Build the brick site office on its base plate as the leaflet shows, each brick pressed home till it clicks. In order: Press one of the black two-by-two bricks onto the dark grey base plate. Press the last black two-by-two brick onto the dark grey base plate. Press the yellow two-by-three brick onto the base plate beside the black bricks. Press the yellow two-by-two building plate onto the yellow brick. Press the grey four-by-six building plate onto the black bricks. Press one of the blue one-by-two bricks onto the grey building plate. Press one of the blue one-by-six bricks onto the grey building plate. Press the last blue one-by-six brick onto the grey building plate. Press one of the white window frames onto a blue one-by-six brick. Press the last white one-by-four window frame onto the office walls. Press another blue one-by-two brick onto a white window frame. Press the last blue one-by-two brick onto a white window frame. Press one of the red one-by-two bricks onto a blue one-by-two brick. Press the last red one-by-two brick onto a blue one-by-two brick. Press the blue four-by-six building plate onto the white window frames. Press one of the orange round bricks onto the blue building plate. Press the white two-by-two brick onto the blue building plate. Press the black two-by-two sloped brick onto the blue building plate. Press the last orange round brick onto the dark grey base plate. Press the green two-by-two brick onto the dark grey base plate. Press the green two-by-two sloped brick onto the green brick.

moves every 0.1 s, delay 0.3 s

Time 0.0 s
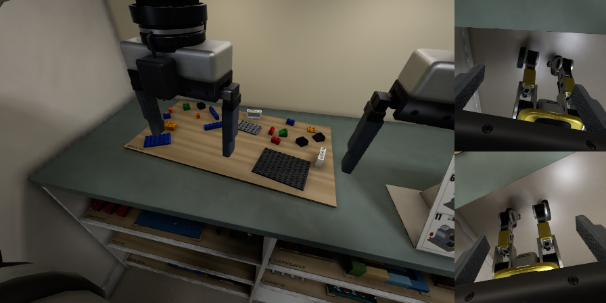C542 R552543284500600500592500460110e611501244 L487544304500600500592500460110e416501311 E523541

hold
B500500498
B500500493
B500500487
B500500480
B500500474
B500500467
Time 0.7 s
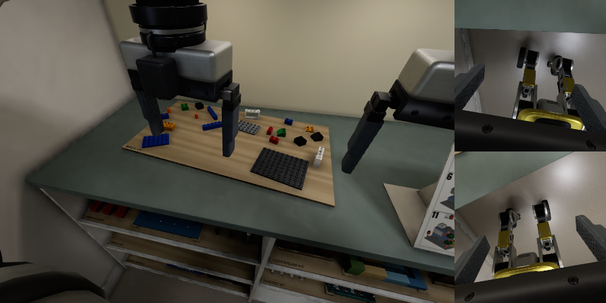C542 R552543284500600500592500460110e611501245 L487544304500600500592500460110e416501311 E523541

L501500500 B500500461
B500500456
R501500499 B500500451
B500500445
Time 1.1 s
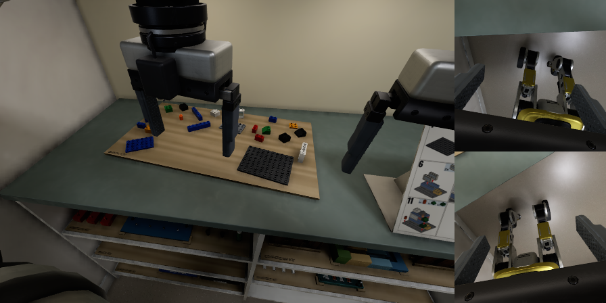C542 R552543284500600500592500460110e610501246 L487544304500600500592500460110e415501310 E523541

B500500440
B500500436
B500500432
B500500428
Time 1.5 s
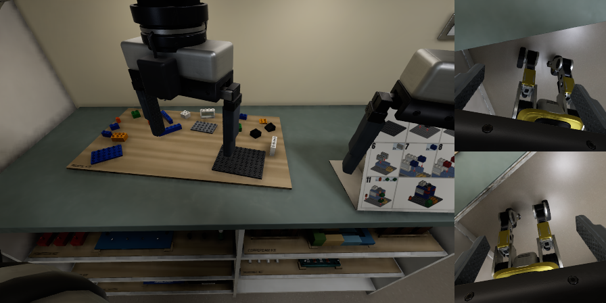C542 R552543284500600500592500460110e610501247 L488544304500600500592500460110e414501309 E523541

B500500425
B500500423
B500500421
B500500419
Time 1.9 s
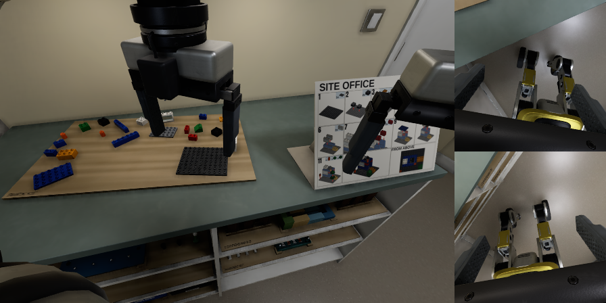C542 R552543284500600500592500460110e610501247 L488544304500600500592500460110e414501309 E523541

B500500418
B500500418
B500500418
B500500418
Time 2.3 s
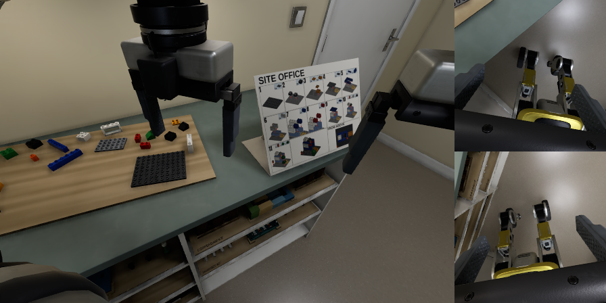C542 R552543284500600500592500460110e610501247 L488544304500600500592500460110e414501309 E523541

B500500419
B500500421
B500500424
B500500426
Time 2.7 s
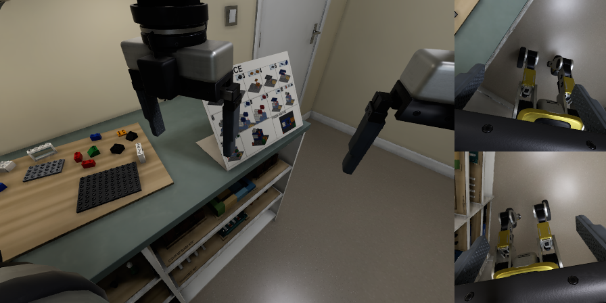C542 R552543284500600500592500460110e610501247 L488544304500600500592500460110e414501309 E523541

B500500429
B500500433
B500500437
L500500500 B500500441
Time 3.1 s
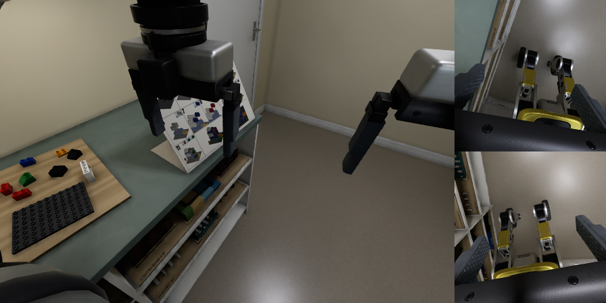C542 R552543284500600500592500460110e610501247 L488544304500600500592500460110e414501309 E523541

B500500446
B500500451
B500500456
B500500462
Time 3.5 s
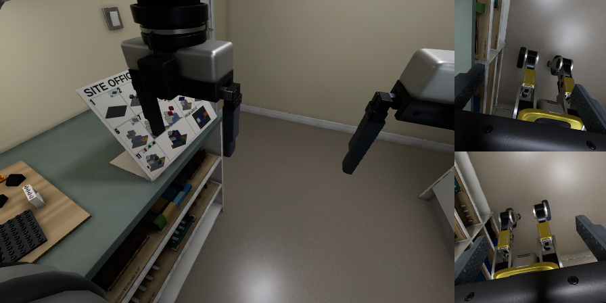C542 R552543284500600500592500460110e610501246 L488544304500600500592500460110e415501310 E523541

B500500469
L499500500 B500500475
R499500501 B500500481
B500500487
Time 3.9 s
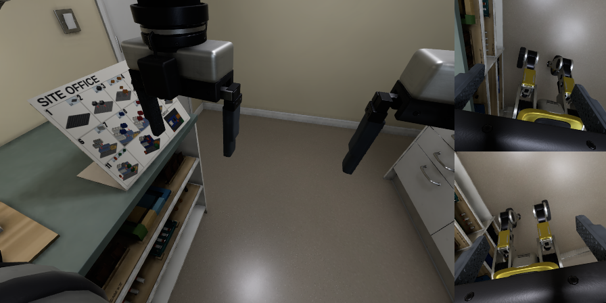C542 R552543284500600500592500460110e610501245 L488544304500600500592500460110e416501310 E523541

hold
B495500499
B484500500
B469500499
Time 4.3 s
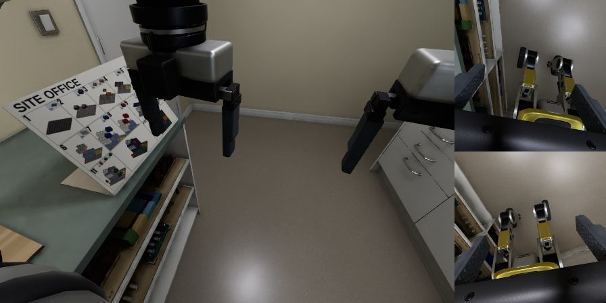C542 R552543284500600500592500460110e611501244 L487544304500600500592500460110e416501311 E523541

B456500499
B448500499
B443500499
B442500499
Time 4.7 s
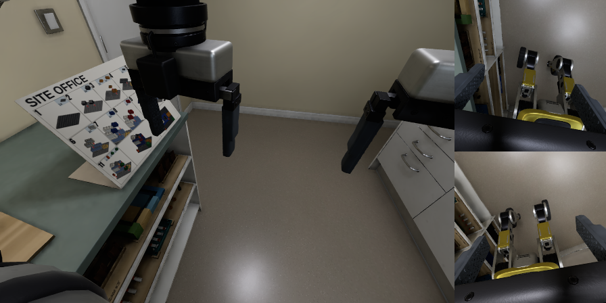C542 R552543284500600500592500460110e611501246 L487544304500600500592500460110e417501313 E523541

B445500499
B453500499
B463500499
B476500500
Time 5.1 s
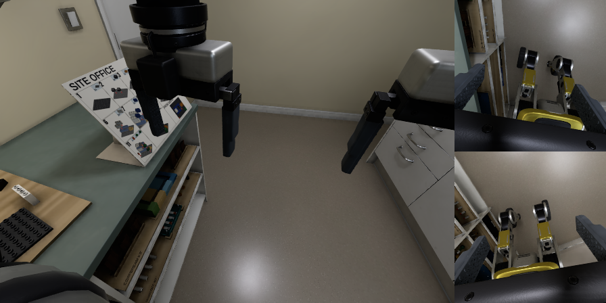C542 R552543284500600500592500460110e612501247 L487544304500600500592500460110e418501314 E523541

B490500501
B499500507
B502500520
L499500500 B501500536
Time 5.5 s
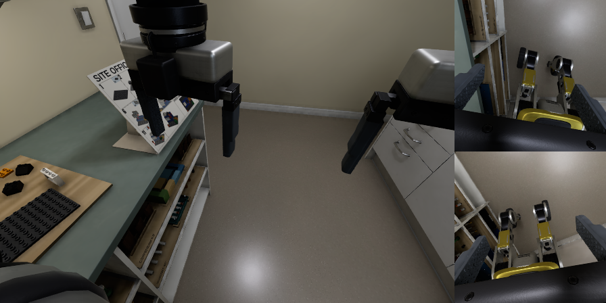C542 R552543284500600500592500460110e611501245 L487544304500600500592500460110e417501312 E523541

B500500549
R498500500 B499500559
R499500501 B499500566
L499500500 B499500569
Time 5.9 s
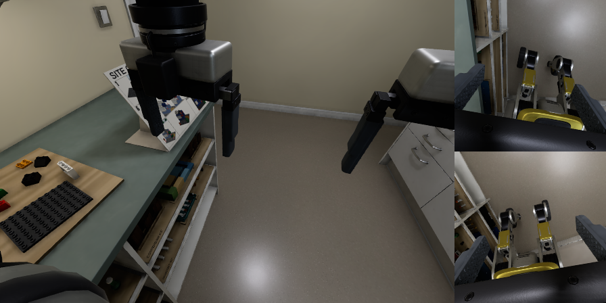C542 R552543284500600500592500460110e611501242 L487544304500600500592500460110e418501313 E523541

B500500567
B500500561
B500500552
L501500500 B500500541
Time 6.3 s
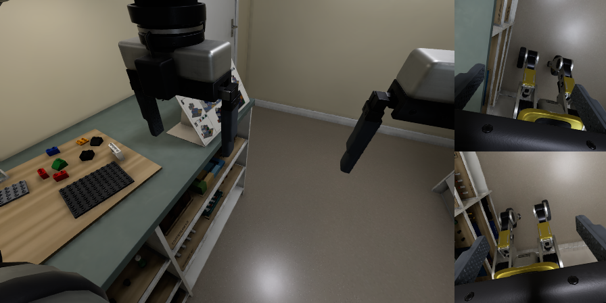C542 R552543285500600500592500460110e611501241 L487544304500600500592500460110e419501313 E523541

B500500527
B500500512
R501500499 L501500500
hold
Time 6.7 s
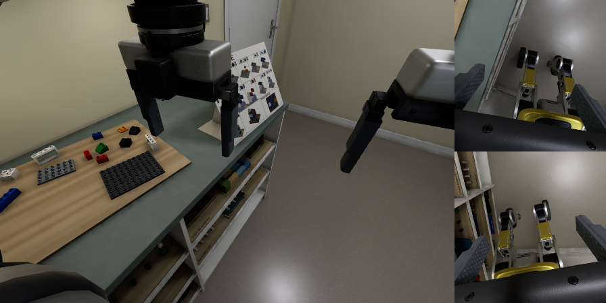C542 R552543284500600500592500460110e611501243 L487544304500600500592500460110e417501312 E523541

hold
R500500500 L500500500
hold
hold
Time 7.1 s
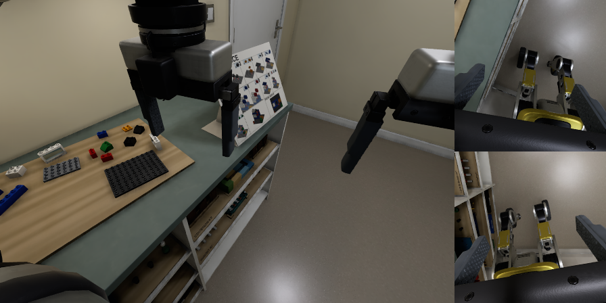C542 R552543284500600500592500460110e611501244 L487544304500600500592500460110e416501311 E523541

E507500
E529498
E562496
E593494
E611493
E610493
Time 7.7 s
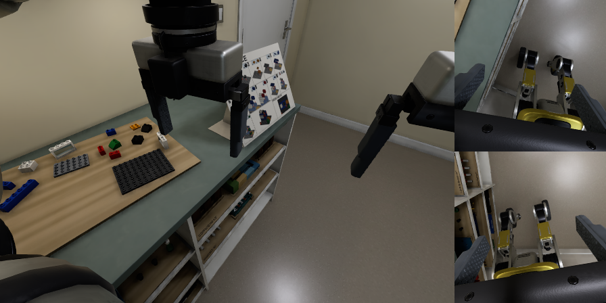C542 R556543281500600500589500454110e611501237 L492544305500600500589500454110e422501317 E527541

E589495
E556497
hold
hold
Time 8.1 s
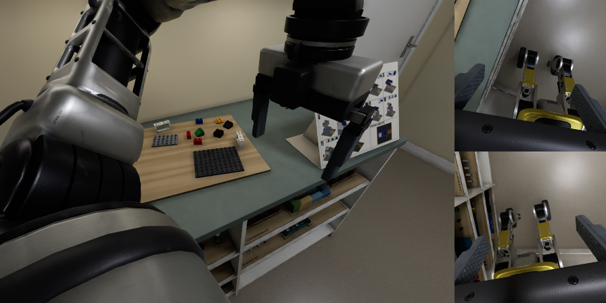C540 R573544251500600500560500420110e604502186 L527544300500600500559500420110e469502342 E554540

hold
hold
hold
hold
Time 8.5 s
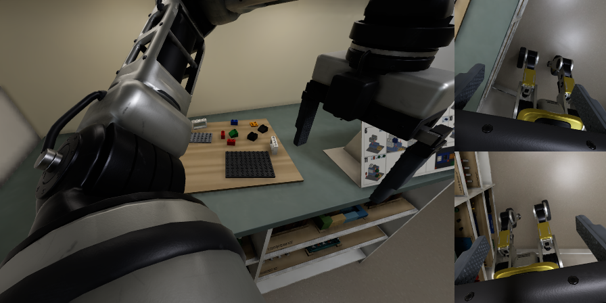C540 R576544240500600500548500412110e597502172 L537545296500600500548500412110e486502345 E562539

L499497505500499500500
L499494512500498500460
L497497525500497500460
L496503537500495500460
L495508546500494500471
L495510550500494500500
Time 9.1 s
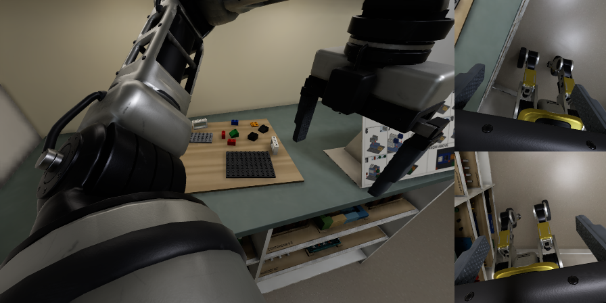C540 R576544240500600500548500412110e597502172 L537543298500600500549500413106e484503346 E562539

L495512551500493500500
L495514551501493500500
L495515550501494500500e480514501
L495515550501494500500e484512500
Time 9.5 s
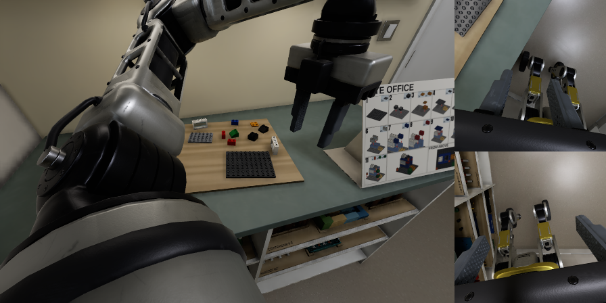C540 R576544240500600500548500412110e597502172 L535546317500600499556499417045e473512349 E562539

L496516550501493500500e487511500
L496518549501493500500
L496518549501494500500
L495519549501494500500
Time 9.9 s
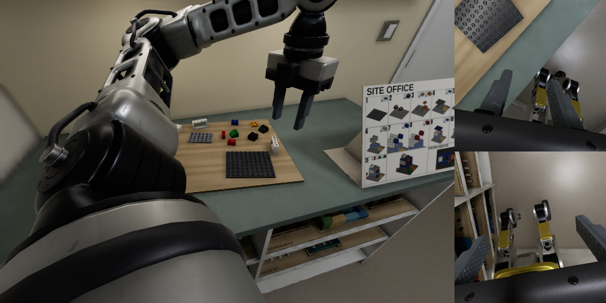C540 R576544240500600500548500412110e597502172 L532552340500600499564499423045e464519350 E562539

L495521549501493500500
L496522548500494500500
L497523547501494500500
L497525546501494500500
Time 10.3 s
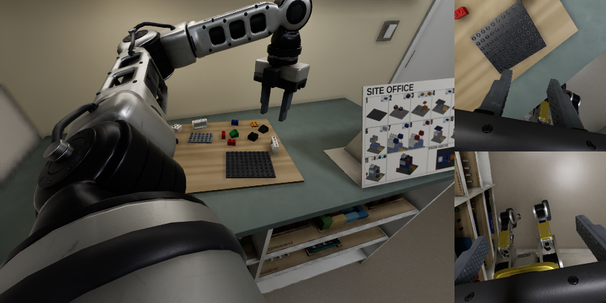C540 R576544240500600500548500412110e597502172 L530560361500600499571500430045e461523350 E562539

L497527544501494500500e513500502
L497529543501494500500
L498532541501495499500
L498536537501496499500
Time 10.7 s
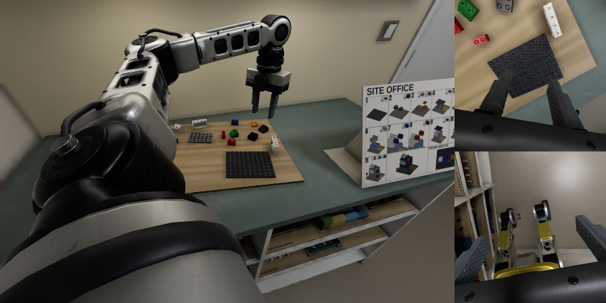C540 R576544240500600500548500412110e597502172 L528571382500600499578500437045e464525351 E562539

L499535528501497500500
L500532519501498500500
L501525511
L502518504501499499500
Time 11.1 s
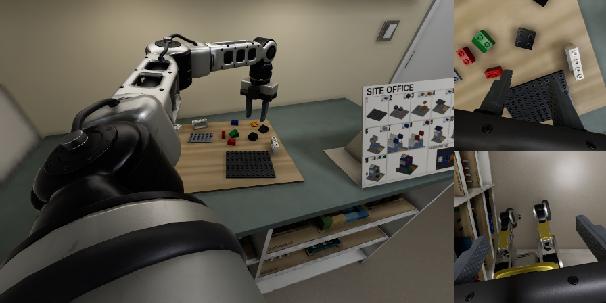C540 R576544240500600500548500412110e597502172 L526585400500600499583500444045e472527352 E562539

L501509501
L500503500
hold
hold
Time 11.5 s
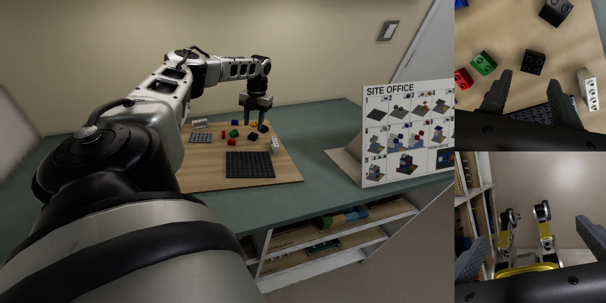C540 R576544240500600500548500412110e597502172 L526597406500600499584500446045e478532352 E562539

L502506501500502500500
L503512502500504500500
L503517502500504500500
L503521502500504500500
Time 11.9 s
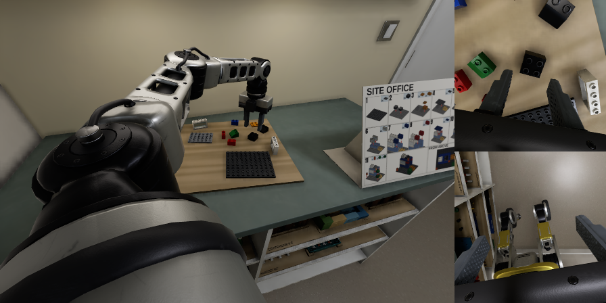C540 R576544240500600500548500412110e597502172 L526598406500600500584500446045e478532353 E562539

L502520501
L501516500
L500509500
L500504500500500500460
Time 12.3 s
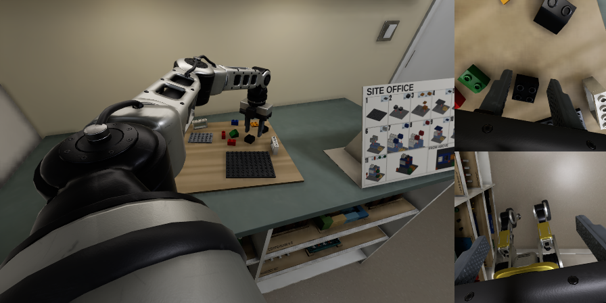C540 R576544240500600500548500412110e597502172 L527606406500600500580500440045e482535352 E562539

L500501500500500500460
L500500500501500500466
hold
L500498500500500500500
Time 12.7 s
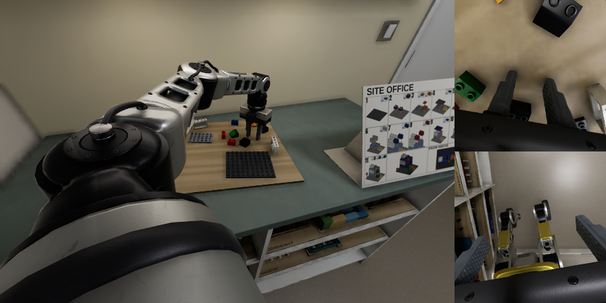C540 R576544240500600500548500412110e597502172 L527610406500600500580500440019e483537352 E562539

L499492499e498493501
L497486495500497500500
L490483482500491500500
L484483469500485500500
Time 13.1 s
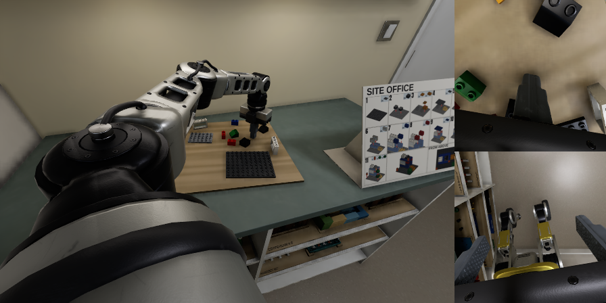C540 R576544240500600500548500412110e597502172 L527609406500600500580500440000e482537352 E562539

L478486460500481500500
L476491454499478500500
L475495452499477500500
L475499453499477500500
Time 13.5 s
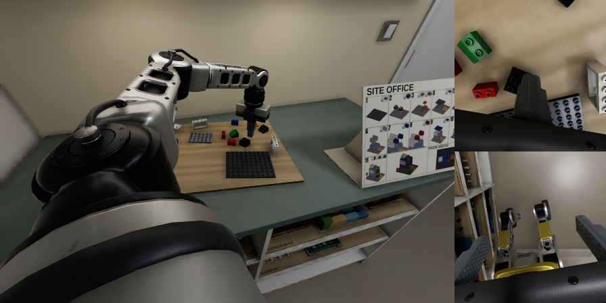C540 R576544240500600500548500412110e597502172 L522602397500600501589500454000e470532352 E562539

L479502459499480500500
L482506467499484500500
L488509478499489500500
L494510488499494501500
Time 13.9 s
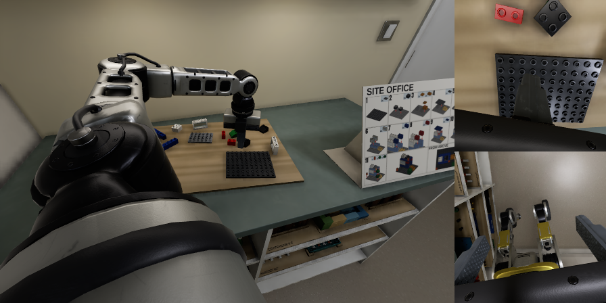C540 R576544240500600500548500412110e597502172 L511600376501600501599500487000e448533347 E562539

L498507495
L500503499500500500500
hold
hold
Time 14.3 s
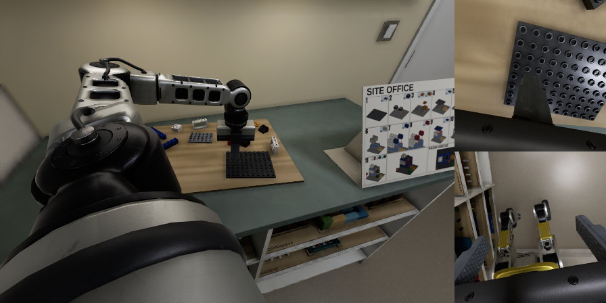C540 R576544240500600500548500412110e597502172 L507603368500600500600500501000e440534343 E562539

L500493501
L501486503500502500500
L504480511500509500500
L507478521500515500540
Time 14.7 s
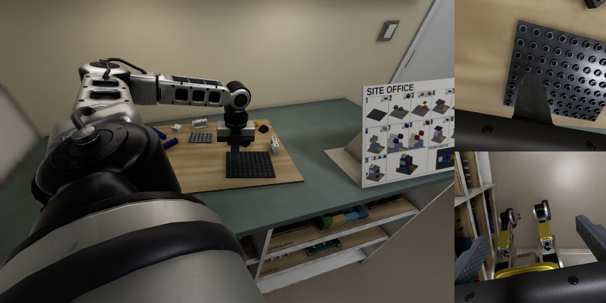C540 R576544240500600500548500412110e597502172 L507604368500600500600500501000e440534343 E562539

L511481529500521500540
L513485533500525500527
L513489535500525500500
L512494533500524500500
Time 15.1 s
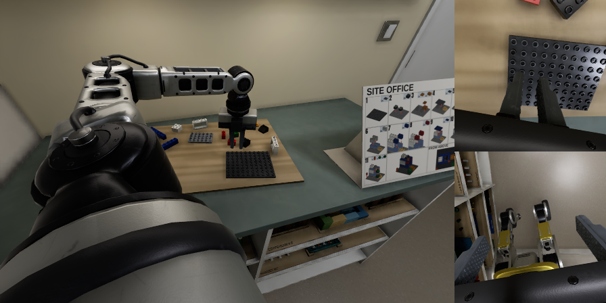C540 R576544240500600500548500412110e597502172 L509595374500600500599500484033e442534344 E562539

Re500500499 L511498529500522500500e525493508
L509500524501518500500
L507502517501513500500
L503505510500508500500
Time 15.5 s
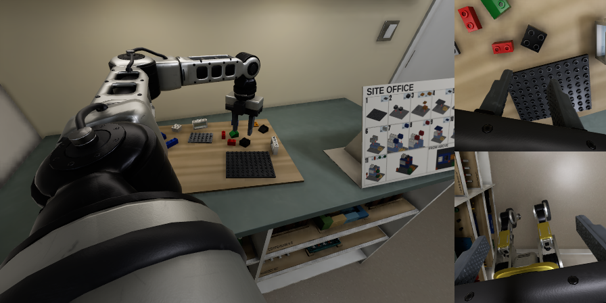C540 R576544240500600500548500412110e597502172 L515591389500600499586499449045e453532349 E562539

L501503506501504500500
hold
hold
hold
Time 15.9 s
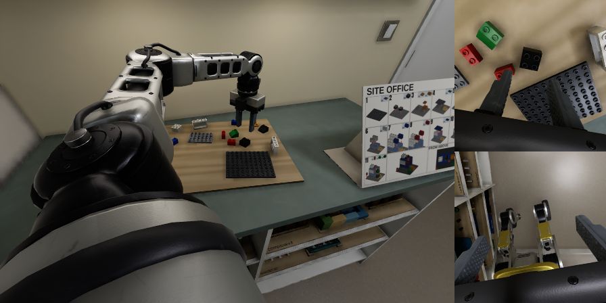C540 R576544240500600500548500412110e597502172 L517592396500600499576499435045e461530351 E562539

L501509500500499500500
L501518501
L501527502500499500500
L501533501500499500500
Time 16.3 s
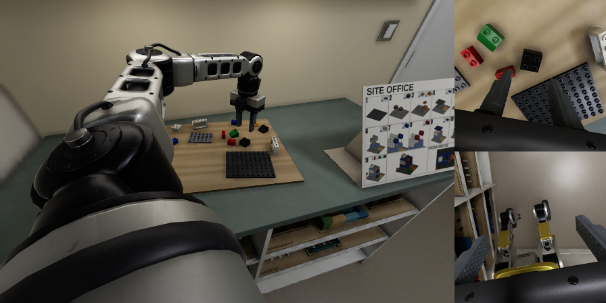C540 R576544240500600500548500412110e597502172 L517592396500600500576500434045e461530351 E562539

L501530500
L500522500
L500512500
L500504500500500500460
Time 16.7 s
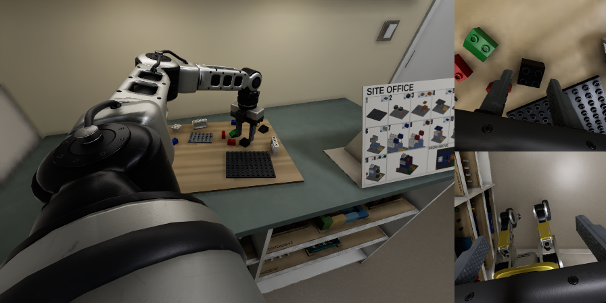C540 R576544240500600500548500412110e597502172 L518605396500600500576500436045e464533351 E562539

L501500500500500500460
L500500500500500500469
L500500500
L500499500
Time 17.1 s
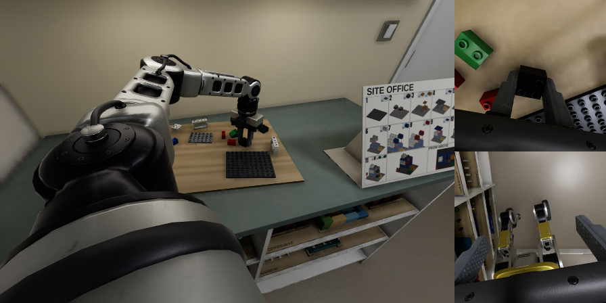C540 R576544240500600500548500412110e597502172 L518609397500600500577500436031e465534352 E562539

L500493499500499500500
L499487497500498500500
L495483488500491500500
L491482477500484500500
L488485469500478500500
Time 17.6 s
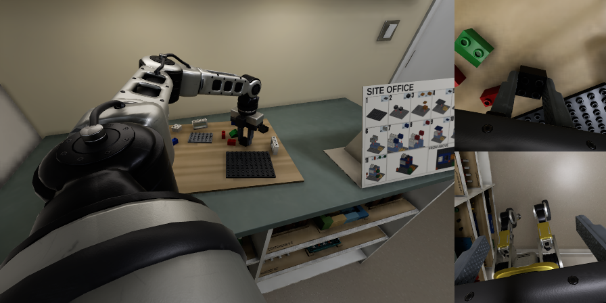C540 R576544240500600500548500412110e597502172 L518607396500600500577500436030e465534352 E562539

L486490465499475500500
L486495464499474500500
L486499465499475500500
L488503469499478500500
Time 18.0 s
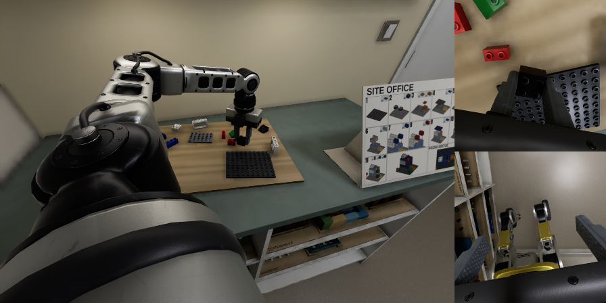C540 R576544240500600500548500412110e597502172 L514600385500600501591500459030e454533349 E562539

L491506475499483500500
L494509484499489500500
L497510493500494500500
L499506497
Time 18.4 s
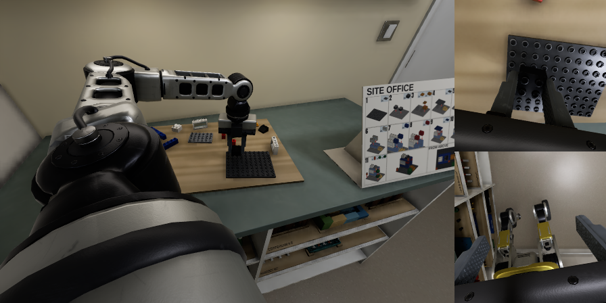C540 R576544240500600500548500412110e597502172 L508600371500600500600500493030e443534344 E562539

L500502499
hold
hold
L501505500499501500500
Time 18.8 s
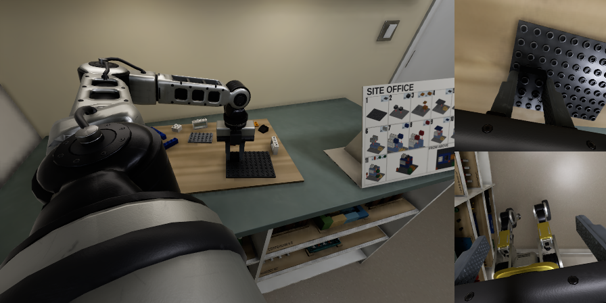C540 R576544240500600500548500412110e597502172 L507604368500600500600500501030e440534343 E562539

L502509500
L502508500500501501500
L501505500
L500503499
L500504500
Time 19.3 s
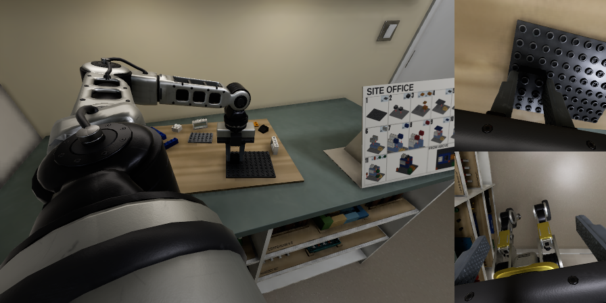C540 R576544240500600500548500412110e597502172 L507606368500600499600500501030e441534344 E562539

L500508500
L500511500
L500510500
hold
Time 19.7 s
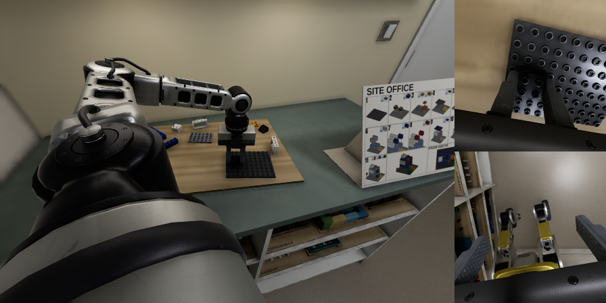C540 R576544240500600500548500412110e597502172 L508607368500600499600500500030e442534344 E562539

L500505500
L500502500
L500501500
hold
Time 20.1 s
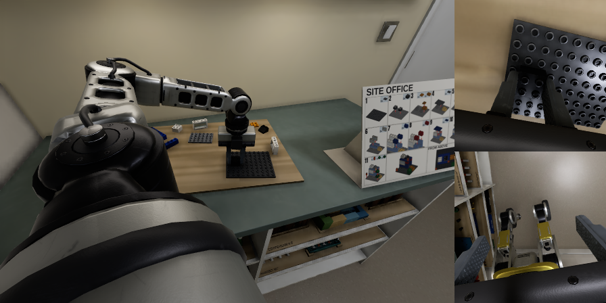C540 R576544240500600500548500412110e597502173 L508608368500600500600500500030e442534345 E562539

hold
L500501500500500500510
L500501500500500500509
hold
hold
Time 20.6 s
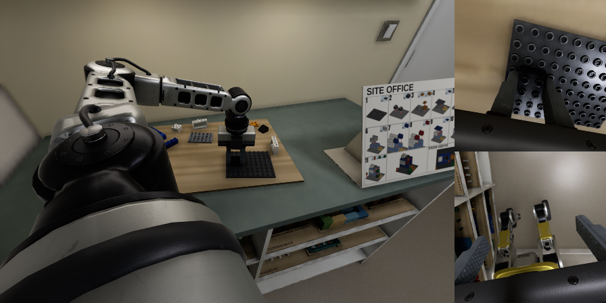C540 R576544240500600500548500412110e597502172 L508608367500600500600500500033e442534344 E562539

L500498500
L500491500
L498484501
L488481507501496500500
L476481514503492500506
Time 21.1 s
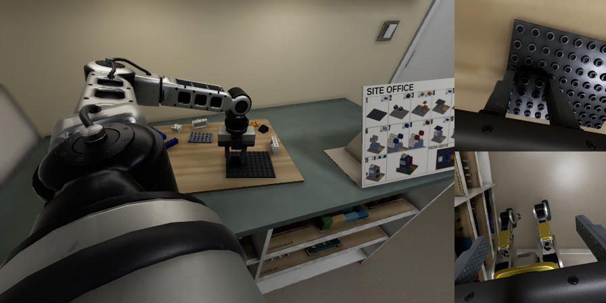C540 R576544240500600500548500412110e597502172 L507608367500600500600500500039e442534344 E562539

L464486519505490500500
L456492523506488501500
L452496525506486502500
L452498526506486502500e480505482
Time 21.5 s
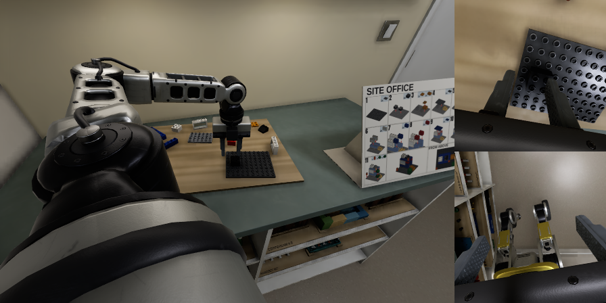C540 R576544240500600500548500412110e597502172 L502600371500600502600500506041e436534341 E562539

L452498525506486502500
L452498525506486502500
L452499525506487502500
L452499525506487503500
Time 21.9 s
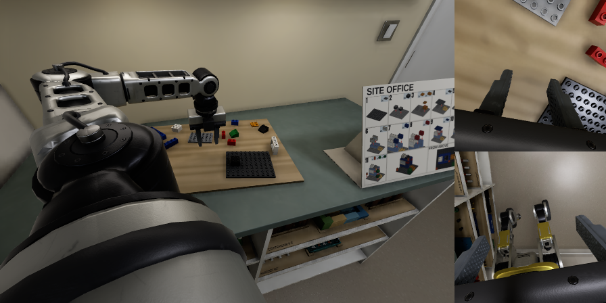C540 R576544240500600500548500412110e597502172 L482597381497599511597500526045e426535333 E562539

L451500525505486503500
L451500525505486503500e496502495
L451500524506486504500e497503496
L452501524505486504500e501501501
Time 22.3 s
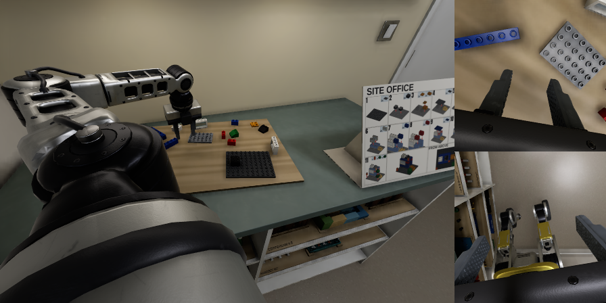C540 R576544240500600500548500412110e597502172 L460597393491598518589500545045e420535327 E562539

L452501524505487504500e504499506
L452501524505487505500e506500506
L452501524505486505500e510501512
L454502523504487505500e514500515
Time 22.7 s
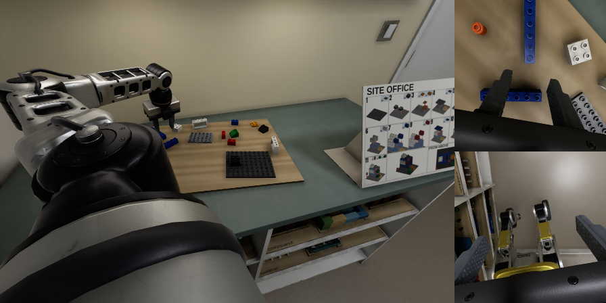C540 R576544240500600500548500412110e597502172 L438597403481596522577500564045e419536326 E562539

L459502521504489505500
L467502518503491504500
L476503512502493503500
L486503508502495502500
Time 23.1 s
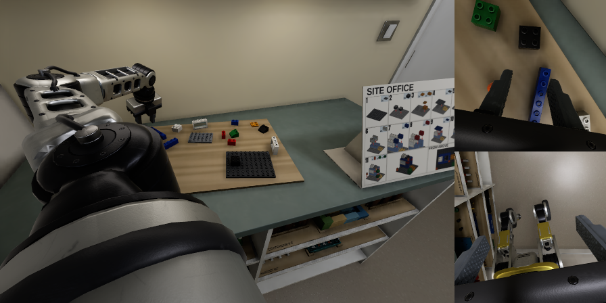C540 R576544240500600500548500412110e597502172 L416598414470593523562501578045e424536330 E562539

L494502505
hold
L500500500
hold
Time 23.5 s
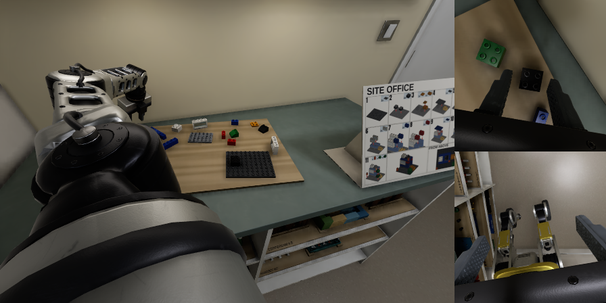C540 R576544240500600500548500412110e597502172 L405599419463590522553501585045e430536336 E562539

L500501500
L502506500
L503511500
L503514501500499500500
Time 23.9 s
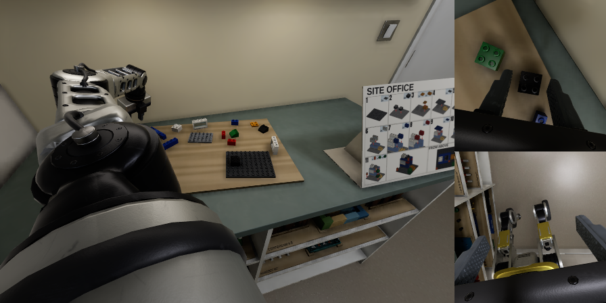C540 R576544240500600500548500412110e597502172 L404599420463590522552500585045e431536337 E562539

L503515501
L502514500
L501512500
L500507500
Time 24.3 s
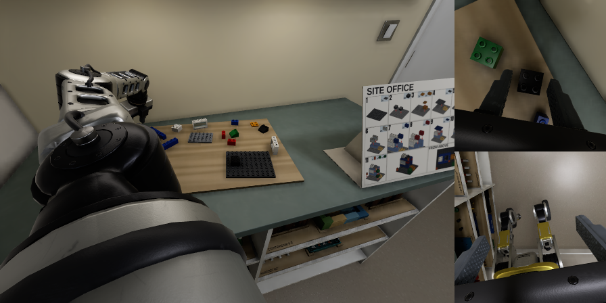C540 R576544240500600500548500412110e597502172 L405603420463590522552500586045e432537338 E562539

L500503500
hold
hold
L500500500500500500460
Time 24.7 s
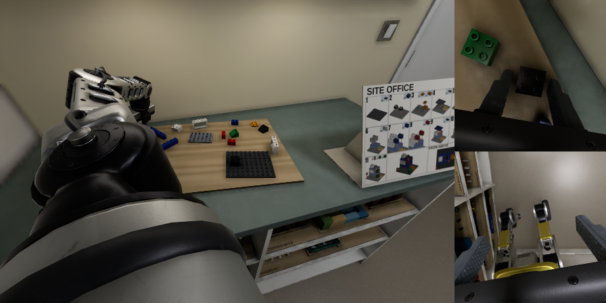C540 R576544240500600500548500412110e597502172 L406608420463590522552500586045e435537339 E562539

L500500500500500500460
L500500500500500500462
hold
L500499500
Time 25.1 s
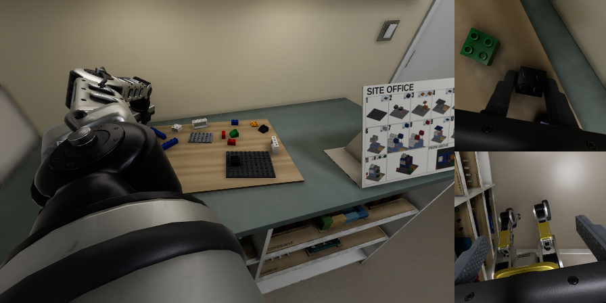C540 R576544240500600500548500412110e597502172 L406609420463590522552500586031e435537340 E562539

L500493500
L502486499
L513482494500503500500
L524479489500507500500
L534481485500509500500
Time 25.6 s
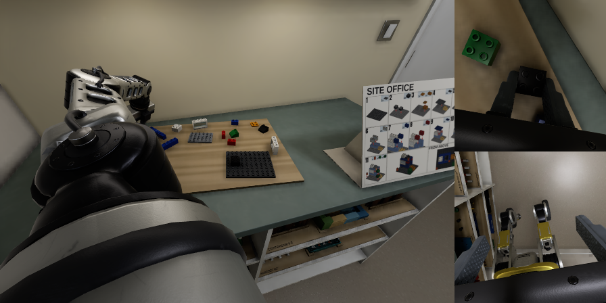C540 R576544240500600500548500412110e597502172 L406606420463590522552500586031e434537339 E562539

L542486481500510500500e480498481
L546491480500511500500e485499485
L547494479500512500500e490501489
L547496479499512500500
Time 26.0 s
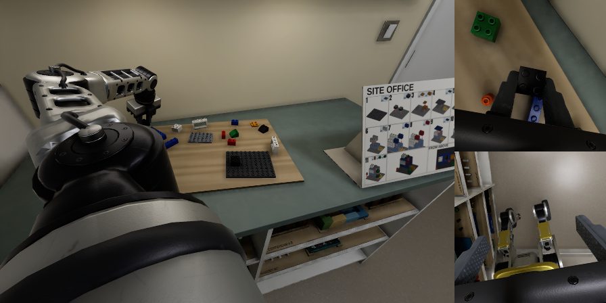C540 R576544240500600500548500412110e597502172 L418598415465590526561500580031e425535332 E562539

L547498479499512499500
L548499479499512499500
L548499479499512500500
L547500479499512500500
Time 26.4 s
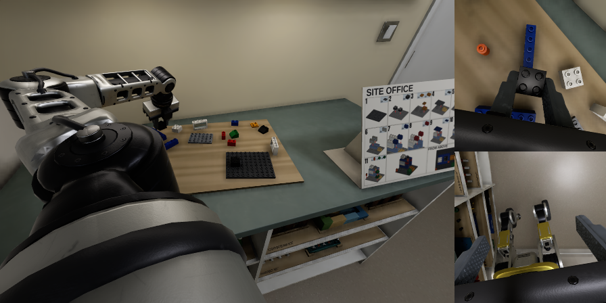C540 R576544240500600500548500412110e597502172 L438596406470590533574500567031e419535326 E562539

L547500479499512500500
L547501479500512500500e508502509
L547501479500512499500
L547501479499511499500
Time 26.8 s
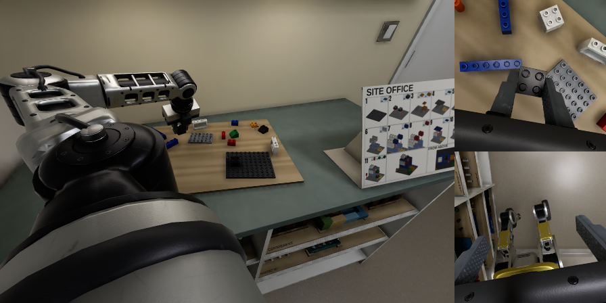C540 R576544240500600500548500412110e597502172 L459595396477590537585500553031e420534327 E562539

L547502479499511500500
L547503479500512500500
L547504479500512500500
L547505479500512500500
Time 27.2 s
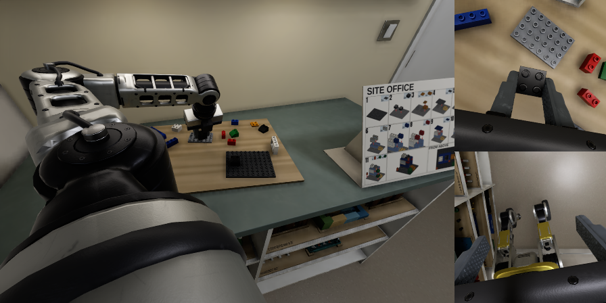C540 R576544240500600500548500412110e597502172 L481594387484590540593500537031e425534332 E562539

L546505479500512500500
L546506479500512499500
L544508480499511499500
L538509483499509500500
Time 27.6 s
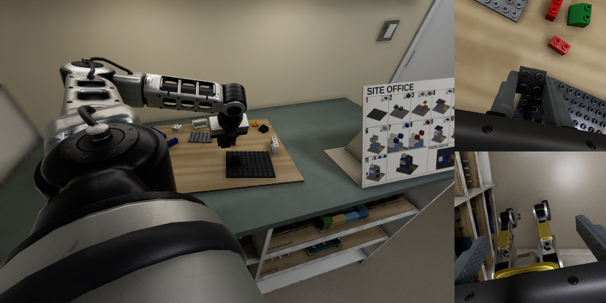C540 R576544240500600500548500412110e597502172 L501596377491590543598501519031e435533340 E562539

L530510486500508500500
L519511491500505500500
L509510496500502500500
L503506499
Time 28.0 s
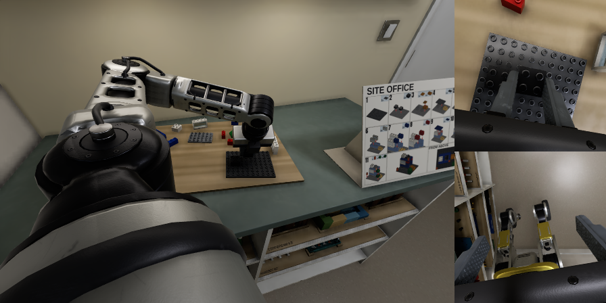C540 R576544240500600500548500412110e597502172 L520600369498590543600500503031e449534347 E562539

hold
L500500500
hold
hold
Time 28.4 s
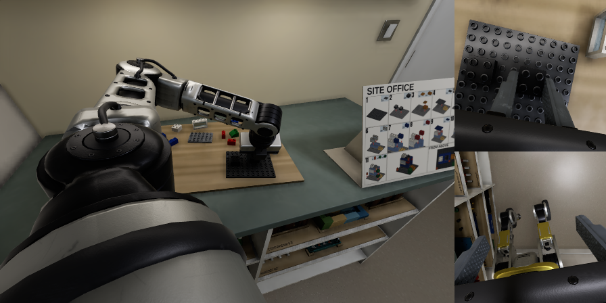C540 R576544240500600500548500412110e597502172 L523603367500590543600500500031e454535349 E562539

L500503500
L500506501500501500500
L500506501
L500504500e502497502
L500503500
L501503500
L500508501
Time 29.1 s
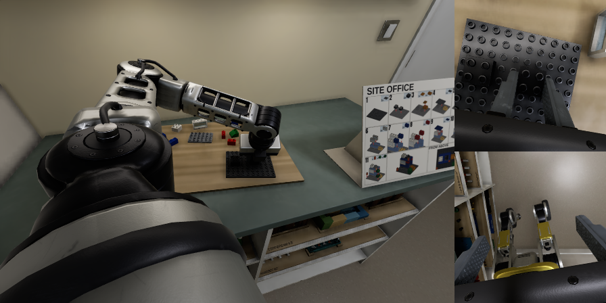C540 R576544240500600500548500412110e597502172 L523605368500590543600500499031e454536349 E562539

L500511502
L500510502
hold
L500505501
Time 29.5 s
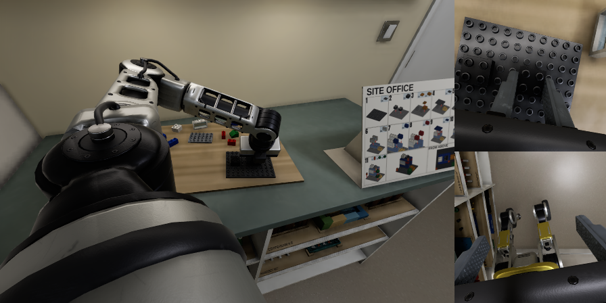C540 R576544240500600500548500412110e597502173 L524607368500590544600500499031e455535350 E562539

L500502500
L500501500
hold
hold
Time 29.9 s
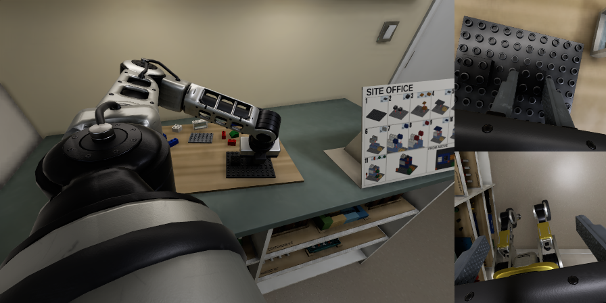C540 R576544240500600500548500412110e597502173 L524607368500590544600500499031e455535350 E562539

L500501500500500500510
L500501500500500500508
hold
hold
L500496500
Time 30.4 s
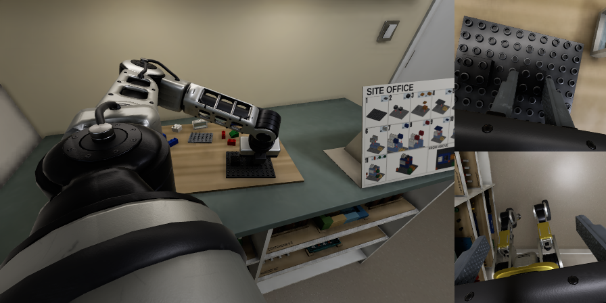C540 R576544240500600500548500412110e597502172 L524607368500590544600500499035e455535349 E562539

L500489500
L493483500499502500500
L481481500498507500500
L469483501496511500507
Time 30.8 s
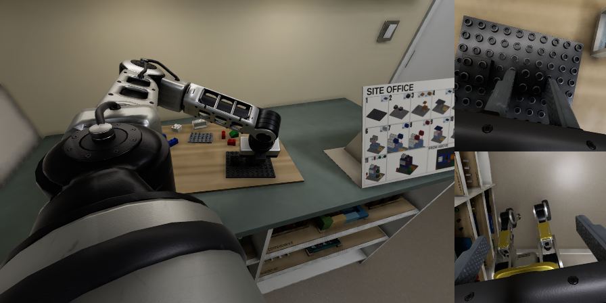C540 R576544240500600500548500412110e597502172 L523607368500590544600500499039e455535349 E562539

L460489501495514500500
L456493500495516501500
L454495500495517501500e452501461
L454497500495517502500e456502460
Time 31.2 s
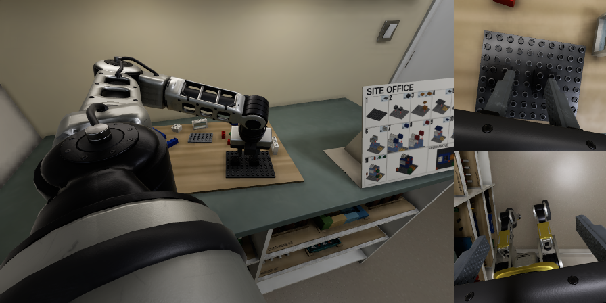C540 R576544240500600500548500412110e597502172 L516599368504591540599500490046e443534344 E562539

L454498500496517502500
L453498500496517502500
L453498500495517503500
L453498500495517504500e481499468
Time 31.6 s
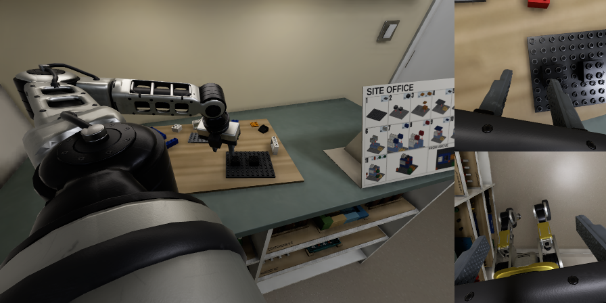C540 R576544240500600500548500412110e597502172 L496596368512594531594500465046e421534328 E562539

L453499501496517503500
L453500500496517503500
L452500500497517504500
L452500501497517504500e494499483
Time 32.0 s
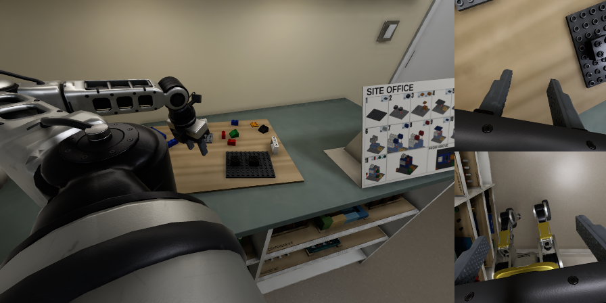C540 R576544240500600500548500412110e597502172 L475595368515597521582500442046e410532312 E562539

L452500501497518505500e495501486
L452500501497518505500e497499490
L452501500497517505500e498498493
L452501500498517505500
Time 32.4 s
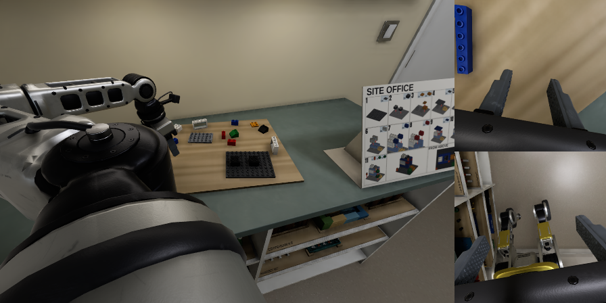C540 R576544240500600500548500412110e597502172 L453595368515598512564499423046e406531302 E562539

L452501501498517505500
L452502501498517505500
L453504501499517505500
L456505501499515505500
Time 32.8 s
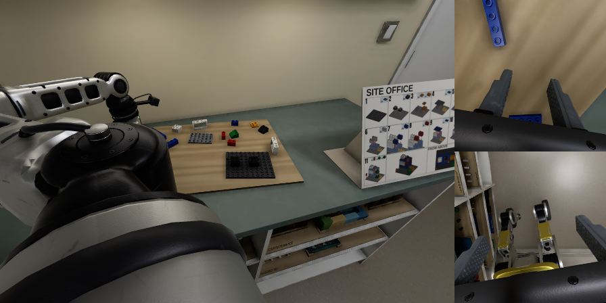C540 R576545240500600500548500412110e597502172 L432596368511599504542500409046e404531297 E562539

L463505501499513505500
L472505502500510504500
L481506501500506502500
L490506500500503501500
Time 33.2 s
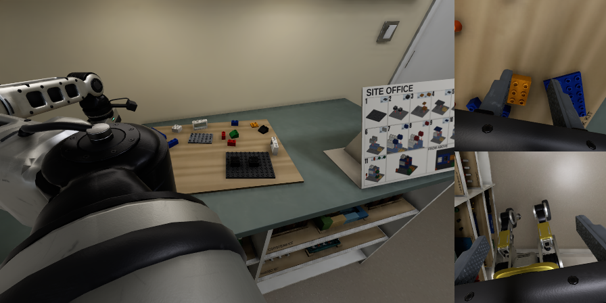C540 R576545240500600500548500412110e597502172 L411598369504600500518499402046e404531297 E562539

L496503500
hold
hold
L501505500500497500500
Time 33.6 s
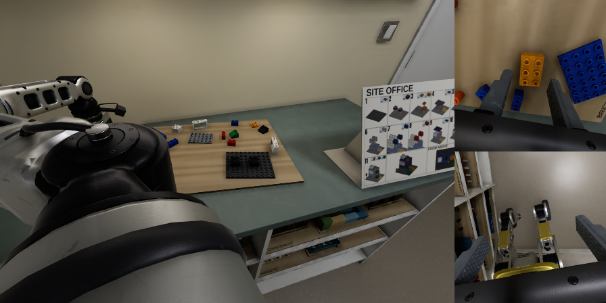C540 R576545240500600500548500412110e597502172 L402600369501600499507499400046e405531298 E562539

L501512500500493500500
L501516500500492501500
L501517499501492501500
L501515499501495500500
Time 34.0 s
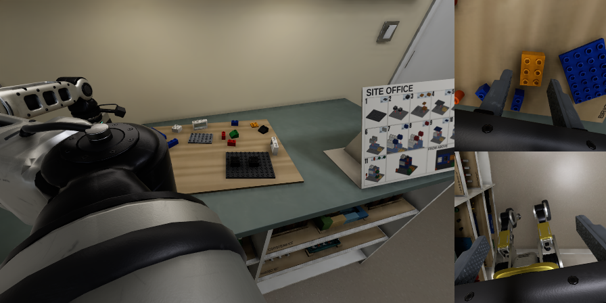C540 R576545240500600500548500412110e597502172 L402601369501600500509500400046e405532298 E562539

L501513500
L500508500
L500503500
hold
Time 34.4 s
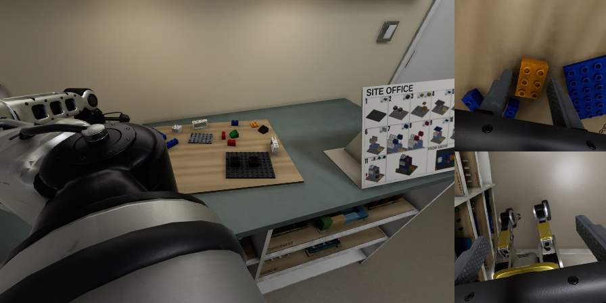C540 R576545240500600500548500412110e597502172 L402608369500600500520500402046e405535299 E562539

L500500500500500500460
L500500500500500500460
L500500501500500500468
hold
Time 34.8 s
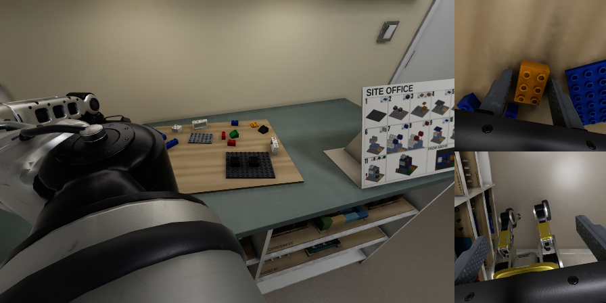C540 R576545240500600500548500412110e597502172 L402610369500600500520500402046e405535299 E562539

L501499500
L503494500
L507488499
L520486499500501500500e498495498
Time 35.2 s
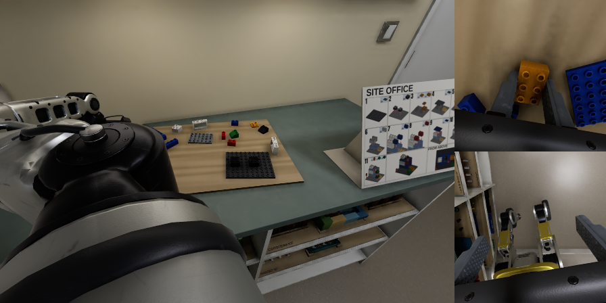C540 R576545240500600500548500412110e597502172 L402610369500600500520500402031e405535299 E562539

L534486500e500495499
L544487500499502500500e501495503
L549489499499503500500
L551492499
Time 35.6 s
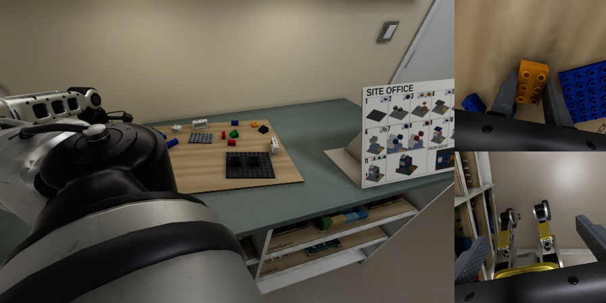C540 R576544240500600500548500412110e597502172 L407606369500600501519501402030e405533298 E562539

L552493499500502499500
L552493500500503499500
L551494500
L551495500500502500500e511501524
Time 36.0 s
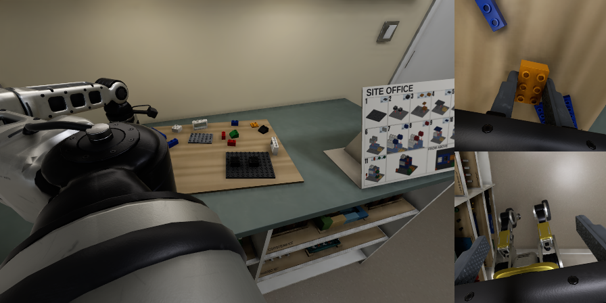C540 R576544240500600500548500412110e597502172 L428601368499600500516500401031e406531301 E562539

L552496499500503500500e512504525
L552496499e516504529
L551496500500502499500e519502530
L552497500500503499500e522503531
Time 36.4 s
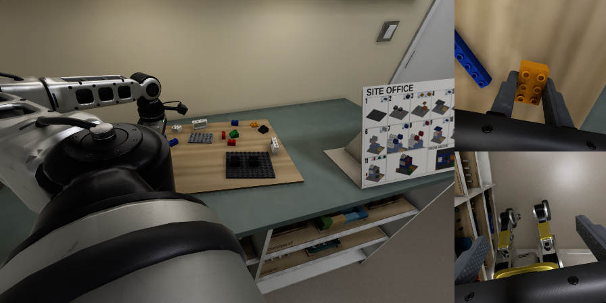C540 R576544240500600500548500412110e597502172 L451598368500600500513500401031e409529311 E562539

L552497500500503500500e525505532
L552498499500502500500
L552499499500502499500
L552499500500503499500
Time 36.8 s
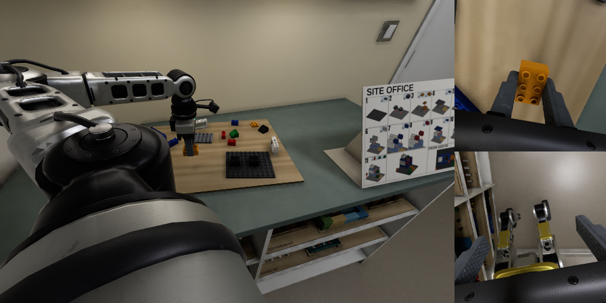C540 R576544240500600500548500412110e597502172 L474596368500600500509500400031e418531324 E562539

L552500500500503500500
L552501499500502500500
L551503499500502500500
L551505500500502500500
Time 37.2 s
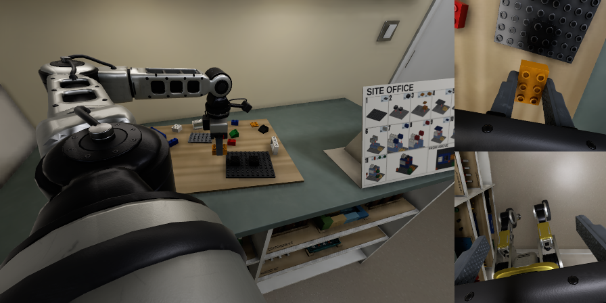C540 R576544240500600500548500412110e597502172 L497595368500600500505500400031e432532338 E562539

L549507500500502499500
L541511500501502499500
L531514500
L517515500500501500500
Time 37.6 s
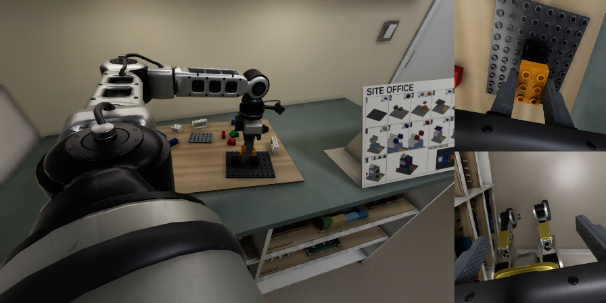C540 R576544240500600500548500412110e597502172 L520597367499600500502500400031e452534348 E562539

L506514500
L500508500
L499502500
hold
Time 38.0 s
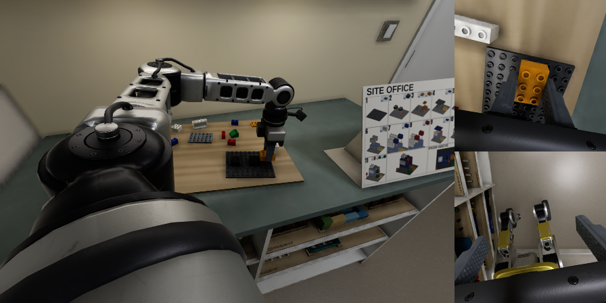C540 R576544240500600500548500412110e597502172 L534602367500600500500500400030e465537352 E562539

L500500500
hold
L498503501
L497506501
L497506501
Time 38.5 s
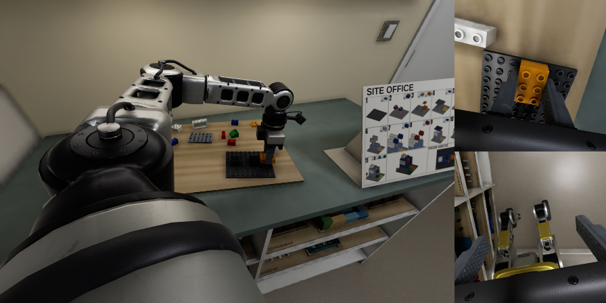C540 R576544240500600500548500412110e597502172 L534605367500600500499500400030e465537352 E562539

L498504500
L499503500
L500504500
L500508500
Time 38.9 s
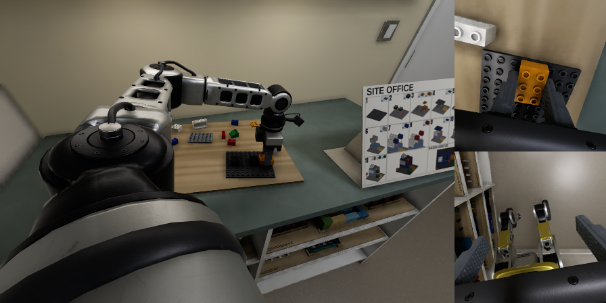C540 R576544240500600500548500412110e597502172 L534607368500600500499500400030e465537351 E562539

L500513500e504499501
L500514500
L500510500
L500506500
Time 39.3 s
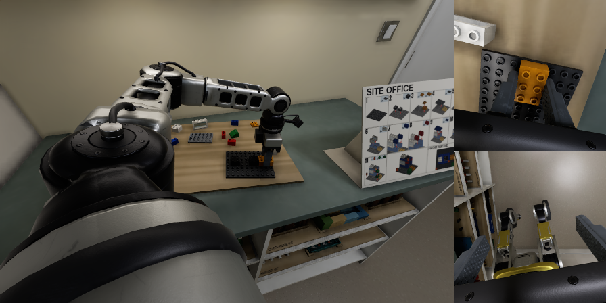C540 R576544240500600500548500412110e597502173 L533608368500600500499500400030e465538352 E562539

L500502500
L500501500
hold
hold
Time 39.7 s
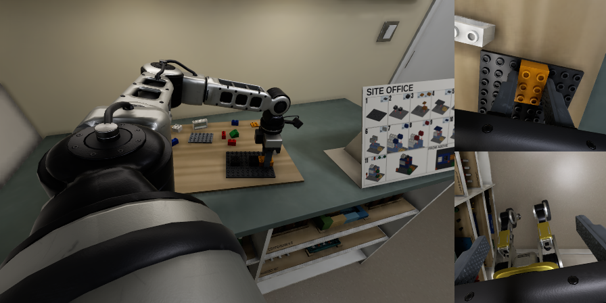C540 R576544240500600500548500412110e597502173 L534608368500600500499500400030e465537352 E562539

L500501500500500500510
L500501500500500500509
hold
hold
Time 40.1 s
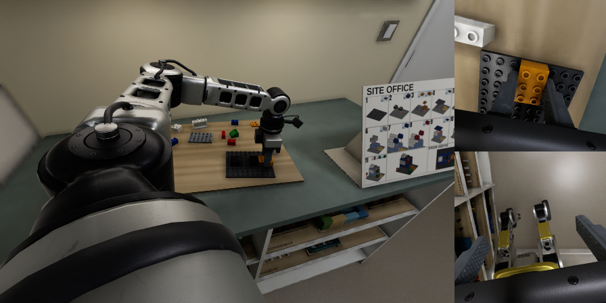C540 R576544240500600500548500412110e597502172 L533608368500600500499500400035e465537352 E562539

L500497500
L500492500
L500484500
L500477500
L500475500
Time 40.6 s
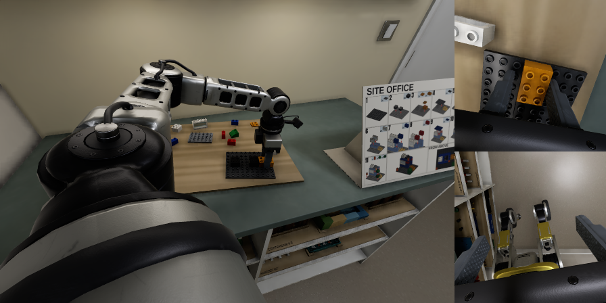C540 R576544240500600500548500412110e597502172 L533608368500600500499500400039e465537351 E562539

L500476500
L500480500
L500486500
L500492500
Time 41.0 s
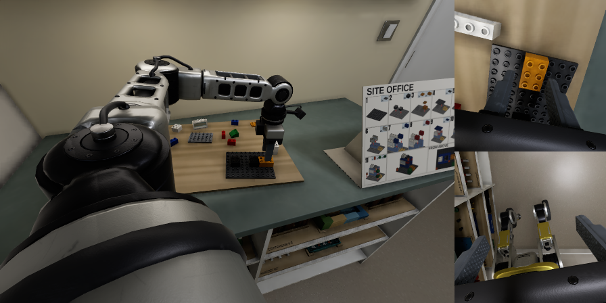C540 R576544240500600500548500412110e597502172 L533599368500600500499500400039e463535351 E562539

hold
L500499500
hold
hold
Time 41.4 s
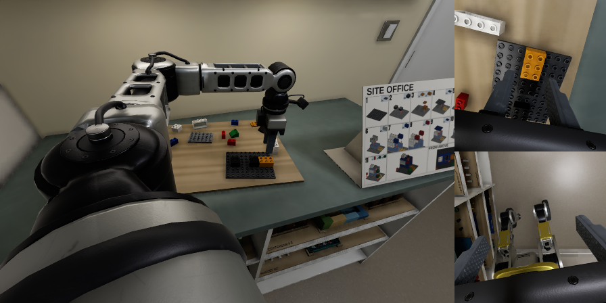C540 R576544240500600500548500412110e597502172 L533592368500600500499500400039e463534351 E562539

B500500495
B500500482
B500500469
L502500499 B500500466
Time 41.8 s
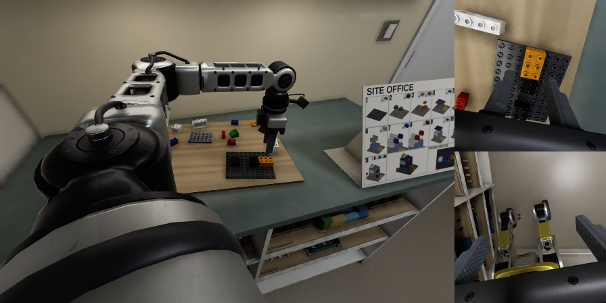C540 R576544240500600500548500412110e597502172 L533592368500600500499500400039e463534351 E562539

B500500476
hold
L498501501
hold
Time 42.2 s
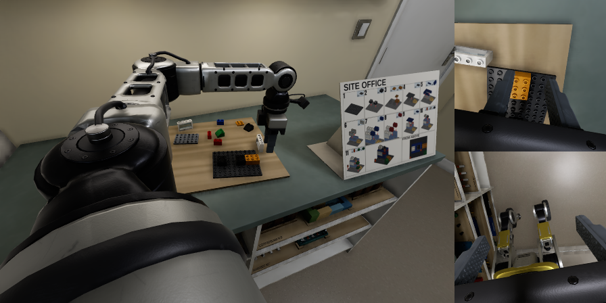C540 R576544240500600500548500412110e597502174 L534592368500600500499500400039e462534351 E562539

hold
hold
L499496503500497499500
L498491508500494499500
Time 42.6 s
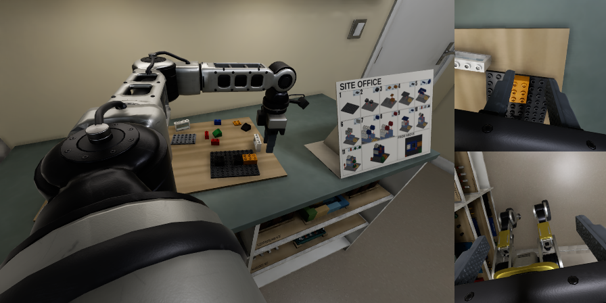C540 R576544240500600500548500412110e597502172 L533592368500600500499500400039e463534351 E562539

L496492516500487497500
L494495523501481495506
L492498529501476494500
L492499533502474494500
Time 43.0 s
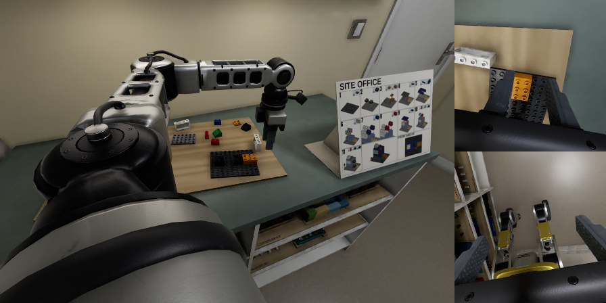C540 R576544240500600500548500412110e597502172 L533590370502600500506500400039e462533351 E562539

L491501534503473494500
L491502534503473494500
L490502534504473495500
L490502535505473495500
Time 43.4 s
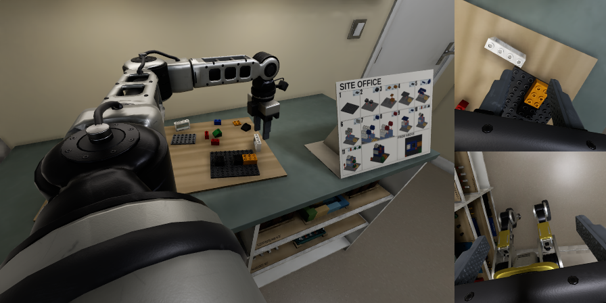C540 R576544240500600500548500412110e597502172 L529589383510599505543500410045e459533350 E562539

L490503535505473496500
L490504535505473496500
L490504534506473497500
L489504534507473498500
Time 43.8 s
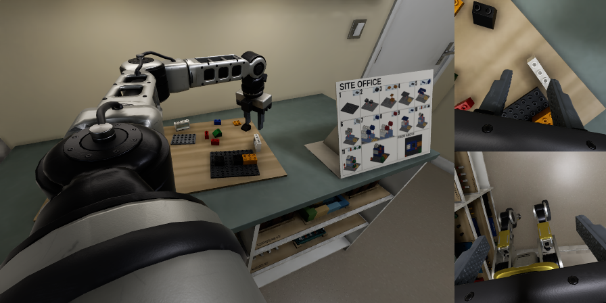C540 R576544240500600500548500412110e597502172 L525590399513598516576500435045e457534350 E562539

L488505535507473498500
L488506535507473498500e517501504
L488507534507473499500e520499503
L489507532507474500500
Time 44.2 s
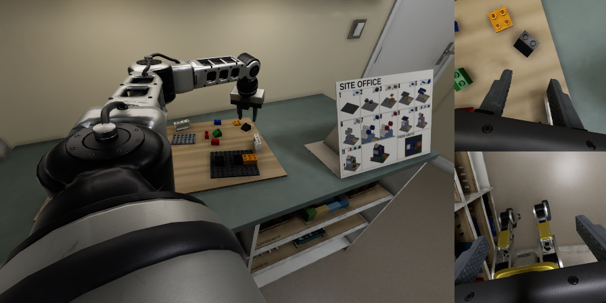C540 R576544240500600500548500412110e597502172 L520592414508595529596500472045e461535351 E562539

L490507528506477501500
L491509523505481501500
L494510516504487501500
L496509510502493501500
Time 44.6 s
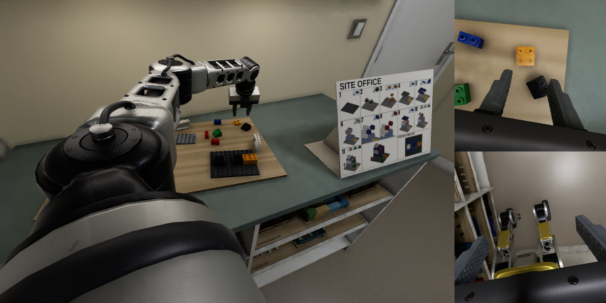C540 R576544240500600500548500412110e597502172 L515595429495592539599500513045e470535352 E562539

L498505505501497501500
hold
hold
hold
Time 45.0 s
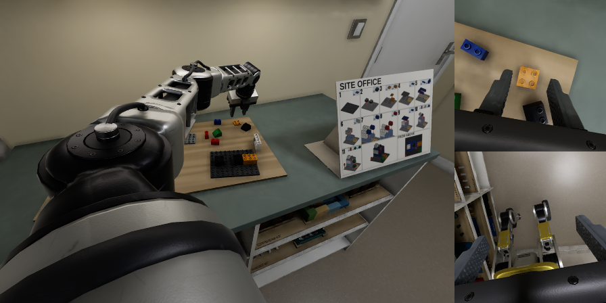C540 R576544240500600500548500412110e597502172 L512599436487590541595500530045e481538352 E562539

L500511500500502500500
L500521500500503499500
L500524500
L500521500500501500500
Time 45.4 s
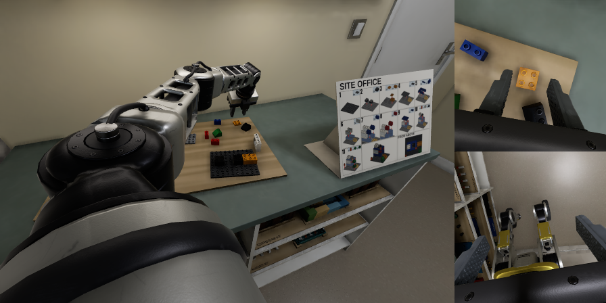C540 R576544240500600500548500412110e597502172 L512599436487590542595500530045e482539352 E562539

L500513500
L500505500500500500460
L500501500500500500460
L500500500500500500460
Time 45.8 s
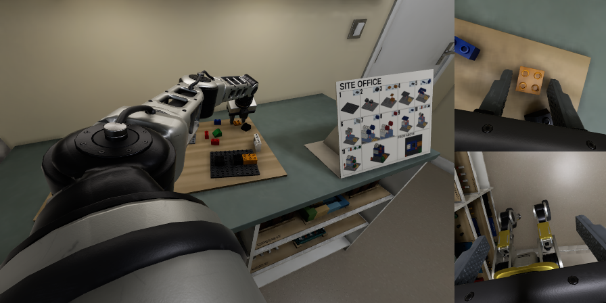C540 R576544240500600500548500412110e597502172 L512609436488590542596500527045e483543351 E562539

L500500500500500500490
L500498500500500500490
L500492500500500500490
L500485498500502500500
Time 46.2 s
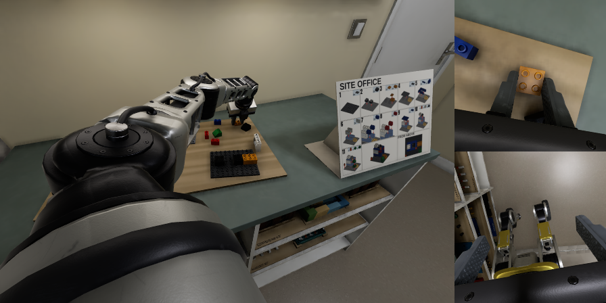C540 R576544240500600500548500412110e597502172 L512610436488590542596500527031e484544351 E562539

L501483491500508500500
L502484482500515500500
L502486475500520500500
L503488469499525500500
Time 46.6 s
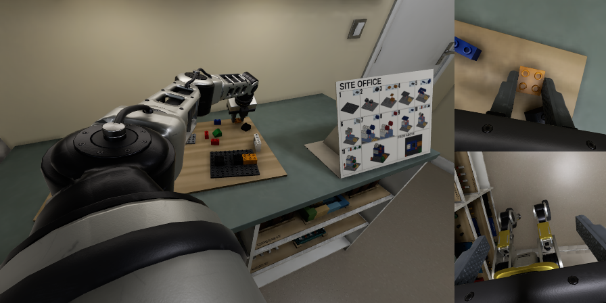C540 R576544240500600500548500412110e597502172 L512605435490590542597500524031e481542352 E562539

L504490465499529500500
L505493463499530499500
L504495462499530500500
L504496462500530500500
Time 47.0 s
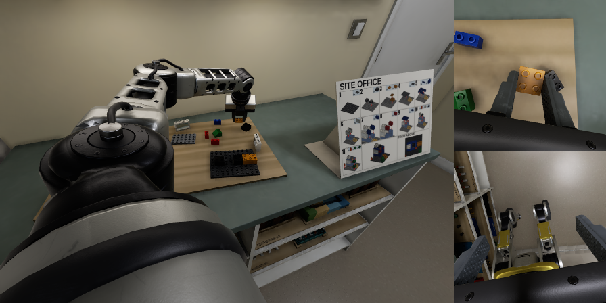C540 R576544240500600500548500412110e597502172 L513599423504590544600500491031e462537351 E562539

L505497462500530500500
L504498462499530500500
L504499462499530500500
L503499461499529500500
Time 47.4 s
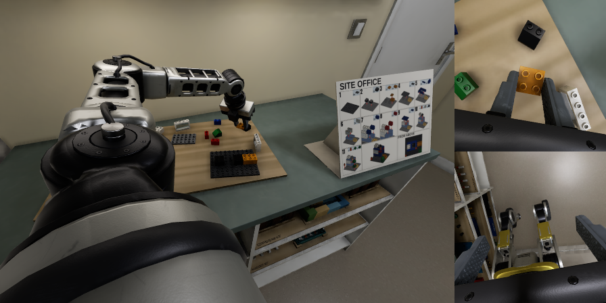C540 R576544240500600500548500412110e597502172 L515597406523590538585500448031e446534346 E562539

L503500461500529500500e484499490
L503502462500530500500e486501492
L503503464499528500500
L502504468499524500500
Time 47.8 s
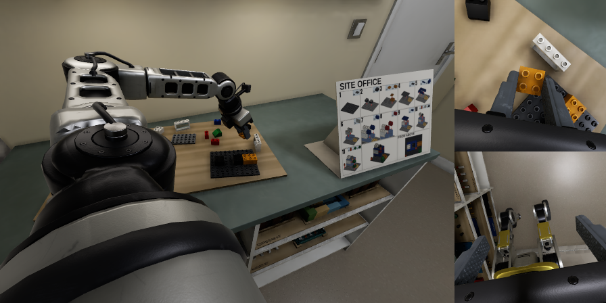C540 R576544240500600500548500412110e597502172 L517596389537590524554500416031e436531341 E562539

L500507475500518500500
L500508485500512500500
L500507492499506500500
L501504497
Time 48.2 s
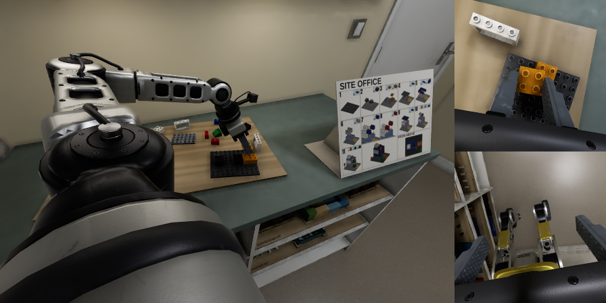C540 R576544240500600500548500412110e597502172 L518597374543590508517500401031e432531338 E562539

hold
hold
hold
L500503499501501500500
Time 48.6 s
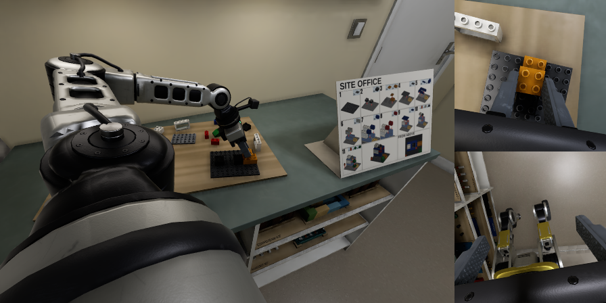C540 R576544240500600500548500412110e597502172 L518600371544590504509500400031e431531337 E562539

L500506497
L500506498
L500504500
L500504500
L500504500
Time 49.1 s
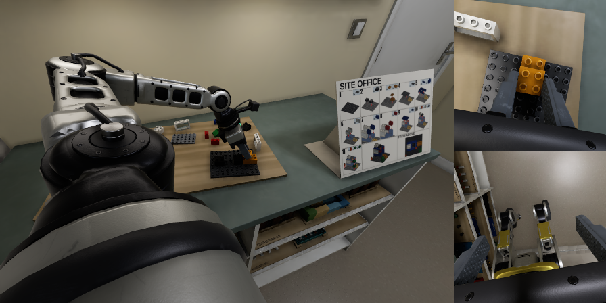C540 R576544240500600500548500412110e597502172 L518601370544590504508500400031e431531337 E562539

L501508500
L501512500
L501511500
L501509500
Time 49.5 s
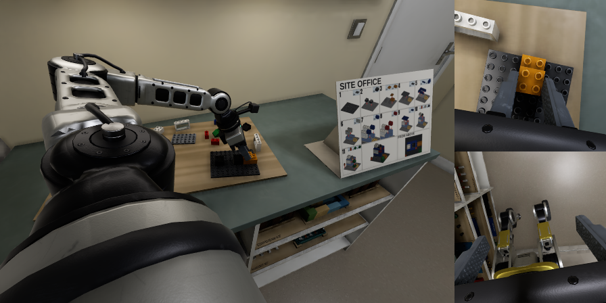C540 R576543240500600500548500412110e597502173 L518602370544590504508501400031e432531338 E562539

L500505500
L499502500
L499501500
hold
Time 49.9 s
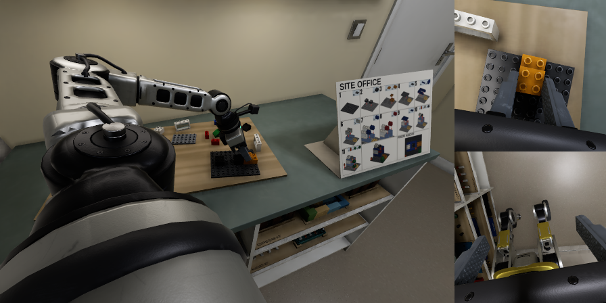C540 R576544240500600500548500412110e597502173 L518603370544590504508501400031e432531338 E562539

hold
hold
L499501500500501501510
L499501500500501501508
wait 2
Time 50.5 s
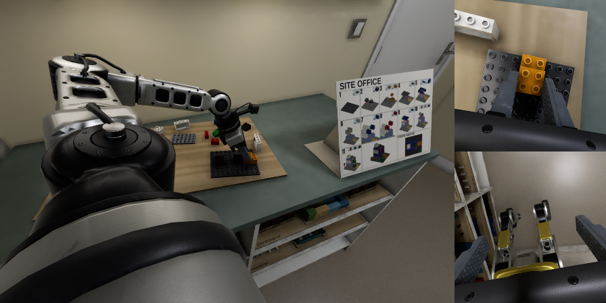C540 R576543240500600500548500412110e597502172 L518603370544590504508500400031e432531338 E562539

L500495500
L500488501
L491484506500500502500
L476486514499500505500
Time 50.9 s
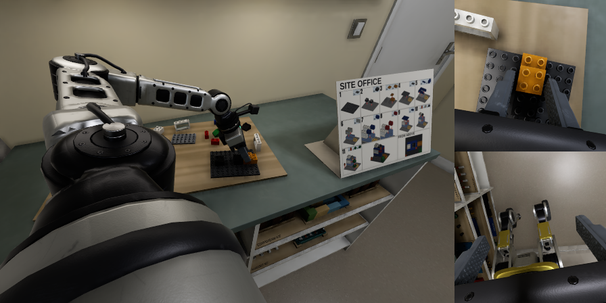C540 R576543240500600500548500412110e597502172 L518603370543590504508500400039e432531338 E562539

L463490520499500508539
L455494525499500509500e492501494
L453497527499501510500
L452499527499501510500
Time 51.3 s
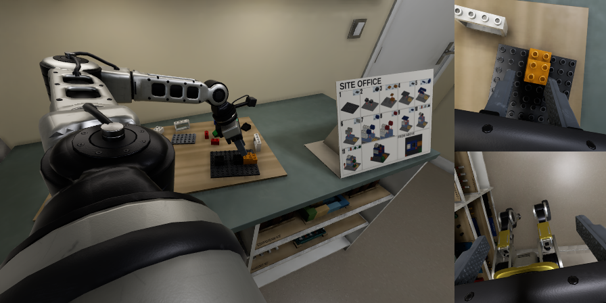C540 R576544240500600500548500412110e597502172 L513598373540592503508500400039e430530336 E562539

L452501527500500511500
L452501527500500511500
L452502527499501510500
L452503527499501510500
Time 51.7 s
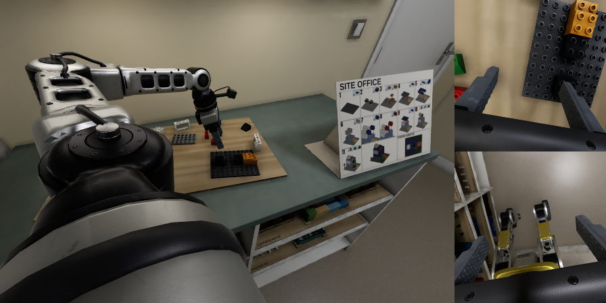C540 R576544240500600500548500412110e597502172 L492596384526596501506500400078e427530334 E562539

L457503525500500510500
L463504521500500508500
L471505517500501506500
L480505511501501505500
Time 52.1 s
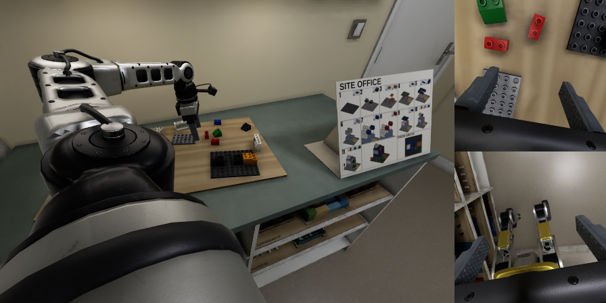C540 R576544240500600500548500412110e597502172 L470597396511599500506499400078e428529335 E562539

L489504506501500503500
hold
hold
hold
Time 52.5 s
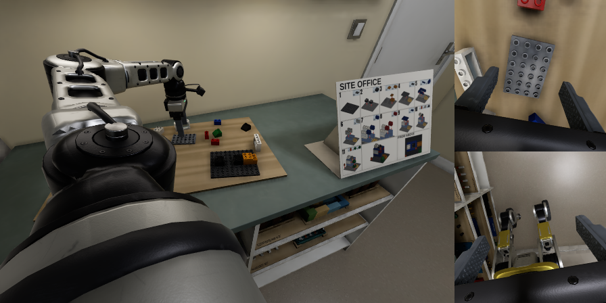C540 R576544240500600500548500412110e597502172 L457599404501600500505500400078e431530337 E562539

L501511500500500501500
L501522500
L501526501
L500523500
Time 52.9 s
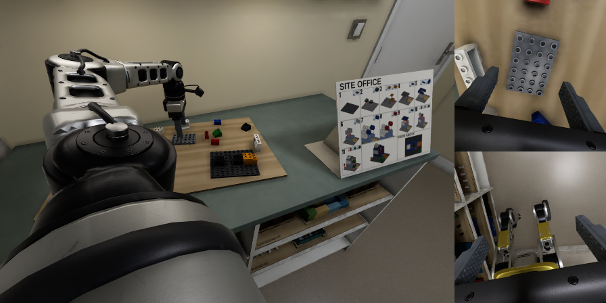C540 R576544240500600500548500412110e597502172 L456600404500600500505500400078e432530338 E562539

L500514500
L500505500
hold
hold
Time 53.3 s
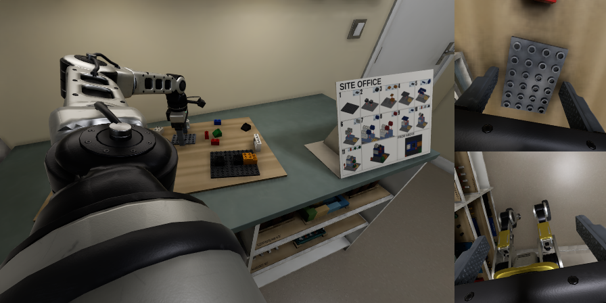C540 R576544240500600500548500412110e597502172 L457610404500600500505500400078e435531340 E562539

L500500500500500500460
L500500500500500500460
L500500500500500500460
L500500500500500500490
L500499500500500500490
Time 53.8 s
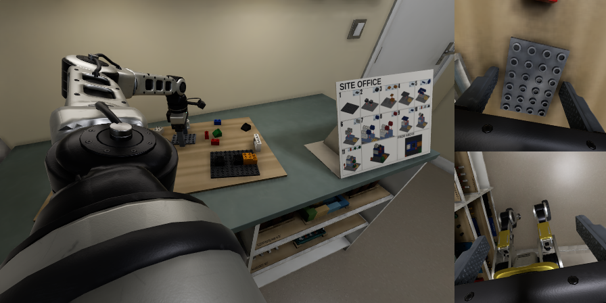C540 R576544240500600500548500412110e597502172 L457611404500600500505500400067e435531340 E562539

L501494500500500500490
L503487498
L511482491
L520481483e488499492
L529483477500499500500
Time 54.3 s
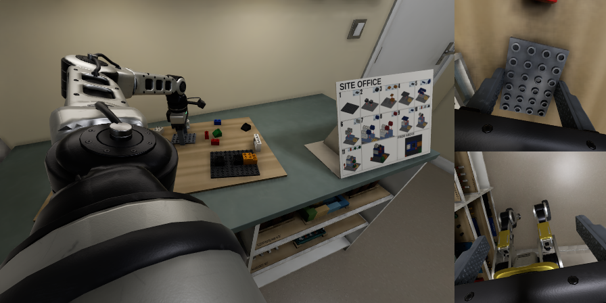C540 R576544240500600500548500412110e597502172 L457610404500600500505500400063e435531340 E562539

L535486473
L537490471499499500500
L537493470
L538495470
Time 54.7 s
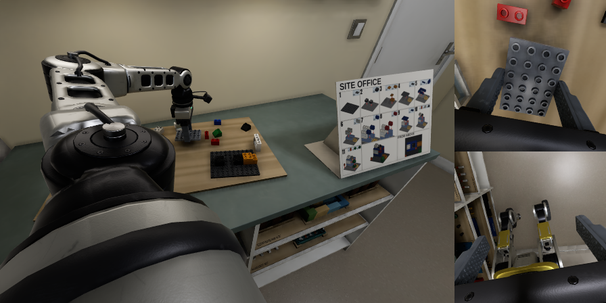C540 R576544240500600500548500412110e597502172 L465602398500600501505501400063e430530336 E562539

L538496470500499500500
L537498471
L535500472499499499500
L531502476
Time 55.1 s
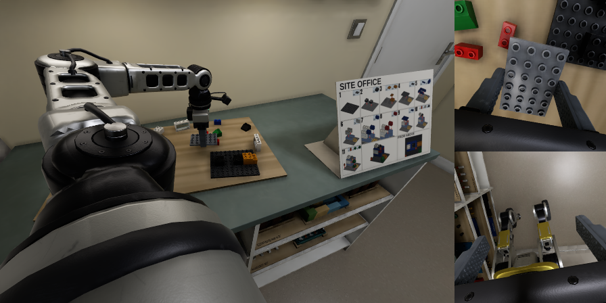C540 R576544240500600500548500412110e597502172 L482598385499600500507500400063e430529336 E562539

L525505481
L516508488500500500500
L507509494
L502505497
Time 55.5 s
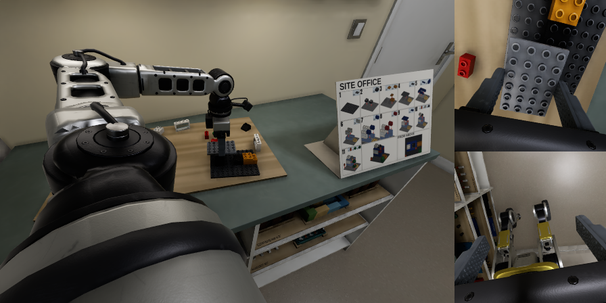C540 R576544240500600500548500412110e597502172 L497598372500600500508500400063e434530339 E562539

L501501499
hold
hold
L500503500
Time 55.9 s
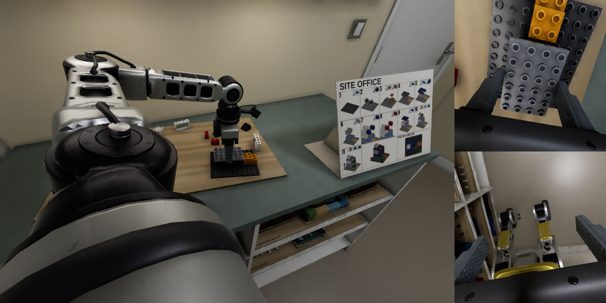C540 R576544240500600500548500412110e597502172 L502601369500600500508500400063e437531341 E562539

L500506499
L501506499
L501504500
L500503500
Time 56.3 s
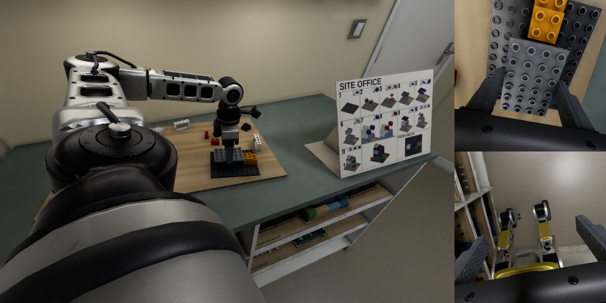C540 R576544240500600500548500412110e597502172 L502602369500600500508500400063e437531341 E562539

L500503500
L500506500
L500509500
L500513500
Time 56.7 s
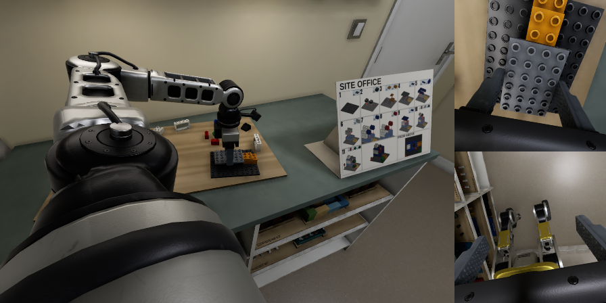C540 R576544240500600500548500412110e597502172 L502603369500600500508500400063e437531341 E562539

L500516500
hold
hold
L500507500
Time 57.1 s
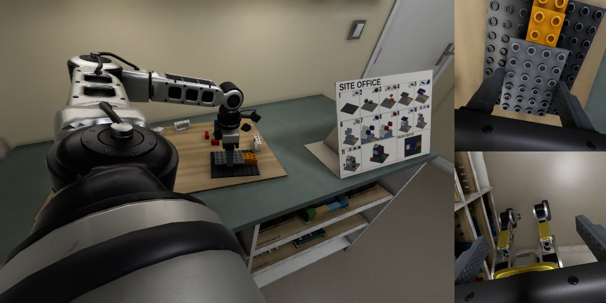C540 R576544240500600500548500412110e597502173 L502605369500600501508501400063e438531342 E562539

L500502500
L500501500
L500500500
hold
hold
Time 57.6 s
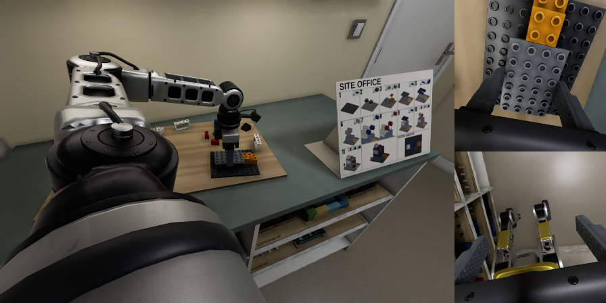C540 R576544240500600500548500412110e597502172 L502604369500600500508500400063e437531342 E562539

L500501500500500501510
L500501500500500501508
L500500500
hold
L500495500
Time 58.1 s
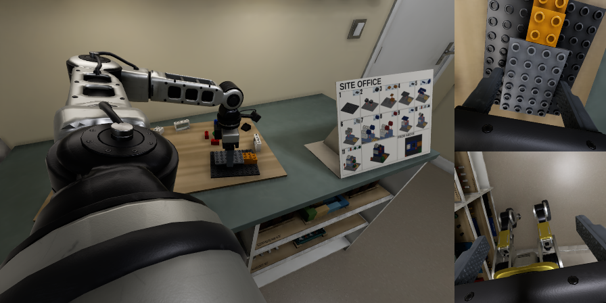C540 R576544240500600500548500412110e597502172 L502604369500600500508501400073e438531342 E562539

L500488500
L499484508500495498500
L497485522500486495500
L495489534501478493475
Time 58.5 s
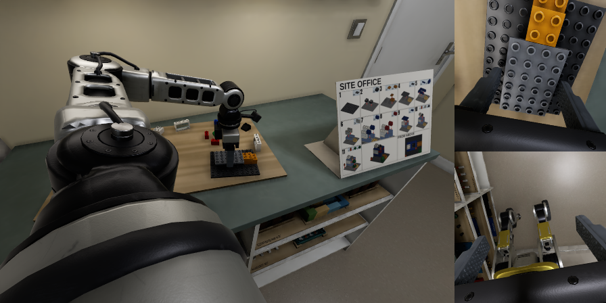C540 R576544240500600500548500412110e597502172 L502604368499600500508500400071e438531342 E562539

L494493541503474493500
L493497543504472493500
L493499544504472492500
L493499545505472492500
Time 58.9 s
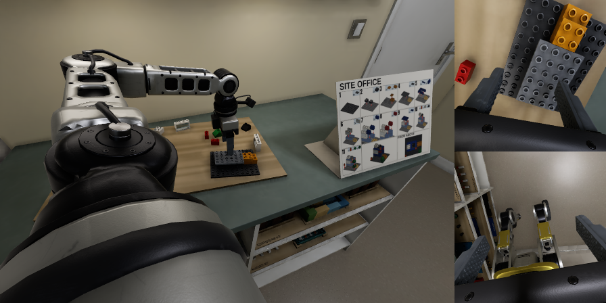C540 R576544240500600500548500412110e597502172 L501597377506600501527500404051e436530341 E562539

L493500545506472494500
L493501545507472495500
L492501545508472495500
L491502545509472496500
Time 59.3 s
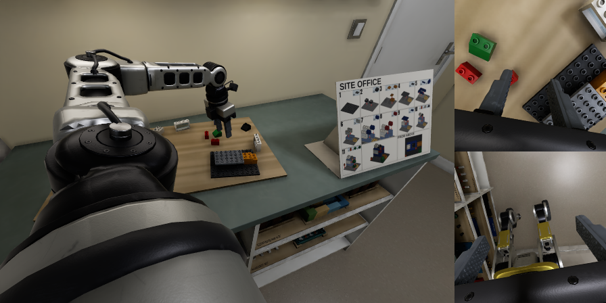C540 R576544240500600500548500412110e597502172 L498596397514598512565499424046e438531342 E562539

L491502545509472497500
L491503541508475498500
L492504535507478499500
L494504528506483499500e519504508
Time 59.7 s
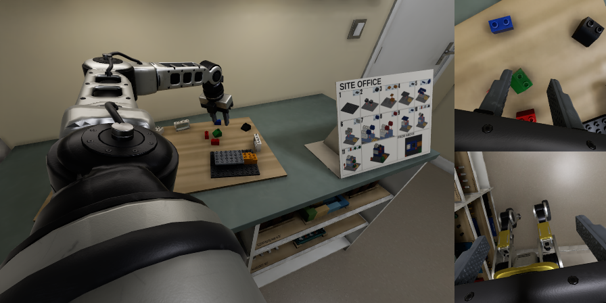C540 R576544240500600500548500412110e597502172 L494597417513595528591500459046e443533345 E562539

L496504519505488500500e515501505
L498502511504493500500
L499502504
hold
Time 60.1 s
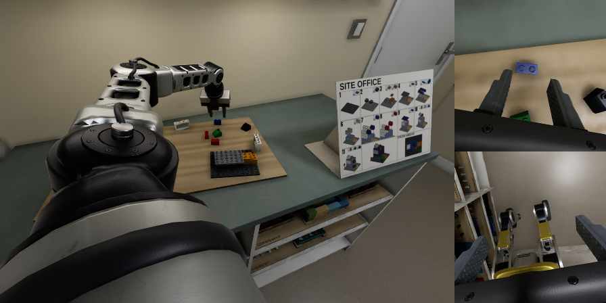C540 R576544240500600500548500412110e597502172 L490599433504591540600500492046e453536349 E562539

hold
hold
L500509499
L500518499499499500500
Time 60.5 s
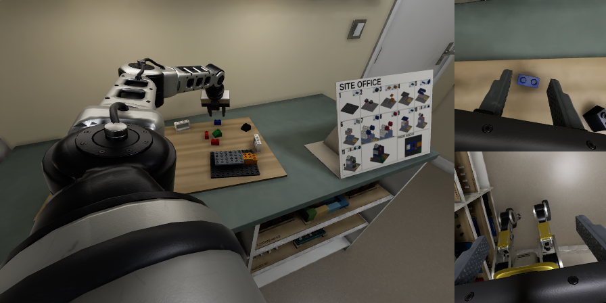C540 R576544240500600500548500412110e597502172 L490599436501590544600500498046e455536349 E562539

L501521499
L501519499
L500511500
L500504500500500500460
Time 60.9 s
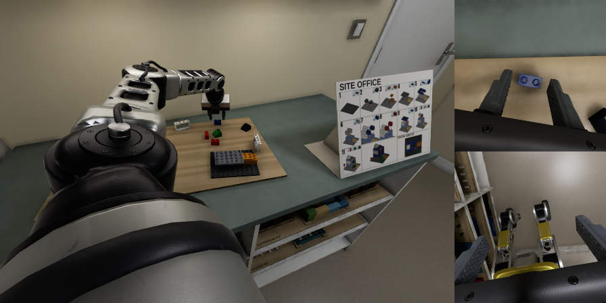C540 R576544240500600500548500412110e597502172 L490605435501590543600500499046e456537350 E562539

L500501500500500500460
L500500500500500500470
hold
L500499500
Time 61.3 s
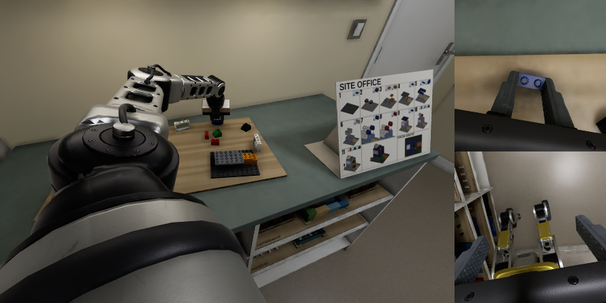C540 R576544240500600500548500412110e597502172 L490609435501590543600500499030e458539350 E562539

L500493499500501500500
L500486496500503500500
L501481484500511500500
L502480471500519500500
L502482462500525500500
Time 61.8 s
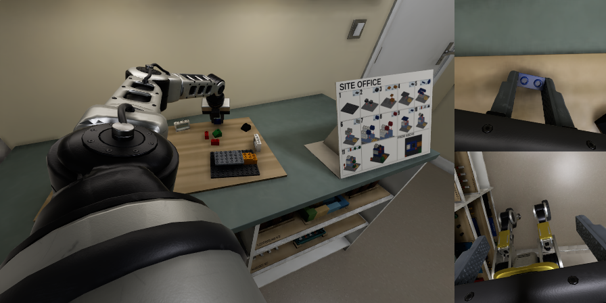C540 R576544240500600500548500412110e597502172 L490607435501590543600500498030e457539350 E562539

L502486457500528500500
L502490455499528500500e464491479
L503493454499529500500e468496478
L503494454499529500500e472496478
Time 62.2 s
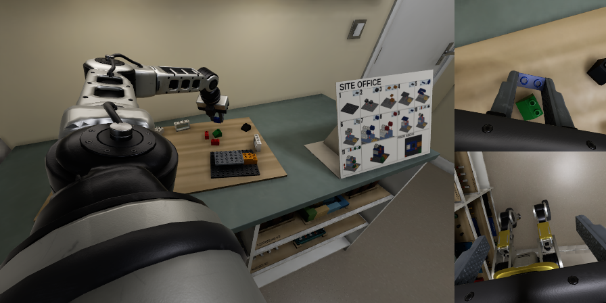C540 R576544240500600500548500412110e597502172 L491598421514590542595500467030e442533344 E562539

L502495454499529500500e476495479
L502497454499529500500e479496480
L502498453499529499500
L501499454499529499500
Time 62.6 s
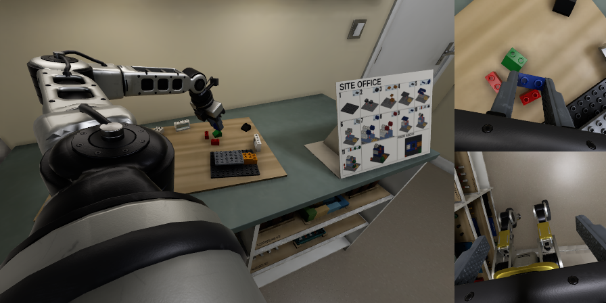C540 R576544240500600500548500412110e597502172 L492595401530590532572501431030e428530334 E562539

L500501455499528500500
L501503460499525500500
L501504467499520500500
L500507478499513500500
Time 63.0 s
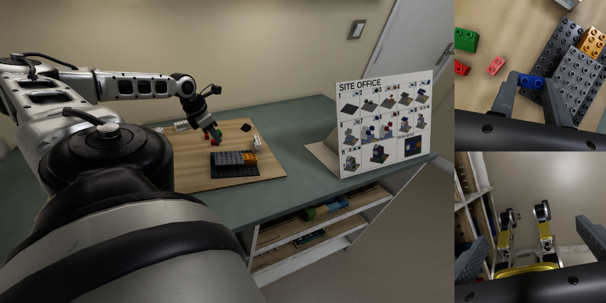C540 R576544240500600500548500412110e597502172 L492594381541590516536500407030e419529325 E562539

L499508488500508500500
L500505495
L500502499
hold
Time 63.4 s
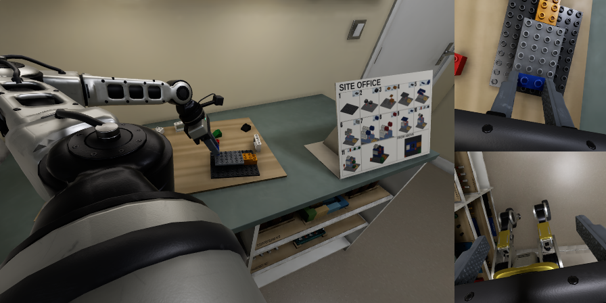C540 R576544240500600500548500412110e597502172 L492597369543590504510500401030e416528321 E562539

hold
L500504500
L500507500
L500506500
L500504500
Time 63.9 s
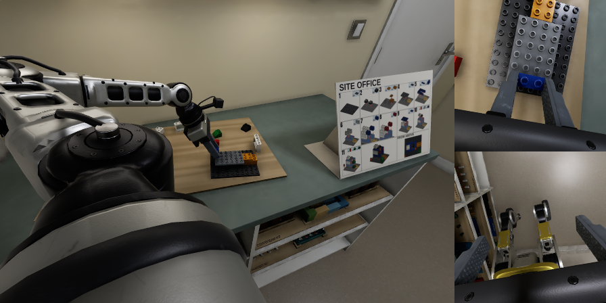C540 R576544240500600500548500412110e597502172 L492597368543590504508500400030e415529321 E562539

L500504500
L500504500
L501506500
L501509500
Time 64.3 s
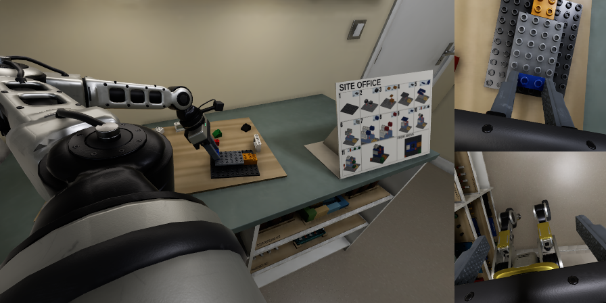C540 R576544240500600500548500412110e597502172 L492600368543590504508500400030e416529321 E562539

hold
hold
L501504500
L500502500
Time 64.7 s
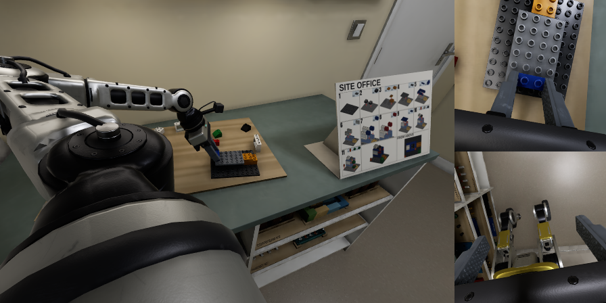C540 R576544240500600500548500412110e597502173 L492601368544590504508500400030e416529322 E562539

L500501500
hold
hold
L500501500500500500510
L500501500500500500509
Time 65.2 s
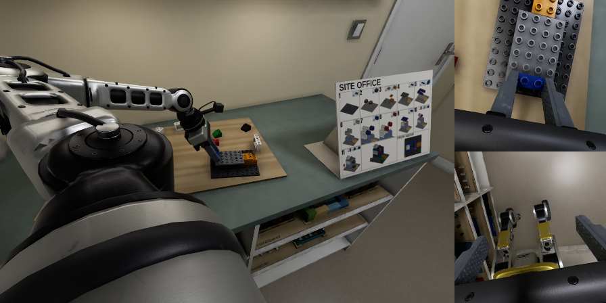C540 R576544240500600500548500412110e597502172 L492601368543590504508500400030e416529322 E562539

hold
hold
L500496500
L500489500
L491484503499497502500
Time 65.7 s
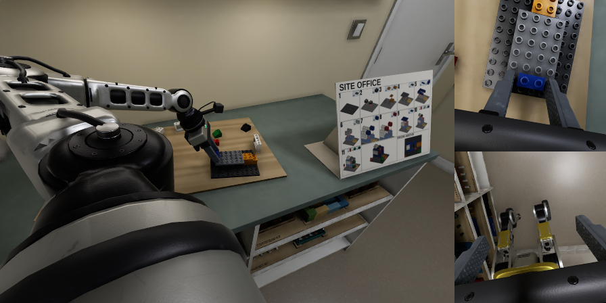C540 R576544240500600500548500412110e597502172 L492601368544590504508500400039e416529321 E562539

L476483508499491505500e492498488
L462486512499485508490
L453493514498481509500
L449498516497480510500
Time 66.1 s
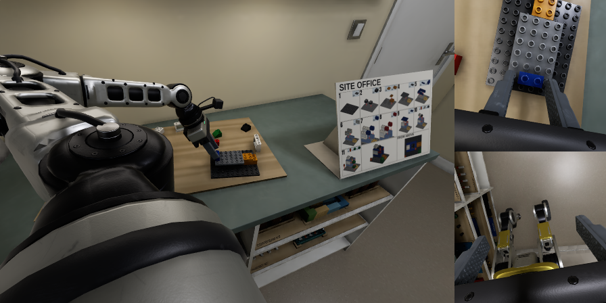C540 R576544240500600500548500412110e597502172 L491597368542591504510500401039e415528320 E562539

L447501516496480510500
L447503515495480509500
L447505515495479509500
L448506514494479509500
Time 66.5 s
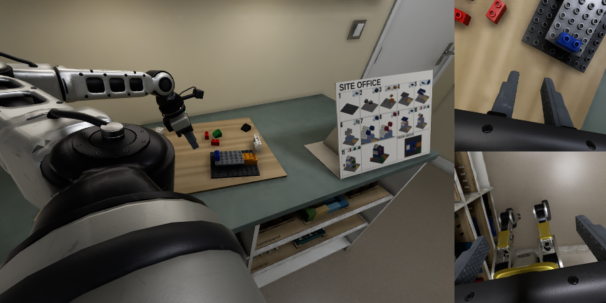C540 R576544240500600500548500412110e597502172 L471593374528595511536500407029e412524314 E562539

L449507513493480508500
L454507512493482507500
L461507510494485506500
L470508507496489505500
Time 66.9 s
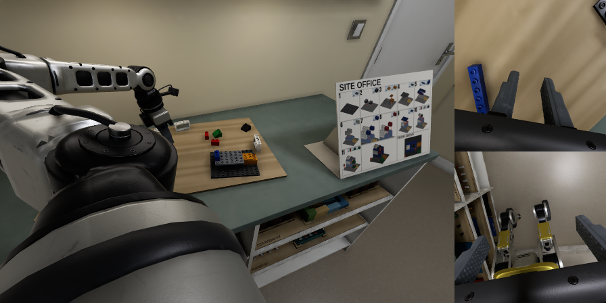C540 R576544240500600500548500412110e597502172 L447595381511599509564499423029e412521313 E562539

L480507504498492503500
L489505503499495502500
hold
hold
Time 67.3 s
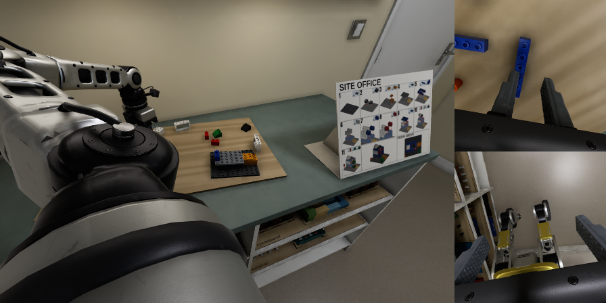C540 R576544240500600500548500412110e597502172 L430598385502600501580499440029e415521318 E562539

hold
L501510501500503500500
L501520501500504500500e501512504
L501523500500503500500e502510505
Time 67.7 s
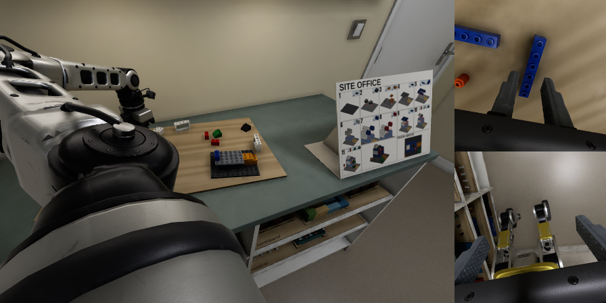C540 R576544240500600500548500412110e597502172 L427600386500600500583500444029e415521319 E562539

L500521500e503507506
L500513500
L501505500
hold
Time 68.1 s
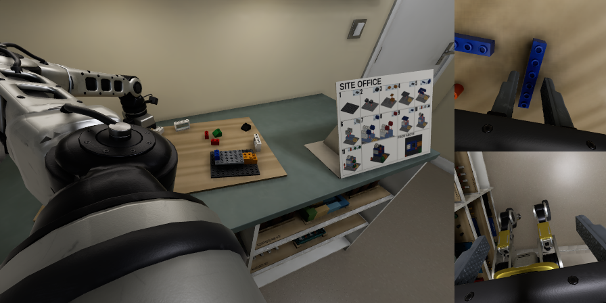C540 R576544240500600500548500412110e597502172 L427606386500600500580500440029e416524320 E562539

hold
L499500500500500500471
hold
hold
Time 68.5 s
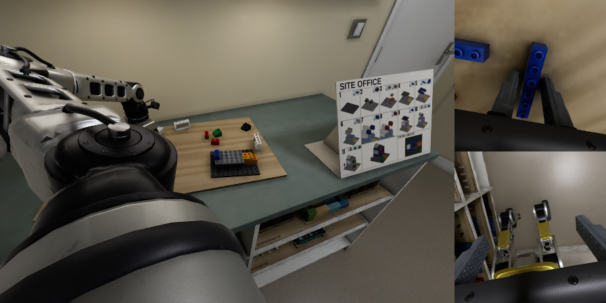C540 R576544240500600500548500412110e597502172 L428610386500600500580500440029e416525321 E562539

hold
L500499500
L501493500
L504485499500501500500
L516479498500505500500
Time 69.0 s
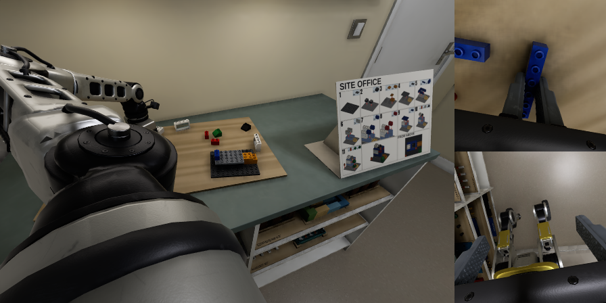C540 R576544240500600500548500412110e597502172 L427609386500600500580500440014e416525321 E562539

L529477496500510500500
L540480494500513500500
L547484493499515500500
L550488493499517500500
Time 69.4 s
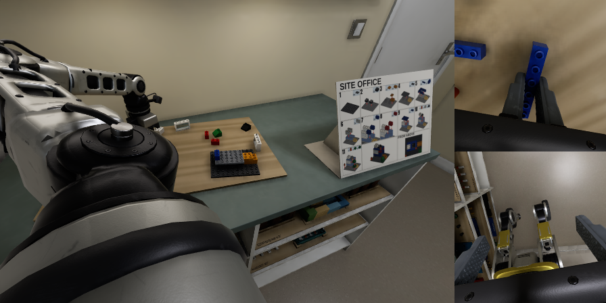C540 R576544240500600500548500412110e597502172 L432602386500600500577500436014e416523320 E562539

L551492493500517499500
L552494492500517499500
L552495492500517500500
L552497493500517500500
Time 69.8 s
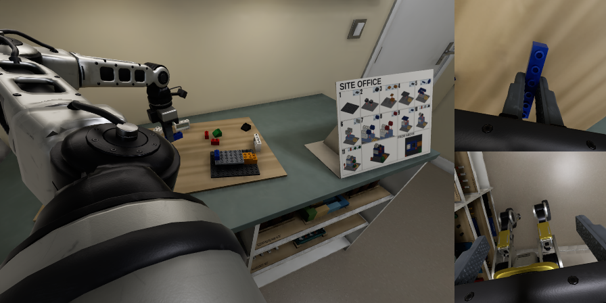C540 R576544240500600500548500412110e597502172 L453596383500600500559500419014e418520322 E562539

L552499493500517500500
L551501493500517500500
L549503493500516499500
L543504493500514499500
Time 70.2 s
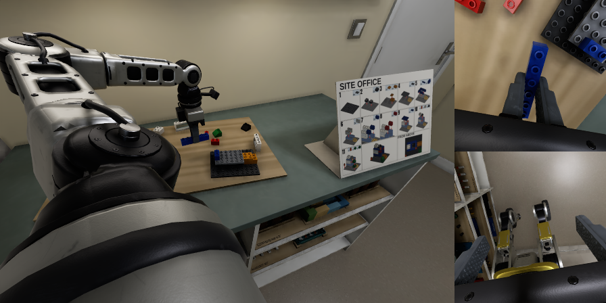C540 R576544240500600500548500412110e597502172 L476594379500600500536500407014e424522330 E562539

L536506494500511500500
L523508497500508500500
L512509499
L504506499500501499500
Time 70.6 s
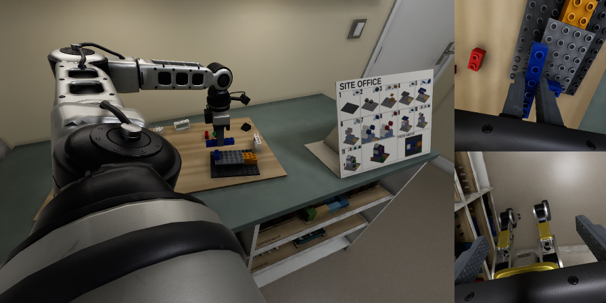C540 R576544240500600500548500412110e597502172 L497595376500600500513500401014e434528339 E562539

L501502500500501500500
hold
hold
L500503499
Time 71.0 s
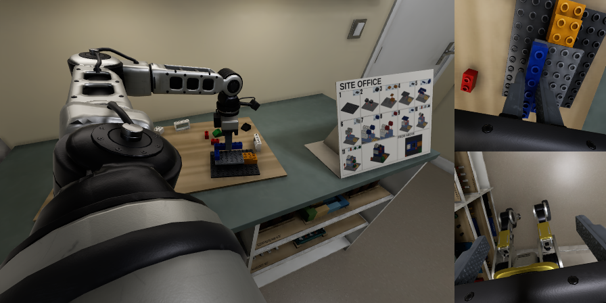C540 R576544240500600500548500412110e597502172 L502598375500600500508500400014e439530342 E562539

L500506497
L500506498
L500504499
L500503499
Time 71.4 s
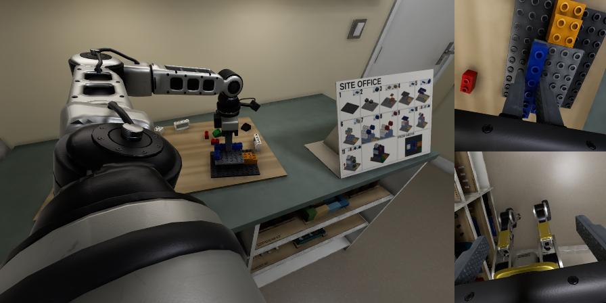C540 R576544240500600500548500412110e597502172 L502599375500600500507500400014e439530342 E562539

L500504499
L500508500
L500513500
L500514500
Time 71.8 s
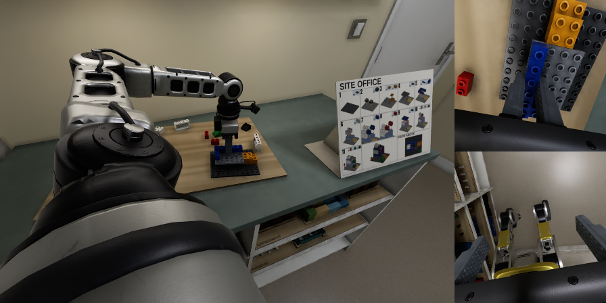C540 R576544240500600500548500412110e597502172 L502601375500600500508500400014e439530342 E562539

L500510500499500500500
L500506500
L500502500
L500501499
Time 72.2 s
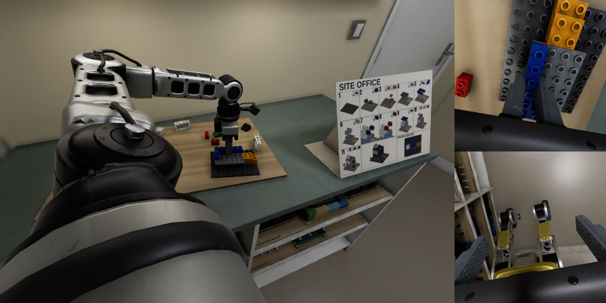C540 R576544240500600500548500412110e597502173 L502602375500600500508500400014e439531343 E562539

hold
hold
L500501500500500500510
L500501500500500500509
hold
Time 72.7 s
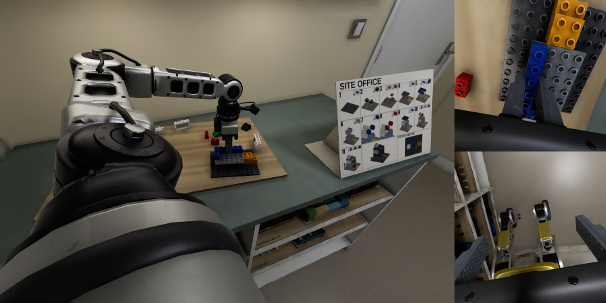C540 R576544240500600500548500412110e597502172 L502601375500600500508500400014e439530342 E562539

hold
L500498500
L500492500
L497485501
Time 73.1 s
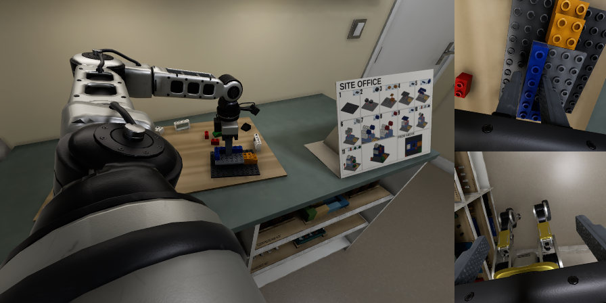C540 R576544240500600500548500412110e597502172 L502602375500600500508500400023e439530342 E562539

L485481505500503501500
L472482509500506502506e485496491
L461488513500508503500e483495488
L454494516500510504500
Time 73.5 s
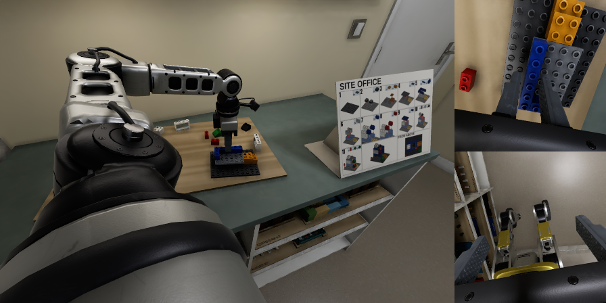C540 R576544240500600500548500412110e597502172 L500597375500600500507500400023e438530342 E562539

L451498516500511504500
L451499516500510504500
L451500517500510504500
L451501517501511504500
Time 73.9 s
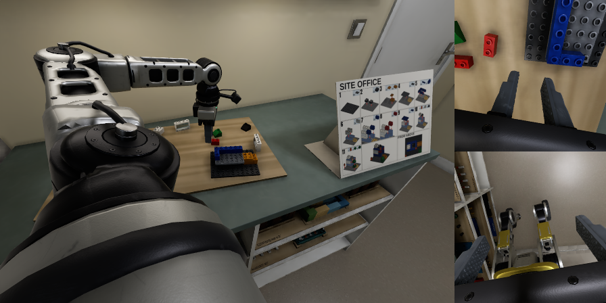C540 R576544240500600500548500412110e597502172 L482593381495600500493500400029e431527337 E562539

L451502516501511504500
L451502516501510504500
L451503517502510504500
L452503517502511504500
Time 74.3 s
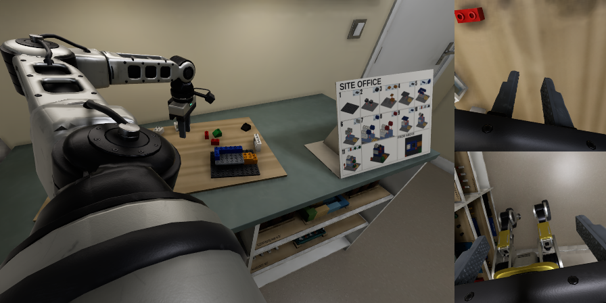C540 R576544240500600500548500412110e597502172 L461593388490599502477500403029e425523331 E562539

L452504516502511504500e495502495
L452505517502510504500e496505496
L453505517502510504500
L455506516502510503500
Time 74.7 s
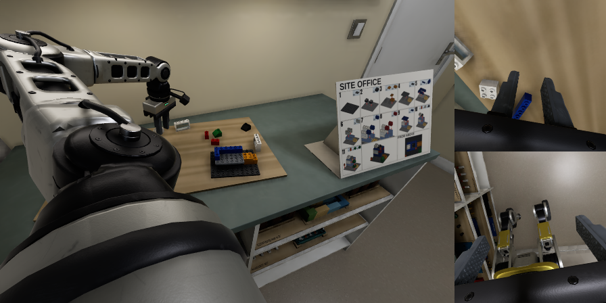C540 R576544240500600500548500412110e597502172 L439594396485599506462500408029e422521328 E562539

L461506514502509503500
L469506511502507503500
L479505508501505502500
L487505505501503501500
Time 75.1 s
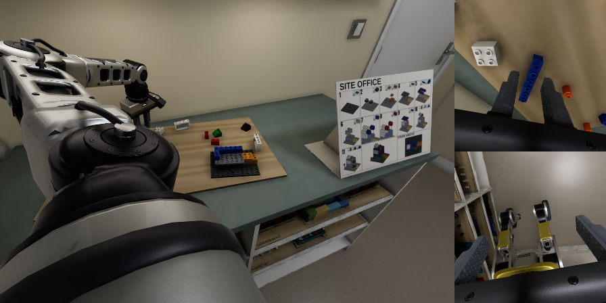C540 R576544240500600500548500412110e597502172 L418597403481598511449500414029e421524327 E562539

L494503503
hold
hold
L500501499
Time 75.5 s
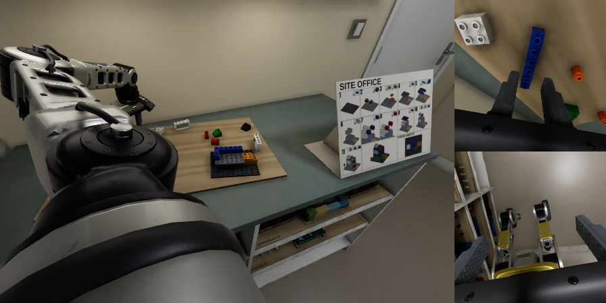C540 R576544240500600500548500412110e597502172 L410599406480597514443500418029e422526329 E562539

L501506499
L502511500
L503515501
L502516500499499500500
L502515500
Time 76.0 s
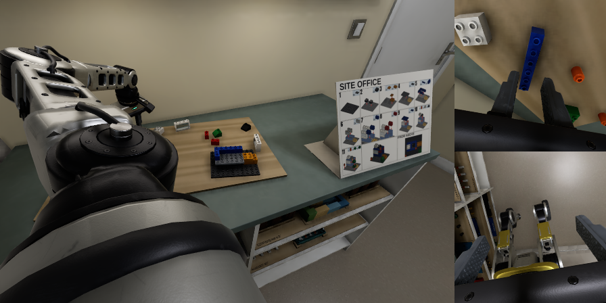C540 R576544240500600500548500412110e597502172 L410601406480597514443500418029e422526329 E562539

L501513500
L500508500
L500503500
hold
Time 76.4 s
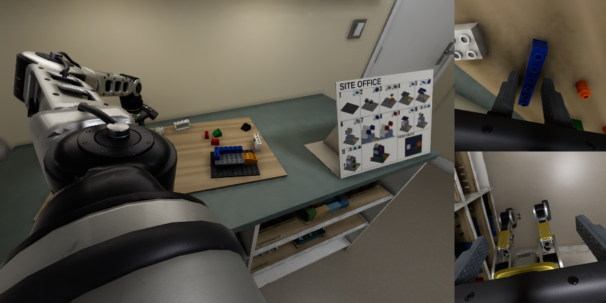C540 R576544240500600500548500412110e597502172 L411608406480597513444499417029e424528331 E562539

hold
L500500500500500500471
hold
hold
hold
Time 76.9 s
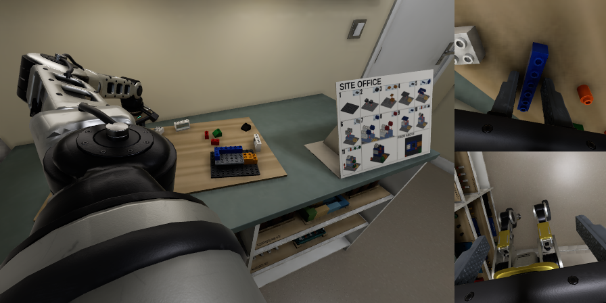C540 R576544240500600500548500412110e597502172 L411609406480597513444500417029e425529332 E562539

L500499500
L501493499
L504487498500499500500
L514483493500497500500
L526481488500495500500
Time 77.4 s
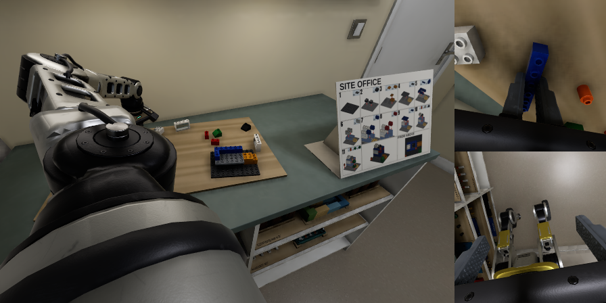C540 R576544240500600500548500412110e597502172 L411609406480597513444500417014e425529332 E562539

L535481483500493500500
L540483480500491500500
L543486479500490500500
L544488479499491500500
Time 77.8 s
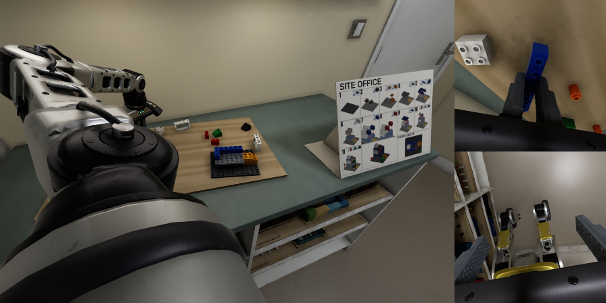C540 R576544240500600500548500412110e597502172 L417602403479597513447500415014e422525328 E562539

L544489479499491500500
L544490479499490499500e503502504
L545492479500490499500
L545493479500491500500
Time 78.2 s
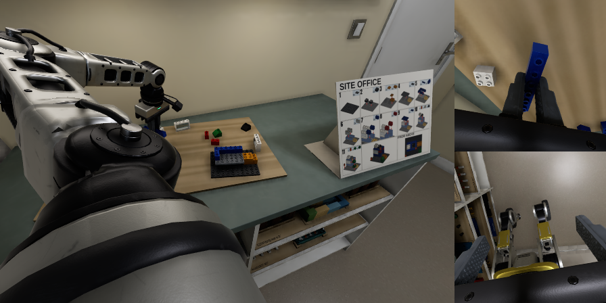C540 R576544240500600500548500412110e597502172 L436595394477597510459500409014e420520325 E562539

L545494478499491500500
L545495478499490499500
L545496479500490500500
L545497479500490500500
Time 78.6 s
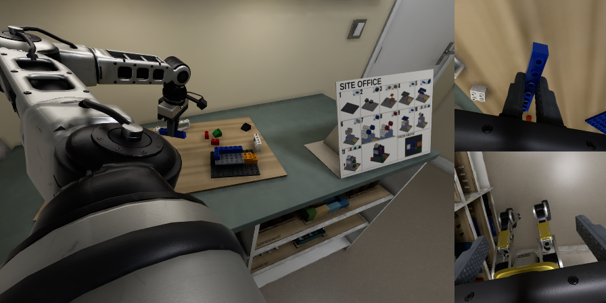C540 R576544240500600500548500412110e597502172 L455591384476597507473500404014e422520328 E562539

L545499478499490500500
L545501478499491500500
L544504479500491500500
L542507480500491500500
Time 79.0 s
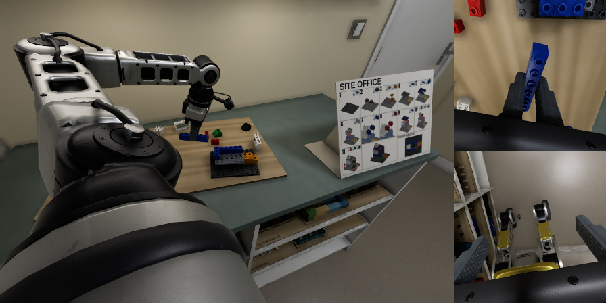C540 R576544240500600500548500412110e597502172 L475589375475597503488500401014e429524335 E562539

L535512483500493499500
L526515488500494499500
L515515493
L506513497500499500500
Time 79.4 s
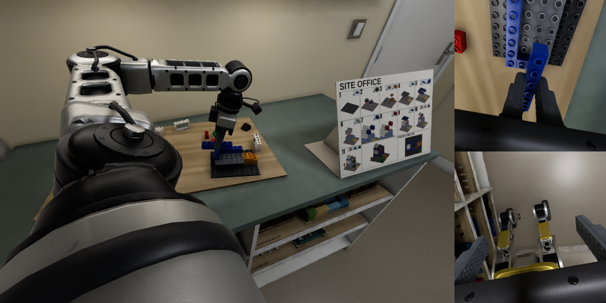C540 R576544240500600500548500412110e597502172 L495590365475597499502499400014e440530343 E562539

L501508499
hold
hold
hold
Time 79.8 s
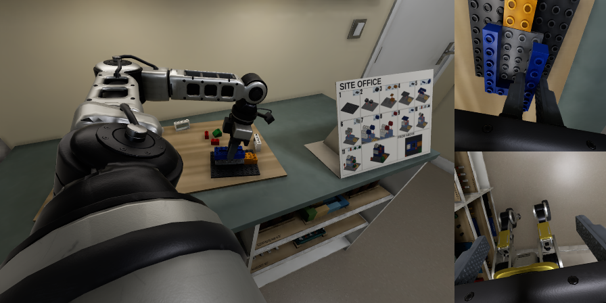C540 R576544240500600500548500412110e597502172 L503597361475597498508500400014e446534346 E562539

L500503502
L500506503
L500506503
L500505501
L500504500
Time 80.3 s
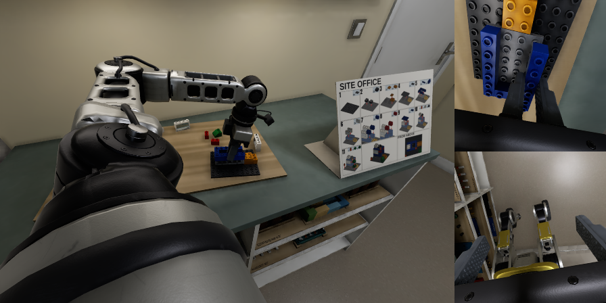C540 R576544240500600500548500412110e597502172 L503598362475597498508500400014e447534346 E562539

L500504500500499500500
L499508500
L499513500
L499513500
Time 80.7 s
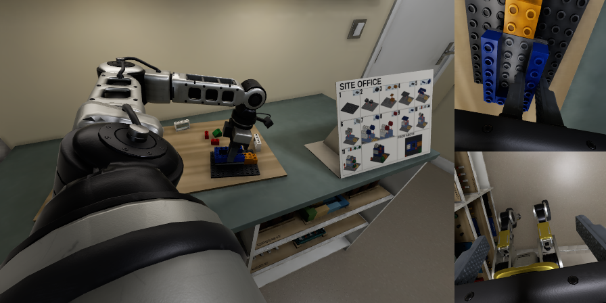C540 R576544240500600500548500412110e597502172 L503600363475597498508500400014e447535346 E562539

L499509500
L499505500
L500501500
L500500500
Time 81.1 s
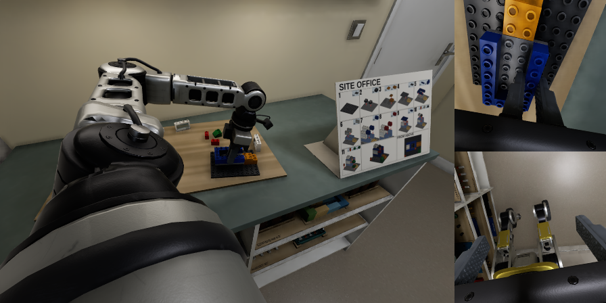C540 R576544240500600500548500412110e597502173 L503601363475597498508500400014e447535347 E562539

hold
hold
L500500500500500501510
L500500500500500501509
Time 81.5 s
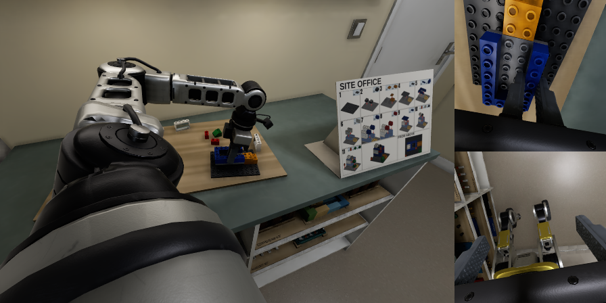C540 R576544240500600500548500412110e597502172 L503601362475597498508500400014e447535347 E562539

hold
hold
L500498500
L500492500
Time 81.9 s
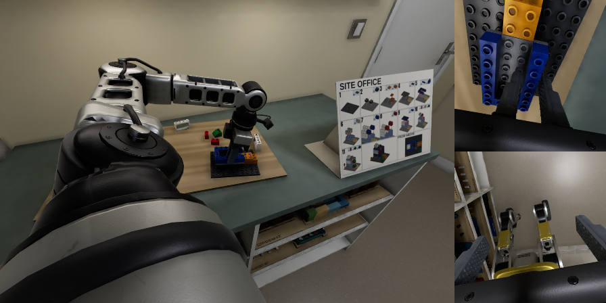C540 R576544240500600500548500412110e597502172 L503601362475597498508500400023e447535347 E562539

L499485502500499499500
L493482509500493496500
L485483517501485494540
L479488524502479492540
L477494528503475490537
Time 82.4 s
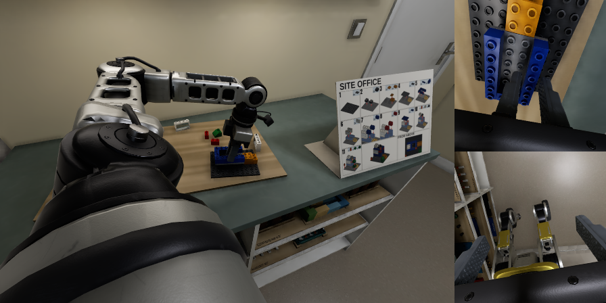C540 R576544240500600500548500412110e597502172 L502597363475597498509500400023e447534346 E562539

L476497531504474490500e479491487
L475498532505474491500
L475498532506474492500
L474499532507474492500
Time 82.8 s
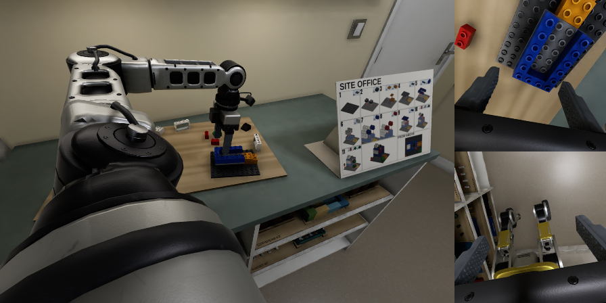C540 R576544240500600500548500412110e597502172 L494592373488599495538500408078e438528341 E562539

L475499532508474493500
L474500533509474494500
L473500533510474494500
L473500533510473495500
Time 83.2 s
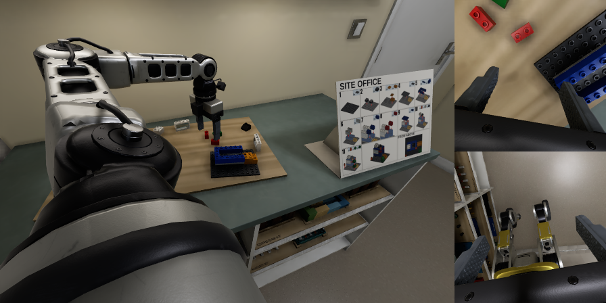C540 R576544240500600500548500412110e597502172 L483591387503600502572499430078e430525336 E562539

L472501534510474497500
L472502534510474498500e499502499
L472503533511474499500e502504503
L472504532511475500500e504504504
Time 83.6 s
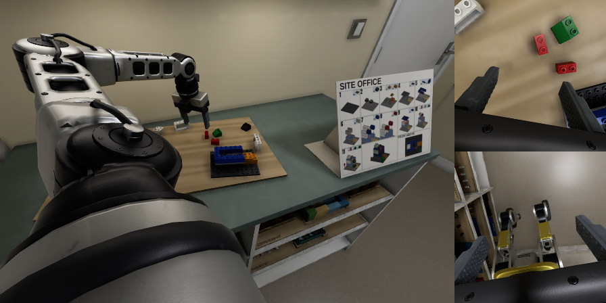C540 R576544240500600500548500412110e597502172 L471591402508598518594499465078e427523333 E562539

L475505527509478501500
L480506523508482501500
L486507516506488501500
L491508509503493501500
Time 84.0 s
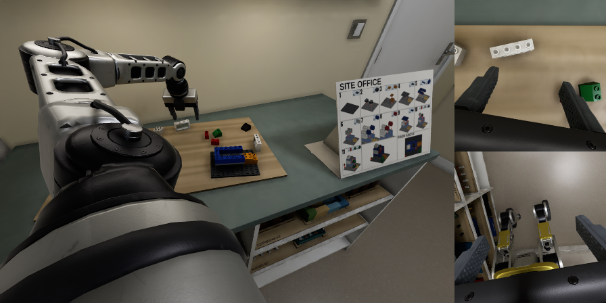C540 R576544240500600500548500412110e597502172 L458593417499594535600500504078e428525334 E562539

L496505504502496501500
hold
L500500500500500500500
hold
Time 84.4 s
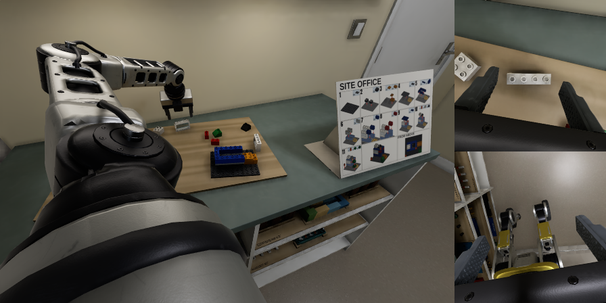C540 R576544240500600500548500412110e597502172 L451596424490590541597500524078e431526337 E562539

hold
L501505500500496500500
L501512499500491500500
L501520499500489500500
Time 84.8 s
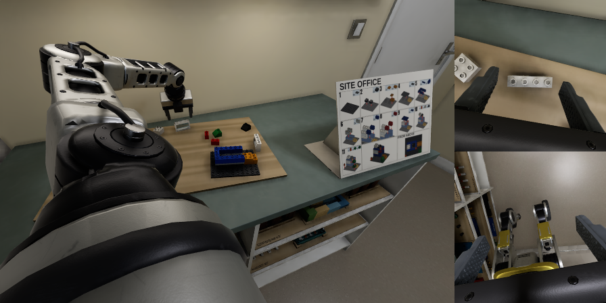C540 R576544240500600500548500412110e597502172 L451596424489590542597500526078e431526337 E562539

L501524499500490500500
L501522500500494500500
L500518500
L501511500
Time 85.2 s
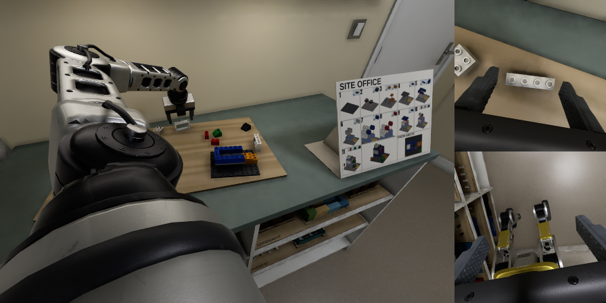C540 R576544240500600500548500412110e597502172 L452601424485590540593500536078e434528339 E562539

hold
L500500500
L500500500500500500460
L500500500500500500460
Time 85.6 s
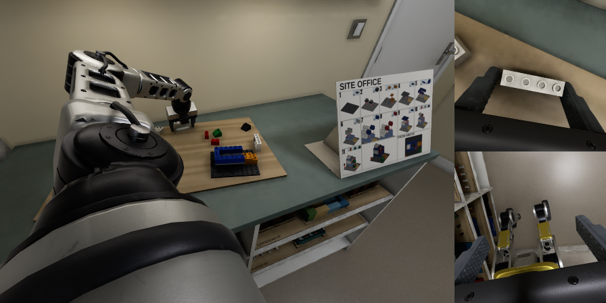C540 R576544240500600500548500412110e597502172 L452609424482590539591500541078e437530341 E562539

L500500500500500500460
L500500500500500500490
L500499500500500500490
L500493499500500500490
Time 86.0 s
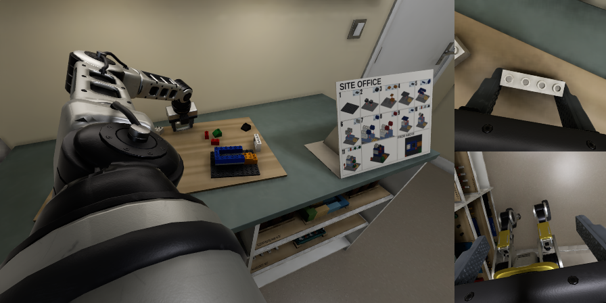C540 R576544240500600500548500412110e597502172 L452609424482590539591500541063e437530341 E562539

L502486498500501500500
L508480491500502500500
L516477483500503500500
L523478474500505500500
L529481469500506500500
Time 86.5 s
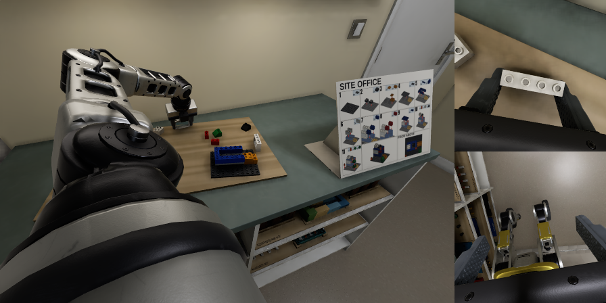C540 R576544240500600500548500412110e597502172 L453605423483590540592500540063e436529340 E562539

L531485466500507500500
L532488465499507500500
L532490465499507500500e493500494
L533492465499507500500e495501496
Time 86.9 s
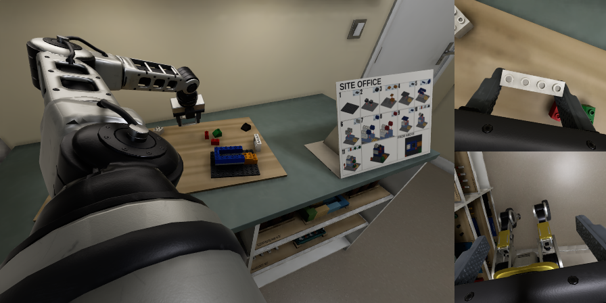C540 R576544240500600500548500412110e597502172 L464595411486590542595500533063e430524335 E562539

L533494464500507500500
L533496464500507500500
L533497465499507499500
L532499466499507500500
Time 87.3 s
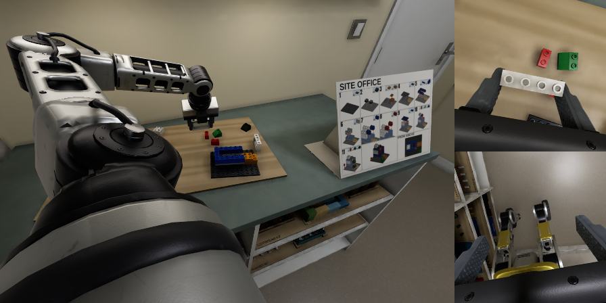C540 R576544240500600500548500412110e597502172 L478591395490590543598500522063e426522332 E562539

L527501471500506500500
L521503477500504500500
L514507485499503500500
L508509492
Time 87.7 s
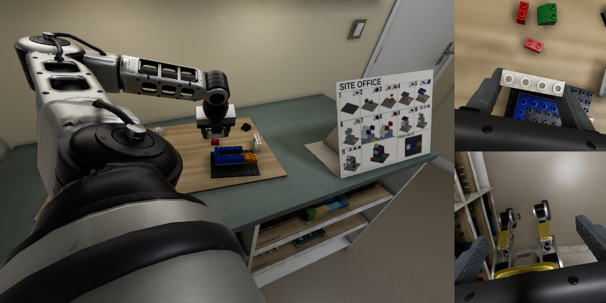C540 R576544240500600500548500412110e597502172 L492590380495590543599500511063e428523334 E562539

hold
L500501499
hold
L500500500
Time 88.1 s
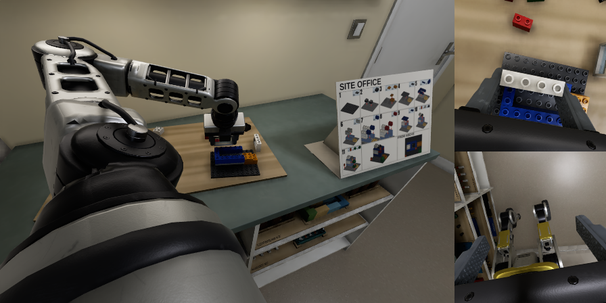C540 R576544240500600500548500412110e597502172 L498593374497590543600500508063e431524336 E562539

L500501500
L500504500
L501506500501501500500
L501506500
L500505500
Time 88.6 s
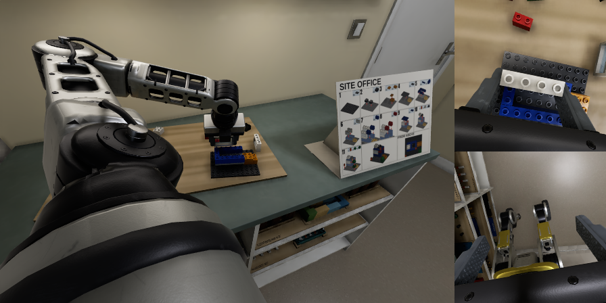C540 R576544240500600500548500412110e597502172 L498593374497590543600500508063e431524337 E562539

L500503500
L500503500
L500508501
L500511502
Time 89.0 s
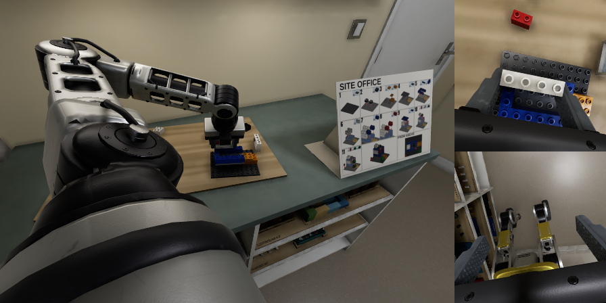C540 R576544240500600500548500412110e597502172 L498595374497590544600500507063e432525337 E562539

L499510502
hold
L500505501
L500501500
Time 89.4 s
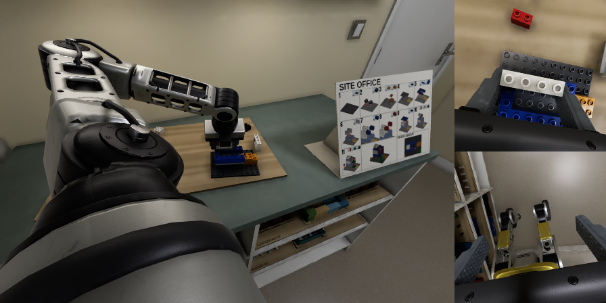C540 R576544240500600500548500412110e597502173 L498597375497590544600500507063e432525338 E562539

hold
hold
hold
hold
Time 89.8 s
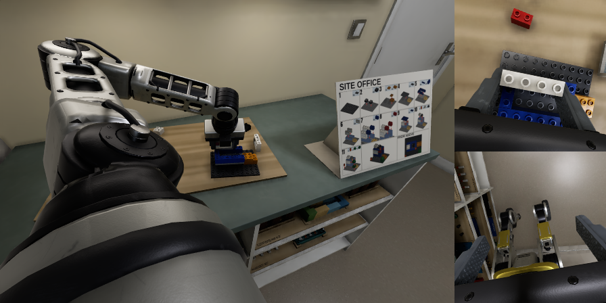C540 R576544240500600500548500412110e597502172 L498596374497590544600500507063e432525337 E562539

L500501500500500500510
L500501500500500500508
hold
hold
L500498500
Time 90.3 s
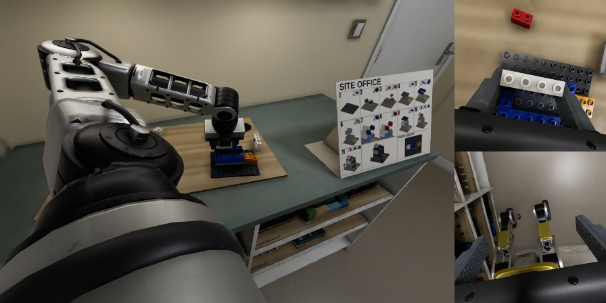C540 R576544240500600500548500412110e597502172 L498597374497590544600500507073e432525337 E562539

L500492500
L500484500
L501473500
L504467502498499500500
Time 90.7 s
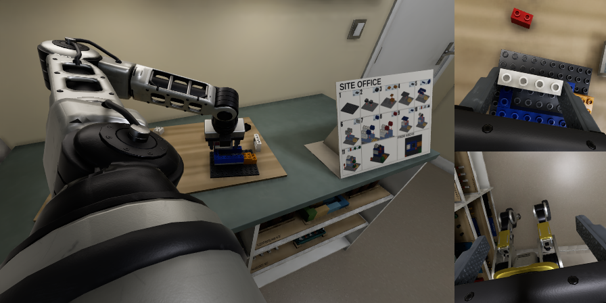C540 R576544240500600500548500412110e597502172 L498596374497590544600500507071e432525337 E562539

L517476511492499500500
L531489520487500499460
L538502523484500499460
L539510523484500499472
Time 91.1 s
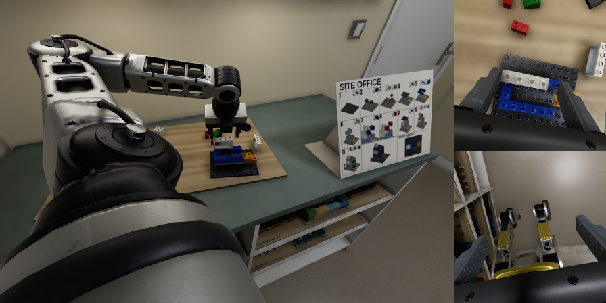C540 R576544240500600500548500412110e597502173 L499584375497591541600500508071e431524336 E562539

L537514522485500499500
L534517521486500498500
L529519518489500498500e541513510
L522518513492500499500
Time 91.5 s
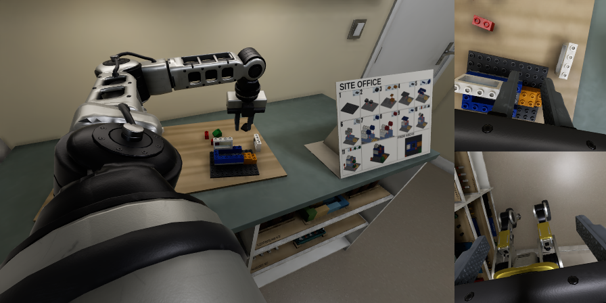C540 R576544240500600500548500412110e597502172 L516586385498598518600500508029e447534347 E562539

L513515509495500500500
L505513505498499500500
L501507502
hold
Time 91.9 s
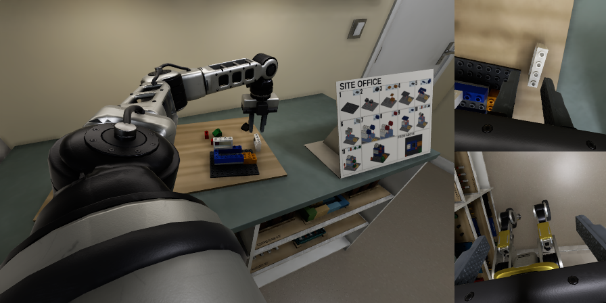C540 R576544240500600500548500412110e597502172 L528593392500600501600500508029e466540351 E562539

L500500500
hold
L500502501
L501506500500501500500
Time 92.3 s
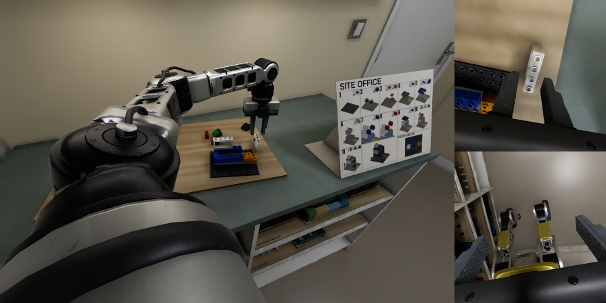C540 R576544240500600500548500412110e597502172 L528596393500600500600500509029e469542352 E562539

L502512500
L502521500500501500500
L502527500500501500500
L501525500
L501520500
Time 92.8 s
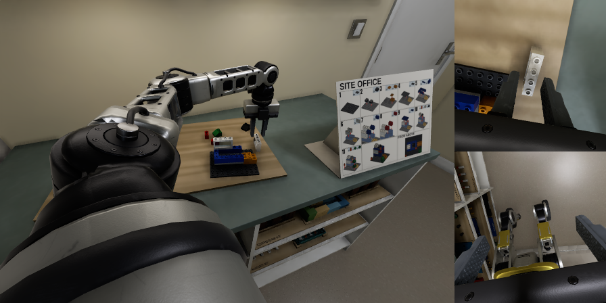C540 R576544240500600500548500412110e597502172 L529598393500600500600500508029e469543352 E562539

L500512500
L500504500500500500471
hold
L500500500
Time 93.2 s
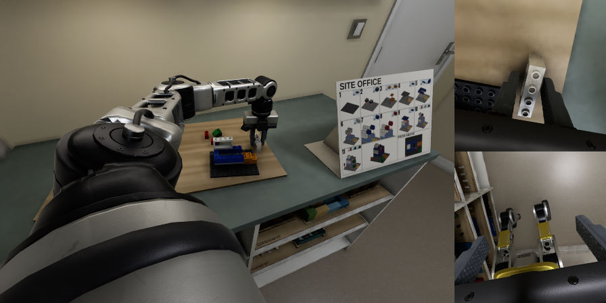C540 R576544240500600500548500412110e597502172 L529609393500600500600500507029e471546351 E562539

hold
L500499500
L500492500
L499482500500501500500
L497469498500504500500
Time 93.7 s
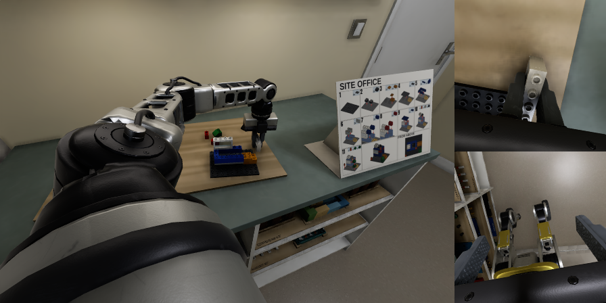C540 R576544240500600500548500412110e597502172 L529610393500600500600500507015e471546351 E562539

L494462494500508500500
L488465488499517500500
L483473483499525500500
L481480481500529500500
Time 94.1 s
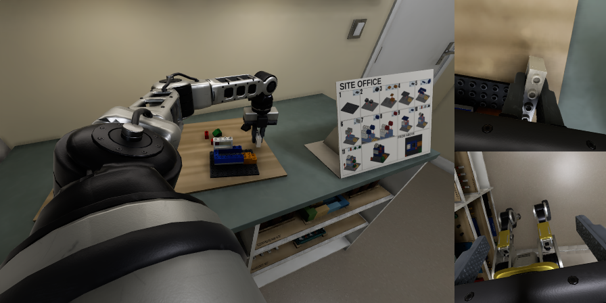C540 R576544240500600500548500412110e597502172 L529602392500600500600500504015e469544351 E562539

L480485480500529500500
L480488480499529500500
L480490481499529501500
L481493481500529501500
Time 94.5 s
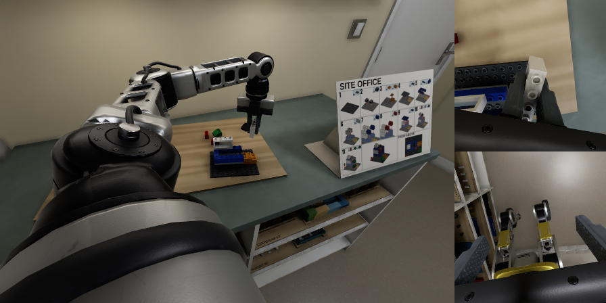C540 R576544240500600500548500412110e597502172 L522590386500600500595500470015e459539350 E562539

L481495480500528500500
L480497480499528500500
L480500481499529500500
L480504481499529500500
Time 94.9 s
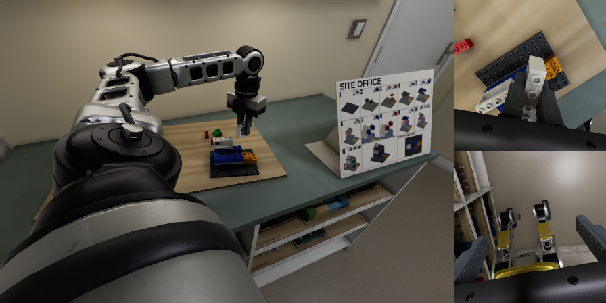C540 R576544240500600500548500412110e597502172 L513585377500600501573500431015e448534347 E562539

L481507482500528500500
L484513484500524500500e484494489
L487518487500519500500
L493518493500511500500
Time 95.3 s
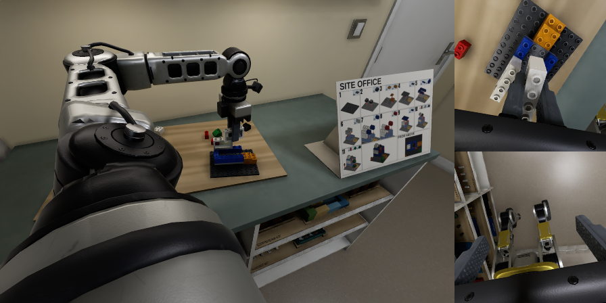C540 R576544240500600500548500412110e597502172 L504585368500600500536500407015e437528341 E562539

L497515497500504500500
L499508499500501500500
L500503500
hold
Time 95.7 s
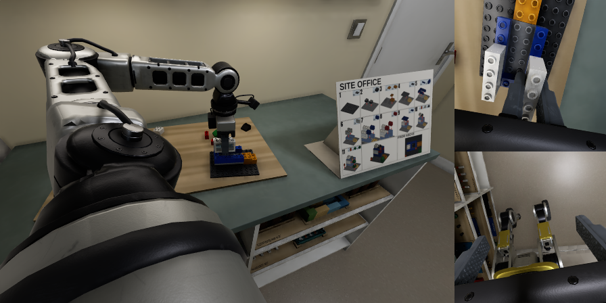C540 R576544240500600500548500412110e597502172 L499592363500600500508500400015e432526337 E562539

hold
L499502501
L498505501500499500500
L499506500
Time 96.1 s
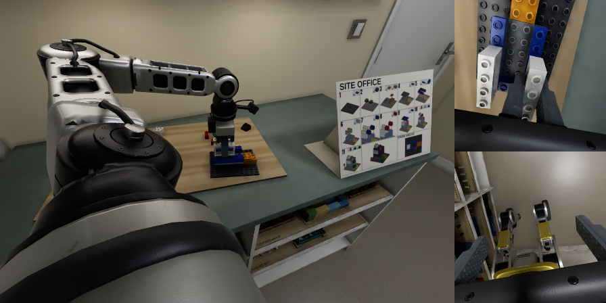C540 R576544240500600500548500412110e597502172 L499594362500600500507500400015e432526337 E562539

L500504500
L500503500
L500504500
L500508500
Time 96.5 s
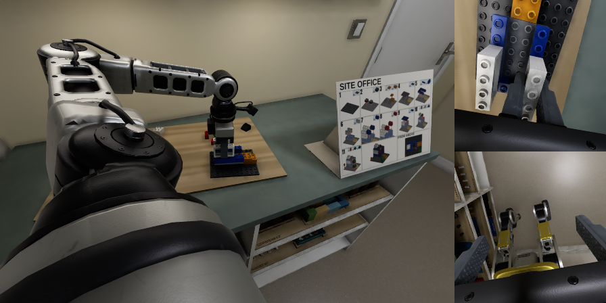C540 R576544240500600500548500412110e597502172 L498596363500600500508500400015e432526337 E562539

L500511500
L500511500
L500508500
L500505500
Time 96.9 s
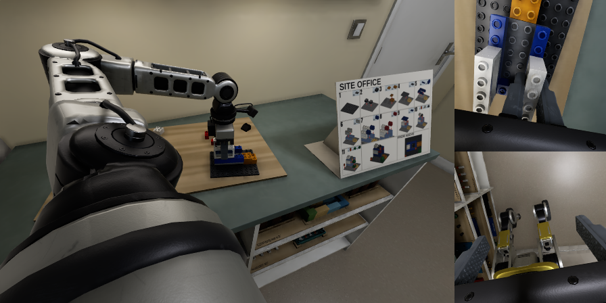C540 R576544240500600500548500412110e597502173 L498597363500600500508500400015e432526338 E562539

L500501500
hold
L500500500
hold
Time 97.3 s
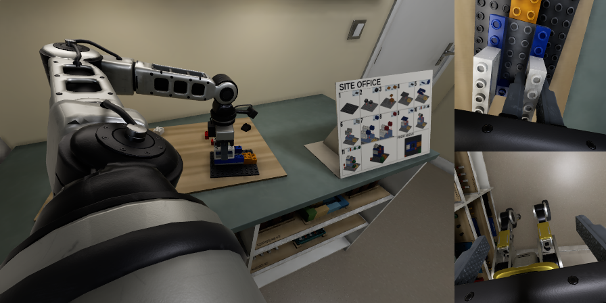C540 R576544240500600500548500412110e597502173 L498598363500600500508500400015e432526338 E562539

hold
L500500500500500500510
L500500500499500500508
hold
L500500500500500500500
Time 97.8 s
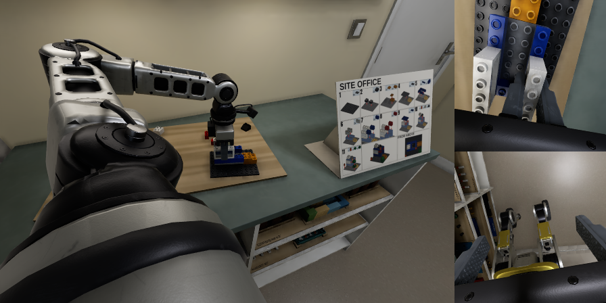C540 R576544240500600500548500412110e597502172 L498598362500600500508500400015e432526338 E562539

L500496500
L500488500
L498477500
L496466500
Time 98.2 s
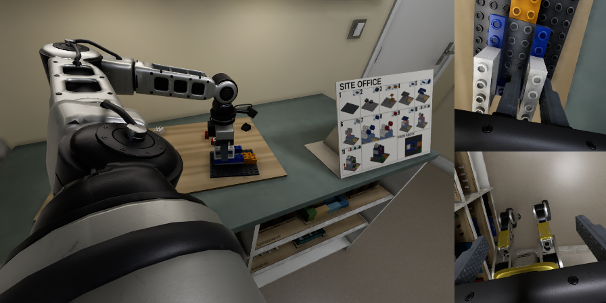C540 R576544240500600500548500412110e597502172 L498598362500600499508499400023e432526338 E562539

L484468500500500500507
L464481499500499500500
L451492499e469486466
L448497499e471489464
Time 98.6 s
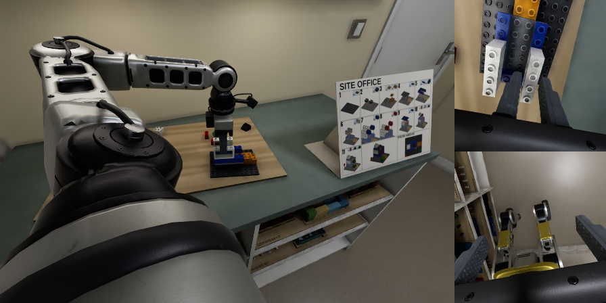C540 R576544240500600500548500412110e597502172 L497588362500600500508500400023e430524336 E562539

L449500499500499500500e475491464
L448502498
L448502498
L448502499500499501500
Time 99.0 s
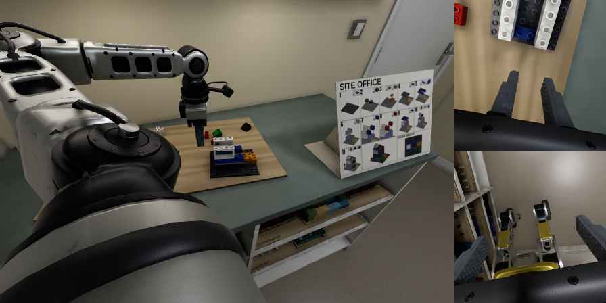C540 R576544240500600500548500412110e597502172 L478582362501600500509500400030e418519322 E562539

L449504499
L449504499
L448504499500499500500e491504475
L448505499e493506479
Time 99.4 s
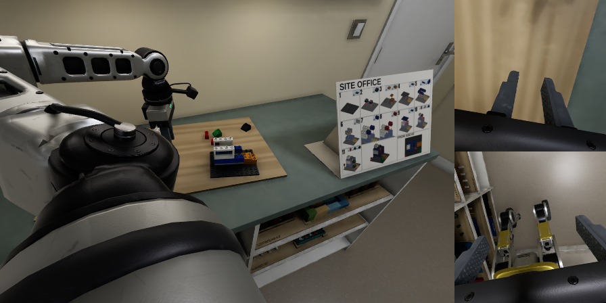C540 R576544240500600500548500412110e597502172 L455583362501600500510500401030e410515307 E562539

L449506499500499501500e495505483
L449506499500499501500
L449507499
L449508498500499500500e498502493
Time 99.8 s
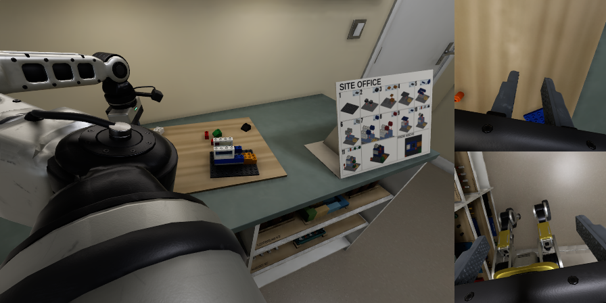C540 R576544240500600500548500412110e597502172 L432585361501600500512500401030e406516295 E562539

L449508499e499502497
L449508499500499501500e499506501
L450510499500499501500e499510504
L451511499
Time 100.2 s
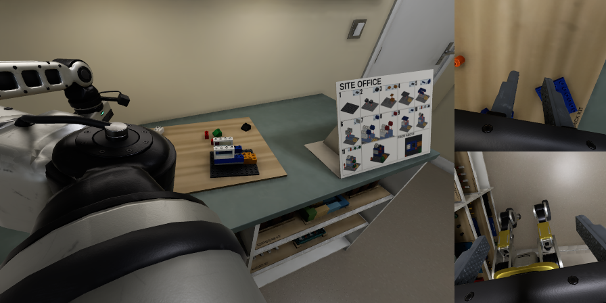C540 R576544240500600500548500412110e597502172 L409589360501600500513500401030e404518290 E562539

L455512499500499501500
L462513499
L472512500
L483511501
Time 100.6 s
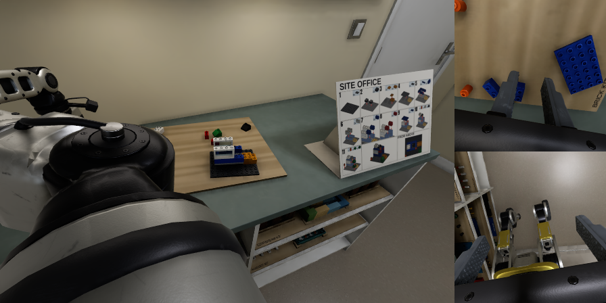C540 R576544240500600500548500412110e597502172 L387593360501600500514500401030e404523292 E562539

L492508501
hold
L500501500
hold
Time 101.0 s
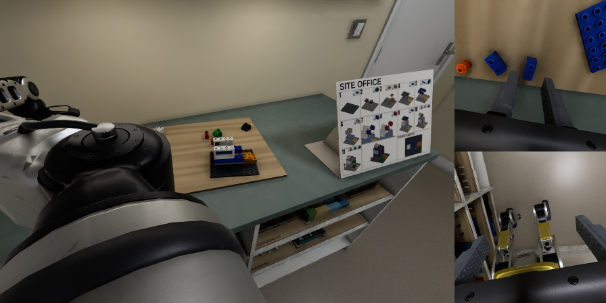C540 R576544240500600500548500412110e597502172 L374598359500600500515499401030e404528296 E562539

hold
L501510500500501500500
L502520500500503499500
L502523501
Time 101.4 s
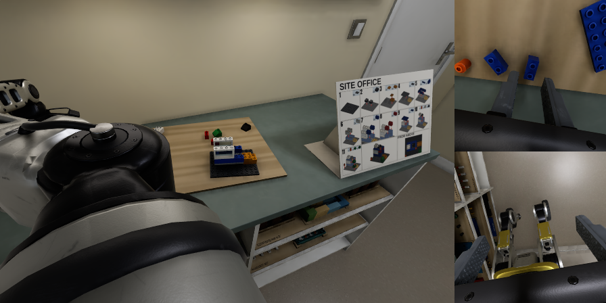C540 R576544240500600500548500412110e597502172 L373599360500600500515500401030e404529296 E562539

L501521500
L500513500
L500505500
hold
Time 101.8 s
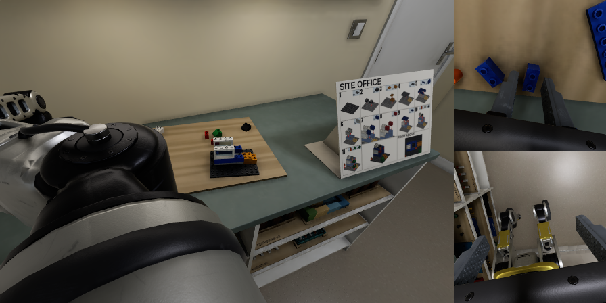C540 R576544240500600500548500412110e597502172 L374607360501600500512500401030e404533297 E562539

hold
hold
L499500500500500500470
hold
hold
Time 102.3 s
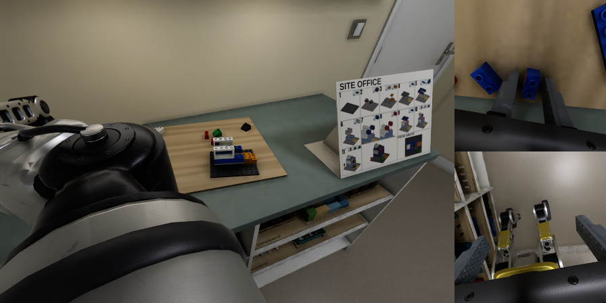C540 R576544240500600500548500412110e597502172 L374610360501600500512500401030e405535298 E562539

hold
L501496500
L502488500
L510481501
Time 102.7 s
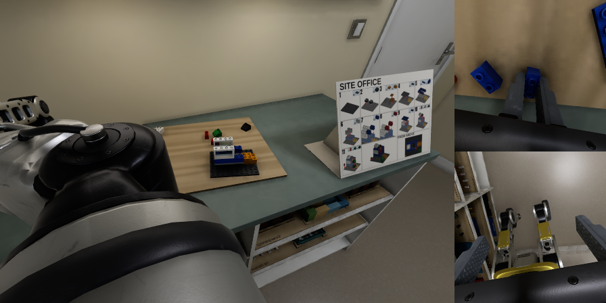C540 R576544240500600500548500412110e597502172 L373610360501600500512500401015e405535298 E562539

L523476503
L535474504
L543476505500500500500
L548480506e501480496
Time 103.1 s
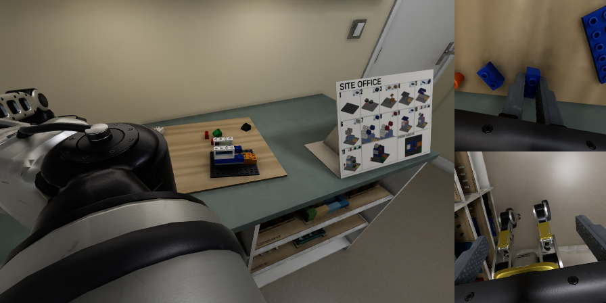C540 R576544240500600500548500412110e597502172 L377604360500600500512500401015e404532296 E562539

L550483506500501499500e503480500
L551485507e503486502
L551486507e503490505
L551487507
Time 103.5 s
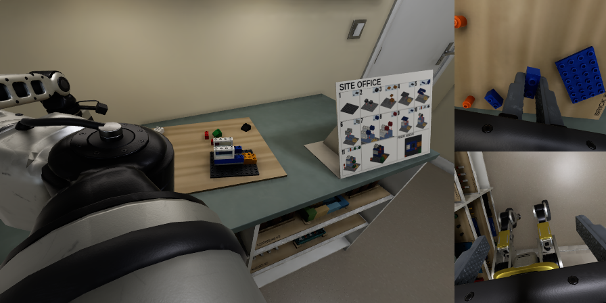C540 R576544240500600500548500412110e597502172 L396594362500600500512500401015e404523292 E562539

L552489506
L552490506500501500500
L552490506
L552491506
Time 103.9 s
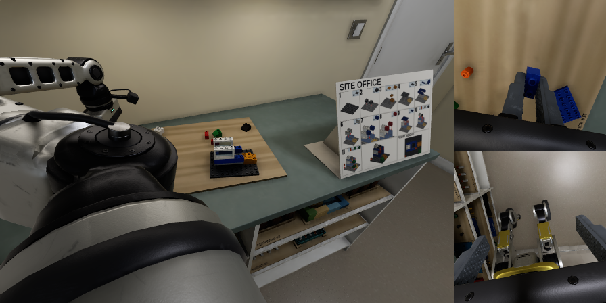C540 R576544240500600500548500412110e597502172 L419588365500600500511500401015e406517295 E562539

L552492507
L552493507
L552493506500501499500
L552494506
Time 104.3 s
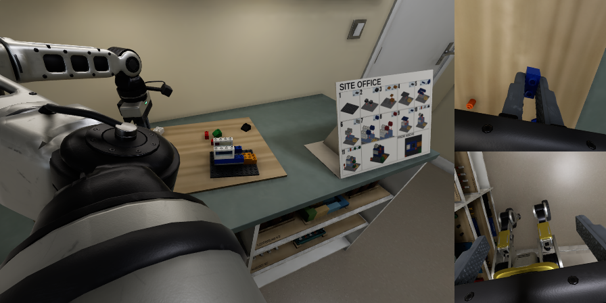C540 R576544240500600500548500412110e597502172 L443583368500600500510500401015e409514304 E562539

L553495507e520509534
L553495507500501500500e522514535
L553496507
L553498506
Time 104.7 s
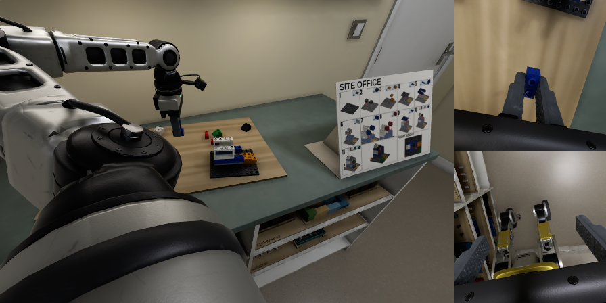C540 R576544240500600500548500412110e597502172 L466580371500600500510500400015e415514317 E562539

L552500506
L552503506
L552507506500501500500
L541516505
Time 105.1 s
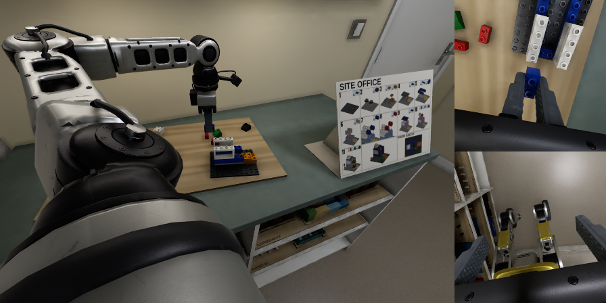C540 R576544240500600500548500412110e597502172 L490579373500600500509500400015e427521333 E562539

L522527503
L507529501
L501523501
L500515500
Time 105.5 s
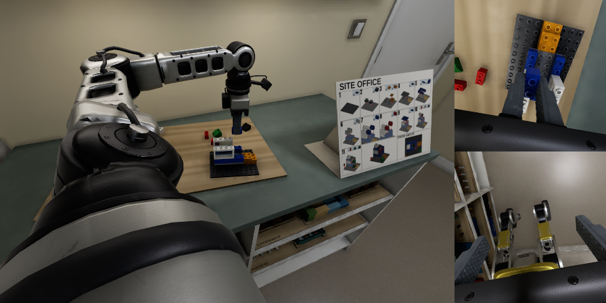C540 R576544240500600500548500412110e597502172 L509584376500600499508499400015e443531345 E562539

hold
hold
hold
hold
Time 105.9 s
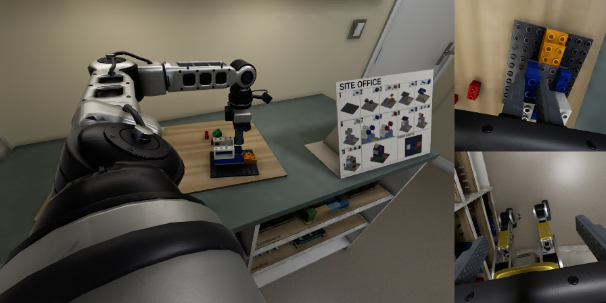C540 R576544240500600500548500412110e597502172 L510593376500600500508500400015e445533345 E562539

L498504499501500499500
L496508499501499498500
L497507499500499498500
L499505499
L500504500
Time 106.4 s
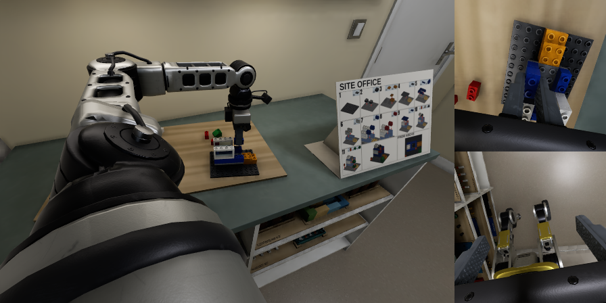C540 R576544240500600500548500412110e597502172 L510594376501600500508500400015e444532345 E562539

L500504500
L500506500
L500508500
L500507500
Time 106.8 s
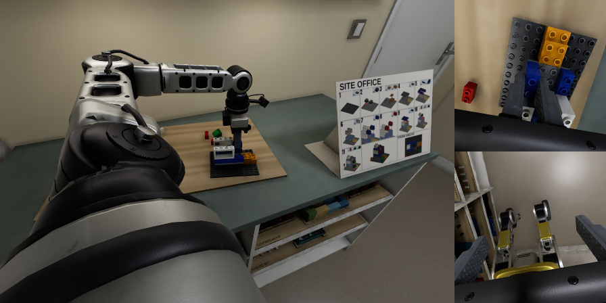C540 R576544240500600500548500412110e597502172 L509596375502600500509500400015e443532345 E562539

L500506500
L500504500
L500501500
hold
hold
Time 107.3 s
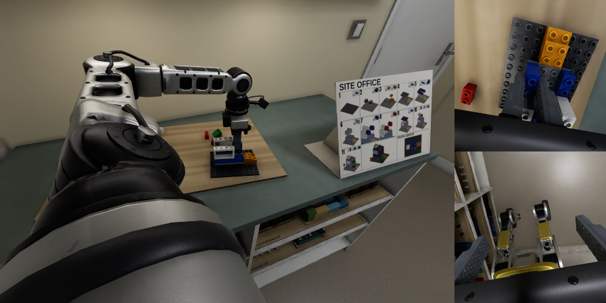C540 R576544240500600500548500412110e597502173 L509597376502600501509500400015e443532345 E562539

hold
L500501500500500500510
L500501500500500500508
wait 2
L500495500
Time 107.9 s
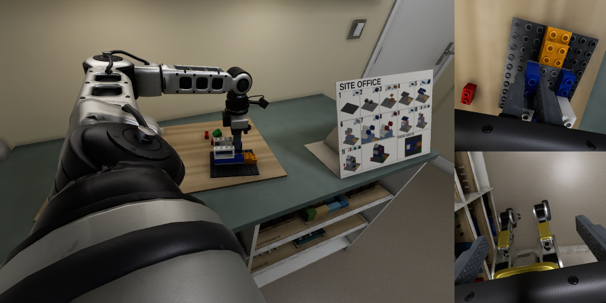C540 R576544240500600500548500412110e597502172 L509597376502600500509500400016e443532345 E562539

L500487500
L498476500
L493466500500499500500
L481467500500497500507
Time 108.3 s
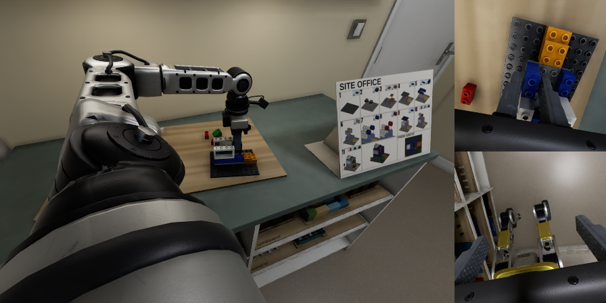C540 R576544240500600500548500412110e597502172 L509597375502600500509500400023e443532345 E562539

L464477499500494500500
L452487499500491501500e467478475
L448493498500491501500e468481472
L448497499499491500500
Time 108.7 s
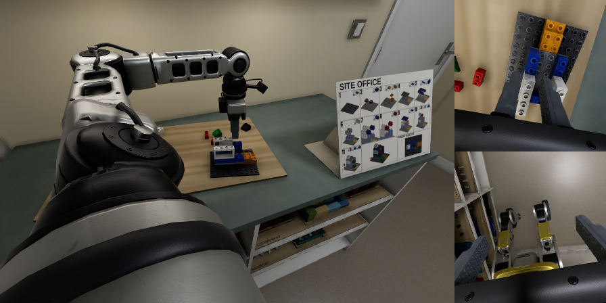C540 R576544240500600500548500412110e597502172 L505584375503600501511500401030e439528342 E562539

L447500499499491500500
L447501499500491500500
L448502498500491500500
L448503498500491501500
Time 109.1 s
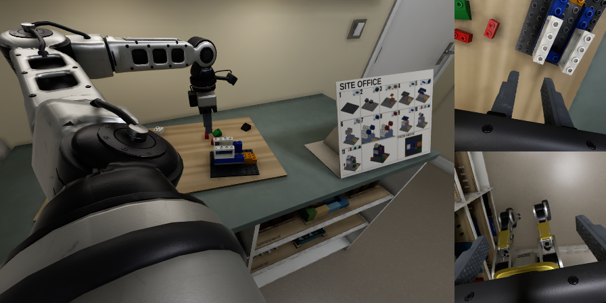C540 R576544240500600500548500412110e597502172 L483580375502600501524500403030e425519330 E562539

L447504499500491501500
L447504499499490500500e487499477
L448505499499490500500e488503479
L448506499500491501500
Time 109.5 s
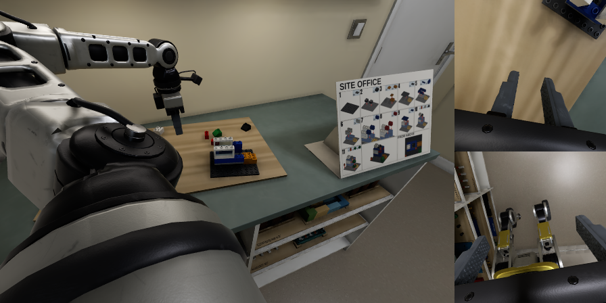C540 R576544240500600500548500412110e597502172 L459581374502600501538500407030e416513317 E562539

L448506499500491501500
L448506499500491501500
L448507499500491501500
L448508499500491500500
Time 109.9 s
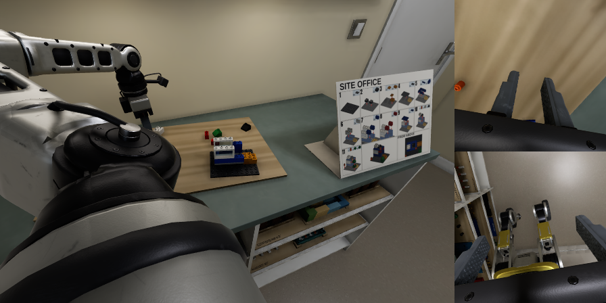C540 R576544240500600500548500412110e597502172 L436583374502600501551500414030e411513307 E562539

L449508499500491500500
L449509498500491501500
L449510498500491501500
L449511499500491501500
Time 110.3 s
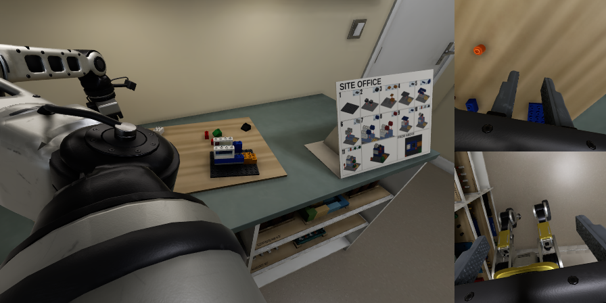C540 R576544240500600500548500412110e597502172 L412586373501600500563499422030e408515303 E562539

L450512499500491501500
L455513499500492501500
L462514500500493501500
L473514500499495501500
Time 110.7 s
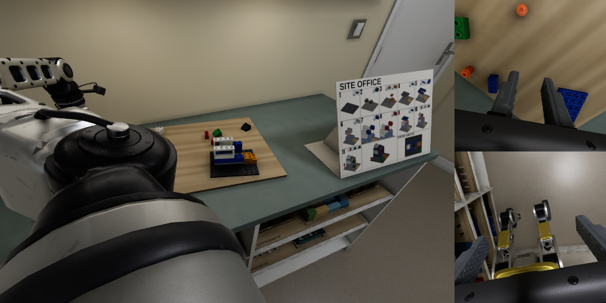C540 R576544240500600500548500412110e597502172 L389591373501600500573500431030e408521304 E562539

L486514500
L495510501
L499504501
hold
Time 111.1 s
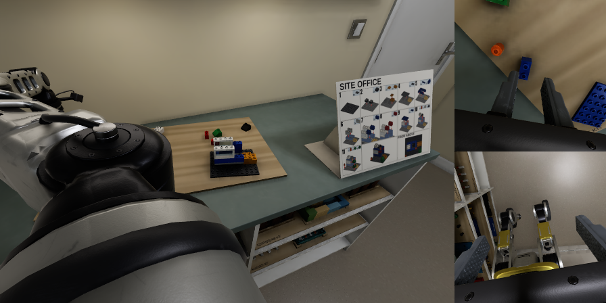C540 R576544240500600500548500412110e597502172 L372597372501600500580499440030e410530312 E562539

hold
hold
L500510500
L500520500501499500500
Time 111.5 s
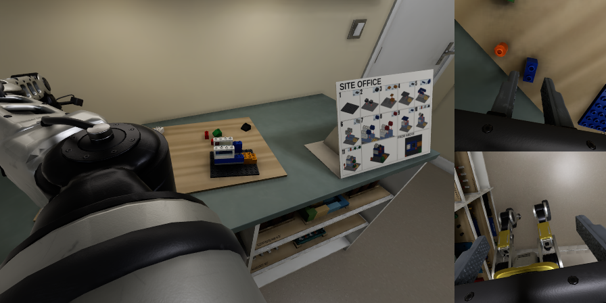C540 R576544240500600500548500412110e597502172 L371599372500600500580500440030e411532313 E562539

L500523500
L500520500
L500512500
L500505501
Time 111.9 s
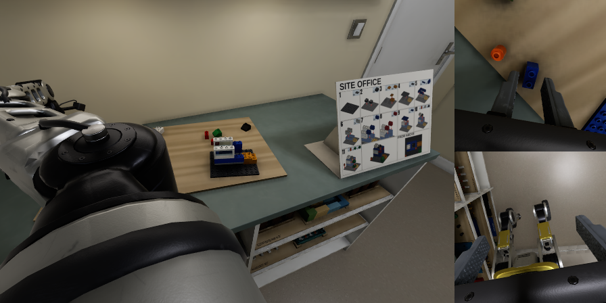C540 R576544240500600500548500412110e597502172 L371605372500600500580500440030e411535313 E562539

hold
hold
L500500499500500500470
hold
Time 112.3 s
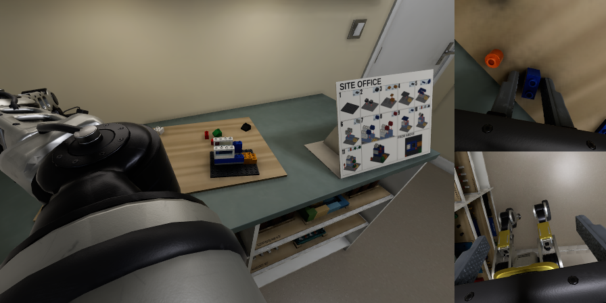C540 R576544240500600500548500412110e597502172 L371610372500600500580500440030e412538314 E562539

hold
hold
L500499501
L501492500
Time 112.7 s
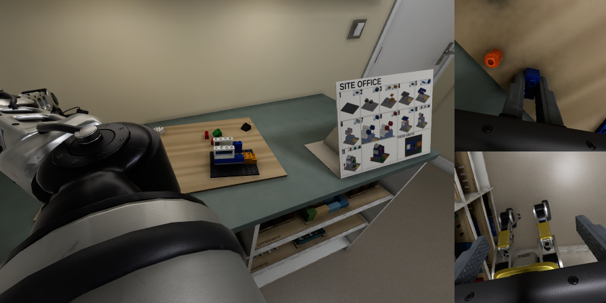C540 R576544240500600500548500412110e597502172 L371610372500600500580500440015e411538314 E562539

L505484500500501499500
L516478499500503499500
L530474498500505500500e489470478
L541475497500507500500e492465478
L548478497500508500500e495472481
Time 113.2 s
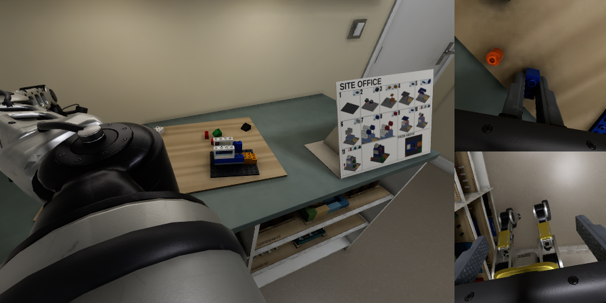C540 R576544240500600500548500412110e597502172 L372606372500600500580500440015e411536313 E562539

L551482497500509499500e497479484
L552484497500509499500
L552486497500509499500
L553487497499509499500
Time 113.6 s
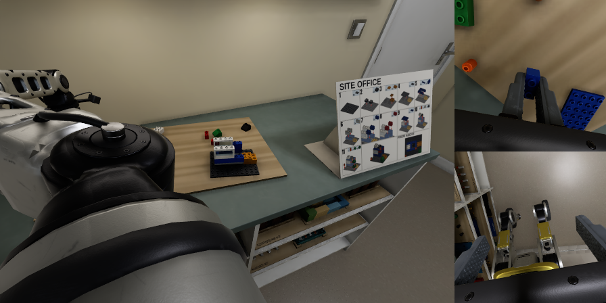C540 R576544240500600500548500412110e597502172 L389595371499600500573501432015e407522303 E562539

L553488498499510499500
L553489498500510500500
L553490497500509500500
L553491497500509499500
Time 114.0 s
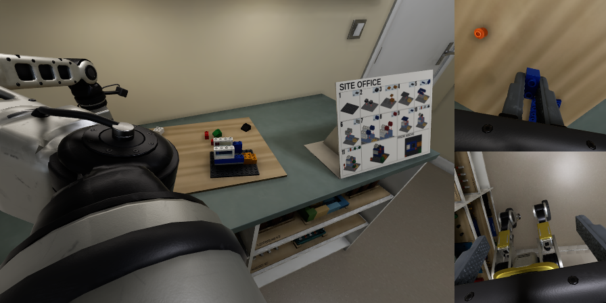C540 R576544240500600500548500412110e597502172 L412589370500600500563500423015e407515300 E562539

L554492497500509499500
L554492497500509499500
L553492497500510500500
L553493498500510500500
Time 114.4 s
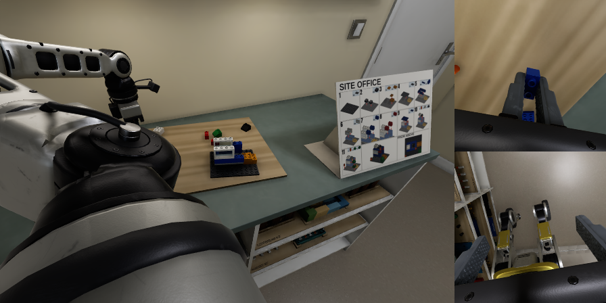C540 R576544240500600500548500412110e597502172 L436584368500600500551500414015e410511303 E562539

L554495498500509499500
L553496497500509499500
L554496497500510500500e519515533
L554497497500510500500
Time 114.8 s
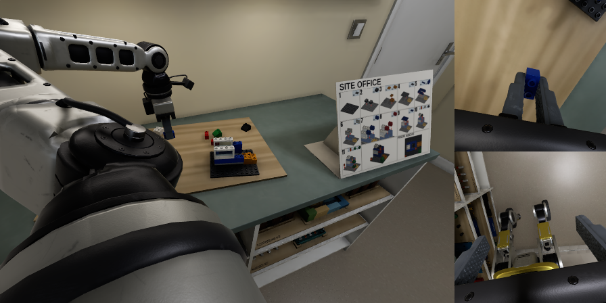C540 R576544240500600500548500412110e597502172 L460581367500600501538501407015e414511313 E562539

L554498497500509500500
L553500497500509500500
L553505497500509500500
L550511498500508499500
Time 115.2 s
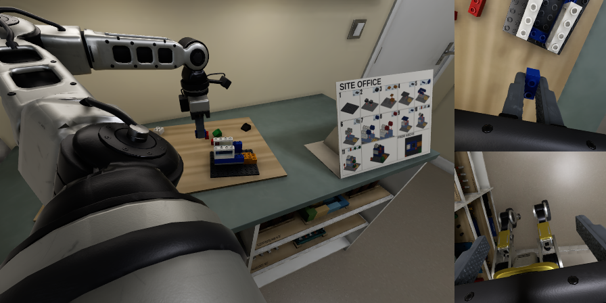C540 R576544240500600500548500412110e597502172 L484579366500600501524501403015e423516327 E562539

L533522498500506499500
L515530499
L505527500500501500500
L501519500
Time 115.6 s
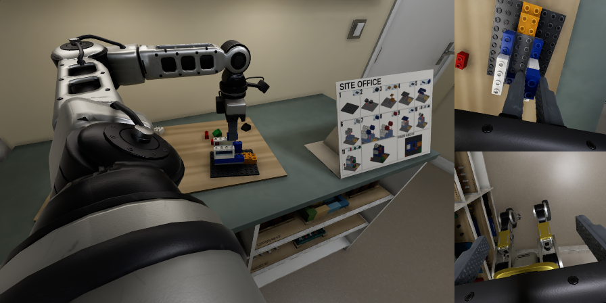C540 R576544240500600500548500412110e597502172 L507581364500600500511500401015e438527342 E562539

L499510500
hold
hold
L500500500
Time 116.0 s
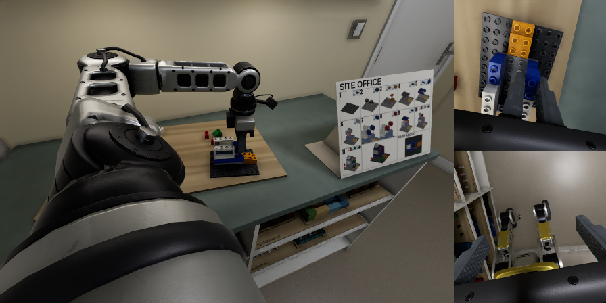C540 R576544240500600500548500412110e597502172 L511592364500600500508500400015e442530344 E562539

hold
L499504499
L497507499
L497507499
L499505500
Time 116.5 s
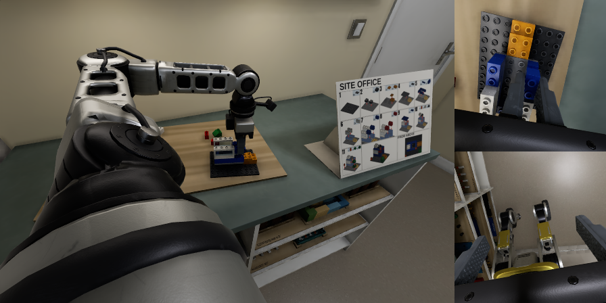C540 R576544240500600500548500412110e597502172 L511593364500600500508500400015e442530344 E562539

L500503500
L500503500
L500506500
L500508500
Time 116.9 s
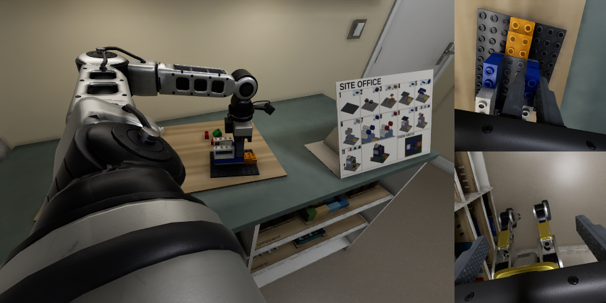C540 R576544240500600500548500412110e597502172 L510596364500600500508500400015e441530344 E562539

hold
hold
L500502500
L500500500
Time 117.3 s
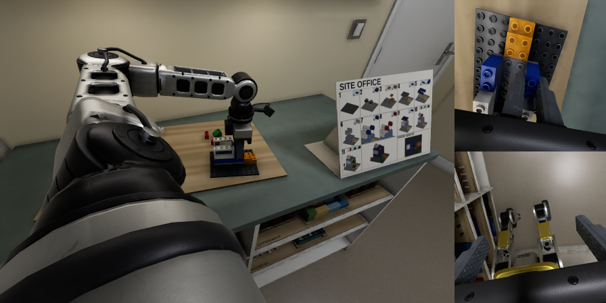C540 R576544240500600500548500412110e597502173 L510597364500600500508500400015e442530344 E562539

hold
L500499500
hold
hold
hold
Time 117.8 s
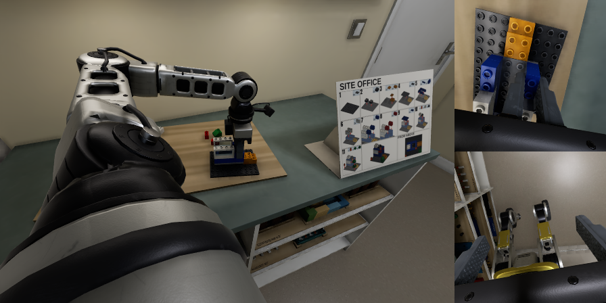C540 R576544240500600500548500412110e597502172 L510597364500600500508500400015e442530344 E562539

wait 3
L500499500500500500510
L500499500500500500508
hold
hold
L500496500
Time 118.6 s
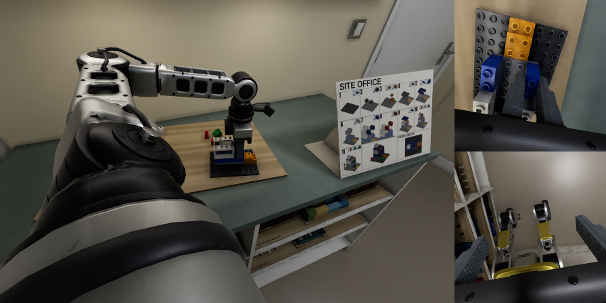C540 R576544240500600500548500412110e597502172 L510597364500600500508500400024e442530344 E562539

L500488500
L498478503
L495468506500501500500
L489469517500502500507
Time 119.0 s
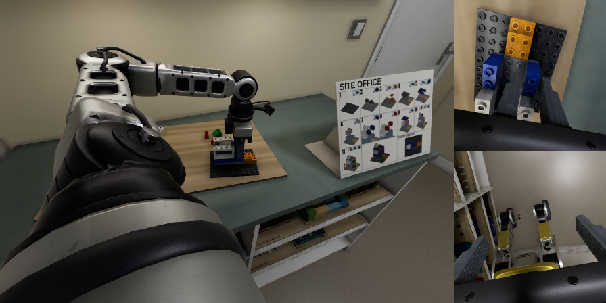C540 R576544240500600500548500412110e597502172 L510595364500600500508500400023e441530344 E562539

L481478530500503500500
L475491539500505500500
L474503542500505500500
L474514542500505500500
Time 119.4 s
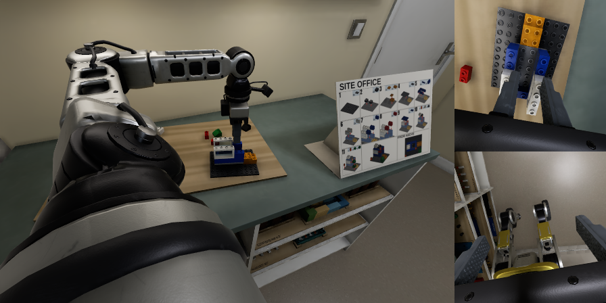C540 R576544240500600500548500412110e597502172 L507583369500600500506500400030e440528343 E562539

L475522539500505500500
L480526533501504500500
L486528525501503501500
L491526515
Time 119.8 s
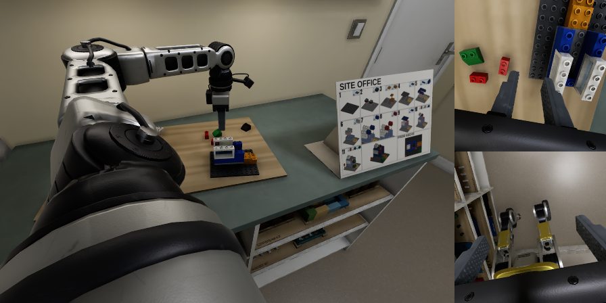C540 R576544240500600500548500412110e597502172 L495585388501600499498499400030e439527342 E562539

L496521507
L498513503501500500500
hold
L500501500
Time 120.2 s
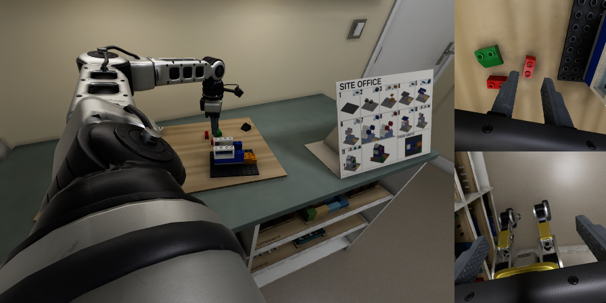C540 R576544240500600500548500412110e597502172 L489597397500600499494499400030e442530344 E562539

hold
hold
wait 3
L500501500
hold
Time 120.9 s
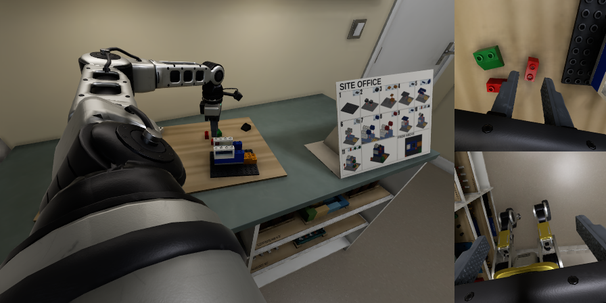C540 R576544240500600500548500412110e597502172 L489599397500600500494500400030e442530344 E562539

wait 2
L500510499
L499520499
L500523499
L500521500
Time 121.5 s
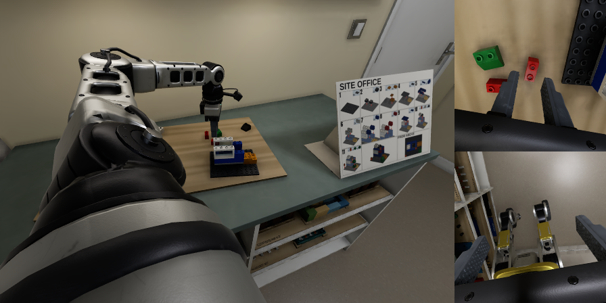C540 R576544240500600500548500412110e597502172 L489600397500600500494500400030e442530344 E562539

L500513500
L500505500
L500501500
hold
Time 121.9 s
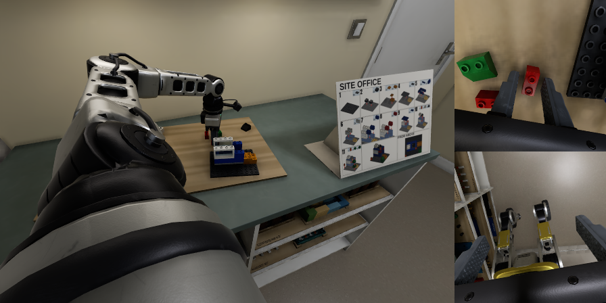C540 R576544240500600500548500412110e597502172 L489609397500600500494500400030e443532345 E562539

L500500500500500500470
hold
hold
hold
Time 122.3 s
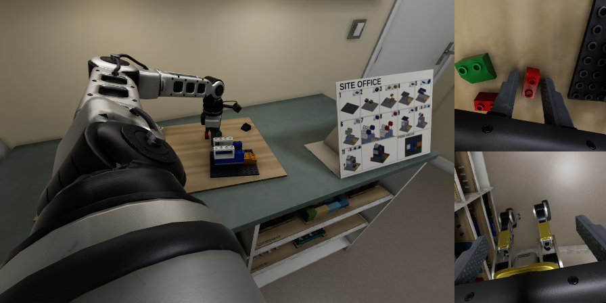C540 R576544240500600500548500412110e597502172 L489610397500600500494500400030e444533345 E562539

L500498500
L500492500
L501483499
L506472494500499500500
L511464489499498500500
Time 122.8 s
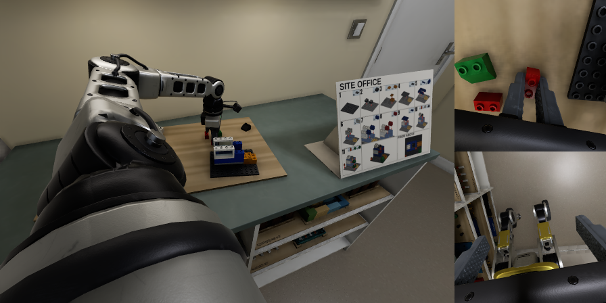C540 R576544240500600500548500412110e597502172 L489609397500600500494500400014e444533345 E562539

L518461482499497500500
L524463476500496500500
L529469471500495500500
L531477469499494500500
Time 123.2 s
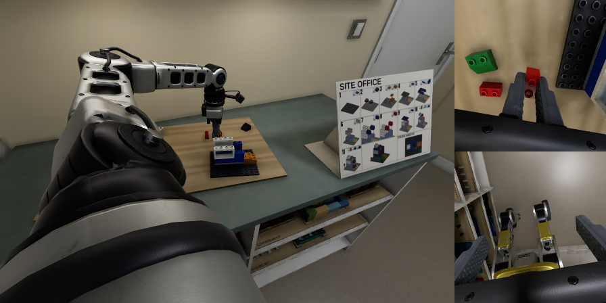C540 R576544240500600500548500412110e597502172 L491598394500600500496500400014e441530344 E562539

L528491472499495500500
L523505477499496500500
L514512486
L505514495
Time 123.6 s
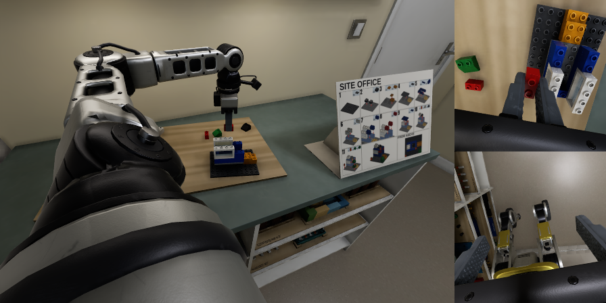C540 R576544240500600500548500412110e597502172 L504584382500600500504500400014e442530344 E562539

L501509499
hold
hold
L498504500501500500500
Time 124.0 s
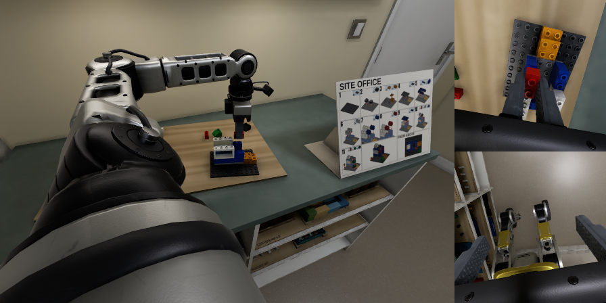C540 R576544240500600500548500412110e597502172 L510588376500600499507499400014e445532345 E562539

L496507500
L497507500
L499505500
L500503500
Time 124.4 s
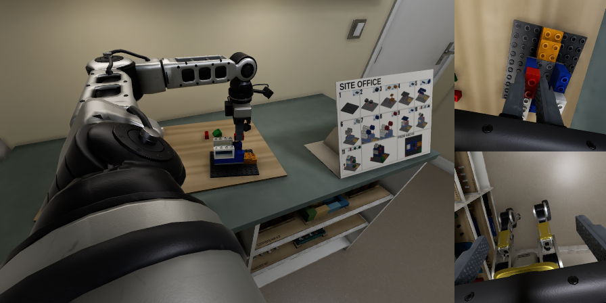C540 R576544240500600500548500412110e597502172 L510589376500600500507500400014e444532345 E562539

L500503500
L500506500
L500509500
L500508500
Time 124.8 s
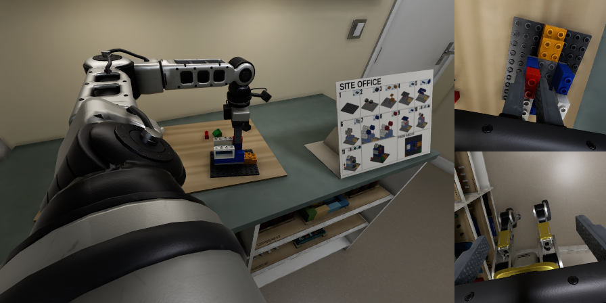C540 R576544240500600500548500412110e597502172 L509591376500600500507500400014e444531345 E562539

hold
L500504500
L500502500
hold
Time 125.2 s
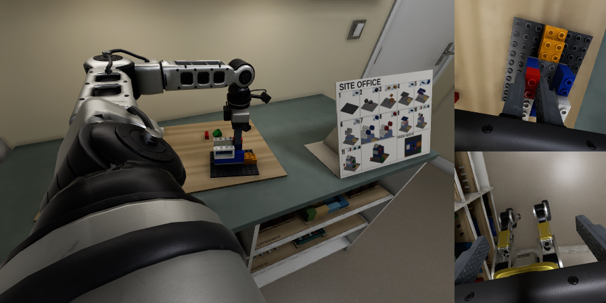C540 R576544240500600500548500412110e597502173 L509592376500600501507500400014e444532345 E562539

L500501500
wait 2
L500501500500500500510
L500501500500500500509
hold
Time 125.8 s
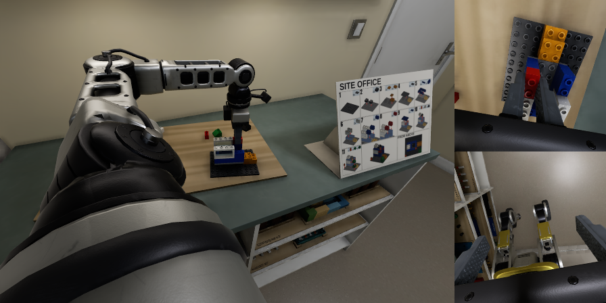C540 R576544240500600500548500412110e597502172 L509592376500600500507500400014e444532345 E562539

hold
L500496500
L500488500
L498481502500496500500
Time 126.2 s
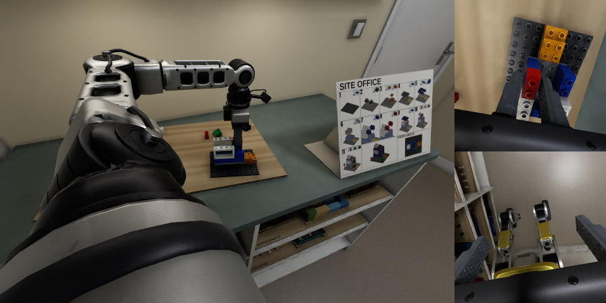C540 R576544240500600500548500412110e597502172 L509592376500600500507500400023e444531345 E562539

L493477507500489500500
L488481513500482500503
L485490518500476500500
L482498520500473500500
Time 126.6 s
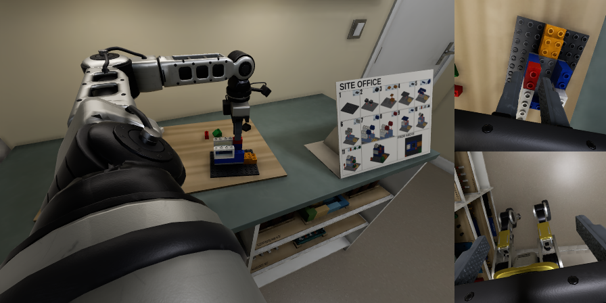C540 R576544240500600500548500412110e597502172 L508586376500600500512500401023e443531345 E562539

L482502521500472500500
L482504521500472500500
L481505521500472500500
L481506521500472500500
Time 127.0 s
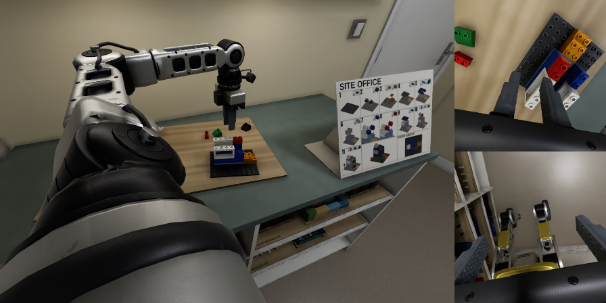C540 R576544240500600500548500412110e597502172 L501582384500600500547500412026e441529344 E562539

L482508521500472500500
L483509521500472500500
L482510520500472500500
L482511520501472500500
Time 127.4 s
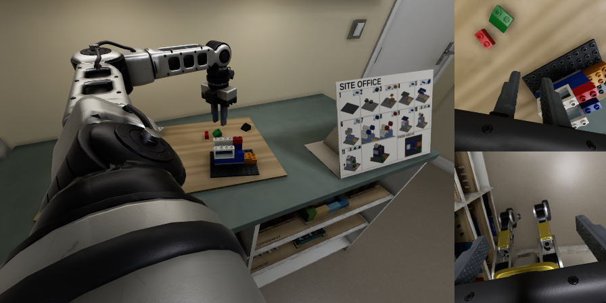C540 R576544240500600500548500412110e597502172 L493585394500600500580500441026e441528343 E562539

L482513520501473500500
L484515519500475500500
L486517516500478500500
L490517511500485500500
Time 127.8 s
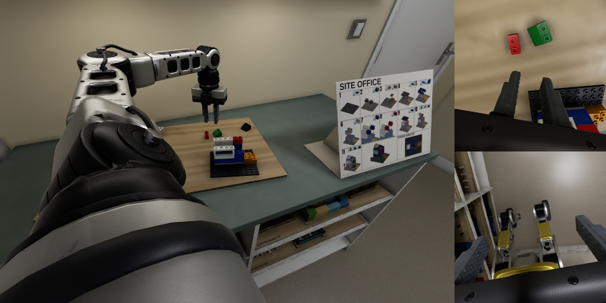C540 R576544240500600500548500412110e597502172 L485590403501600500598500480026e442530344 E562539

L495515506500493500500
L499511502501498501500
hold
L500501500500500500500
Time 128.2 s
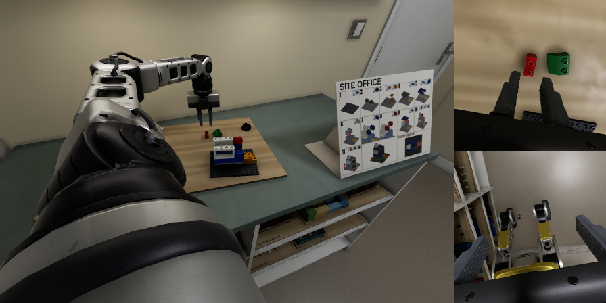C540 R576544240500600500548500412110e597502172 L480597409501600500600499509026e445533346 E562539

hold
hold
L500509499500499500500
L500519499
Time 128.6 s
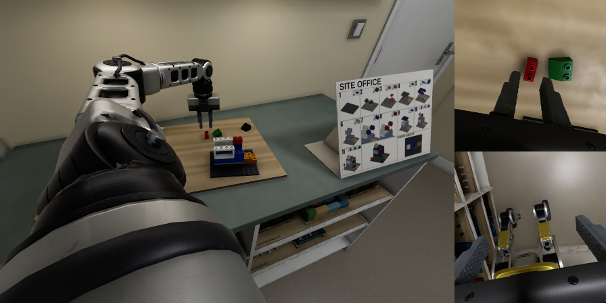C540 R576544240500600500548500412110e597502172 L480599409500600500600500510026e446534346 E562539

L500523500
L500521500
L501514500
L500505500500500500474
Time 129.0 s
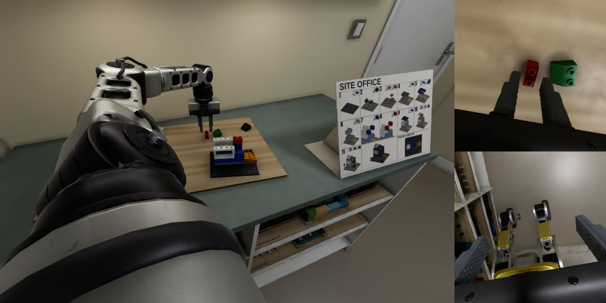C540 R576544240500600500548500412110e597502172 L480605409500600500599500511026e446535346 E562539

L500501500
hold
hold
L500499500
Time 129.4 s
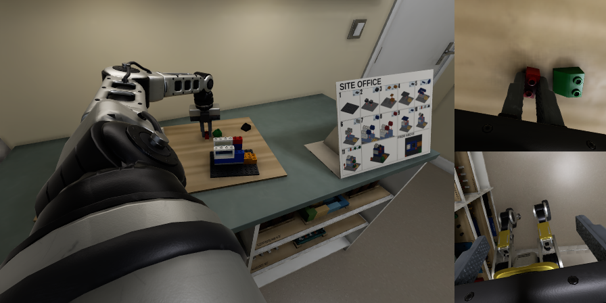C540 R576544240500600500548500412110e597502172 L480610409500600500599500511015e448537347 E562539

L500492500
L501484499500501500500
L505474493500507500500
L510468486500514500500
L514469478500521500500
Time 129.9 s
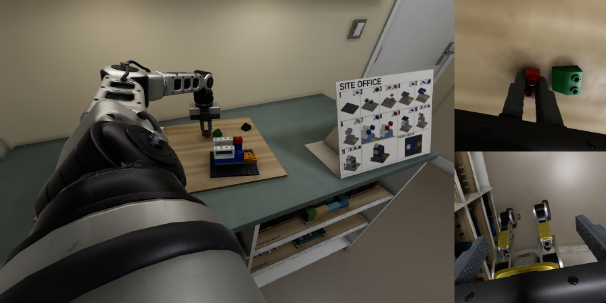C540 R576544240500600500548500412110e597502172 L480607409500600500599500510014e447537346 E562539

L517474474499527500500
L519479472499528500500
L520483472499528500500
L520486473500528500500
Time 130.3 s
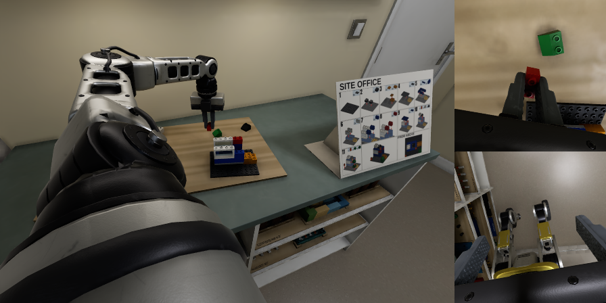C540 R576544240500600500548500412110e597502172 L485594402500600501599500485014e442530344 E562539

L519488473500528500500
L519489472499528500500
L519490472499528500500
L519493472499528500500
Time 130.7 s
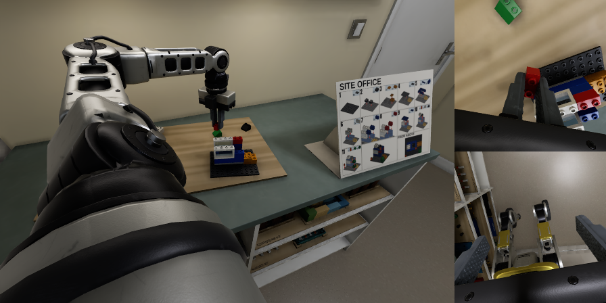C540 R576544240500600500548500412110e597502172 L493587389500600501583500444014e439526342 E562539

L519495473500528499500
L519498473500528500500
L519500474500527500500
L517505477499524500500
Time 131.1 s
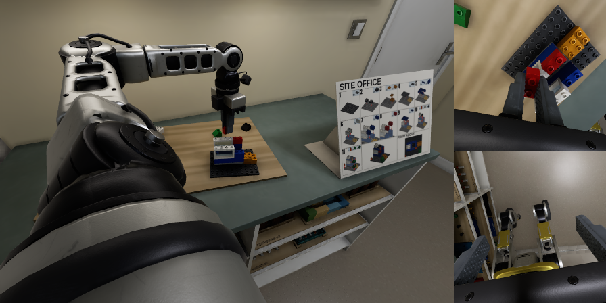C540 R576544240500600500548500412110e597502172 L502583377500600500551500414014e439525342 E562539

L513510481499519500500
L507513488500511500500
L503513495500505500500
L501508499
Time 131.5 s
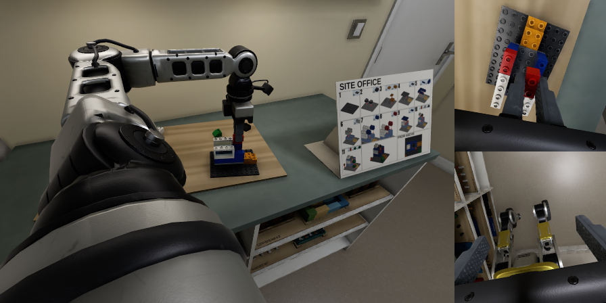C540 R576544240500600500548500412110e597502172 L510584366500600500515500401014e441527343 E562539

hold
hold
L500500500
L500501500
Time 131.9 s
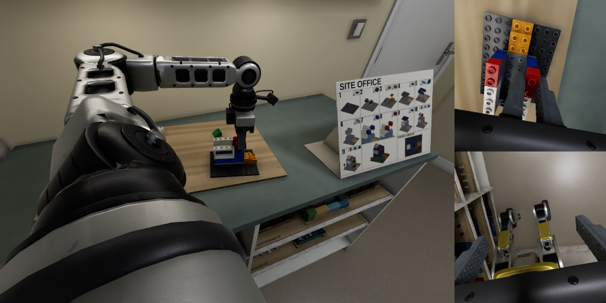C540 R576544240500600500548500412110e597502172 L511588364500600500507500400014e442529344 E562539

L498504500
L497507500
L498506500
L499504500
L499503500
L500503500
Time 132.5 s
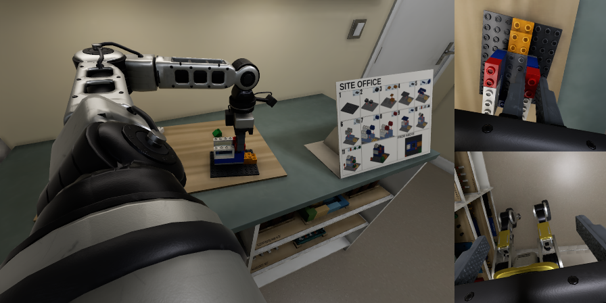C540 R576544240500600500548500412110e597502172 L510590364500600500507500400014e441528344 E562539

L500506500
L500509500
L500507500
hold
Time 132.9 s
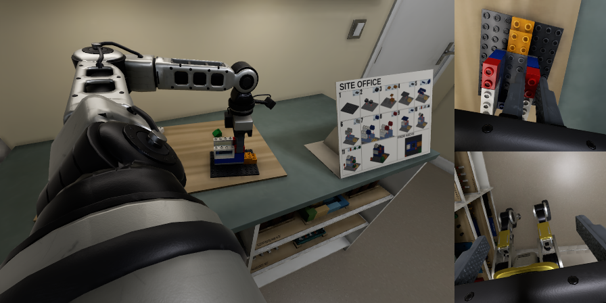C540 R576544240500600500548500412110e597502172 L510591364500600500507500400014e441528344 E562539

L500504500
L500502500
L500501500
hold
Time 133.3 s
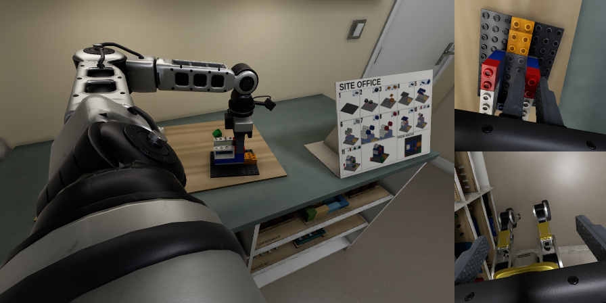C540 R576544240500600500548500412110e597502173 L510592364500600500507500400014e441528344 E562539

hold
L500501500499500500510
L500501500499500500509
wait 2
L500496500
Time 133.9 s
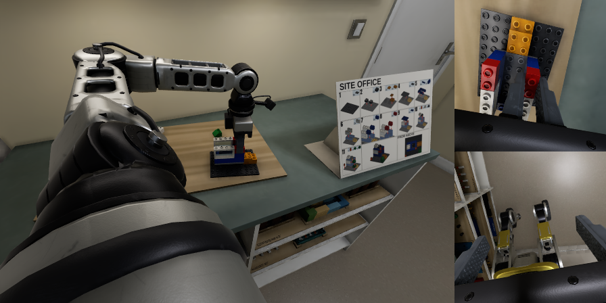C540 R576544240500600500548500412110e597502172 L510592364500600500507500400022e441528344 E562539

L500488500
L492480499500496500500
L479476496500489502500
L465479493500481504540e477476482
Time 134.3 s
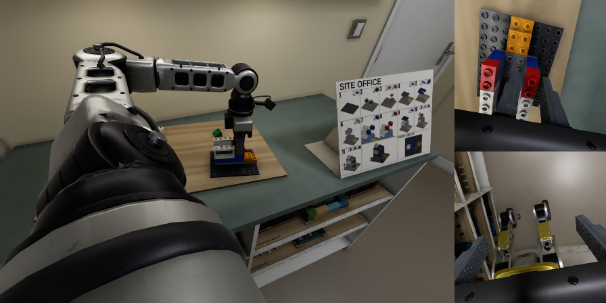C540 R576544240500600500548500412110e597502172 L510592364500600499507499400023e441528344 E562539

L455487490499475505540e473472475
L450494489498472505540
L448498489497471505540
L449500489496471505538
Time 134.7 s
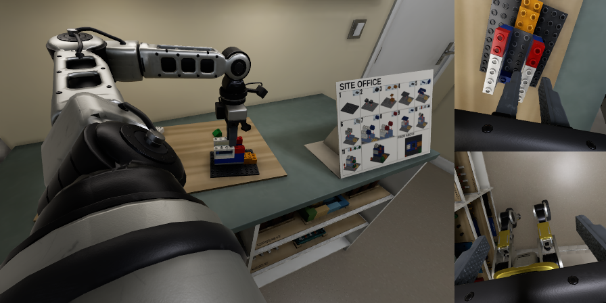C540 R576544240500600500548500412110e597502172 L501582362497600499524500403031e435521339 E562539

L449502488496472504500
L449503488496472504500
L450504488495472504500
L451505489495472503500
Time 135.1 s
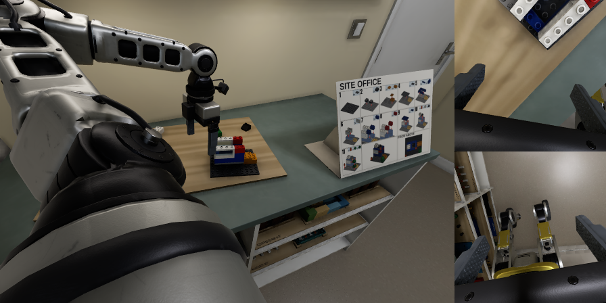C540 R576544240500600500548500412110e597502172 L479581357491599492563500422109e424508325 E562539

L451506489495471503500
L450507488494472502500e490496477
L451507488494472501500e490500479
L452508488495472501500
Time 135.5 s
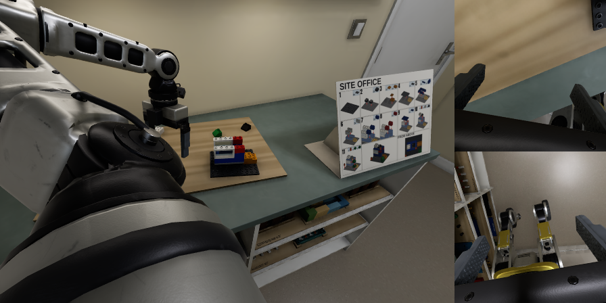C540 R576544240500600500548500412110e597502172 L456583352492598482590499457109e418500311 E562539

L452509489495472501500
L452510489494472500500
L453511489494472499500
L453512490494472499500
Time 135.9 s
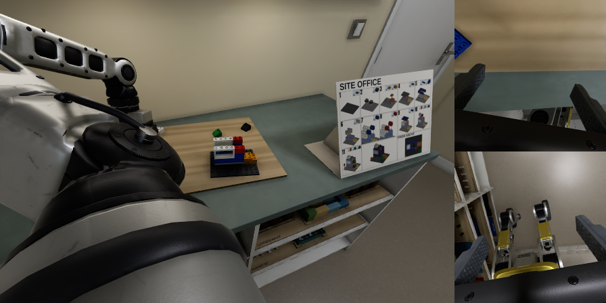C540 R576544240500600500548500412110e597502172 L434586346501596472600499500109e414500301 E562539

L453513490495472498500
L457514491496475498500
L464514493497478498500
L474513495497484499500
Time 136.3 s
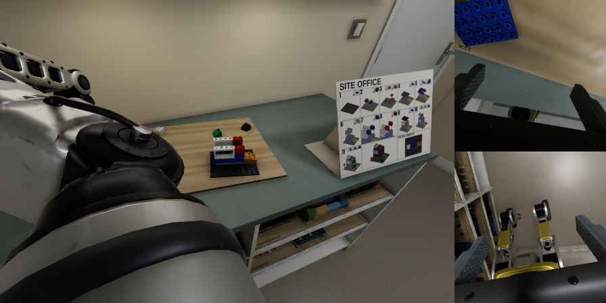C540 R576544240500600500548500412110e597502172 L413591342516593467590499543109e411504298 E562539

L484512497498490499500
L491509499499495500500
hold
hold
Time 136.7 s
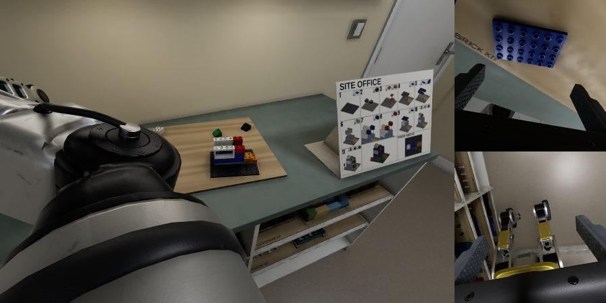C540 R576544240500600500548500412110e597502172 L397597338531590470571500571109e407513297 E562539

hold
L500510500501501500500
L500520500501502500500
L501523501500502500500
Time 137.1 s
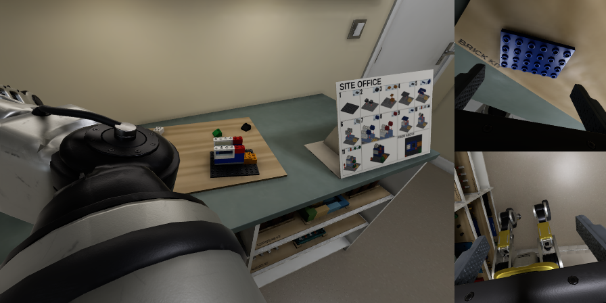C540 R576544240500600500548500412110e597502172 L395599338532590470568500574109e407516298 E562539

L500520500
L500513500
L500505500
L500501500
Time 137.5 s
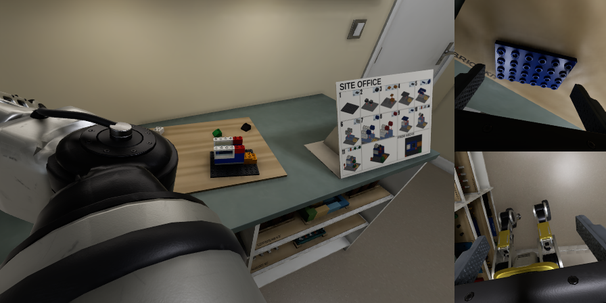C540 R576544240500600500548500412110e597502172 L395606338532590470569500572109e406520299 E562539

hold
L500500500500500500460
L500500500500500500460
L500500500500500500460
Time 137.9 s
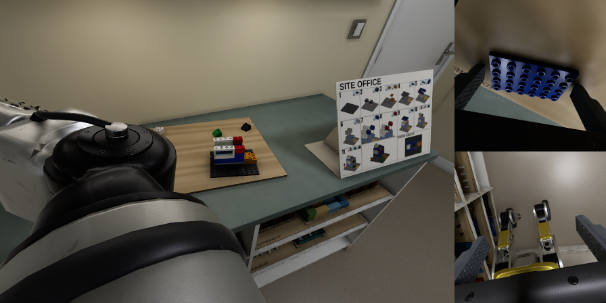C540 R576544240500600500548500412110e597502172 L395610338532590470569500572109e406522300 E562539

L500500500500500500490
L500499500500500500490
L500493500500500500490
L503486501
L512479503500502500500
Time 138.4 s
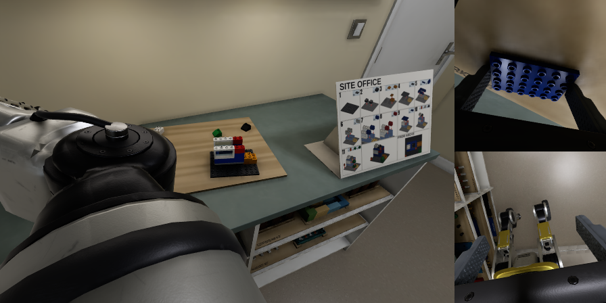C540 R576544240500600500548500412110e597502172 L395610338532590470569500572095e406522300 E562539

L523474506500505500500
L533475509500507500500
L540478512500508500500
L544482513500508499500
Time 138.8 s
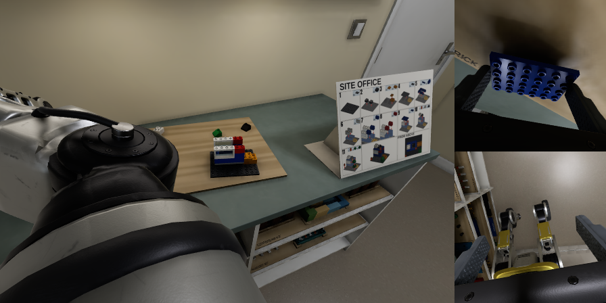C540 R576544240500600500548500412110e597502172 L399603339531590469571500570095e407518299 E562539

L546485513500509499500
L546487513500509499500
L546488513500509500500
L546489513500509500500
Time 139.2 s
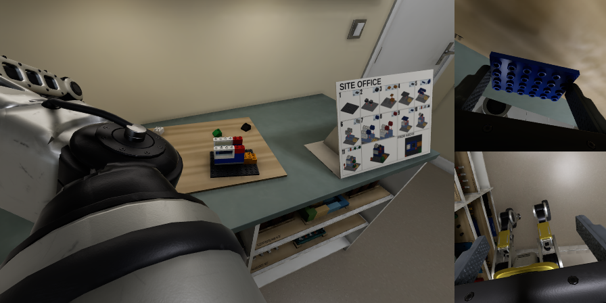C540 R576544240500600500548500412110e597502172 L417593344526590466579500561095e410508300 E562539

L546490513500509499500
L546491513500509499500
L547492513500509500500
L547492513500509500500
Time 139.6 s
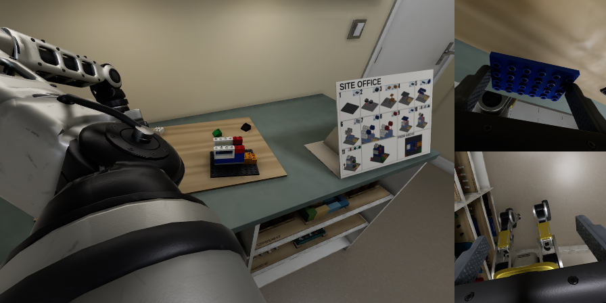C540 R576544240500600500548500412110e597502172 L437588350521590462587500549095e414505307 E562539

L547493514500509499500
L546494514500509499500
L546495514500509500500
L547496513500509500500
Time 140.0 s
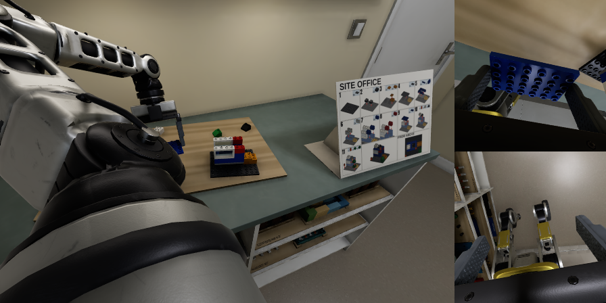C540 R576544240500600500548500412110e597502172 L458584356515590460593500536095e419506317 E562539

L547496513500509500500
L546497514500509500500
L545499513500508499500
L539501511500507499500
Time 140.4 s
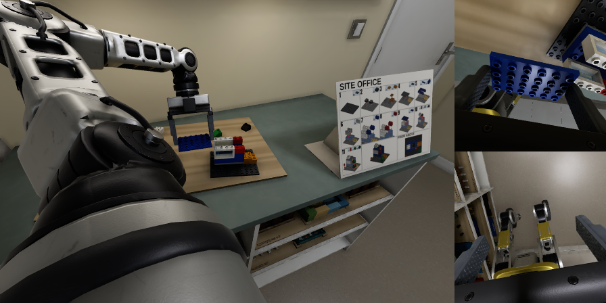C540 R576544240500600500548500412110e597502172 L479582362509590458597500522095e427512330 E562539

L531502509501506500500
L521505506501504500500
L512507503500502500500
L505504501500501500500
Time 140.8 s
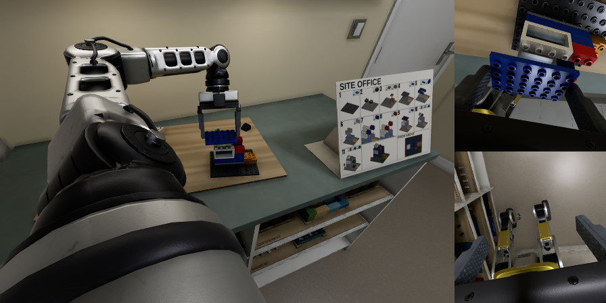C540 R576544240500600500548500412110e597502172 L497582367505590457599500510095e439526342 E562539

L501501501
hold
hold
L500504500
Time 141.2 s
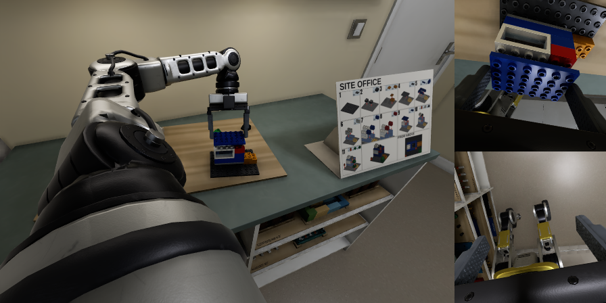C540 R576544240500600500548500412110e597502172 L502584369503590457600500507095e445533346 E562539

L499507500499500499500
L499506500
L500504500
L500504500
L500504500
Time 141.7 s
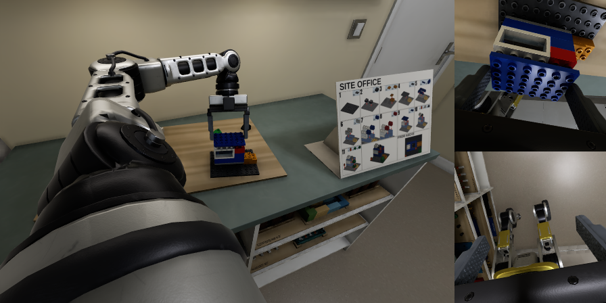C540 R576544240500600500548500412110e597502172 L502585369504590456600500507095e445533346 E562539

L500506499
L500508499
L500508499
hold
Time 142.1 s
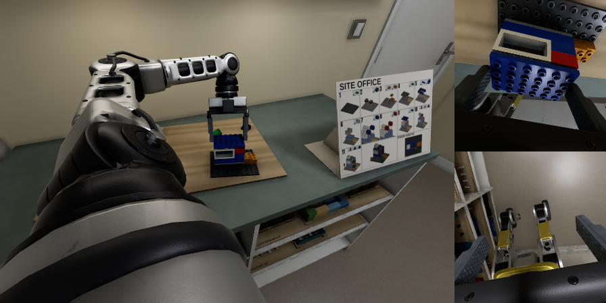C540 R576544240500600500548500412110e597502172 L502587369504590456600499507095e445533346 E562539

L500506499
L500504500
hold
L500503500
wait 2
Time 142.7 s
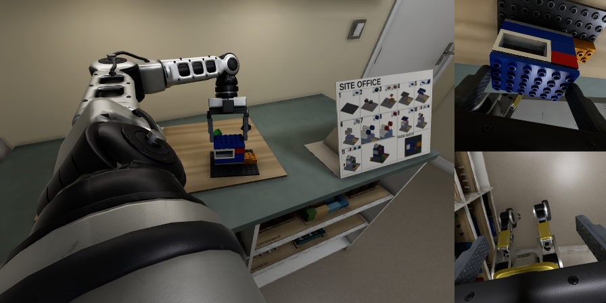C540 R576544240500600500548500412110e597502173 L502587369504590456600499507095e445533346 E562539

L500502500
L500501500500500501510
L500500500500500501508
L500500500500500500500
hold
L500499500
L500492500
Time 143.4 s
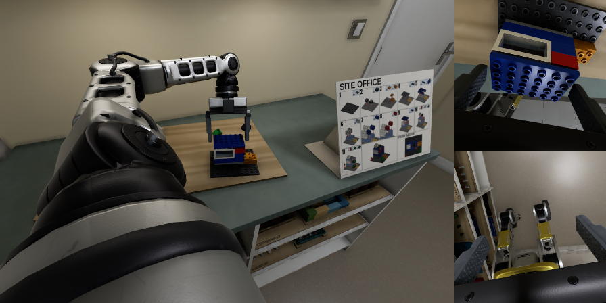C540 R576544240500600500548500412110e597502172 L502587369503590456600500507105e445533346 E562539

L500486499
L500489496
L500496493
hold
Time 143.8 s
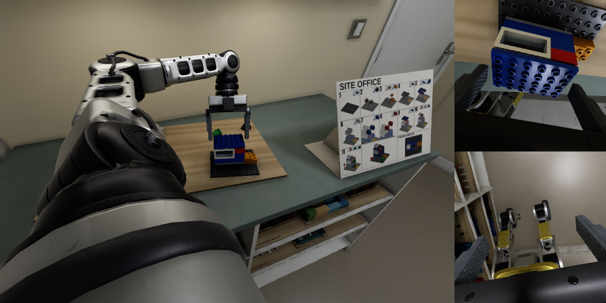C540 R576544240500600500548500412110e597502172 L502584369504590456600499508103e445533346 E562539

L500500498
hold
L500500500500500500467
hold
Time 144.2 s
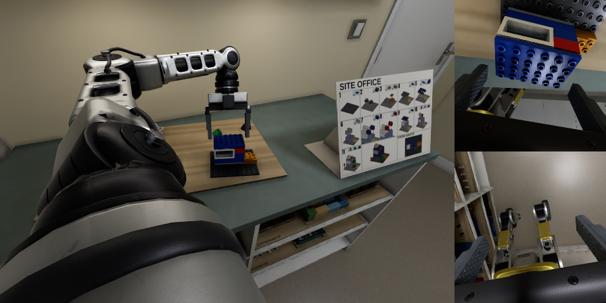C540 R576544240500600500548500412110e597502172 L502583367504590456600499507103e444531345 E562539

hold
hold
L501502500
L501505500
L500509500
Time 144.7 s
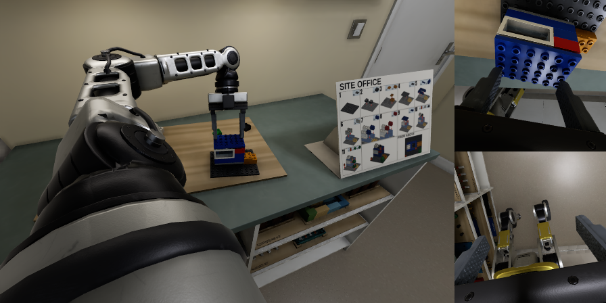C540 R576544240500600500548500412110e597502172 L502582367504590456600499507070e444531345 E562539

L500513499
L500515497
L500521496
L500522497
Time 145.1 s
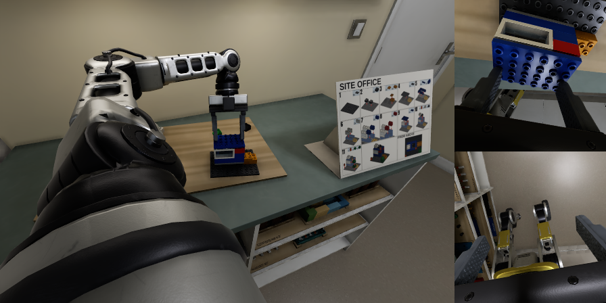C540 R576544240500600500548500412110e597502172 L502585367504590456600499507070e444532345 E562539

hold
L500517497
L500509499
L500503500
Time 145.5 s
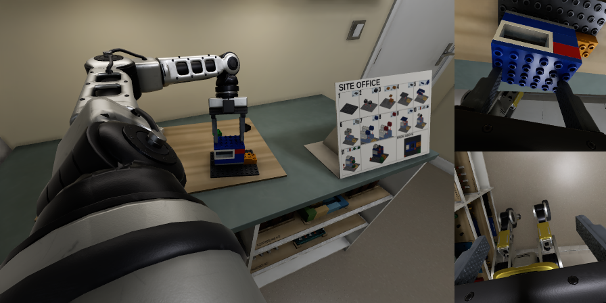C540 R576544240500600501548501412110e597502173 L502586367504590457600499508070e444532346 E562539

L499498501
L499495501
hold
hold
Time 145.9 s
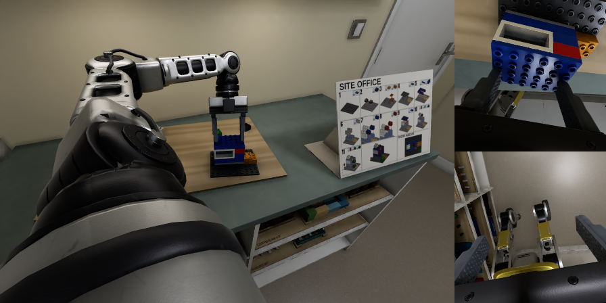C540 R576544240500600500548500412110e597502172 L502585367504590456600500507070e444532345 E562539

hold
L496496501
L488492503501500500460
L475493506503500500500
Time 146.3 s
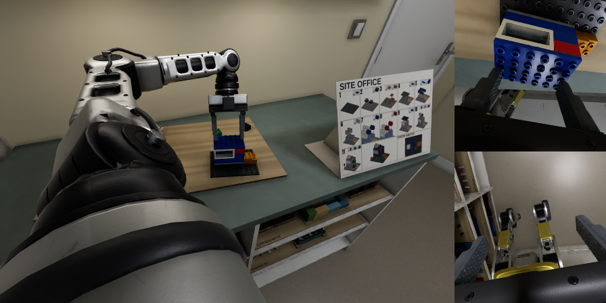C540 R576544240500600500548500412110e597502172 L502584367504590456600499507070e444531345 E562539

L462497509505499501500
L453500511506499501500
L449502512507500500500
L448503513507500500500e480479480
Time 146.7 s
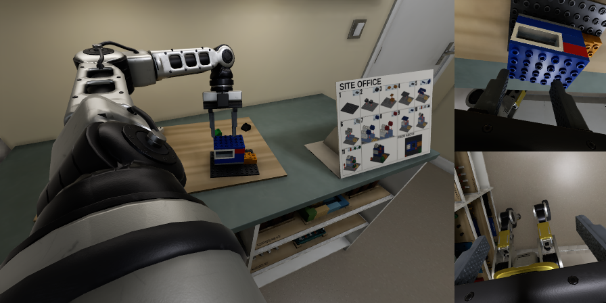C540 R576544240500600500548500412110e597502172 L496582368504591458600499508037e440527343 E562539

L448504513506499501500
L448506513506499501500
L448506513507499501500
L448506513507499501500
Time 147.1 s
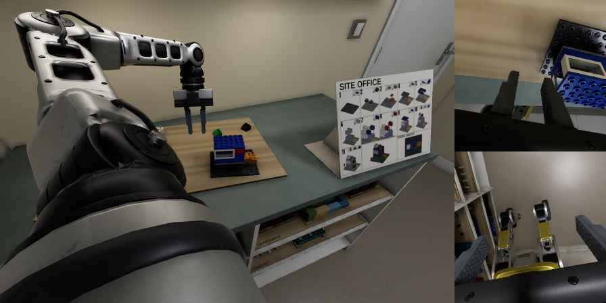C540 R576544240500600500548500412110e597502172 L474582373504595468600499508030e431515334 E562539

L448507513507499501500
L448508512507500501500
L448508512507500501500
L449509513507499501500
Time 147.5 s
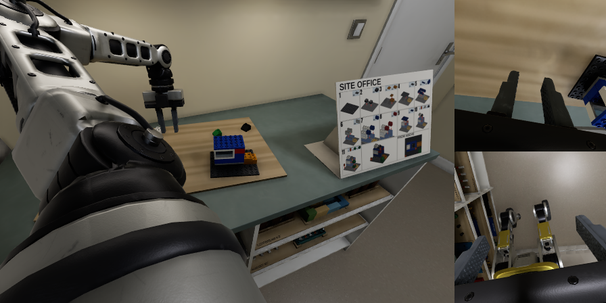C540 R576544240500600500548500412110e597502172 L451585379503597477599499510030e425510327 E562539

L450511513506499502500
L450512512506499502500
L451513512507499501500
L458514510506500501500
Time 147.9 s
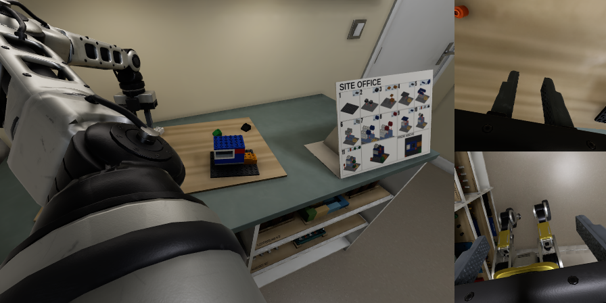C540 R576544240500600500548500412110e597502172 L428589385503599488599499511030e421511323 E562539

L467515508504500501500
L478514506503500501500
L488512504
L495507502
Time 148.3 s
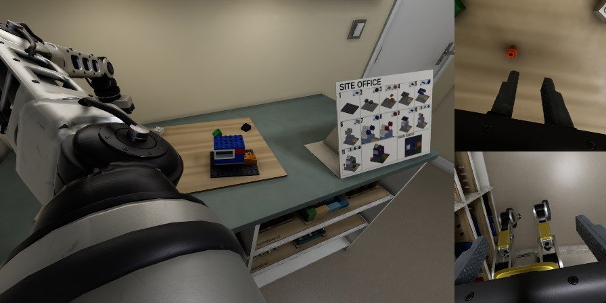C540 R576544240500600500548500412110e597502172 L407595390501600497599499512030e420518324 E562539

hold
hold
hold
L501510499501499500500
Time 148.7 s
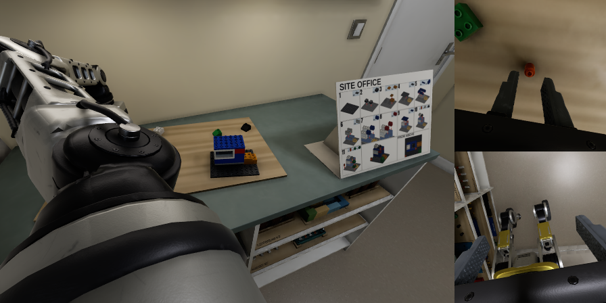C540 R576544240500600500548500412110e597502172 L400600392501600499599500512030e420523326 E562539

L501520498
L501523499
L501520500
L500512500
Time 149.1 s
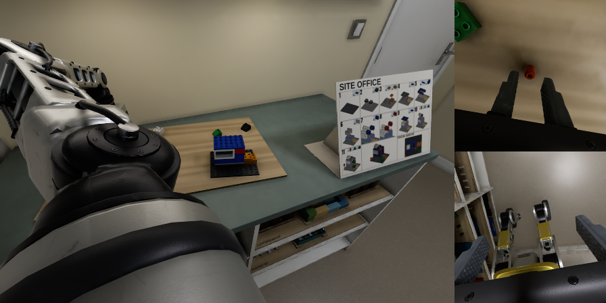C540 R576544240500600500548500412110e597502172 L400603391500600500599500512030e420523326 E562539

L499505500
hold
hold
L500500500500500500470
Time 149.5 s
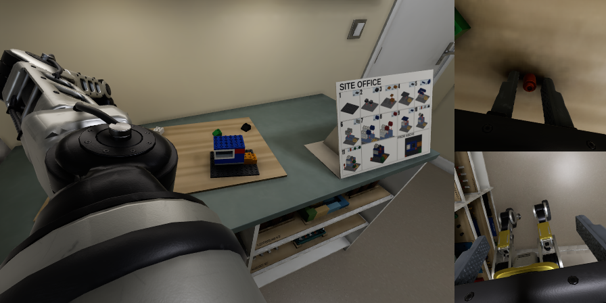C540 R576544240500600500548500412110e597502172 L400610391500600500599499513030e421527327 E562539

hold
hold
hold
L501499500
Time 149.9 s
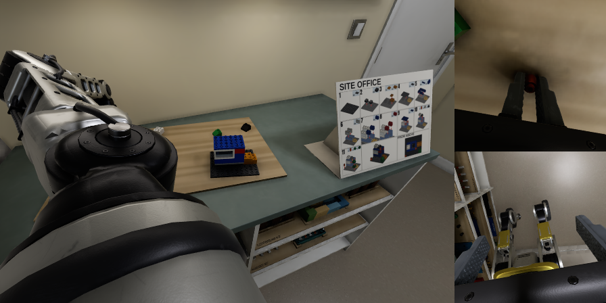C540 R576544240500600500548500412110e597502172 L400610391500600500599500512015e421528328 E562539

L501493500
L503485499
L512478496
L523474494
L535474492
L542477490500501500500
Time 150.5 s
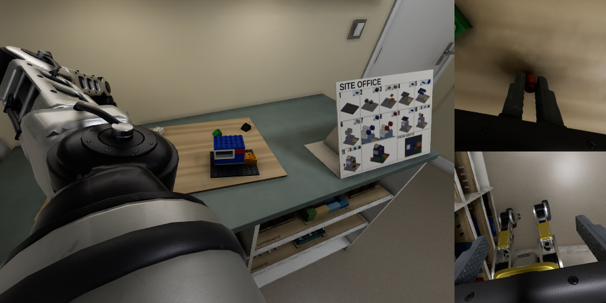C540 R576544240500600500548500412110e597502172 L401607391500600500599500513015e420526326 E562539

L545481489
L547484488
L548486488
L548488489
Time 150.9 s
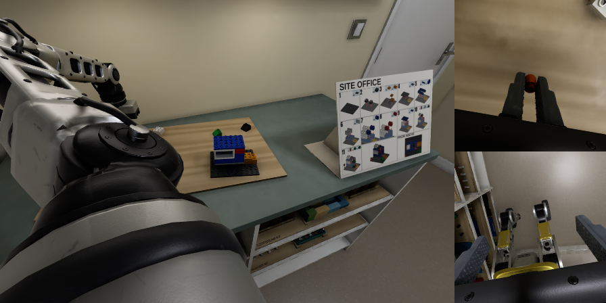C540 R576544240500600500548500412110e597502172 L415596388500600501599500512015e418514320 E562539

L548489489499501499500
L548490488
L549491488500501500500e509490505
L549491488
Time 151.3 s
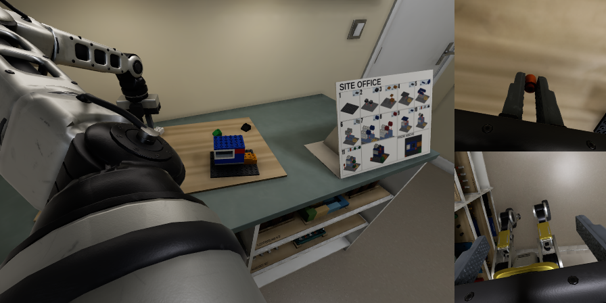C540 R576544240500600500548500412110e597502172 L436589382500600501599500512015e419506318 E562539

L549492488
L549493489500501499500
L549494488
L549495488
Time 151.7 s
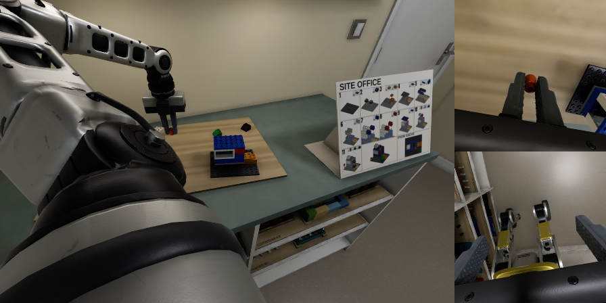C540 R576544240500600500548500412110e597502172 L458584377499600500599501510015e423502320 E562539

L550495488
L549496488500501500500
L548497488
L547498489
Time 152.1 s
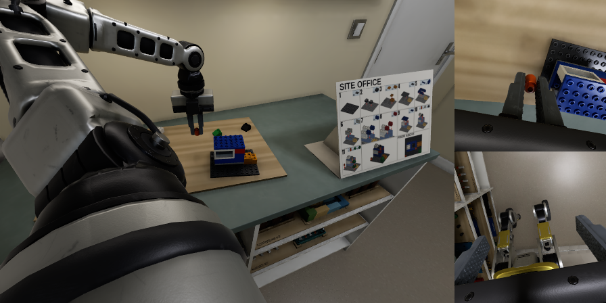C540 R576544240500600500548500412110e597502172 L480582372500600501600500509015e428504327 E562539

L542500491
L534502492500501499500
L522505495
L512507497
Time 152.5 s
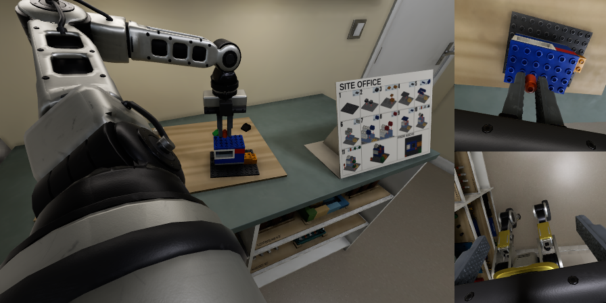C540 R576544240500600500548500412110e597502172 L501580366500600501600500508015e436513338 E562539

L505505499
hold
L500500500
hold
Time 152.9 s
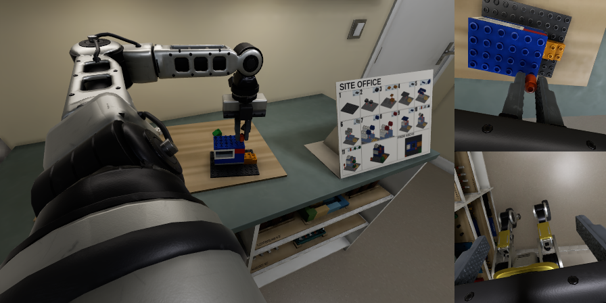C540 R576544240500600500548500412110e597502172 L512582364500600501600500508015e442526344 E562539

hold
L500503499
L500507499
L500507499
L500504500
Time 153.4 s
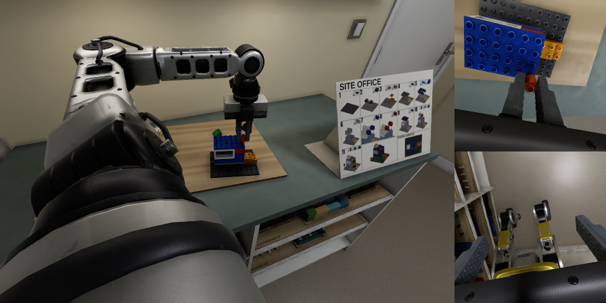C540 R576544240500600500548500412110e597502172 L513582364501600501600499508015e443526344 E562539

L500503500
L500503500
L500505500
L500508500
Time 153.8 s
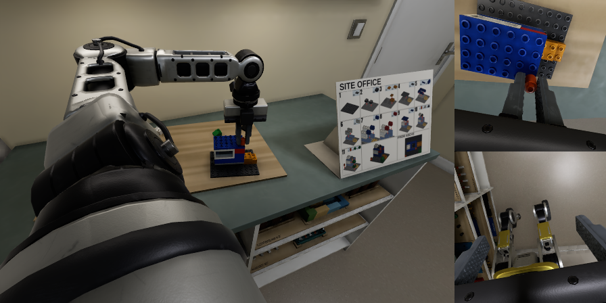C540 R576544240500600500548500412110e597502172 L512585364500600501600500508015e443526344 E562539

hold
hold
L500506500
L500505500
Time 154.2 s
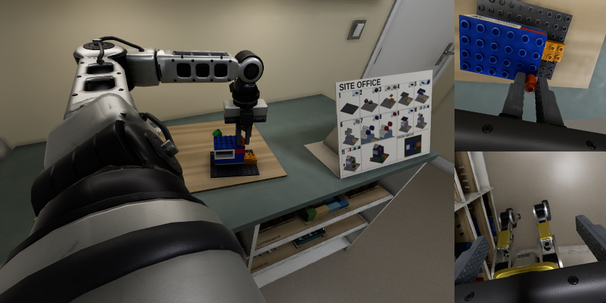C540 R576544240500600500548500412110e597502173 L513585364501600501600499508015e443526345 E562539

L500504500
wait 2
L500501500
L500498500
hold
L500498500
L500500500
L500502500
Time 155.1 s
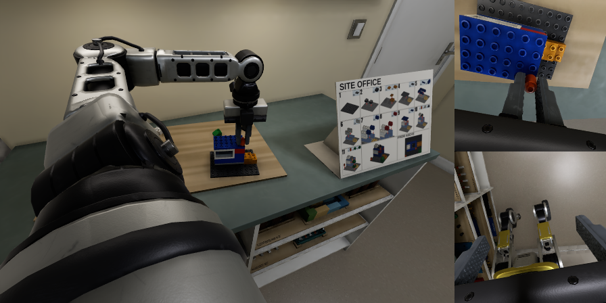C540 R576544240500600500548500412110e597502172 L512585364500600501600500508015e443526344 E562539

L500503500
L500503500
L500505500
L500507500
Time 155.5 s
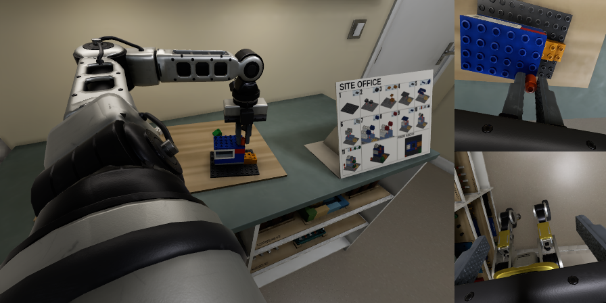C540 R576544240500600500548500412110e597502172 L512585364500600501600500508015e443526344 E562539

L500506500
hold
L500503500
L500501500
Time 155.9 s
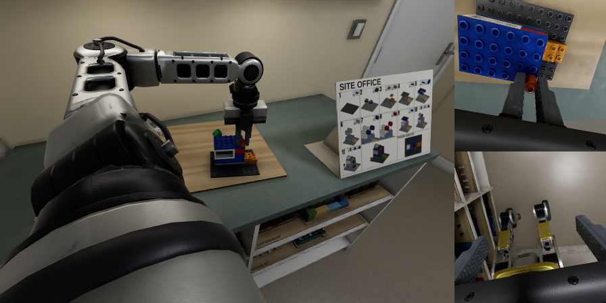C540 R576544240500600500548500412110e597502172 L512586364501600501600499508015e443526344 E562539

L500500500
hold
hold
L500500500500500501510
L500500500500500501508
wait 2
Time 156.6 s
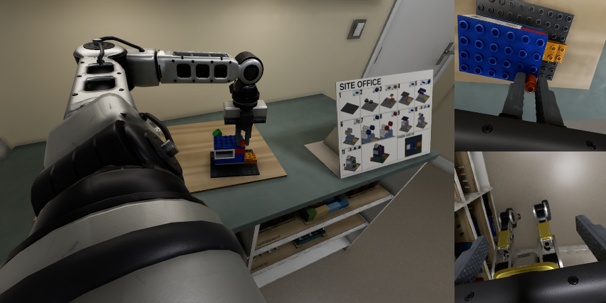C540 R576544240500600500548500412110e597502172 L512586364500600501600500508015e443526344 E562539

L500496500
L500488500
L493482505500501500500
L480482513501503500500
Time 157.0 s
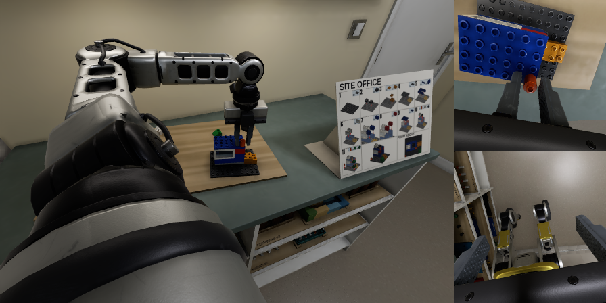C540 R576544240500600500548500412110e597502172 L512586364500600501600500508023e443527344 E562539

L468488520502505500523
L460495525503506500500
L455501529504506500500
L453504530504507500500
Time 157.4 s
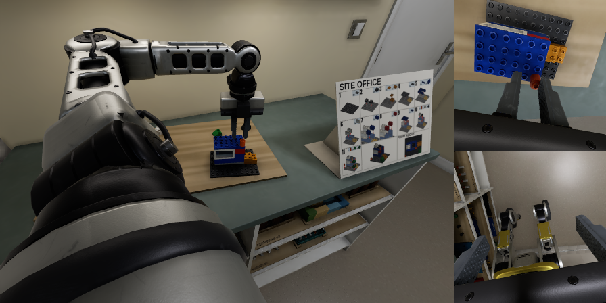C540 R576544240500600500548500412110e597502172 L508580366499600501600500505023e440521342 E562539

L453505529504507500500
L454506528504507500500
L455507529504507500500
L455508529504506500500
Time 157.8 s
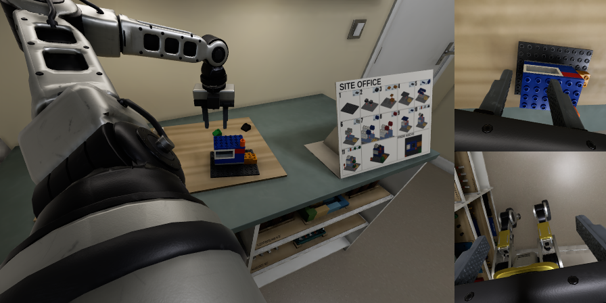C540 R576544240500600500548500412110e597502172 L489579379500600507600500496046e433508333 E562539

L455509529504506500500
L455509528504507499500
L455511528504507499500
L456512528504507500500
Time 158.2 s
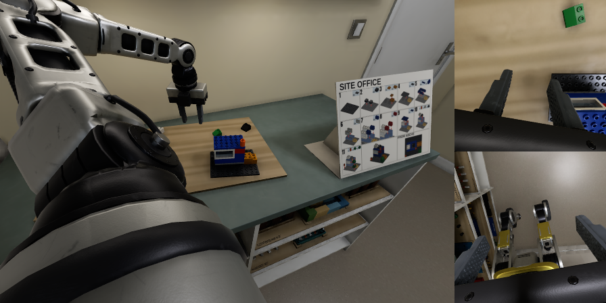C540 R576544240500600500548500412110e597502172 L469582391502599512599500486046e428506328 E562539

L457513528504507500500
L457515528504506500500
L460517525503506500500
L467519521503505499500
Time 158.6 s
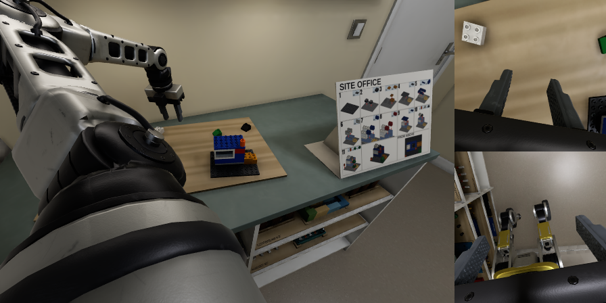C540 R576544240500600500548500412110e597502172 L449587404505598518597499475046e426511328 E562539

L477518515502503499500
L487515509501502500500
L495511504501501501500
hold
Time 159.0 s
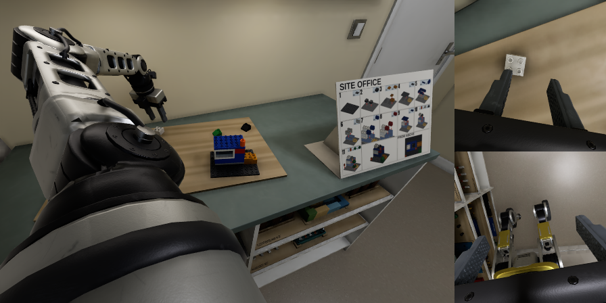C540 R576544240500600500548500412110e597502172 L431595415508597522594499467046e428521333 E562539

L499501500
hold
hold
L500509500500496500500
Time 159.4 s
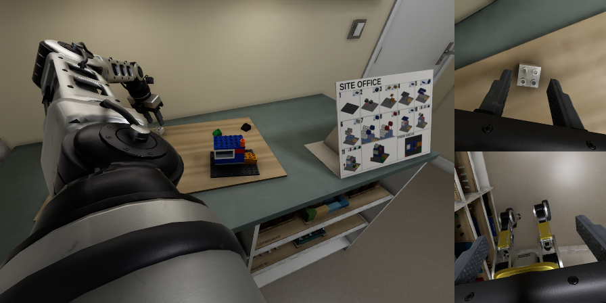C540 R576544240500600500548500412110e597502172 L428599418509597523594500465046e430525336 E562539

L500519500500493499500
L501522500500495499500
L500519500
L500512500
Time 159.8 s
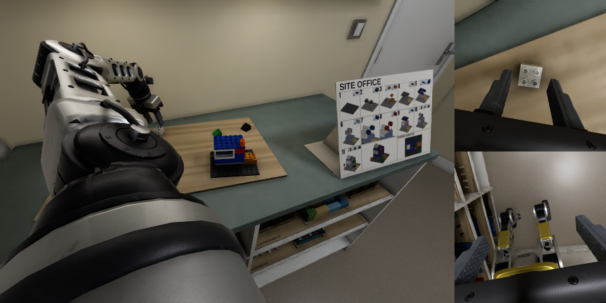C540 R576544240500600500548500412110e597502172 L427601418508597523595500468046e430526336 E562539

L500505500
hold
L500500500
L500500500500500500460
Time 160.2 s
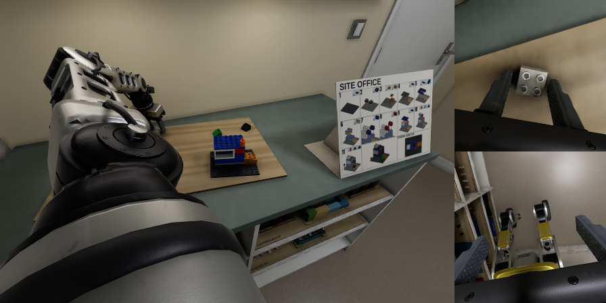C540 R576544240500600500548500412110e597502172 L428609418508597524596499472046e433529338 E562539

L500500500500500500460
L500500500500500500460
L500500500500500500490
L500499500500500500490
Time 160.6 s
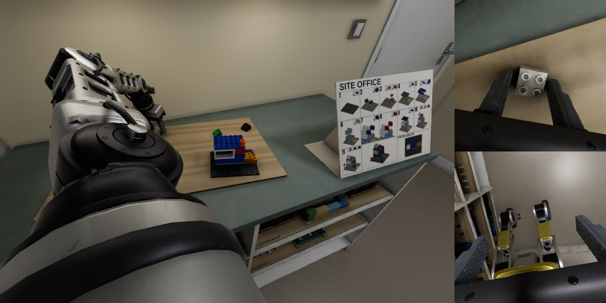C540 R576544240500600500548500412110e597502172 L427609418508597524596499472044e433529338 E562539

L500492500500500500490
L502484498
L510477492500498500500
L519471486500497500500
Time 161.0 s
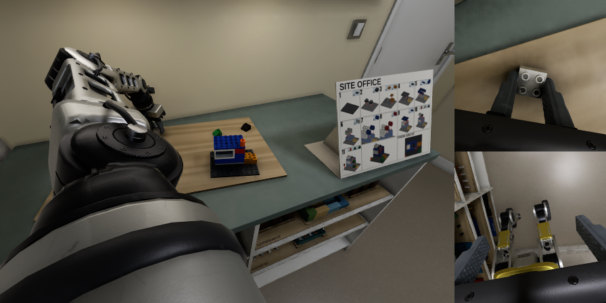C540 R576544240500600500548500412110e597502172 L428609418508597524596499472030e433529338 E562539

L527469480500496500500
L534473475500495500500
L538478473500494500500
L540481471499494499500
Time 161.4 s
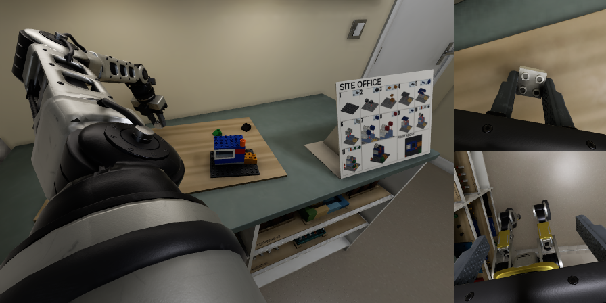C540 R576544240500600500548500412110e597502172 L433597413506597524597500475030e428521333 E562539

L540484470499494499500
L540486470499494499500
L541488470499493499500
L542489470500493500500
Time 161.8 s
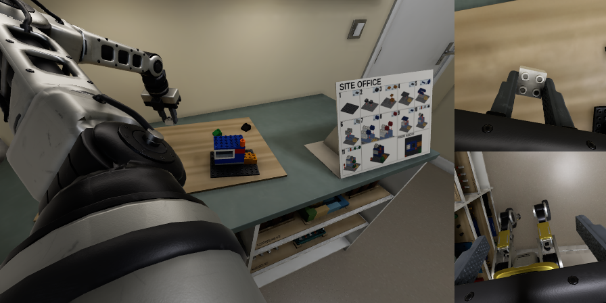C540 R576544240500600500548500412110e597502172 L450587401504597525599500484030e424509325 E562539

L542490469500494500500
L541492469499494499500
L541494470499493499500
L540495471500493500500e514493508
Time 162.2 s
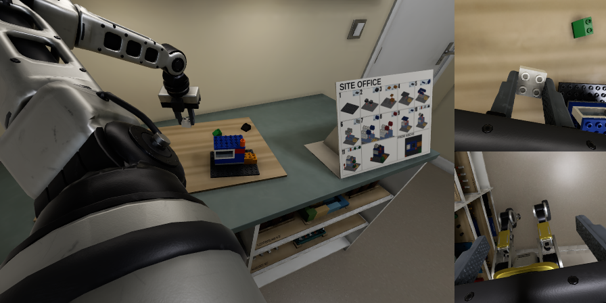C540 R576544240500600500548500412110e597502172 L469582387501597525600500494030e426500322 E562539

L536498474500494500500
L529501478499496499500
L519505486499497499500
L510507493
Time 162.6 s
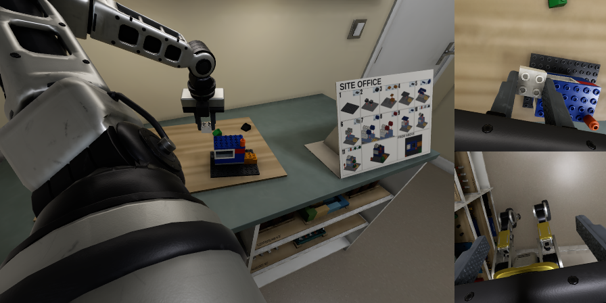C540 R576544240500600500548500412110e597502172 L486579374499597525600501503030e431496324 E562539

L505505497
hold
hold
hold
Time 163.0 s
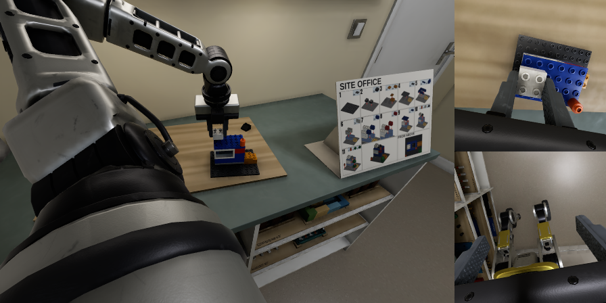C540 R576544240500600500548500412110e597502172 L494581368498597524600500507030e435497328 E562539

L500504499501500500500
L500507499
L499507499
L499505499
L500503500
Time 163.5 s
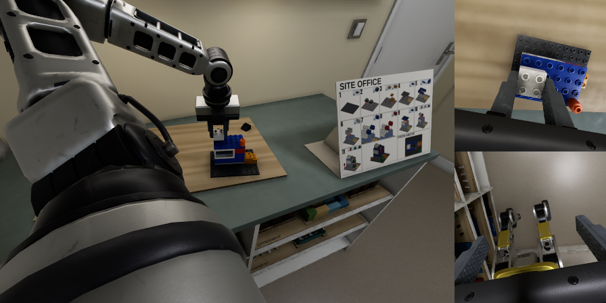C540 R576544240500600500548500412110e597502172 L494582368499597525600500507030e435497329 E562539

L500504500
L500508501
L500512501
L500513501
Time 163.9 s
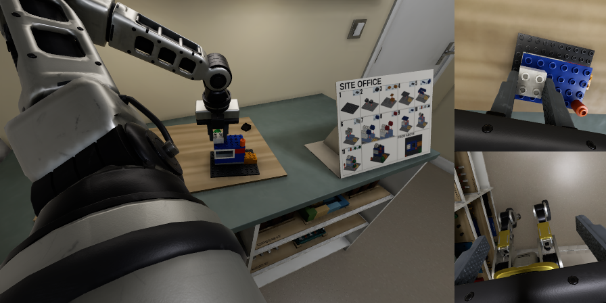C540 R576544240500600500548500412110e597502172 L494584368499597525600500507030e435498329 E562539

L500513500499499501500
L500509500
L500505500
hold
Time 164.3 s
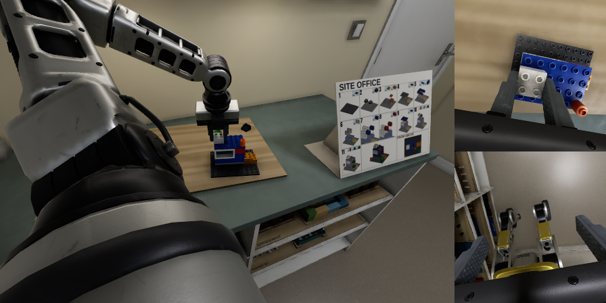C540 R576544240500600501548500412110e597502173 L494584369499596526600499507030e435498330 E562539

hold
hold
hold
L500501500
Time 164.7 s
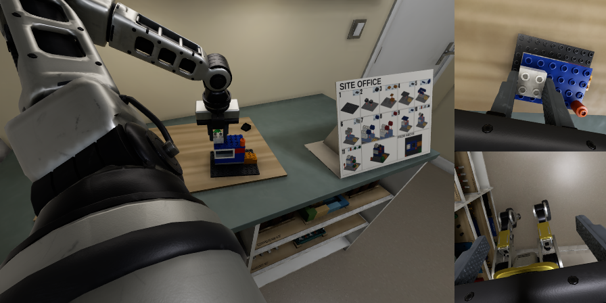C540 R576544240500600500548500412110e597502173 L494584368499597526600499508030e435498330 E562539

L500498500500500500500
L500497500500500500500
L501498500499500500500
L501501500
L500503500
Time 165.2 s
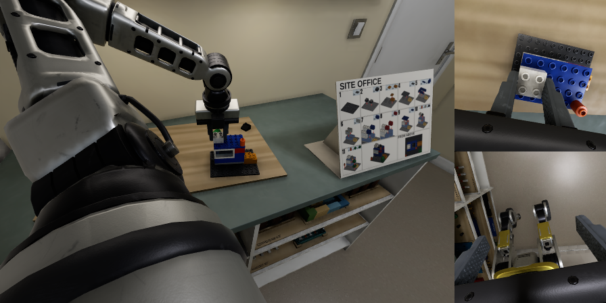C540 R576544240500600500548500412110e597502172 L494583368498597526600499508030e435498329 E562539

L500503500
L500503500
L500508501
L500512501
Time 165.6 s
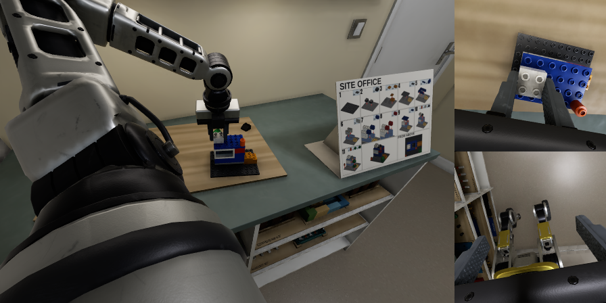C540 R576544240500600500548500412110e597502172 L494584368498597525600500508030e435498329 E562539

L500511501
hold
L500505501
L500501500
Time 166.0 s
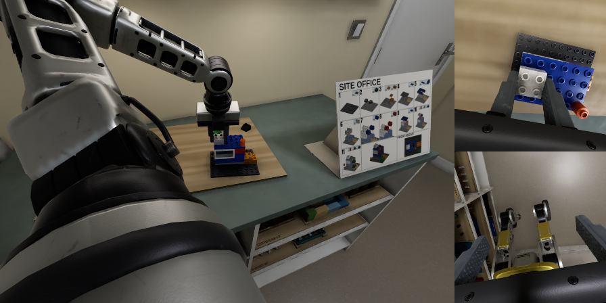C540 R576544240500600500548500412110e597502173 L494585369498597525600500508030e436499331 E562539

L500500500
hold
hold
L500500500500500500510
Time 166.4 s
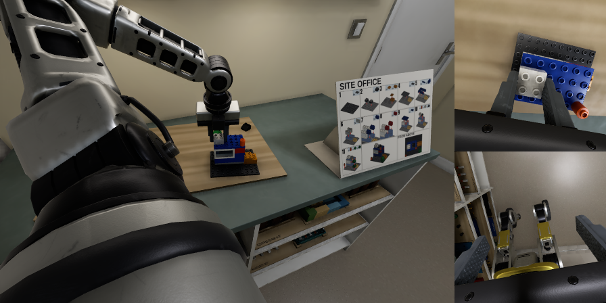C540 R576544240500600500548500412110e597502172 L494585368498597525600500508030e436498330 E562539

L500500500500500500509
hold
hold
L500499500
L500493500
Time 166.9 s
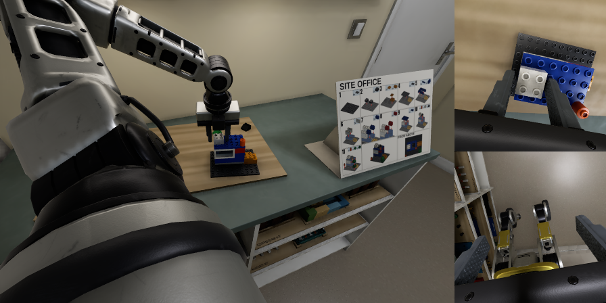C540 R576544240500600500548500412110e597502172 L494585368498597525600500508040e436498330 E562539

L500486500
L500476500
L500468500
L500466500
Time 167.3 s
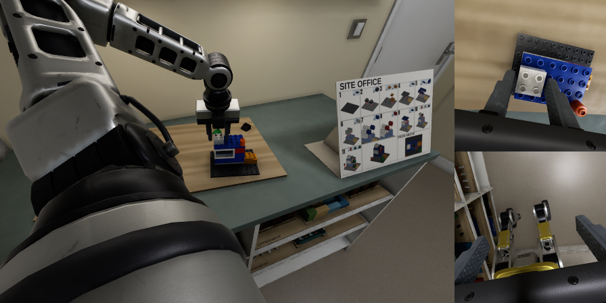C540 R576544240500600500548500412110e597502172 L494583368498597525600500508039e435498330 E562539

L500470500
L500478500
L500486500
L500493500
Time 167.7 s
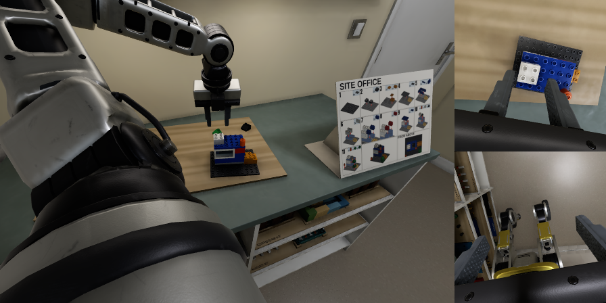C540 R576544240500600500548500412110e597502172 L494569368498597525600500508039e433494325 E562539

hold
hold
hold
B500500495
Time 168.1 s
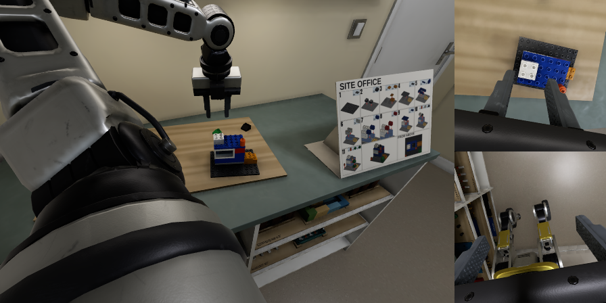C540 R576544240500600500548500412110e597502172 L494564368498597525600500508039e432493323 E562539

B500500481
L501500500 B500500463
R501500499 B500500451
B500500447
L501500500500501500500 B500500453
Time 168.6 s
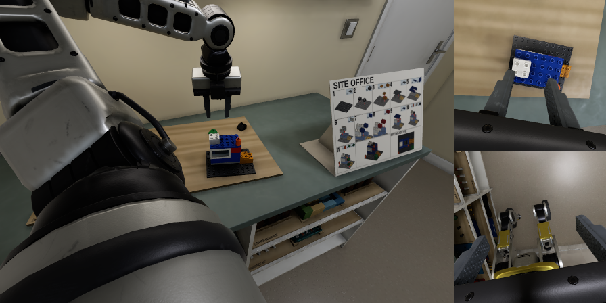C540 R576544240500600500548500412110e598502174 L494564368498597525600500508039e431493322 E562539

L500500500 B500500468
L499500500500500500500 B501500487
R499500501 L498500500 B508500498
B517500501
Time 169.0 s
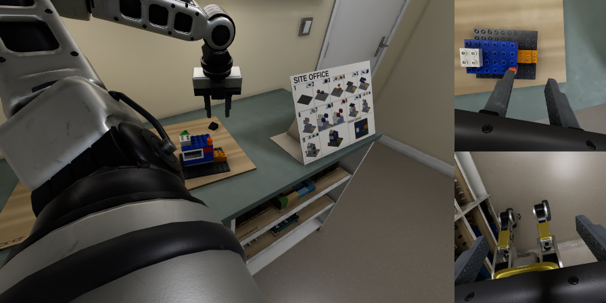C540 R576544240500600500548500412110e597502174 L494564368498597525600500507039e431493323 E562539

B520500501
B513500501
B504500508
B499500522
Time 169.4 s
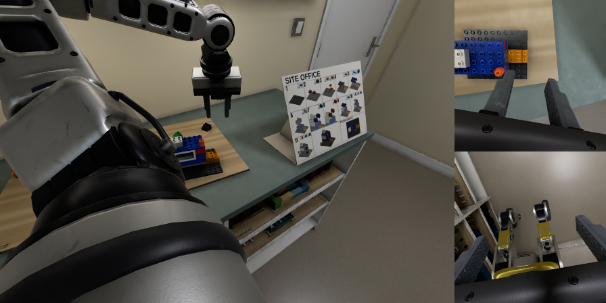C540 R576544240500600500548500412110e596502172 L494564368498597525600500507039e431493322 E562539

L498500500 B498500534
B499500534
B500500521
L501499500
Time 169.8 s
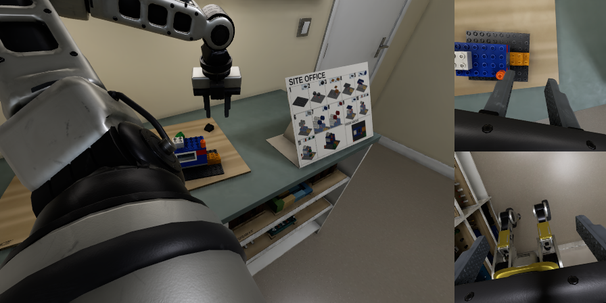C540 R576544240500600500548500412110e596502171 L494564368498597525600500507039e434493324 E562539

hold
hold
hold
hold
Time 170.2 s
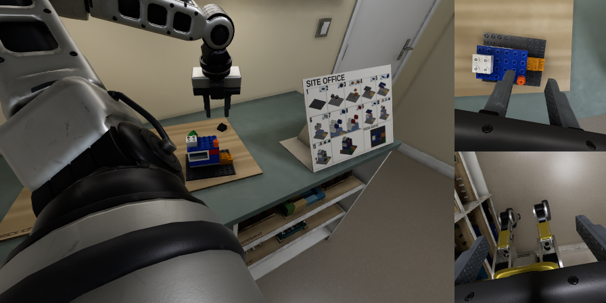C540 R576544240500600500548500412110e597502173 L494564368498597525600500507039e432493323 E562539

L500499501
L502497506501502500500
L504494514503505499500e498508505
L505490523505507498500e496514508
L506485531506509498500e497518511
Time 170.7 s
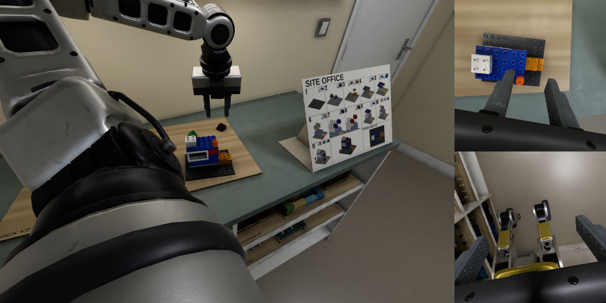C540 R576544240500600500548500412110e597502172 L494563369498597525600500507039e432493323 E562539

L506481538507511499500e499522514
L504479544509512499500e500526516
L501478548510513499500e502529517
L498479549509512500500e506532519
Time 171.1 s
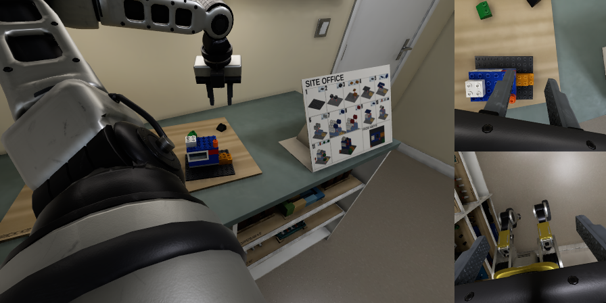C540 R576544240500600500548500412110e597502172 L496558380504595532600497495039e431498327 E562539

L495482548508512502500e510534520
L492488546506511503500e514534520
L489495542504511503500e517534519
L489503537501511504500e521531517
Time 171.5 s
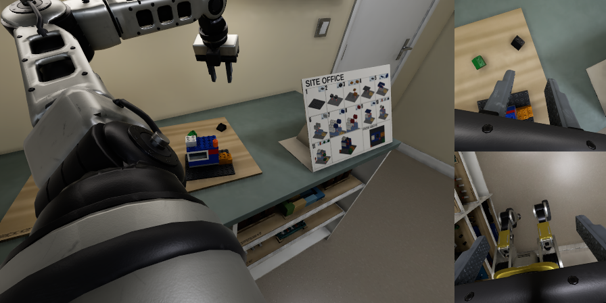C540 R576544240500600500548500412110e597502172 L496548401512590543597499475039e433511334 E562539

L491511531498511505500
L494518524496511505500
L497523517495512505500
L501525511493512504500
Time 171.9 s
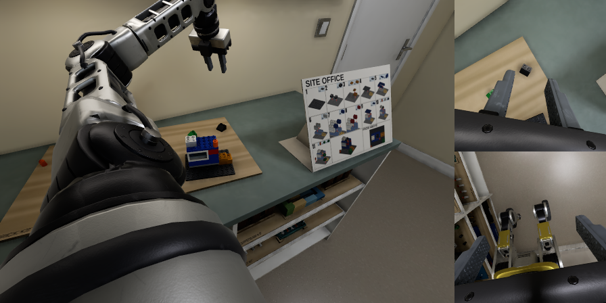C540 R576544240500600500548500412110e597502172 L492548419515589543591504459039e440526343 E562539

L505525505492512503500
L508524501492512503500
L508521498493510503500
L508516497495508502500e517507503
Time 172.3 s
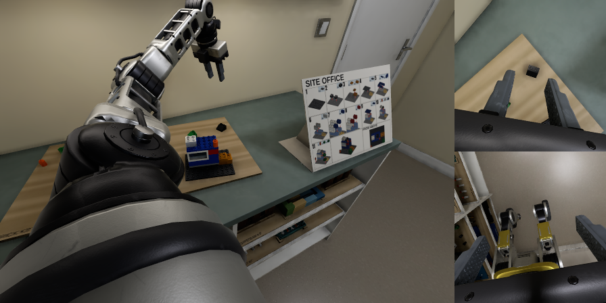C540 R576544240500600500548500412110e597502172 L491558426517594531581504442039e453536349 E562539

L506511497497506501500
L503506498498503500500
hold
L500500500
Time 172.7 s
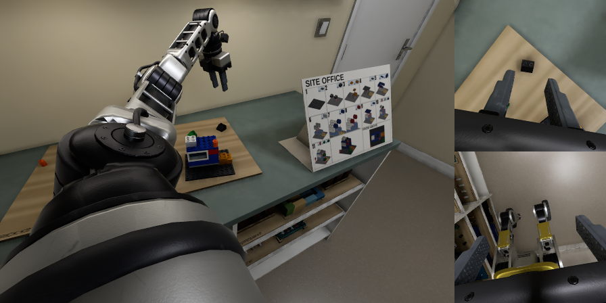C540 R576544240500600500548500412110e597502172 L495566425518597519572501430039e462539351 E562539

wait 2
L500497500
L500494500
L500493500
L500493500
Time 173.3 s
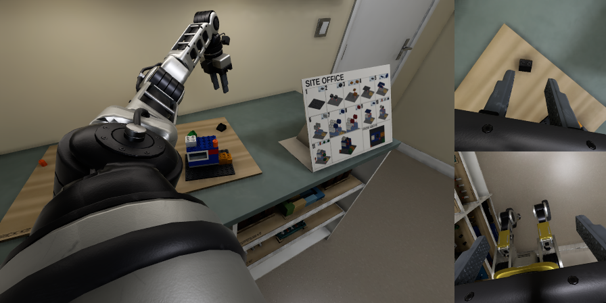C540 R576544240500600500548500412110e597502172 L495567424518597518571500429039e464540351 E562539

hold
hold
hold
L500501500
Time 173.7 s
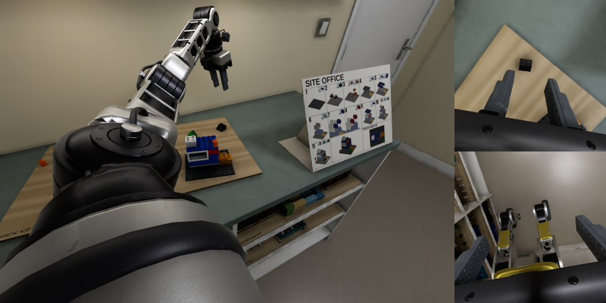C540 R576544240500600500548500412110e597502172 L495564424518597518571500429039e465539351 E562539

L500505500
L500509500
L500508500
L500504500
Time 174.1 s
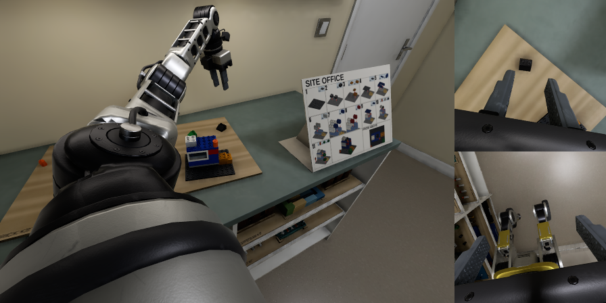C540 R576544240500600500548500412110e597502172 L495564424518597518571500429039e465539351 E562539

hold
hold
hold
L500501500
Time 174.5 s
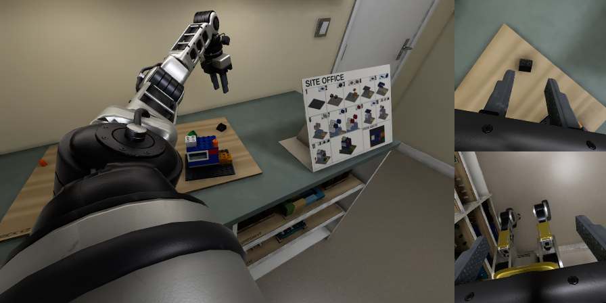C540 R576544240500600500548500412110e597502172 L495567424518597518571500429039e463540351 E562539

L502504501500501501500
L505510502500503501500e500499499
L507518502500506500500e497501498
L506525502501507500500e494502499
L506531502501506500500e493501499
L504533501500506500500e494499499
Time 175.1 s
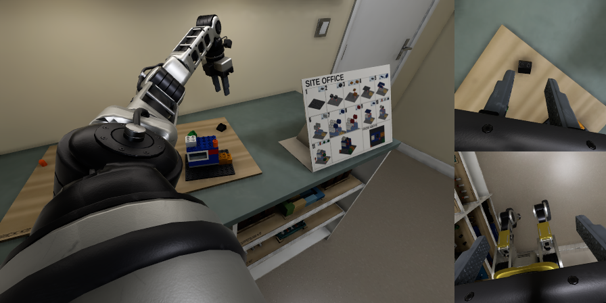C540 R576544240500600500548500412110e597502172 L497571425518597517568501427039e464540351 E562539

L500535500499505500500e495499499
L496534500499503499500e494501498
L493531499500502499500e492503498
L492526499e493501499
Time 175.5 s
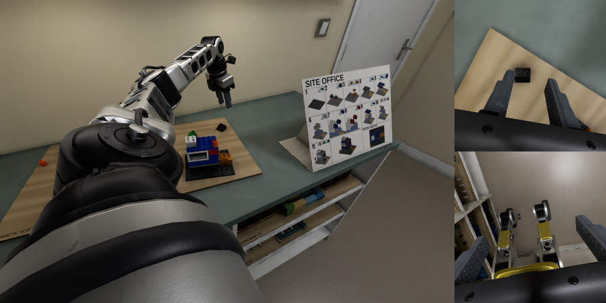C540 R576544240500600500548500412110e597502172 L499585425519597516560501420039e461541351 E562539

L493518500e496498500
L496509500e498500500
hold
hold
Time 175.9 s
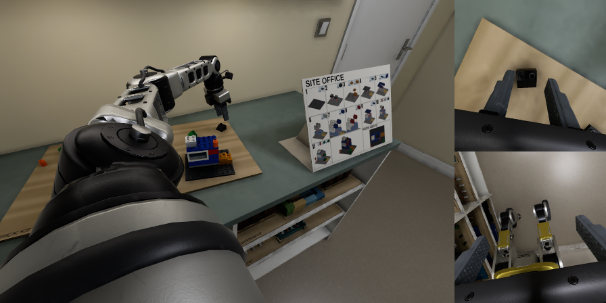C540 R576544240500600500548500412110e597502172 L496597425520597515559500419039e459541350 E562539

L500500500
hold
L500501500500499500506
L499506499500494500500
L498511498499488500500
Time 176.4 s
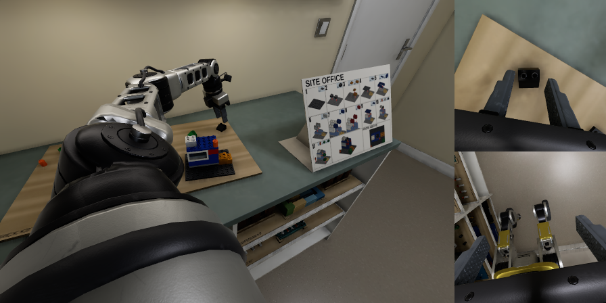C540 R576544240500600500548500412110e597502172 L495599425520597515559500419039e458541350 E562539

L498515498499485500500
L499516499500486500500
L499515499500492500500
L499512499
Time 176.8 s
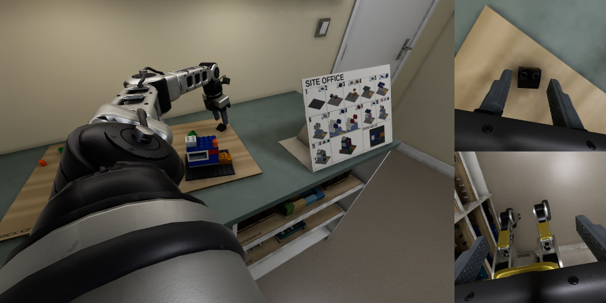C540 R576544240500600500548500412110e597502172 L495602425518597516568500427045e457541349 E562539

L500507500
L500503500500500500460
L500501500500500500460
L500500500500500500460
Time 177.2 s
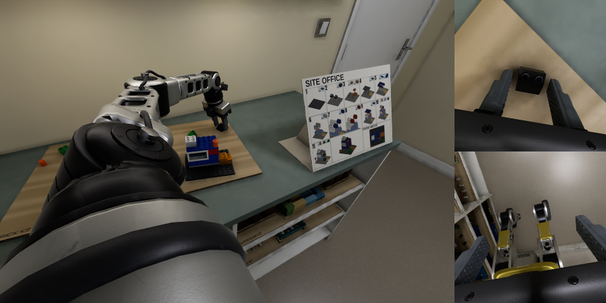C540 R576544240500600500548500412110e597502172 L494608424516597518575500434045e456543349 E562539

L500500500500500500490
L500499500500500500490
L500492500500499500490
L500483498500497500500
L498475492500489500500
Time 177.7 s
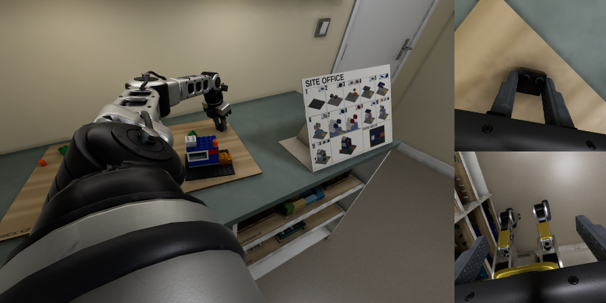C540 R576544240500600500548500412110e597502172 L495609424516597518575499434030e457543349 E562539

L497471485500481500500
L496473481500475500500
L495478479500472500500
L495482478499470500500
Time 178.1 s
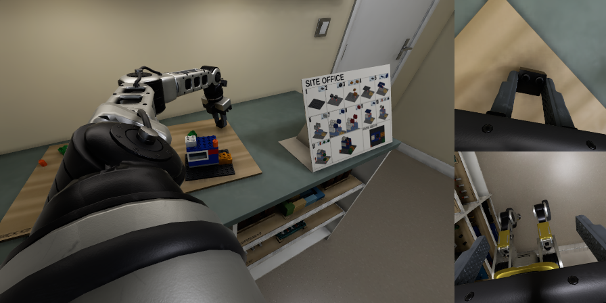C540 R576544240500600500548500412110e597502172 L494602423515597520581500441030e453540348 E562539

L495485477499470500500
L495487477500470500500
L495489477500470500500
L495490477500470500500
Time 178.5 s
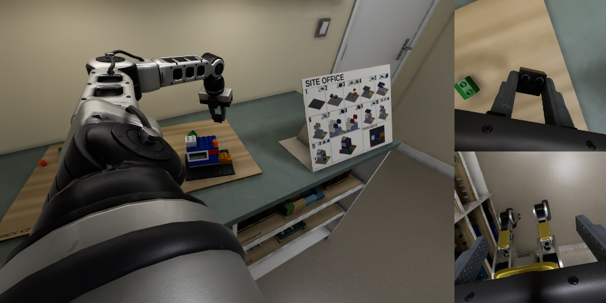C540 R576544240500600500548500412110e597502172 L492592414505597524598500478030e443532345 E562539

L495490477500470500500
L495491476499470499500
L496492476499470499500
L496492476500470500500
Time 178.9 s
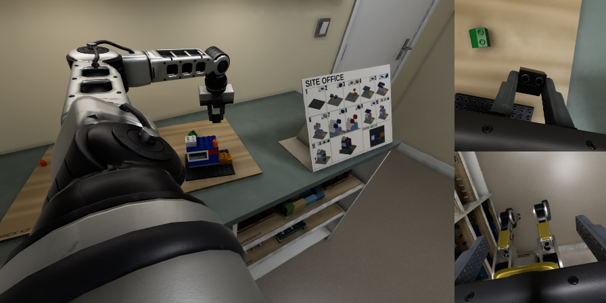C540 R576544240500600500548500412110e597502172 L490586403494597524597500524030e439527342 E562539

L496493476500470500500
L496494476499470500500e498501499
L495495476499470500500e498502499
L496496475500471500500
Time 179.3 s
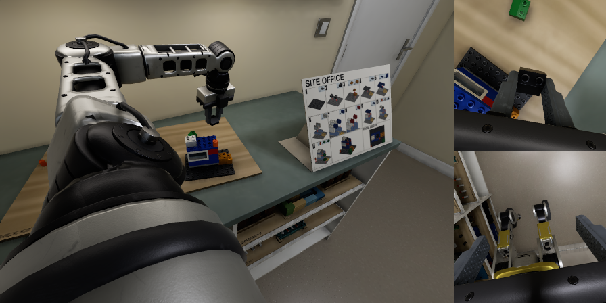C540 R576544240500600500548500412110e597502172 L488582392484597519576500565030e437525341 E562539

L496496475500471500500
L497497475499470500500
L497498476499471501500
L497500479500474501500
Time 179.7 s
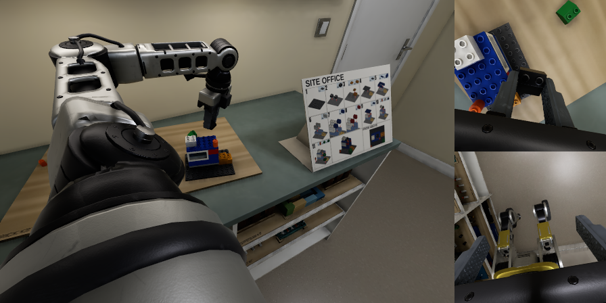C540 R576544240500600500548500412110e597502172 L486580381478597510540500592030e436525340 E562539

L498502482500479500500
L499505488500485500500
L499507493500491500500
hold
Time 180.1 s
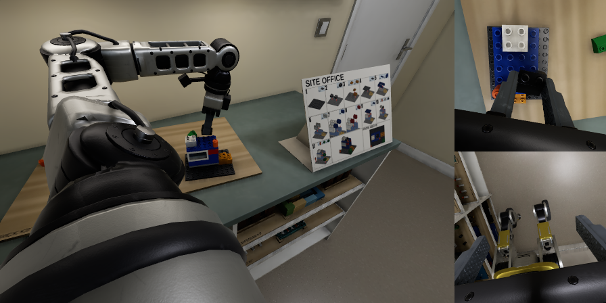C540 R576544240500600500548500412110e597502172 L484579371475597499498500600030e434523338 E562539

hold
L500500500
hold
L500501500
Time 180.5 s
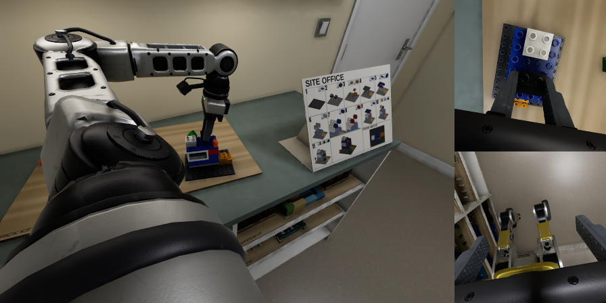C540 R576544240500600500548500412110e597502172 L484581367475597495482500598030e433522338 E562539

L501503500
L501506500501500499500
L501506500
L500505500
L500504500
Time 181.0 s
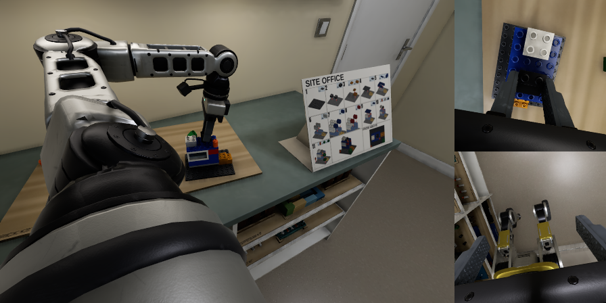C540 R576544240500600500548500412110e597502172 L484582367476597496483500598030e433522338 E562539

L500504500
L500507500
L499511500
L499511500
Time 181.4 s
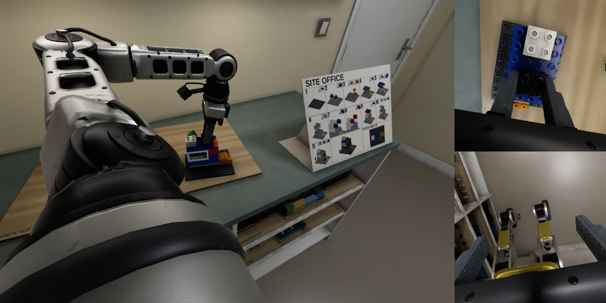C540 R576544240500600500548500412110e597502172 L484584367476597496482500598030e433522338 E562539

L499509500
L499505500
L500502500
L500501500
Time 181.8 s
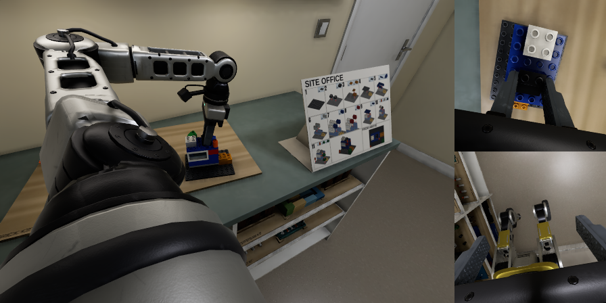C540 R576544240500600500548500412110e597502173 L484585368476597496482499598030e433522338 E562539

hold
hold
L500501500500500500510
L500501500500500500509
hold
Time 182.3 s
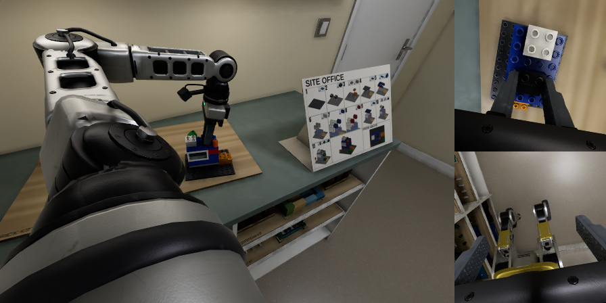C540 R576544240500600500548500412110e597502172 L484585367477597496482499598030e433522338 E562539

hold
L500499500
L500492500
L498485500
L485482500499501501500
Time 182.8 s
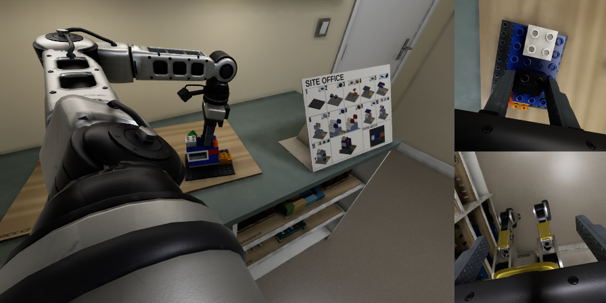C540 R576544240500600500548500412110e597502172 L484585367477597496482499598039e433522338 E562539

L470483500499502502490
L458488500500503502500e476484475
L452494500500503502500
L449498500499503502500
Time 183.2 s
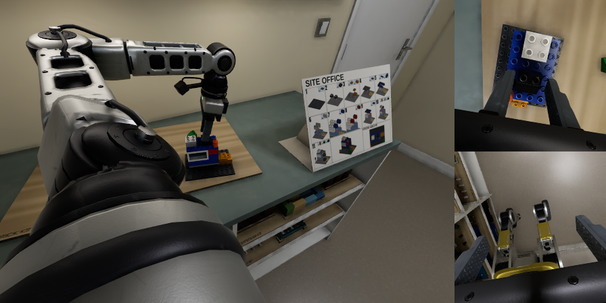C540 R576544240500600500548500412110e597502172 L482580367476597496483500599039e431520336 E562539

L448500499499504502500
L448501499500504502500
L449502500500503502500
L449504500500503503500e487496475
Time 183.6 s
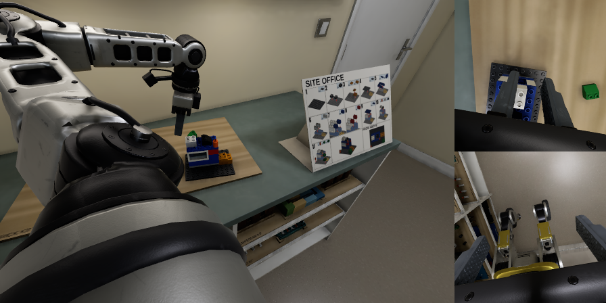C540 R576544240500600500548500412110e597502172 L461577367473596497488500599029e421513324 E562539

L448505500500503503500
L449505500500503502500
L449505499500504502500
L449506500500504503500
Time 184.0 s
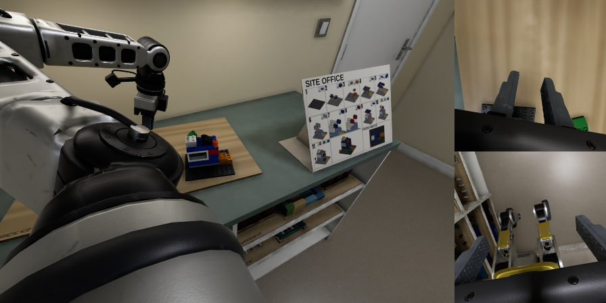C540 R576544240500600500548500412110e597502172 L438578367470595498493500600029e414509311 E562539

L449506500500503503500
L450507500500503502500
L449507500500504502500
L449508500500504503500e494510491
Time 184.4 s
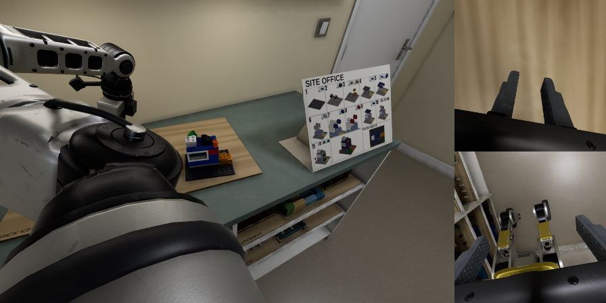C540 R576544240500600500548500412110e597502172 L415580367466594499499500600029e410508302 E562539

L450509499501503503500
L450509499501503502500
L450509500500504502500
L451511501500504503500
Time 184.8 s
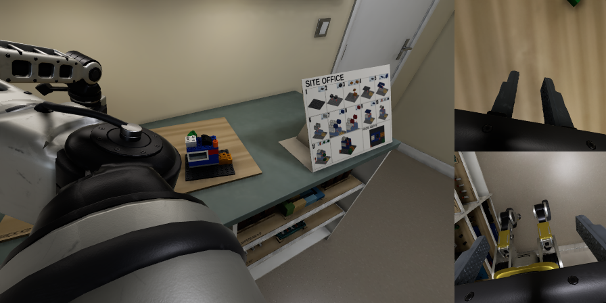C540 R576544240500600500548500412110e597502172 L392584367463593501504500600029e408511297 E562539

L451513501500503503500
L451514500500503502500
L454514500501504502500
L461515501501503502500
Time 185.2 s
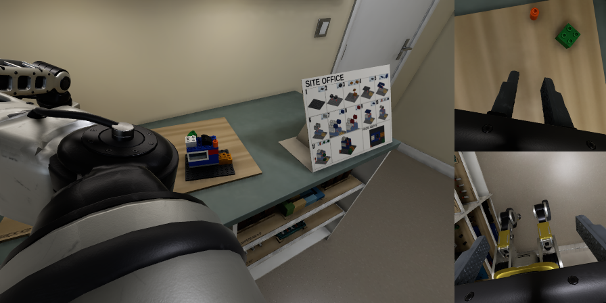C540 R576544240500600500548500412110e597502172 L370588367461592504509500600029e406517297 E562539

L469515501500502502500
L480514501
L490512501501501501500
L497506502
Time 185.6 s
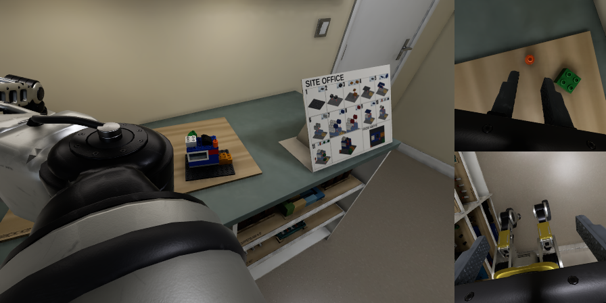C540 R576544240500600500548500412110e597502172 L349595366458591506514500599029e406527302 E562539

L499502501
hold
hold
hold
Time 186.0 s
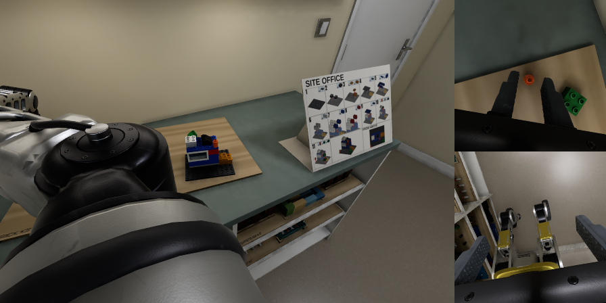C540 R576544240500600500548500412110e597502172 L343599366457590507516500599029e407533305 E562539

hold
L501508500
L500517500
L500520501
L500518500
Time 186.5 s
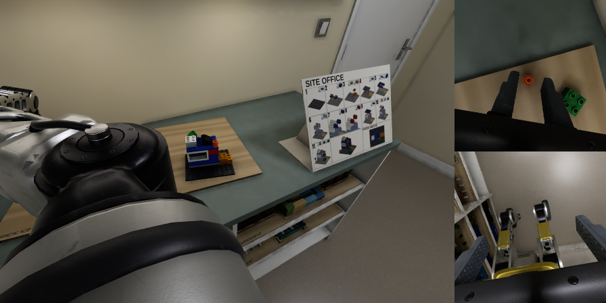C540 R576544240500600500548500412110e597502172 L343600367457590507516500599029e407533305 E562539

L500511499
L500505500
hold
hold
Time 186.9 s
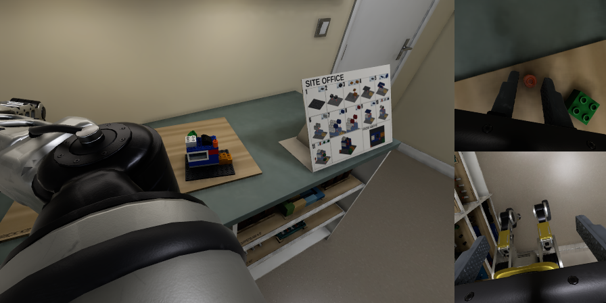C540 R576544240500600500548500412110e597502172 L343608367457590507516500599029e408538307 E562539

L500500500499500500471
hold
L500500500
hold
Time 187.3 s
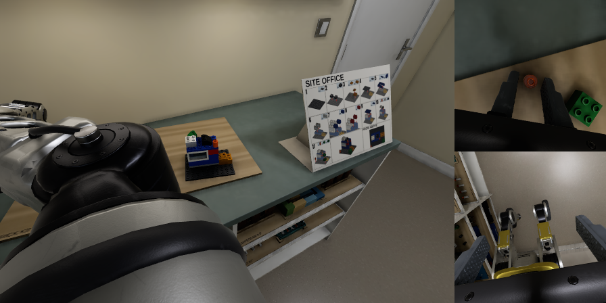C540 R576544240500600500548500412110e597502172 L343609367457590507516500599029e408539307 E562539

L501499500
L503493500
L507488499500501500500
L520487497501505500500
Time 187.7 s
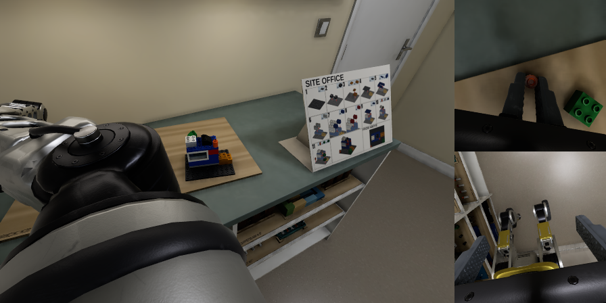C540 R576544240500600500548500412110e597502172 L343609367457590506516501599014e408539308 E562539

L534489495501508500500
L544491494500510500500
L549493494500511499500e498467478
L552494495500512499500e504459490
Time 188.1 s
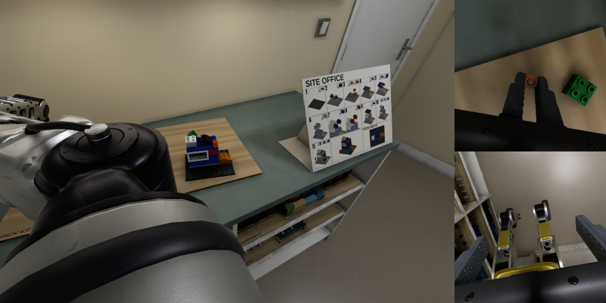C540 R576544240500600500548500412110e597502172 L350604366457590509521500598014e406533302 E562539

L553496494499512499500e510455500
L553497493500511499500e515454507
L553497493500511499500e519456512
L553498493500512500500e523460517
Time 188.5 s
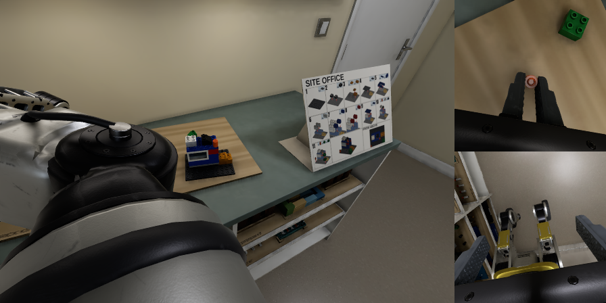C540 R576544240500600500548500412110e597502172 L372600364459590516537500593014e405518293 E562539

L554499494500512500500e526465519
L554500493499512499500e522475515
L553500493499512499500e511487506
L552499493500512499500
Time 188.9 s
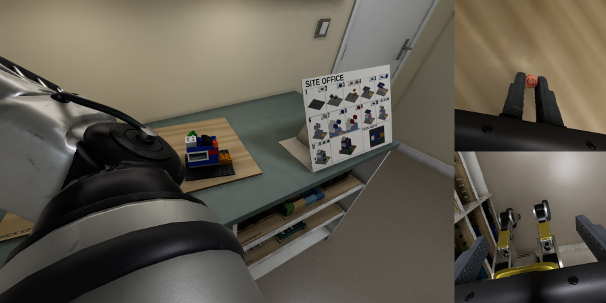C540 R576544240500600500548500412110e597502172 L395599360462590523553500585014e413498298 E562539

L552499493500511500500
L553500494500511500500
L553501494500512500500
L553502494500512499500
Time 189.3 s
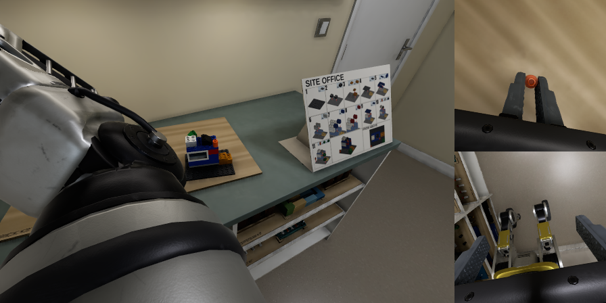C540 R576544240500600500548500412110e597502172 L419599357468590529568500574014e419491301 E562539

L553502493500512499500
L552502493500512500500
L551503493500511500500
L545505494500510500500
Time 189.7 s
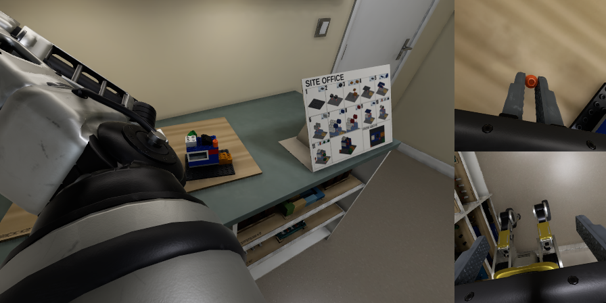C540 R576544240500600500548500412110e597502172 L443599354474590534580500560014e419494306 E562539

L537506496500508500500
L526507498500506500500
L515507498500503499500
L506505498500501499500
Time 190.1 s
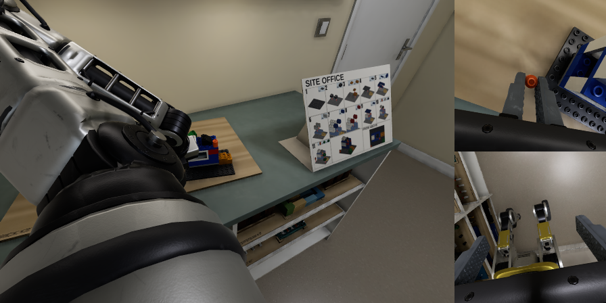C540 R576544240500600500548500412110e597502172 L464601351480590538589500546014e422501318 E562539

hold
hold
hold
L500504500
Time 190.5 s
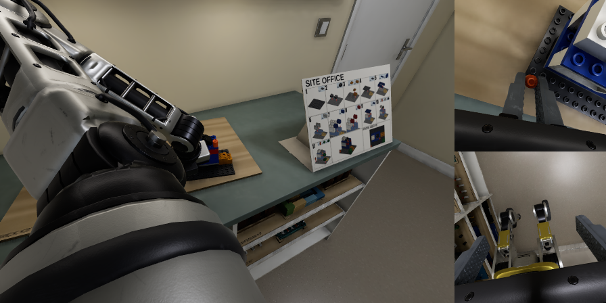C540 R576544240500600500548500412110e597502172 L470603350482590539590500543014e425507325 E562539

L500507499500501501500
L500507499
L500505500
L500503500
L500503500
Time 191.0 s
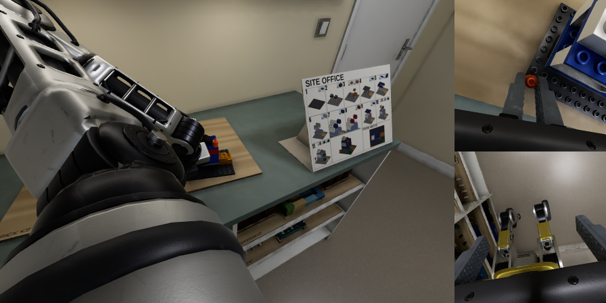C540 R576544240500600500548500412110e597502172 L470604350482590539591500542014e425508326 E562539

L500505500
L500506500
L500505501
hold
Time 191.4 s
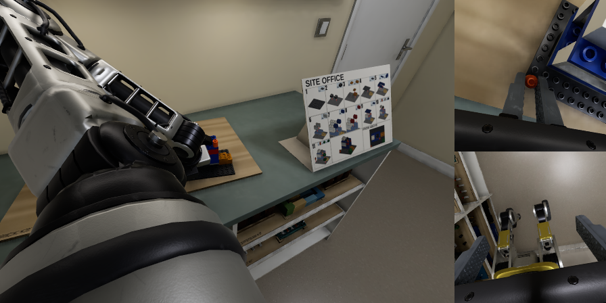C540 R576544240500600500548500412110e597502172 L470606350481590539591500542014e426509327 E562539

L500502500
L500500500
hold
hold
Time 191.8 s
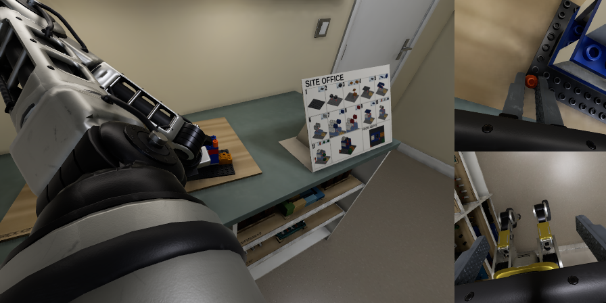C540 R576544240500600500548500412110e597502173 L470607350481590540591500542014e426509328 E562539

L500500500500500500510
L500500500500500500509
hold
hold
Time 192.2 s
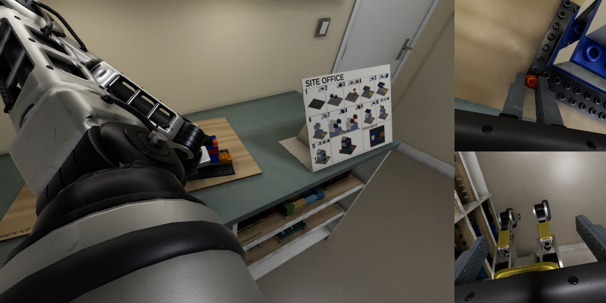C540 R576544240500600500548500412110e597502172 L470607350481590539591500542015e426509328 E562539

L500499500499500500500
L499494500497499499500
L498489501494499497500
L492483502490499495500
L485480505487498494500e486475467
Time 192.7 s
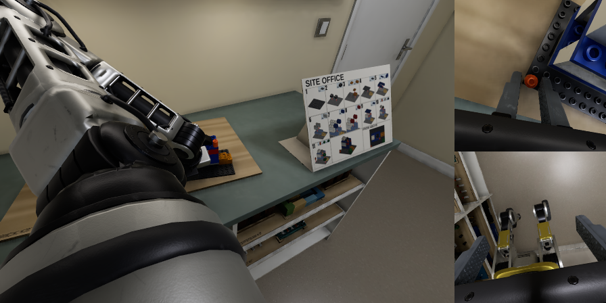C540 R576544240500600500548500412110e597502172 L470607350481590539591501542023e426509328 E562539

L475483508485496493500e488480467
L465489512485495492522e489487471
L457494515487495492500e488497477
L452498515488494493500
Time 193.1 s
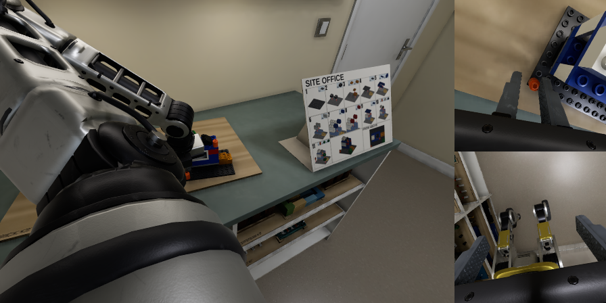C540 R576544240500600500548500412110e597502172 L466600351487596525590501544023e422501317 E562539

L450501515491494495500
L450501515495493497500
L450500515498493499500
L450499515500493500500
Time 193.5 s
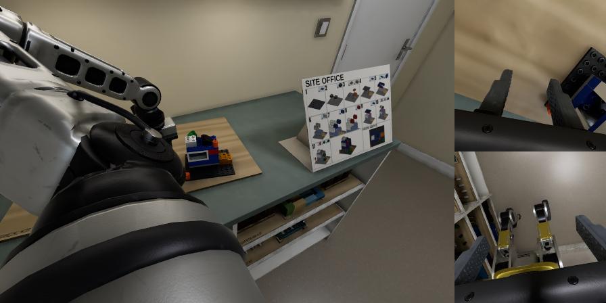C540 R576544240500600500548500412110e597502172 L448597358497600504586500552045e417499307 E562539

L450498514500492500500
L450497514500492501500
L450497515500492501500
L450497515500492501500
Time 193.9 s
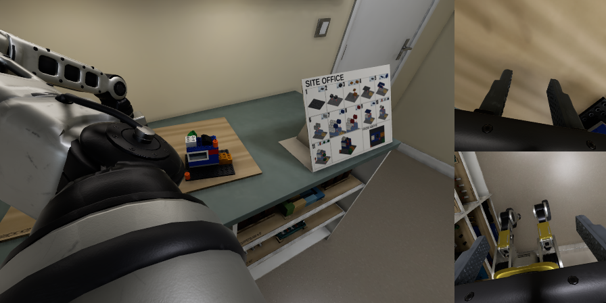C540 R576544240500600500548500412110e597502172 L425597364500600500579500561045e413504304 E562539

L450497514501492501500
L449497514502492502500
L449497514504492505500
L450497514506492507500
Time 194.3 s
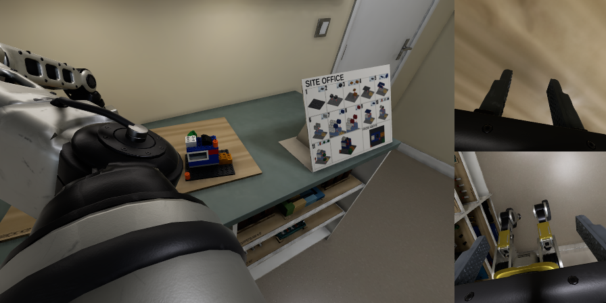C540 R576544240500600500548500412110e597502172 L403596371500600499571500570045e411510306 E562539

L449497514507493510500
L449497514508494513500
L452499513510495514500
L457502511510495515500
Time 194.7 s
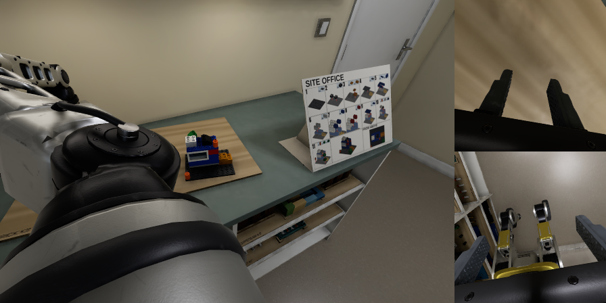C540 R576544240500600500548500412110e597502172 L380594377495600505562500578045e411518311 E562539

L465505509509496514500
L474508508508498511500
L484510505505499507500
L492511503502500504500
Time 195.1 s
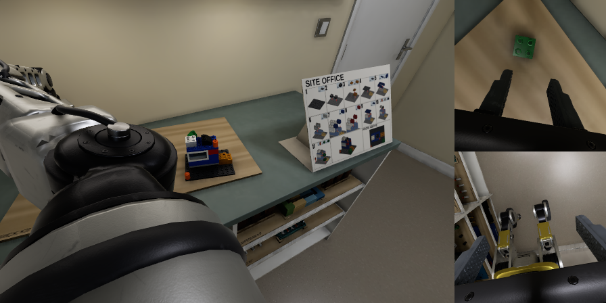C540 R576544240500600500548500412110e597502172 L359594382475595516555500583045e412524315 E562539

L497507502501500502500
L499502500
hold
L500500500
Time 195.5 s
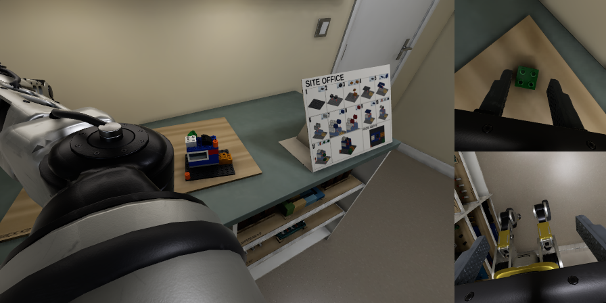C540 R576544240500600500548500412110e597502172 L351598384464590523553500585045e412529316 E562539

L500502501
L500510500
L499518499
L499520499
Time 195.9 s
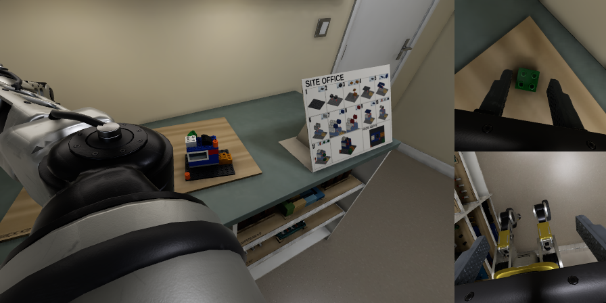C540 R576544240500600500548500412110e597502172 L351599384463590523553500585045e412529316 E562539

L500519499
L500512499
L500505500
hold
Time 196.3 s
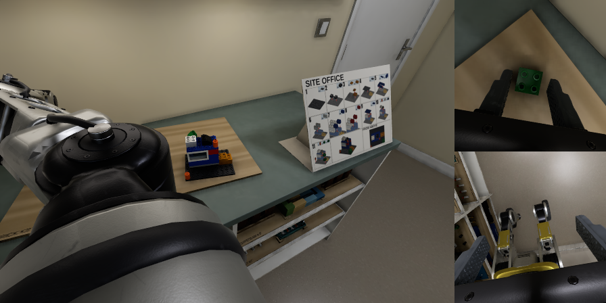C540 R576544240500600500548500412110e597502172 L351605384463590523553500585045e413534316 E562539

hold
L500500500500500500460
L500500500500500500460
L500500500500500500466
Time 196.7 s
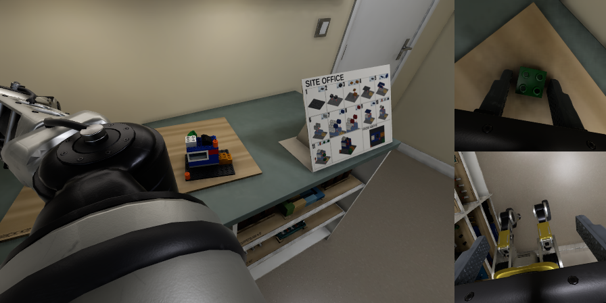C540 R576544240500600500548500412110e597502172 L351609384463590523553500585045e413537317 E562539

hold
L500498500
L504492501499500498500
L509485501497501495500
L522481503494503492500
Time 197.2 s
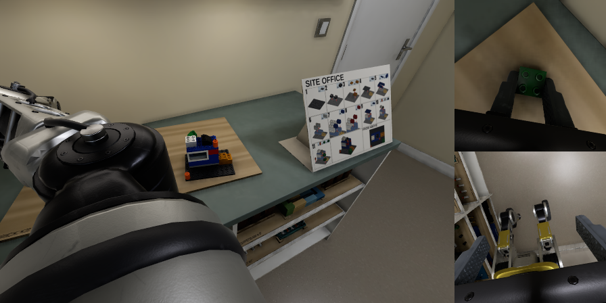C540 R576544240500600500548500412110e597502172 L351609384463590523553500585031e413537317 E562539

L536480504493504490500
L546483505493504489500
L550487505493505490500
L553490505494506491500
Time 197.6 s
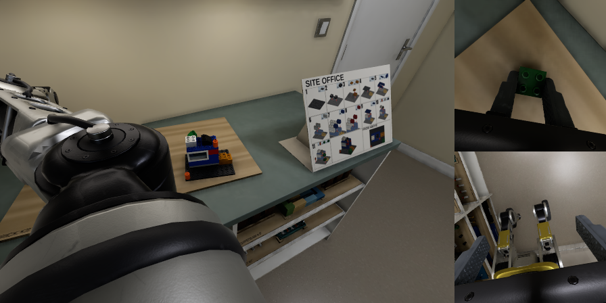C540 R576544240500600500548500412110e597502172 L356603385470593519555500583031e413533318 E562539

L554491504495506493500
L554492503496507495500
L554492503497507497500
L553492503499507498500
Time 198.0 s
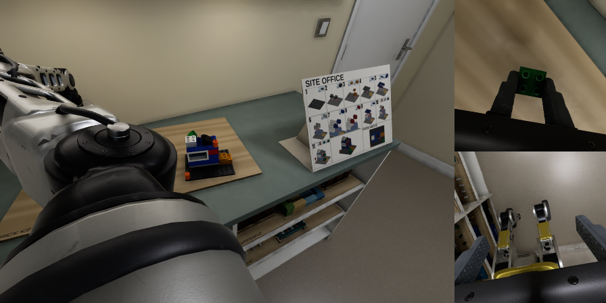C540 R576544240500600500548500412110e597502172 L378597387485598511562500579031e414523317 E562539

L553492502500507499500
L554491501500508499500
L553490500500508499500
L553490499500508499500
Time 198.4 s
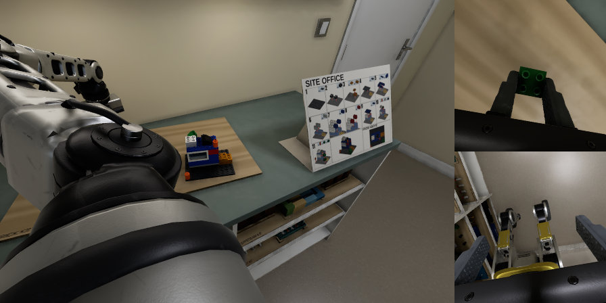C540 R576544240500600500548500412110e597502172 L401593388491599508570501572031e414515316 E562539

L553489499499508499500
L552488498499508500500
L552487496500508500500
L552486494500509499500
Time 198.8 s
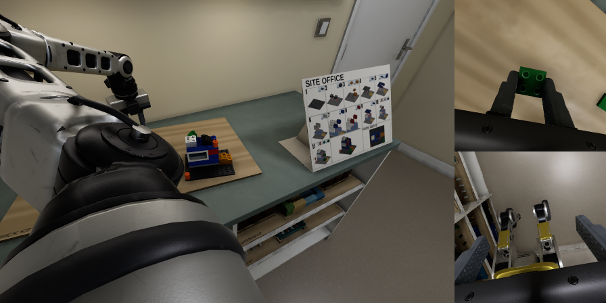C540 R576544240500600500548500412110e597502172 L425588388493599509578500563031e417510316 E562539

L552486494500509499500
L551486493500508500500
L552486492500508500500
L551486490500508500500
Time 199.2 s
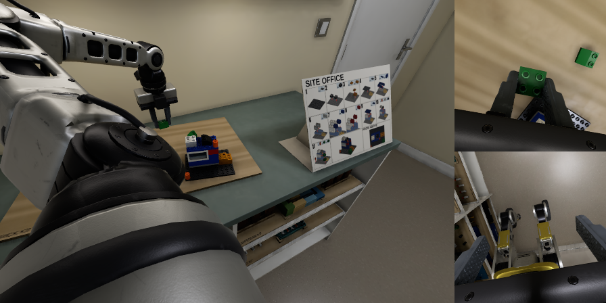C540 R576544240500600500548500412110e597502172 L449582387494599510585500552031e420508320 E562539

L550487488500508500500
L550488485500507499500
L550490482500507499500
L547496476500507500500
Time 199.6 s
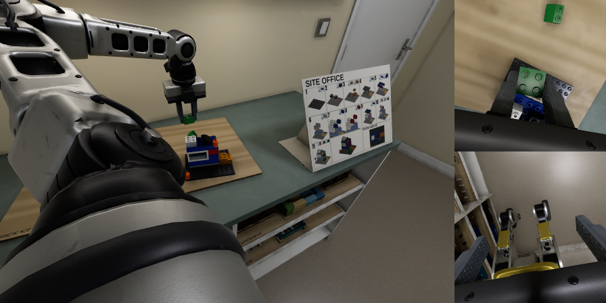C540 R576544240500600500548500412110e597502172 L472576383495599511591500541031e425509326 E562539

L542504471501507501500
L530519468504506501500
L518533469507506501500
L508542475511506502500
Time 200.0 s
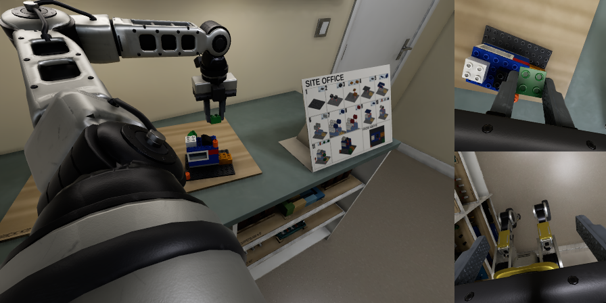C540 R576544240500600500548500412110e597502172 L494572374496599512595500530031e432514335 E562539

L502546482514505503500
L500542489515504503500
L500534494513503502500
L500526497509501501500
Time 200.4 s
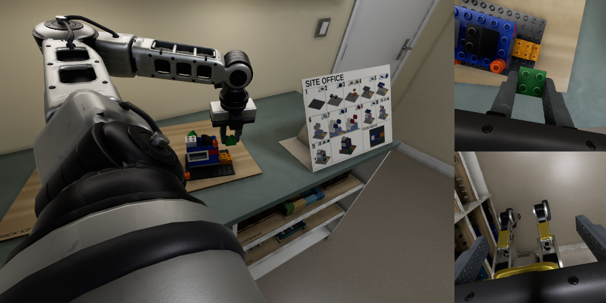C540 R576544240500600500548500412110e597502172 L503585362495597523598500521031e436518339 E562539

L500519499505500501500
L500510500
L499503500
hold
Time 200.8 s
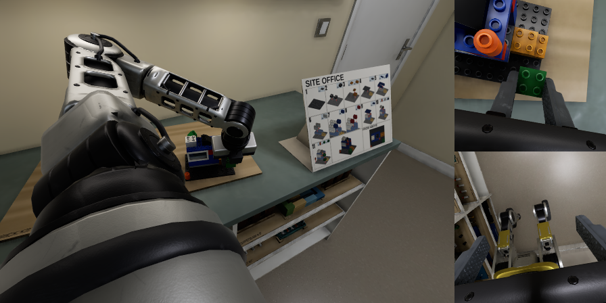C540 R576544240500600500548500412110e597502172 L503601358493591541598500517031e440524342 E562539

L500500500
hold
L500503501
L500506502
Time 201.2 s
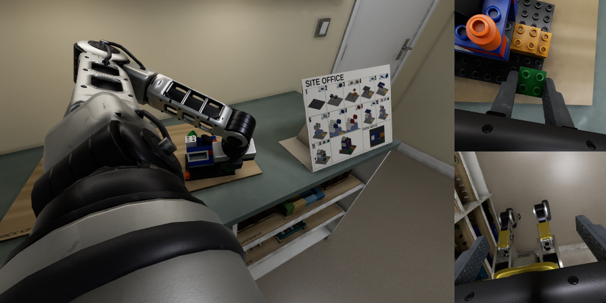C540 R576544240500600500548500412110e597502172 L503603358492590543598500518031e441526343 E562539

L500507501
L500505500
L500503500
L500503500
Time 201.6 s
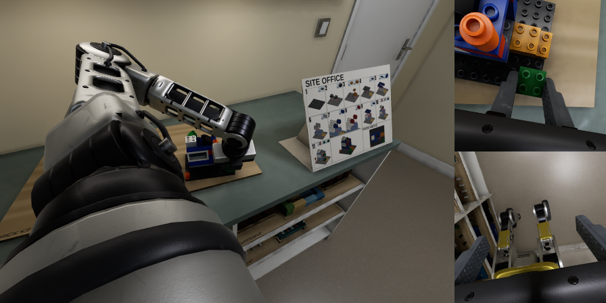C540 R576544240500600500548500412110e597502172 L503605358492590542598500518031e441527343 E562539

L500507501
L499511502
L499510502
hold
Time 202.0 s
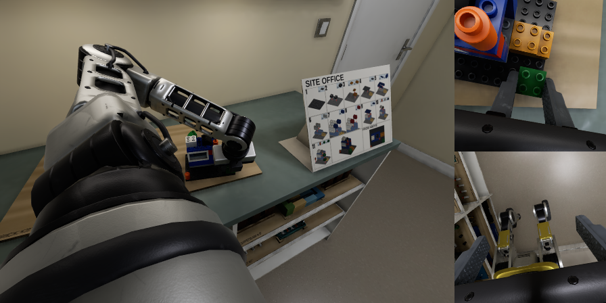C540 R576544240500600500548500412110e597502172 L503607359492590543598500518031e442528344 E562539

L499505501
L499501500
hold
L500500500
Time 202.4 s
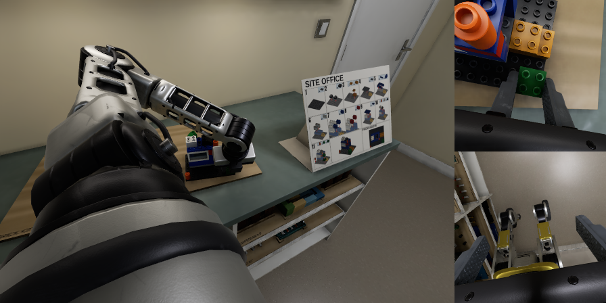C540 R576544240500600500548500412110e597502173 L503607359492590543598500518031e442528344 E562539

hold
hold
L500500500500500500510
L500500500500500500508
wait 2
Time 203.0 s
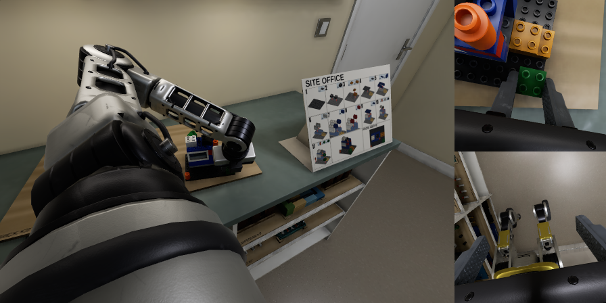C540 R576544240500600500548500412110e597502172 L503607358492590543598500518031e442528344 E562539

L500495500
L500486500
L500474500
L500462500
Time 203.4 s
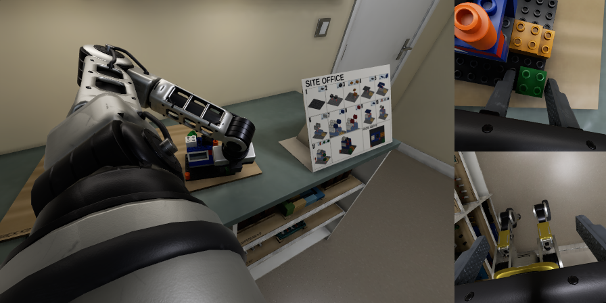C540 R576544240500600500548500412110e597502172 L503607358492590543598500518039e442528344 E562539

L498454502499498500500e486482490
L496450504498495499500e487486489
L491455510496489499507
L484466518493480498500
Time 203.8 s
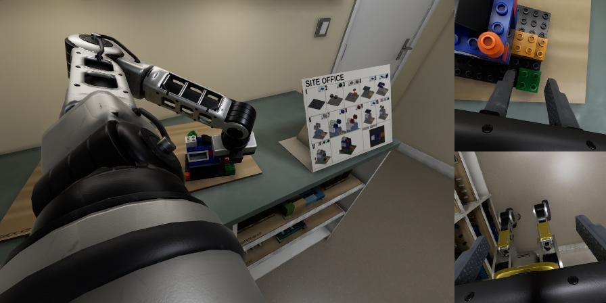C540 R576544240500600500548500412110e597502172 L503596358492590543598500518039e439522342 E562539

L480479522491475497500
L479489523491473496500
L479496524492472494500
L480501524493473494500
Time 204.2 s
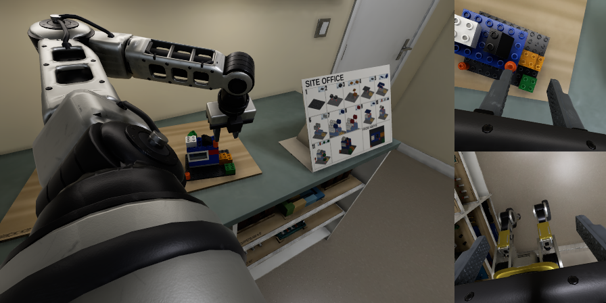C540 R576544240500600500548500412110e597502172 L498577363487593535594500535046e434517337 E562539

L481504524493473493500
L481506524494473492500
L481508525495473492500
L482510525496473491500
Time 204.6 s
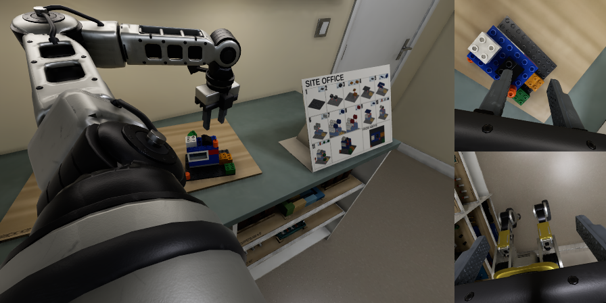C540 R576544240500600500548500412110e597502172 L489574373485598516571500570046e432515335 E562539

L483511525497473491500
L483512525498473491500
L483515526499473490500
L482516527500473490500
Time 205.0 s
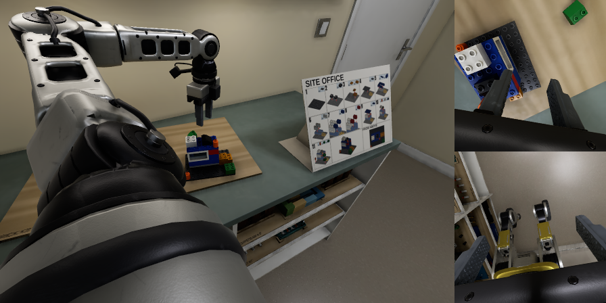C540 R576544240500600500548500412110e597502172 L481578384494600502536500593046e431515335 E562539

L483518527501473490500
L483520527502474490500
L484522526503476491500
L486523523503479493500
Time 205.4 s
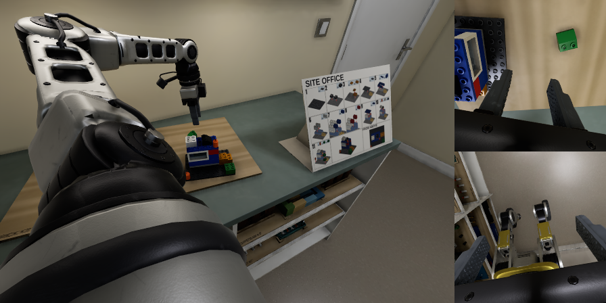C540 R576544240500600500548500412110e597502172 L473584396509600500494500600046e431517335 E562539

L490522516503485496500
L496518507502493498500
L499512502
hold
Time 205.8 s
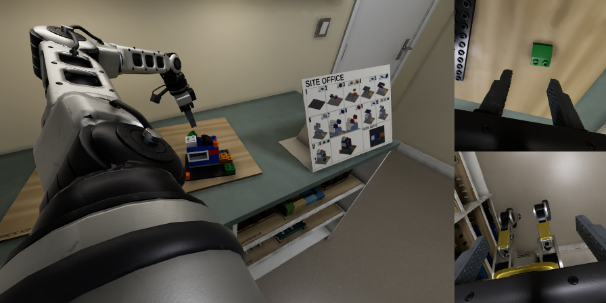C540 R576544240500600500548500412110e597502172 L466594407521597509458501591046e432521337 E562539

hold
L500500499
hold
L500505500
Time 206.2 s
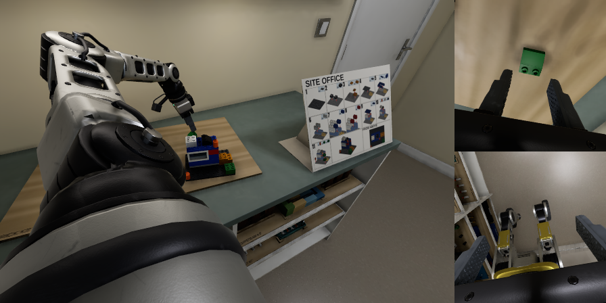C540 R576544240500600500548500412110e597502172 L465599409522597512452500588046e433522338 E562539

L500514500
L500520499
L500521500
L500516500500499500500
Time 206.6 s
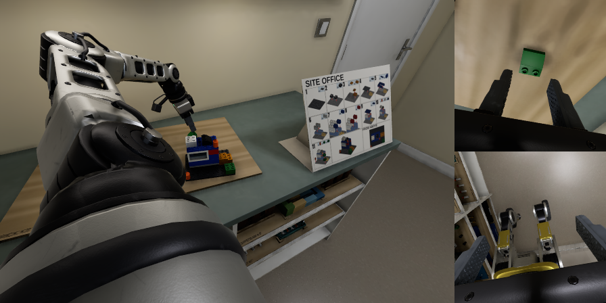C540 R576544240500600500548500412110e597502172 L465600409522597512453500588046e433522338 E562539

L500509500
L499503500500500500460
L500500500500500500460
L500499500500500500469
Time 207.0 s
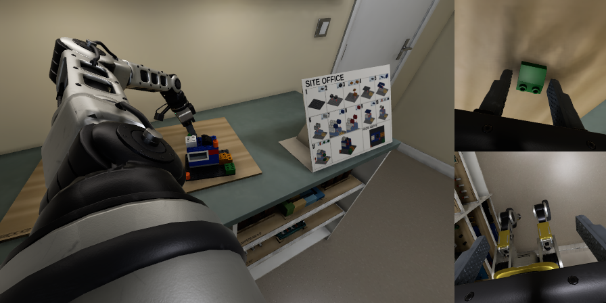C540 R576544240500600500548500412110e597502172 L465608409522597512452500588046e435525339 E562539

hold
L500495500
L500486500
L500474500
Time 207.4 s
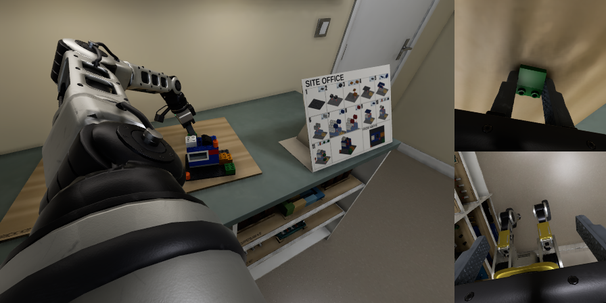C540 R576544240500600500548500412110e597502172 L465609409522597512452500588031e435525340 E562539

L500463500
L502460497500505500500
L506465492500514500500
L510474488500522500500
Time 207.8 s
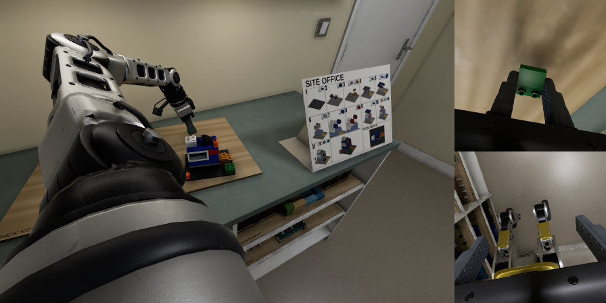C540 R576544240500600500548500412110e597502172 L465601409522597512452500588030e434523338 E562539

L512482485499526500500
L512487484499528500500
L512489484500529500500
L512490484500529500500
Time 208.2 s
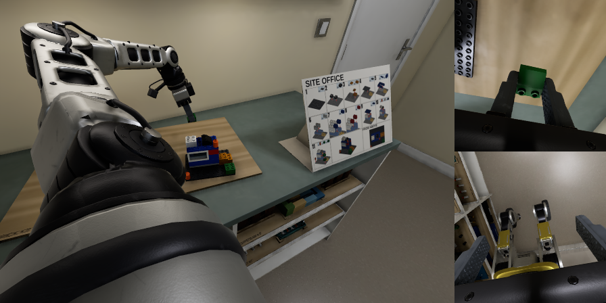C540 R576544240500600500548500412110e597502172 L468586405524597506475500597030e431519335 E562539

L512490484500528500500
L512491484499528500500
L511492484499528500500
L511493484500529500500
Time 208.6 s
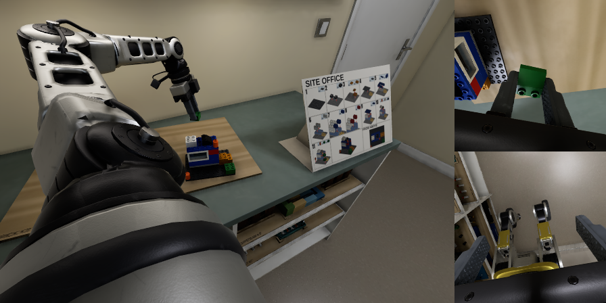C540 R576544240500600500548500412110e597502172 L473581398524597496519500598031e430519335 E562539

L510493484500529500500
L510492484500528500500
L511493484499528500500e504507504
L510494485499528500500e505508505
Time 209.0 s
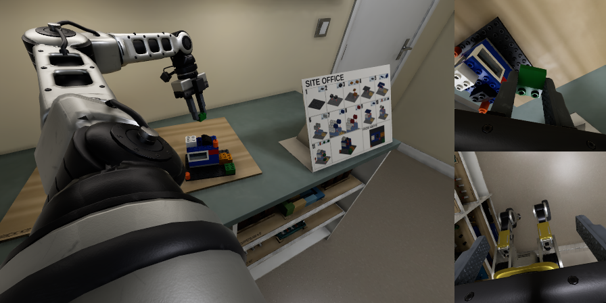C540 R576544240500600500548500412110e597502172 L478578391520597486560500580031e431520336 E562539

L510494486500528500500e505506505
L510495485500529500500
L510496485500529500500
L510497485499528500500
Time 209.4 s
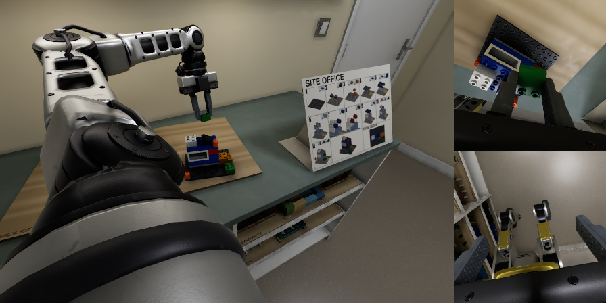C540 R576544240500600500548500412110e597502172 L483574384512597478588500547031e433522338 E562539

L510497485499528500500
L510497486500528500500
L510498486500528500500
L510499486500528500500
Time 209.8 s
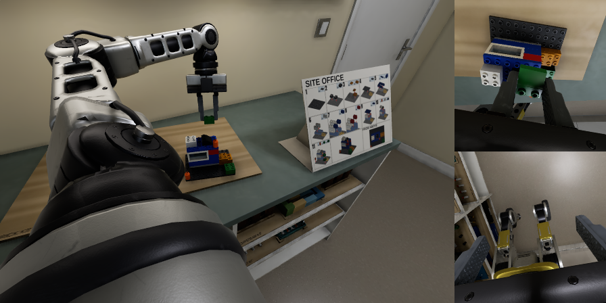C540 R576544240500600500548500412110e597502172 L487573377501597475600500505031e435524340 E562539

L510500486500529500500
L510501487500529500500
L510502487499528500500
L510504487499528500500
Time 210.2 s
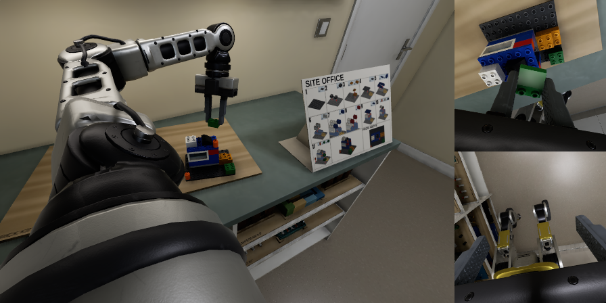C540 R576544240500600500548500412110e597502172 L492572371491597478592500461031e438526342 E562539

L510506487500528500500
L510509487500528500500
L511513487500528500500
L511521488500527500500
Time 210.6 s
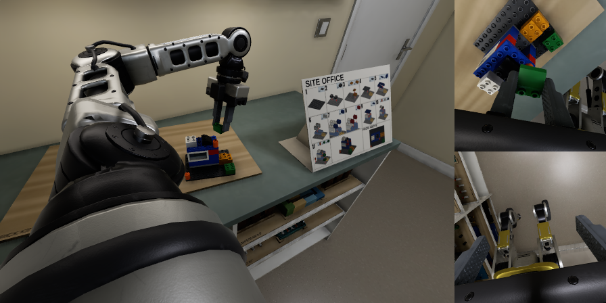C540 R576544240500600500548500412110e597502172 L496573365482597483566500425031e441529343 E562539

L510532489500525500500
L507538492500518500500
L503538497500508499500
L501532499500502499500
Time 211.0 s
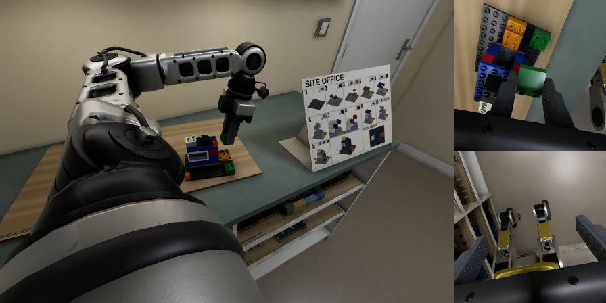C540 R576544240500600500548500412110e597502172 L501581360476597493529500404031e444531345 E562539

L500523500
L500514500500500500500
L500506500
hold
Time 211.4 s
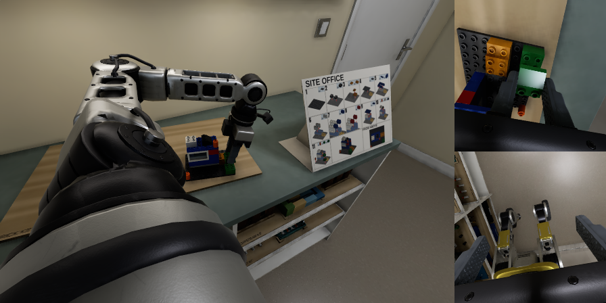C540 R576544240500600500548500412110e597502172 L502597358476597495517500402031e445533346 E562539

hold
L500503501
L500506501
L500506501
L500504501
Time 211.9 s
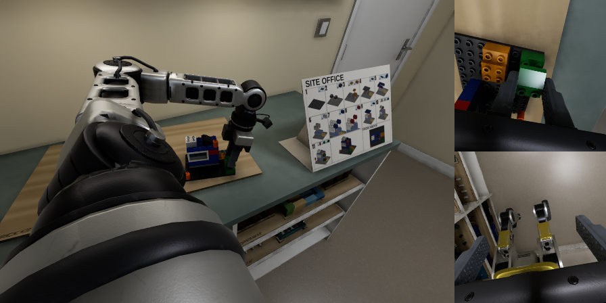C540 R576544240500600500548500412110e597502172 L502599358476597495517500402031e446534346 E562539

L500503500
L500504500
L500507500
L499511500
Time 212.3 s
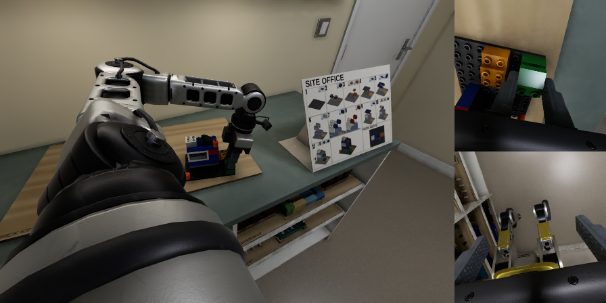C540 R576544240500600500548500412110e597502172 L502602358476597495517500402031e446535346 E562539

L499510500
hold
L499504500
L500501500
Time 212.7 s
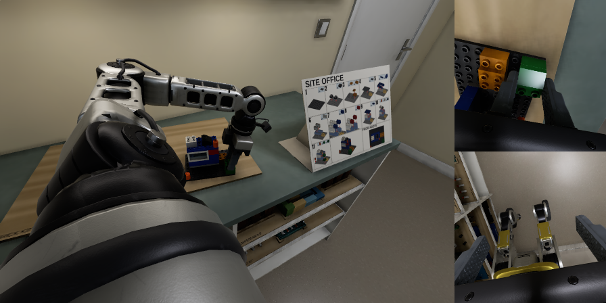C540 R576544240500600500548500412110e597502173 L502603359476597496518500402031e446535347 E562539

L500500500
hold
hold
L500500500500500500510
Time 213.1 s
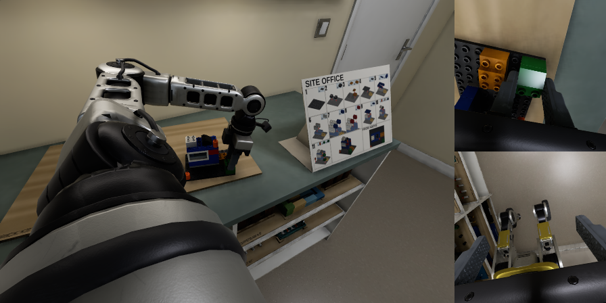C540 R576544240500600500548500412110e597502172 L502603358476597496518500402031e446535346 E562539

L500500500500500500508
hold
hold
L500498500
L500492500
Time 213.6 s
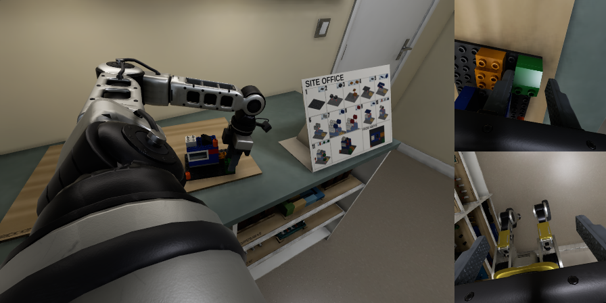C540 R576544240500600500548500412110e597502172 L502603358476597496518500402038e446535346 E562539

L500483500
L499470500
L497460499500500499500
L491456498500500498500
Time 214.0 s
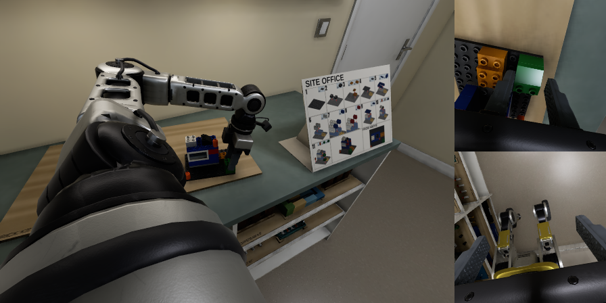C540 R576544240500600500548500412110e597502172 L502601358476597496518500402039e446535346 E562539

L483455498500500497540
L475457497501500496540e471477481
L469461496501500495540e466477474
L464466495501500494516
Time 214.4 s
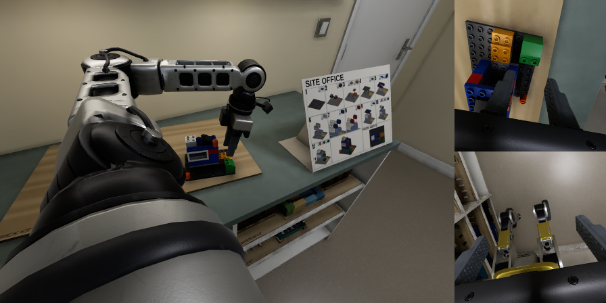C540 R576544240500600500548500412110e597502172 L500585358478597496517500402039e442530344 E562539

L461470495501500494500
L459474495501500493500
L459478495500500493500
L462483495500500494500
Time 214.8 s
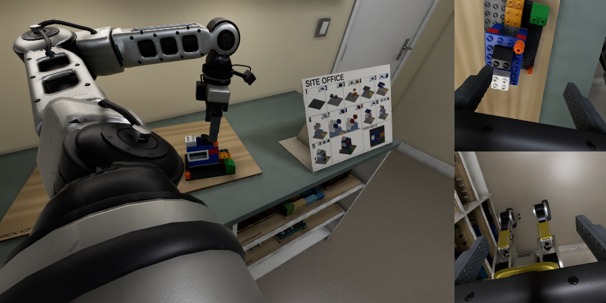C540 R576544240500600500548500412110e597502172 L487567356485599498517500402090e428519332 E562539

L468489496501499495500
L477495497501499496500
L485499498500500498500e492506486
L493500499
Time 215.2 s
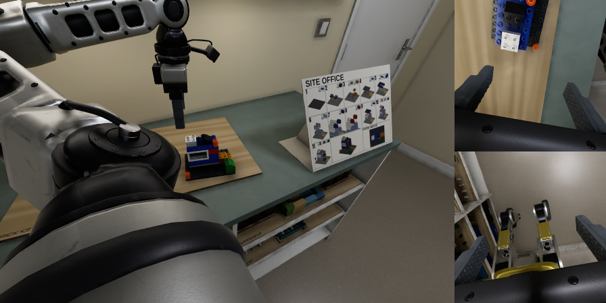C540 R576544240500600500548500412110e597502172 L469557354496600499517500401090e414513313 E562539

L498500500500500500500
hold
hold
hold
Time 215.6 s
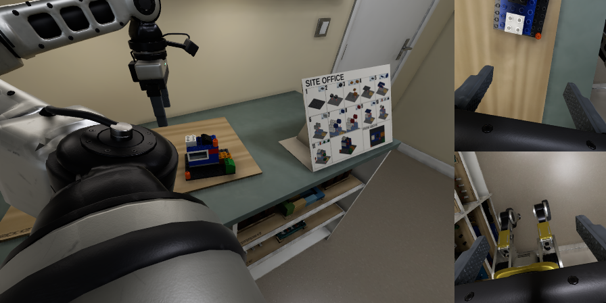C540 R576543240500600500548500412110e597502172 L462556353500600500518500402090e409515306 E562539

hold
hold
hold
hold
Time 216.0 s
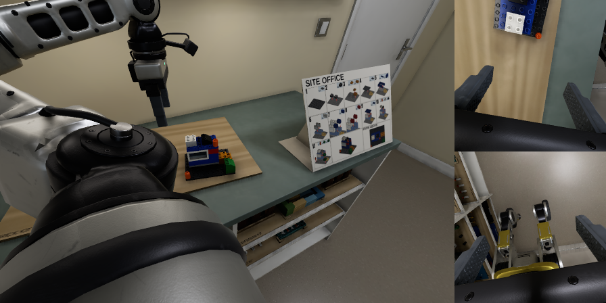C540 R576543240500600500548500412110e597502172 L462556353501600500518500402090e409515305 E562539

hold
hold
hold
hold
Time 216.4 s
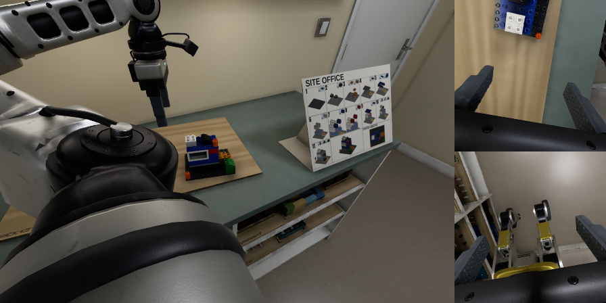C540 R576543240500600500548500412110e597502172 L462556353500600500518500402090e409515305 E562539

done
